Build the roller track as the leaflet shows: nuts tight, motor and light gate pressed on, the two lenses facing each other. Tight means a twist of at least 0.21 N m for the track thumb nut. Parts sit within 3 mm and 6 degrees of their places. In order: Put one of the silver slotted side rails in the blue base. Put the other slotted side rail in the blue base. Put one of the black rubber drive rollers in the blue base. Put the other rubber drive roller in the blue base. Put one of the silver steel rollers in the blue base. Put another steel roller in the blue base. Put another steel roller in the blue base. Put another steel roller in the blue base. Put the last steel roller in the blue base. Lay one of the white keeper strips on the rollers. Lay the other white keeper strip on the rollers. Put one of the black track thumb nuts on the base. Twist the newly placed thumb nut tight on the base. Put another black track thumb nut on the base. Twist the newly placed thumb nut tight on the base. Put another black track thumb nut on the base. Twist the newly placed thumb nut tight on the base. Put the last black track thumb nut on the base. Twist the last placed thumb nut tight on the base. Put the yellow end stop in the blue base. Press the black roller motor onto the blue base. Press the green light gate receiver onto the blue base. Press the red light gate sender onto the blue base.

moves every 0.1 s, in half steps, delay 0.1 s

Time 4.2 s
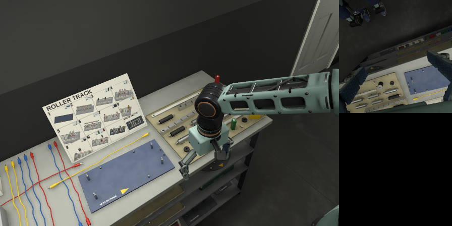C545 R522666358500600500412500452138e595566318

hold
B504500501
B514501503
B527501507
B540502510
B550502513
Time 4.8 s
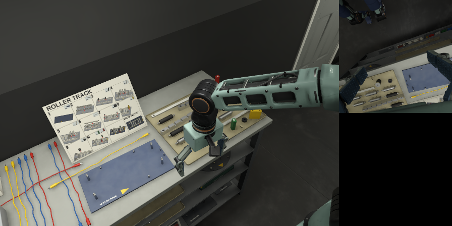C545 R517666363500600500413500451138e592566323

B557503514
B561503515
B561503515
B558503515
B552503513
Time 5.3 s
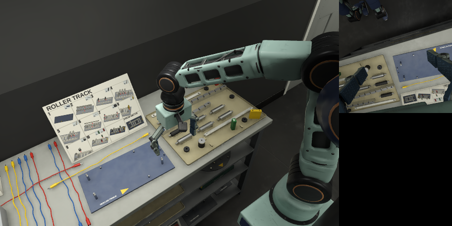C545 R496666385500600500416500446138e574566348

B543502511
B531501508
B519501505
hold
hold
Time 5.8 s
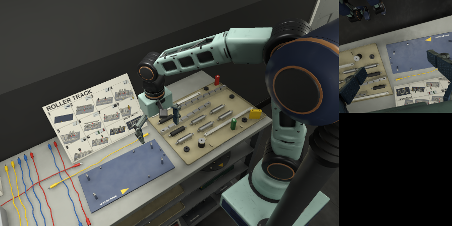C545 R484666397500600500418500443138e561566364

hold
hold
hold
hold
hold
R503502507500504500500
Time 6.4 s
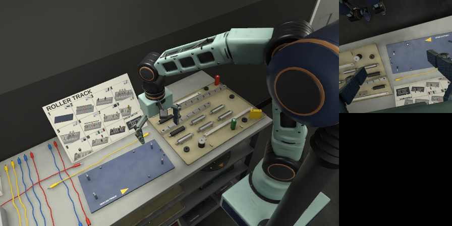C545 R484666396500600500418500443138e561566364

R504506515500508500493
R509512526500514500500
R512516532500520500487
R515518542500526500500
R518520551500530500489
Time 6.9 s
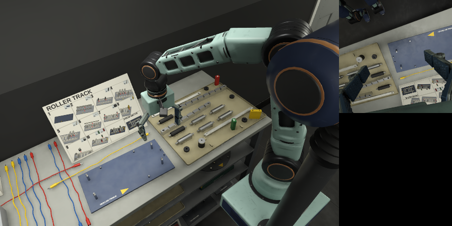C545 R486669402500600500411500454123e560567366

R521524558500532500500
R520526563500534500489
R517526563500534500500
R517524560502534501489
R519524560503534499500
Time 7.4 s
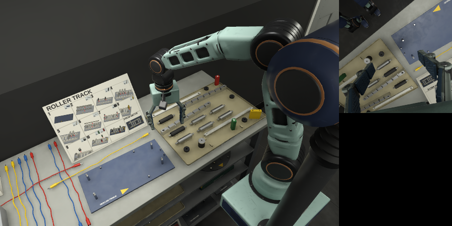C545 R491675417500600499402500481107e556568371

R521524558500534500489
R518526561500534500500
R519526564502534501489
R518524561503534499500
R519522560501534498489
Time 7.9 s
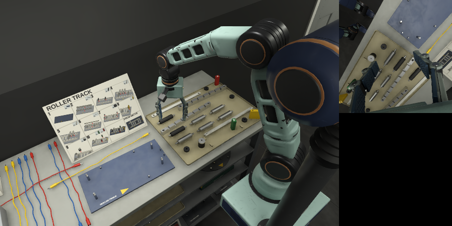C545 R497682436500600500401500517082e550572379

R519522557500534500500
R519524560502536501489
R518524559502534501500
R518526561502534501489
R518526561502534501500
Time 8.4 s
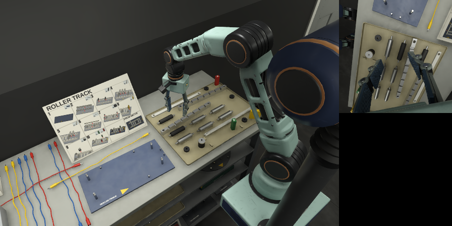C545 R502688450500600500411500545065e546576387

R521528561500534500490
R520526555500532500500
R520522553503532499493
R517516546503528499500
R513512538502520501500
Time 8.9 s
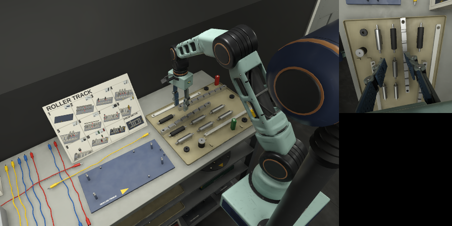C545 R507695466500600500430500571044e541583397

R509510528500514500500
R505508518500510500500
R502504508
R501500503502502501503
R500500500500500500503
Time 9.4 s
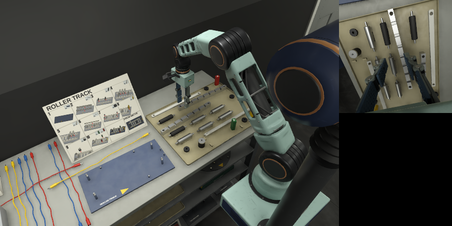C545 R509697473500600500439500580044e539587401

R501500498500500500496
hold
R500500500
hold
hold
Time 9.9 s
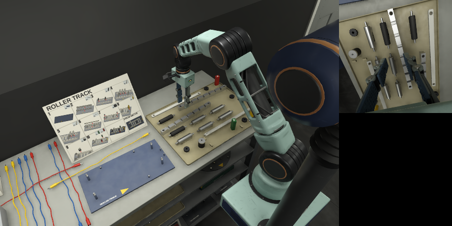C545 R509697473500600500440500580042e540587401

hold
R502510504
R506522509500500500497
R510536517500500500507
R513546524500500500504
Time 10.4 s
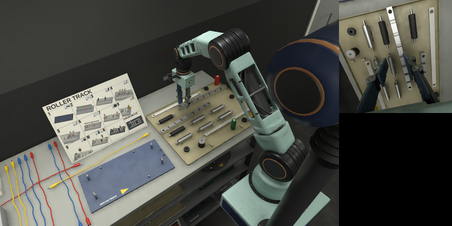C545 R510701474500600500440500580039e539588402

R516560530
R517570536
R514574529
R511572520
R506560509
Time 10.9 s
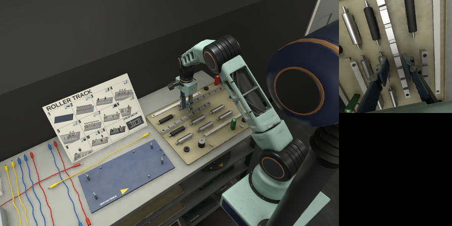C545 R514719482500600499440501580035e537598412

R503548502
R500536500503500499503
R500530500
R500524500
R500522500500500500496
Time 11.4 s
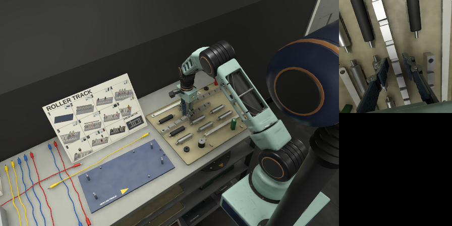C545 R515731483500600500440500580038e535605417

R498512499
hold
R500500500
hold
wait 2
R500500500500500500466
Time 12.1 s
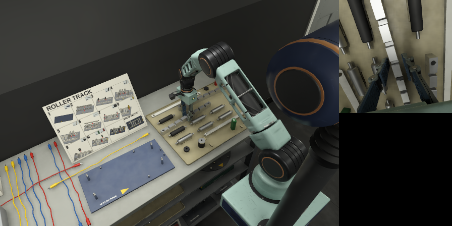C545 R514732483500600500440500580034e534606418

hold
hold
hold
hold
hold
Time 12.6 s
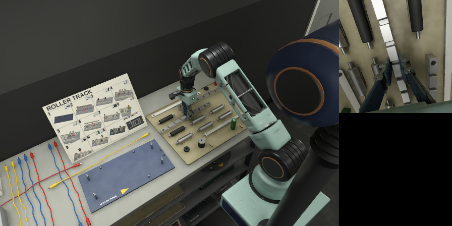C545 R514732483500600500440500580018e534606418

hold
hold
R498492499
R498484499
R499470502
R499460502
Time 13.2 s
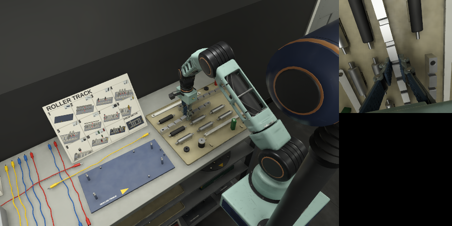C545 R514731483500600500440500580017e534606417

R500448500
R498440499
R490434490
R473436479
R454452461500502500500
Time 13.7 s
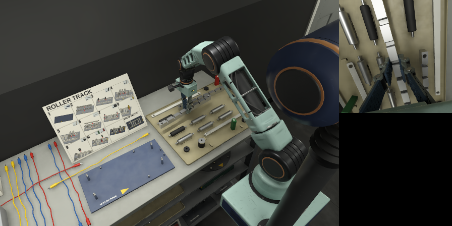C545 R513717482500600500440500580017e536599412

R442472450
R436486446500502500500
R436494446499504502500
R433496442
R435498440
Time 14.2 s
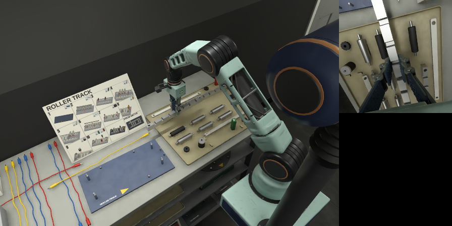C545 R496710468500600500442500582017e530593400

R436498441498502499500
R435498443
R438500445500502500500
R437502444
R437500444499502502500
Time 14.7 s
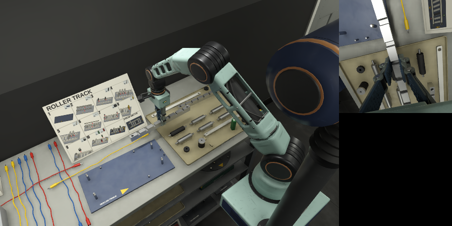C545 R480711453501600500443500582017e524594393

R434498444499504502500
R434496444
R432498440
R433498439500502500500
R435498443
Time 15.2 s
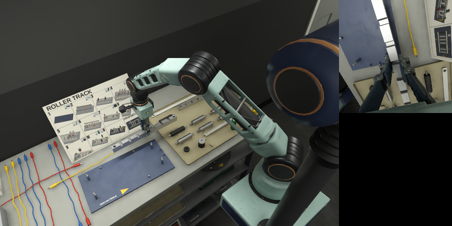C545 R462711437500600500445500584017e516596385

R435496443501502503500
R437496444499504502500
R438494445
R442496450
R449500455501502503500
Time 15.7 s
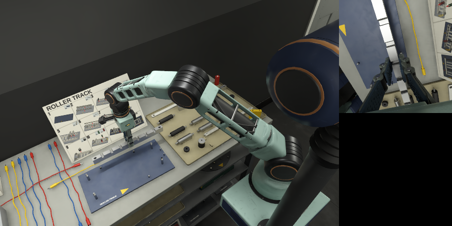C545 R444711422501600500448501585017e509602378

R459506464
R471514475
R484522484
R495522494
R499516497
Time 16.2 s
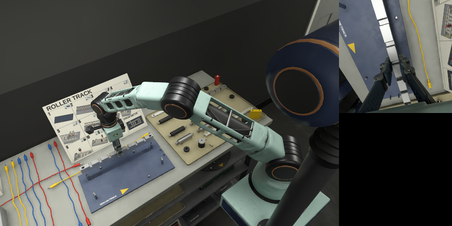C545 R434715413500600500449500586017e504608374

R500506500
R502500501
hold
hold
R500496500501502498500
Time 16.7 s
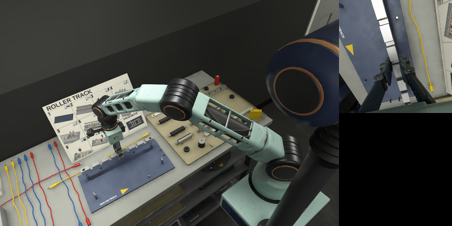C545 R434717413499600500449500586017e504609374

hold
R500498500500500500500
R501500498
R501502498
R501506498501500498500
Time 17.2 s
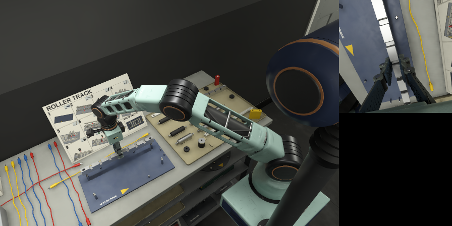C545 R434717413500600500449500586017e503609374

R502508501
R502508501
R502508501
R500510500
R498510499
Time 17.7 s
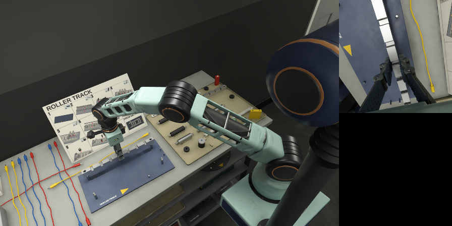C545 R435720413501600501449500586017e502610374

R498508499
R501508498
R502508501
R500508500
R498504499
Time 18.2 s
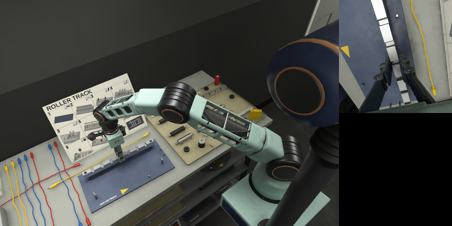C545 R435723413501600500449500586017e502612374

R500500500
hold
hold
hold
R500500500500502500500
R500502500
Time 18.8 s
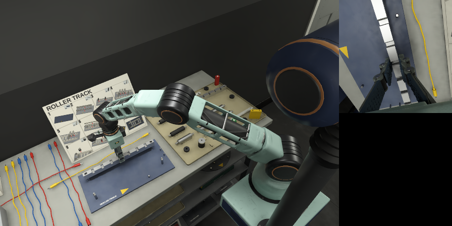C545 R434724413501600501449500586017e501613374

R498506499
R497510501
R497514501
R499514502
R499514502
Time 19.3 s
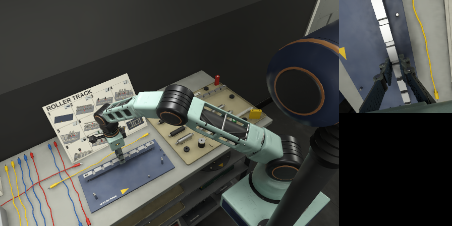C545 R434728413501600500449500586017e501614375

R500514500
R500510500
R499504502
R499500502
hold
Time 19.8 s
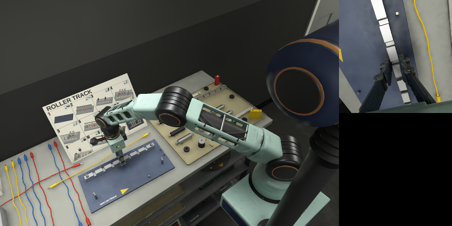C545 R434731413501600500449500586017e500616375

hold
R499500502500500500516
hold
hold
hold
R501502498
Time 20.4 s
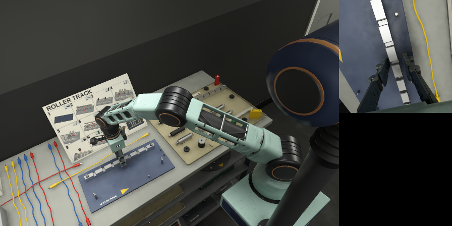C545 R434731413501600500449500586034e500616376

hold
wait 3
R500488500
R500474500
R502458501
R503446502
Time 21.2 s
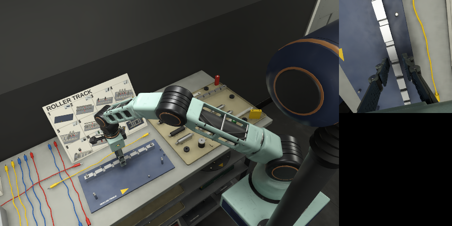C545 R434727413500600500449500586034e501613375

R510432510
R521428522
R541448546
R559476563
R566494573
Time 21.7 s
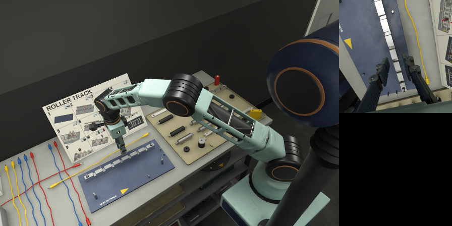C545 R439712418500600501449500586034e506605376

R567500571
R569502572
R569500572
R572500572
R573500570
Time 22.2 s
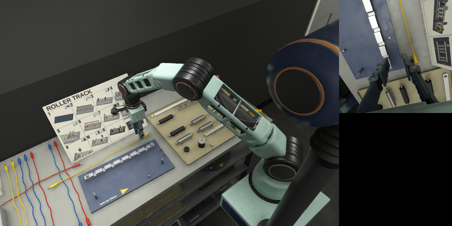C545 R460712440500600500449500586034e516599388

R571498569
R570500571
R569502570
R567502568
R567500571
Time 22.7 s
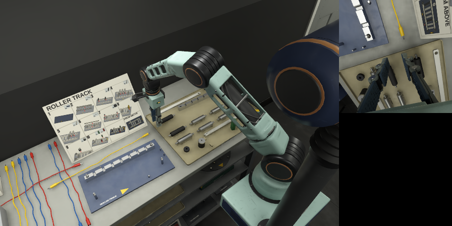C545 R478712457500600500449500586034e522597396

R568500574
R570500571500498500500
R573498570
R572498575
R570500578
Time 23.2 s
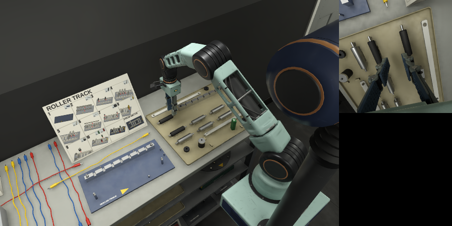C545 R497711477500600500448500586034e529599407

R567502576
R570500575
R569500572
R567500571
R569500570502500501500
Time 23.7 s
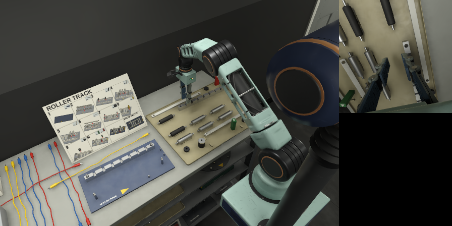C545 R516711498500600500448501586034e538606420

R570500568
R570500571
R564506569
R555528560
R544552545
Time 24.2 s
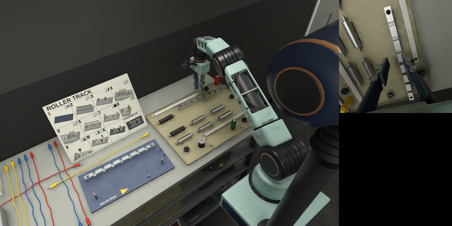C545 R534712517500600500448500586034e549619433

R525566527
R508564510
R499550502
R500536500
R499528502
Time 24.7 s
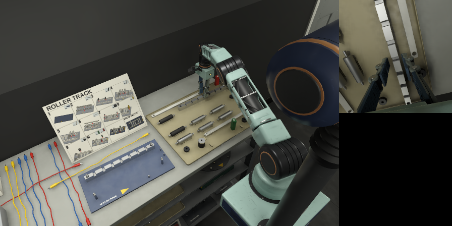C545 R541728523500600500448500586034e553633440

R500524500
R500514500
hold
hold
R498500499500500500466
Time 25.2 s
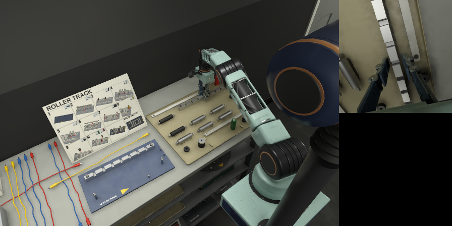C545 R541732523500600500448500586034e553635440

hold
hold
hold
hold
hold
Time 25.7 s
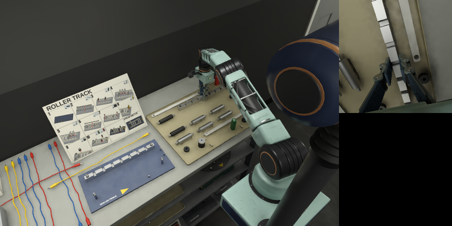C545 R540732523500600500448500586018e552635440

hold
hold
R501492503
R499482502
R500468500
R499458497
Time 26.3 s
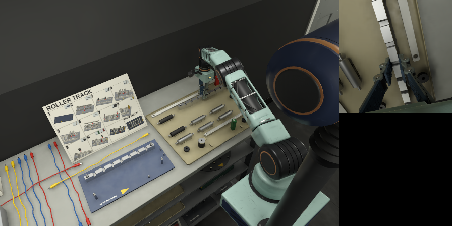C545 R540730523500600500448500586017e553635440

R499446497
R498438496
R487430484
R475432466
R460450448
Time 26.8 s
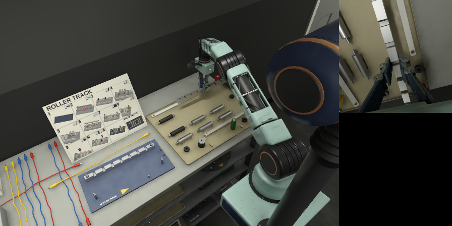C545 R537713519500600501448499586017e551621435

R454474436
R451490427
R450494424
R450494424
R449496426
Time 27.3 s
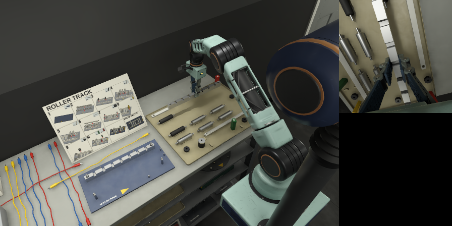C545 R526710502500600501448499586017e544607424

R448498427
R448500427
R448500427
R446500426
R446498426
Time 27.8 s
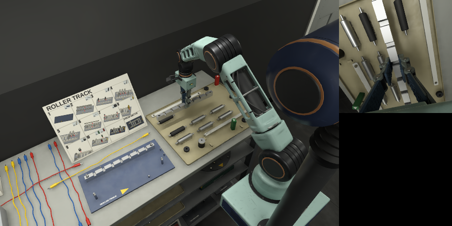C545 R511710482500600501449499586017e537597411

R448496425
R449498423
R450498424
R449496426
R446496426
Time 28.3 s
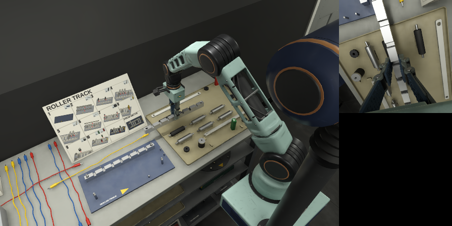C545 R496711459500600501449500586017e531590396

R445496428
R448498427
R451498427
R453498428
R453498428
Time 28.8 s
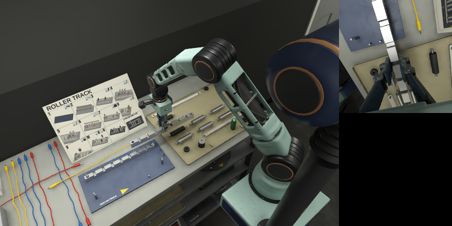C545 R482711440500600501449500586017e526587385

R450500424
R450500424
R452498425
R451498427
R451498427
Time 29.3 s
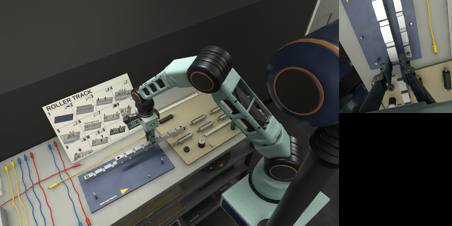C545 R469711421500600501449500586017e523587377

R448498427
R447496429499500502500
R447498429
R451498430
R458502437
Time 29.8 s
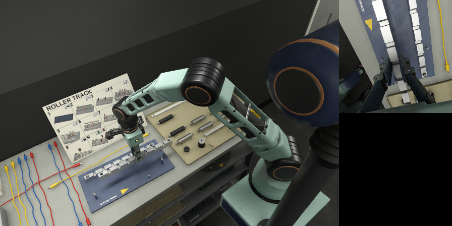C545 R454711399500600500449500586017e517590365

R463506448
R473516465
R486524481
R494522491
R499514497500502500500
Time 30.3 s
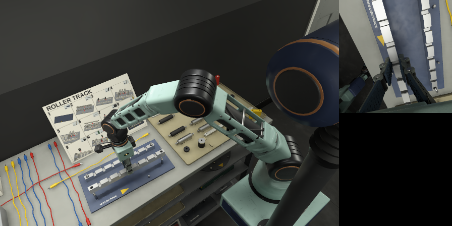C545 R448716391500600500449500586017e512594362

R501506498
hold
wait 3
R500498500
R497500501
R497504501
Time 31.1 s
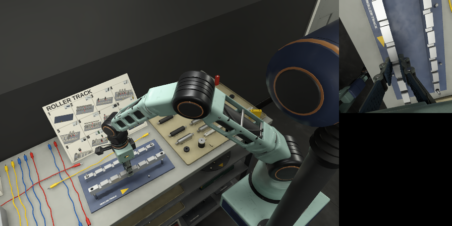C545 R448718390500600500449500586017e512595362

R498506499
R501508498
R501510498
R501510498
R500510500
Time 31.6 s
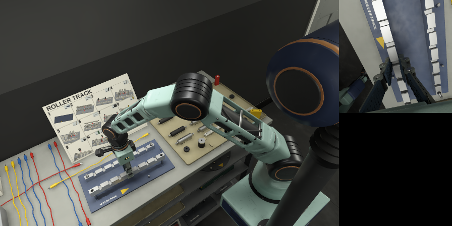C545 R447721390500600500449500586017e511596362

R500508500
R500506500
R500504500
R500504500501500498500
hold
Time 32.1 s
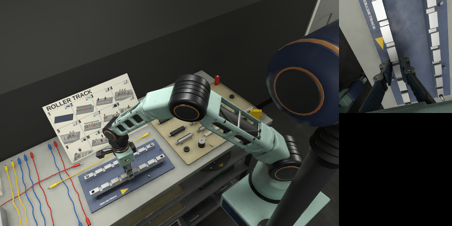C545 R447723390500600500449500586017e509597362

hold
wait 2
R502500501
R502502501
R500508500
R500510500
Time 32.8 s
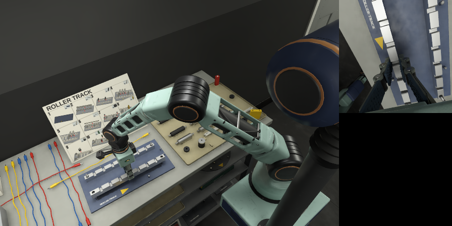C545 R447724390500600500449500586017e509598362

R501514498
R501514498
R500514500
R500512500
R500508500
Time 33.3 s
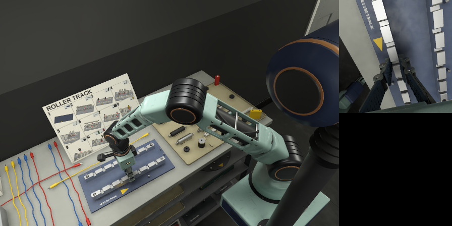C545 R447729390500600500449500586017e507601363

R500504500
hold
hold
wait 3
R501496498
hold
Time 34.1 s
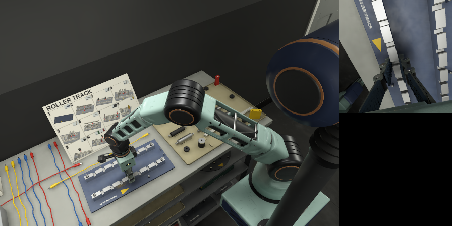C545 R447730390500600500449500586017e506601363

hold
R500500500500500500514
hold
hold
hold
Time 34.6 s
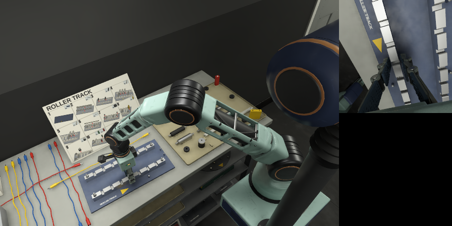C545 R447730390500600500449500586032e507601363

hold
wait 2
R503488499
R503474499
R500456500
R501446503
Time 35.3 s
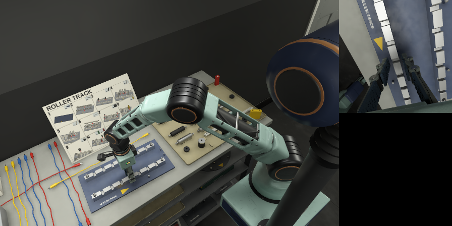C545 R448726390500600500449500586032e508599362

R505442521
R516448543
R528468568500498500500
R536488586
R540498593
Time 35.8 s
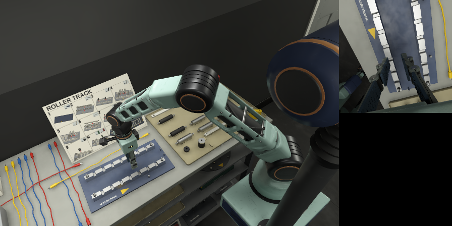C545 R452714401500600501448499586032e514593365

R538500592498498499500
R539502591
R538502592
R538502592502498501500
R538502592
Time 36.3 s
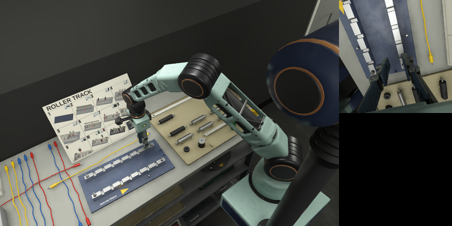C545 R463714427500600500447500585032e517593379

R538502592
R537502591500498500500
R539500591
R541498592
R539498591503498499500
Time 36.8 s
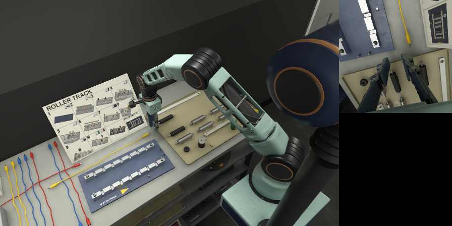C545 R473714452500600499446500584032e520597393

R539502591
R538504592500498500500
R536508588
R529530571
R520552548
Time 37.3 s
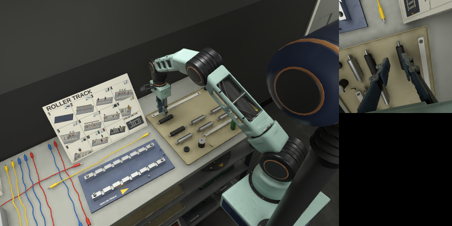C545 R484716477500600499445501583032e524606408

R512558525
R504550508
R500538500
R498528499
R500524500
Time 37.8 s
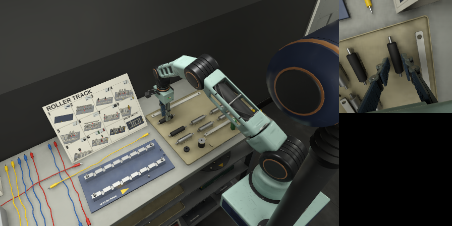C545 R486729481500600500445500583032e523615415

R500518500
R500510500
hold
hold
R500500500500498500468
hold
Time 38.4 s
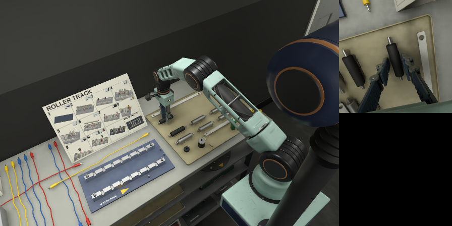C545 R486732481500600500445500583032e522617415

R500500500500500500500
hold
hold
hold
hold
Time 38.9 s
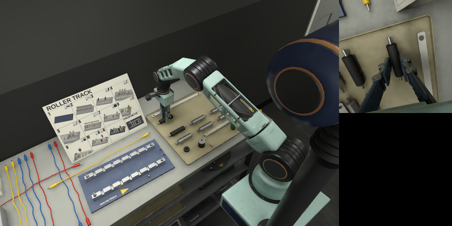C545 R486732481500600500444500583023e522617415

hold
R500490500
R500480500
R501466498
R501456498
R498442496
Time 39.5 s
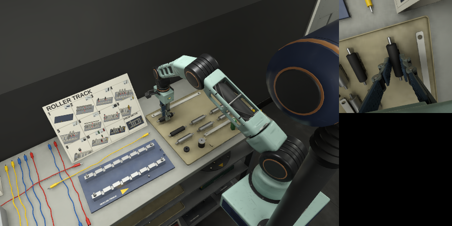C545 R486727481500600500444500583023e523615414

R491436489500498500500
R478446472500488500500
R466462454498478499500
R451482437499470497500
R444494427500466500500
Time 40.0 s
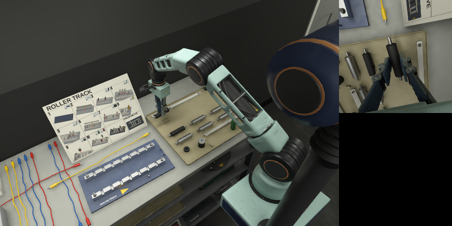C545 R480714473500600500435500576023e524606408

R442496423500466500500
R445496425500466500500
R440498424499464502500
R440500425499464502500
R442500423498466499500
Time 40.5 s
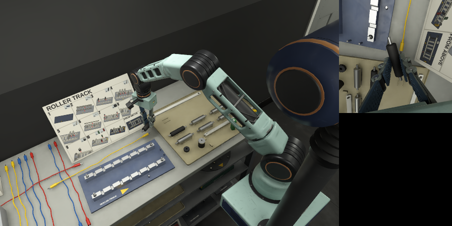C545 R464713452500600500413499550023e519602398

R443500424500466500500
R442500423500466500500
R442498423500466500500
R440500422499466502500
R440500422499464502500
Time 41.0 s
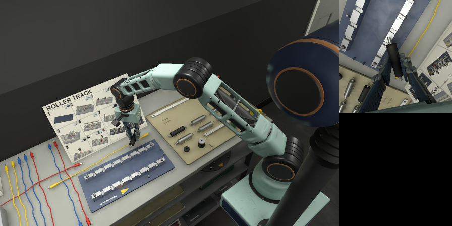C545 R448713431500600500402500519023e514602389

R442500423500464500500
R440498422500466500500
R440498422500466500500
R442498423499466502500
R442500426499466502500
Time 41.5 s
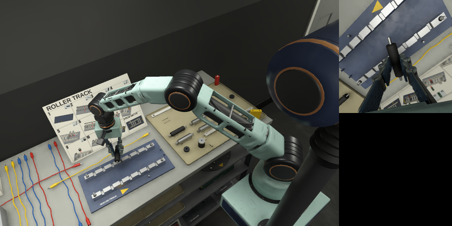C545 R431713410500600500401500486023e507607381

R442502426500466500500
R444502427500466500500
R447504429499466502500
R457510443499472502500
R469520457500480500500
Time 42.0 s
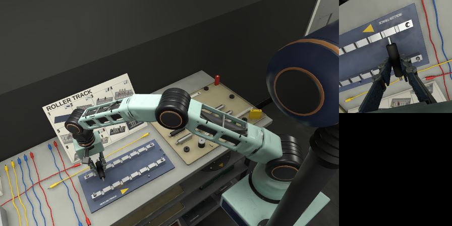C545 R416714390500600500411500455023e499616374

R483532476499490502500
R492538490
R498532499
R498522499502500501500
R500510500
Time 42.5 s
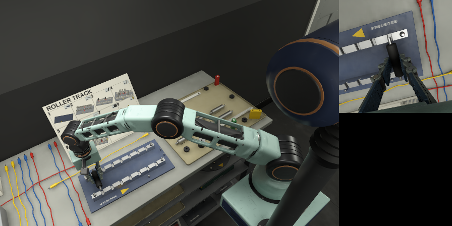C545 R413722385500600500414499449023e495624372

hold
hold
hold
R499500497
R501504496
R501508496
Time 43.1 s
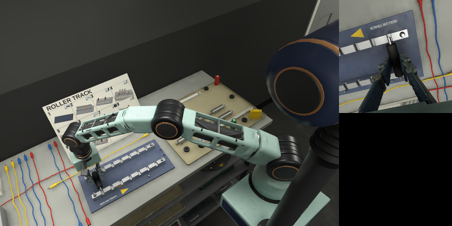C545 R413723385499600500414500449023e495624371

R501510498
R500510500
R500512500
R500512500
R500512500
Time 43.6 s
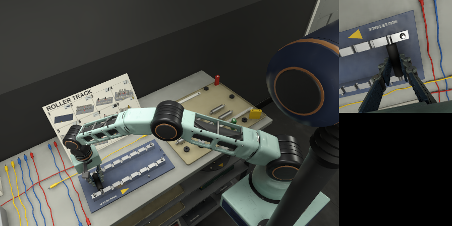C545 R413726384499600500414500449023e495626371

R500508500
R498506499500500500500
R498506499
hold
hold
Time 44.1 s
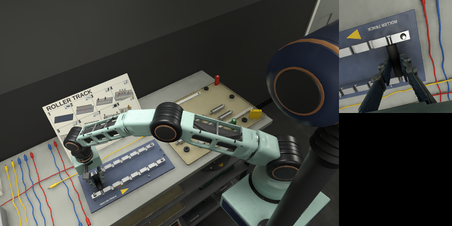C545 R413728385500600500414500449023e494627371

hold
R501500498500500500515
R501500498500500500508
R500500500
hold
hold
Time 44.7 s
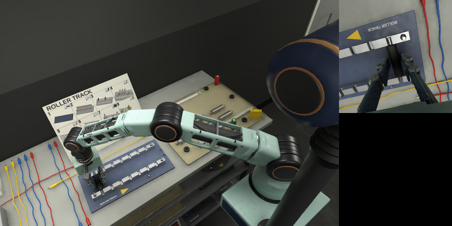C545 R413728384500600500414500449031e494627371

hold
R500488500
R500474500
R502456501
R508448503500502500500
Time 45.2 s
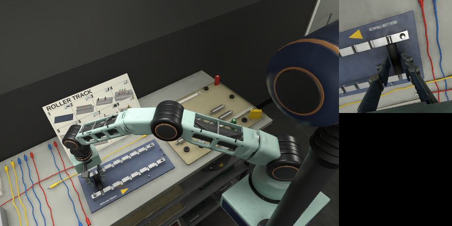C545 R413724384500600500414500449031e495625371

R521450515500510500500
R539460532500520500500
R555476548498528499500
R566492556498534499500
R571500562501536498500
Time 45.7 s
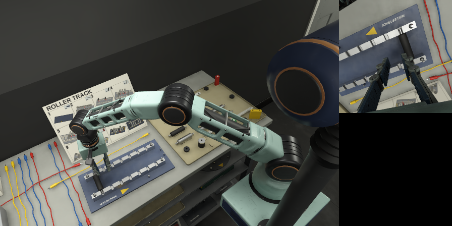C545 R423714392499600500407499464031e501612373

R573500563501536498500
R574500561498536499500
R574500561498536499500
R573502560501534498500
R573502560501534498500
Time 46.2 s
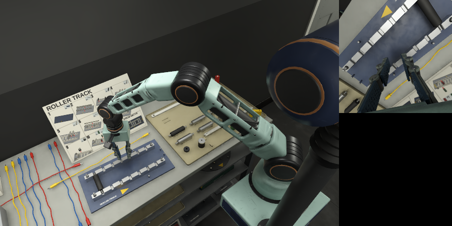C545 R443714409499600500400499498031e511599379

R570500561500536500500
R567500561500536500500
R571502559499536497500
R573502560499536497500
R573502560500536500500
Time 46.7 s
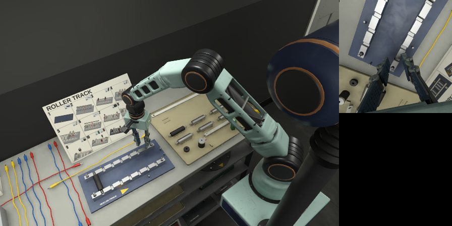C545 R462714426500600500405500532031e519593384

R573500563500536500500
R574500566501536498500
R571500566501536498500
R571500562500536500500
R571502559500534500500
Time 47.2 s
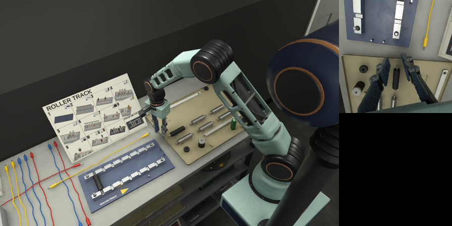C545 R482715444500600500422500562031e526590390

R573506560501534498500
R567512554498534499500
R551528543500526500500
R535544530501516498500
R520552514501508498500
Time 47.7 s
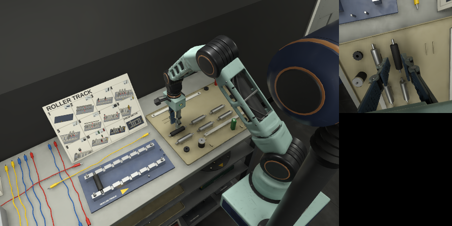C545 R500721458500600500443500582031e530592399

R507550505
R502540501
R500530500
R500524500
R500520500
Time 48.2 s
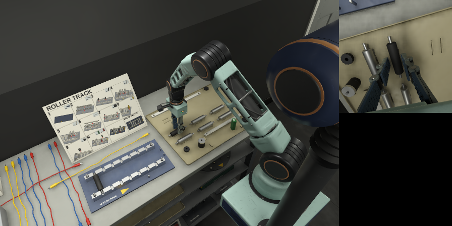C545 R501730459500600500444500583031e527597403

R500512500
hold
hold
R500500500500500500469
hold
hold
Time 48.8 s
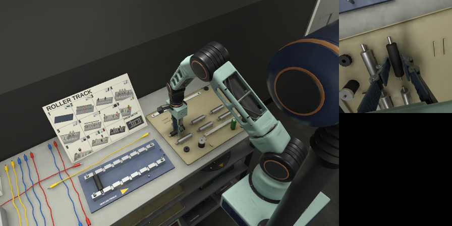C545 R501732459500600500444500583031e527599404

hold
hold
hold
hold
hold
R500490500
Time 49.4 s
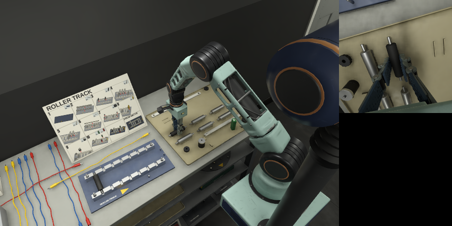C545 R501733459500600500444500583023e527599404

R500480500
R501466498
R501456498
R496444495
R492440490500498500500
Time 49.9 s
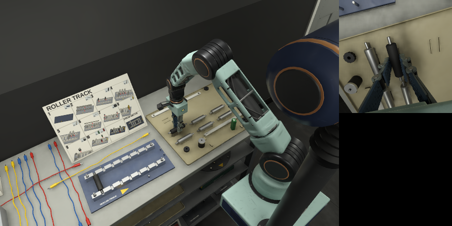C545 R501726459500600501444500583023e529595401

R484448481500488500500
R474462475498478499500
R464478468498470499500
R461490461498466499500
R460496460500464500500
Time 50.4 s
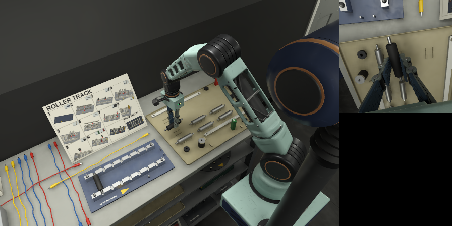C545 R496714453500600500433500574023e531589394

R460498460500464500500
R460500460500466500500
R459500461499466502500
R458500459499464502500
R458498459500466500500
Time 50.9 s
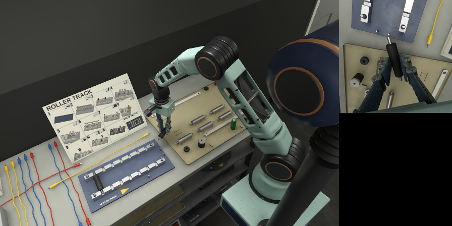C545 R484713442500600500412500547023e529588390

R458498459500466500500
R460500460500466500500
R460502460499466502500
R458500459499466502500
R459498457500464500500
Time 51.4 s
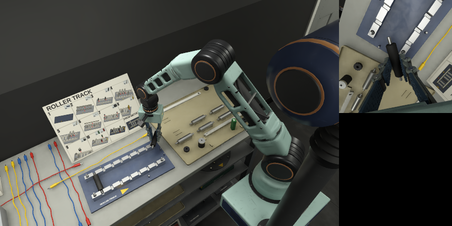C545 R473713431500600500401500516023e526588387

R461496458500464500500
R459496457500466500500
R459498457500466500500
R459498457500466500500
R460500460499464502500
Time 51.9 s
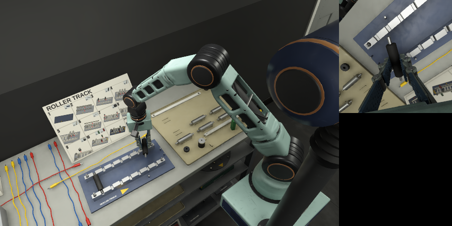C545 R462713419500600500401500483023e523590384

R460500463499466502500
R465502463500468500500
R470508469500472500500
R477518477499480502500
R486530485499490502500
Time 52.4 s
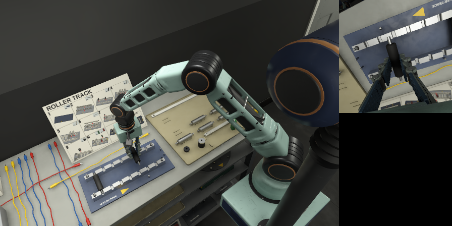C545 R452714409500600500412500453023e518593382

R494540491
R499534497
R503524499502500501500
R502512501
hold
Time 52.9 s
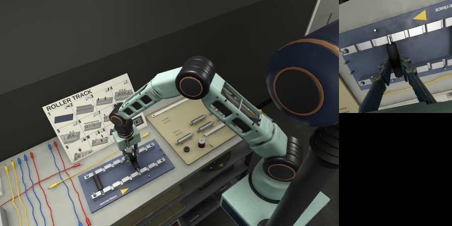C545 R450723406500600500414500449023e515597383

hold
hold
R500500500
R500502500
R499504502
R499508502
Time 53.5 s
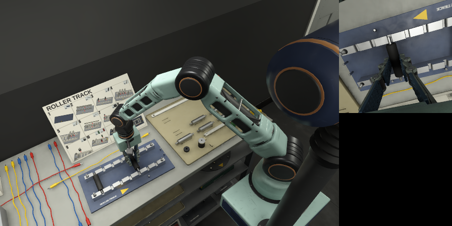C545 R450723407499600500414500449023e514598383

R500510500
R500512500
R500510500500498500500
R500510500
R500510500500500500500
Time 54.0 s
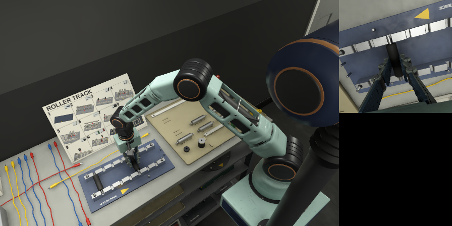C545 R450726407500600500414500449023e513599383

R501508498
R501506498
R501506498
hold
hold
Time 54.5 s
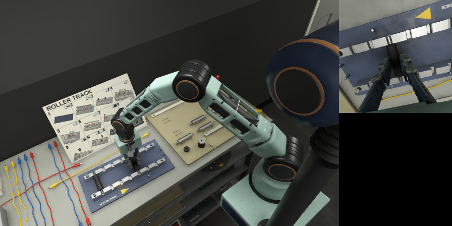C545 R450728407500600500414500449023e512600384

hold
R500498500500500500514
R500500500500500500508
hold
R500500500
hold
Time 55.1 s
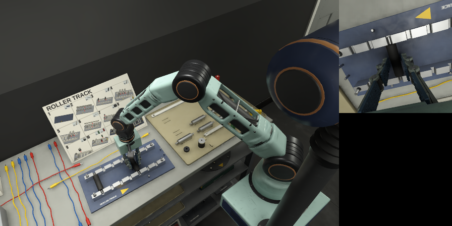C545 R450728406500600500414500449031e512600383

hold
R499488502
R499474502
R500456500
R502446501500502500500
R513450509500510500500
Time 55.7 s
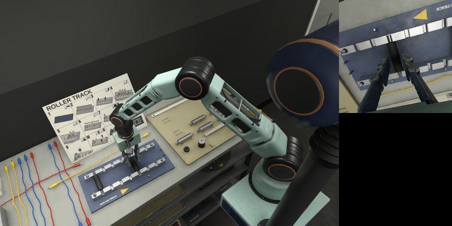C545 R450719407499600500414500449031e516596382

R526462518498520499500
R539478525498528499500
R545492529500532500500
R549498531500536500500
R549500534501536498500
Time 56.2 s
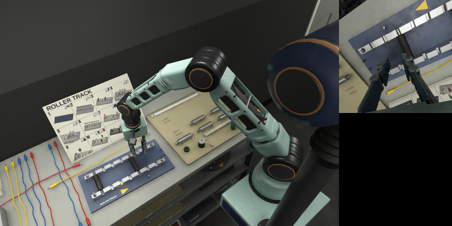C545 R459714413499600500405499470031e521590382

R548502533501536498500
R548502533500536500500
R550502533498536499500
R550502533498536499500
R549502531500536500500
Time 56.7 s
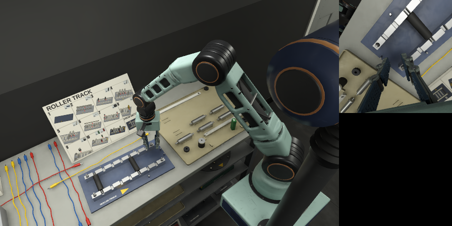C545 R473714422500600500400500505031e526587384

R549500531501536498500
R549500531501536498500
R547502530500536500500
R550502530500534500500
R550502530500534500500
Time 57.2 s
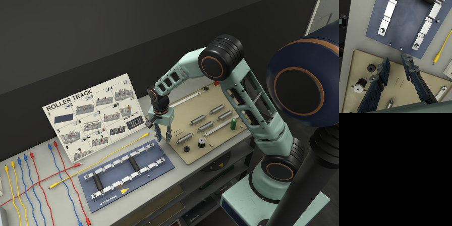C545 R486715430500600500408500538031e531584385

R550502533500536500500
R550502533500536500500
R549500531501536498500
R549500531501536498500
R543504532500536500500
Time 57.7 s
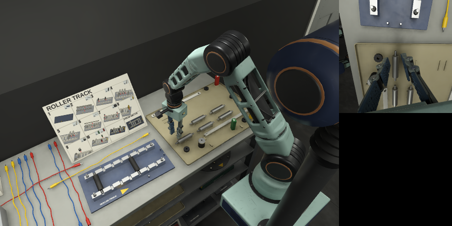C545 R501715440500600500428499570031e535582388

R540512533500534500500
R533530526498526499500
R526544518500516500500
R516550509501508498500
R506548502
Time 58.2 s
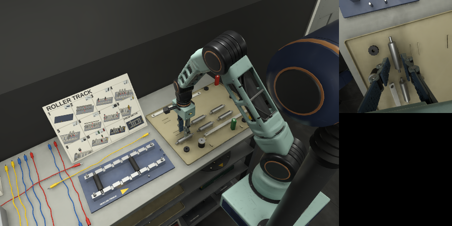C545 R509722446500600500444500583031e534585393

R500540500
R500530500
R501522498
R501518498
R501512498
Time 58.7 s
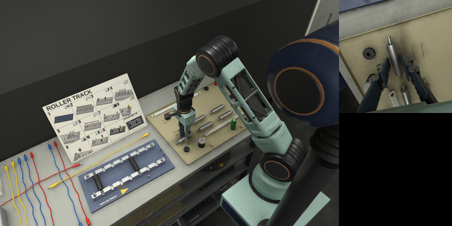C545 R510732446500600500445500583031e530591398

hold
hold
hold
R500500500500500500469
hold
hold
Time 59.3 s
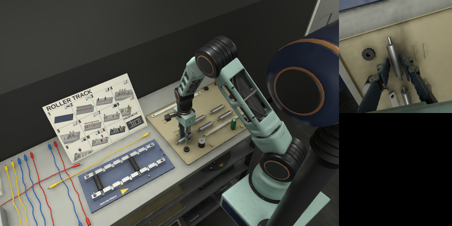C545 R510732446500600500445500583028e530591398

hold
hold
hold
hold
hold
R500490500
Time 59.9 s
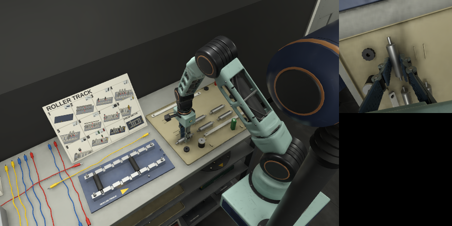C545 R510733446500600500445500583023e530592398

R500480500
R500466500
R500454500
R496444495
R488438489500498500500
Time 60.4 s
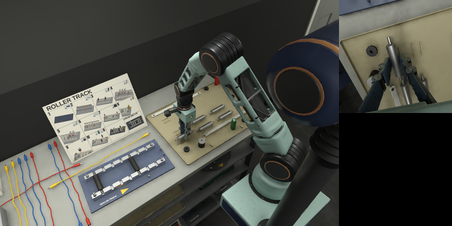C545 R510724446500600500445500583023e532588395

R474446482500488500500
R458462473500476500500
R444482466498470499500
R435494460498466499500
R434498459500464500500
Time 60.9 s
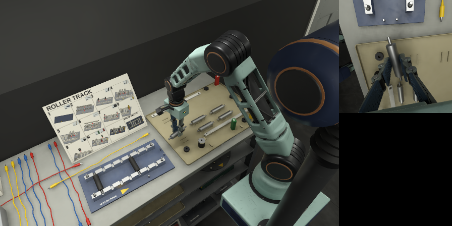C545 R497714438501600500428500569023e533583386

R432498458501466503500
R431498459499466502500
R426498459499464502500
R426498459500464500500
R430498457500466500500
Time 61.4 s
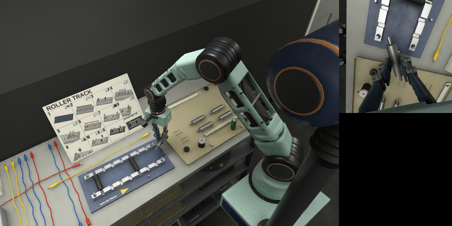C545 R480713427500600500410500544023e529585383

R432498455501466503500
R431498452501466503500
R430498454499466502500
R430498456500464500500
R429498455500464500500
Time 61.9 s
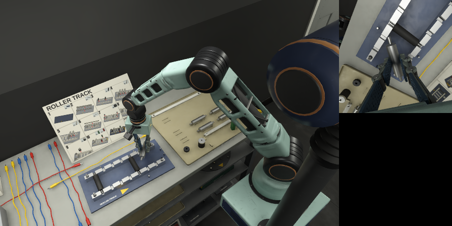C545 R461713415500600500401500513023e522589379

R429498455500466500500
R429500455499466502500
R430500456501466503500
R432500455501466503500
R430500454500464500500
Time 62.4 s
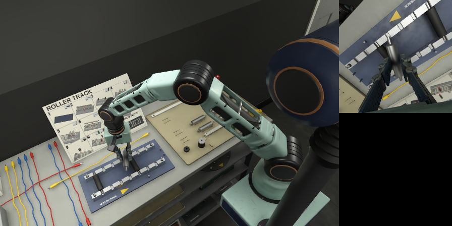C545 R441713402500600500402500480023e513597377

R432500455500466500500
R434500459499468502500
R445508467501472503500
R458518476501478503500
R476532486
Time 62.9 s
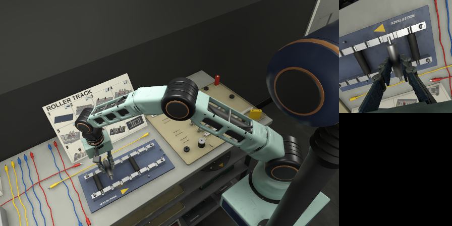C545 R423715391500600500413500450023e503610374

R489538495500498500500
R497534501
R500524500
hold
R502502501
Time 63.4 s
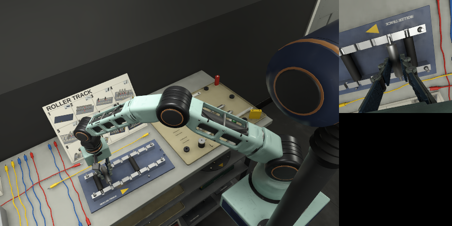C545 R422722390500600500414500449023e500615374

hold
hold
R501502498500498500500
R499504497
R499508497
R498510499
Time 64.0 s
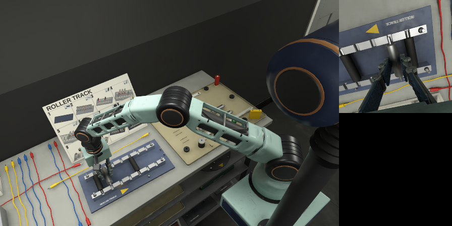C545 R422723390500600500414500449023e500615374

R500510500
R500510500
R498510499
R498510499
R500510500
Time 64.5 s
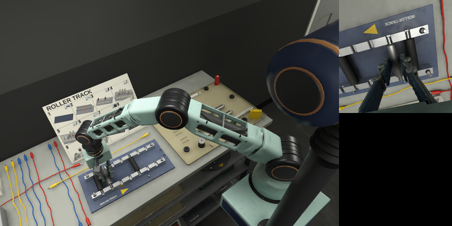C545 R422727390500600500414500449023e499617374

R502508501
R501508498
R500508500
hold
hold
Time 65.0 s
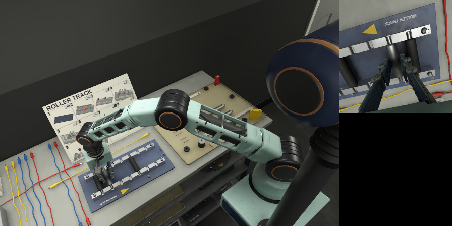C545 R422728390500600500414500449023e499618374

hold
R500500500500500500515
R500500500500500500508
hold
hold
hold
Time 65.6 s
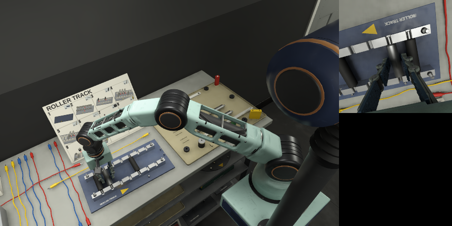C545 R422728390500600500414500449031e499618374

hold
R500488500
R500474500
R500458500
R505450503
R519448515500508500500
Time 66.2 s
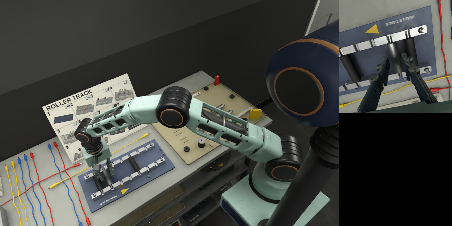C545 R422722390499600500414500449031e500615374

R540454530500516500500
R558472546500522500500
R572490557498528499500
R577500561498530499500
R574502561499530497500
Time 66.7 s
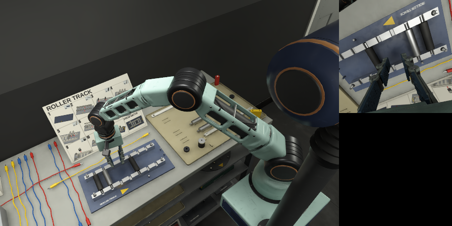C545 R436714402499600500406499466031e509602377

R574500559501532498500
R572500557500532500500
R575500557500530500500
R577502561499530497500
R576502562499530497500
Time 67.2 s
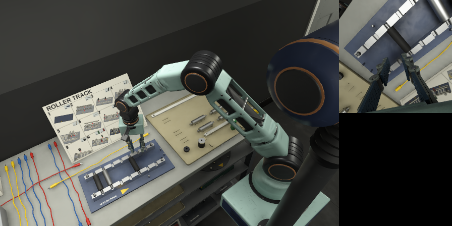C545 R457714418499600500400499495031e518593382

R573500563500530500500
R576502562500530500500
R576504562501530498500
R576504562501530498500
R579502562500532500500
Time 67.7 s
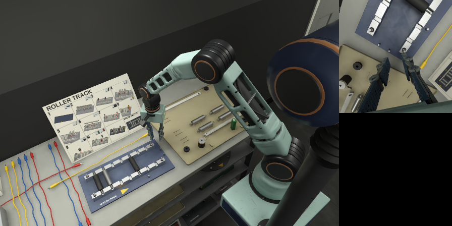C545 R478715435500600500403500524031e526589388

R578500564500532500500
R575500564499530497500
R573500563499530497500
R576500562500530500500
R578500564500530500500
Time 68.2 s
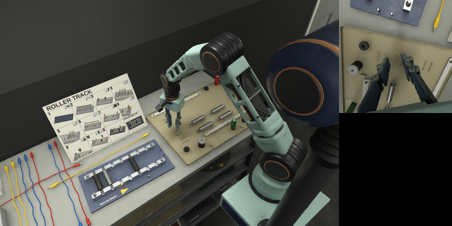C545 R499715453500600500414500551031e533587395

R573500563500530500500
R573500560501530498500e526506533
R572500557501532498500
R574502559500532500500
R569512555500530500500
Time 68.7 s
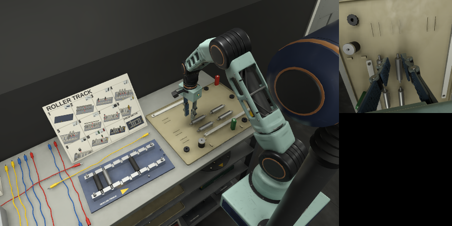C545 R519715469500600500433500574031e540589404

R557532544503522499500
R537550528503512499500
R517556514
R503550507500502500500
R497538501
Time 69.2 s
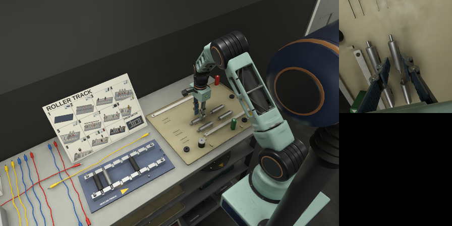C545 R530726478500600500444500583031e542596414

R498526499
R499522497
R501518498
R500510500
hold
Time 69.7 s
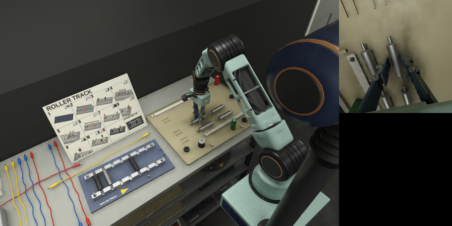C545 R530733478500600500445500583031e541600417

R500500500
hold
R500500500500500500469
hold
hold
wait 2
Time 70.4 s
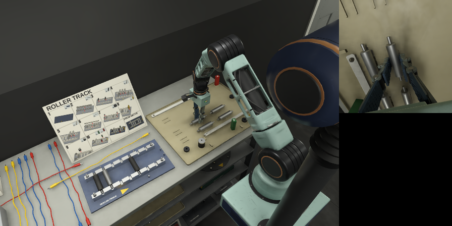C545 R530733478500600500445500583023e541600417

hold
hold
hold
R500490500
R498480499
R499466497
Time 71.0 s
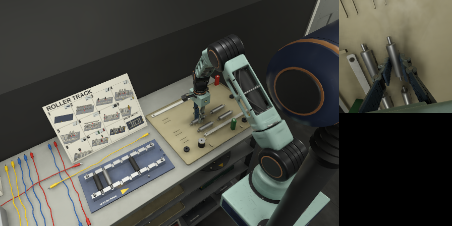C545 R530732478500600500445500583023e541600417

R498452499
R493438495
R484434489500498500500
R466446472500486500500
R448464456498474499500
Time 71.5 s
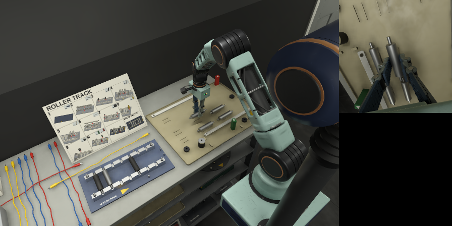C545 R527717476499600501443499582023e542590408

R433484442498468499500
R425496436500466500500
R424500435500466500500
R424500438500466500500
R424500438499466502500
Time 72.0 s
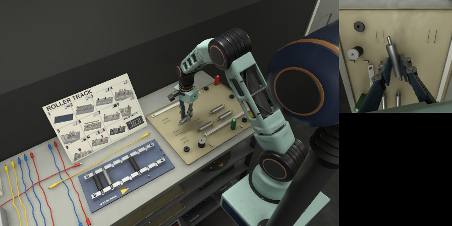C545 R508714459500600500421500561023e537587398

R426500439499466502500
R425500436500466500500
R425500436500466500500
R424498438500466500500
R421496438499466502500
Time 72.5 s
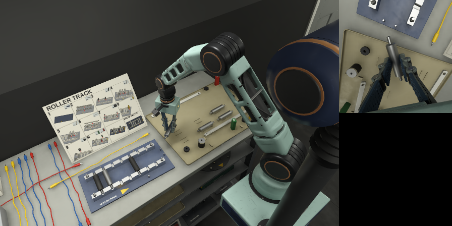C545 R489714444500600501406500535023e532586392

R422498436499466502500
R422500436500466500500
R424500438500466500500
R421500435499466502500
R421498435499466502500
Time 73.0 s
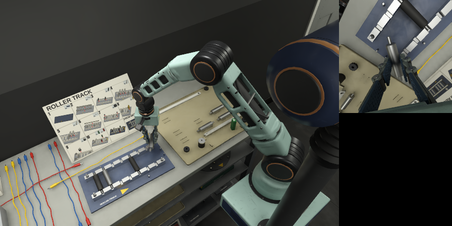C545 R468714426500600500400500503023e525589386

R422498434500466500500
R424496435500466500500
R424496435499466502500
R425496436499466502500
R427498440501466503500
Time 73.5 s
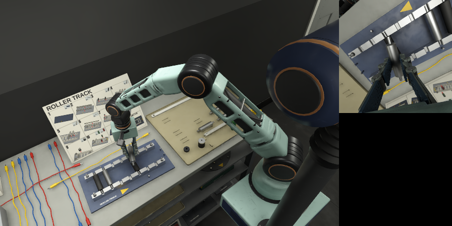C545 R446713408500600500404500471023e515596381

R436506448502472501500
R451518461500478500500
R473532476499488502500
R490538490
R498534496
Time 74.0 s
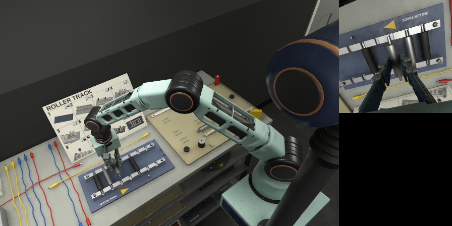C545 R432717396500600500414500449023e507605377

R498524499
R500512500
hold
hold
hold
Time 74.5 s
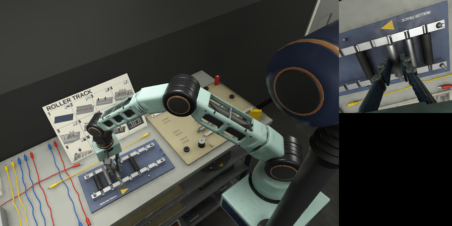C545 R431722395499600500414499450023e505607377

R499502502501498498500
R499504504
R499506504
R498508503
R499510502
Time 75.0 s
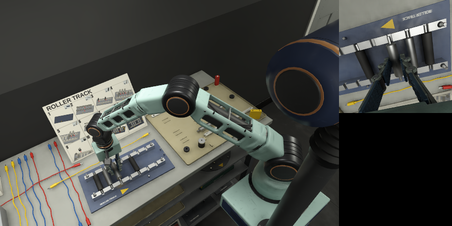C545 R431724396500600500414500449023e504609378

R500512500
R500512500
R500512500
R500512500
R500510500
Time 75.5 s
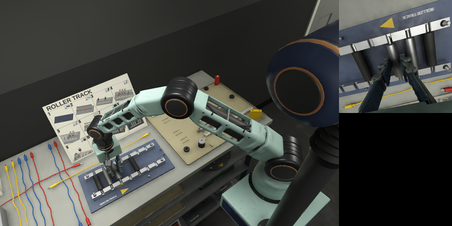C545 R431727396500600500414500449023e504610378

R500506500
R500504500
hold
hold
hold
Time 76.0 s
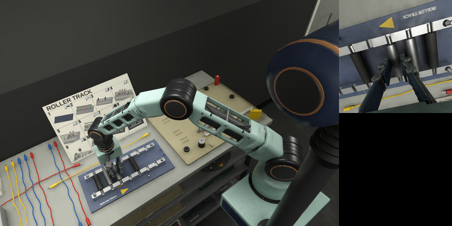C545 R431729396500600500414500449023e503611378

R500500500500500500515
R500500500500500500508
hold
hold
hold
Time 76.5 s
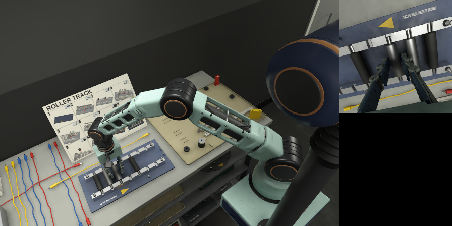C545 R431729396500600500414500449031e503611378

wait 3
R500488500
R500476500
R502460501
R505450503
R520446514500506500500
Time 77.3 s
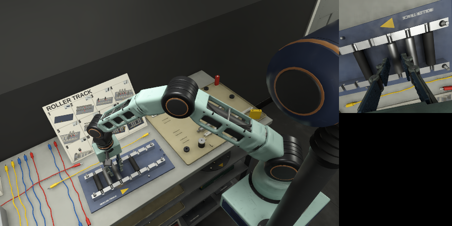C545 R431724396500600500414500449031e504609378

R536452525500516500500
R556470539498524499500
R573490549498530499500
R583502553500534500500
R584502551500534500500
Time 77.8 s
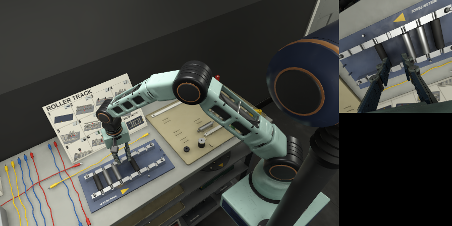C545 R443714404500600500407500464031e514597380

R584500554498534499500
R581500551499534497500
R584500554501534498500
R581500551500532500500
R583500553498534499500
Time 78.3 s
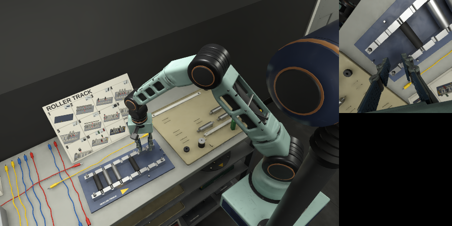C545 R466714419499600500400499496031e524588383

R583502553499534497500
R583502553501534498500
R582502554501534498500
R580502553500532500500
R581504551500532500500
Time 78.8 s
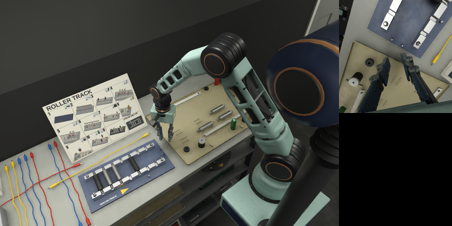C545 R491714435500600500405500531031e535583389

R582502550500534500500
R581502551501534498500
R579500550499532497500
R579498550498534499500
R581500551500534500500
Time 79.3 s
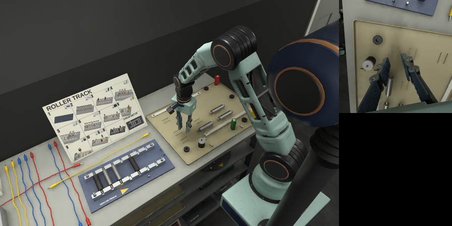C545 R511715448500600500417500556031e540582393

R583502553501534498500
R581506549501534498500
R574510544500532500500
R556528534500522500500
R534548524501512498500
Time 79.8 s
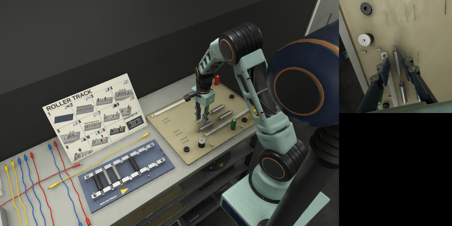C545 R533716461500600500440500580031e546583401

R515556513501506498500
R507550505
R502538501
R500528500
R500522500
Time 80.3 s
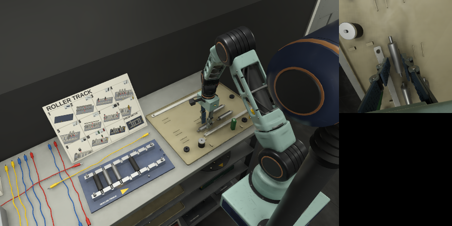C545 R538729465500600500445500583031e545591410

R500518500
R500510500
hold
hold
R500500500500500500469
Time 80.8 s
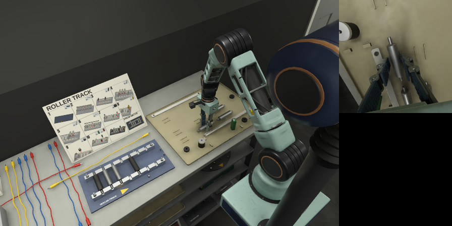C545 R538733465500600500445500583031e544593412

hold
hold
hold
hold
hold
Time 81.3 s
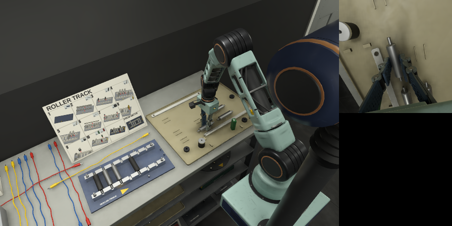C545 R538733465500600500445500583023e544593412

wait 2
R500490500
R502480501
R502466501
R500454500
R494440498
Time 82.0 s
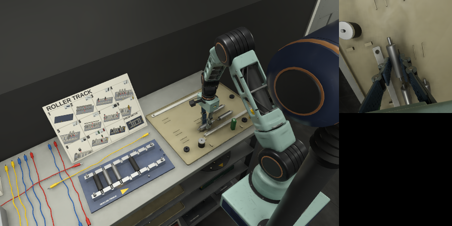C545 R538729465500600500445500583023e545590410

R489436495500498500500
R472446481500488500500
R454462468500478500500
R436482458498470499500
R424496452498466499500
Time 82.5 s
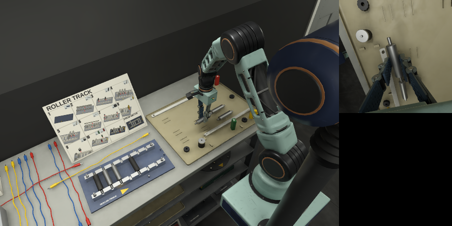C545 R531714460500600501435499576023e546582398

R419502449500464500500
R419502449500464500500
R422500448499464502500
R422500448499466502500
R421498450499466502500
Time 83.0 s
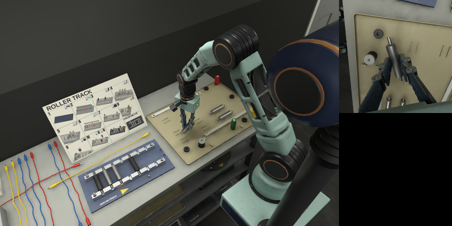C545 R511714447500600500415500553023e540582393

R419496449500466500500
R423496449500466500500
R424498448499464502500
R426498449499464502500
R426496449500466500500
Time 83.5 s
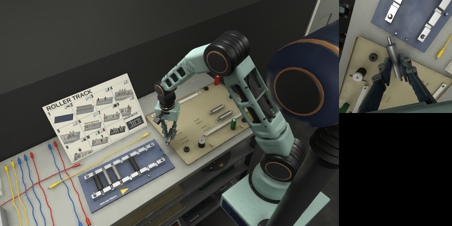C545 R487713431500600500402500519023e532583386

R424496447500466500500
R423498446501466503500
R422498448501466503500
R422498451500464500500
R422498451500464500500
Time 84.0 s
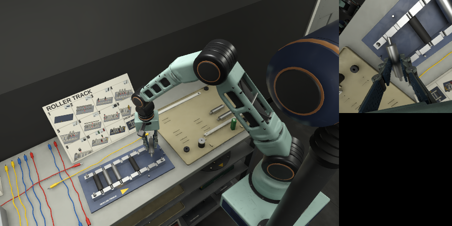C545 R468713418500600500401500489023e526587383

R423498454499466502500
R423498454499468502500
R426500456499468502500
R440510463502472501500
R458520473501480503500
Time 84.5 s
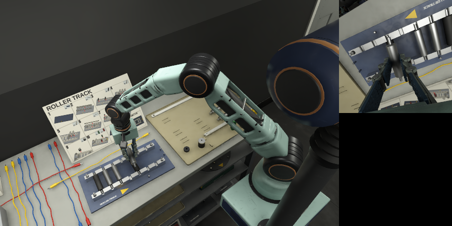C545 R447712405500600500409500458023e516595380

R476530486499490502500
R490538493
R498534496
R499524497
R500512500
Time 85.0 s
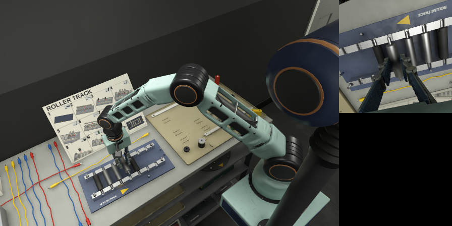C545 R441721401500600499414500449023e510601380

hold
hold
hold
R498500499
R499504497500498500500
R501508498
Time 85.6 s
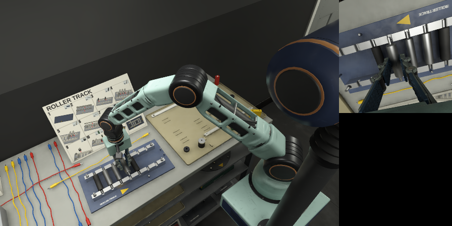C545 R440723401500600500414499449023e510602380

R500510500
R500510500
R500510500
R500512500
R500512500
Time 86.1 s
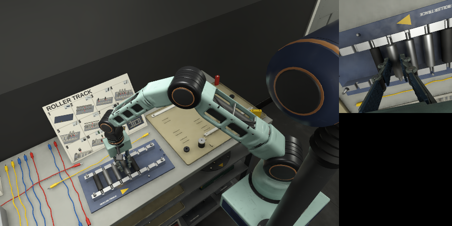C545 R441725401500600500414500449023e509604381

R499510502
R499508502
R500506500
R500506500
hold
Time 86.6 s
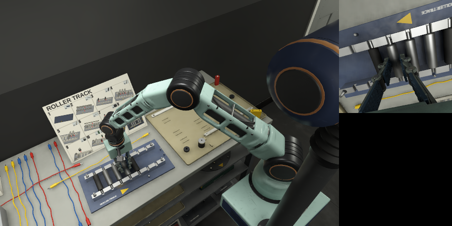C545 R440728401500600500414500449023e508605381

hold
hold
R500500500500500500515
R500500500500500500508
hold
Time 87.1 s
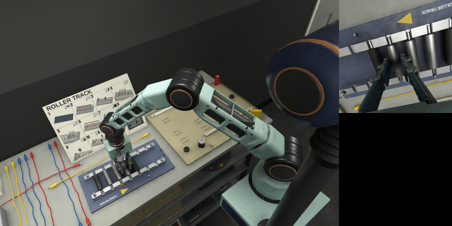C545 R440728401500600500414500449030e508605381

hold
hold
hold
R501488498
R501474498
R501458498
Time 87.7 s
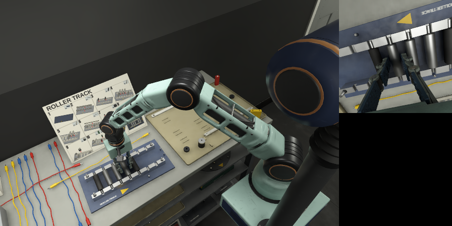C545 R440727401500600500414499449031e508605381

R503448502501502498500
R520446516501508498500
R542452534500514500500
R562472551500522500500
R573492560500528500500
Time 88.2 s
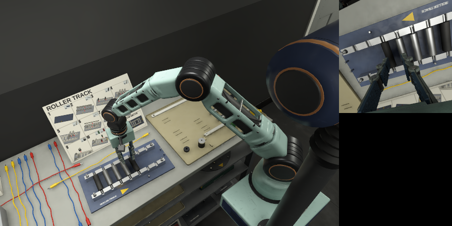C545 R447714406499600500410500456031e515596380

R574502561498528499500
R575502564500528500500
R575502564500528500500
R576504562501528498500
R578506564499528497500
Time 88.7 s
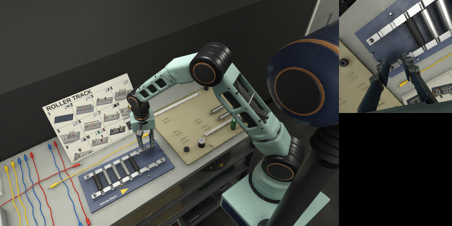C545 R467714423499600500402499481031e524589386

R577504561498528499500
R575500560500528500500
R575496560501528498500
R575494560501528498500
R576496562500528500500
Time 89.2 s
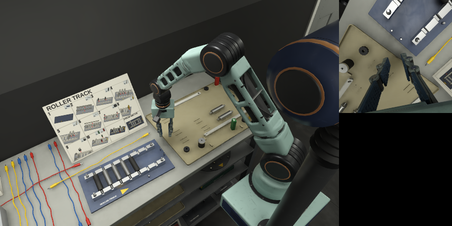C545 R490714442500600500401500511031e534585393

R578500564500528500500
R576500562500528500500
R577500561501528498500
R575500560501528498500
R576502562500528500500
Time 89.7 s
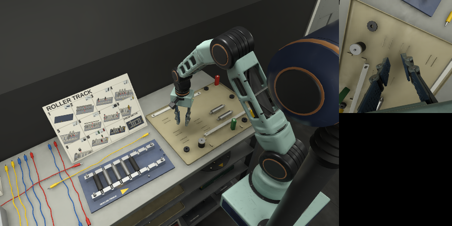C545 R510714457500600500406500534031e540585399

R578502564500528500500
R578502564500528500500
R576502562501528498500
R576502562501528498500
R575502560500528500500
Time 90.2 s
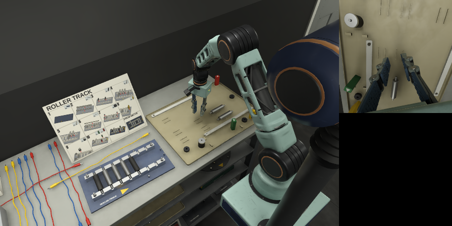C545 R533714476500600500420500560031e547589409

R576500562500528500500
R573500563500528500500
R575502564501530498500
R571510559503528499500
R555532543502520501500
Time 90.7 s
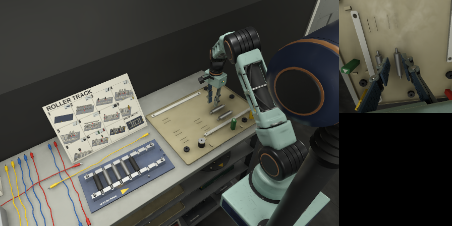C545 R551715492500600500438500578031e552595418

R537552531500514500500
R517558514
R502550504
R498536499503500499500
R498526499
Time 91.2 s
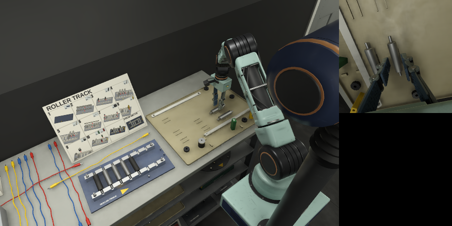C545 R558728497500600499444500583031e555604427

R498522499
R500520500
R501512498
R501504498
R500500500
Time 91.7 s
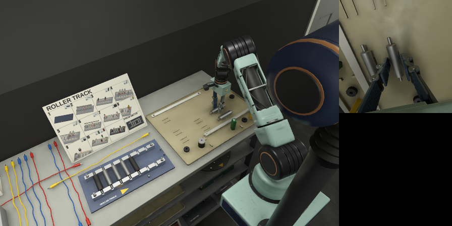C545 R558732497500600500445500583031e555607429

hold
R500500500500500500469
hold
hold
hold
hold
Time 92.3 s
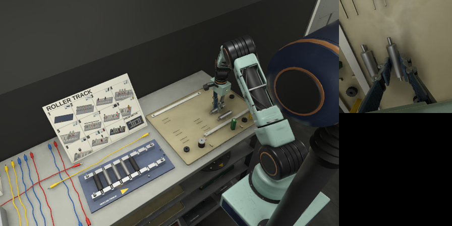C545 R558732497500600500445500583023e555607429

hold
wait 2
R500490500
R500478500
R500464500
R500452500
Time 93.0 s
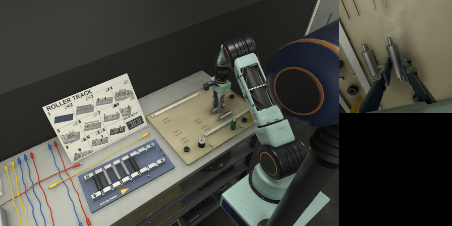C545 R558730497500600500444500583023e555606428

R495440497
R485434490500498500500
R466446472498486499500
R446464455498474499500
R431484442500468500500
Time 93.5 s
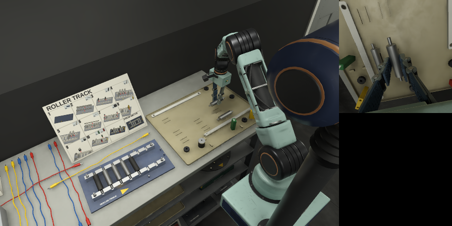C545 R553715493500600500439500579023e553594418

R424492435500466500500
R423496432498466499500
R423498432497466501500
R423500432497466501500
R424500430500466500500
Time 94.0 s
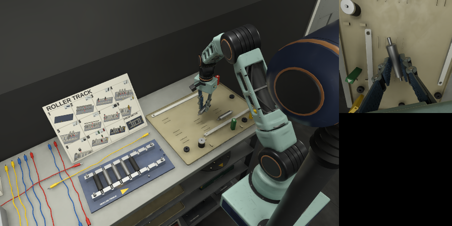C545 R534713477500600500419500558023e548588409

R423498429500466500500
R423498429499466502500
R423498432497466501500
R424498435497466501500
R422500436500466500500
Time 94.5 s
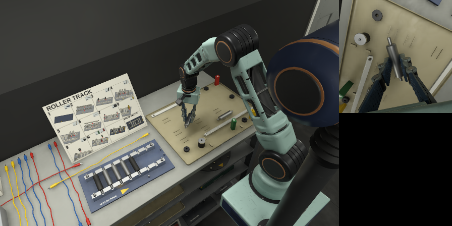C545 R513713457500600500404500529023e543584399

R421500438500466500500
R421496438500466500500
R422496436499466502500
R425498436499466502500
R422500434499466502500
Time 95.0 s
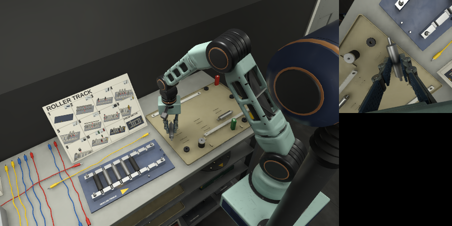C545 R489712438500600500400500493023e535584391

R424500435500466500500
R424498435500466500500
R424496438499468502500
R427498440499468502500
R437508447499470502500
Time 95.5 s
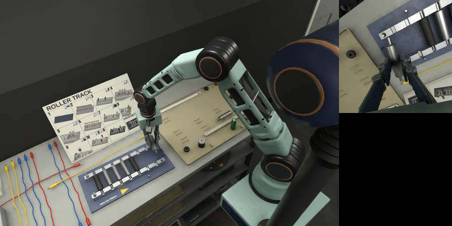C545 R470712422500600500406500465023e528586386

R449518457502476501500
R469532474
R488542489
R497538498499500502500
R500526500
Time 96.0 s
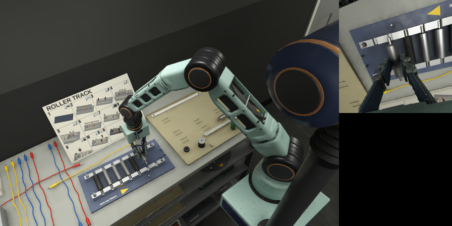C545 R459719412500600500414500449023e520592384

R500512500
hold
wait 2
R502500501
R503502499
R503506499
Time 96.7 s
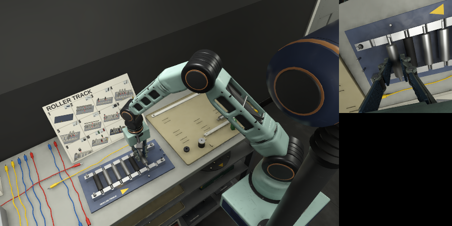C545 R459722412500600500414500449023e519594385

R501510498
R500512500
R500510500e497506508
R500510500
R500512500
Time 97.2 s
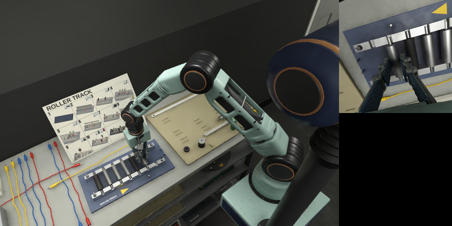C545 R459725412500600500414500449023e518595386

R500512500
R500510500
R500506500
R500504500
hold
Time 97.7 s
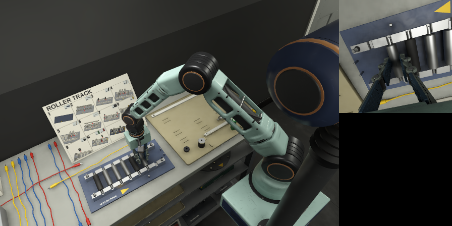C545 R459728412500600500414500449023e517597387

R500500500
hold
hold
R500500500500500500514
R500500500500500500508
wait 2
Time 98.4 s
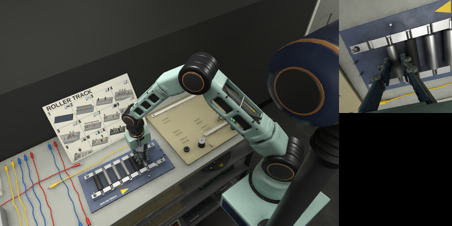C545 R459728412500600500414500449031e517597387

hold
hold
R500488500
R501474498
R501458498
R504448501
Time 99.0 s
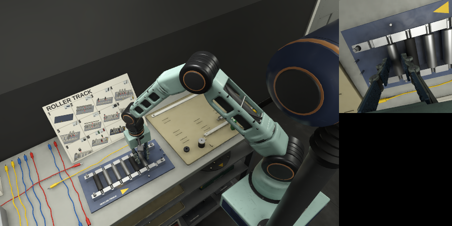C545 R459726412499600500414500449031e518595387

R520446514500508500500
R540456530500516500500
R561474545498524499500
R576494553498530499500
R583502555501534498500
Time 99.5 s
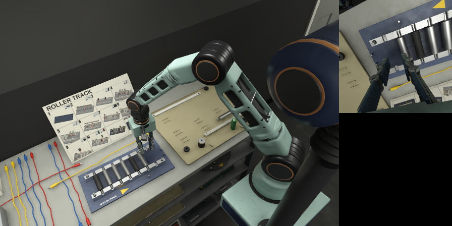C545 R467714418499600500409499459031e527587386

R584500554501534498500
R582498554500534500500
R582498554498534499500
R580500556498532499500
R580502556501532498500
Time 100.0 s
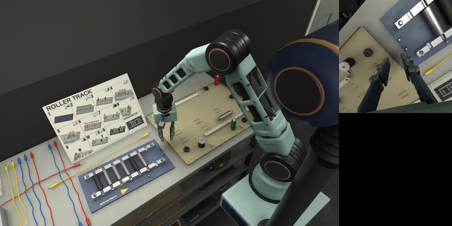C545 R492714435499600500400499493031e538582391

R582504557501532498500
R583504555500534500500
R583502555500534500500
R582502554501532498500
R581502551501532498500
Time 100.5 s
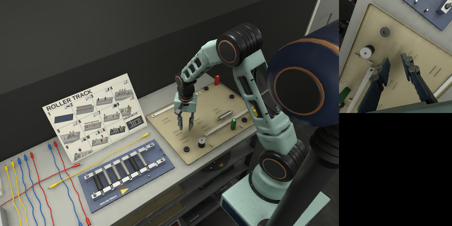C545 R513714449499600500402499522031e544581396

R582502550500534500500
R581502551500534500500
R580502553501532498500
R579502555501532498500
R580502553500532500500
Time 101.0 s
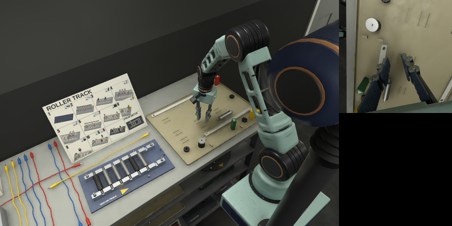C545 R535715463500600500414500551031e551583403

R580500556500534500500
R581500559500534500500
R579502555501534498500
R575510550501532498500
R559530538500524500500
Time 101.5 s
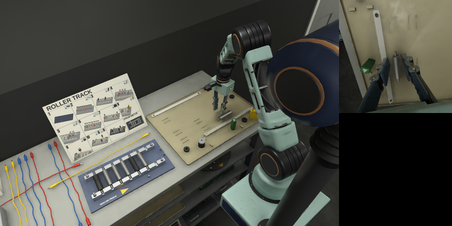C545 R560716480500600500437500578031e558589414

R538548526500512500500
R516554511501506498500
R503548502
R498536499
R500526500
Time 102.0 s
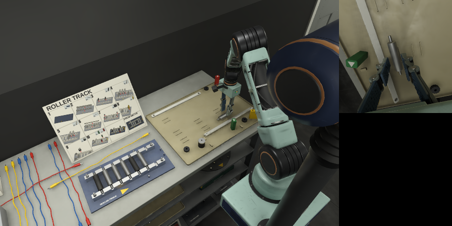C545 R567727484500600499445501583031e559596422

R500522500
R500520500
R500512500
hold
hold
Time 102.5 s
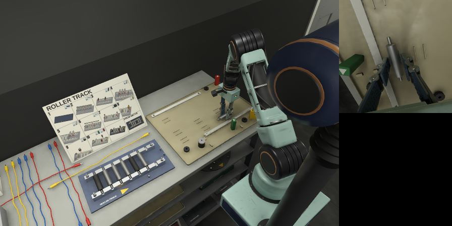C545 R567733484500600500445500583031e559599424

R500500500500500500469
R500500500
hold
hold
hold
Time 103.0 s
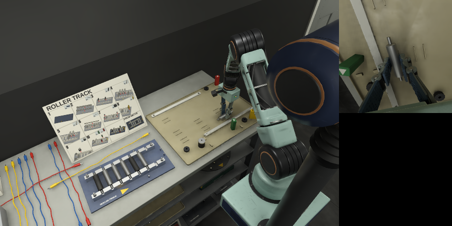C545 R567733484500600500445500583023e559599424

hold
hold
hold
R500490500
R500480500
R503468499
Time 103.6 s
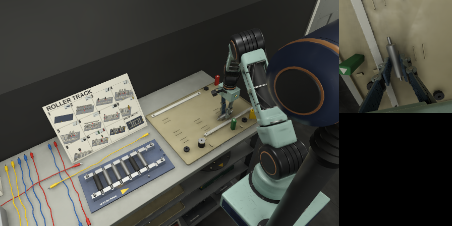C545 R567731484500600500445500583023e559598424

R503460499
R497446498
R487438491500498500500
R470444479500488500500
R455460466500476500500
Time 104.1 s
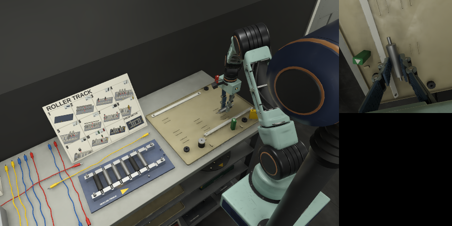C545 R565718483500600501443500582023e559591417

R436478455500468500500
R426492449498466499500
R420500447498466499500
R420502447499466502500
R420500447499464502500
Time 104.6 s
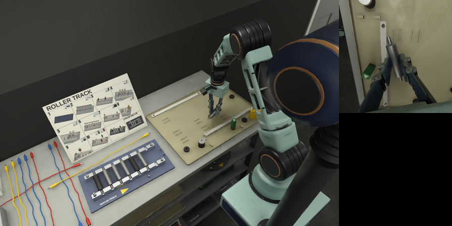C545 R546714470500600501421500562023e554584407

R421498445499464502500
R420496447499466502500
R424496448498466499500
R422496448500466500500
R418498446499464502500
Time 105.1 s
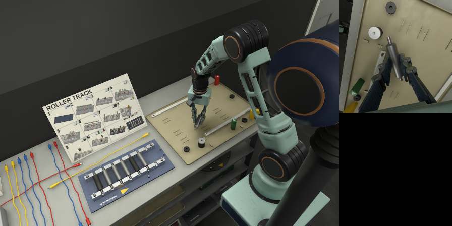C545 R525713456500600500405500532023e549581399

R420500444499464502500
R421500445500466500500
R420500447500466500500
R420502447500466500500
R423502446499466502500
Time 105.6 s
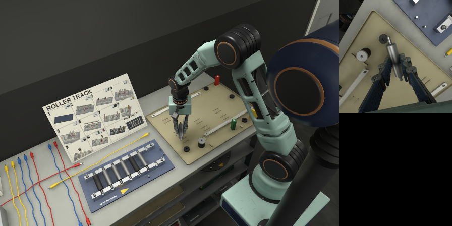C545 R500714439500600500400500496023e540581392

R420498447499464502500
R420498447499464502500
R420500447500466500500
R422498448500466500500
R428496450499468502500
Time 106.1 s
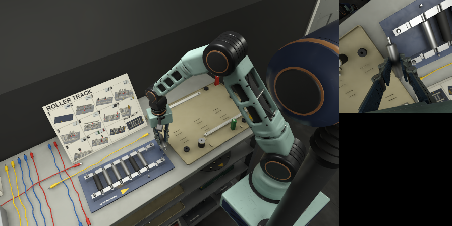C545 R481714426500600500406500467023e534583388

R443506460501472503500
R456518472502480501500
R474530485500488500500
R491538496
R500534500499500502500
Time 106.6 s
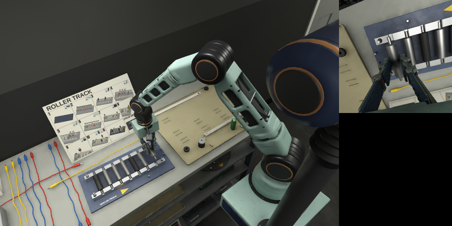C545 R468718418500600500414500449023e526588387

R500524500
R500512500
hold
hold
R500500500
R498504499
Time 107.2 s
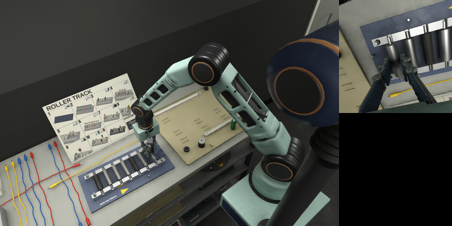C545 R468723418500600500414500449023e524591389

R498508499
R497512501
R499512502
R500512500
R500510500
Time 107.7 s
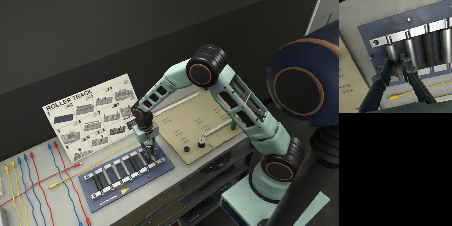C545 R468726418500600500414500449023e522592389

R500510500
R500508500
R501506498
hold
hold
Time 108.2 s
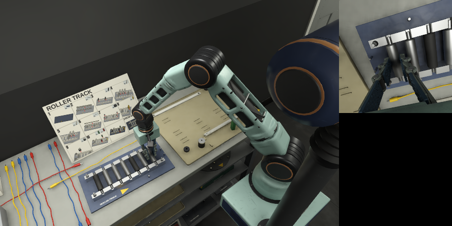C545 R468728418500600500414500449023e522594390

hold
R500500500500500500515
R500500500500500500508
hold
hold
hold
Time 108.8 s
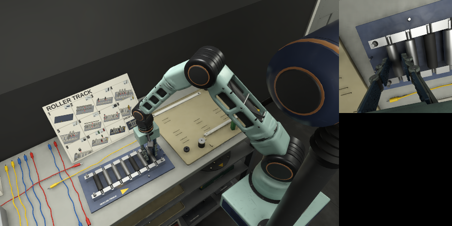C545 R468728418500600500414500449031e521594390

hold
R500488500
R500476500
R502460501
R501450506500502500500
R505450521500510500500
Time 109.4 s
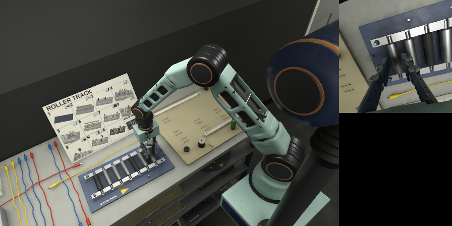C545 R468723418500600500414500449031e524591388

R510456538500518500500
R517476556500526500500
R522494566500534500500
R523504572498536499500
R524504575499536497503
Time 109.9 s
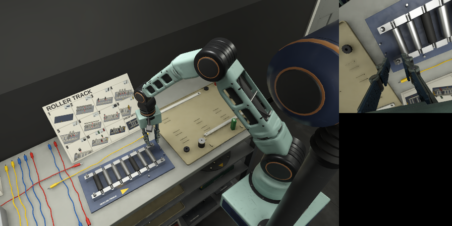C545 R472714429499600500406499467031e528588390

R522504576500536500500
R524504575502534501500
R525502576502534501495
R524502575500536500494
R526500579500536500500
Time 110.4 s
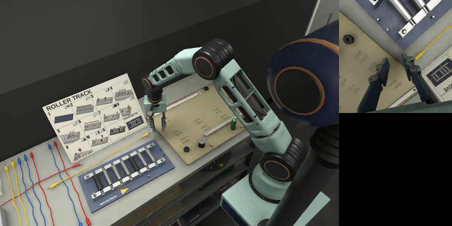C545 R478715450500600500400500500033e528593399

R525500576501534498500
R525500573503536499500
R523502572502536501500
R523502572502534501500
R522502574500534500503
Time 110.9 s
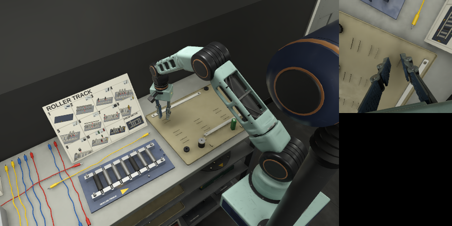C545 R486715473500600500407500537028e528603410

R523500572500534500500
R525500576502536501500
R524502575502536501495
R522502576500536500500
R525504576500534500500
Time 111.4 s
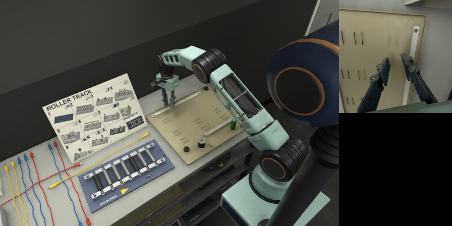C545 R492715491500600500422500563030e529613418

R525506573502534501500
R521518561503530499500
R514534546503522499500
R507548529502512501500
R503554514502504501503
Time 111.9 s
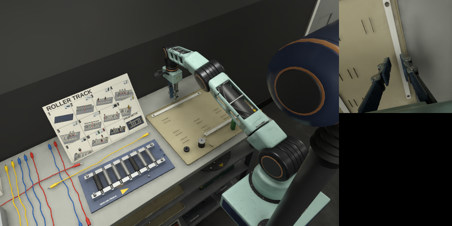C545 R497719508500600500444500583026e533632430

R499544504500500500503
R497530501500500500496
R500516500
hold
hold
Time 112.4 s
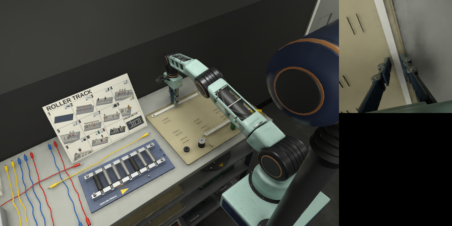C545 R498730510500600500446500584025e533640432

hold
hold
R498502499
R498504499
R498506499
R498508499
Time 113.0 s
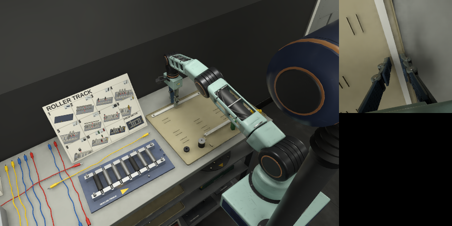C545 R498730510500600500445500584025e533640432

R499510497
R501512498
R500510500
R498508499
R498506499
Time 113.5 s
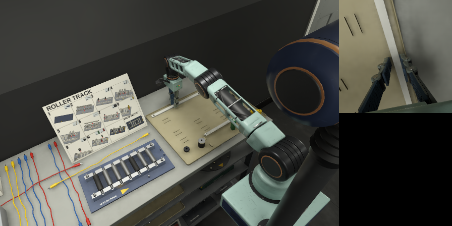C545 R497733510500600500445500584025e532640432

R499504497
hold
R500500500
hold
hold
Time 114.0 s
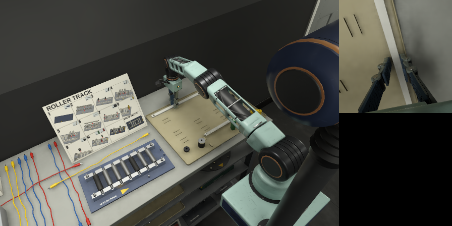C545 R497733509500600500445500584025e532641432

R502502501
R502504504
hold
hold
hold
R500500500500500500475
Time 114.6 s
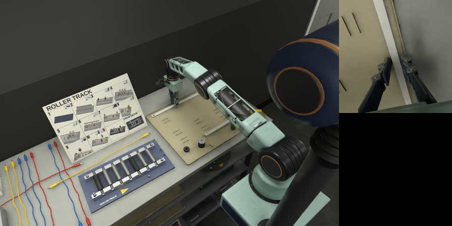C545 R498734510500600500445500584025e533642432

hold
hold
hold
hold
hold
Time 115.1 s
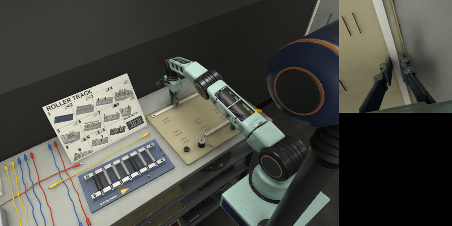C545 R498734510500600500445500584017e533642432

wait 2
R501492498
R501482498
R498470499
R500462500
R501450498
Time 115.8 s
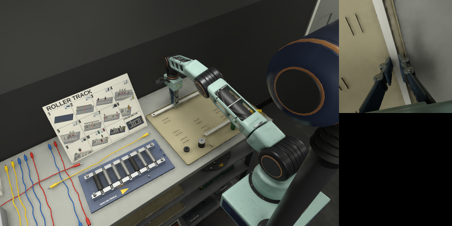C545 R498731509500600500445500584017e533639432

R500442493
R492436480
R481442465
R466462447
R454480436
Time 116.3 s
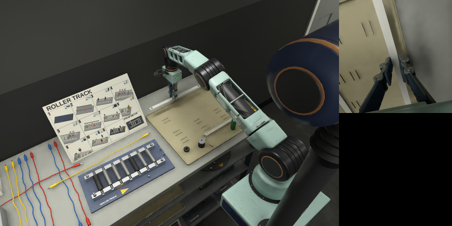C545 R496716505500600500445500584017e531626427

R449490430
R450494429500502500500
R450496429
R450498429
R451500430
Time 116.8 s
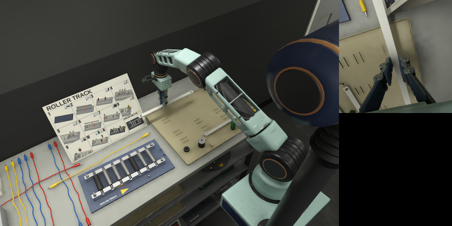C545 R482712487500600501446499584017e524613414

R451498427
R450496424498502499500
R449498426
R448498427
R448498427
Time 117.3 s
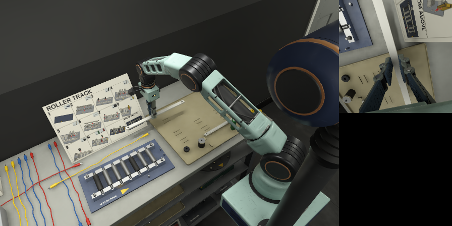C545 R469712466500600500447500585017e518607402

R449500426
R448500427
R448496427499502502500
R451496427
R453498428
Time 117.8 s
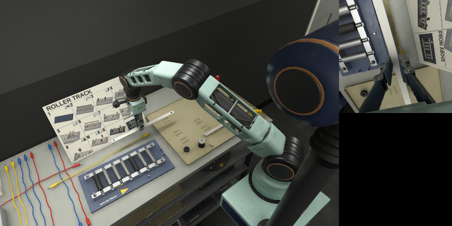C545 R454712446500600500448500585017e512605391

R450502429500500500500
R446502426
R446502426500502500500
R450498429
R454498429
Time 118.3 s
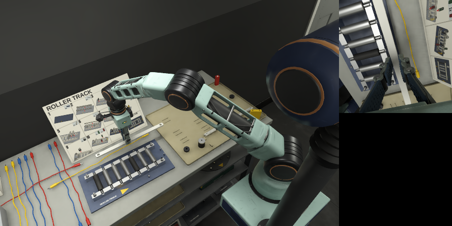C545 R440712426500600500449500586017e507607381

R458500437
R465506449
R476516464
R488526479
R494524491
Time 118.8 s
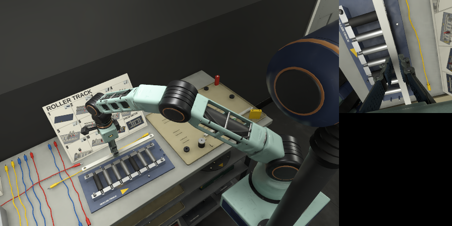C545 R430713411500600500449500586017e502610373

R497518498
R500510500
hold
hold
hold
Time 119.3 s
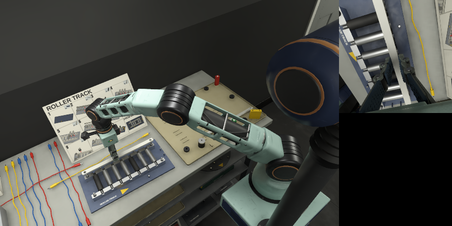C545 R430718410500600500449500586017e501612373

R500500500500502500500
R500504500
R502508501
R501508503
R501508503
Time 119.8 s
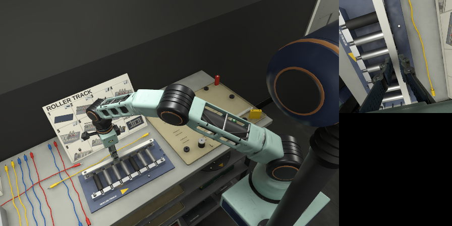C545 R430719410500600500450500586017e501613373

R500510500
R501510498
R500510500
R500508500
R500510500
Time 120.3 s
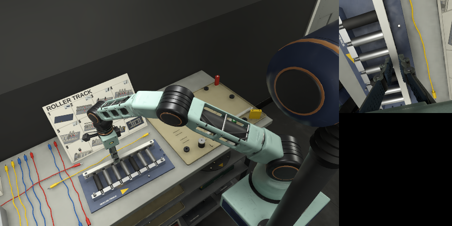C545 R430722410500600500449500586017e500614374

R501510498
R501510498
R500510500
R500508500
R500506500
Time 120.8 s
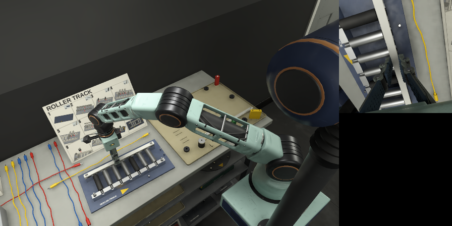C545 R430724410500600500449500586017e500615374

hold
hold
R500500500
R500500500
hold
R500500500500502500514
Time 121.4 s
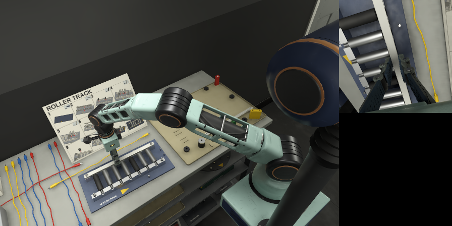C545 R430725410500600500449500586017e500616374

R500500500500502500513
hold
hold
hold
hold
R500488500
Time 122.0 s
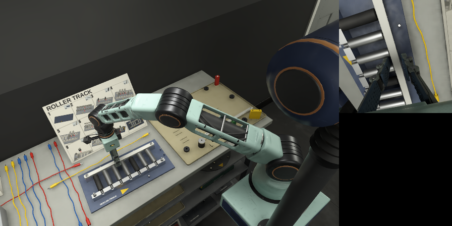C545 R430725410500600500450500587030e500616374

R502474501
R502458501
R506452502
R530456513501498498500
R558468528
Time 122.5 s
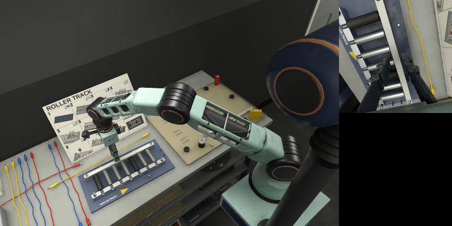C545 R431716410500600500450500587030e502611373

R577482539
R588496542
R590502543
R587500543498498499500
R587498543
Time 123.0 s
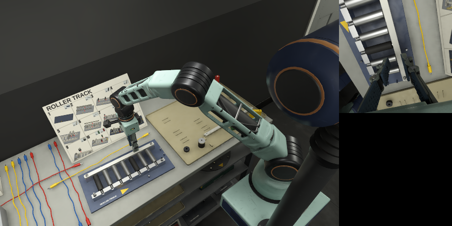C545 R453713421500600500449500586030e512597376

R590498543
R590498543
R591498544
R591500541501498498500
R587502539
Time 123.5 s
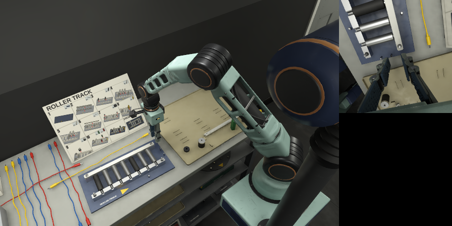C545 R478712433500600500448500586030e523588382

R586504540
R585504542
R588502542500498500500
R589498540
R590498538
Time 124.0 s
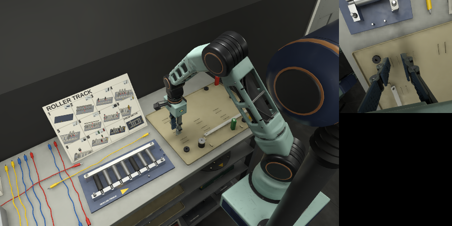C545 R505713445499600500447499585030e536583389

R587498539
R591498541
R593500545
R591500544498498499500
R591498541
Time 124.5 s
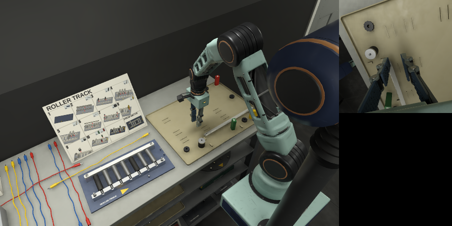C545 R527713456499600500447499585030e544581395

R586498541
R585500539501500498500
R586502541
R588502542501498498500
R590502543
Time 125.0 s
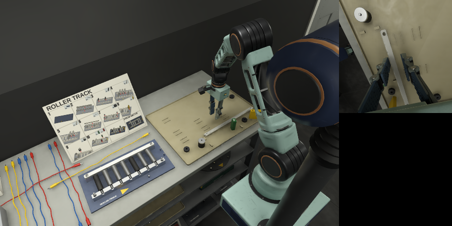C545 R553713468500600500446500584030e555582404

R588508542
R578524535
R563540525
R535550512
R512552501
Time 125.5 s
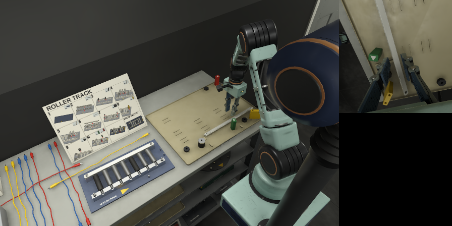C545 R571719476500600500445500584030e562587413

R499544497
R498532499
hold
R500504500
hold
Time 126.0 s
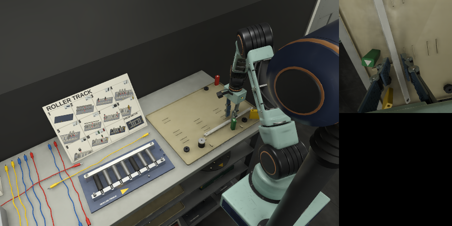C545 R572728476500600500445500584030e562592419

hold
R498502499
R498504499
R500506500
R500506500
R500508500
R500508500
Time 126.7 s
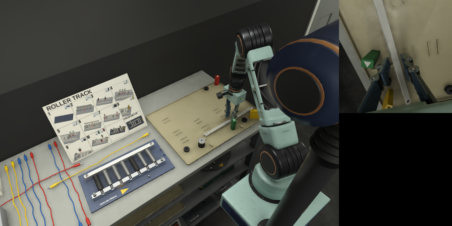C545 R572729476500600500445500584030e562592419

R500508500
R499508502
R500510500
R500510500500498500503
R499508502
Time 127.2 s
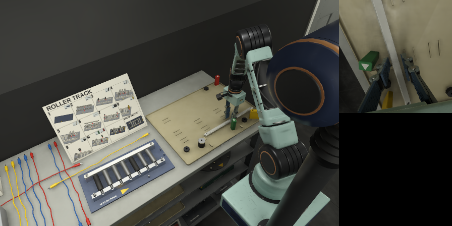C545 R571731476500600500445500584030e561594420

R497506505500500500495
R495502507
R495500507500500500494
R495500507
R494500505
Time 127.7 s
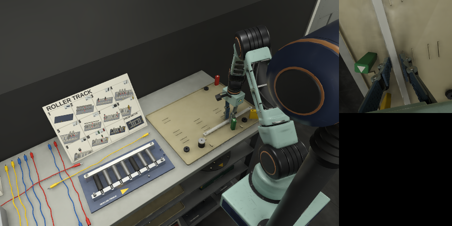C545 R571733477500600500445500583025e561595422

R494500501
R496500495
R496500492
R495500494
R493500495
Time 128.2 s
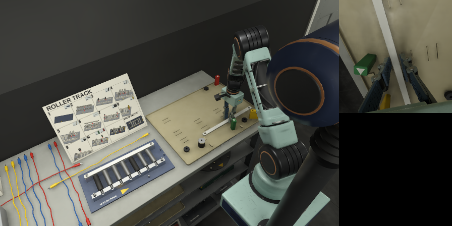C545 R569733477500600500445500583025e560595421

R493500495
R493500495
R493500495
R492500494
R492498494
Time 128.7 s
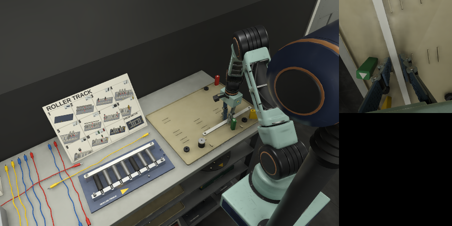C545 R568733475500600500445500583025e559594421

R493498495
R493500495
R493502495
R493500495
R497500498
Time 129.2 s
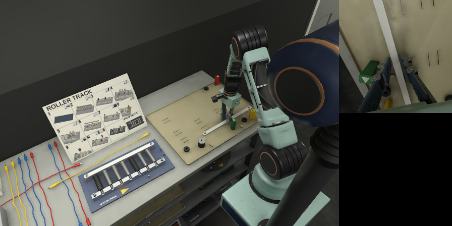C545 R566733474500600500445500583025e558594420

hold
hold
hold
R500502500
R500504500
R499504502
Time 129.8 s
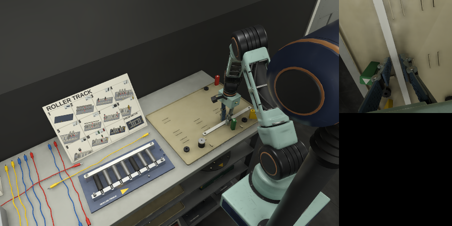C545 R565733474500600500445500583025e558594420

hold
R500500500500500500475
hold
hold
hold
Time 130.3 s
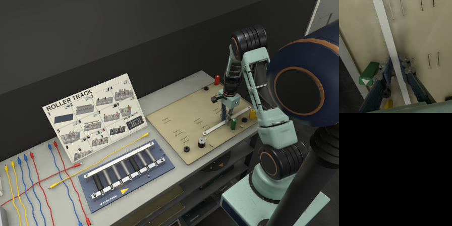C545 R565733474500600500445500583018e558594420

hold
hold
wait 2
R500492500
R500484500
R500472500
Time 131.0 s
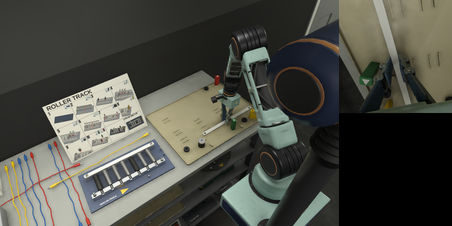C545 R565732474500600500445500583017e558593419

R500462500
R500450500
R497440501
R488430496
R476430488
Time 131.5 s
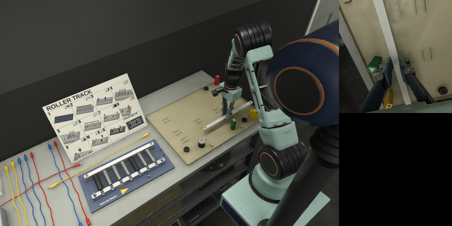C545 R565721474500600500445500583017e559587413

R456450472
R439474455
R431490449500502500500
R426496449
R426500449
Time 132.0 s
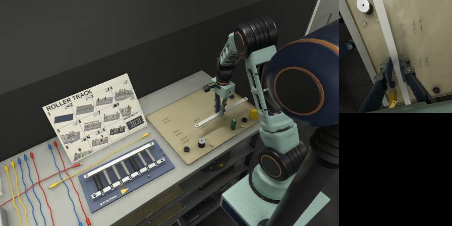C545 R552710465500600501445500584017e555580400

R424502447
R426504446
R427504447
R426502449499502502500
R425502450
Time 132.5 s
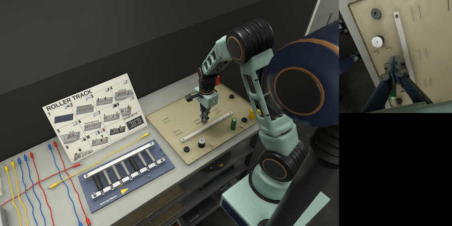C545 R532710451500600501446500584000e548577391

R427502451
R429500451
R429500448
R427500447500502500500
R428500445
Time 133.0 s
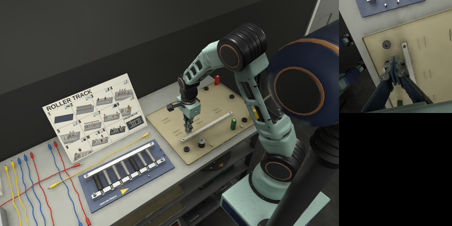C545 R512710437500600501446500584000e541577383

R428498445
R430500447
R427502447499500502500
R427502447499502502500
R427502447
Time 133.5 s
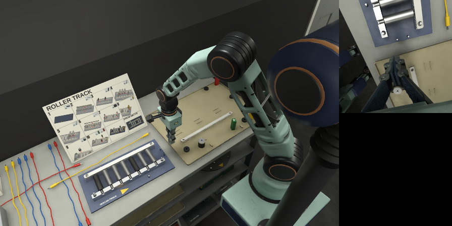C545 R492710422500600501447500585000e534579376

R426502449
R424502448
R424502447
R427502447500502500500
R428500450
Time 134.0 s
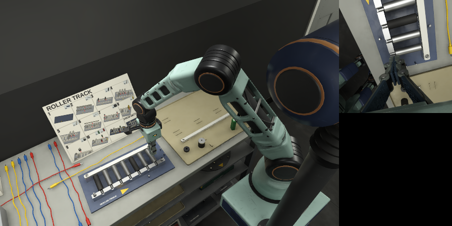C545 R471711407500600500448500585000e525583369

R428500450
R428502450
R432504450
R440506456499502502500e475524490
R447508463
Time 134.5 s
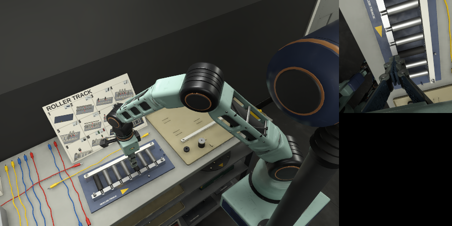C545 R452711393501600501449500586000e516590362

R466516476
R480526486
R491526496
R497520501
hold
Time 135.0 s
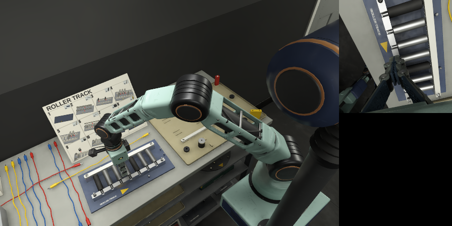C545 R443717387501600500449500586000e510597361

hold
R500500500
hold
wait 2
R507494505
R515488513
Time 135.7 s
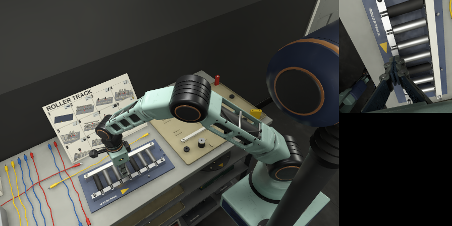C545 R443718387500600500449500586000e510597361

R527480524
R537478531
R551482543
R564490552500498500514
R574498559500498500507
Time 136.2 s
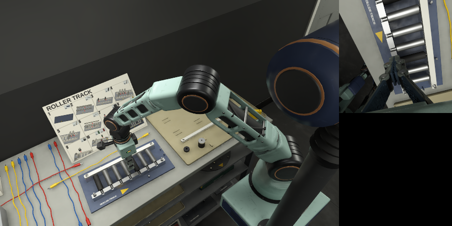C545 R452713394500600500449500586000e516591364

R577500561501500498509
R576500562501500498500
R574500561498498499503
R576502562
R576504562501500498503
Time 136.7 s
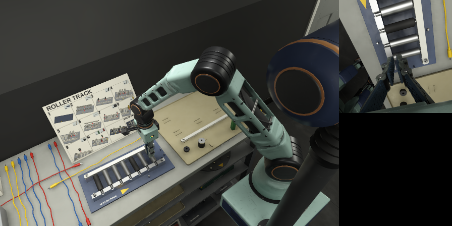C545 R472713411500600500448500586009e525584372

R577504561501498498500
R575502560
R575502560500500500503
R575500557500500500505
R574498559
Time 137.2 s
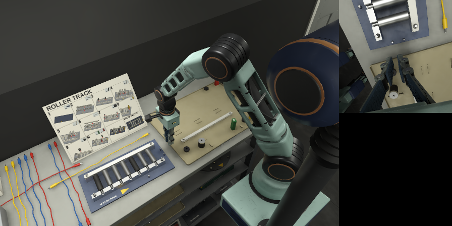C545 R495714429499600500447500585016e535580383

R573500563501498498500
R576502565
R577502561501500498505
R578502559
R577502561500498500500
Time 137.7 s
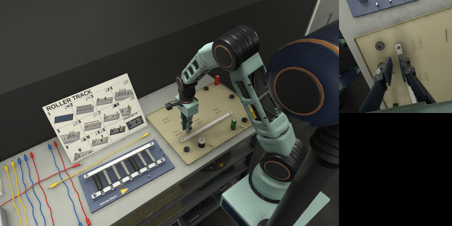C545 R516714446500600500447500584022e542580392

R576504562
R577504561501498498505
R578502559
R575502557
R562522548
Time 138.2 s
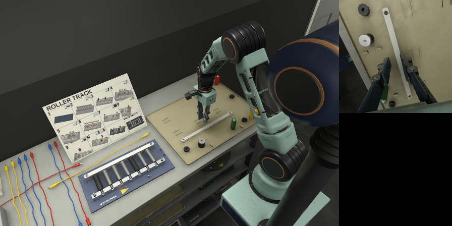C545 R535714461500600500445500584027e548582401

R546544535
R525554520
R507552507500500500504
R500542500
R499530502
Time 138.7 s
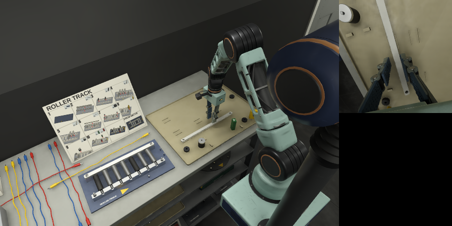C545 R546725469500600499445501584027e550590412

R498514499502500501497
hold
hold
R500500500
hold
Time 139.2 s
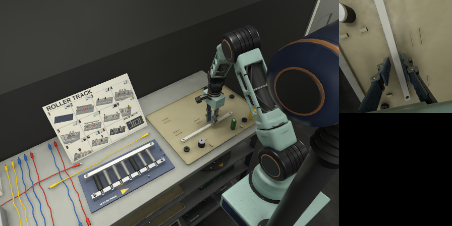C545 R546729470500600500445500584028e550591414

hold
R500502500
R500504500
R502508501
R501510503
R499510502
R499508502
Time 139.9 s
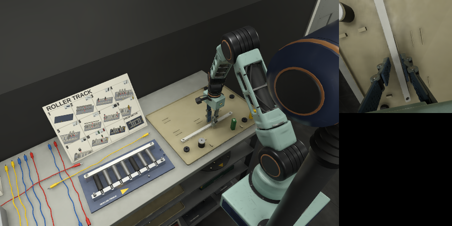C545 R546731470500600500445500584028e550593415

R502508501
R502510501
R499510502
R498508503
R497504505
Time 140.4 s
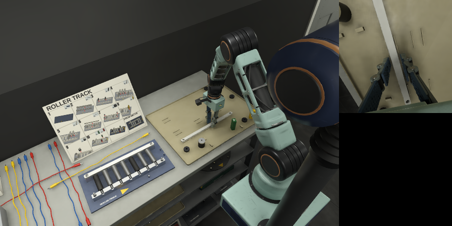C545 R546733470500600500445500584028e549594416

R497500505
R499500502
R501500498
R505500496
R505500496
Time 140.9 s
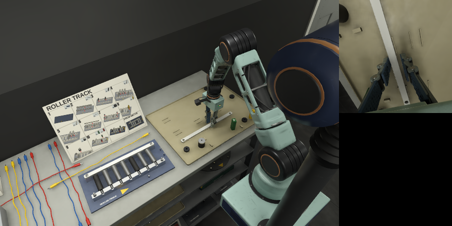C545 R545734471500600500445500584028e549595417

hold
hold
hold
R498500499
R499500497500498500472
hold
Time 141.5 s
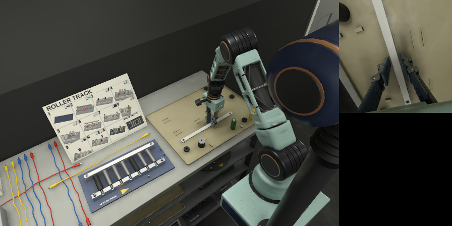C545 R546734470500600500445500583027e549594417

hold
hold
hold
hold
hold
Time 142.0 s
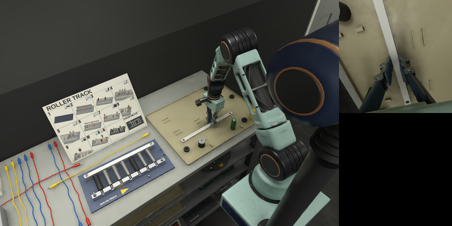C545 R546734470500600500444500583017e550594416

hold
R500498500
R500494500
R500488500
R500484500
R500482500
R499480502
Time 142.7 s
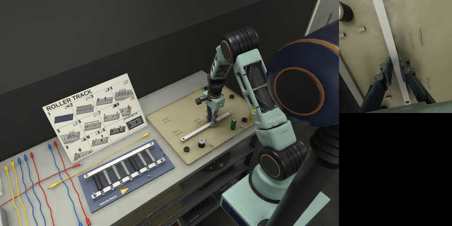C545 R546731470500600500444500583017e550593415

R499480502
R500484500
R500488500
R500492500
hold
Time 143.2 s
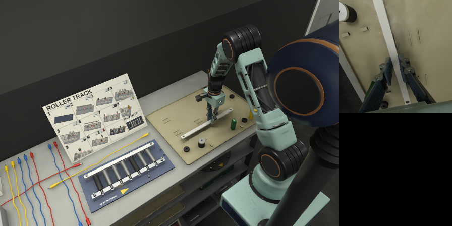C545 R546727470500600500444500583017e550590413

R500498500
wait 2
R500496500
R500492500
R500486500
R501480498
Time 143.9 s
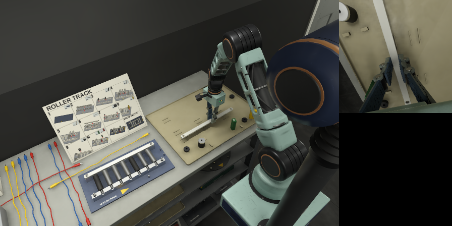C545 R546726470500600500444500583017e551590412

R501474498
R501470498
R498466496
R491464492
R480466484
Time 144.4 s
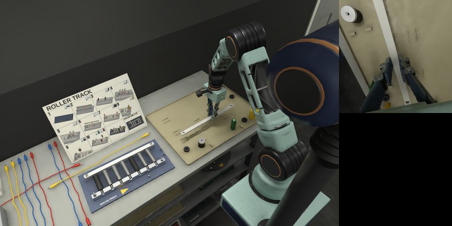C545 R546719470499600500444500583017e552586408

R469474474
R461486468
R454494465498502499500
R450498460
R449500457
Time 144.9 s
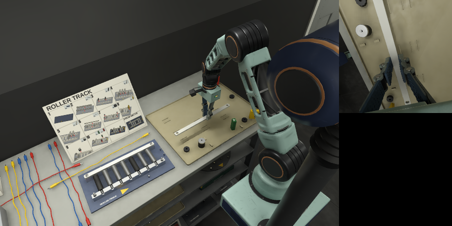C545 R537713462500600500445500584017e549582400

R449498457
R448498459
R446500458
R446502458500502500500
R449502457
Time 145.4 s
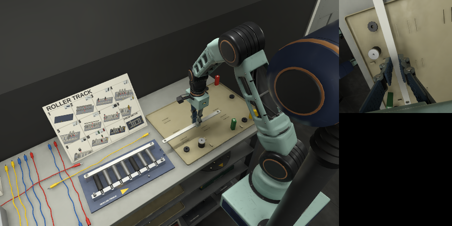C545 R523713451500600500445500584017e544580393

R448500456
R448498456499500502500
R448498456
R449502457499502502500
R448504459
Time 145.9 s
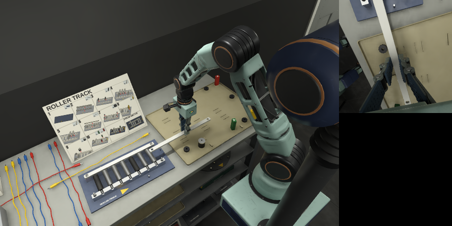C545 R508713439500600500446500584017e539579386

R450502460
R450500460
R450500460
R448500459500502500500
R448498456
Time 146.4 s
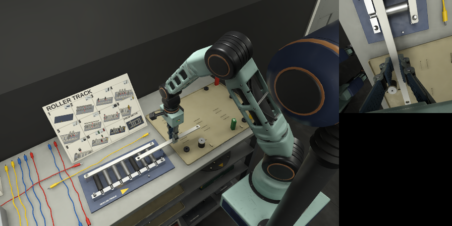C545 R494713428500600500447500585017e534580381

R448496456
R449498457
R449498457
R449498457
R449500457500502500500
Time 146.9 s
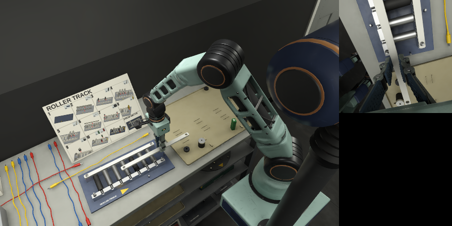C545 R480713416500600500448500585017e528582374

R449500457
R449500457
R451502459499500502500
R451502461
R454500465
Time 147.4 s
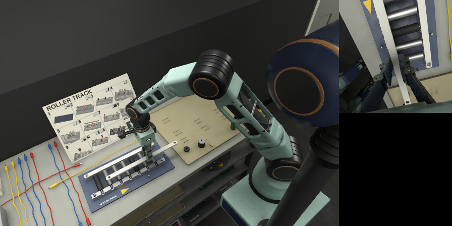C545 R465713403500600500448500586017e521587367

R457498468
R463500469501502503500
R468504473
R473506479
R480512484
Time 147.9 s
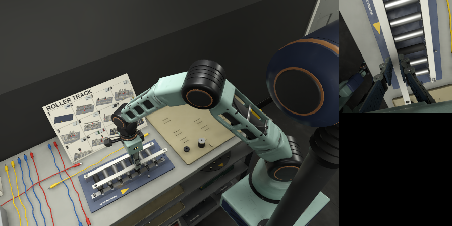C545 R455713396499600500449499586017e517589364

R487516491500500500500
R495518497
R500514500
R502510501
hold
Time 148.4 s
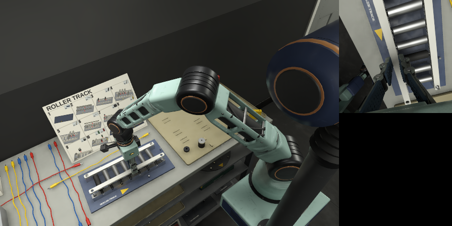C545 R452718393499600500449500586017e514592363

hold
hold
R500502500
R498504499
R498508499
R500510500
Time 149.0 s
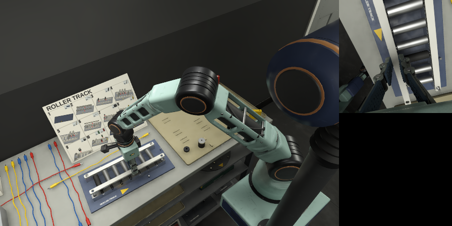C545 R452719393499600500449500586017e513593363

R500510500
R501510498
R501512498
R500512500
R500510500
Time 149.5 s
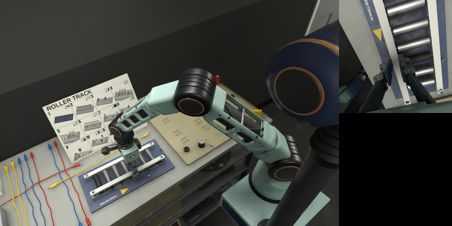C545 R452722393499600500449500586017e512595364

R500508500
R501510498
R500510500
R500508500
R500506500
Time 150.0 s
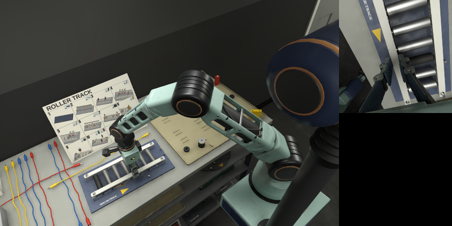C545 R452724393500600500449499586017e511596364

hold
R500502500
hold
hold
R500500500500500500515
R500500500500500500513
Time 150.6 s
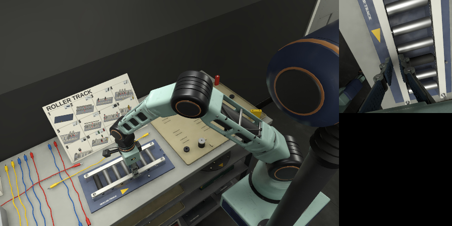C545 R452725393499600500449500586017e511596364

hold
hold
hold
hold
R500488500
R500474500
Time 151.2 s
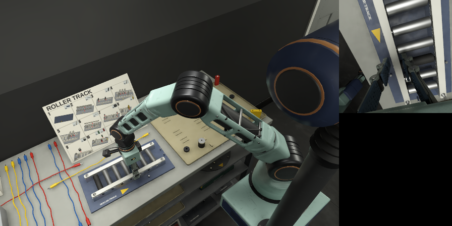C545 R452725393499600500449500586030e511596364

R502458501
R503450502498498499500
R510454507500490500500
R516466511501480498505
R521480512501472498500
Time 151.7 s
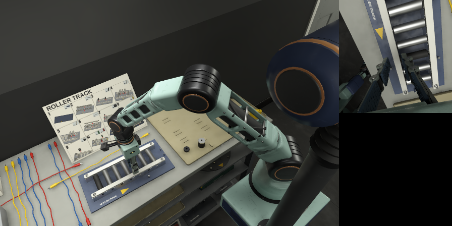C545 R453715394499600500446499584030e516590363

R518490513500466500500
R518496513498464499500
R520498514498464499500
R522500513500464500500
R522502513500464500500
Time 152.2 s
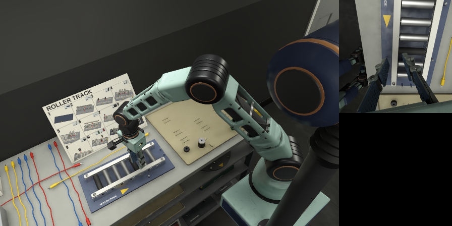C545 R459712398500600500421500561035e521586368

R524502514500464500500
R524502514500464500500
R524500514500464500500
R524500514501464498505
R522500513500464500500
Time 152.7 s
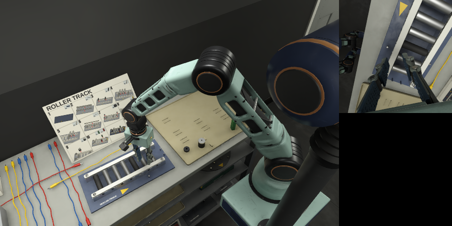C545 R465712401499600500406499534035e525584372

R521500515500464500500
R523502516500464500500
R523502516500464500500
R524502514500464500500
R524502514501464498500
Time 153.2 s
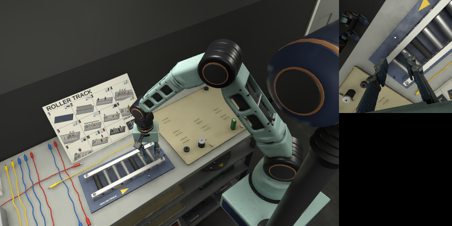C545 R472712405499600500400499496040e530582377

R524502514501464498500
R524500514500464500504
R522500513500464500500
R522502513498464499500
R522502513498464499500
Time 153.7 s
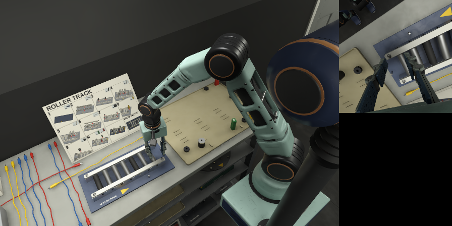C545 R478712409499600500406500465044e533580380

R524502514500464500500
R524502514500462500500
R526500515500464500503
R523500516500464500500
R524502514500464500495
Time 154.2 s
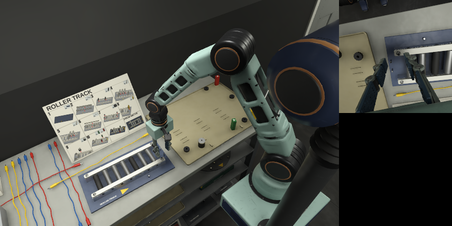C545 R485713413500600500426500432047e539579385

R522502513500464500500
R524502514500464500500
R524502514501464498500
R524502514500464500500
R524502514500464500500
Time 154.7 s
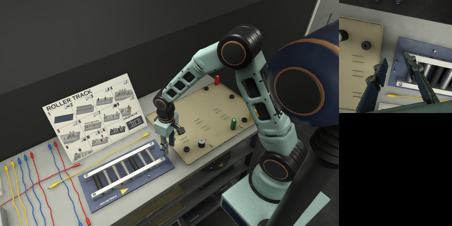C545 R491713417500600500451500413042e543578388

R526502515500464500500
R524502514500464500500e521500519
R523502516500464500500
R523502516500464500500
R522500513501464498500
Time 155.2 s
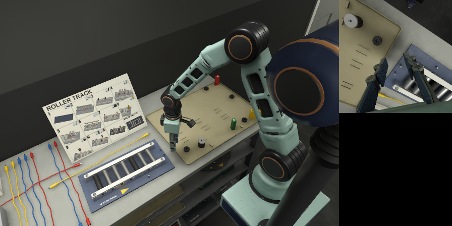C545 R497714421499600500484500401042e548578393

R522500513501464498500
R523500516500464500500
R523502516500464500500
R521502515500464500500
R519502511500464500500
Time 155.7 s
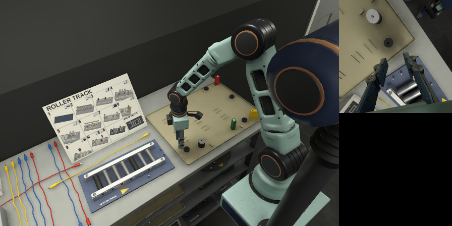C545 R504714425500600500519500402042e553578396

R519504511500464500500
R518508510500464500500
R518514510500466500500
R518532510500478500500
R519550508500488500500
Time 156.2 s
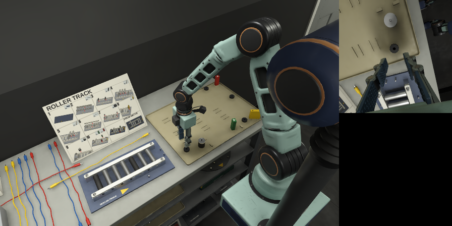C545 R509717428499600500553500415042e557579401

R511556505
R503552502
R502540501
R500528500
R500522500
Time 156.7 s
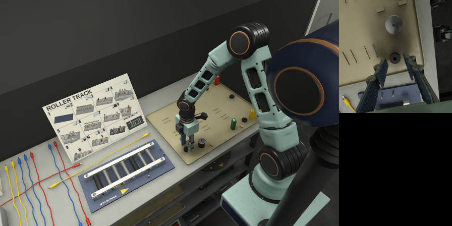C545 R511729429500600500555500417042e552585407

R500520500
R500512500
hold
R500500500
hold
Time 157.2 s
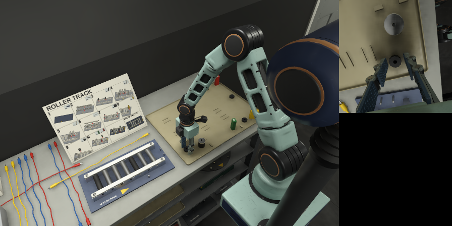C545 R511733429500600500555500417042e550587409

hold
hold
R500500500500500500460
R500500500500500500460
R500500500500500500460
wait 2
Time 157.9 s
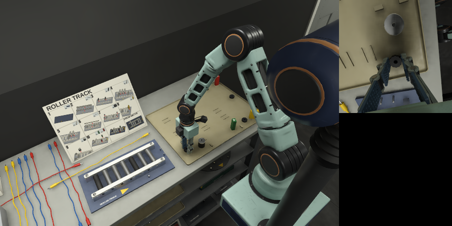C545 R511733429500600500555500417029e550587409

hold
hold
hold
R500490500
R500480500
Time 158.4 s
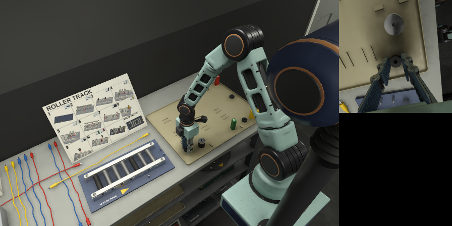C545 R511733429500600500555500417028e550587409

R500466500
R501456498
R499444497
R497436498498498499500
R484438491498492499500
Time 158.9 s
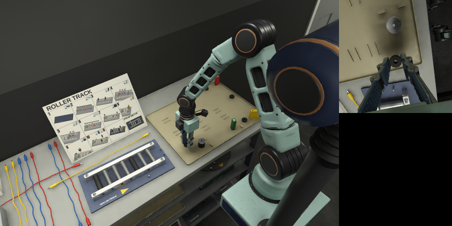C545 R511721429499600500556501417028e555581403

R468446483500484500500
R452468474500474500500
R442486467498466499500
R439498465498464499500
R437500464500462500500
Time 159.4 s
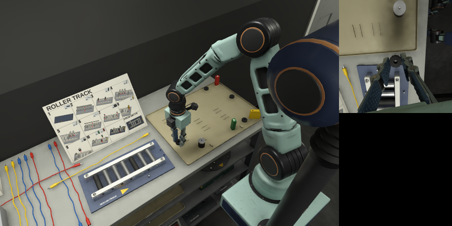C545 R500711422501600500572499431028e556578398

R437500461501462503500
R436500463501464503500
R439500462500464500500
R437500461500464500500
R437500461499464502500
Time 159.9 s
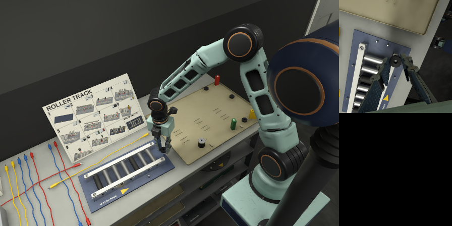C545 R483711412501600500592500461028e548582400

R439500462501464503500
R437500461501462503500
R435500460500462500500
R437500461500464500500
R439500462499464502500
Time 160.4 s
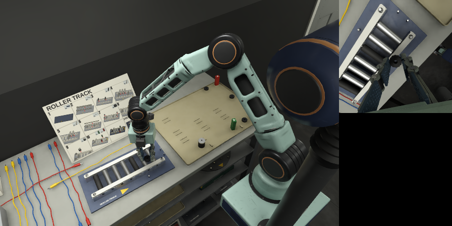C545 R466711401500600500600500495028e537588401

R439500462501464503500
R437502464502464501500
R439502462500464500500
R437500461499464502500
R438498459499464502500
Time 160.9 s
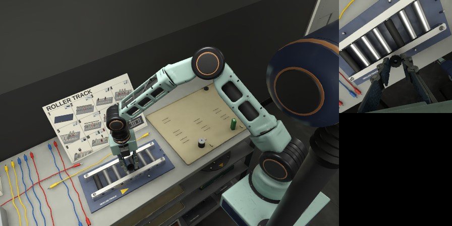C545 R449712391500600500596500529028e525597400

R438498459502464501500
R437500461502462501500
R439502462501462503500
R437502464499464502500
R436502465500464500500
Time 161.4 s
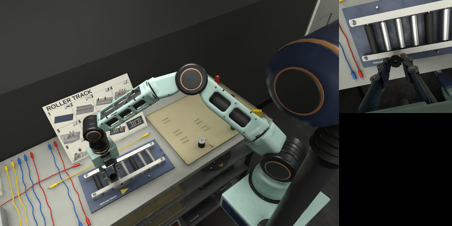C545 R432711380500600500579500561028e513608396

R436502465502464501500
R441502466501466503500
R450502470501470503500
R461508475501474503500
R473522483500484500500
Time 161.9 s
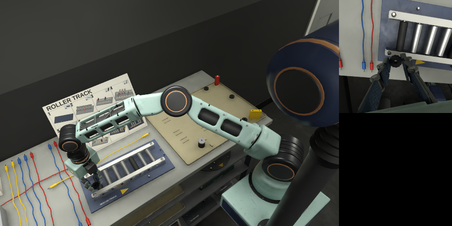C545 R416712371500600500556500583028e501621387

R484532491500494500500
R492532497
R497522501
R500512500
hold
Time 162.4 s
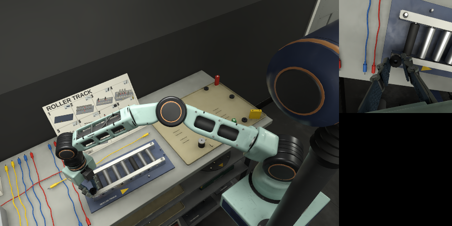C545 R413719370500600500552500585028e497628384

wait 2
R500502500
R500504500
R500506500
R500506500
R500506500
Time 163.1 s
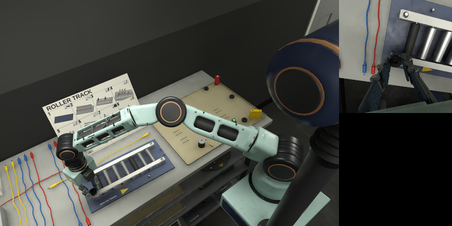C545 R413720370500600500552500585028e497629384

R500504500
R500504500
R500504500
hold
hold
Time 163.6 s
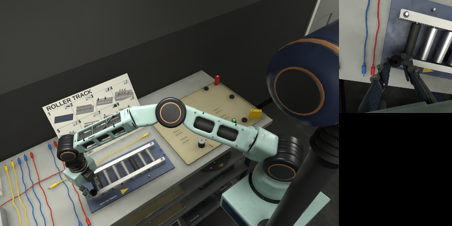C545 R413721370500600500552500585028e497630384

hold
R500500500
R500502500
R500504500
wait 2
R500504500500518500500
R501504498500540500500
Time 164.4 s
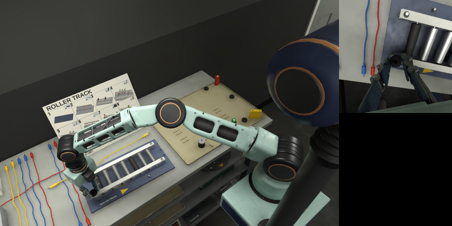C545 R413722370500600500554500584028e497630384

R501502498500564500500
R501502498500584500500e499498494
R501502498500592500500
R501502498500592500500
R499504497500592500500
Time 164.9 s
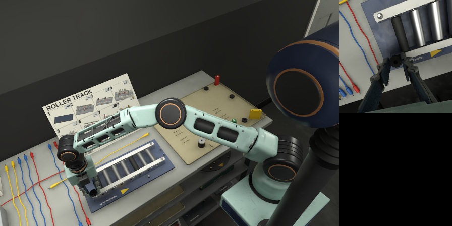C545 R413722370500600500596500529028e497628382

R498504499500590500500
R498504499500592500500
R498504499500592500500
R498504499500592500500
R498504499500592500500
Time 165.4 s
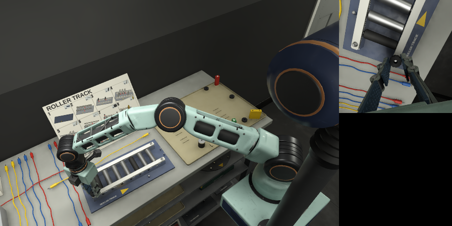C545 R413722370500600500584500446028e496626378

R498504499500592500500
R497504498500592500500
R497504498500592500500
R497504498499592502500
R498502499499592502500e500492493
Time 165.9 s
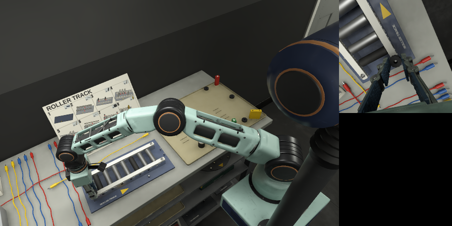C545 R413722370500600500512500401028e496624373

R497502501500588500500
R497502501500572500500
R497502501500552500500
R497502501500528500500
hold
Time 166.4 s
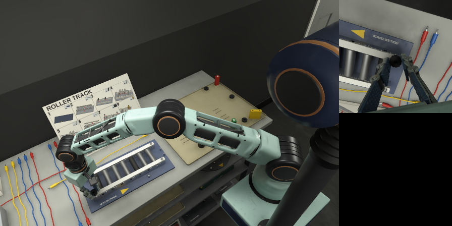C545 R413722370500600500451500413028e496624371

hold
R497502501501518503500
R497502501502540501500
R497502501500562500500
R499502502499578502500
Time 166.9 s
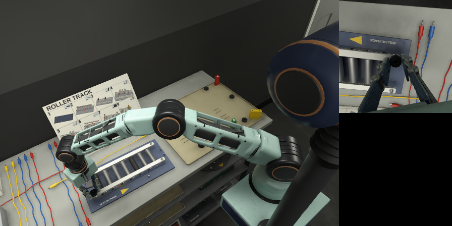C545 R413722369500600500436500423028e496623370

R499502502500586500500
R499502502500588500500
R499502502502590501500
R499502502502588501500
R499502502500588500500
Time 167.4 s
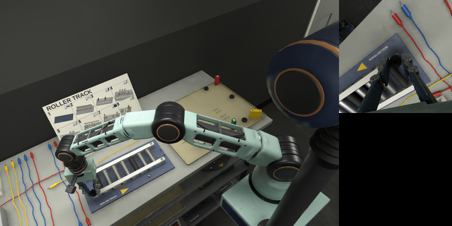C545 R413722370500600500400500493028e496622366

R499502502500588500500
R499502502502588501500
R499502502501588498500e498500489
R499500502500588500500
R499500502500586500500
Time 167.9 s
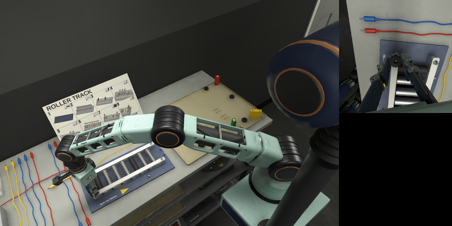C545 R413722370500600500428500569028e495622362

R499500502500570500500
R500500500500550500500
R500500500500528500500
hold
hold
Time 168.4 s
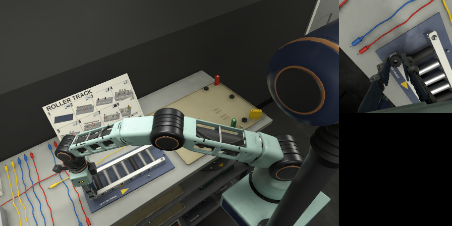C545 R413722370500600500477500597028e495622359

R500500500500500500514
R500500500500500500511
hold
hold
R500500500500496500500
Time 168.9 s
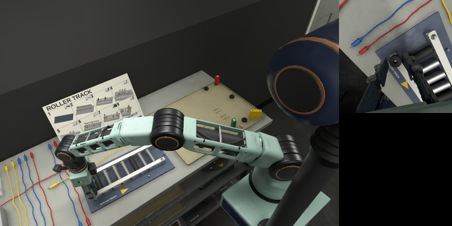C545 R413722370500600500477500597039e495622359

R500502500500484500500
R500502500500468500500
R500502500500448500500
R500500500500432500500
R500500500500416500500
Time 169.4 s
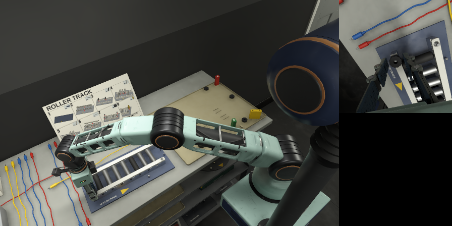C545 R413722370500600500454500589039e495622360

R500502500500404500500
R500502500500398500500
R500500500500398500500
R500498500500398500500
R502500501500400500500
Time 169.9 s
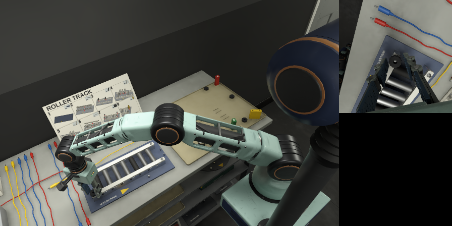C545 R413722370500600500402500520039e495622365

R500500500500398500500
R500500500500398500500
R500500500500398500500
R500500500500398500500e503508524
R500500500500398500500
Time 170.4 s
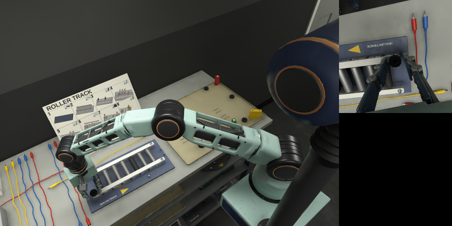C545 R413722370500600500428500431039e496622369

R502500501500398500500
R500500500500398500500
R500502500500398500500
R498500499500398500500
R500500500500398500500
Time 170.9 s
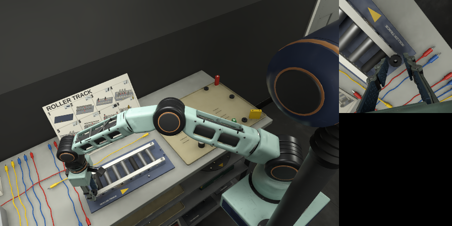C545 R413722369500600500517500401039e496624375

R500500500500398500500
R500502500500398500500
R500500500500398500500
R501500498500396500500
R500500500500398500500
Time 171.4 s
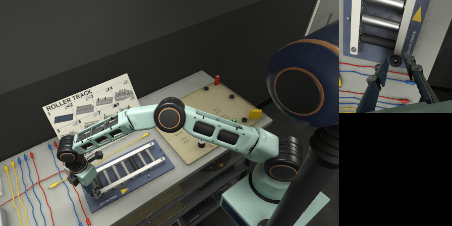C545 R413722369500600500591500458039e496627379

R500500500500400500500
R500500500500398500500
R500500500500400500500e502512518
R500500500500410500500
R500500500500424500500
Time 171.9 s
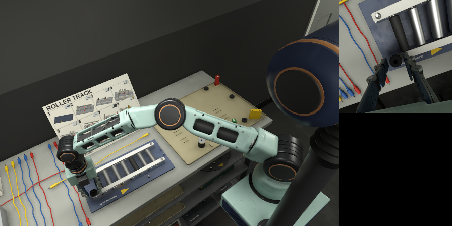C545 R413722369500600500586500551039e497629383

R500500500502440501500
R500500500500458500500
R500500500500478500500
hold
hold
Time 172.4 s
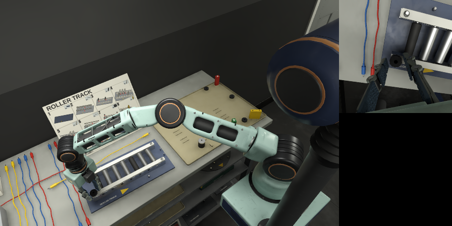C545 R413722370500600500552500586039e497630384

R500500500500502500486
hold
hold
hold
hold
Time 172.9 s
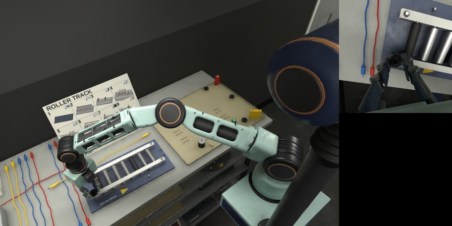C545 R413722370500600500552500585029e497630384

R500500500500500500494
hold
hold
R500500500500514500500
R500500500500532500500
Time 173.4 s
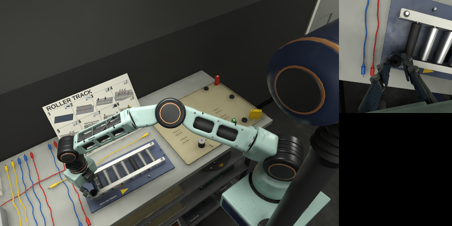C545 R413722370500600500553500585028e497630384

R500500500500552500500
R500500500500570500500
R500500500500584500500
R500500500500596500500
R500502500500602500500
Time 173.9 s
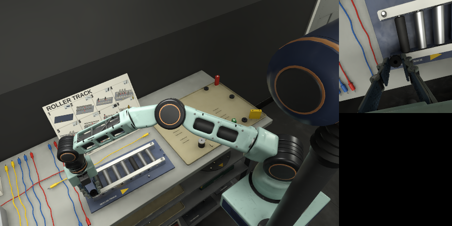C545 R413722370500600500589500546028e496629382

R500502500500602500500
R500502500500602500500e500494493
R500502500500602500500
R500502500500602500500
R500502500500602500500
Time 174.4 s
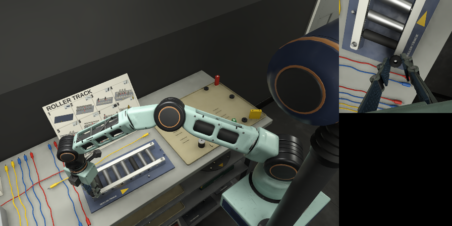C545 R413722370500600500583500445028e496626378

R500502500500602500500
R498502499500602500500
R498502499500602500500
R498502499500604500500
R497502501500602500500
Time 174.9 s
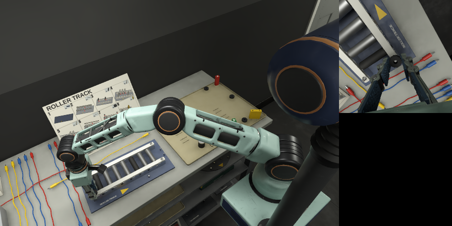C545 R413722370500600500502500400028e496624374

R497502501500602500500
R497502501500602500500
R497502501500602500500
R497502501500604500500
R497502501503602499500
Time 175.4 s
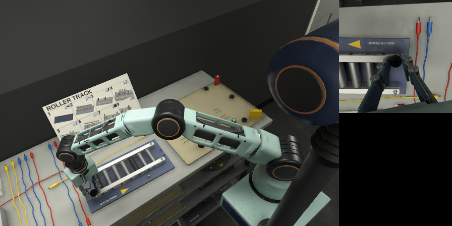C545 R413723370500600499424499435028e496623370

R500502500503602499500e500500486
R500502500500602500500
R500500500500602500500
R500502500500602500500
R500502500500602500500
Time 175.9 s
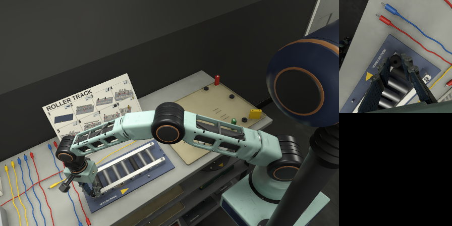C545 R413723370500600500403500526028e495622365

R500502500500600500500
R500500500501590498500
R500500500501576498500
R500502500500558500500
R499504502500540500500
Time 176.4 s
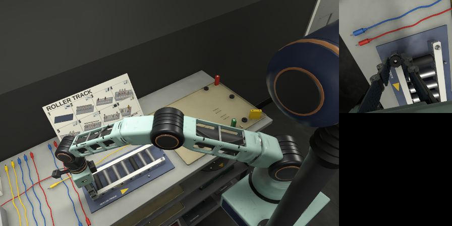C545 R413723370500600500458500591028e495623360

R499504502500522500500
hold
hold
R500504500500500500515
R500504500500500500510
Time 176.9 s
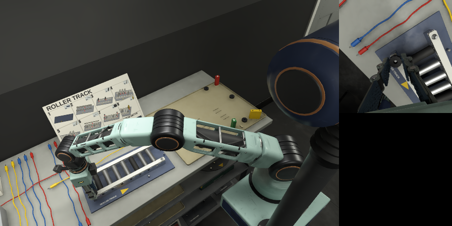C545 R413723370500600500477500597028e495623360

hold
hold
R500498500502496501500
R499496502502484501500
R500494500500468500500
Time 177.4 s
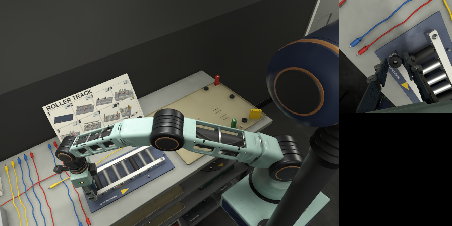C545 R413723370500600500474500597039e495622359

R500496500500448500500
R500498500500432500500
R500500500500416500500
R499500502500404500500
R500500500500400500500
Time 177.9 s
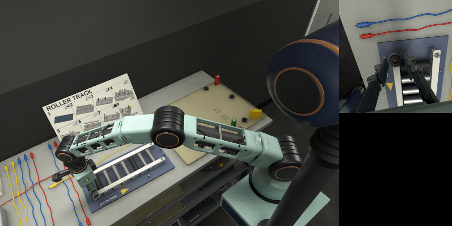C545 R413722370500600500429500571039e495622362

R500500500500398500500
R500500500500398500500
R500500500500398500500
R500500500500398500500
R500500500501396498500
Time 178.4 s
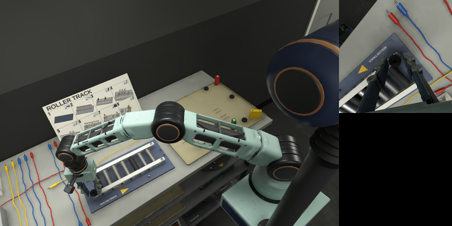C545 R413722370499600500404499473039e496622368

R500500500501398498500
R500502500500398500500
R500500500500398500500
R500500500500398500500
R500500500498398499500e502508526
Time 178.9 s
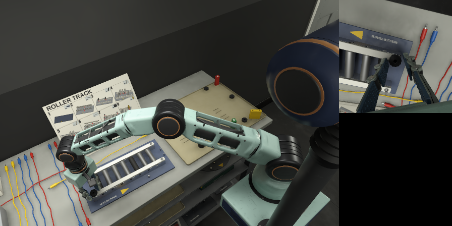C545 R413722370500600500459500409039e496623371

R500500500498398499500
R499500502500398500500
R500500500500398500500
R500498500500400500500
R500500500500398500500
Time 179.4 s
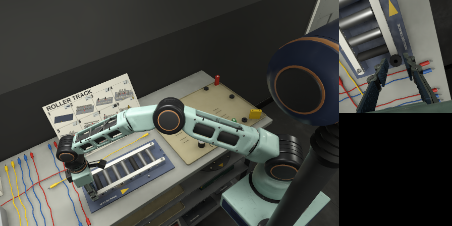C545 R413722369500600500553500415039e496625377

R500502500500398500500
R500502500500398500500
R502500501500398500500
R500498500500398500500
R499500497500398500500e503512517
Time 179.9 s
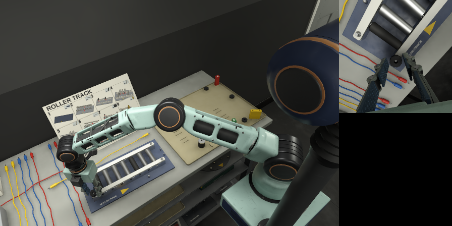C545 R413722370500600500600500496039e496627380

R501500498500400500500
R502502501500412500500
R498500499499424502500
R498500499500440500500
R500500500500458500500
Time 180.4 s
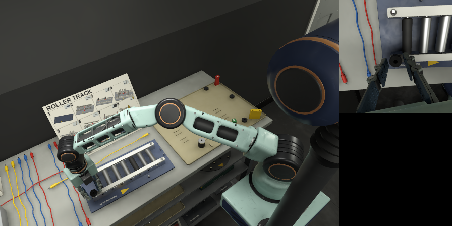C545 R413722369500600500568500574039e497630384

R501500498500478500500
hold
hold
R500500500500502500486
hold
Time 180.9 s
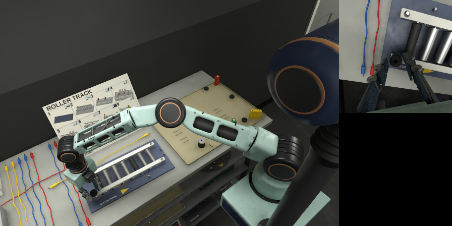C545 R413722370500600500552500586039e497630384

hold
hold
R500500500500502500500
R500502500500514500500
R500502500500532500495
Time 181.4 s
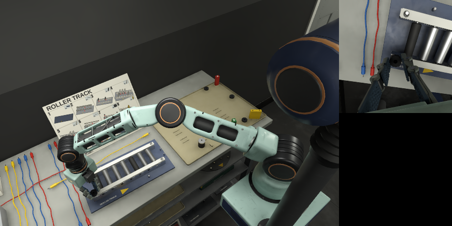C545 R413722370500600500553500585028e497630384

R500502500500552500500
R498502499500568500500
R498502499500584500500
R498502499500596500500
R500500500500602500500
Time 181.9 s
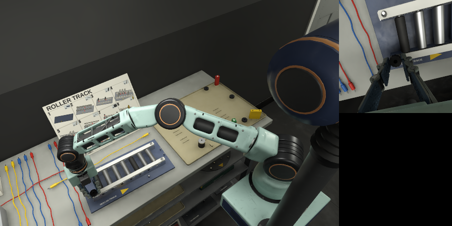C545 R413722370500600500593500538028e496628381

R500500500500602500500e500494493
R500500500500602500500
R500500500500604500500
R500500500500602500500
R500500500500602500500
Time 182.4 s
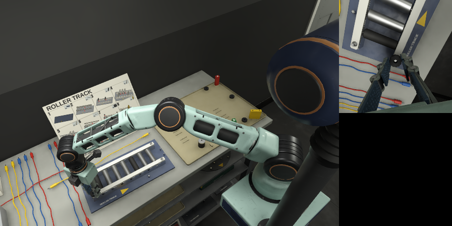C545 R413722369500600500588500453028e496626379

R500500500500602500500
R500502500500604500500
R500502500500604500500
R499502502500602500500
R499502502500602500500
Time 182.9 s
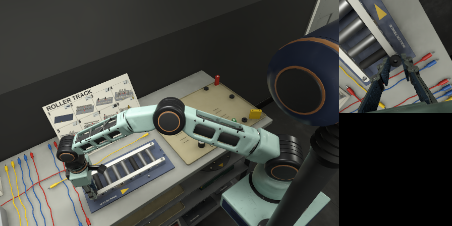C545 R413722369500600500511500401028e496624374

R499502502500602500500
R499500502500602500500
R499500502500602500500
R500500500500602500500e499498487
R500500500500602500500
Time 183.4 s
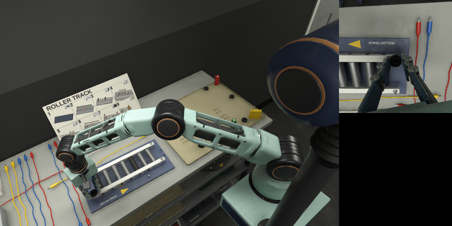C545 R413722370500600500424500435028e496623370

R500500500500602500500
R499500502500602500500
R499500502501602498500
R499500502501602498500
R500500500503604499500
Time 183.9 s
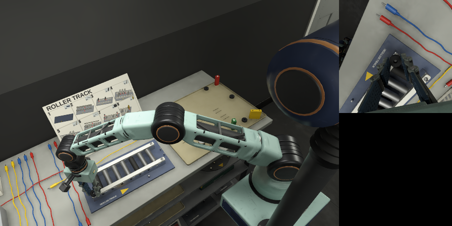C545 R413722370500600499403500525028e495622365

R500500500502600501500
R500500500500590500500
R500500500500576500500
R500500500500558500500
R499500502501542498500
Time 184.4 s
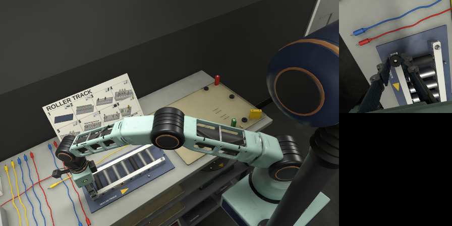C545 R413722370500600500458500591028e495622360

R499500502500522500500
hold
hold
R500500500500500500514
R500500500500500500511
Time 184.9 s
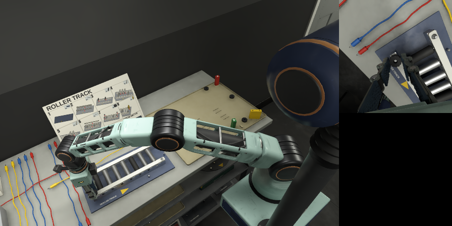C545 R413722370500600500477500597028e495622359

hold
hold
R500500500500496500500
R500502500500484500500
R500502500500468500500
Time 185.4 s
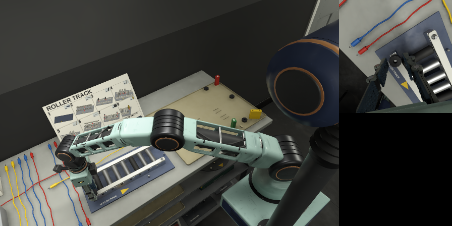C545 R413722370500600500474500597040e495622359

R500502500500448500500
R500500500500432500500
R500500500500418500500
R500500500500406500500
R500500500500400500500
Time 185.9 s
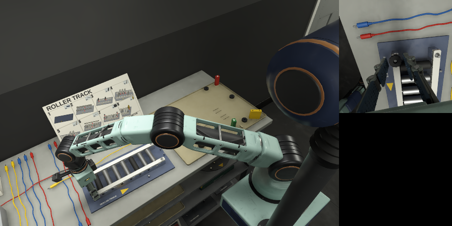C545 R413723370500600500430500571039e495622362

R500500500500402500500e502500526
R500500500500402500500
R502500501500400500500
R501500498500400500500
R498498499500400500500
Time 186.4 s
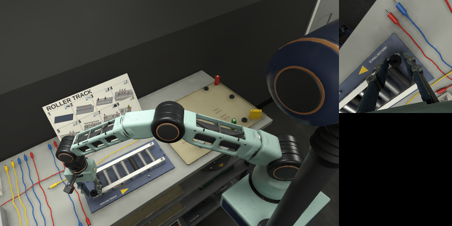C545 R413723370500600500401500485039e495622367

R500500500500402500500
R502500501500400500500
R500500500500400500500
R500500500500402500500
R500500500500400500500
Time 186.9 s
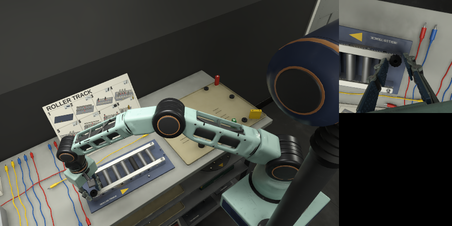C545 R413722370499600500455500411039e496623372

R500500500500400500500
R500500500500400500500
R499500502500402500500
R500500500501402498500
R498500499501400498500
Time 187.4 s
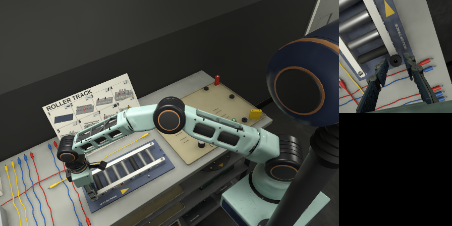C545 R413722370500600500554500416039e496625377

R500500500500402500500
R502500501500402500500e504510522
R502500501500400500500
R500502500500400500500
R498500499500400500500
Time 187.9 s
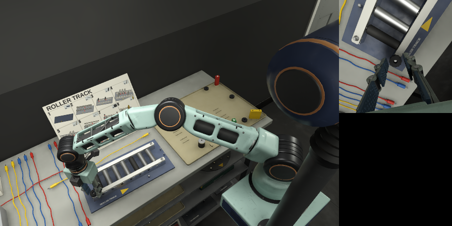C545 R413722370500600500600500495039e497628381

R500500500500400500500
R500500500500400500500
R501500498500402500500
R500500500500412500500
R499500502500424500500
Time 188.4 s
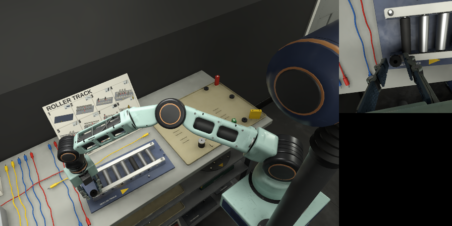C545 R413722370500600500570500571039e497630384

R500500500500442500500
R501500498500458500500
R501502498500478500500
hold
hold
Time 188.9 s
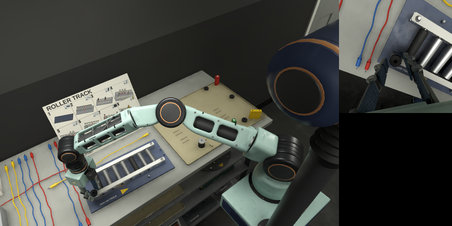C545 R413722370500600500528500596039e497631385

R500498500500500500485
hold
R500500500
hold
R500500500500504500500
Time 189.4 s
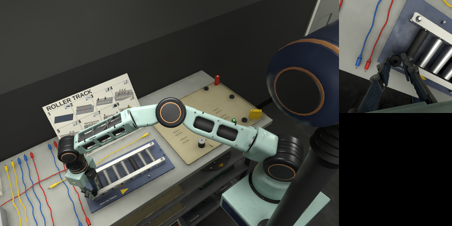C545 R413722370500600500528500596028e497631385

R500502500500516500495
R498502499500532500500
R498502499500552500500
R498502499500568500500
R500502500500582500500e499498497
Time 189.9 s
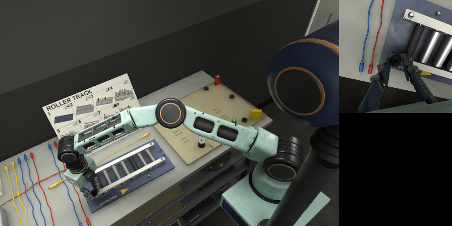C545 R413722370500600500550500587028e497630384

R500502500500594500500
R500502500500598500500
R500502500500600500500
R500502500500600500500
R500502500500600500500
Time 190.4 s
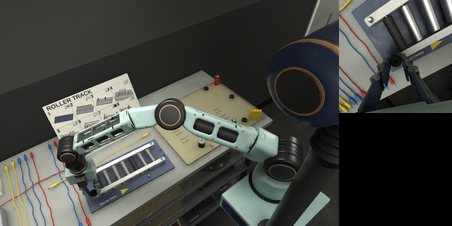C545 R413722369500600500600500509028e496628381

R500502500500600500500
R500502500500600500500
R500502500500600500500
R500502500500598500500
R500502500500600500500
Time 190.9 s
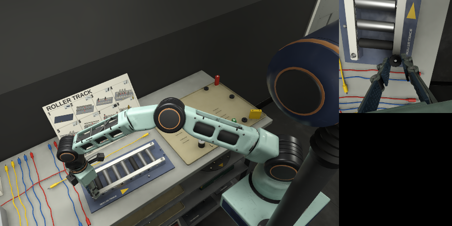C545 R413722369500600500572500431028e496626378

R500502500500600500500
R500502500500598500500
R500502500500600500500
R500500500500600500500e498496489
R500500500500600500500
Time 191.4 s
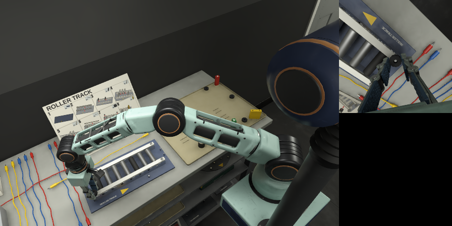C545 R413722370500600500486500401028e496624373

R500500500500600500500
R500502500500598500500
R500500500500600500500
R500500500500600500500
R500500500500600500500
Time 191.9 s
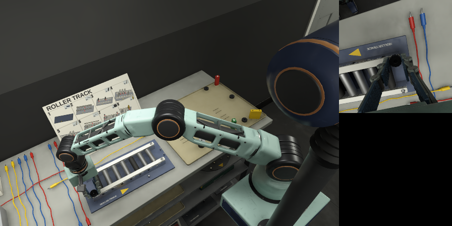C545 R413723370500600500411500454028e496622369

R500500500500598500500
R500500500500600500500
R500500500501600498500
R498500499501600498500
R498500499500598500500
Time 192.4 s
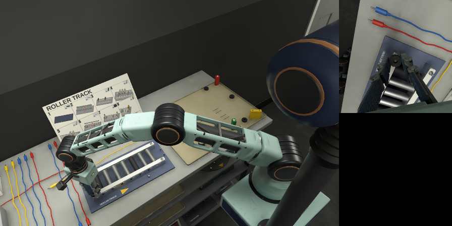C545 R413723370500600500411500545028e495622364

R500500500500588500500
R500500500500576500500
R500500500500560500500
R500502500500542500500
R500502500500522500500
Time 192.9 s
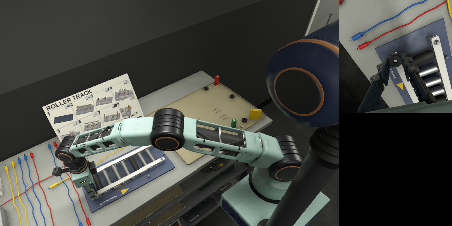C545 R413723370500600500467500594028e495622359

hold
hold
R500502500500500500515
R500502500500500500511
hold
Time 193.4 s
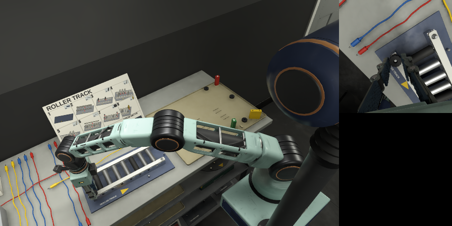C545 R413723370500600500477500597029e495622359

hold
R499500502500496500500
R499500502500484500500e500500510
R500500500500468500500
R500498500500448500500
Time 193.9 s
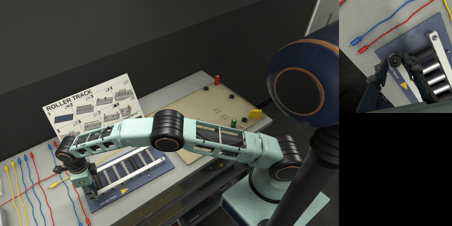C545 R413723370500600500472500596039e495623360

R500500500500432500500
R500500500500418500500
R500500500500406500500
R500500500500402500500
R500500500500400500500
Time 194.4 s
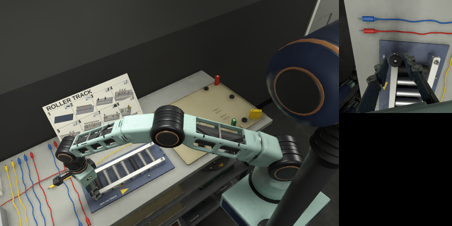C545 R413723370500600500413500548039e495622364

R500500500500400500500
R500500500500400500500
R501500498500400500500
R500500500500402500500
R500498500500402500500
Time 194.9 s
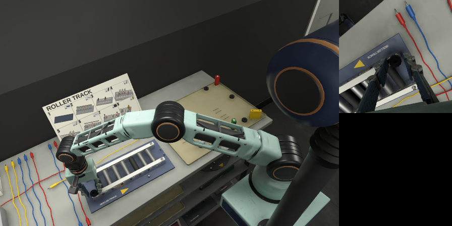C545 R413723370500600500406500466039e496622368

R500500500500400500500
R500500500500400500500
R500500500501400498500
R500500500501402498500e501512523
R500500500500402500500
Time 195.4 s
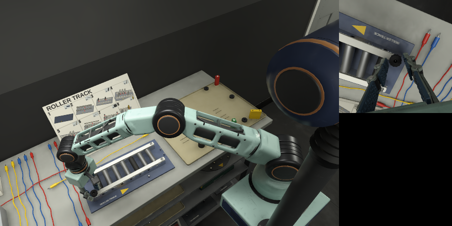C545 R413723369500600500482500402039e496624374

R501500503498402499500
R501502498498400499500
R499502497500400500500
R499500502502400501500
R501500503500400500500
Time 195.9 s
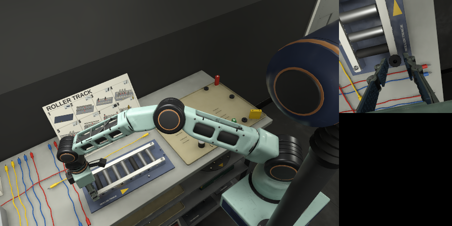C545 R413723369500600500562500421039e496626377

R500500500500402500500
R500500500500400500500
R501500498500402500500
R500500500500402500500
R500500500500400500500
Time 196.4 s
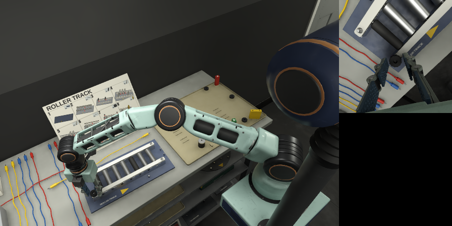C545 R413723369500600500599500513039e497628382

R499500502500400500500
R500500500500404500500
R500500500500412500500
R500500500500424500500
R500500500500440500500e500512510
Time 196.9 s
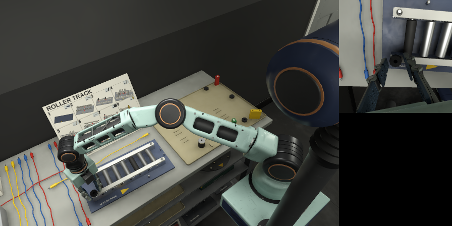C545 R413723370500600500552500585039e497631384

R500500500500458500500
R500500500500480500500
R498500499500494500500
hold
R500500500500500500486
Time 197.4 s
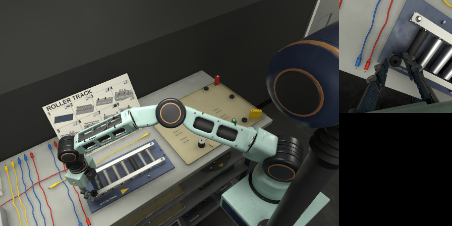C545 R413723370500600500528500596039e497632385

hold
hold
hold
R500500500500504500500
R500502500500516500495
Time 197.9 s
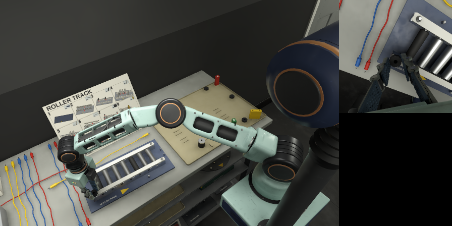C545 R413723370500600500528500596028e497632385

R500502500500532500500
R500502500500552500500
R500502500500568500500
R500502500500582500500
R500502500500594500500
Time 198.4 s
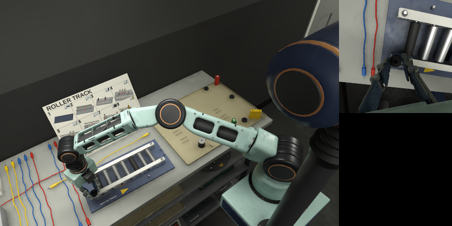C545 R413723370500600500561500579028e497631384

R500502500500600500500
R500502500500600500500
R498502499500598500500
R498502499500600500500e498494492
R498502499500600500500
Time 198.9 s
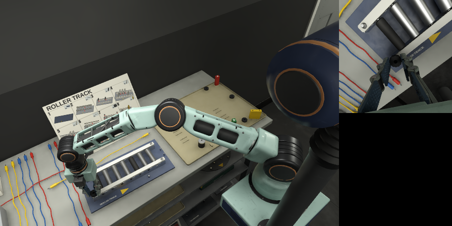C545 R413723370500600500600500499028e496628380

R498502499500600500500
R498502499500600500500
R498502499500600500500
R498502499500598500500
R497502501500598500500
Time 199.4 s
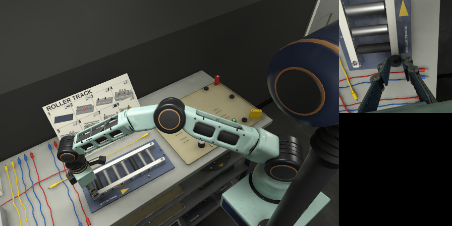C545 R413723369500600500557500418028e496626377

R498502499500600500500
R498502499500600500500
R498502499500600500500
R498500499500602500500
R500502500500602500500e498498489
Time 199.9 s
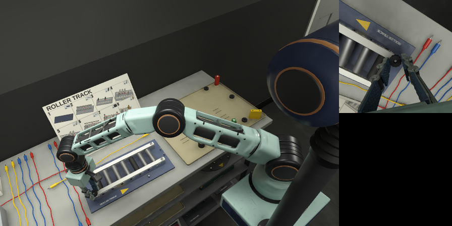C545 R413723370500600500459500409029e496624371

R500502500500600500500
R499500497500602500500
R498500499500602500500
R498500499500602500500
R498498499500600500500
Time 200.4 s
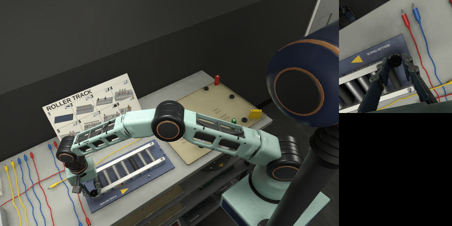C545 R413723370500600500402500480029e495623367

R498498499500600500500
R500498500500600500500
R500500500500602500500
R502500501502598501500
R502500501501590498500
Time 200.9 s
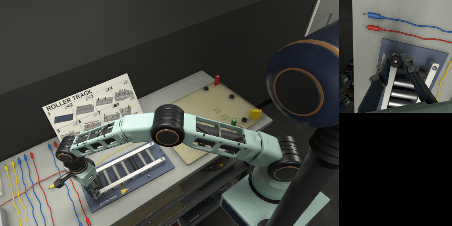C545 R413723370500600500420500560030e495622363

R502500501501578498500
R500502500500560500500
R500502500500542500500
R500502500500524500500
R500502500
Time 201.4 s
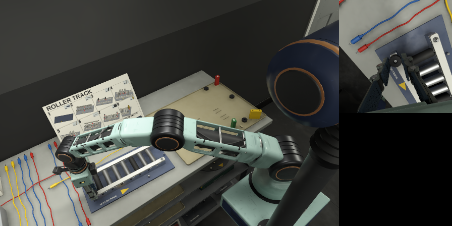C545 R413723370500600500473500596029e495623359

hold
hold
hold
R500502500500500500490
hold
hold
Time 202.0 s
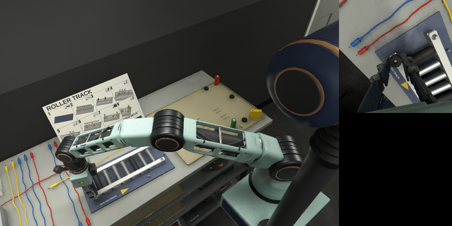C545 R413723370500600500476500597028e495623359

R500502500500506500500
R500502500500512500500
R500502500500514500500
R500500500500514500500
R500500500500514500500
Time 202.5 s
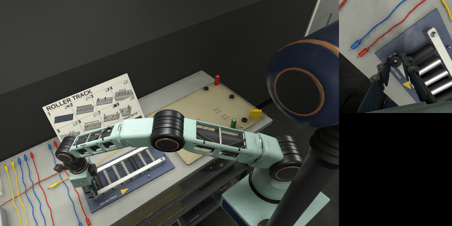C545 R413723370500600500484500599028e495623359

R499500502500514500500
R499500502500510500500
hold
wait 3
R499502502
hold
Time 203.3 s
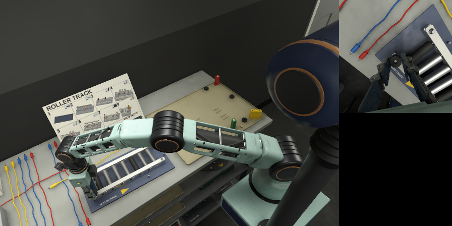C545 R413723370500600500491500600028e495623358

hold
R499502502500506500500
R499502502500508500500
R499502502500510500500
R499502502500510500500
hold
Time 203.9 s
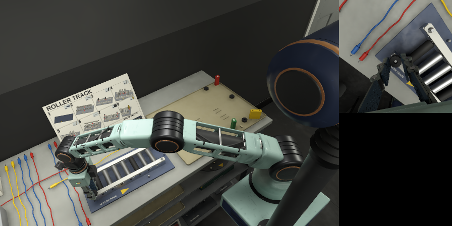C545 R413723370500600500495500600028e495623358

hold
R499502502500504500515
R499502502500502500511
R499502502500502500500
hold
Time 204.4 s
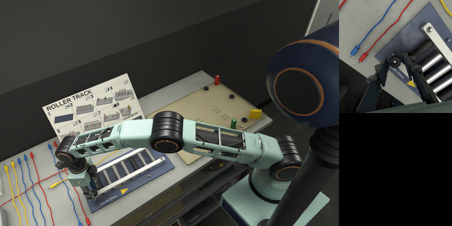C545 R413723370500600500496500600039e494623358

hold
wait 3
R501498498
hold
R499500497
hold
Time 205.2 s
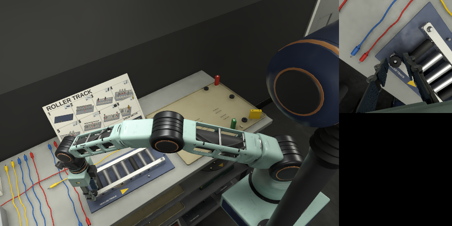C545 R413723370500600500497500600039e495623358

hold
R502488501
R502474501
R502458501
R504448501500498500500
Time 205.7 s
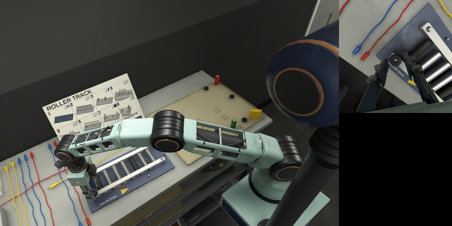C545 R413719370500600500497500600039e496620358

R517448507500490500500
R530458516500480500500e524448514
R545476526500472500500
R556490534501466498500
R562498533501464498500
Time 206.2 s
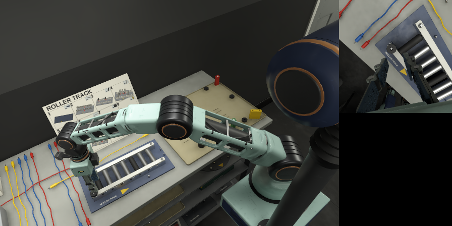C545 R421709374500600500480500598039e503606361

R562498533500462500504
R562498533498462499500
R561498538499464497500
R560500537501464498497
R561502538500464500500
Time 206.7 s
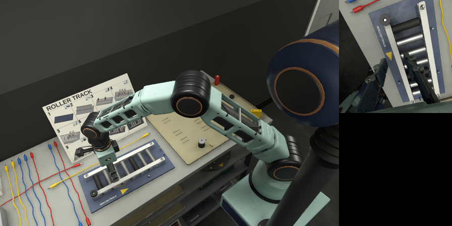C545 R436709383500600500450500587043e511596366

R561500538498464499500
R560500537499464497500
R560500537501462498500
R560500537500462500500
R561500538500464500500
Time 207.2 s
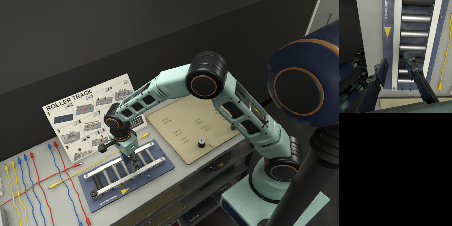C545 R453709393499600500423499564040e521587373

R563502539501464498500
R563504536499462497500
R562504533499462497500
R560502537500464500500
R560500537500464500504
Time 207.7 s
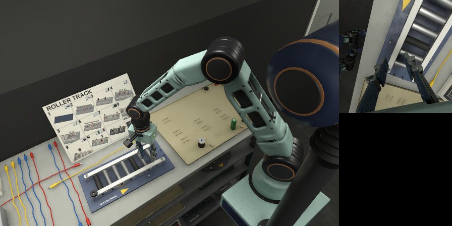C545 R470710403500600500406500533040e531581379

R560498537500464500500e538486526
R558500536499464497500
R560500537499464497500
R561500535500462500500
R562500533500462500500
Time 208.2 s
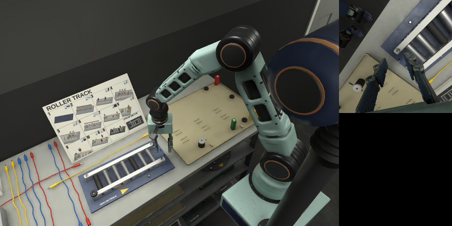C545 R486710413500600500400500499044e542577385

R560502532500464500500
R559504534501464498503
R561504535501464498500
R559500538500464500497
R559500538498462499500
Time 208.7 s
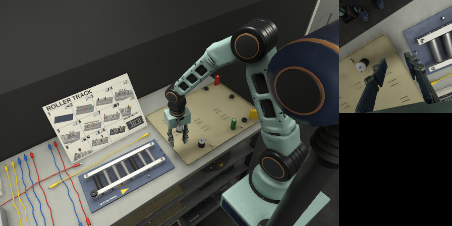C545 R503710423499600500407500464047e552575389

R560500537499462497500
R561498535501464498500
R563498536500464500500
R563498536500462500500
R561502538500462500500
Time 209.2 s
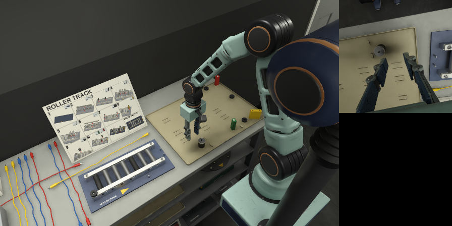C545 R519710433499600500425499434041e561574393

R560504537501464498500
R561504538501462498500
R560502537500462500500
R563500536500464500500
R563502536501464498500
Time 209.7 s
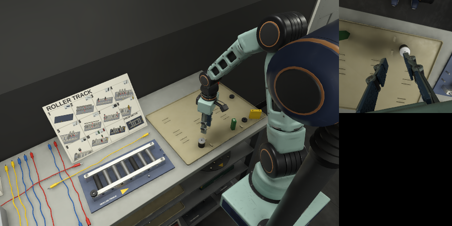C545 R538710444499600500457499410041e572574397

R561502535501464498500
R563502536501462498500
R563500536500462500500
R561500535500462500500
R561502538501464498500e543512515
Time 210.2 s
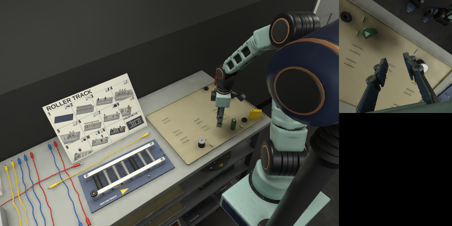C545 R553711453499600500487499401041e580576400

R561502538501464498500
R564500537500462500500
R563498536500462500500
R561498535500464500500
R560500537501464498500
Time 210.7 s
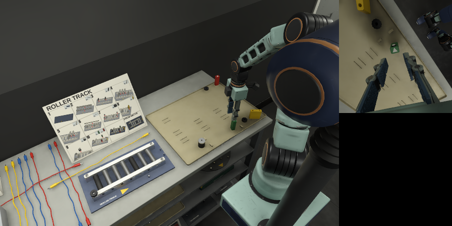C545 R570711463500600499523499403041e592579404

R560500537501462498500
R558502536502464501500
R556510532500466500500
R547524528500468500500
R527552517501480498500
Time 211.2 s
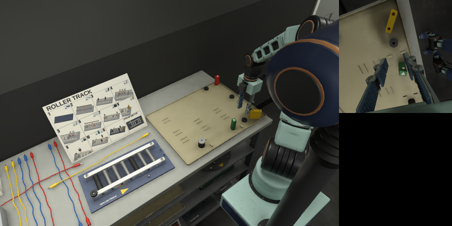C545 R587711472500600499554500416042e603584408

R511572508
R503570502
R502558501
R501540498
R498528499
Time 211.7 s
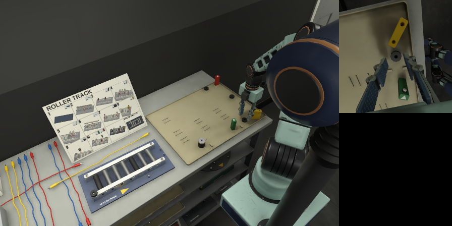C545 R591728475500600499561499421042e606594417

R500520500
R502518501
R500510500
hold
R500500500
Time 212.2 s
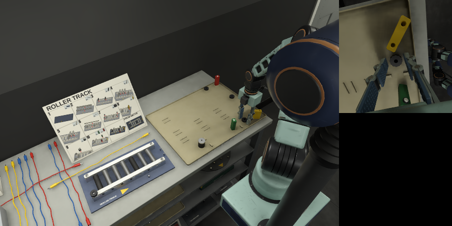C545 R591733475500600500561500421042e606597420

hold
R500500500
hold
R500500500500500500460
R500500500500500500460
R500500500500500500460
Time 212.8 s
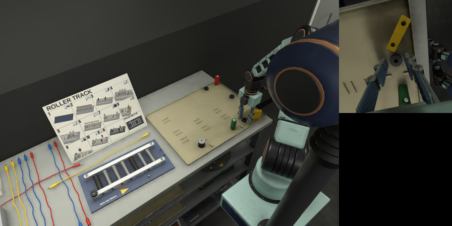C545 R591733475500600500561500421040e606597420

R500500500500500500464
hold
hold
hold
hold
R500490500
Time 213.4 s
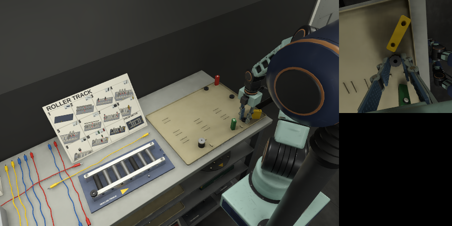C545 R591733475500600500561500421028e606597420

R500480500
R500466500
R500456500
R501442498
R495432497499498502500
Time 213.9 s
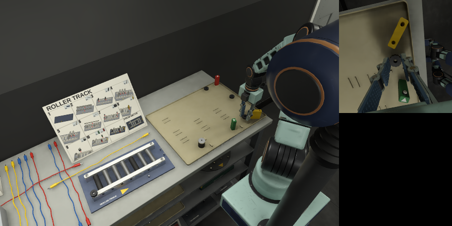C545 R591726475501600500561500421028e606593416

R479432485499490502500
R455444474500482500500
R434468462500474500500
R419490451498468499500
R414502448497466501500
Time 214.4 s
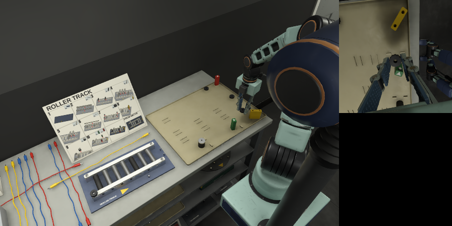C545 R582711469500600501571500430028e602583406

R410504447499464502500
R413504447499464502500
R414502448500466500500
R415500451500466500500
R414498452499464502500
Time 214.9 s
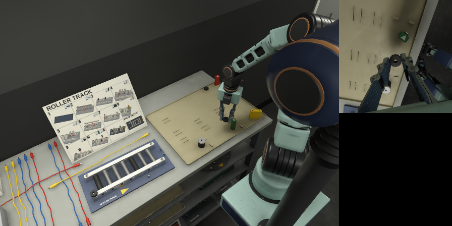C545 R558712455500600500590500457028e592579404

R414496452499464502500
R415496451499466502500
R414498448499466502500
R414500445500466500500e469506513
R413500447500464500500
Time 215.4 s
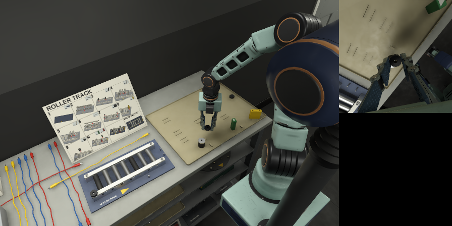C545 R534711441500600500599500489028e583578404

R412500451499464502500
R412502451499466502500
R413502450499466502500
R412500448499466502500
R411500450500466500500
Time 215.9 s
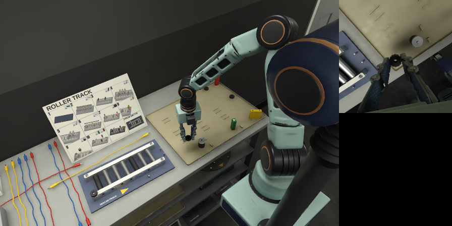C545 R511711427500600500597500522028e571581408

R414502452500466500500
R417502452499466502500
R428502457501468503500
R442506464501474503500
R461520475499484502500
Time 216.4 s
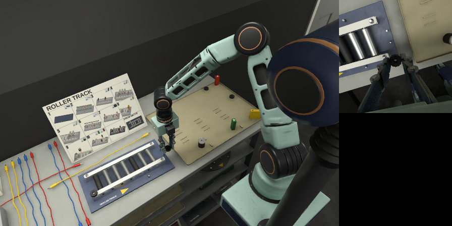C545 R488712414501600500585499552028e556587412

R479532488
R491532496
R497524498
R500512500
hold
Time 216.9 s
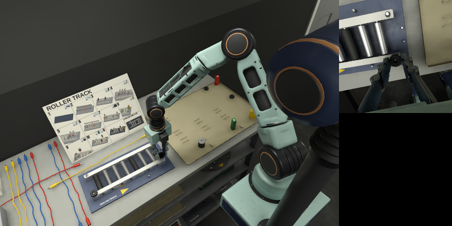C545 R482718410500600500582500558028e549593415

R502500501500498500500
hold
hold
hold
R501504498
R501508498
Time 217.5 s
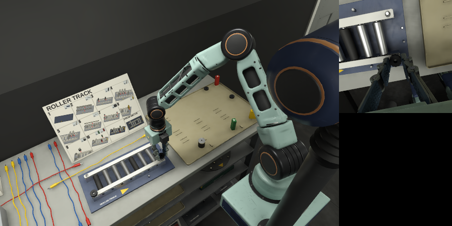C545 R482719410500600500581500559028e549593415

R500508500
R500508500
R500508500
R502506501
R502506501
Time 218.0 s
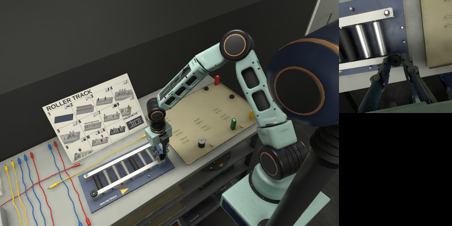C545 R482721410500600500581500559028e548594415

hold
hold
R502502501501516498500
R500502500500534500500
R502502501500552500500
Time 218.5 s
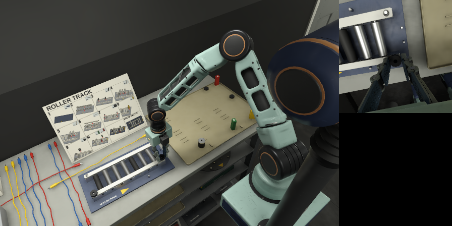C545 R482722410500600500586500552028e548593414

R502502501501568498500
R502502501500584500500
R502502501500596500500
R502502501501600498500
R502502501501600498500
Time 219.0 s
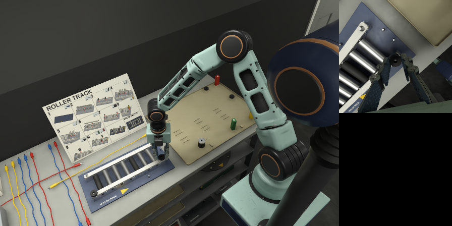C545 R482722410500600500599500490028e544590409

R502502501500600500500
R503500499500600500500
R503500499499600497500
R503500499499598497500
R503500499500600500500
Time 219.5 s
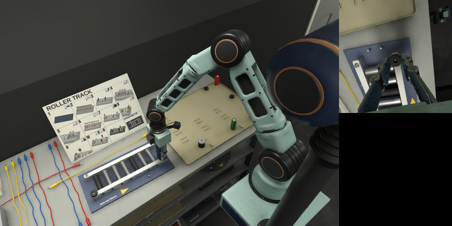C545 R482722410499600500550500413028e539586400

R503500499498600499500
R503500499498600499500
R503500499498598499500
R503500499498598499500
R503500499498600499500
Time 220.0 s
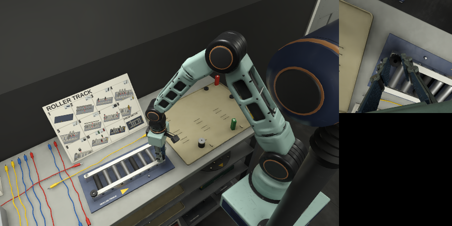C545 R481722411499600500459500409028e535584391

R501500498498600499500
R501500498500600500500
R501500498500600500500
R501500498500600500500
R501500498500598500500
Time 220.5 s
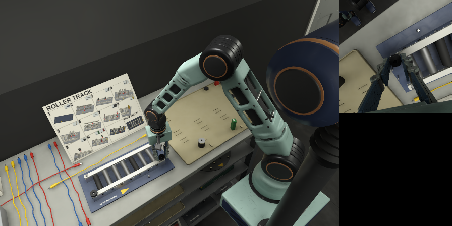C545 R482722411500600500402500481028e530584383

R501500498500600500500
R501500498500600500500
R501500498500600500500
R501500498500600500500e488504479
R501500498500598500500
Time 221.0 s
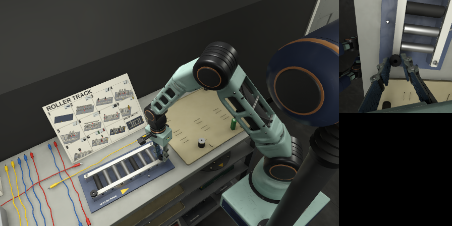C545 R482722411500600500427500568028e526584375

R500500500500598500500
R501500498500598500500
R500500500500588500500
R500500500500576500500
R500500500500558500500
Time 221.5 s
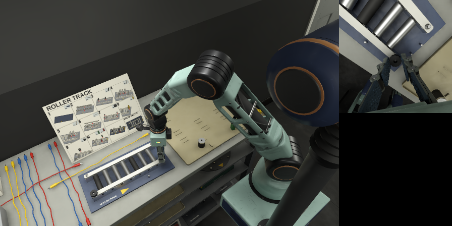C545 R482722411500600500510500600028e522586368

R500500500500542500500
R500500500500520500500
R500500500500506500500
hold
hold
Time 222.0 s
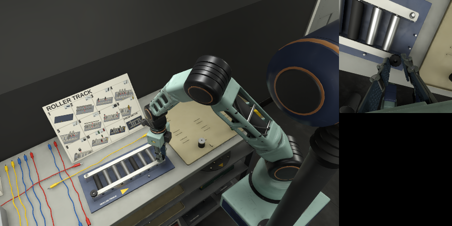C545 R482722410500600500541500591028e520587365

R500500500500500500515
R500500500500500500511
hold
hold
R500500500500492500500
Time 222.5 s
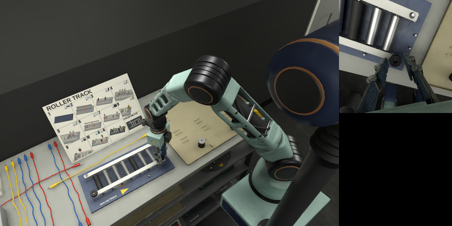C545 R482722410500600500541500591039e520587365

R500502500500476500500
R500502500500458500500
R500500500500440500500
R500498500500424500500
R500500500500412500500
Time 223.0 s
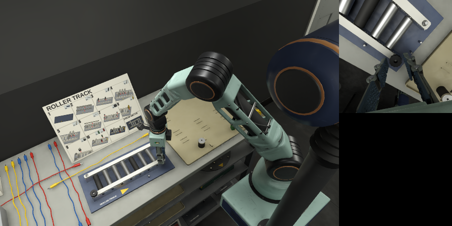C545 R482722410500600500505500600039e521586368

R500500500500404500500
R500500500500400500500
R500500500500400500500
R500500500498402499500
R500500500498402499500
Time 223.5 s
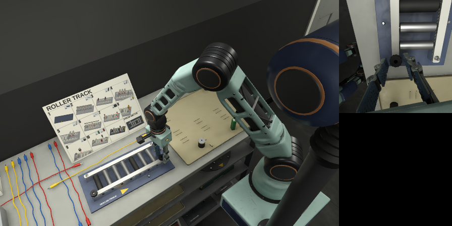C545 R482722411500600501423500564039e526584375

R500500500499400502500
R500500500499400502500
R500500500500402500500
R500500500500400500500
R500500500500400500500
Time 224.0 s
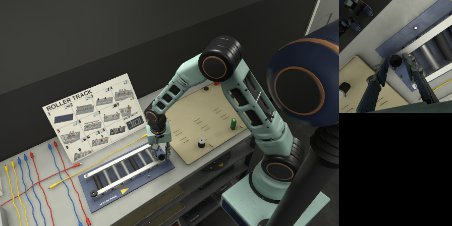C545 R482722410500600500403500475039e530584383

R500500500500400500500
R500500500500402500500
R500500500500402500500
R500500500500400500500
R500500500498400499500
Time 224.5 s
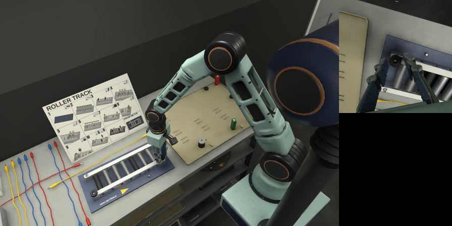C545 R482722410499600500464500407039e534584391

R500500500498402499500
R500500500500402500500
R500502500500400500500
R502502501500402500500
R499500502500402500500
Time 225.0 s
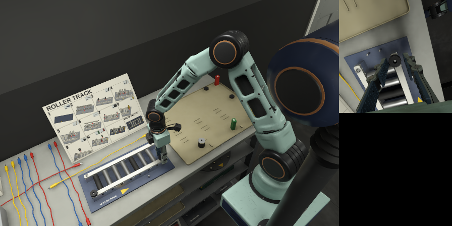C545 R482722410500600500555500416039e539586399

R500500500500402500500
R501500498500400500500
R500500500500400500500e523518538
R500500500500400500500
R499500502499406502500
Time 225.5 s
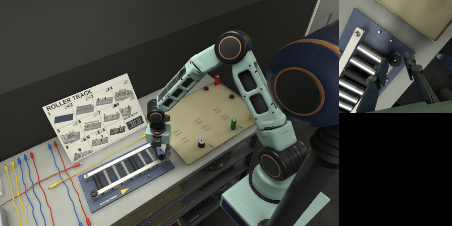C545 R482722410500600500600500494039e544590408

R500500500500416500500
R500500500500434500500
R500500500500450500500
R500500500500470500500
R501500498500488500500
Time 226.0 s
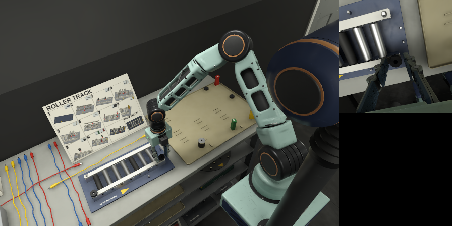C545 R482722410500600500582500558039e548594415

hold
R500500500
R500500500500500500461
hold
hold
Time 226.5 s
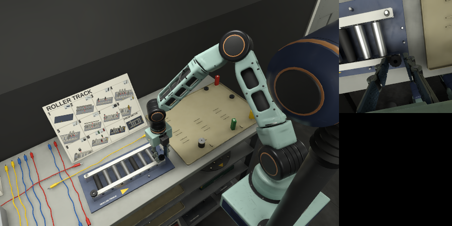C545 R482722410500600500581500559034e548594415

hold
hold
hold
R500500500500510500500
R500502500500524500500
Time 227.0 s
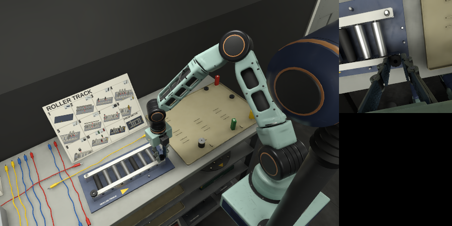C545 R482722410500600500582500558028e548594415

R500502500500542500500
R500502500500560500500
R500502500500576500500
R500502500500590500500
R500502500500596500500
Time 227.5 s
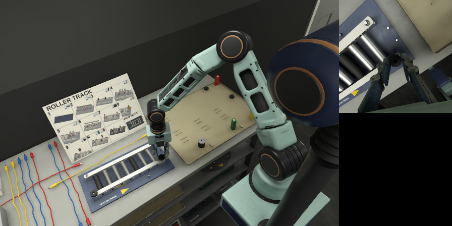C545 R482722410500600500600500508028e545591411

R502502501500600500500
R502502501500598500500
R502502501500600500500
R503502499500598500500
R503502499500600500500
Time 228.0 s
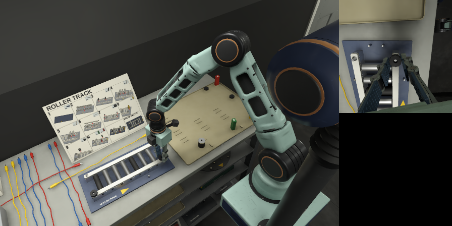C545 R482722410500600500565500424028e541587402

R503502499500600500500
R501502498500598500500
R501502498500598500500
R500502500500600500500
R500502500500600500500
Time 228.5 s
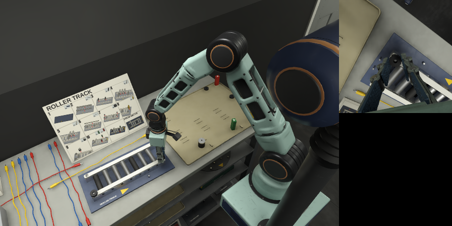C545 R481722410499600500477500403028e536585394

R500502500500600500500
R501502498500600500500
R501502498500598500500
R501502498498600499500
R501502498500600500500
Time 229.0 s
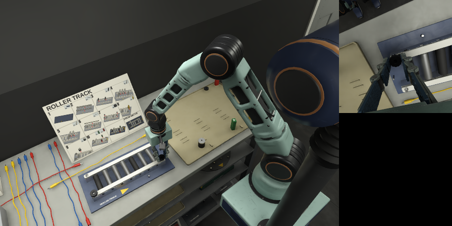C545 R482722411500600500407500462028e531584386

R501500498500600500500
R501500498500598500500
R501500498500598500500
R501500498500600500500e488502479
R501500498500600500500
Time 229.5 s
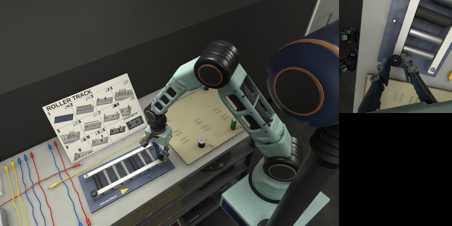C545 R482722411500600500421500561028e526584377

R501500498500600500500
R501500498500600500500
R501500498500598500500
R500500500500592500500
R500500500500582500500
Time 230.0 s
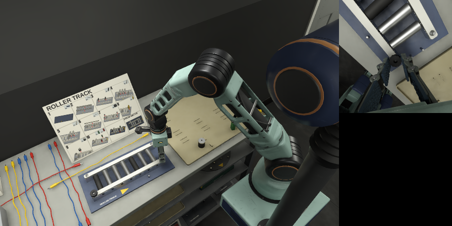C545 R482722411500600500494500600028e523585371

R500500500500566500500
R500500500500550500500
R500500500500532500500
hold
hold
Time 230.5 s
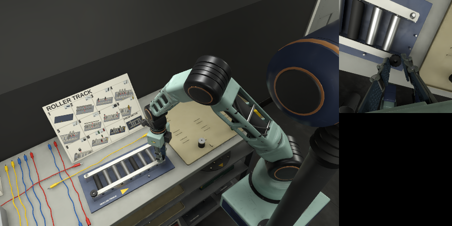C545 R482722411500600500541500591028e520587366

R500500500500500500500
hold
hold
R500500500500500500514
R500500500500500500511
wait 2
R500500500500492500500
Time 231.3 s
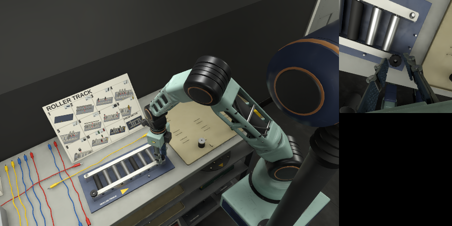C545 R482722411500600500541500591039e520587365

R500500500500476500500
R500500500500458500500
R500502500500440500500
R500500500500424500500
R500500500500412500500
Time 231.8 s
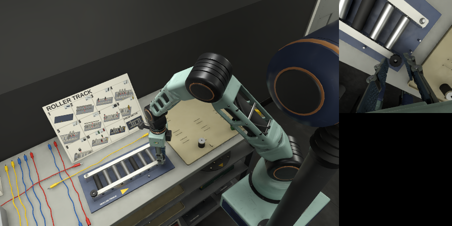C545 R482722411500600500512500599039e521586368

R500500500500404500500
R500500500500402500500
R500500500500400500500
R502500501498400499500
R502500501498402499500
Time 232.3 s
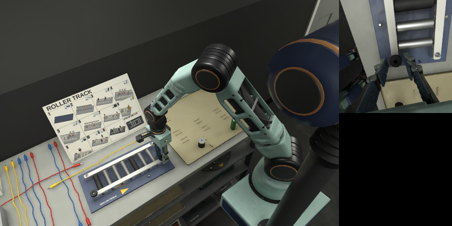C545 R482722411500600501429499571039e525585375

R500500500499402502500
R498500499499402502500
R500500500500402500500
R500500500500400500500
R500500500500402500500
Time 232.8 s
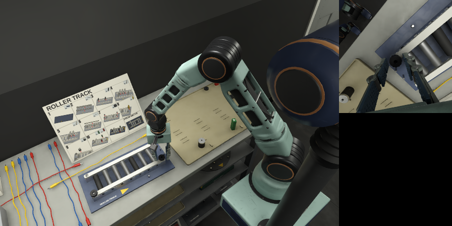C545 R482722411500600500403500476039e531584385

R500500500500400500500
R500500500500400500500
R500500500500400500500
R500500500500402500500
R500500500500402500500
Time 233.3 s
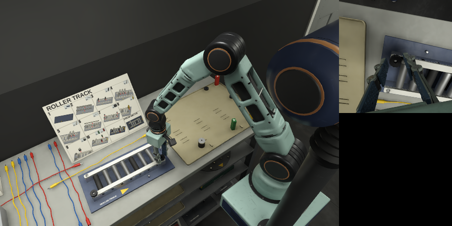C545 R482722410500600500456500410039e534584391

R500500500500402500500
R500500500500402500500
R500500500500402500500
R500500500500400500500
R500500500500402500500
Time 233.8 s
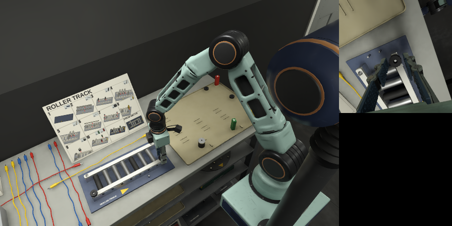C545 R482722410500600500546500411039e539586399

R500500500500402500500e520516538
R500500500500402500500
R500500500500400500500
R501500498500400500500
R500500500500408500500
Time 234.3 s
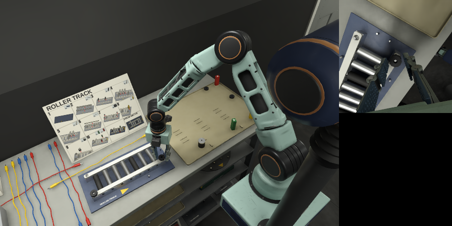C545 R482722410500600500599500486039e544590409

R500502500500418500500
R500502500500434500500
R500500500500450500500
R500500500500468500500
R500500500
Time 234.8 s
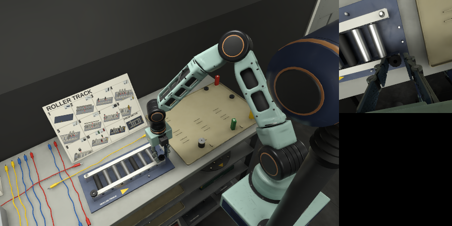C545 R482722410500600500584500554039e547594415

R500500500500498500500
hold
R500500500500500500461
hold
hold
hold
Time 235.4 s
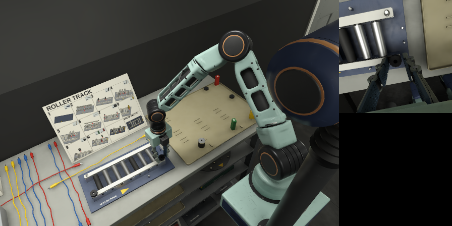C545 R482722410500600500581500559029e548594416

hold
hold
R500500500500510500500
R500500500500524500500
R500502500500542500500
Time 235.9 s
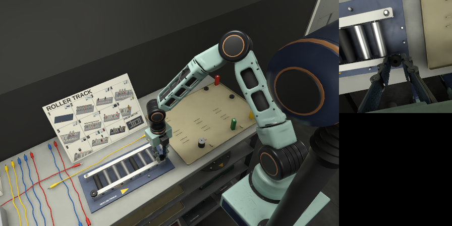C545 R482722410500600500583500556028e548594415

R499502502500560500500
R499502502500576500500
R500500500500590500500
R500500500500598500500
R500500500500598500500
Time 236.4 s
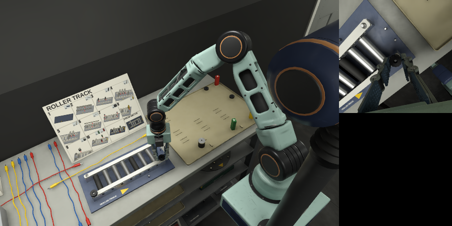C545 R482722410500600500600500498028e544591410

R500502500500600500500
R500502500500598500500
R500502500500600500500
R501502498500600500500
R501502498500600500500
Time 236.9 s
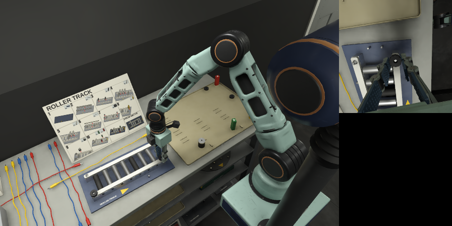C545 R482722410500600500558500418028e539587401

R500500500500600500500
R500500500500600500500
R500500500500598500500
R500500500500600500500
R501500498500600500500
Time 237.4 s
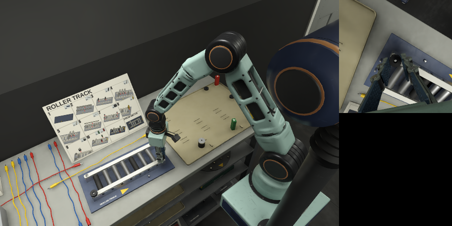C545 R481722410500600500467500406028e535585392

R501500498500598500500
R501500498500598500500
R501500498500598500500
R501500498500598500500e489500478
R501500498500598500500
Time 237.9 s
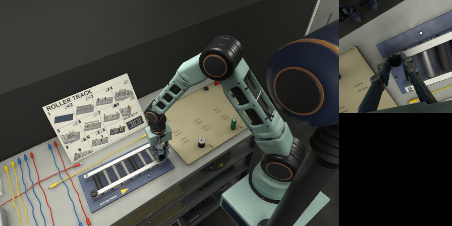C545 R482722411500600500404500472028e530584384

R501500498500598500500
R501500498500600500500
R501500498500600500500
R501500498500600500500
R501500498500600500500
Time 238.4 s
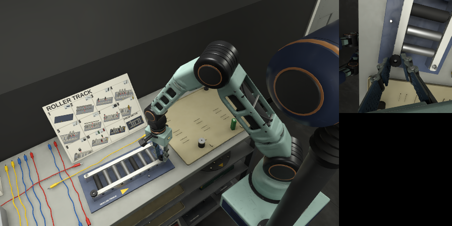C545 R482722411500600500421500561028e526584377

R500500500500598500500
R500500500500598500500
R500500500500592500500
R500500500500582500500
R500500500500568500500
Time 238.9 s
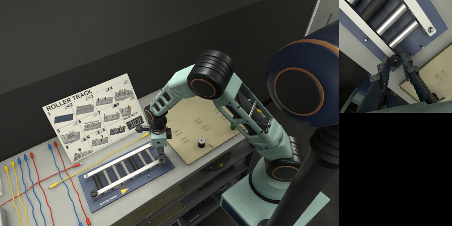C545 R482723411500600500509500600028e521587368

R500500500500550500500
R500500500500530500500
R500500500500514500500
hold
hold
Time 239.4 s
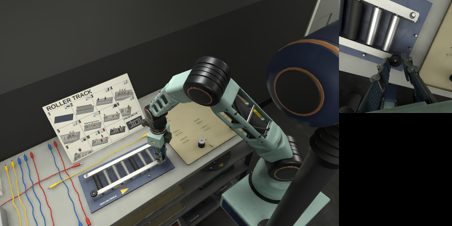C545 R482723411500600500541500591028e520587365

R500500500500500500515
R500500500500500500511
hold
hold
R500500500500496500500
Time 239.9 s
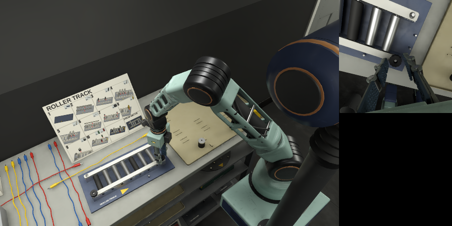C545 R482723411500600500542500591039e520587365

R500500500500484500500
R500500500500468500500
R500500500500448500500
R500500500500432500500
R500500500500416500500
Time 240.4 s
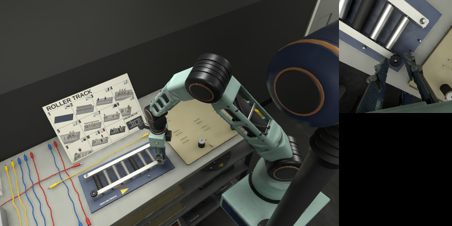C545 R482723411500600500512500599039e521587367

R500500500500406500500
R502500501500404500500
R502500501500402500500
R500500500500402500500
R498500499500402500500
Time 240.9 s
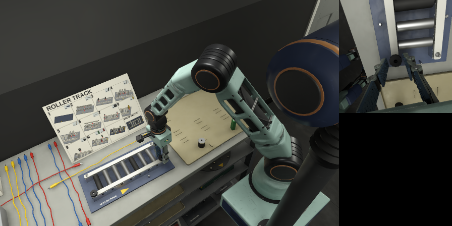C545 R482723411500600501423500564039e526585376

R498498499500402500500
R500498500500400500500
R502500501498402499500
R502500501498400499500
R500500500500400500500
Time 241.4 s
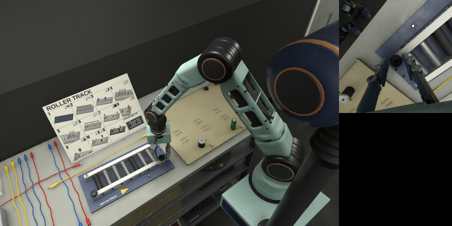C545 R482722411500600500401500485039e529584382

R500500500500400500500
R500500500500400500500
R500500500500400500500e520504538
R501500498500402500500
R500500500498402499500
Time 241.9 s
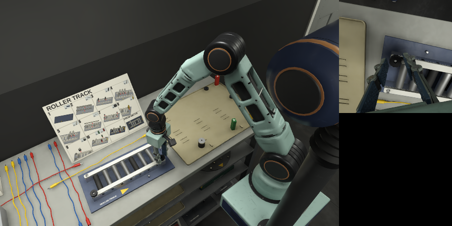C545 R482722410500600500455500410039e534584391

R500502500498402499500
R500502500500402500500
R500500500500402500500
R500500500500402500500
R500500500500402500500
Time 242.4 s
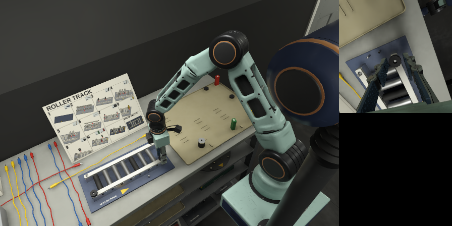C545 R482722410500600500554500416039e539587401

R501502498500400500500
R500502500500400500500
R500500500500400500500
R500500500498402499500
R500500500498404499500
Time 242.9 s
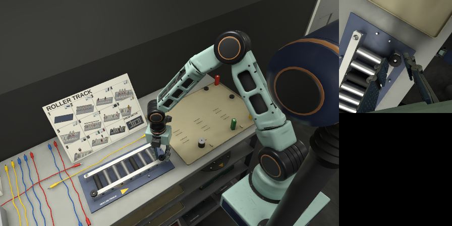C545 R482723410500600500599500486039e543590408

R500500500499412502500
R500500500499424502500
R500500500500442500500
R497500501500460500500
R498500499500478500500
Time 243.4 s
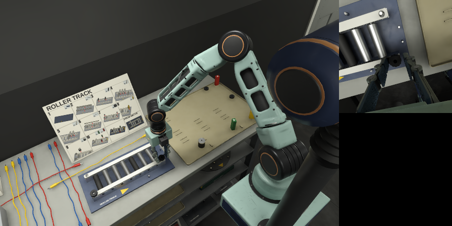C545 R482723410500600500585500553039e547594415

hold
hold
R500500500500502500461
hold
hold
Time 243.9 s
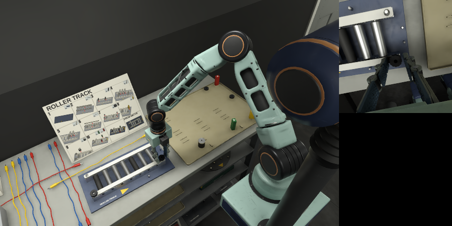C545 R482723410500600500581500558029e548595416

hold
hold
hold
R500500500500502500500
R500500500500516500500
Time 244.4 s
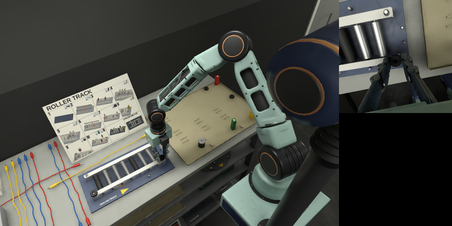C545 R482723410500600500581500558028e548595416

R500502500500532500500
R500502500500550500500
R500502500500568500500
R500502500500584500500
R500502500500594500500
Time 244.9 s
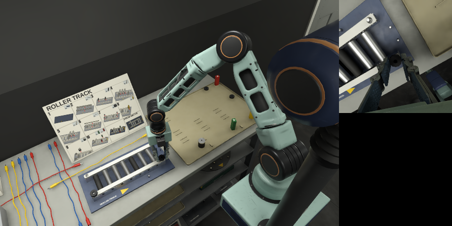C545 R482723410500600500599500516028e545592412

R502502501500598500500
R502502501500598500500
R502502501500600500500
R502500501501598498500
R502500501501598498500
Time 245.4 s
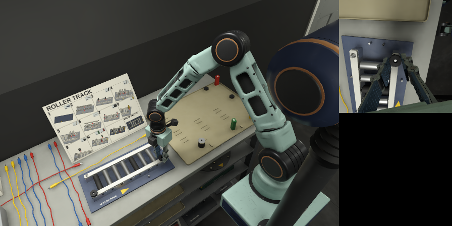C545 R482723410500600499572500430028e541588404

R502502501501600498500
R502500501501600498500
R503500499500600500500
R503500499500598500500
R503500499499600497500e484498477
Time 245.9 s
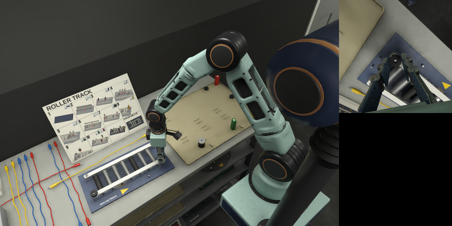C545 R481723410499600500485500401028e536585395

R503500499499598497500
R501500498500598500500
R501500498500600500500
R501500498500600500500
R501500498500598500500
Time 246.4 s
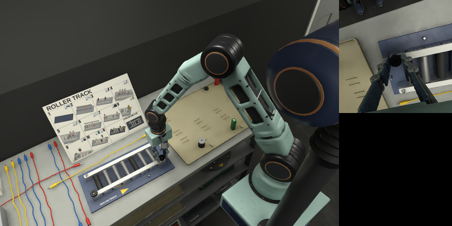C545 R482723411500600500407500463028e531584386

R501500498500598500500
R501500498500598500500
R501500498500598500500
R501498498500600500500
R501498498500600500500
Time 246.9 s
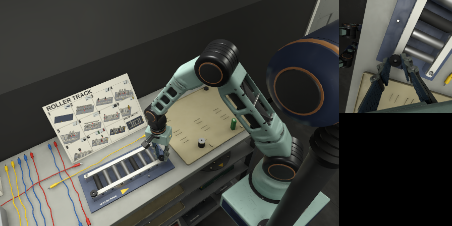C545 R482723411500600500411500545028e527584379

R501498498500598500500
R501498498500600500500
R498498499500600500500
R498498499500596500500
R500498500500586500500
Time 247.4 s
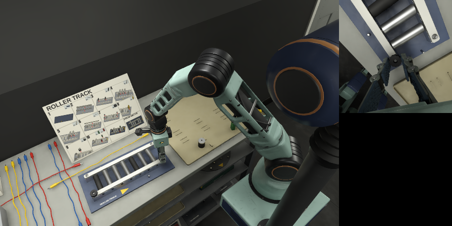C545 R482723411500600500485500599028e523586371

R500500500500576500500
R500500500500558500500
R500500500500542500500
R500500500500522500500
hold
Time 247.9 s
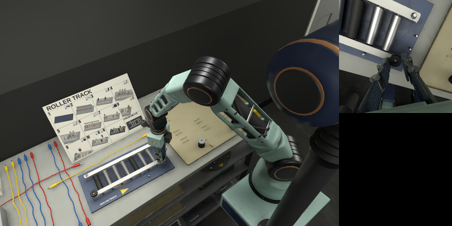C545 R482723410500600500541500591028e519587365

hold
R499500502500500500515
R499500502500500500511
hold
hold
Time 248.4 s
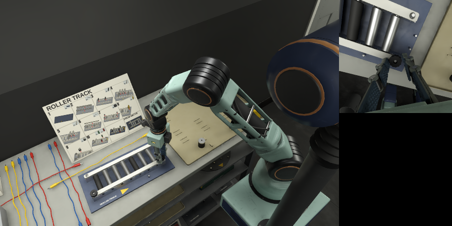C545 R482723411500600500541500591039e519588365

R501500498500498500500
R501500498500484500500
R500500500500468500500
R500500500500450500500
R500500500500432500500
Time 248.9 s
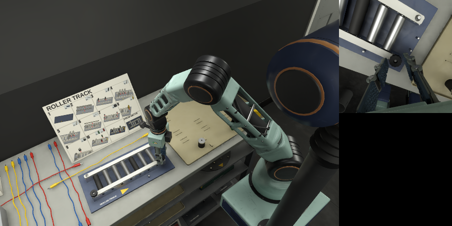C545 R482723411500600500519500598039e520587367

R500500500500416500500
R500500500500406500500
R500500500500402500500
R500500500500400500500
R500500500500400500500
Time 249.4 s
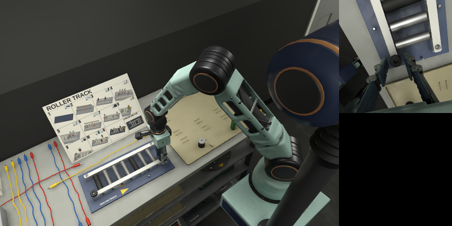C545 R482723411500600501445499583039e524585373

R500498500500400500500
R500498500498400499500
R500500500498402499500
R500502500500400500500e519498535
R500500500500402500500
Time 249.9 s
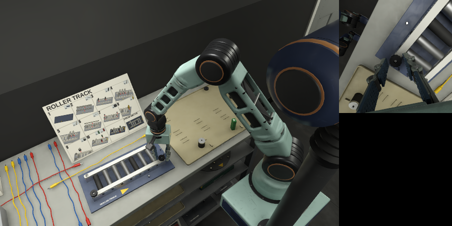C545 R482723411500600500400500503039e528584381

R502500501500402500500
R500500500500402500500
R500500500500400500500
R500500500498402499500
R500500500498402499500
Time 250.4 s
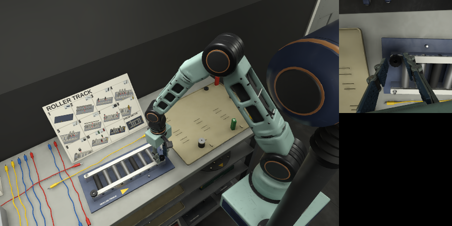C545 R482723410500600500439500421039e533584389

R500500500500400500500
R500500500500402500500
R500502500500400500500
R500502500500402500500
R500500500500402500500
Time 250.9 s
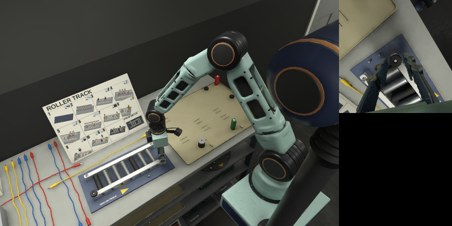C545 R482723410500600500529500404039e537586397

R500498500500402500500
R500500500498400499500
R500500500498400499500
R500500500500402500500
R500500500500402500500
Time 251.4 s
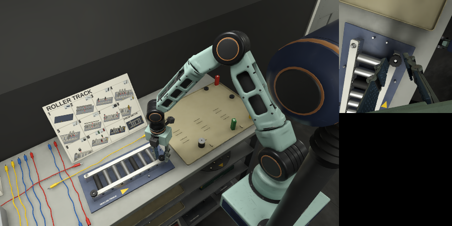C545 R482723410500600500594500467039e542589406

R502500501500402500500
R502502501499410502500e521520536
R500502500499424502500
R498500499500442500500
R498500499500460500500
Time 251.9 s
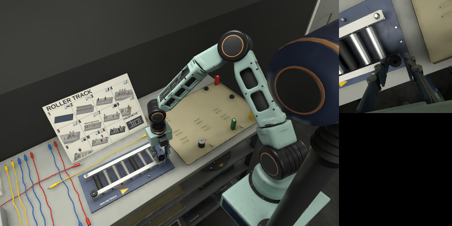C545 R482723411500600500589500547039e547594415

R500500500500480500500
R502500501500494500500
hold
R500500500500500500461
R500500500
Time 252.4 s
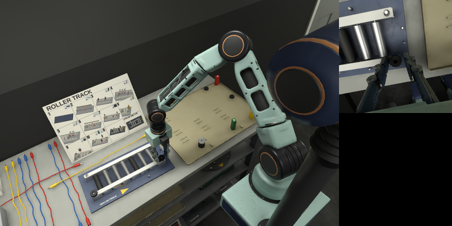C545 R482723410500600500581500559036e548595416

hold
hold
hold
hold
R500500500500504500500
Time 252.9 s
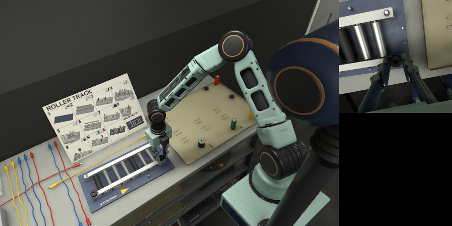C545 R482723410500600500581500559028e548595416

R500500500500516500500
R500500500500532500500
R500500500500552500500
R500500500500566500500
R500500500500578500500
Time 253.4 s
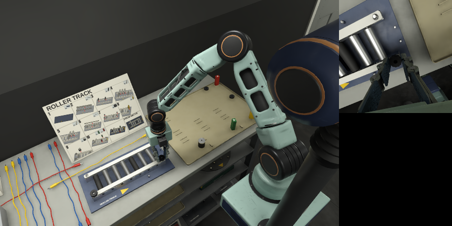C545 R482723410500600500595500532028e546593414

R500500500500586500500
R500500500500586500500
R500500500500586500500
R500500500500586500500
R500500500500586500500
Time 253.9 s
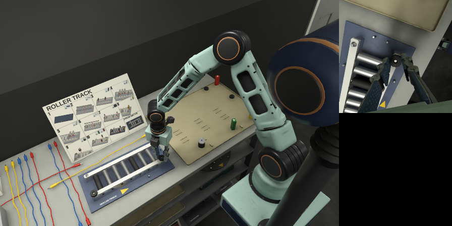C545 R482723410500600500585500447028e541588405

R500500500500582500500
R500500500500574500500
R498500499500558500500
R498500499500542500500
R498500499500522500500
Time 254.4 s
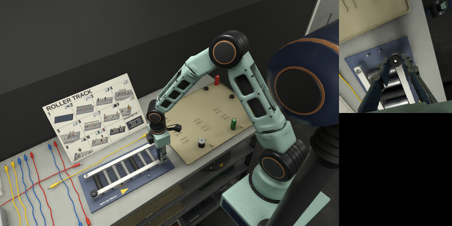C545 R482723410500600500541500409028e539587400

hold
hold
R498500499500508500500
R498500499500518500500
R500500500500524500500
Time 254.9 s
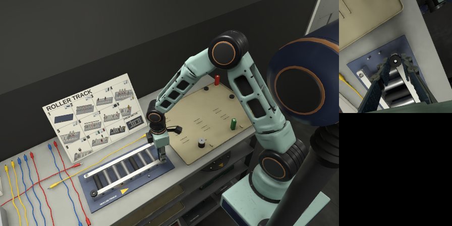C545 R482723410500600500531500405028e538586399

R500500500500522500500
R500500500500512500500
hold
hold
R500500500500510500500
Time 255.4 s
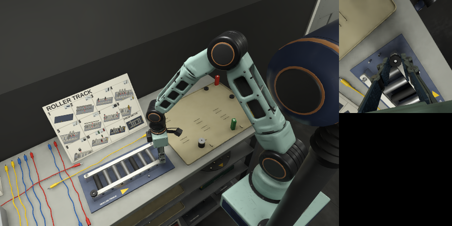C545 R482723410500600500519500402028e537586397

R500500500500520500500
R500500500500524500500
R500500500500522500500
R500500500500514500500
hold
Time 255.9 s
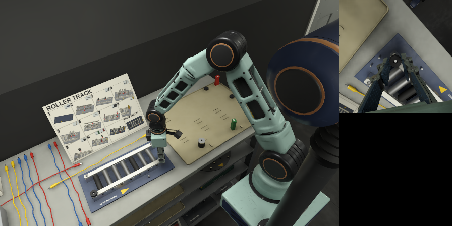C545 R482723410500600500502500400028e536585396

hold
R500500500500510500500
R500500500500520500500
R500500500500524500500
R500500500500522500500
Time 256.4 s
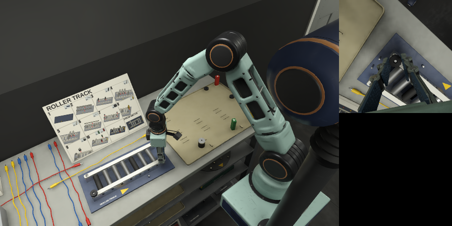C545 R482723410500600500493500400028e536585395

R500500500500514500500
hold
hold
R500500500500502500514
R500500500500502500511
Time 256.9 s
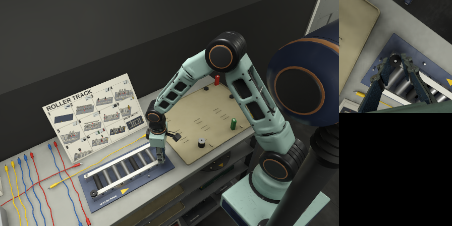C545 R482723410500600500485500401028e535585394

hold
hold
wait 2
R500490500
R498476499
R501458498
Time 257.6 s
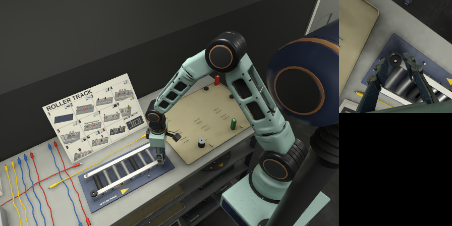C545 R482722410500600500484500401039e536585394

R507446505
R523446523498496499500
R542456544498492499500
R557476562500490500500
R565492572500490500500e546496525
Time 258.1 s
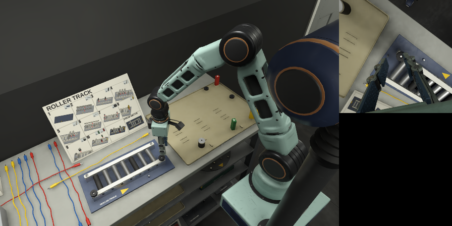C545 R486709415500600500487500401039e545578391

R567502576500488500500
R568504577500488500500
R567502576501488498500
R567502576501488498500
R567502576500488500500
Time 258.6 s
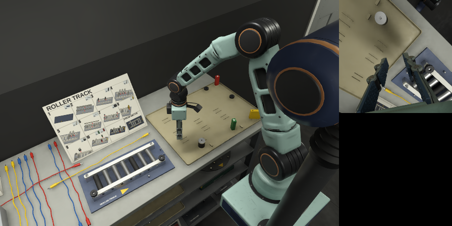C545 R505709435499600500498500400039e557578399

R567502576500488500500
R567502576501488498500
R567502576501488498500
R566504573501490498500
R567502571500490500505
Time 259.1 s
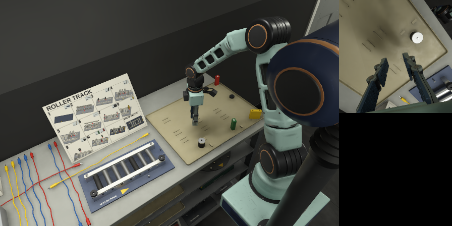C545 R523709456500600500510500400039e566581407

R565502572500488500500
R565500574503488499500
R566502577503488499496
R567500576501488498500
R567502576500488500500
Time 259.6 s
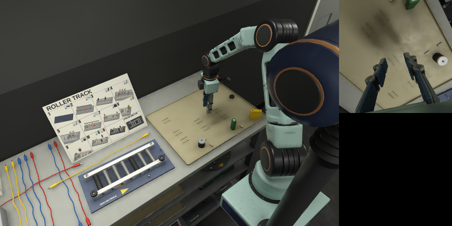C545 R541710477500600500521500402043e576587416

R567502576500488500500
R567502576503490499500
R568502577503490499500
R567502576501488498500
R565502574501488498504
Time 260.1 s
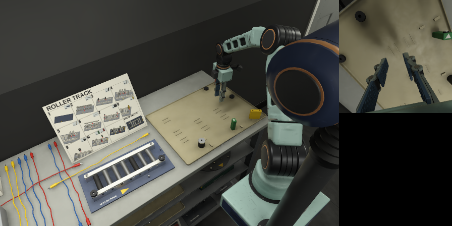C545 R560710498500600499531500405040e585597426

R565502574502488501500
R566506573502488501500
R564516569503488499500
R558528564501490498504
R538550543501494498500
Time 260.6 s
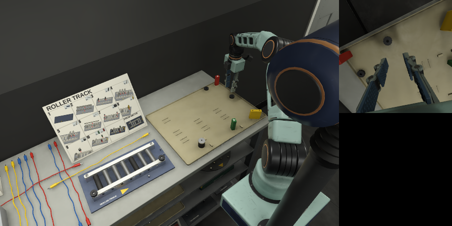C545 R578712518499600499542500409043e591614436

R516570519503498499497
R504568505
R502554501
R499540502
R498530499
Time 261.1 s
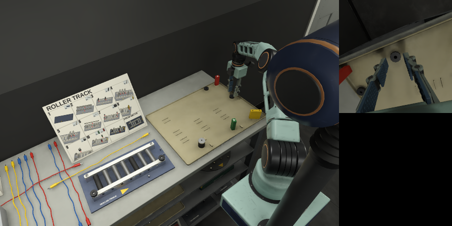C545 R584727523500600500545500411041e592628441

R500522500
R500520500
R500512500
hold
hold
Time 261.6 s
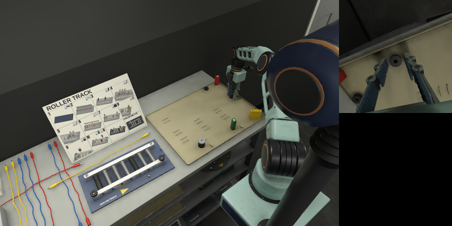C545 R583734523500600500545500411041e592631442

R500500500
R500502500500500500460
hold
hold
hold
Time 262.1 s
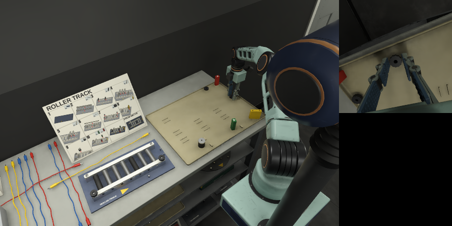C545 R583734523500600500545500411029e592631442

hold
hold
hold
hold
R500490500
R498478499
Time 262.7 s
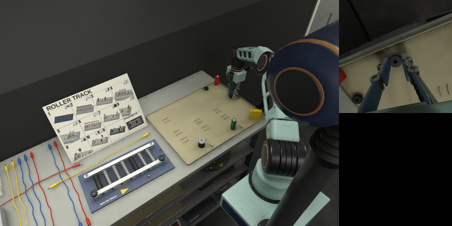C545 R583734523500600500545500411028e592631442

R499466497
R499456497
R500440500
R497432498498498499500
R480434484498492499500
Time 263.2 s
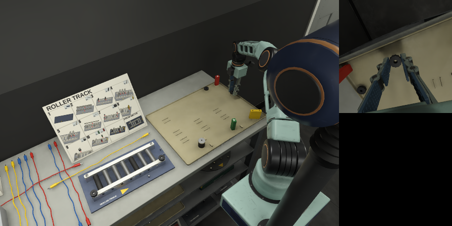C545 R583723523500600501545501411028e592624440

R460444467500484500500
R442468454500476500500e497442473
R428490445497470501500
R422500441497468501500
R419500439499468502500
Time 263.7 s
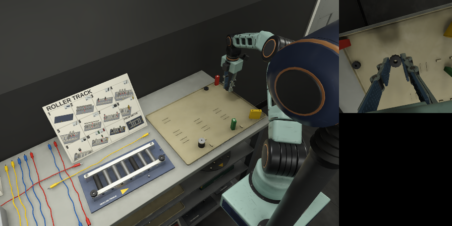C545 R571712513500600500560500420028e590610434

R418500436500468500500
R421500438500468500500
R420500440497468501500
R423498439497468501500
R423498439499468502500
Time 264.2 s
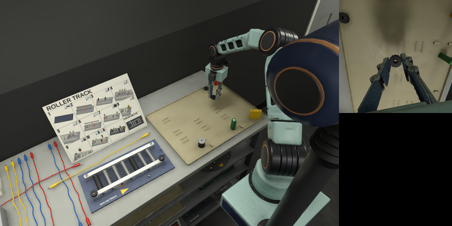C545 R547712495500600500583500444028e582598427

R423498439499468502500
R423496439500468500500
R423498439500468500500
R423500439499470502500
R423502439497468501500
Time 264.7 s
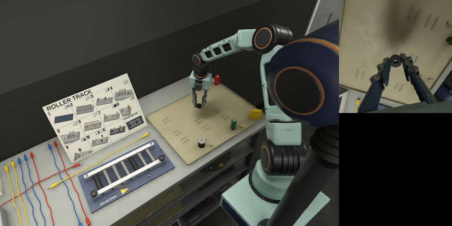C545 R528711480500600501595500469028e576594423

R423500442498468499500
R420500440500468500500
R422498436499470502500
R423498432499468502500
R424498435500468500500
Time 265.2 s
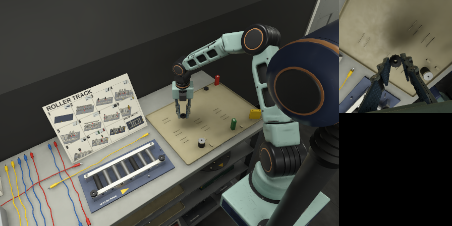C545 R507711463500600500600500499028e567593421

R423500442500468500500
R421500442499468502500
R419502441499468502500
R420502440502468501500e457518499
R426500441502470501500
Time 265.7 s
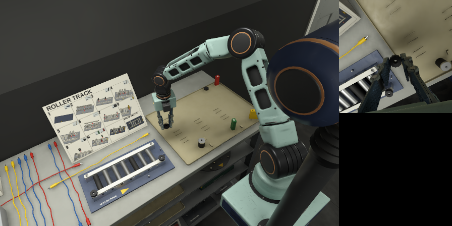C545 R485711446500600500596500529028e555595419

R436502448499472502500
R445506457499476502500
R463520472500486500500
R481532485
R495532494
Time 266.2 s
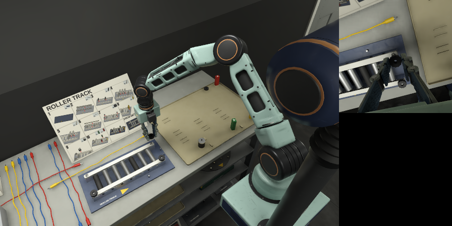C545 R469713433501600500586500550028e544600419

R501524498
R500512500
hold
hold
R500500500500498500500
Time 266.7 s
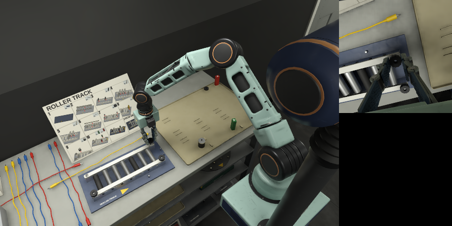C545 R469719433500600500586500551028e542602420

hold
hold
R502502501
R502504501
R502506501
R502506501
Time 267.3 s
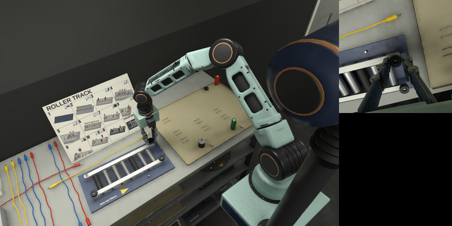C545 R469719433500600500586500551028e542603420

R500508500
R500508500
R500508500
R500508500
R501508498
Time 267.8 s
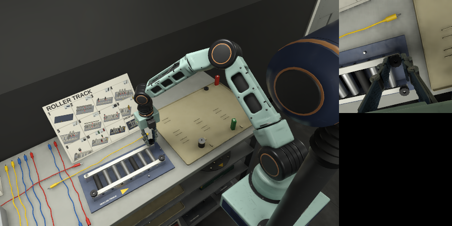C545 R469721433500600500586500551028e542604420

hold
hold
R503502499500516500500
R503502499500534500500
R503504499500552500500
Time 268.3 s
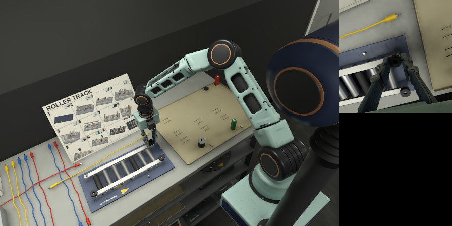C545 R469722433500600500588500547028e541604420

R503504499500568500500
R503504499500584500500
R503502499500596500500
R503502499500600500500
R503502499500600500500
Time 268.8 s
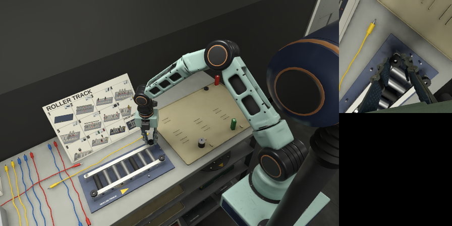C545 R469722433500600500598500481028e537600415

R503502499500602500500
R503502499500602500500
R502502501500602500500
R502502501500600500500
R502502501500600500500
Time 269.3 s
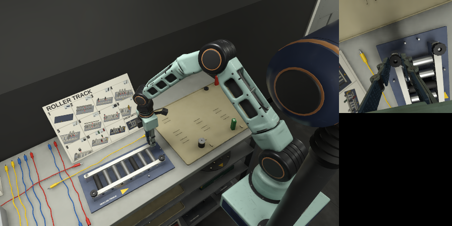C545 R468722433500600500542500409028e532597407

R502502501500602500500
R502502501500598500500
R502502501500600500500
R502502501500600500500
R502502501500600500500
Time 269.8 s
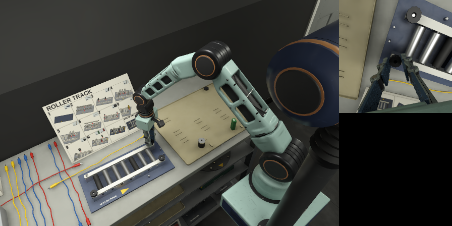C545 R468722433499600500442500418028e526595398

R500502500500598500500
R500502500500600500500
R500502500500600500500
R500502500500598500500
R500502500500598500500
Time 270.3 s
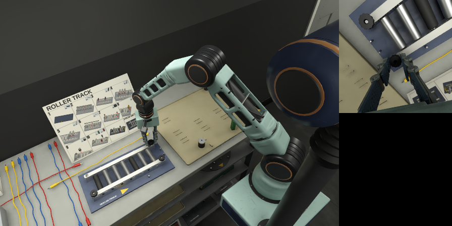C545 R468722433500600500401500490028e522595392

R500502500500600500500
R502502501500600500500
R502500501500600500500
R502500501500600500500
R502500501500600500500
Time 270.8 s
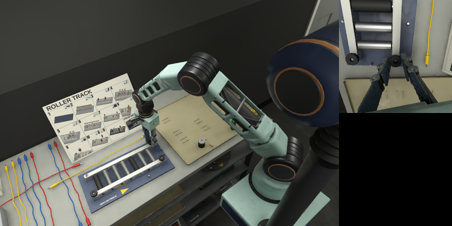C545 R469722433500600500433500574028e516596385

R502500501500600500500
R502500501500596500500
R502500501501588498500
R502500501501576498500
R502500501500558500500
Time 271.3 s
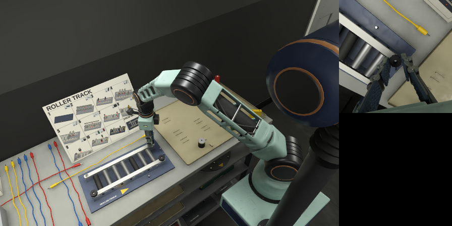C545 R469722433500600500518500598028e511599377

R502500501500542500500
R502500501500522500500
hold
hold
R502500501500498500515
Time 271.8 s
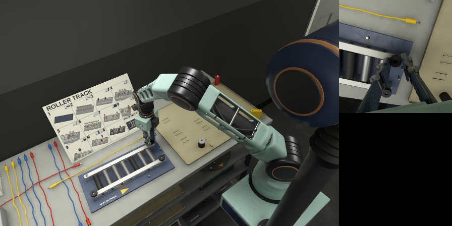C545 R469722433500600500550500587028e510600375

R502500501501498498511
hold
hold
R498500499499496502500
R498500499499484502500
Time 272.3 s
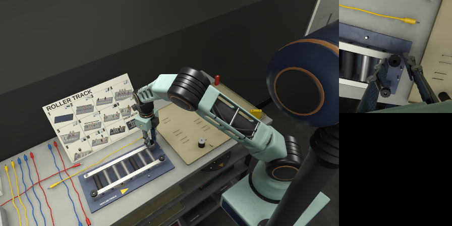C545 R469722433500600501549499587039e509600375

R500500500500468500500
R501500498501448498500
R501500498500432500500
R500500500498418499500
R499500502500406500500
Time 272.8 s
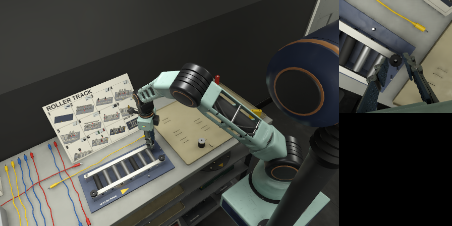C545 R469722433500600500513500599039e512599378

R500500500500400500500
R501500498500402500500
R500500500500402500500
R500500500500402500500
R500500500500402500500
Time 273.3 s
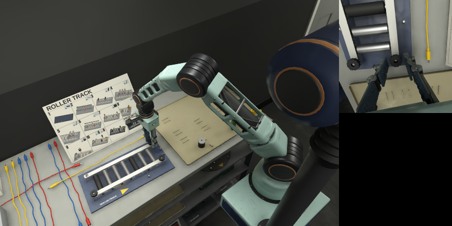C545 R469722433500600501429500570039e517596385

R500500500498400499500
R500500500498400499500
R499500502499402502500
R500500500499400502500
R500500500500400500500
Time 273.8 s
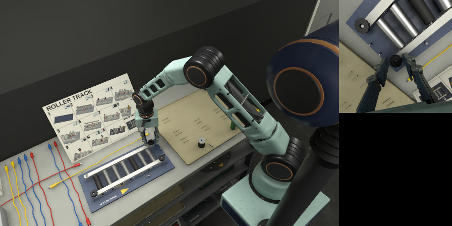C545 R469722433500600500401500484039e522595393

R500500500500400500500
R500500500500402500500
R500500500500402500500
R500500500500402500500
R500500500500400500500
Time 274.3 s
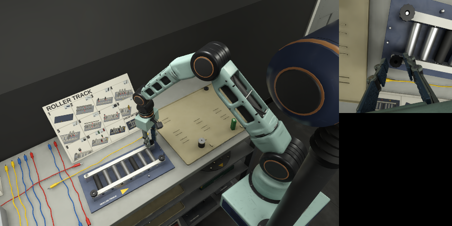C545 R468722433500600500455500411039e527595400

R500500500500402500500
R500500500500400500500
R500500500500402500500
R500500500500400500500
R500500500500400500500
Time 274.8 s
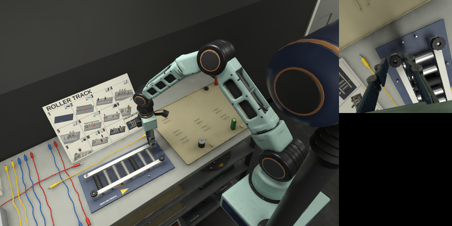C545 R469722433500600500546500411039e532597407

R500502500500402500500
R500502500500402500500e522516535
R500500500500400500500
R500500500500402500500
R500500500500412500500
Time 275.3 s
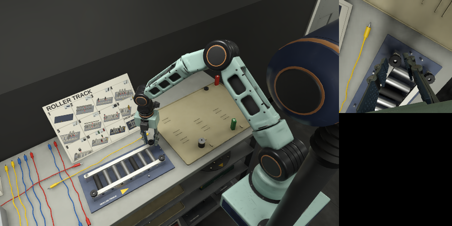C545 R469722433500600500600500496039e539602417

R500500500500424500500
R499500502500442500500
R500500500500460500500
R500500500500478500500
hold
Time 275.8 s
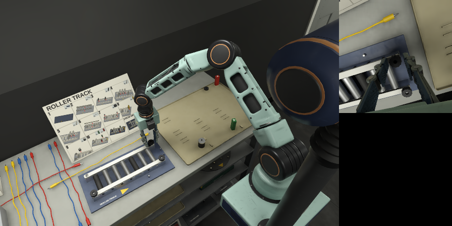C545 R469722433500600500587500550039e541604421

hold
R500500500500502500461
hold
hold
hold
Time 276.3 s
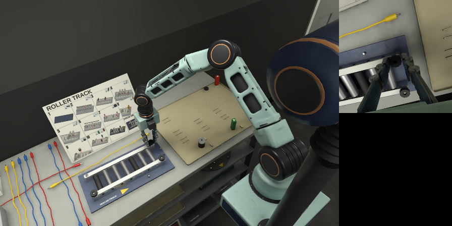C545 R469722433500600500586500551029e541604421

hold
hold
R502500501500502500500
R502500501500516500500
R502500501500532500500
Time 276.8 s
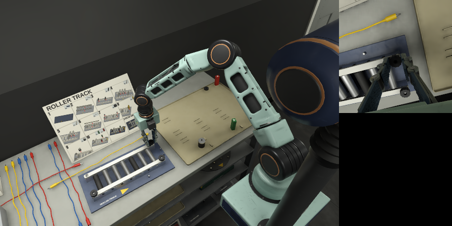C545 R469722433500600500587500549028e541604421

R502500501500550500500
R502500501500568500500
R503502499500584500500
R503502499500596500500
R502502501500600500500
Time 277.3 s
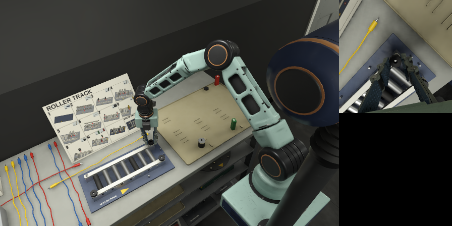C545 R469722433500600500598500481028e537600415

R502502501500600500500
R502500501500600500500
R502500501500600500500
R503500499500600500500
R503500499501600498500
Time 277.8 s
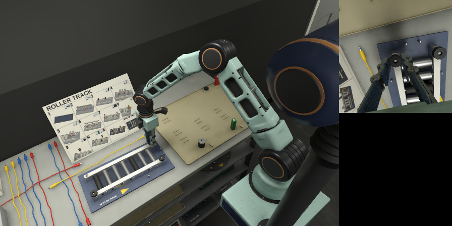C545 R468722433499600500542500409028e532597408

R502500501501600498500
R502500501500598500500
R502500501500598500500
R502500501500600500500
R502500501498600499500
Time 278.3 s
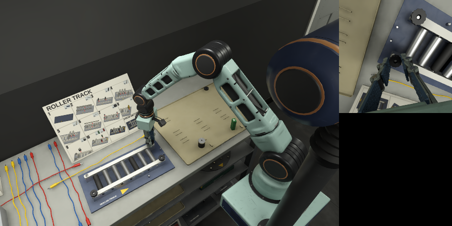C545 R468722433499600500459500409028e528595402

R502500501498598499500
R502500501500600500500
R502500501501600498500
R502500501500598500500
R503500499500600500500
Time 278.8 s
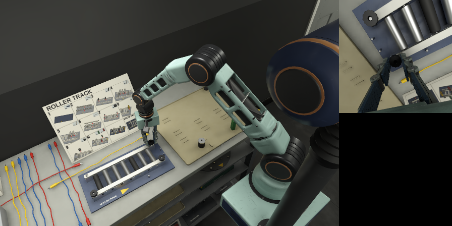C545 R468722433500600500402500480028e523595394

R503500499501600498500
R503500499501598498500
R503500499500600500500
R503500499500600500500
R503500499501598498500
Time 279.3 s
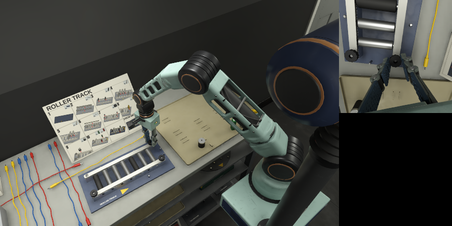C545 R469722433499600500426499568028e517596386

R503500499499600497500
R503500499498598499500
R503500499501596498500
R501500498501588498500
R501500498498576499500
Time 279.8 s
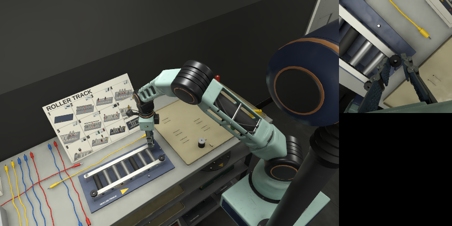C545 R469722433500600500510500599028e512598379

R503500499498558499500
R503500499501542498500
R503500499500522500500
R503500499498508499500
hold
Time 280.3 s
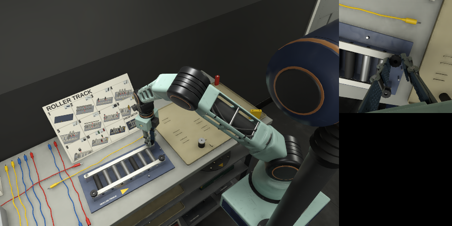C545 R469722433500600500549500587028e509600375

hold
R503500499500498500514
R503500499500498500511
hold
R498500499
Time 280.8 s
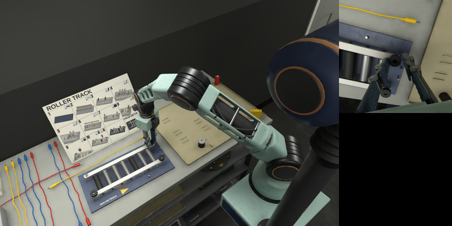C545 R469722433500600500549500587039e509600375

R498500499498496499500
R498500499500484500500
R500498500500468500500
R500498500500448500500
R500500500500432500500
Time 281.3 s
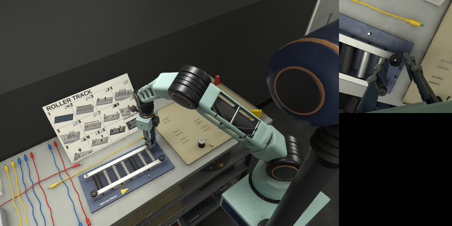C545 R469722433500600500527500596039e511599377

R500500500500418500500
R500500500500406500500
R499500502500402500500
R499500502500402500500
R500500500500402500500
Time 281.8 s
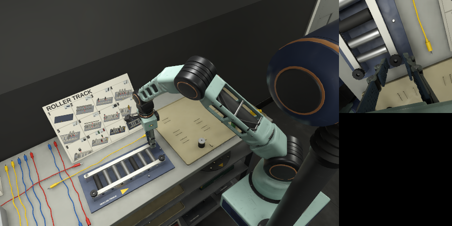C545 R469722433500600500452500588039e514597382

R500500500500400500500
R500500500500402500500
R499500502500400500500
R502500501500400500500
R500500500500400500500
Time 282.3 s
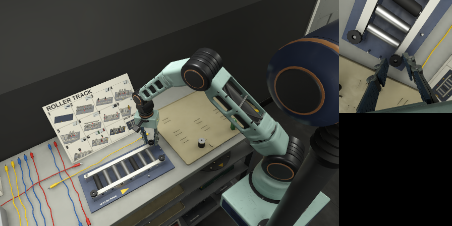C545 R468722433500600501401500512039e519595389

R500500500498402499500
R500500500498400499500
R500500500500400500500
R501500498499402502500
R500500500500402500500
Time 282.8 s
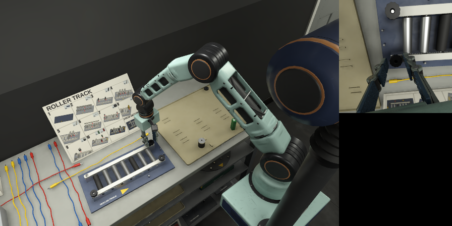C545 R468722433500600500439500420039e526595399

R502500501500400500500
R500500500500402500500
R500500500500402500500
R498500499498402499500
R500500500498400499500
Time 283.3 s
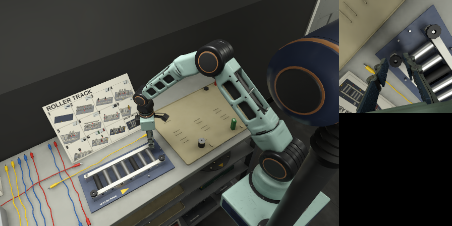C545 R469722433500600500519500402039e530596404

R502500501500400500500e524512532
R501500498500400500500
R500500500500400500500
R497500501500402500500
R500500500500402500500
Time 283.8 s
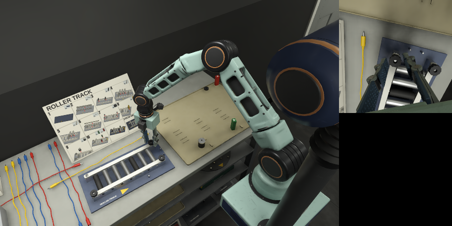C545 R469722433500600500591500459039e536599412

R500500500500402500500
R500500500499412502500
R500502500499424502500
R500502500500442500500
R500500500500460500500
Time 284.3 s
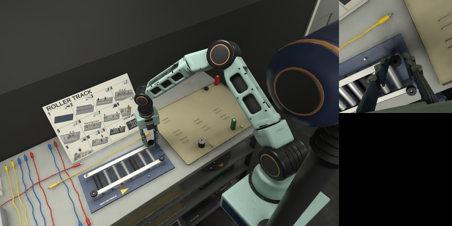C545 R469722433500600500592500539039e540603419

R500500500500478500500
hold
hold
R500500500500500500461
hold
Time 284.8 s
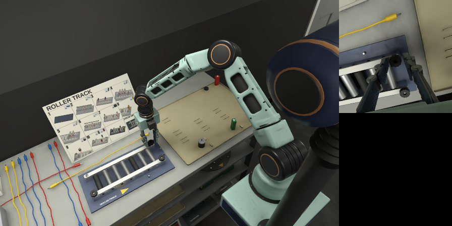C545 R469722433500600500586500551039e541604420

hold
hold
hold
hold
R500500500500504500500
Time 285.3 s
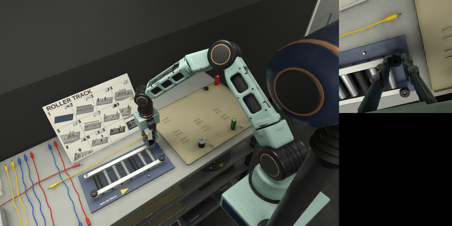C545 R469722433500600500586500551028e541604420

R500500500500516500500
R502500501500532500500
R502500501500552500500
R502500501500568500500
R502500501500584500500
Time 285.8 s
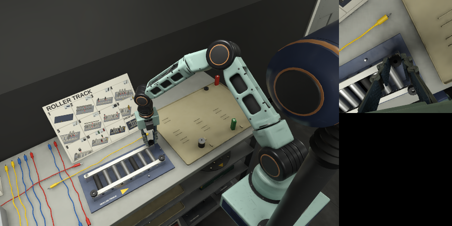C545 R469722433500600500599500516028e539602418

R502500501500594500500
R502500501500600500500
R502500501500600500500
R502500501500600500500
R502500501500600500500
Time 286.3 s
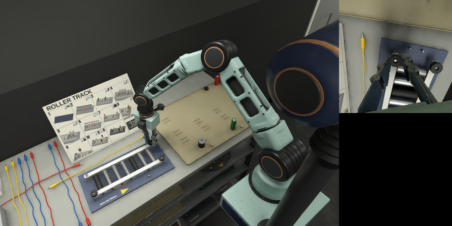C545 R468722433500600500578500438028e535599412

R502500501501598498500
R502500501501598498500
R502500501500600500500
R502500501500600500500
R500500500499600497500
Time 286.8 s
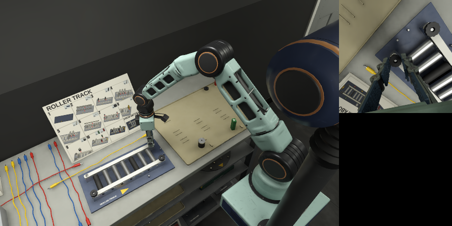C545 R468722433499600500496500400028e530596404

R500500500499598497500
R502500501500598500500
R502500501500600500500
R502500501500600500500
R501500498500600500500
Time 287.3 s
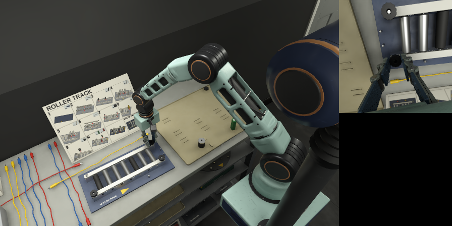C545 R468722433500600500416500445028e525595397

R500498500500600500500
R500498500500598500500
R501500498500598500500
R501500498501598498500
R501500498501600498500e483502476
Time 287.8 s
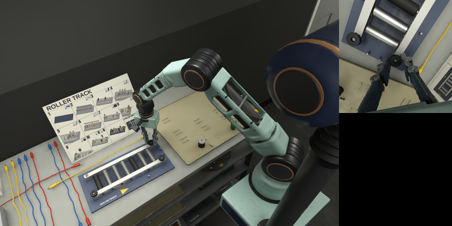C545 R468722433500600500406500535028e519596389

R501500498501600498500
R502500501500600500500
R502500501500600500500
R500500500500598500500
R500500500501596498500
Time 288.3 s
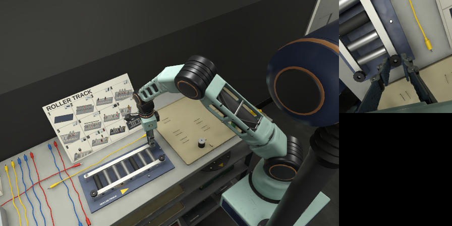C545 R469722433499600500475500597028e515597383

R500500500499588497500
R500500500500578500500
R502500501500560500500
R502500501500540500500
R502500501500522500500
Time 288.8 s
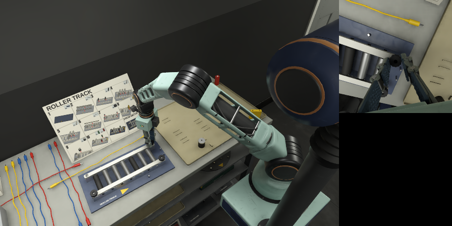C545 R469723433500600500546500589028e510600376

hold
hold
R502500501500498500514
R502500501500500500511
hold
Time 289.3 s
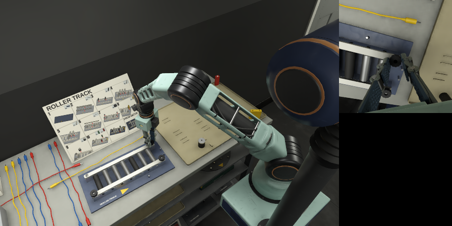C545 R469723433500600500549500587031e510600376

hold
R498500499500496500500
R498500499500484500500
R498500499500468500500
R500500500500448500500
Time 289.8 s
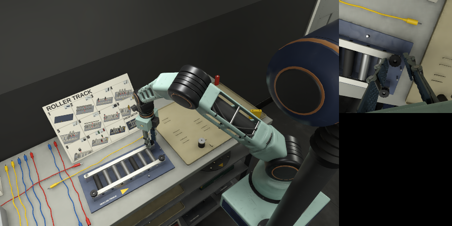C545 R469723433500600500542500591039e510600376

R502500501500432500500
R500500500500416500500
R500500500500406500500
R500500500500402500500
R500500500500402500500
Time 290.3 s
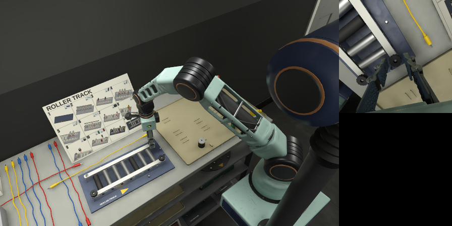C545 R469723433500600500469500595039e514597381

R500500500500400500500
R500498500500400500500
R500500500500402500500
R500500500500402500500
R500500500500400500500
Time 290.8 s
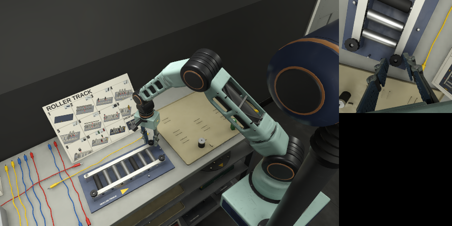C545 R469723433500600501405500531039e519595389

R500500500500400500500
R500500500498402499500
R500500500498402499500
R500500500500402500500
R501500498500402500500
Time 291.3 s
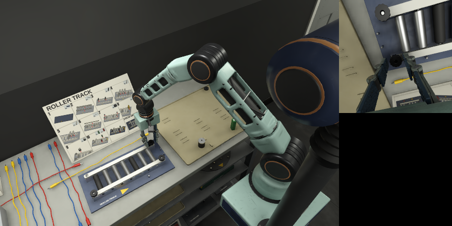C545 R469723433500600500425500434039e525595398

R501500498500400500500
R500502500500402500500
R500502500500402500500
R500500500500400500500
R500498500500400500500
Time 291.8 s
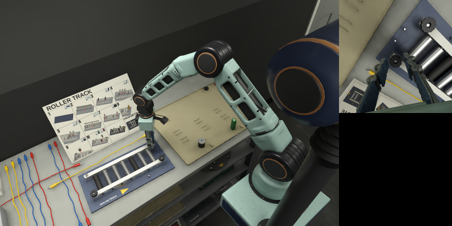C545 R469723433500600500501500400039e529596404

R500498500498400499500
R500500500498402499500
R497502501500402500500
R498500499500402500500
R500500500500400500500
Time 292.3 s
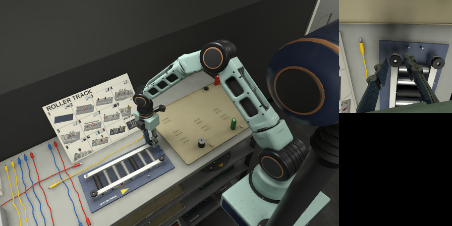C545 R469723433500600500582500442039e534599411

R502502501500400500500
R500502500499404502500
R498500499499412502500
R500500500500424500500
R500500500500442500500
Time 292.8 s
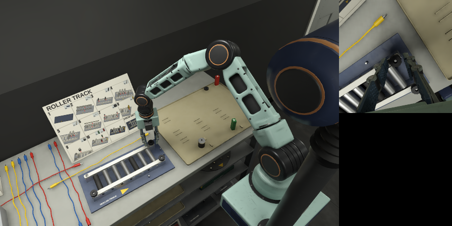C545 R469723433500600500596500527039e539602418

R500500500500460500500
R500500500500478500500
hold
hold
R500500500500500500461
hold
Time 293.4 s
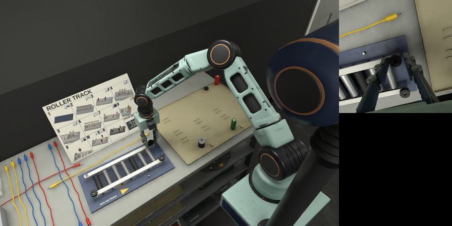C545 R469723433500600500586500551039e541604421

hold
hold
hold
hold
R500500500500504500500
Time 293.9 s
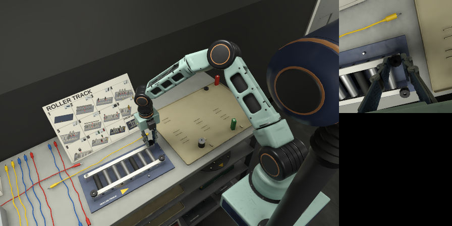C545 R469723433500600500586500551028e541604421

R500500500500516500500
R500500500500532500500
R502500501500552500500
R502500501500568500500
R502500501500582500500
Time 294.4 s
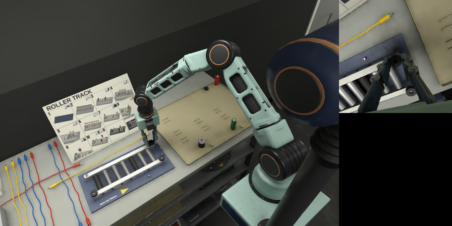C545 R469723433500600500597500523028e539602418

R502500501500592500500
R502500501500598500500
R502500501500600500500
R502500501500600500500
R502500501500600500500e484492477
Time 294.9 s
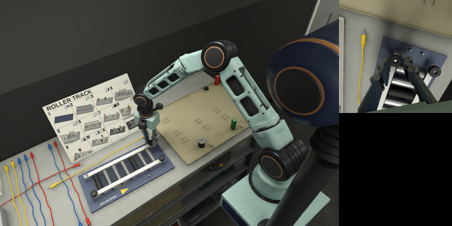C545 R468723433500600500584500446028e535599412

R502500501501600498500
R502500501501600498500
R503500499501600498500
R503500499500600500500
R503500499500600500500
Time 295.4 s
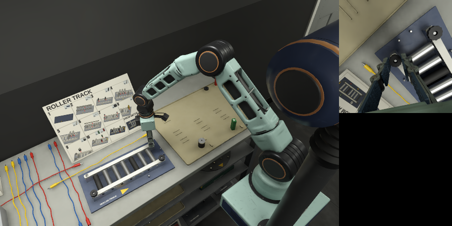C545 R468723433499600500505500400028e530596405

R503500499498598499500
R503498499498598499500
R503498499498600499500
R503498499498600499500
R503498499500600500500
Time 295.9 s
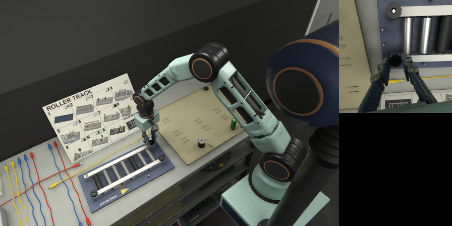C545 R468723433499600500422500438028e525595397

R503498499500598500500
R503498499500598500500
R503498499500600500500
R503498499500598500500
R503498499500598500500
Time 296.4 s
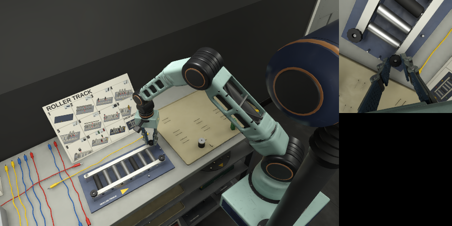C545 R468723433499600500404499527028e520595390

R501500498500600500500
R500500500500600500500
R502500501498600499500
R502500501499598497500
R502498501501596498500
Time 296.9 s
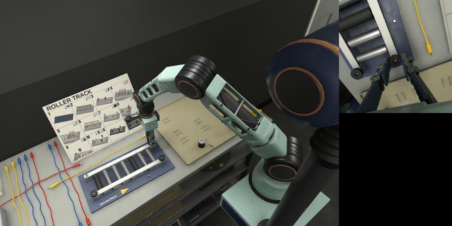C545 R469723433499600500475500597028e513598381

R502498501500588500500
R502498501500576500500
R502498501500558500500
R502498501500542500500
R502498501500522500500
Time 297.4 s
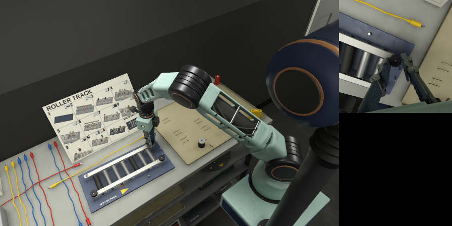C545 R469723433500600500544500590028e510600375

hold
hold
R502498501500500500515
R502498501500500500511
hold
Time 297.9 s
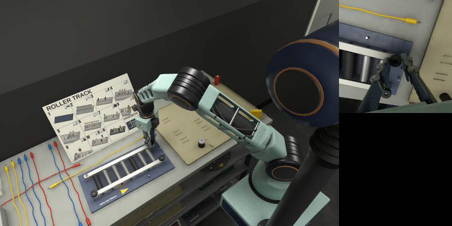C545 R469723433500600500549500587028e510600375

hold
R498502499498496499500
R500502500499484497500
R500500500501468498500
R500500500500448500500
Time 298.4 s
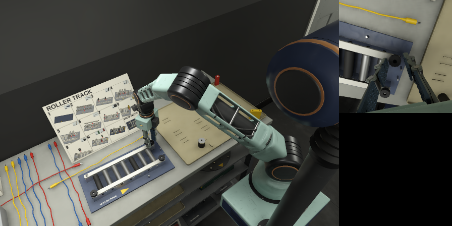C545 R469723433500600500545500589039e510601376

R500500500499432502500
R500500500499416502500
R499500497500406500500
R498500499500402500500
R500500500500400500500
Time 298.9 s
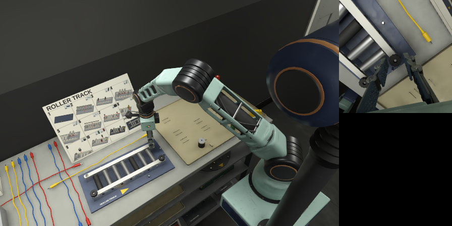C545 R469723433500600500478500598039e513598381

R502498501500402500500
R500498500500402500500
R500500500500400500500
R500502500500400500500
R500500500499400502500
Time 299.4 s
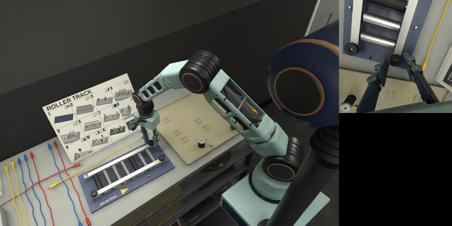C545 R469723433500600501405500531039e520596390

R500500500499402502500
R500500500500402500500
R500500500500400500500
R500500500500400500500
R500500500500400500500
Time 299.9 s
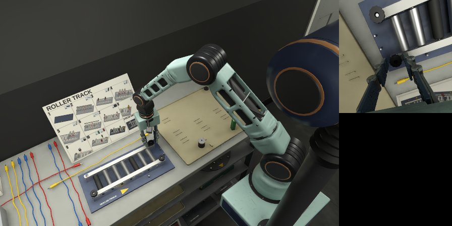C545 R468723433499600500420500440039e525595397

R500500500500402500500
R500502500500402500500
R500502500500402500500
R500500500500402500500
R500500500500402500500
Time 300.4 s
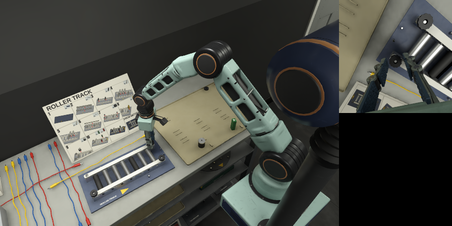C545 R468723433499600500501500400039e530597405

R500500500500400500500
R500500500500400500500
R500500500500400500500
R500500500500400500500
R500500500500402500500
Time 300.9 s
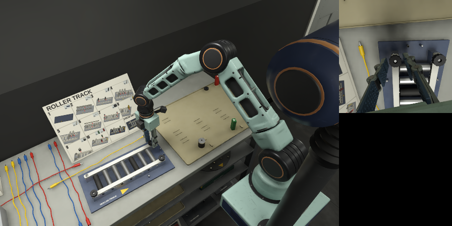C545 R469723433500600500576500435039e534599411

R500500500500402500500
R499500502500402500500
R499500502500412500500e519518528
R500500500500424500500
R500500500500442500500
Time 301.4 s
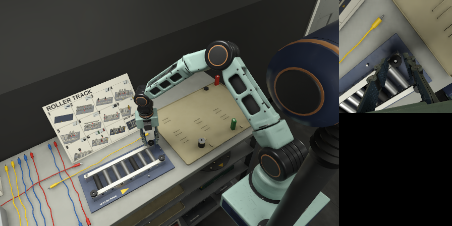C545 R469723433500600500598500520039e539603418

R501502498500458500500
R500500500500478500500
hold
hold
R500502500500502500461
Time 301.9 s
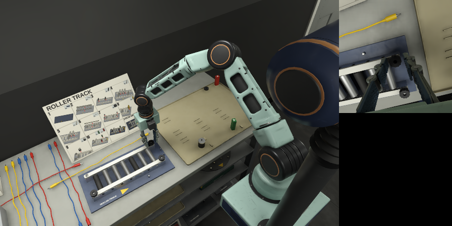C545 R469723433500600500586500551039e541605421

hold
hold
hold
hold
hold
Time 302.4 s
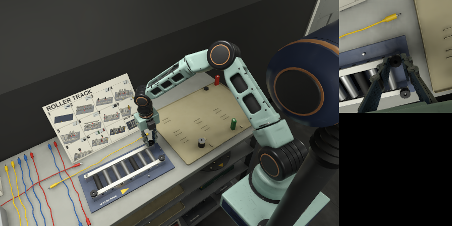C545 R469723433500600500586500551028e541605421

R502500501500502500500
R502500501500514500500
R502500501500532500500
R503500499500552500500
R501500498500568500500
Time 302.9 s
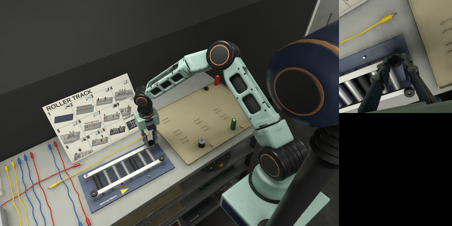C545 R469723433500600500593500536028e540604420

R500500500500582500500
R500500500500590500500
R500500500500594500500
R500498500500596500500
R500498500500596500500
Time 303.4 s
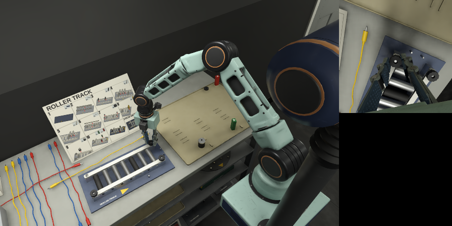C545 R469723433500600500590500456028e536600414

R500498500500592500500
R498498499500584500500
R498500499501574498500
R500500500501558498500
R500500500500540500500
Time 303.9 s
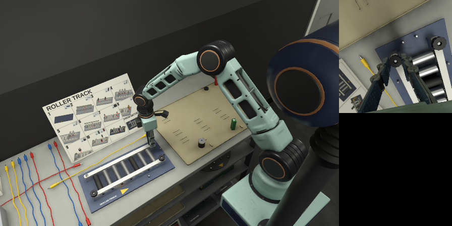C545 R468723433500600500528500404028e531597407

R500500500500522500500
hold
hold
R500500500500510500500
R500498500500520500500
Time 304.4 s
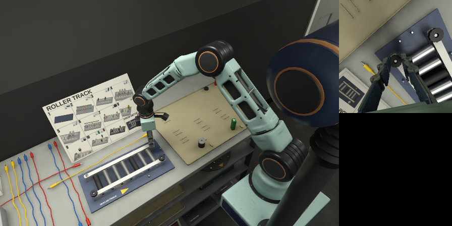C545 R468723433500600500518500402028e531597406

R500498500500522500500
R500498500500520500500
R500498500500514500500
hold
hold
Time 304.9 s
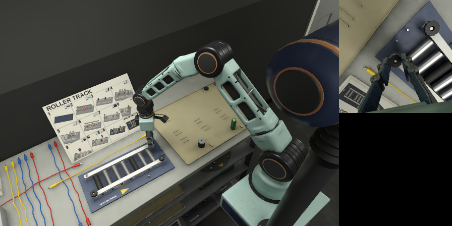C545 R468723433500600500501500400028e530597404

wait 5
R500496500500510500500
R500496500500520500500
R502496501500522500500
R502496501500522500500
R502496501500514500500
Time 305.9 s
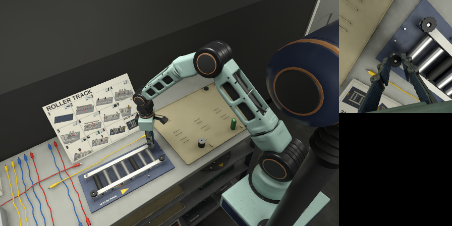C545 R468723433500600500490500400028e529596404

hold
hold
R502496501500512500500
R502496501500520500500
R502498501500524500500
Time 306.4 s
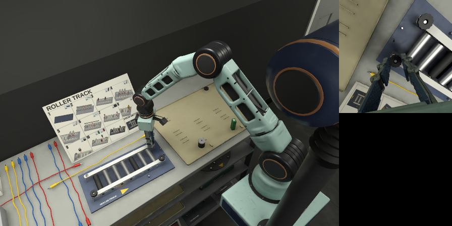C545 R468723433500600500479500402028e528596403

R502498501500524500500
hold
R500498500500506500500
hold
hold
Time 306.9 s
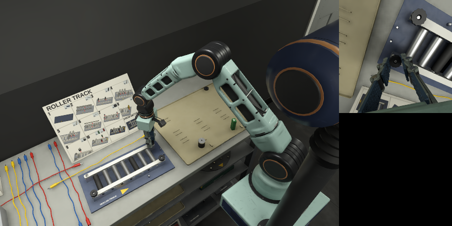C545 R468723433500600500468500405028e528596402

R502498501500512500500
R502496501500520500500
R502496501500524500500
R500496500500524500500
R500496500500516500500
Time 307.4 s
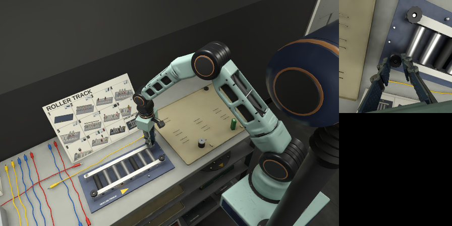C545 R468723433500600500457500410028e527596401

hold
hold
R500496500500512500500
R500498500500522500500
R500498500502526501500
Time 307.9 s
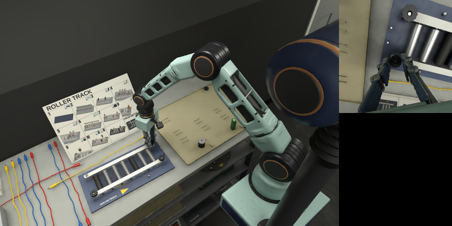C545 R468723433500600499450499414028e527596400

R500498500502524501500
R500498500500516500500
hold
hold
R500498500500504500515
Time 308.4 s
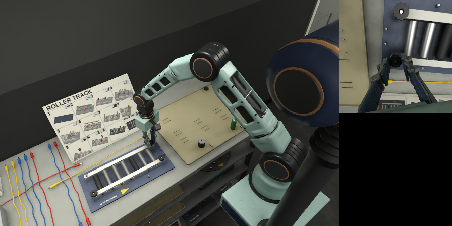C545 R468723433499600500438500422028e526596399

R500498500500504500511
hold
hold
hold
hold
hold
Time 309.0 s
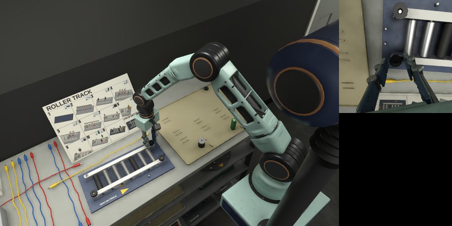C545 R468723433499600500437500423039e526595399

hold
R500502500
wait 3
R500490500
R502476501
R501462503
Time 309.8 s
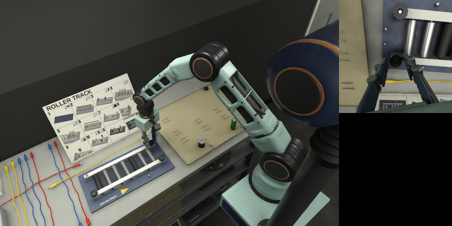C545 R468722433500600500437500423039e526595399

R503454509
R514462536500502500500
R524474563500506500500
R533490582498508499500
R534498587498508499500
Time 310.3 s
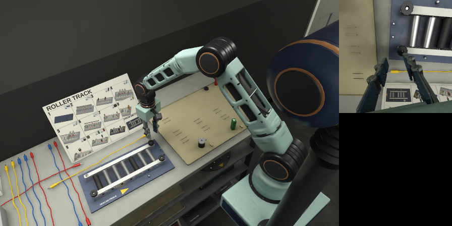C545 R471713440499600500435500424039e531592399

R533500589500506500500
R532502588502506501505
R535502590503508499500
R538504589501508498500
R538504589500506500500
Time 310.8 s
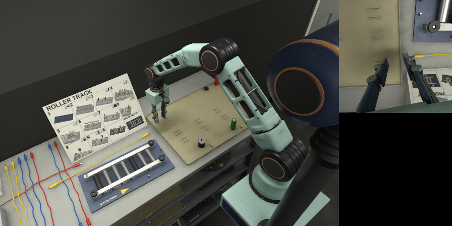C545 R480712465500600500430500429039e534598411

R533502589500506500505
R533500589502508501500
R534502587502508501497
R534502584502506501500
R528504578500506500500
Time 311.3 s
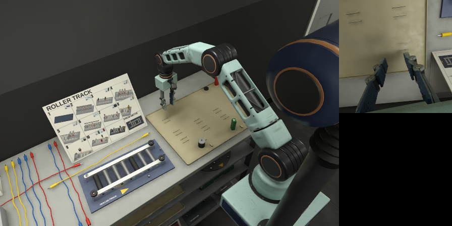C545 R491713491500600499425499434041e538613425

R524504568501506498500
R519502557503504499500
R515500542502502501500
R511500530502502501500
R504502515502502501504
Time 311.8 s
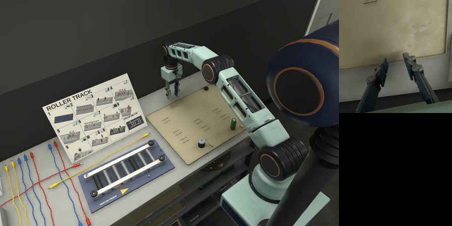C545 R497713506500600499423499437041e539626432

R501500503
hold
R500500500501500498497
hold
R500500500
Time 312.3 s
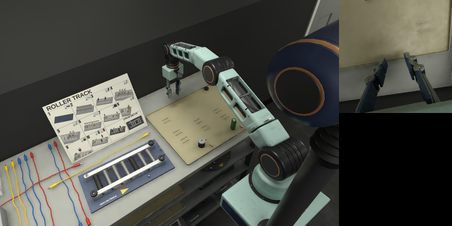C545 R497714508500600500422500437045e540627432

hold
hold
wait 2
B500498500
B500493500
B500488500
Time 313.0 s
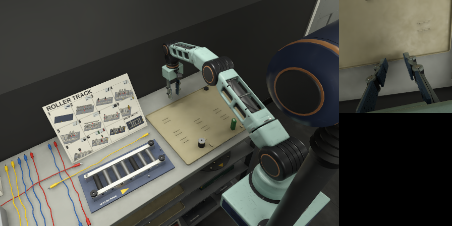C545 R498713509500600500422500437042e540627433

B500484500
B500480500
B501475500
B501472500
B501469500
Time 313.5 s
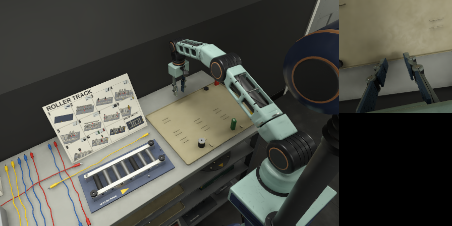C545 R507713515500600500422500437042e547627438

B500467500
B501465500
B501464500
B501463500
B501463500
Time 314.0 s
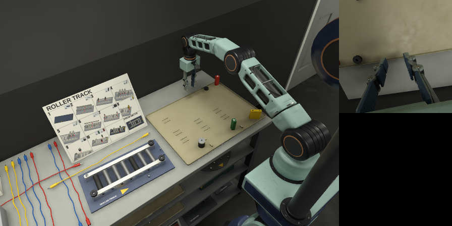C545 R522714526500600500422500437042e562627449

B501464500
B501465501
B501467501
B501469500
B500472500
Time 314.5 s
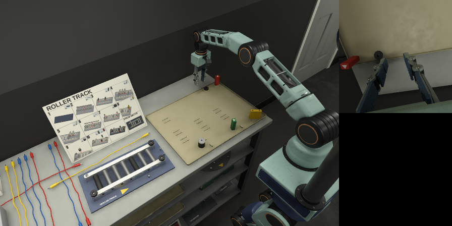C545 R537714537500600500422500437042e578627460

B500475500
B501479500
B501484500
B500489500
B500493500
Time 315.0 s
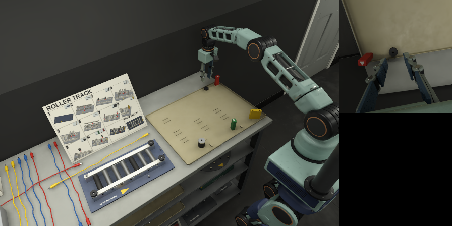C545 R547714544500600500422500437042e588627468

hold
hold
hold
hold
hold
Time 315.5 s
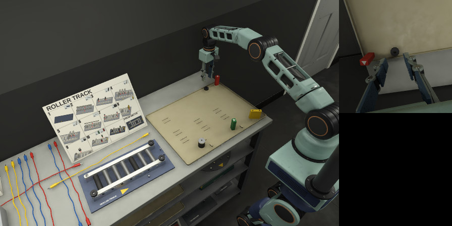C545 R547714545500600500422500437042e590627469

R500510500
R500522500
R502536501
R503544502
R503548502
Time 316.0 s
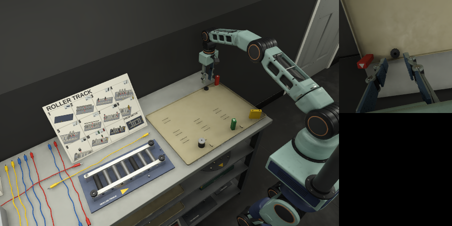C545 R548721545500600500422500437042e589630470

R502548501
R500540500
R500528500
R497520500
R497516500
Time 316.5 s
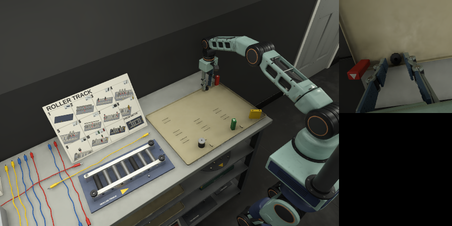C545 R548730545500600500422500437042e589635471

R500516500
R502514501
R502508501
R500502500
hold
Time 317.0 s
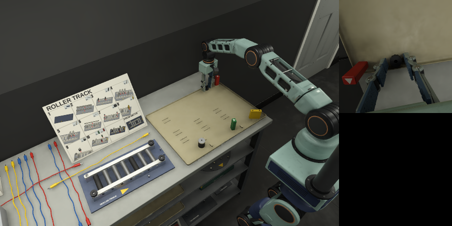C545 R548733545500600500422500437042e589637471

hold
hold
hold
R499500502
hold
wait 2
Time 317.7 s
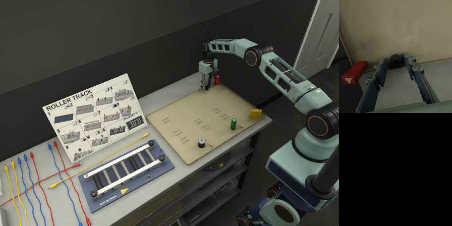C545 R548733545500600500422500437042e589638471

R498500499500500500460
R498500499500500500460
R500500500500500500460
hold
hold
R500500500500500500460
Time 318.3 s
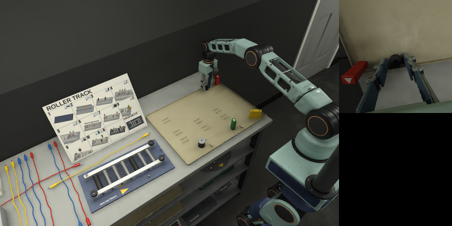C545 R548733545500600500422500437037e589637471

hold
hold
hold
hold
R500490500
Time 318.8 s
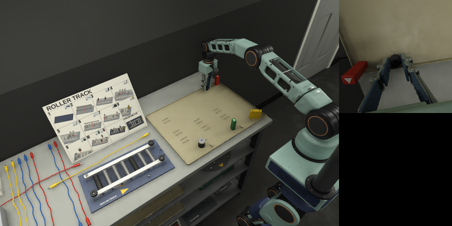C545 R548733545500600500422500437028e589637471

R500478500
R502466501
R502458501
R501442498
R499432494
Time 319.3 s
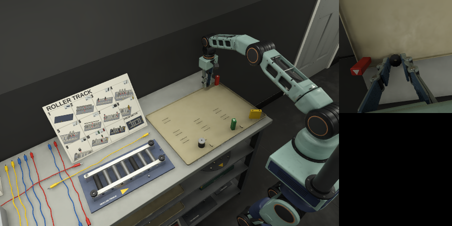C545 R548725545500600500422500437028e589634471

R490436486500492500500
R482452477498482499500
R479468471498474499500
R476484468500466500500
R472494466500464500500
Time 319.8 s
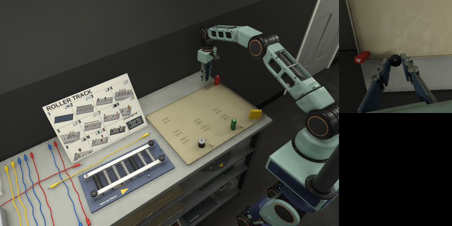C545 R544711540500600500433500426028e589623467

R470500462498464499500
R467502460498464499500
R468500458500462500500
R469500461500464500500
R469502461499464502500
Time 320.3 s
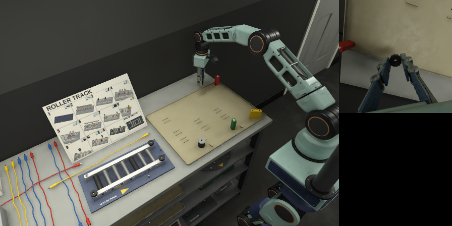C545 R536711529500600500462500407028e587617462

R469500464500464500500
R470498462500464500500
R470498459500462500500
R470498462500462500500
R470500462499464502500
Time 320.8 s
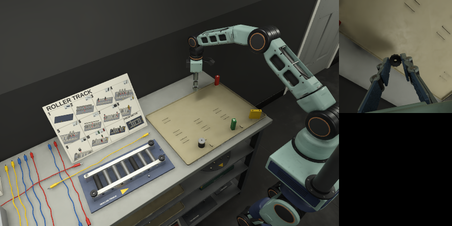C545 R526711518500600500500500400028e584612458

R473502462498464499500
R471500461500464500500
R471500458500464500500
R470500459500464500500
R470500462500464500500
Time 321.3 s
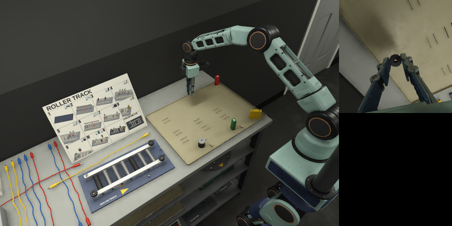C545 R519711507500600500534500406028e582609455

R472500463500464500500
R471500461499464502500
R470500459500462500500
R469498461500462500500
R469500461500464500500
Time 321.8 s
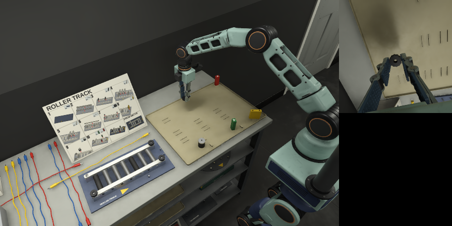C545 R511711497500600500562500422028e580609452

R470502459498464499500
R469500461500464500500
R469498461500464500500
R470498462500464500500
R470500462500464500500
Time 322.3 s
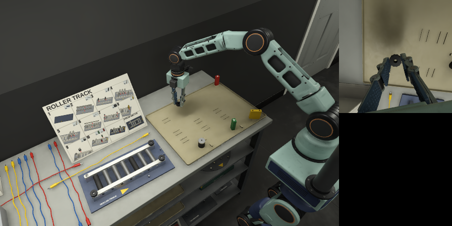C545 R503711486500600500585500448028e576609450

R471502461500464500500
R473502459499464502500
R473500459499464502500
R473500462500464500500
R471500461500464500500
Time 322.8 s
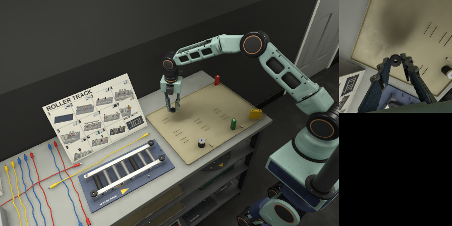C545 R495711474500600500599500484028e572611447

R470500462500464500500
R470500462500464500500
R469500461500464500500
R469500461500462500500
R470500459500462500500
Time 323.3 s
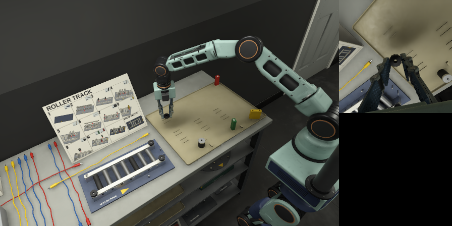C545 R487711465500600500599500515028e568613444

R469500461500464500500
R469500461500464500500
R469500461500464500500
R467502460499464502500
R469500461499464502500
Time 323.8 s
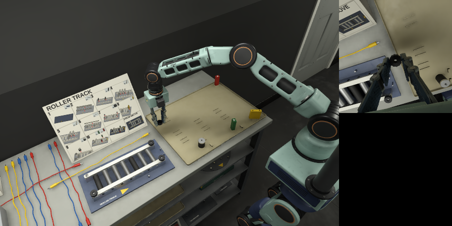C545 R478711454500600500587500548028e562617440

R471500465500464500500
R472500466500468500500
R477498470500474500500
R483500476502478501500
R485500480502480501500
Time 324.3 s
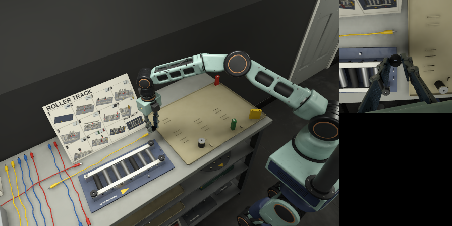C545 R471711445500600500569500572028e557622435

R489500485500486500500
R492500490500492500500
R495500494499496502500
hold
hold
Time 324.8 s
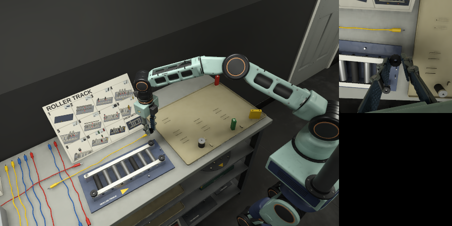C545 R469711442500600500562500578028e555624433

hold
B500502500
B500506500
R500500500501500498500 B500509500
B500513500
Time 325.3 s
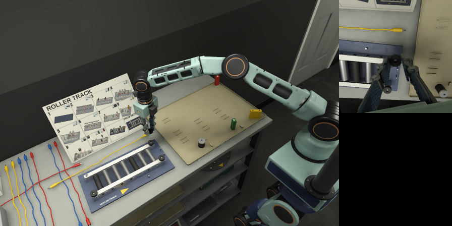C545 R468711441500600500562500578028e554624432

B500516500
B499520500
B499523500
B500526500
B500529500
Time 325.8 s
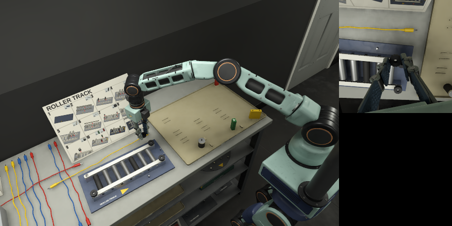C545 R459711435500600501562499578028e546624426

B500531501
B499533501
B499535500
B499536500
B500537500
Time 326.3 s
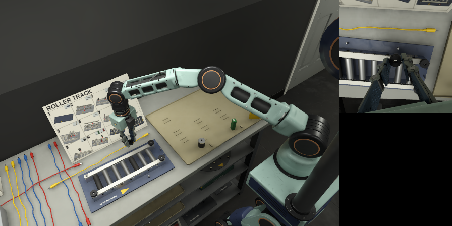C545 R445711424500600501562499578028e532624416

B500538500
B499539500
B499538500
B499538500
B500537500
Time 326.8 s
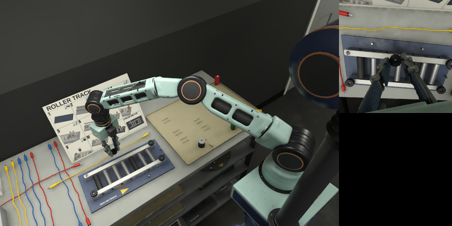C545 R428711412500600501562499578028e515624404

B500536501
B500534501
B499533500
B499530500
B499527500
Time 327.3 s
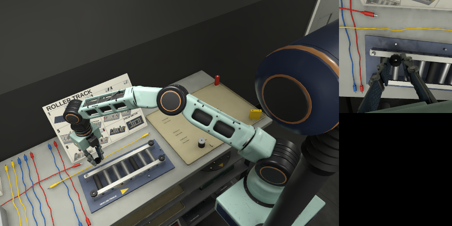C545 R412711401500600501562499579028e499624393

R502500501 B500525500
B500522500
B500518500
B500515500
B500512500
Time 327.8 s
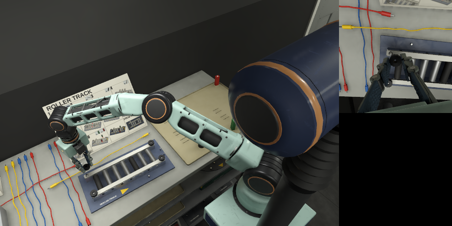C545 R402711394500600501562499579028e488624385

B500508500
B500504500
hold
hold
R500504500
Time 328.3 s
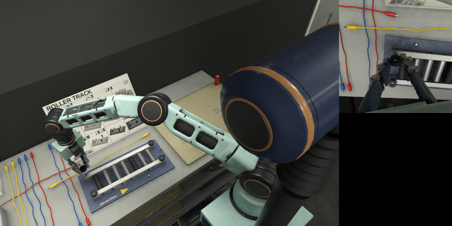C545 R400711392500600501562499579028e485624383

R500510500
R500518500
R500520500
R500522500
R499522502
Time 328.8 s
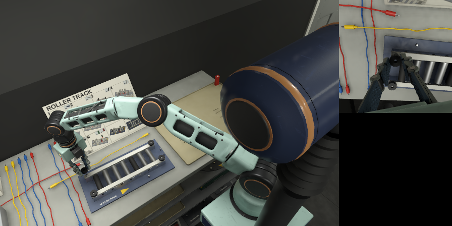C545 R400716392500600501562499579028e485626383

R500518503
R502512501
R502506501
hold
hold
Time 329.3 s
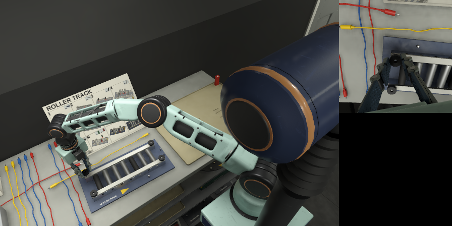C545 R400719392500600501562499579028e485627384

hold
R498502499
R498504499
R498506499
R500508500
R500508500
R500508500
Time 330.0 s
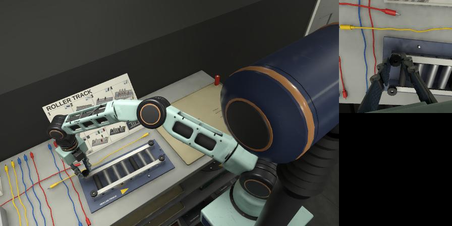C545 R400720392500600501562499579028e484628383

R500506500
R500508500
hold
hold
R499506502500516500500
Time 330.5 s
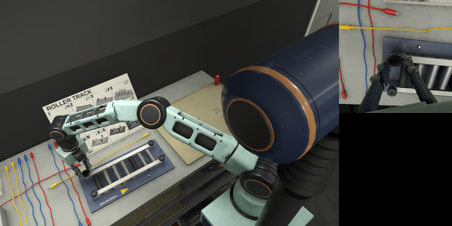C545 R400721392500600501562499579028e484628383

R497502500500534500500
R497502500500552500500
R497502500502568501500
R498502499502582501500
R498502499502594501500
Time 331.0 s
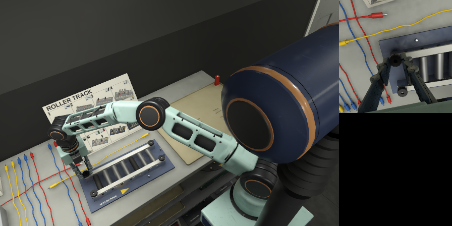C545 R400721392501600501586499551028e483628382

R498502499500598500500
R498502499499598502500
R498502499500598503500
R498502499502600501500
R498502499502596501500
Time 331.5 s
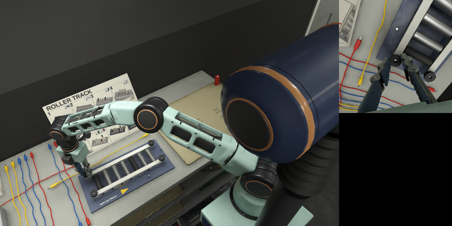C545 R400721392500600500593500463028e482626379

R500502500502596501500
R500502500502598501500
R500502500502598501500
R500500500502596501500
R500500500502598501500
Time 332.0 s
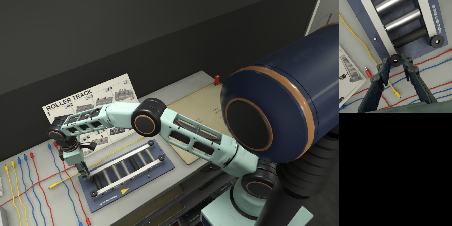C545 R399721392500600500517500401028e481624374

R498500499502598501500
R498500499502598501500
R498500499502598501500
R498500499500598500500
R500500500500598500500
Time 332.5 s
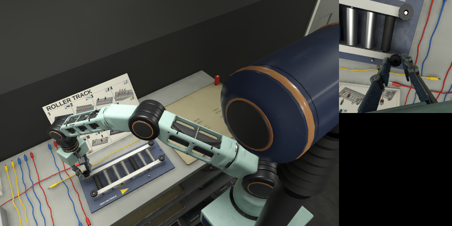C545 R399721392500600500438500421028e480623370

R500500500500598500500
R500500500502598501500
R500500500502598501500
R500500500500596500500
R498500499500598500500
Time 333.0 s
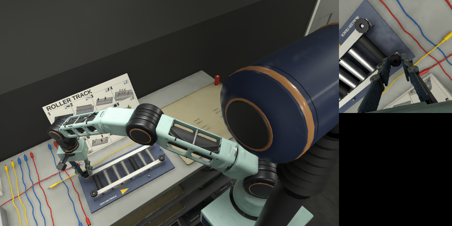C545 R400722392500600501400500502028e479623366

R498500499502598501500
R498500499502598501500
R498500499502598501500
R498500499500596503500
R498500499500588503500
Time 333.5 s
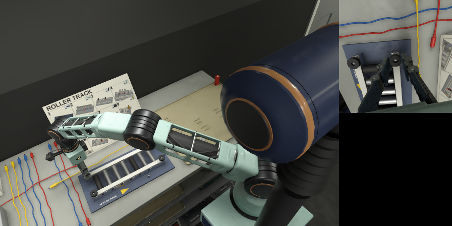C545 R400722392501600501442500581028e477625362

R498500499502576501500
R498500499500560500500
R498500499502542501500
R498500499502522501500
hold
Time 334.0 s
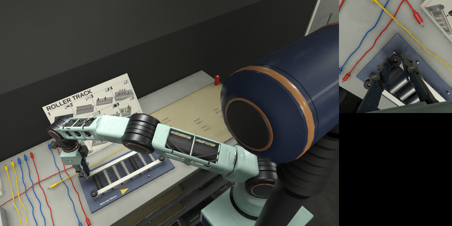C545 R400722392500600501503499600028e477625359

hold
R498500499500500500515
R498500499500500500511
hold
hold
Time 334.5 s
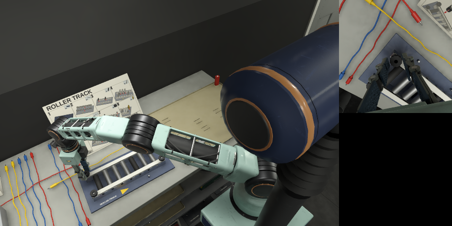C545 R400721392500600500506500600038e477625359

R500500500500496500500
R500502500500484500500
R500504503500468500500
R500502503501448498500
R500500500501432498500
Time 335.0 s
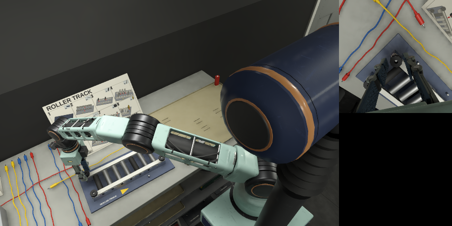C545 R400722392500600501489499599039e477625360

R501500498500416500500
R500500500500406500500
R500500500498400499500
R500500500498398499500
R502500501500400500500
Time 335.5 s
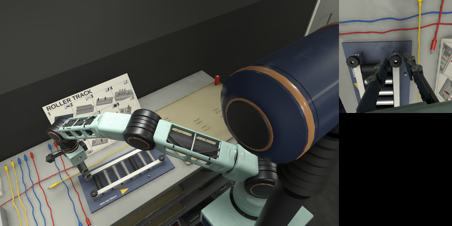C545 R400722392500600501423500564039e478624363

R501500498500400500500
R498500499500400500500
R500500500500400500500
R502498501500400500500
R500498500500400497500
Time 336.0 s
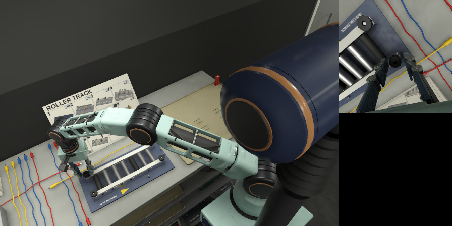C545 R399722392500600501403500475039e479623367

R500502500500400497500
R500502500500400500500
R500500500500400500500
R500498500500400500500
R499500502498398499500
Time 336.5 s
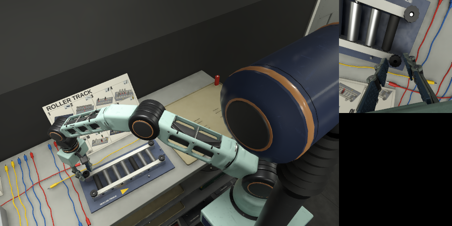C545 R399722391500600501474501404039e481624372

R499498502500400500500
R500500500500400500500e507506522
R501500498501398498500
R502502501501400498500
R501502498498400499500
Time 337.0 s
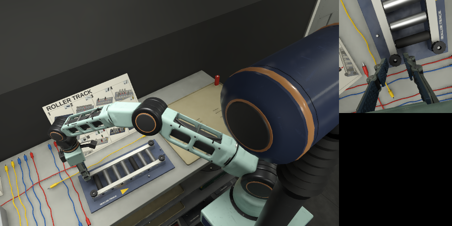C545 R400722392500600501556501417039e482625376

R500500500498400499500
R499500502500400500500
R500500500500398500500
R500502500500398500500
R500502500500400500500
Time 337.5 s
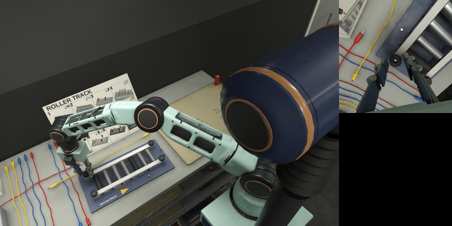C545 R400722392500600500600500498039e483627380

R500500500500402500500
R500498500500412500500
R498500499500424500500
R498500499500442500500
R500500500500458500500
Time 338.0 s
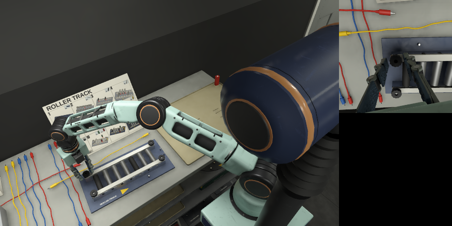C545 R400722392500600501566500575039e484629383

R502500501500478500500
hold
hold
R498500499500500500461
hold
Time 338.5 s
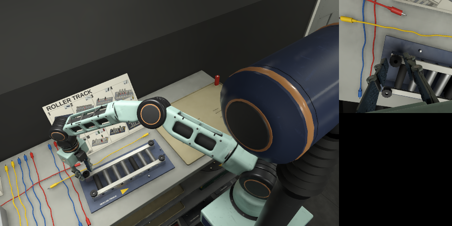C545 R400722392500600501550500587039e484629384

R500500500
hold
hold
hold
R498500499500504500500
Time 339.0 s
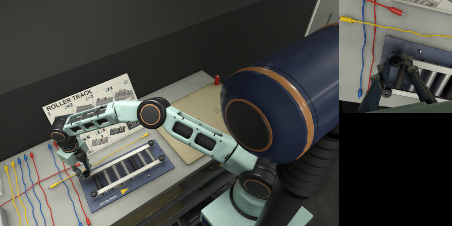C545 R400722392500600501550499587028e484629384

R500500497500516500500
R501502498500532500500
R500502497500550500500
R500502497500568500500
R500502497500584500500
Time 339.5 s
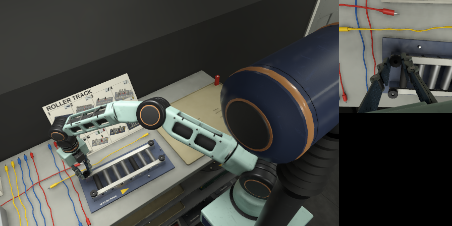C545 R400722392500600501573499568028e484628382

R500502497500596500500
R500502497500600500500
R500502497499600502500
R500502497500598503500
R500502497502600501500
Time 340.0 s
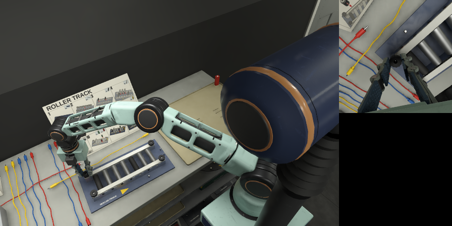C545 R400722392500600500600500494028e483627380

R500502497500600500500
R500502497500602500500e497496493
R498500499502600501500
R498500499500602503500
R498500499500602503500
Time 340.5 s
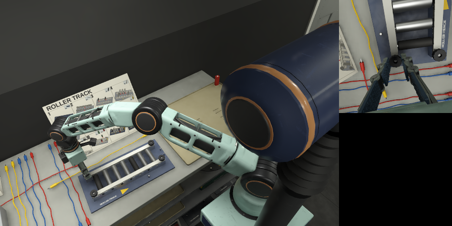C545 R400722392501600500554500416028e482625377

R498500499502598501500
R498500499500598500500
R498500499502600501500
R498500499502602501500
R498500499500598500500
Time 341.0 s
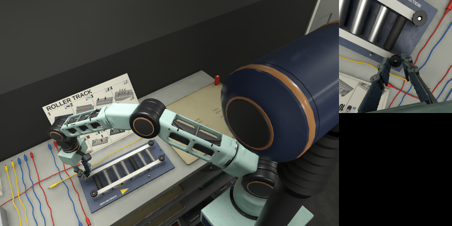C545 R400722392500600500462500408028e481624372

R498500499500598500500
R500500500502600501500
R500500500502600501500
R499500502502598501500
R499500502500598500500
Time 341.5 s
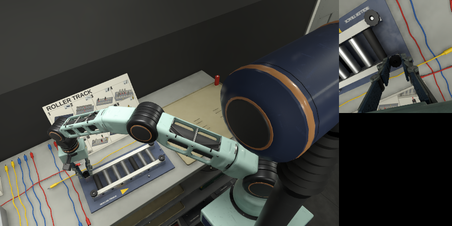C545 R400722392500600501403500477028e479623368

R499500502502600501500
R499500502502600501500
R500500500502600501500
R500500500502600501500
R500500500502598501500
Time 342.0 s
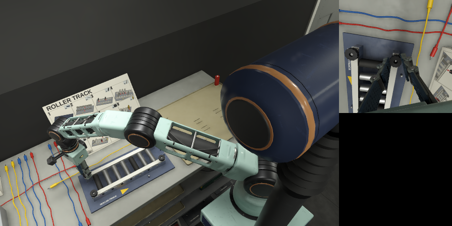C545 R400722392500600500424500565028e478624363

R500500500502588501500
R500498500502578501500
R500500500502558501500
R500500500502540501500
R500500500500522500500
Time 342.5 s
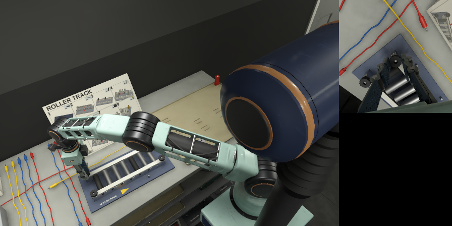C545 R400722392500600500490500600028e477625360

R500500500501508498500
hold
hold
R500500500500500500514
R500500500500500500511
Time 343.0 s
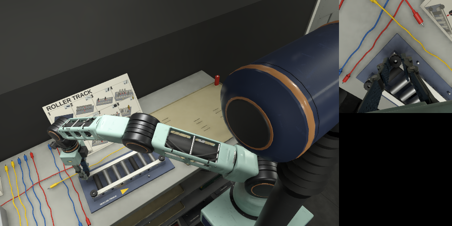C545 R400722392500600500501500600028e477625360

hold
hold
R500500500502496501500
R500500500500484500500
R501500498500468500500
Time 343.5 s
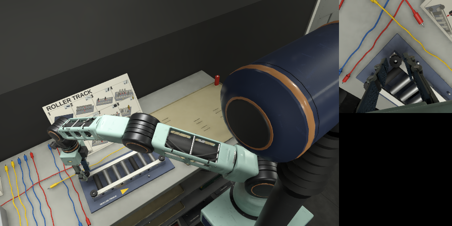C545 R400722392500600501500499600039e477625360

R502500501500448500500
R500498500500432500500
R500500500501418498500
R500500500501406498500
R500500500498402499500
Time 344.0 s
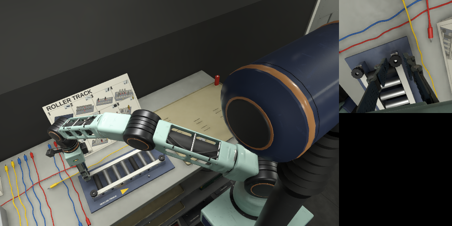C545 R400722392500600501441499581039e478624362

R500500500498402499500
R500502500500400500500
R498500499500400500500
R498498499500400500500
R499500502498402499500
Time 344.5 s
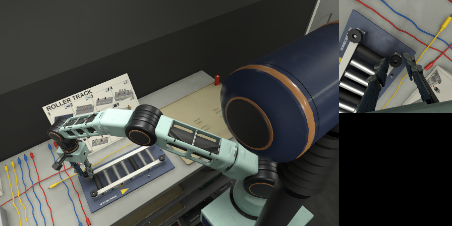C545 R399722392500600501400500508039e479624366

R500500500498400499500
R502500501500402500500
R500500500500402500500
R500500500500402500500
R500502500501400498500
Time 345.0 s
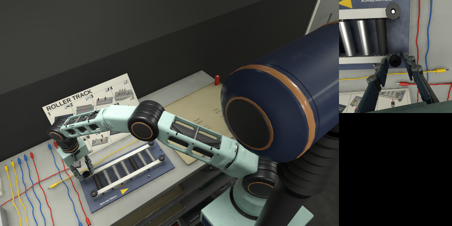C545 R399722392500600501435500424039e480624371

R502500501501400498500
R500500500498400499500
R500500500498400499500
R500500500500402500500
R501500498500402500500
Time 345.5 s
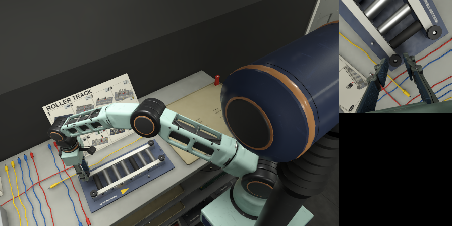C545 R399722392500600500524500403039e481625375

R502500501500402500500
R500502500501400498500
R500500500501400498500
R498500499498402499500
R500500500498400499500
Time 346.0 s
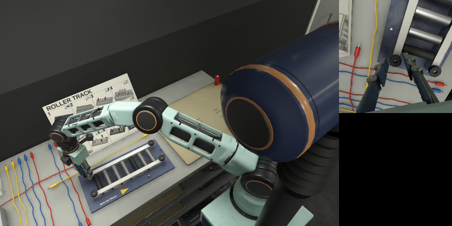C545 R400722392500600501592500462039e482626378

R500500500500400500500
R500500500500400500500
R500500500500402500500
R500500500500412500500
R498500499500424500500
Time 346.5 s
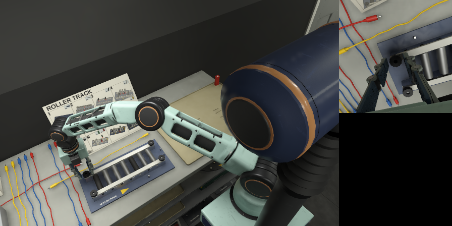C545 R400722392500600501580499559039e484628383

R498500499500442500500
R500502500500458500500e503510510
R502502501500478500500
hold
hold
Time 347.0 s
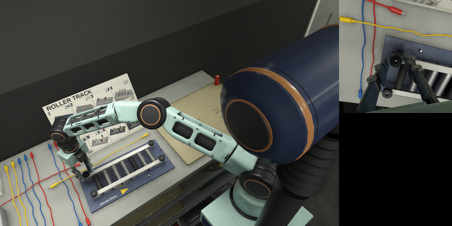C545 R400723392500600501550499587039e484629384

R501500498500500500461
hold
hold
hold
hold
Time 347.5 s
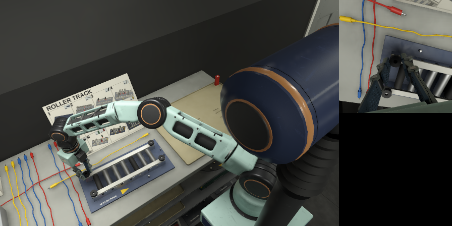C545 R400722392500600501550499587028e484629384

hold
R498500499500504500500
R498500499500516500500
R498500499500532500500
R498500499500552500500
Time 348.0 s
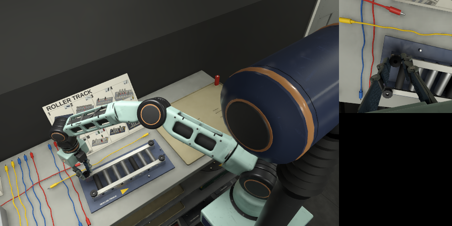C545 R400722392500600501555499584028e484629384

R498500499500568500500
R497500500500582500500
R497500500499594502500
R497500500499600502500
R498500499500600500500
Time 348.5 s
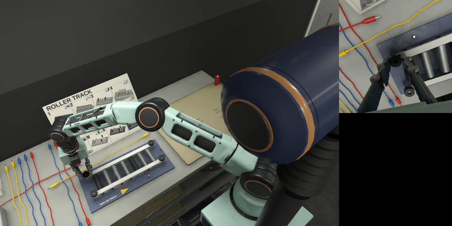C545 R400722392501600501595499531028e483628381

R498500499502600501500
R498500499500600503500
R498500499500600503500
R498498499502600501500
R498498499502600501500
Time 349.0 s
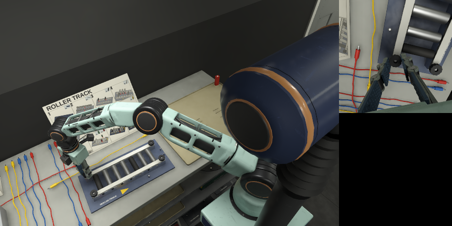C545 R400723392501600500575500434028e482626377

R498498499502600501500
R498498499502600501500
R498498499502600501500
R498498499502600501500
R498498499502600501500
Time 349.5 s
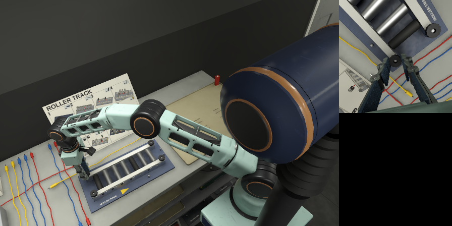C545 R399723392501600500499500400028e481626374

R498498499502600501500
R498498499502600501500
R498498499502600501500
R498498499502600501500
R498498499502600501500
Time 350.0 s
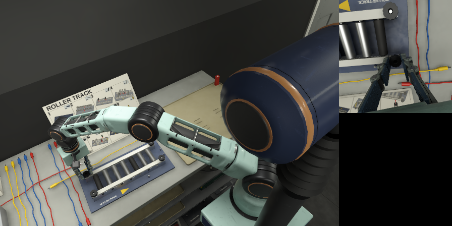C545 R399723392500600500418500442028e480625369

R498498499502598501500
R498498499502598501500
R498498499502600501500
R498498499500600500500
R498498499500600500500
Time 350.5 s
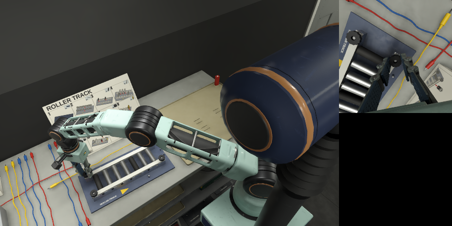C545 R400723392500600500405500532028e478624365

R498498499502600501500
R498498499502596501500
R498498499502588501500
R498498499502576501500
R498498499502560501500
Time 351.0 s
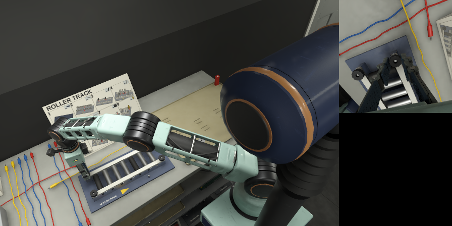C545 R400723392500600500474500597028e477626360

R498498499502542501500
R498500499502522501500
hold
hold
R498500499502498501514
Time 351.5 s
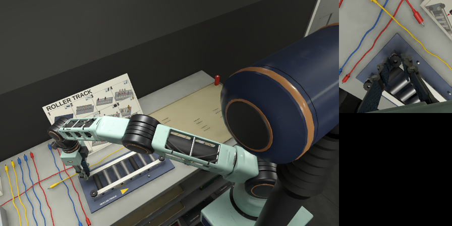C545 R400723392500600500501500600028e476626359

R498500499502498501511
hold
R502500501
R502500501500498500500
R502500501500484500500
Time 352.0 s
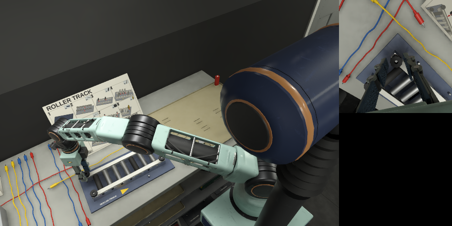C545 R400723392500600501500499600039e477625359

R502500501501468498500
R500500500501450498500
R500502500498432499500
R499500502498416499500
R500500503500406500500
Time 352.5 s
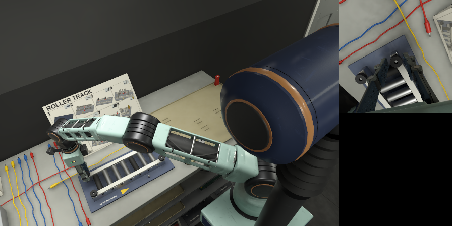C545 R400723392500600501464499593039e477625360

R500500500500402500500
R502500501500402500500
R500498500500400500500
R500498500500400500500
R500500500498400499500
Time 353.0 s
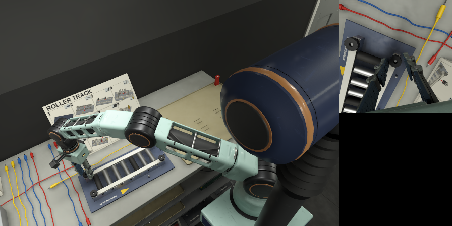C545 R400723392500600501404500528039e478624365

R502502501500402497500e504502525
R500500500500400500500
R497498500500402500500
R500500500500400500500
R499500502500400500500
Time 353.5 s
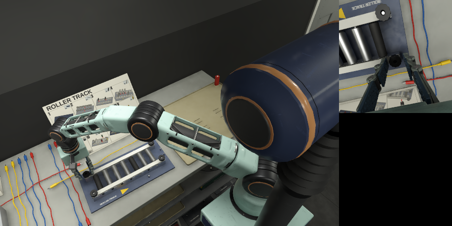C545 R399722392500600501421500438039e480624370

R500500500500402500500
R500500500500402497500
R500502500500400497500
R502502501500400500500
R503500500500402500500
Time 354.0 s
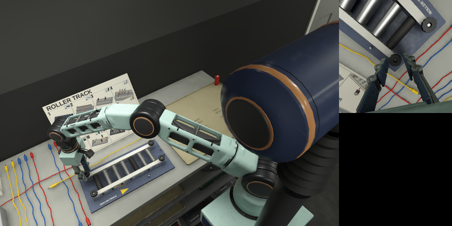C545 R399723392500600501505500400039e481625374

R500498500500400500500
R500500500500400500500
R500500500500400500500
R500500500501400498500
R498500499501400498500
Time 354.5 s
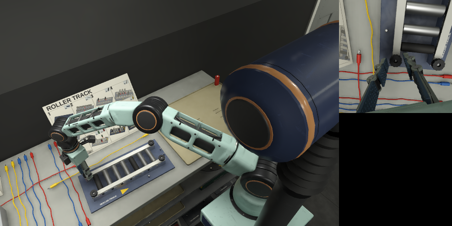C545 R400722392500600500584501445039e482625378

R498500499498402499500
R502500501498400499500
R502500501500402500500
R500500500500402500500
R500500500500412500500
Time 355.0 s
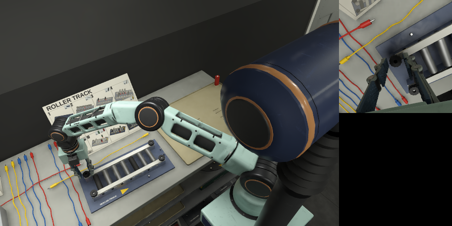C545 R400723392500600500593499536039e483628382

R498500499500426500500
R498500499500442500500
R500500500500458500500
R502500501500478500500
hold
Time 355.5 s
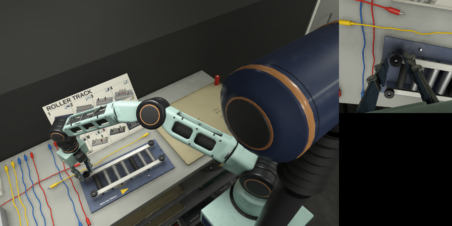C545 R400722392500600501553499585039e484629384

hold
R498500499500500500461
hold
hold
hold
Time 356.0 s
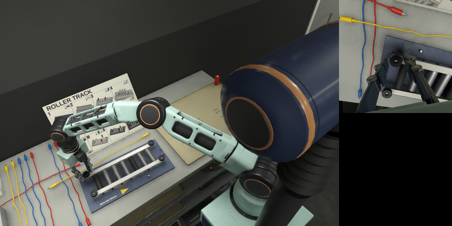C545 R400722392500600501550499587039e484629384

hold
hold
hold
hold
R501500498500504500500
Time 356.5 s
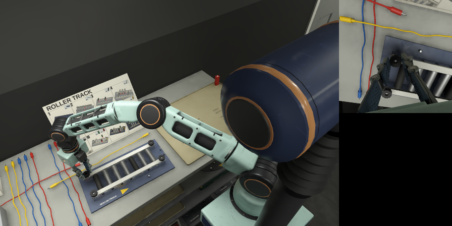C545 R400722392500600501550499586028e484629384

R500500497500516500500
R498502499500532500500
R498502499500550500500
R498502499500568500500
R500502497500584500500
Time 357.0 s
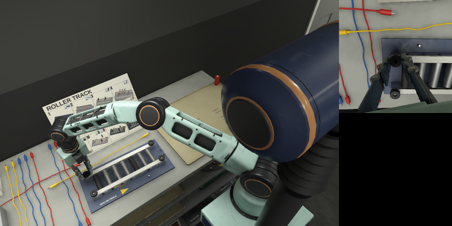C545 R400722392500600501573499568028e483629383

R500502497500594500500
R500502497499600502500e499496492
R498502499500600503500
R498502499502600501500
R497502498502600501500
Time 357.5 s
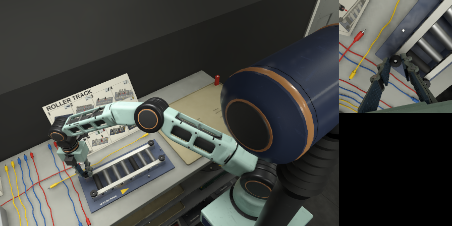C545 R400723392501600501599500484028e483628380

R497502498500600503500
R498502499500600503500
R498502499500600503500
R497502498502600501500
R497502498502600501500
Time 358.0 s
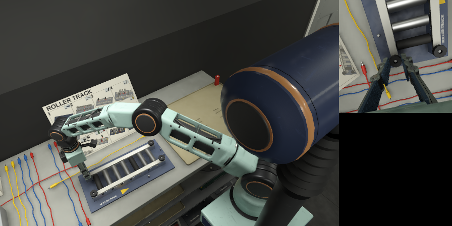C545 R400723392501600500537500407028e481626375

R497500498502600501500
R497500498502600501500
R498500499502600501500
R497500500502600501500
R497500500502600501500
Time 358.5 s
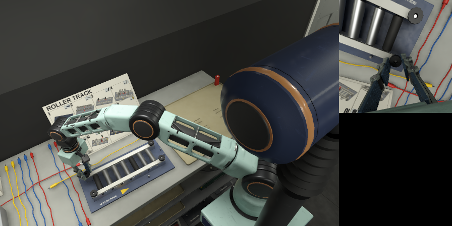C545 R400723392500600500454500411028e480625372

R497500500502600501500
R497500500502600501500
R497500500502600501500
R497500500502600501500
R497500500502600501500
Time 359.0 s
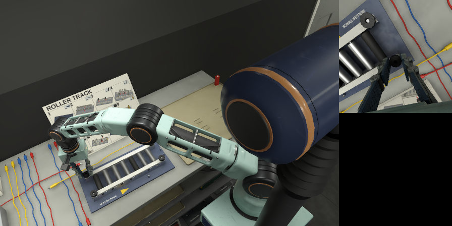C545 R400723392500600500401500486028e479624368

R497500500502600501500
R497500500502600501500
R499500502502598501500
R499500502502598501500
R500498500502598501500
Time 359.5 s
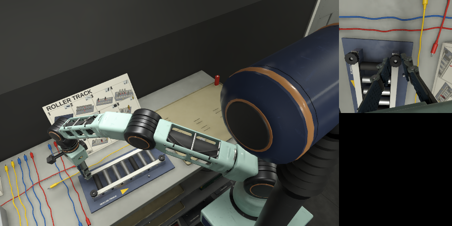C545 R400723392500600500431500572028e478625363

R500498500502588501500
R500500500502576501500e497498493
R500500500502558501500
R500500500502542501500
R500500500503522500500
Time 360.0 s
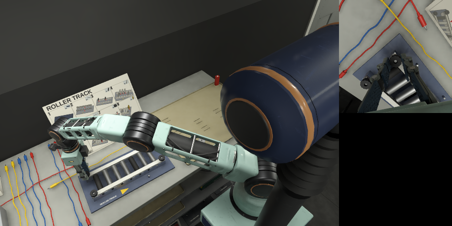C545 R400723392500600500494500600028e477625361

hold
hold
R500500500500500500515
R500500500500500500511
hold
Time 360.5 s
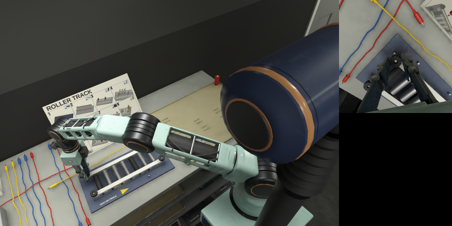C545 R400723392500600500500500600038e477625360

hold
R500500500501498498500
R500500500500484500500
R500502500500468500500
R502500501500450500500
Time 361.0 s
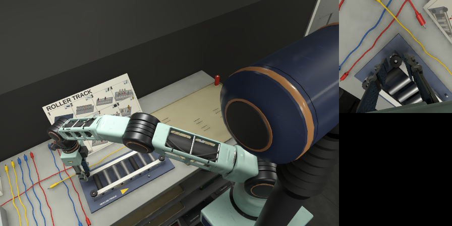C545 R400723392500600500492500600039e477626360

R500500500500432500500
R500500500500416500500
R500500500500406500500
R500500500500402500500
R500500500500400500500
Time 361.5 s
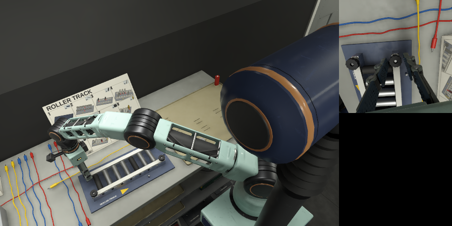C545 R400723392500600501427500568039e478625363

R500500500500400500500
R500500500500400500500
R500500500501400498500
R500500500500402497500
R500500500498402499500
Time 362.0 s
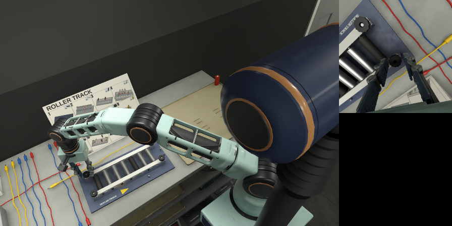C545 R399723392500600501402500480039e479624367

R502500501500402500500
R500500500500400500500
R500500500500400500500
R500500500498402499500
R500498500498400499500
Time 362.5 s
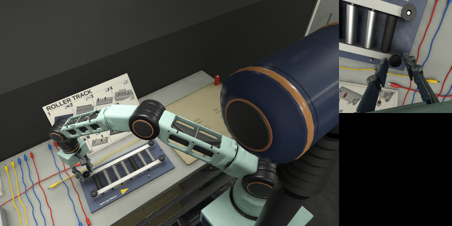C545 R399723392500600501459500409039e480624372

R500500500500400500500
R500500500501400498500
R498500499501400498500
R500502500500400500500
R500502500500402500500
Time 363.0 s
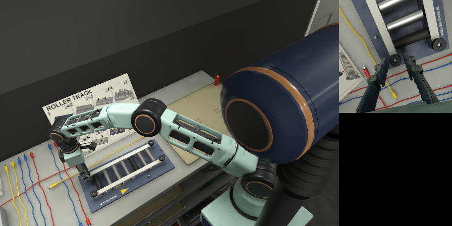C545 R399723392500600501550501413039e481626376

R500500500500402500500
R500500500498400499500
R499500502498400499500
R500500500500402500500
R501500498500400500500
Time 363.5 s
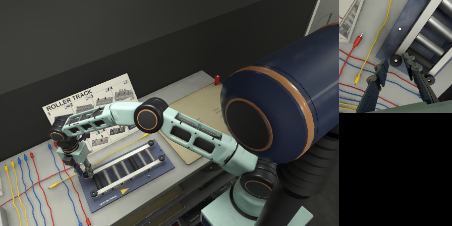C545 R399723392500600500599500489039e483627380

R500500500500400500500
R499500502500404500500
R500500500500414500500
R498500499500424500500
R498500499500440500500
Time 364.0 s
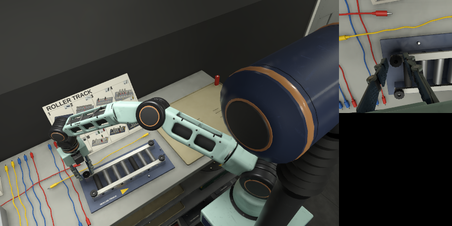C545 R400723392500600500571500570039e484629383

R500500500500458500500
R503500500500478500500
hold
hold
R500500500500500500461
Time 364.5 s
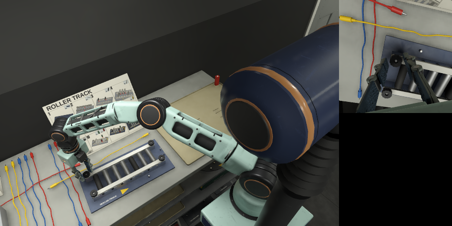C545 R400723392500600500550500587039e484629384

hold
hold
hold
R498500499
hold
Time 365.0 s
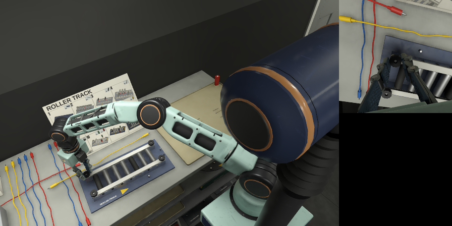C545 R400723392500600501550499587028e484629384

R498500499500504500500
R498500499500516500500
R498500499500532500500
R498500499500552500500
R498500499500568500500
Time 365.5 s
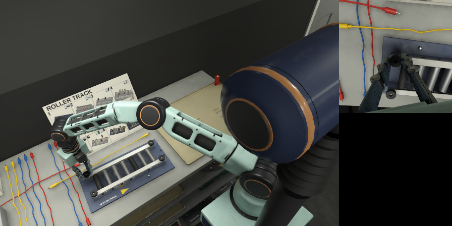C545 R400723392500600501569499573028e484629383

R498502499500578500500
R498502499500580500500
R498502499502582501500e499496494
R498502499502584501500
R498500499499584502500
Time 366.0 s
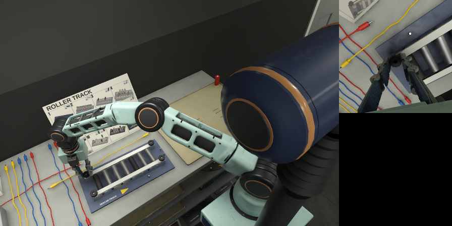C545 R400723392501600501600499505028e483628381

R498500499499582502500
R498500499500582500500
R498500499502582501500
R498500499502578501500
R498500499502572501500
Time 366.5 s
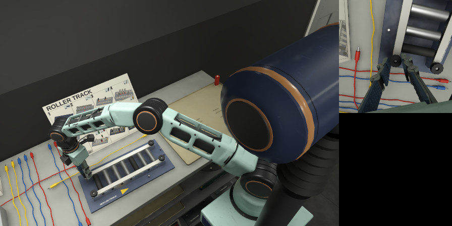C545 R400723392501600500580500440028e482627378

R498500499502558501500
R498500499502542501500
R498500499502522501500
hold
hold
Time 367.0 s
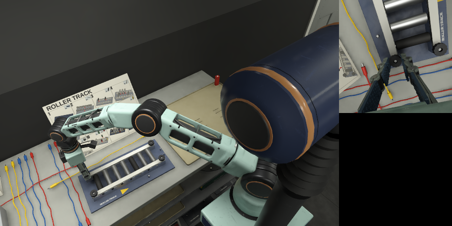C545 R400723392501600500550500413028e481626376

R498500499502510501500
R498500499502520501500
R498500499502522501500
R498500499502520501500
R498500499502514501500
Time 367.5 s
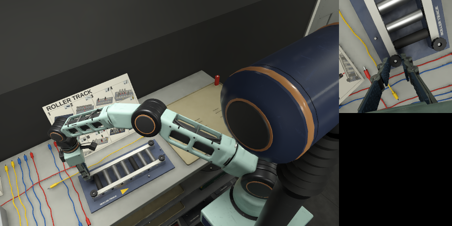C545 R400723392501600500538500407028e481626376

hold
hold
R498500499502510501500
R498500499502518501500
R498500499502522501500
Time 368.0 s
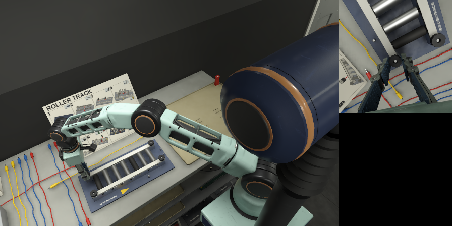C545 R400723392501600500529500404028e481626375

R498500499502522501500
R498500499502514501500
hold
hold
R498500499502512501500
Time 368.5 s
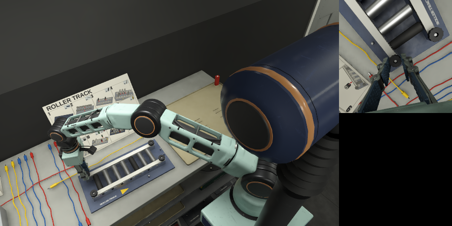C545 R400723392501600500518500402028e481626375

R498500499502520501500
R498500499502524501500
R497500500500524500500
hold
R498500499502506501500
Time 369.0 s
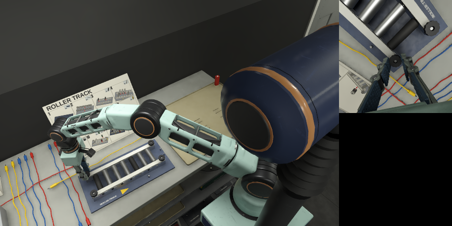C545 R399723392501600500501500400028e481626374

hold
hold
R498500499500512500500
R498500499500522500500
R498500499499526502500
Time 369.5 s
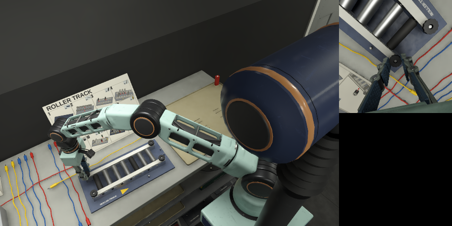C545 R399723392500600501496501400028e481625374

R498500499499524502500
R498500499500516500500
hold
hold
R500500500500512500500
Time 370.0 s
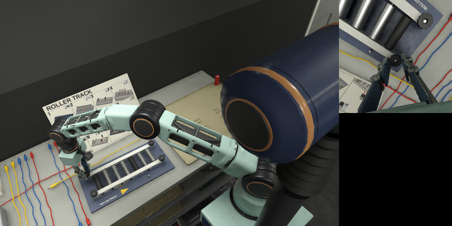C545 R399723392500600501483501401028e481625373

R500500500500522500500
R500500500500526500500
R501500498500524500500
R501500498500514500500
hold
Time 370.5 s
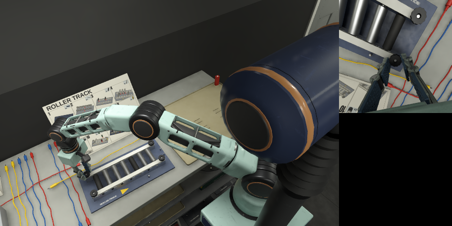C545 R399723392500600501467501406029e480625372

hold
R500500500500502500514
R500500500500502500510
hold
hold
hold
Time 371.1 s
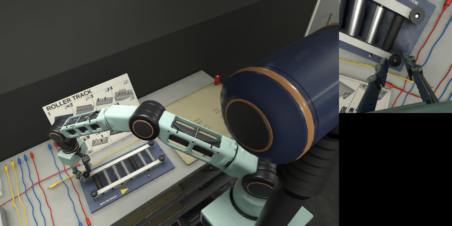C545 R399723392500600501466501406039e480625372

hold
R500488500
R500474500
R498456499
R502446501
R523438506
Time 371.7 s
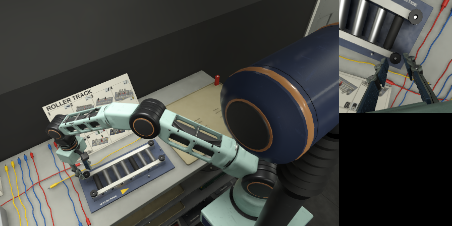C545 R399716392500600501466501406039e482621372

R547442516
R568464528500498500500
R584490537500496500500
R593500541498496499500
R596498541498496499500
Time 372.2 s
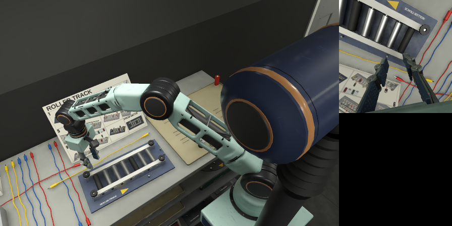C545 R413707397499600501467501406039e492605375

R594498539
R593500538501496498500
R592500540
R591500542500496497500
R591500542
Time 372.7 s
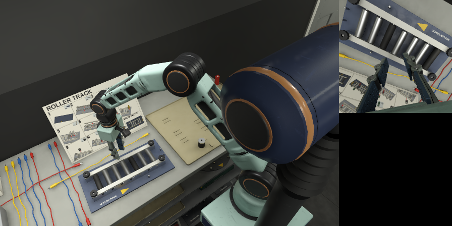C545 R439707408499600501470501405039e509590379

R594500539498496499500
R596498538
R593498538501496498500
R590498539501496498500
R590500539
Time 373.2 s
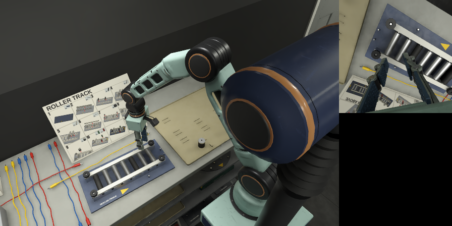C545 R464706419499600501474500403039e523582382

R590502539498498499500
R587504539500496497500
R590502539501496498500
R591500537501496498500
R591496537500496500500
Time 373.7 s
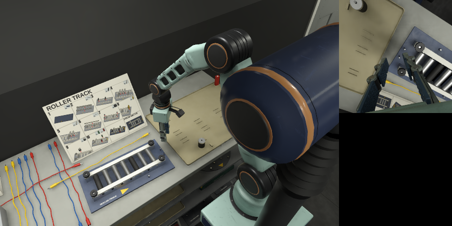C545 R489707430500600501477501403039e535578383

R590496539498496499500
R590498539
R590498539501496498500
R590496539
R589496540501496498500
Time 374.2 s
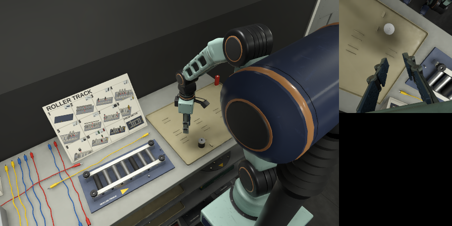C545 R514706441499600500481500402039e547576385

R592498540
R593498538498498499500
R593498538500496500500
R592498540
R590498539501496498500
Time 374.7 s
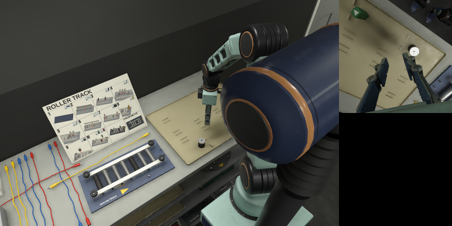C545 R539705451499600500484500401039e557576388

R592498540
R593500538501496498500
R593502538500496500500e546516522
R592502540
R593504541501498498500
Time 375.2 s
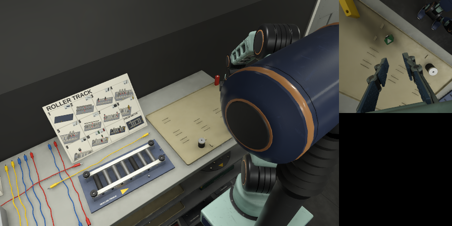C545 R564705462499600500488500401039e568580394

R592504540501496498500
R590502539501496498500
R593500538501496498500
R591500537
R585510535500498500500
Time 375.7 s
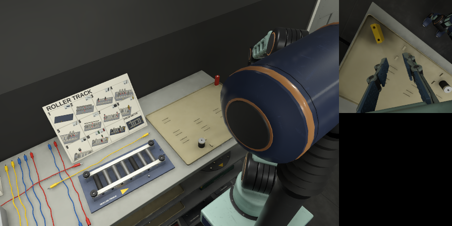C545 R590706473500600500491500400039e579587400

R573524532500496500500
R547540521
R521550508
R504544501
R500530500
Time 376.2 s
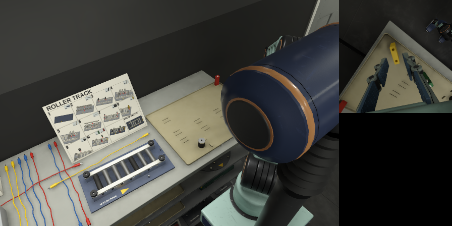C545 R606714480499600500493500400039e588597408

R498516499
hold
hold
hold
R499508502500500500503
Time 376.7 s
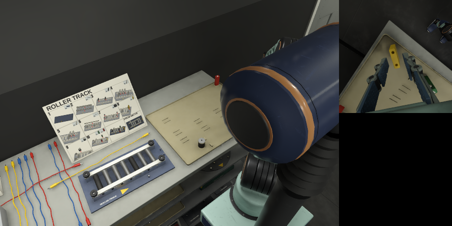C545 R606718479500600500493500400039e588599409

R499516502500500500494
R499524502
R499528502500500500494
R498526503
R499520502
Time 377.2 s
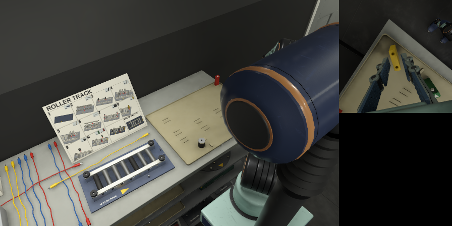C545 R606722480500600500493500400030e589601411

R500512500
hold
hold
hold
R500498500500500500470
hold
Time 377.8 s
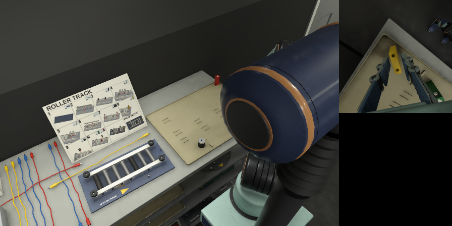C545 R605725480500600500493500400030e589603412

hold
hold
hold
hold
hold
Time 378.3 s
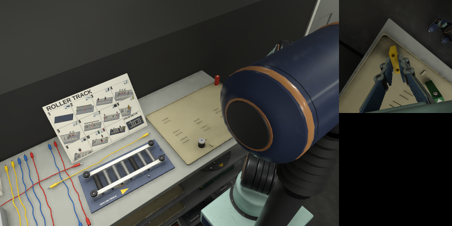C545 R605725480500600500493500400015e589603412

hold
R500490500
R500476500
R498458499
R497442500
R497426500
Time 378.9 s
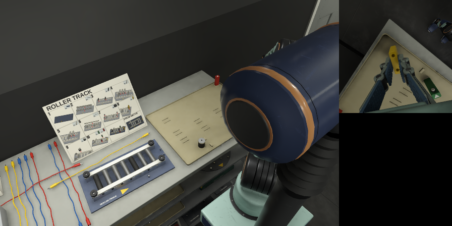C545 R605719480500600500493500400015e588598409

R492420494500502500500
R470430484500506500500
R442448474500512500500
R424474469500518500500
R415492465497520500500
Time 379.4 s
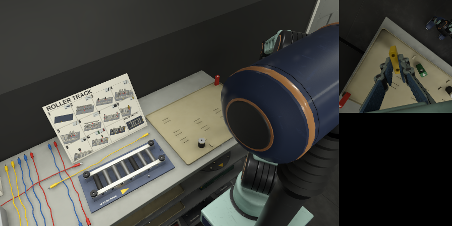C545 R599702477500600501488501401015e582589401

R412502462497520500500
R408502460499520502500
R407502459500520500500
R409502458499520502500
R410500461499520502500
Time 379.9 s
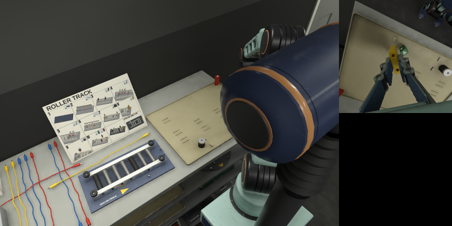C545 R574701467501600501469501405015e570581394

R410498461499520502500
R407500459499520502500
R408500460500520500500
R410500461500520500500
R413500461499520502500
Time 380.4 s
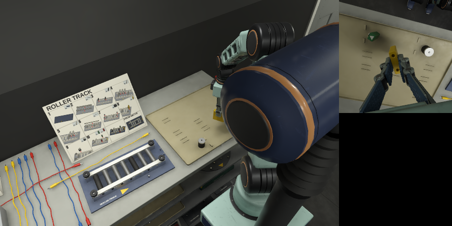C545 R549702456501600501451501413015e559576388

R413502461499520502500
R413500461499520502500
R413500461499520502500
R413498461499520502500
R412500458500520500500
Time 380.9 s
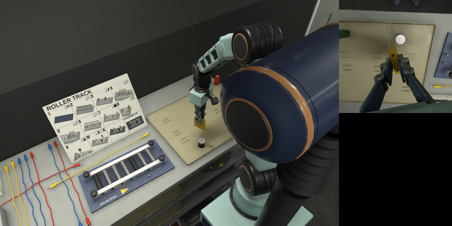C545 R525702445500600501436501424015e549574383

R411502457500520500500
R409500458499520502500
R412498462499520502500
R412500462500520503500
R412504462502518501500
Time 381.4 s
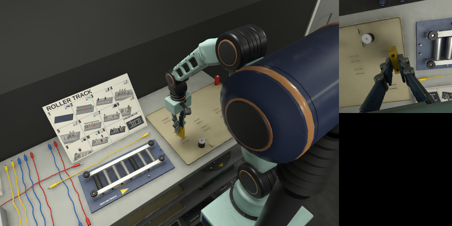C545 R500702434501600500422501437015e539574379

R419518465500518500500
R432534472499516502500
R461548482
R486550495
R498544499
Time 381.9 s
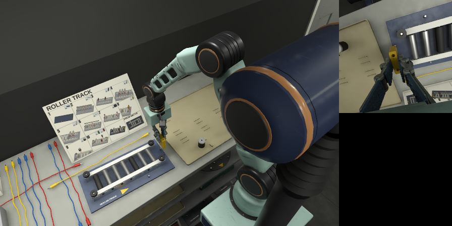C545 R481709425501600501414501449015e528579380

R499532502
R500516500
hold
hold
hold
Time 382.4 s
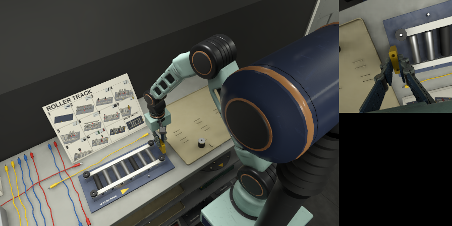C545 R481716425500600501414500449015e525582384

R502504501
R502506501500502500500
R502508501
R500510500
R500512500
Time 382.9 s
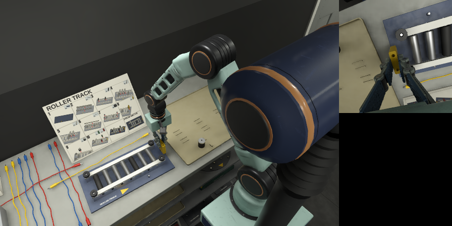C545 R481717426500600501414500450015e524583384

R500510500
R500508500
R500508500
hold
R500502500
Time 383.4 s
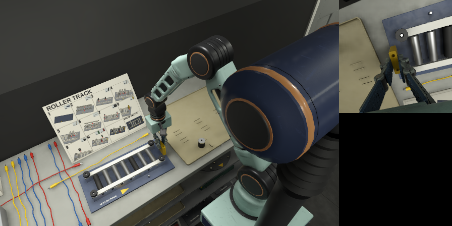C545 R481720426500600501414500450015e524584385

hold
hold
R500506500
R500510500
R500514500
R500514500
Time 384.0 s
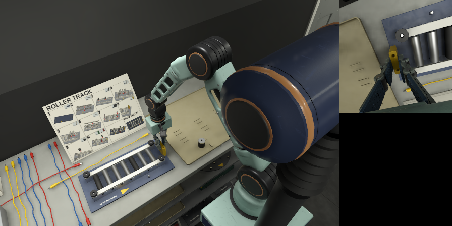C545 R481722426500600500414500450015e523584386

R500512500
R502510501
hold
hold
R500502500501500498515
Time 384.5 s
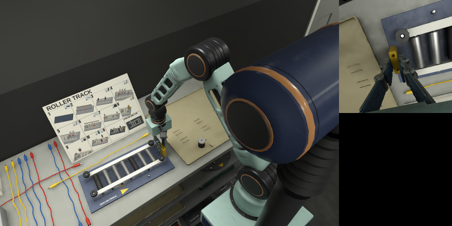C545 R481724426500600500414500450015e522586387

hold
hold
R502500501
hold
hold
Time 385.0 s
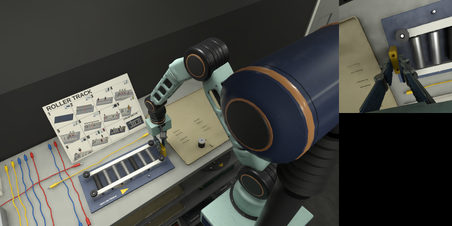C545 R481724426500600501414501450021e522586387

hold
hold
hold
hold
R500488500
R500476500
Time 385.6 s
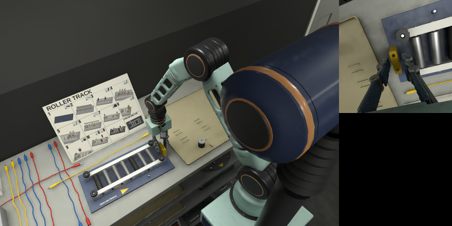C545 R481723426500600501414501450030e522586387

R502458501
R508446503500500500504
R536454508
R566468514499500502509
R585486518
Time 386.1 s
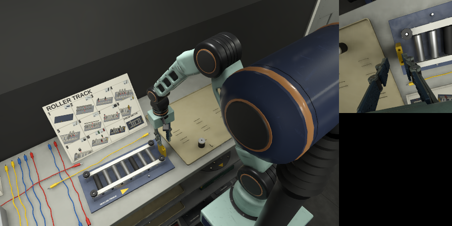C545 R487712427500600501414501450036e528580382

R594498519500500500506
R596502521
R596502521500500497506
R598502520
R597504522500500500503
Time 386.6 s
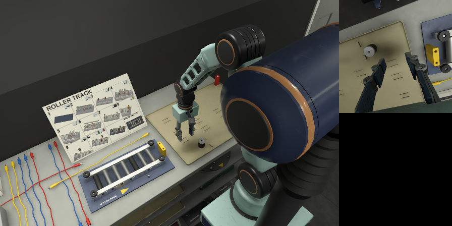C545 R512711432500600501414500450051e540575382

R582522519500500500500
R566546514
R535558510
R514560505
R503550500
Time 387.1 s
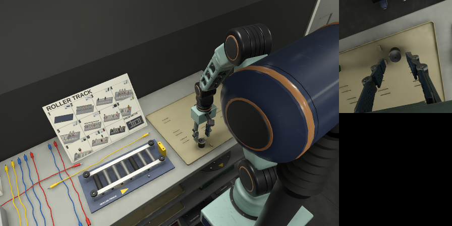C545 R529721437499600500414500450054e547578389

R498538499
R498528499
R500524500
R500514500
hold
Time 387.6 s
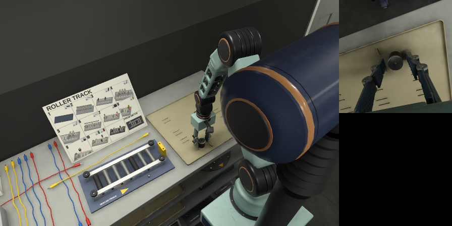C545 R530731436500600500414500450054e544583396

hold
hold
R500500500500500500460
R500500500500500500460
R500500500500500500460
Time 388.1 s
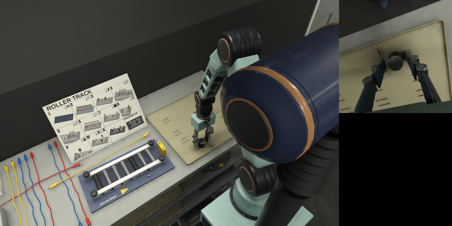C545 R529731436500600501414500450044e544584396

R500500500500500500460
R500500500500500500466
hold
hold
hold
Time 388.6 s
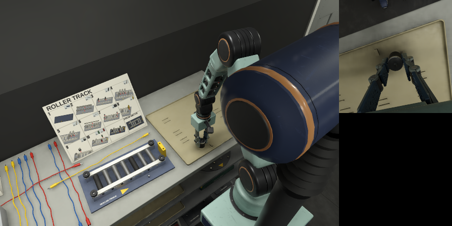C545 R529731436500600501414500450033e544584396

R500488500
R500472500
R501456498
R500444500
R497428498
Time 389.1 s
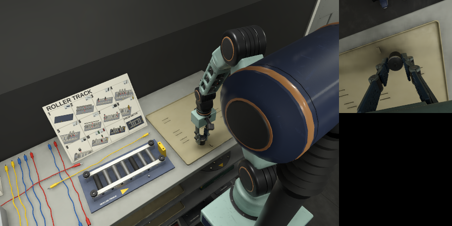C545 R530722436500600501414500450033e546579390

R488418496
R458432487
R428456481
R407480479
R401496477
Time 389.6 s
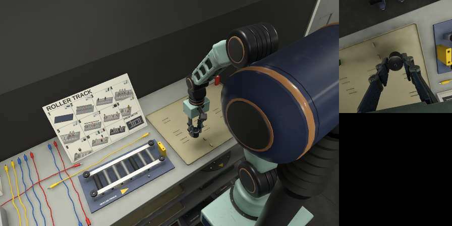C545 R518707433500600501414501450033e546573379

R402502475
R402500475
R401498477
R400500479
R400500479
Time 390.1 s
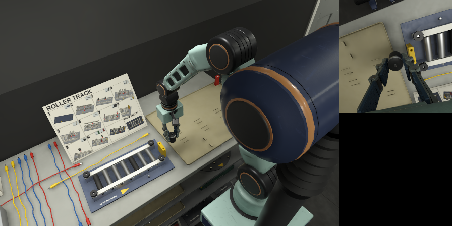C545 R491707427501600501414501450033e535576379

R400500476
R401500474
R402502473e457524506
R401500477
R402498480
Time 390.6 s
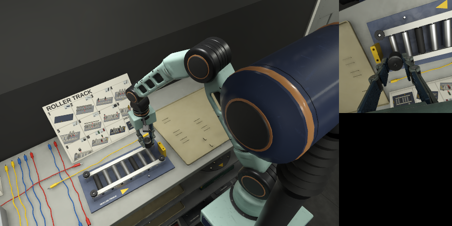C545 R464707420501600500414501450033e521582380

R403500478
R403500478
R403500478
R402498475
R402500475
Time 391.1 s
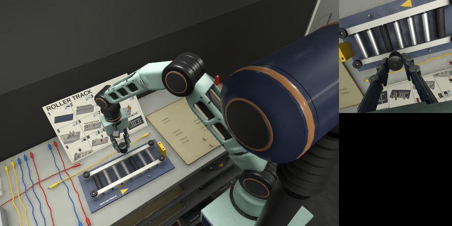C545 R437707414501600500414501450033e507592380

R404502479
R407508479
R416518480
R440536485
R464552492
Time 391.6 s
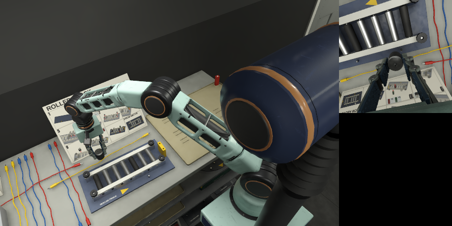C545 R412710408501600500414501450033e491609378

R486550500
R496540502
R499528502
R499524502
R500522500
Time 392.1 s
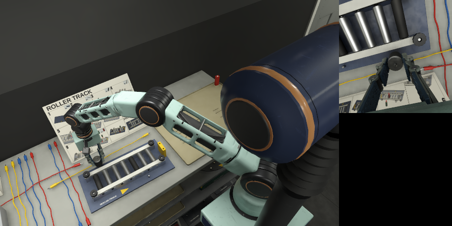C545 R409721407500600501414500450033e486618379

R502518501
R500510500
R500504500
hold
hold
R502502497
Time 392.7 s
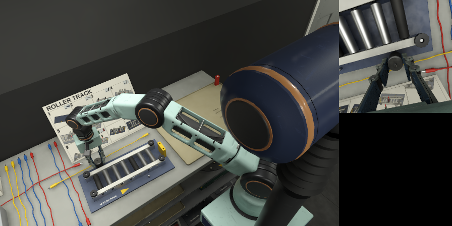C545 R409725408500600501414500450033e485620379

R502504494
R501506496
R500506497
R500506500
R500506500
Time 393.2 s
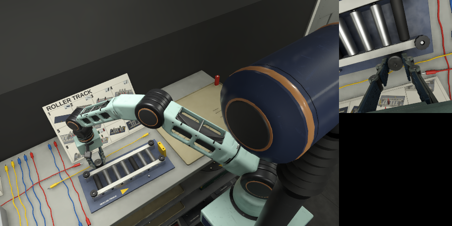C545 R409726407500600501414500450033e485620379

hold
hold
hold
R500502500
R499506502
R500506503
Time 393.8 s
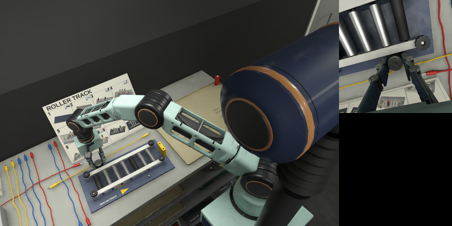C545 R409727407500600501414500450033e485621379

R500506500
R500506500
R501506498
R500506500
R500506500
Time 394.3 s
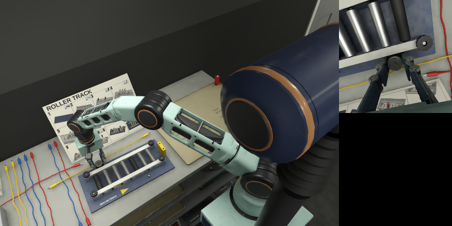C545 R410729407500600501414500450033e484622379

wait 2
R500506500
R500508500
R500510500
R500512500
R500514500
R500516500
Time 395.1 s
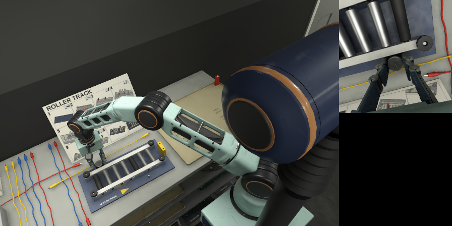C545 R410729407500600501414500450033e484622379

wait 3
R500514500
R500510500
R500506500
R500502500
R500500500
R500496500
hold
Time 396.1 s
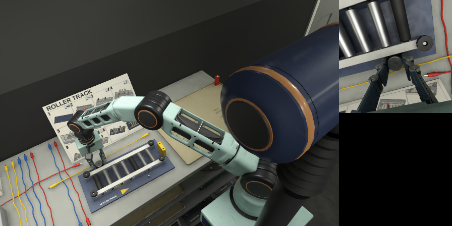C545 R410729407500600501414500450033e484622379

hold
hold
R500498500
R500500500500500500514
R500500500500500500513
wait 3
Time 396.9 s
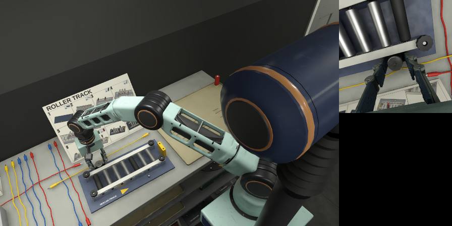C545 R410729407500600501414500450046e484622379

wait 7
R500488500
R500474500
R498458499
R498444499
R504430498
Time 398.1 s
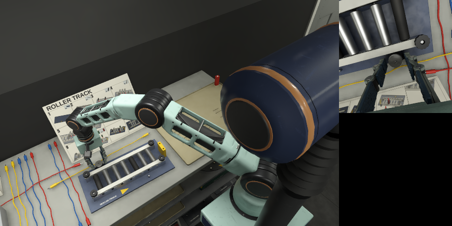C545 R409724407500600501414500450046e485619378

R515424503500498500500
R544442514500490500500
R573466524498482499500
R591486530498480499500
R595496532500480500500
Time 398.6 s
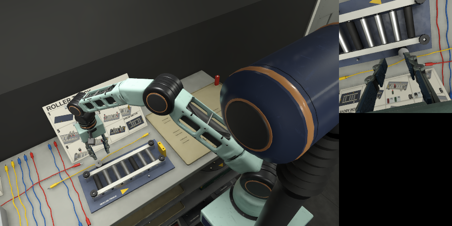C545 R419708409500600501417500444046e494604379

R596500531500480500500
R595498532500480497500
R592498536500482497500
R591498534498482499500
R590496532498480499500
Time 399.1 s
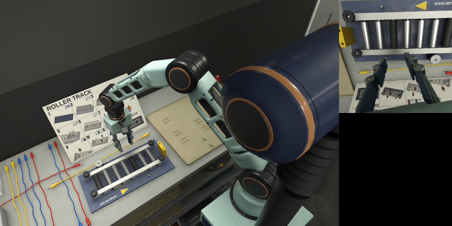C545 R444708419499600501429500429046e511591383

R590494532500480497500
R590496532501480498500
R592500533501480498500
R592500533500482497500
R593500531498482499500
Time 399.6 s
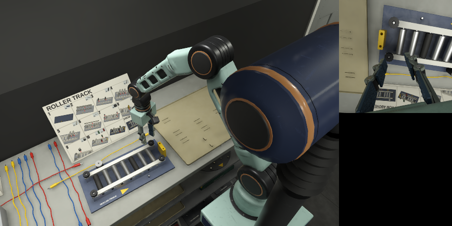C545 R469707427499600501444500417046e525583385

R594500529498480499500
R596500531501480498500
R595498532501480498500
R595498532500480497500
R592498533500482500500
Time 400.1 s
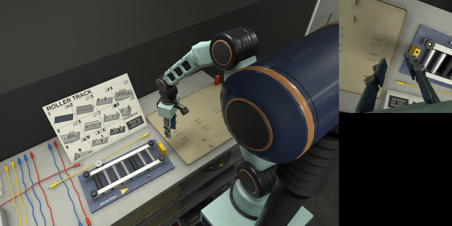C545 R495707436499600501461500408046e539578386

R590500532500482500500
R593500531501480498500
R593500531500480497500e546498508
R591498530500480497500
R593498531501480498500
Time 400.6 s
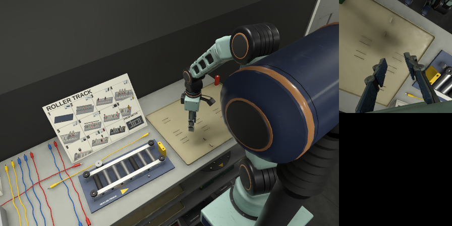C545 R521706444499600500479500402046e552576388

R591498530500480500500
R591498530500482500500
R590500532501482498500
R590500532501480498500
R591502530501480498500
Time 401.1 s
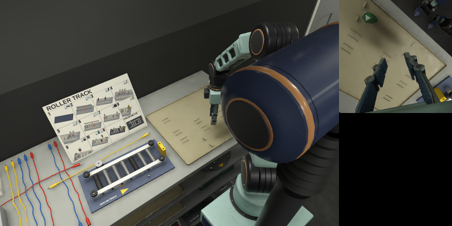C545 R546706453499600501497500400046e564577390

R591504530501480498500
R588512528500480500500
R582524526498482499500
R553540518501490498500
R523552509
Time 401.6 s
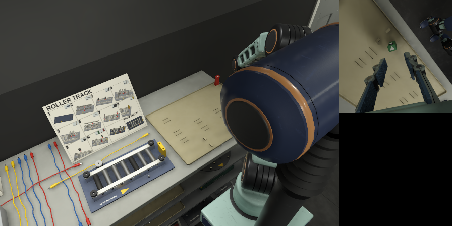C545 R570709461499600500516500401046e575582394

R503548502501500498500
R499538502
R498530499
R500526497
R500524500
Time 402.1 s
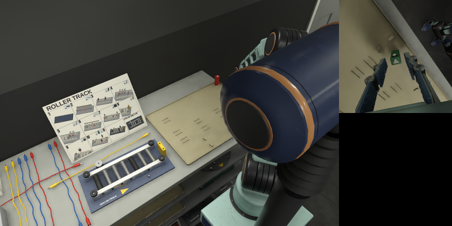C545 R573720462500600500517500401046e577587401

R500520500
R500512500
hold
hold
hold
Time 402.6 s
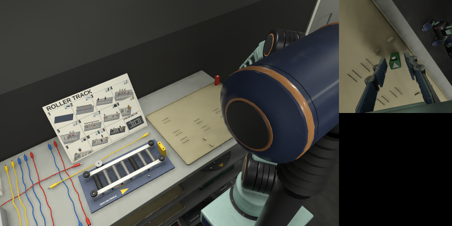C545 R573725462500600501517501401046e578589403

R497500500500500500488
hold
R499500502
hold
hold
hold
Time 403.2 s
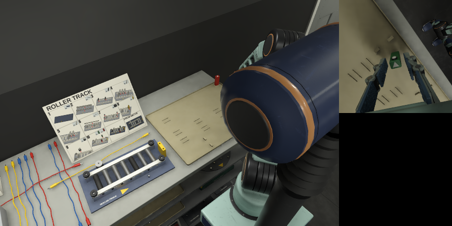C545 R573725462500600501517501401039e577589403

hold
hold
R500500500500500500466
hold
hold
hold
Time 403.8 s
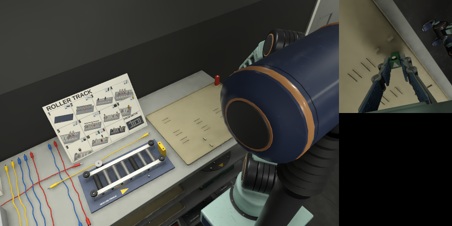C545 R573725462500600501517501401023e577589403

hold
hold
hold
hold
R500488500
R502474501
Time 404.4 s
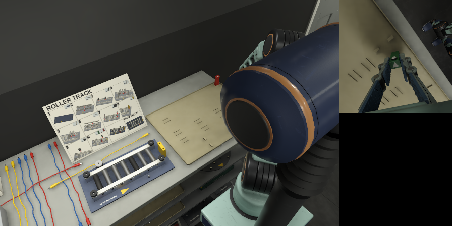C545 R573724462500600501517501401023e577589403

R502458501
R500444500
R498426499
R493416495
R465430490499510502500
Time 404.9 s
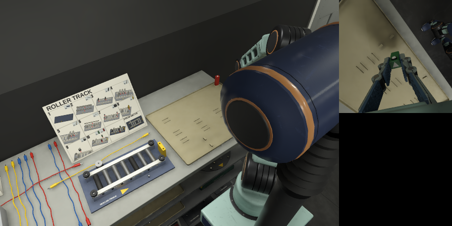C545 R572707462500600501517501401023e576581393

R434452483497520500500
R414480476498524499500
R407496472500526500500
R404502469499528502500
R404500474499526502500
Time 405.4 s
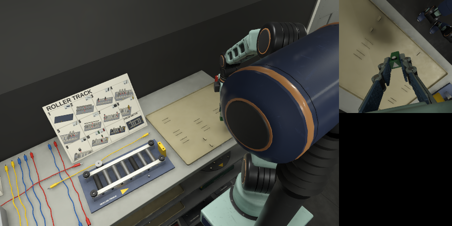C545 R553701456500600501497501400023e567576388

R401502477500526500500
R400502476500526500500
R400500476499526502500
R401498477500526503500
R403500478500526503500
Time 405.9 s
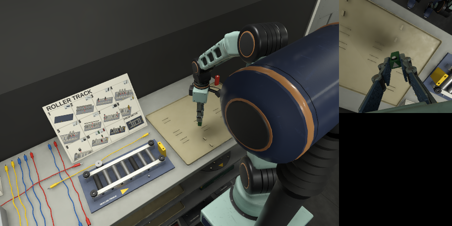C545 R525701449501600500472501404023e555576387

R402500475499526502500
R402500475500526500500
R404500474500528500500
R404498474500528503500
R404500477500526503500
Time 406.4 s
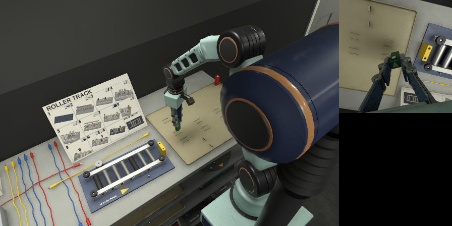C545 R496701442500600501446501416023e540578387

R404498474499526502500
R406498473500526500500
R404498474502526501500
R404498474502526501500e454522502
R404498477500526503500
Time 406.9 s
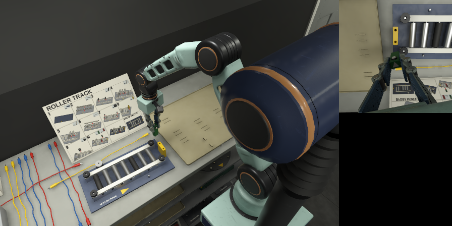C545 R472700435501600501429501430023e529582387

R405500475499526502500
R410512476499526502500
R418526477502526501500
R447542485502516501500
R476554493
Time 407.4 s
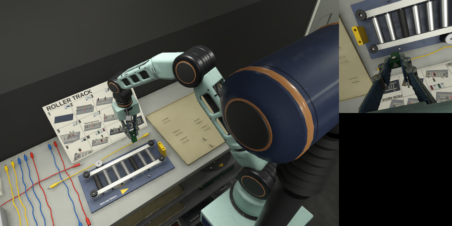C545 R448704429501600500414501449023e514591387

R494550498
R498540499
R498528499
R500524500
R500522500
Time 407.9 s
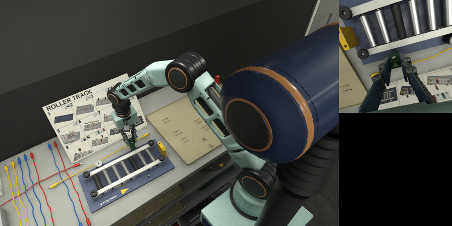C545 R446716428500600501414500449023e508597389

R500518500
R500510500
hold
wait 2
R500504500
R501508498
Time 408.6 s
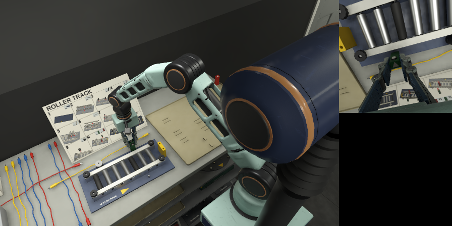C545 R446718428500600501414500449023e508598390

R503508500
R502508501
R500508500
R499508502
R500504500
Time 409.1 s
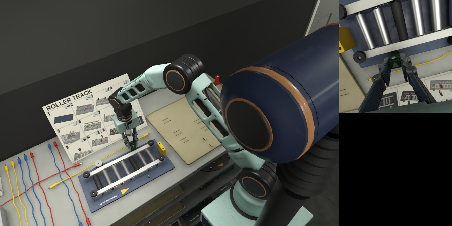C545 R446721428500600501414500449023e507599390

hold
hold
R500502500
R500506500
R499508502
R499508502
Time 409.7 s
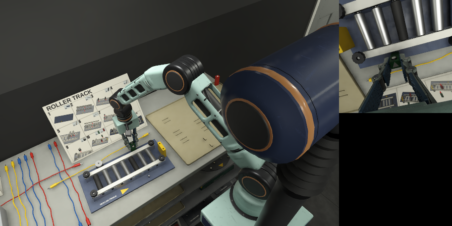C545 R446722428500600501414500449023e506600391

R500506500
R500508500
R500508500
R500510500
R499512502
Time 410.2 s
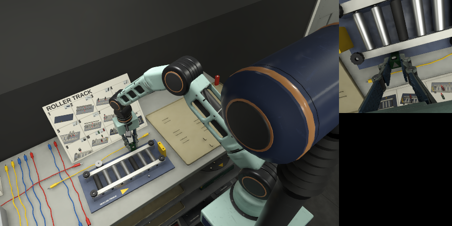C545 R446723428500600501414501449023e506601391

R499514502
R500516500
R500520500
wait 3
R500516500
R500514500
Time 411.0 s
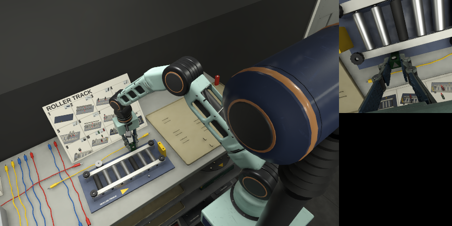C545 R446723428500600501414501449023e506601391

R500510500
R501506498
R501502498
R500498500
hold
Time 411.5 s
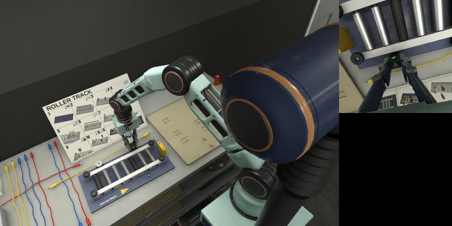C545 R446723428500600501414501449023e506601391

hold
hold
R501500498
R501502498500500500521
hold
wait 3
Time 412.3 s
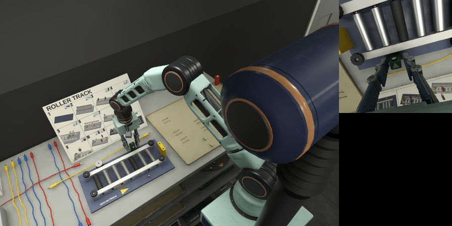C545 R446723428500600501414501449044e506601391

hold
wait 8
R502488501
R502476501
R500460500
R498448499
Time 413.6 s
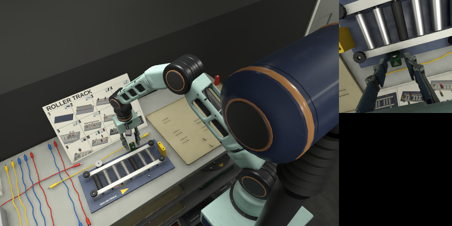C545 R447720428500600501414500449044e507599390

R497440500
R498442499
R501456498
R501472498
R500486500
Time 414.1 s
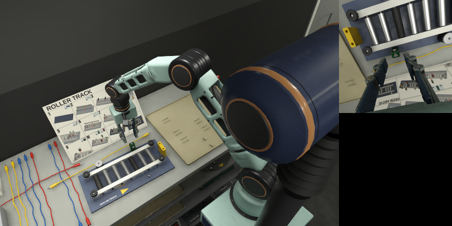C545 R447706428500600501414500449044e511593387

hold
hold
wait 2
B500497500
B500493500
B500490500
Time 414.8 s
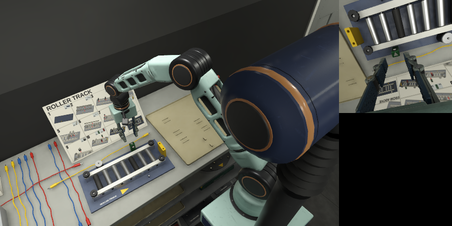C545 R447705428500600501414501449044e512592387

B500487500
B500484500
B500480500
B500477500
B500475500
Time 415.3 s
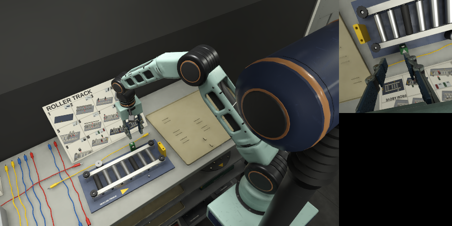C545 R453705433500600501414501449044e518592391

B501473500
B501470500
B500468500
B500466500
B500465499
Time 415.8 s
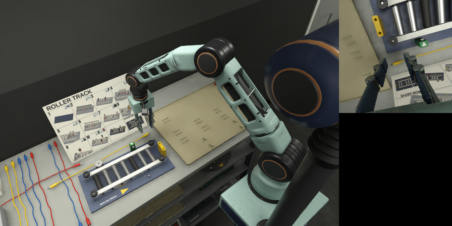C545 R466705442500600501414501449044e531592400

B500463499
B500462500
B501461500
B501461500
B500462500
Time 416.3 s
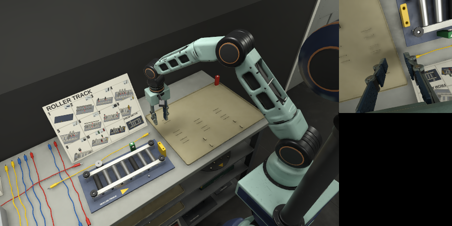C545 R484705455500600501414500450044e551592415

B500462500
B500462500
B501463500
B500464500
R500500500 B500465500
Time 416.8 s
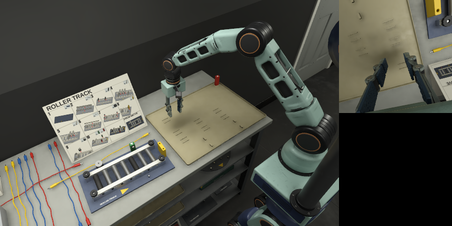C545 R500705466500600501414500450044e565592424

B500467500
B501469500
B500471500
B500474499
B500476499
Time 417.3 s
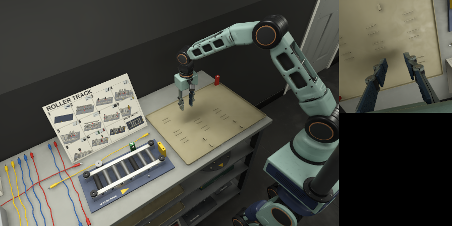C545 R515705477500600501414500450044e582592436

B500479500
B500482500
B500485500
B501488500
B501492500
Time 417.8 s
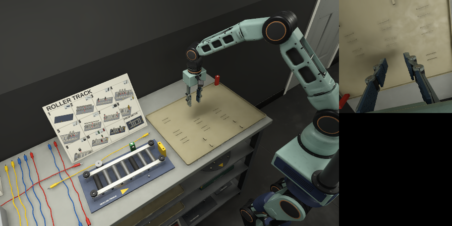C545 R524705483500600501414500450044e588592441

B500495500
hold
hold
hold
hold
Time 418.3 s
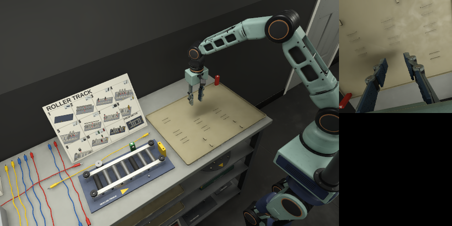C545 R525705484500600501414500450044e590592442

hold
R506500509
R514502522
R523502538500502500500
R528502551
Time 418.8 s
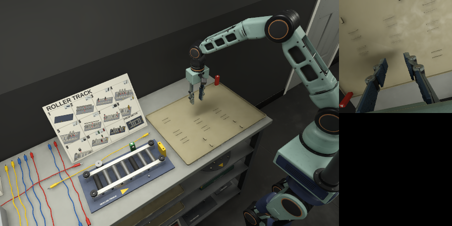C545 R527705487500600501414501450044e591592443

R535502566500502500500
R541502577500502500500
R548502585500504500500
R550502586
R551504584500502500500
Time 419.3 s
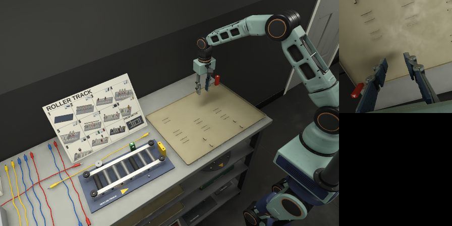C545 R538705507500600500412501452044e595596452

R549504583500504500500
R548504585
R547502586502502501500
R546504588502504501500
R547504586
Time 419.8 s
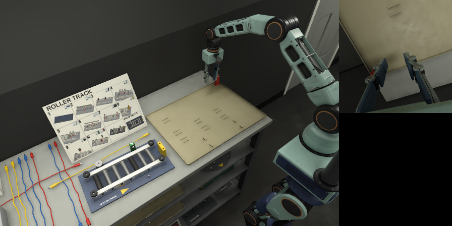C545 R552706531500600500411500454044e600604463

R545504585501502498500
R547504584503504500500
R544514577
R535524566502502501500
R520538541
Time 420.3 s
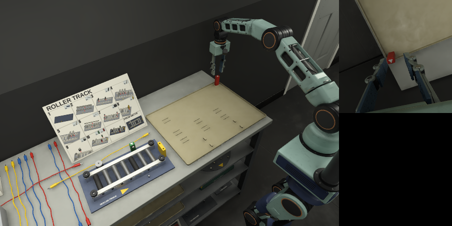C545 R564708553500600501410500457044e604621475

R507546517
R502540504
R500530503
R502528501
R500528500
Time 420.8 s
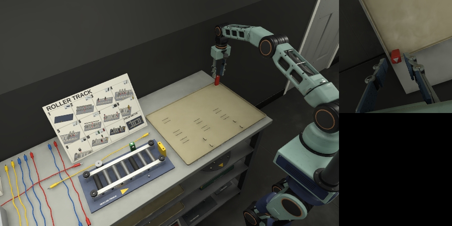C545 R566718557500600501410500457044e604631479

R500524500
R500520500
R500512500
hold
hold
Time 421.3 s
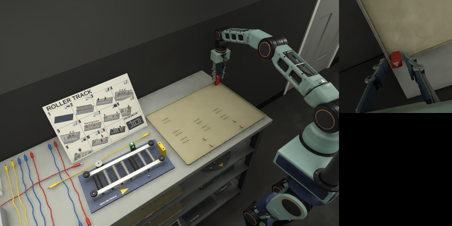C545 R566724557500600501410500457044e604633479

R499502502500500500496
R497504500500500500492
R498506499
R498504499
hold
hold
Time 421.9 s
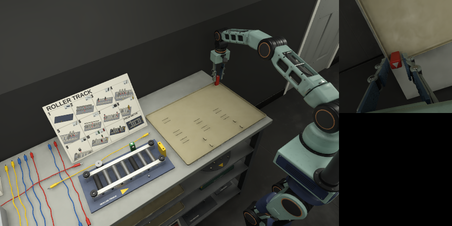C545 R566725557500600501410500457036e604634479

hold
R500500500500500500464
hold
hold
hold
hold
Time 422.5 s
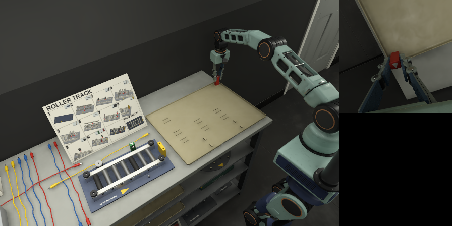C545 R566725557500600501410500457023e604634479

hold
hold
hold
R498488499
R498474499
R500458500
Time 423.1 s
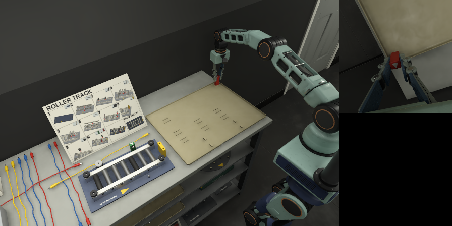C545 R566724557500600501410500457023e604634479

R501446498
R495432487498500499500
R483430469
R466450444
R456474423
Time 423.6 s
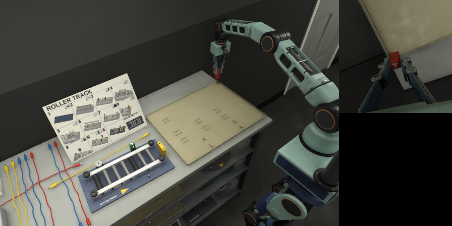C545 R564709554500600501410500457023e604623476

R452488415500498500500
R449490416
R447494415
R446498416498498499500
R446500416
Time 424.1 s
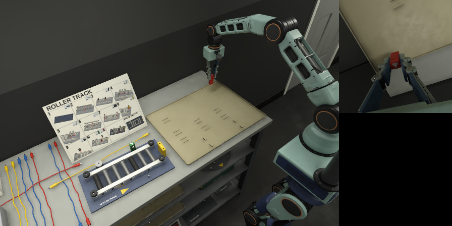C545 R551704532500600502410501457023e600605463

R450500419
R451500417e488474468
R452498415497498500500
R450498414
R447498412
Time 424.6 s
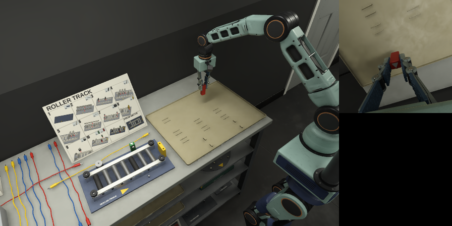C545 R537704508500600501411501455023e595597453

R449498413500498500500
R451498412
R450496414
R449496416500498500500
R447498412
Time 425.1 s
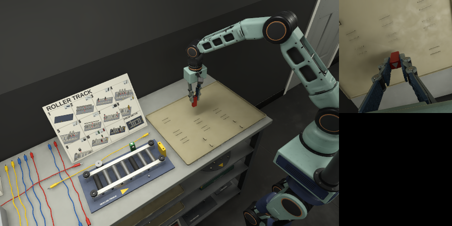C545 R523704485500600501411501454023e589593442

R447498412
R446498413499498502500
R446498416
R447496419
R448496417
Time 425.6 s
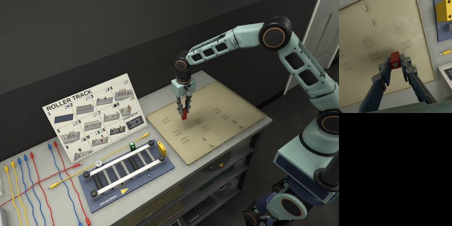C545 R508703461500600501412500453023e581593432

R448498417500498500500
R449500416
R449498416499498502500
R449498413499498502500
R447496412
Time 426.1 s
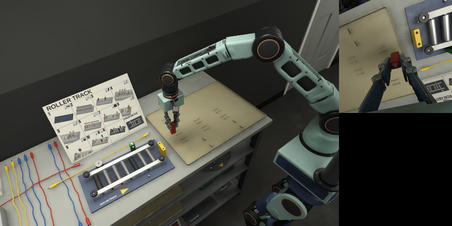C545 R494703438500600501412500452023e573597422

R446498413500498500500
R446496413
R445496415
R445496415499498502500
R448498417
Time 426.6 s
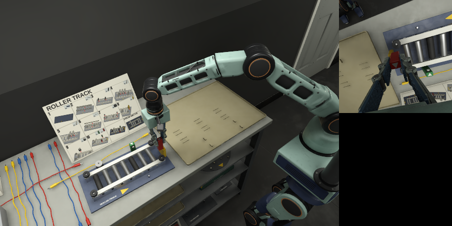C545 R479701414500600501413501451023e563607410

R450508421
R455524427499498502500
R470546452
R486558478
R496552495
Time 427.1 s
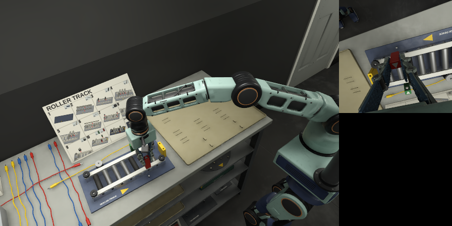C545 R467706394500600501414501449023e554624400

R498538499
R498526499
R502524501
R502522501
R500520500
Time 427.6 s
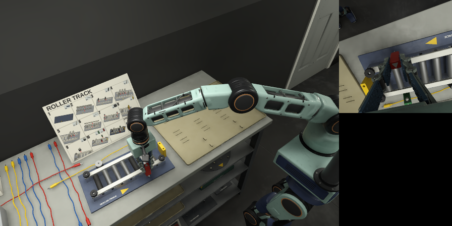C545 R467717393500600500414500449023e553628399

hold
R500502500
hold
hold
R502502501501500498500
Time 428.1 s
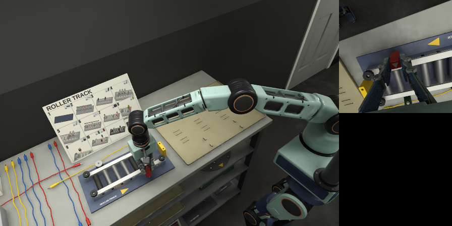C545 R467719394500600500414500449023e552629399

R503504502501498498500
R502506501
hold
R500504500
R500506500
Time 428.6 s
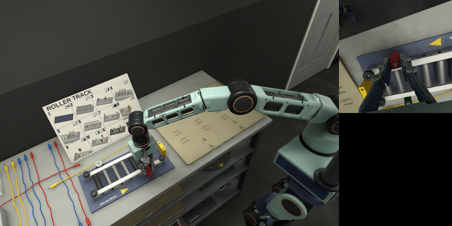C545 R467720394500600501414501449023e552630399

hold
hold
hold
hold
R502502501
hold
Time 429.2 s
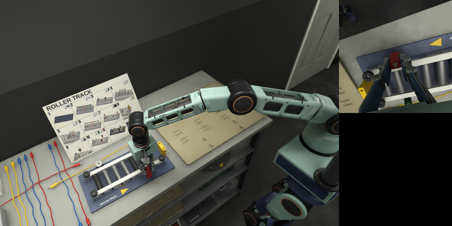C545 R467721394500600501414500449023e552630399

hold
R502504501
R502506501
R500508500
R500510500
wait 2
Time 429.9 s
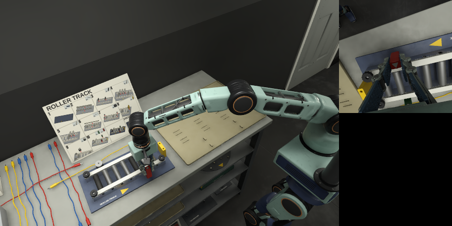C545 R467722394500600500414500449023e552631399

hold
R502502501
R502504501
R502506501
R502508501
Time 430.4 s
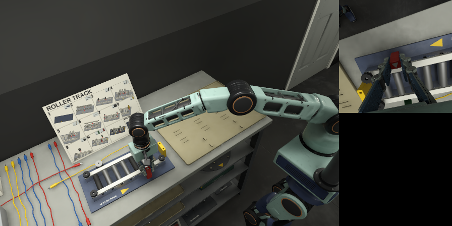C545 R467723394500600500414500449023e552631399

R502508501
R503510502
R502512504
R502516504
R502518504
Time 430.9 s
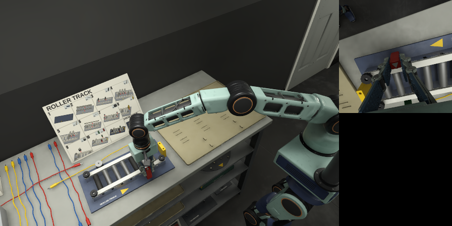C545 R467723394500600501414500449023e552631399

R503520502
hold
R502522504
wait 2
R502518504
R503516502
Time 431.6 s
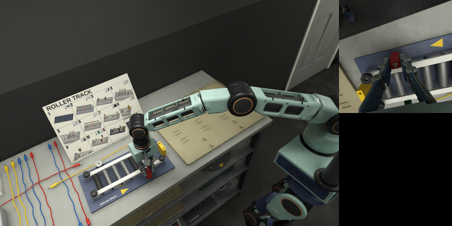C545 R467723394500600501414500449023e552632399

R503512502
R503510502
R502506504
R500502503
R500500503
R502498501
hold
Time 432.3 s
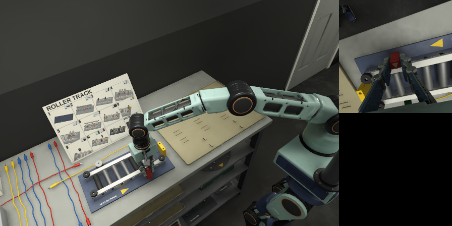C545 R467723394500600501414500449023e552631399

R502496501
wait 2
R502498504
R502500504500500500521
hold
R500502503
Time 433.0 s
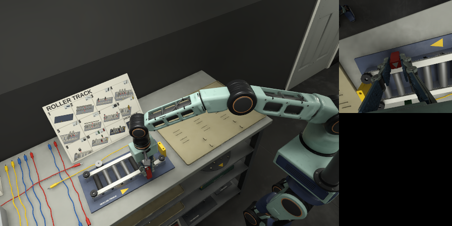C545 R467723394500600501414500449028e552630399

hold
hold
hold
hold
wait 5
R500488500
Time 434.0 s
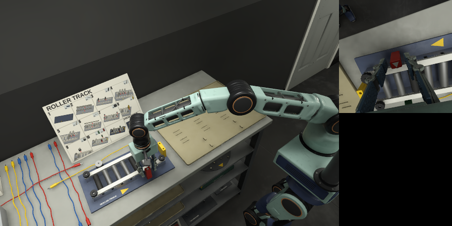C545 R467723394500600501414500449044e552631399

R500476500
R501460498
R501448498
R503432502
R509422504500500500511
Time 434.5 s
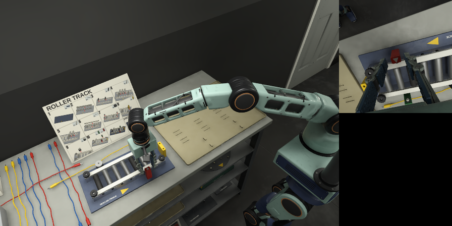C545 R467715394500600501414500449044e553627399

R527426514
R547438520501500498523
R564456530
R572472536500500500520e556416532
R574476537
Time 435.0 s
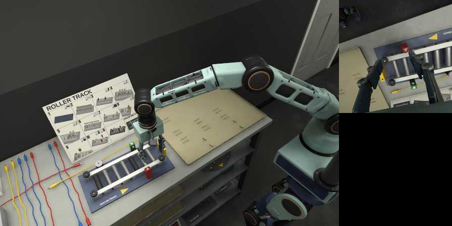C545 R479697399499600501414500449070e566602404

R572474536500500497523
R571474535
R571476538500500497522
R573476539
R574476537501500498522
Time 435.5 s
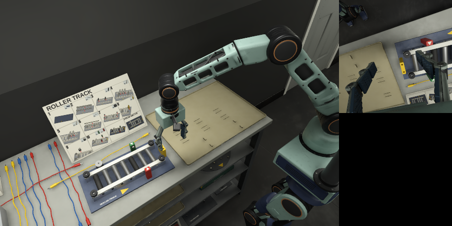C545 R497691408499600501414500449103e579589409

R574476534
R571478535500500497517
R560480530
R548484526500500497508
R535488520
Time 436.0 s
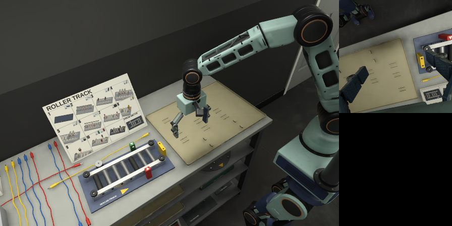C545 R516685418499600501414500448134e595577411

R527492514
R514496508
hold
hold
hold
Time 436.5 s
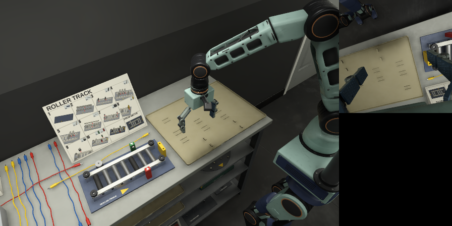C545 R522683421500600501414500448138e600574411

hold
hold
R498498499
hold
hold
hold
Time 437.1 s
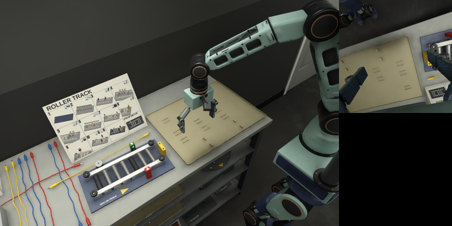C545 R522683421500600501414501448138e600575411

hold
hold
hold
hold
hold
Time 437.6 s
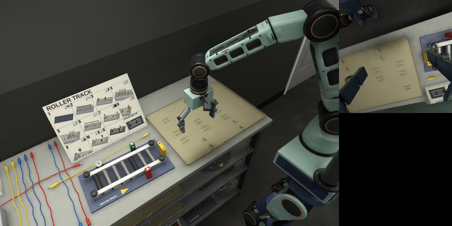C545 R522683421500600501414501448138e600575411

hold
hold
hold
hold
hold
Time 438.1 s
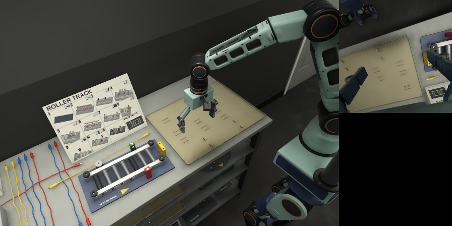C545 R522683421500600501414501448138e600575411

done
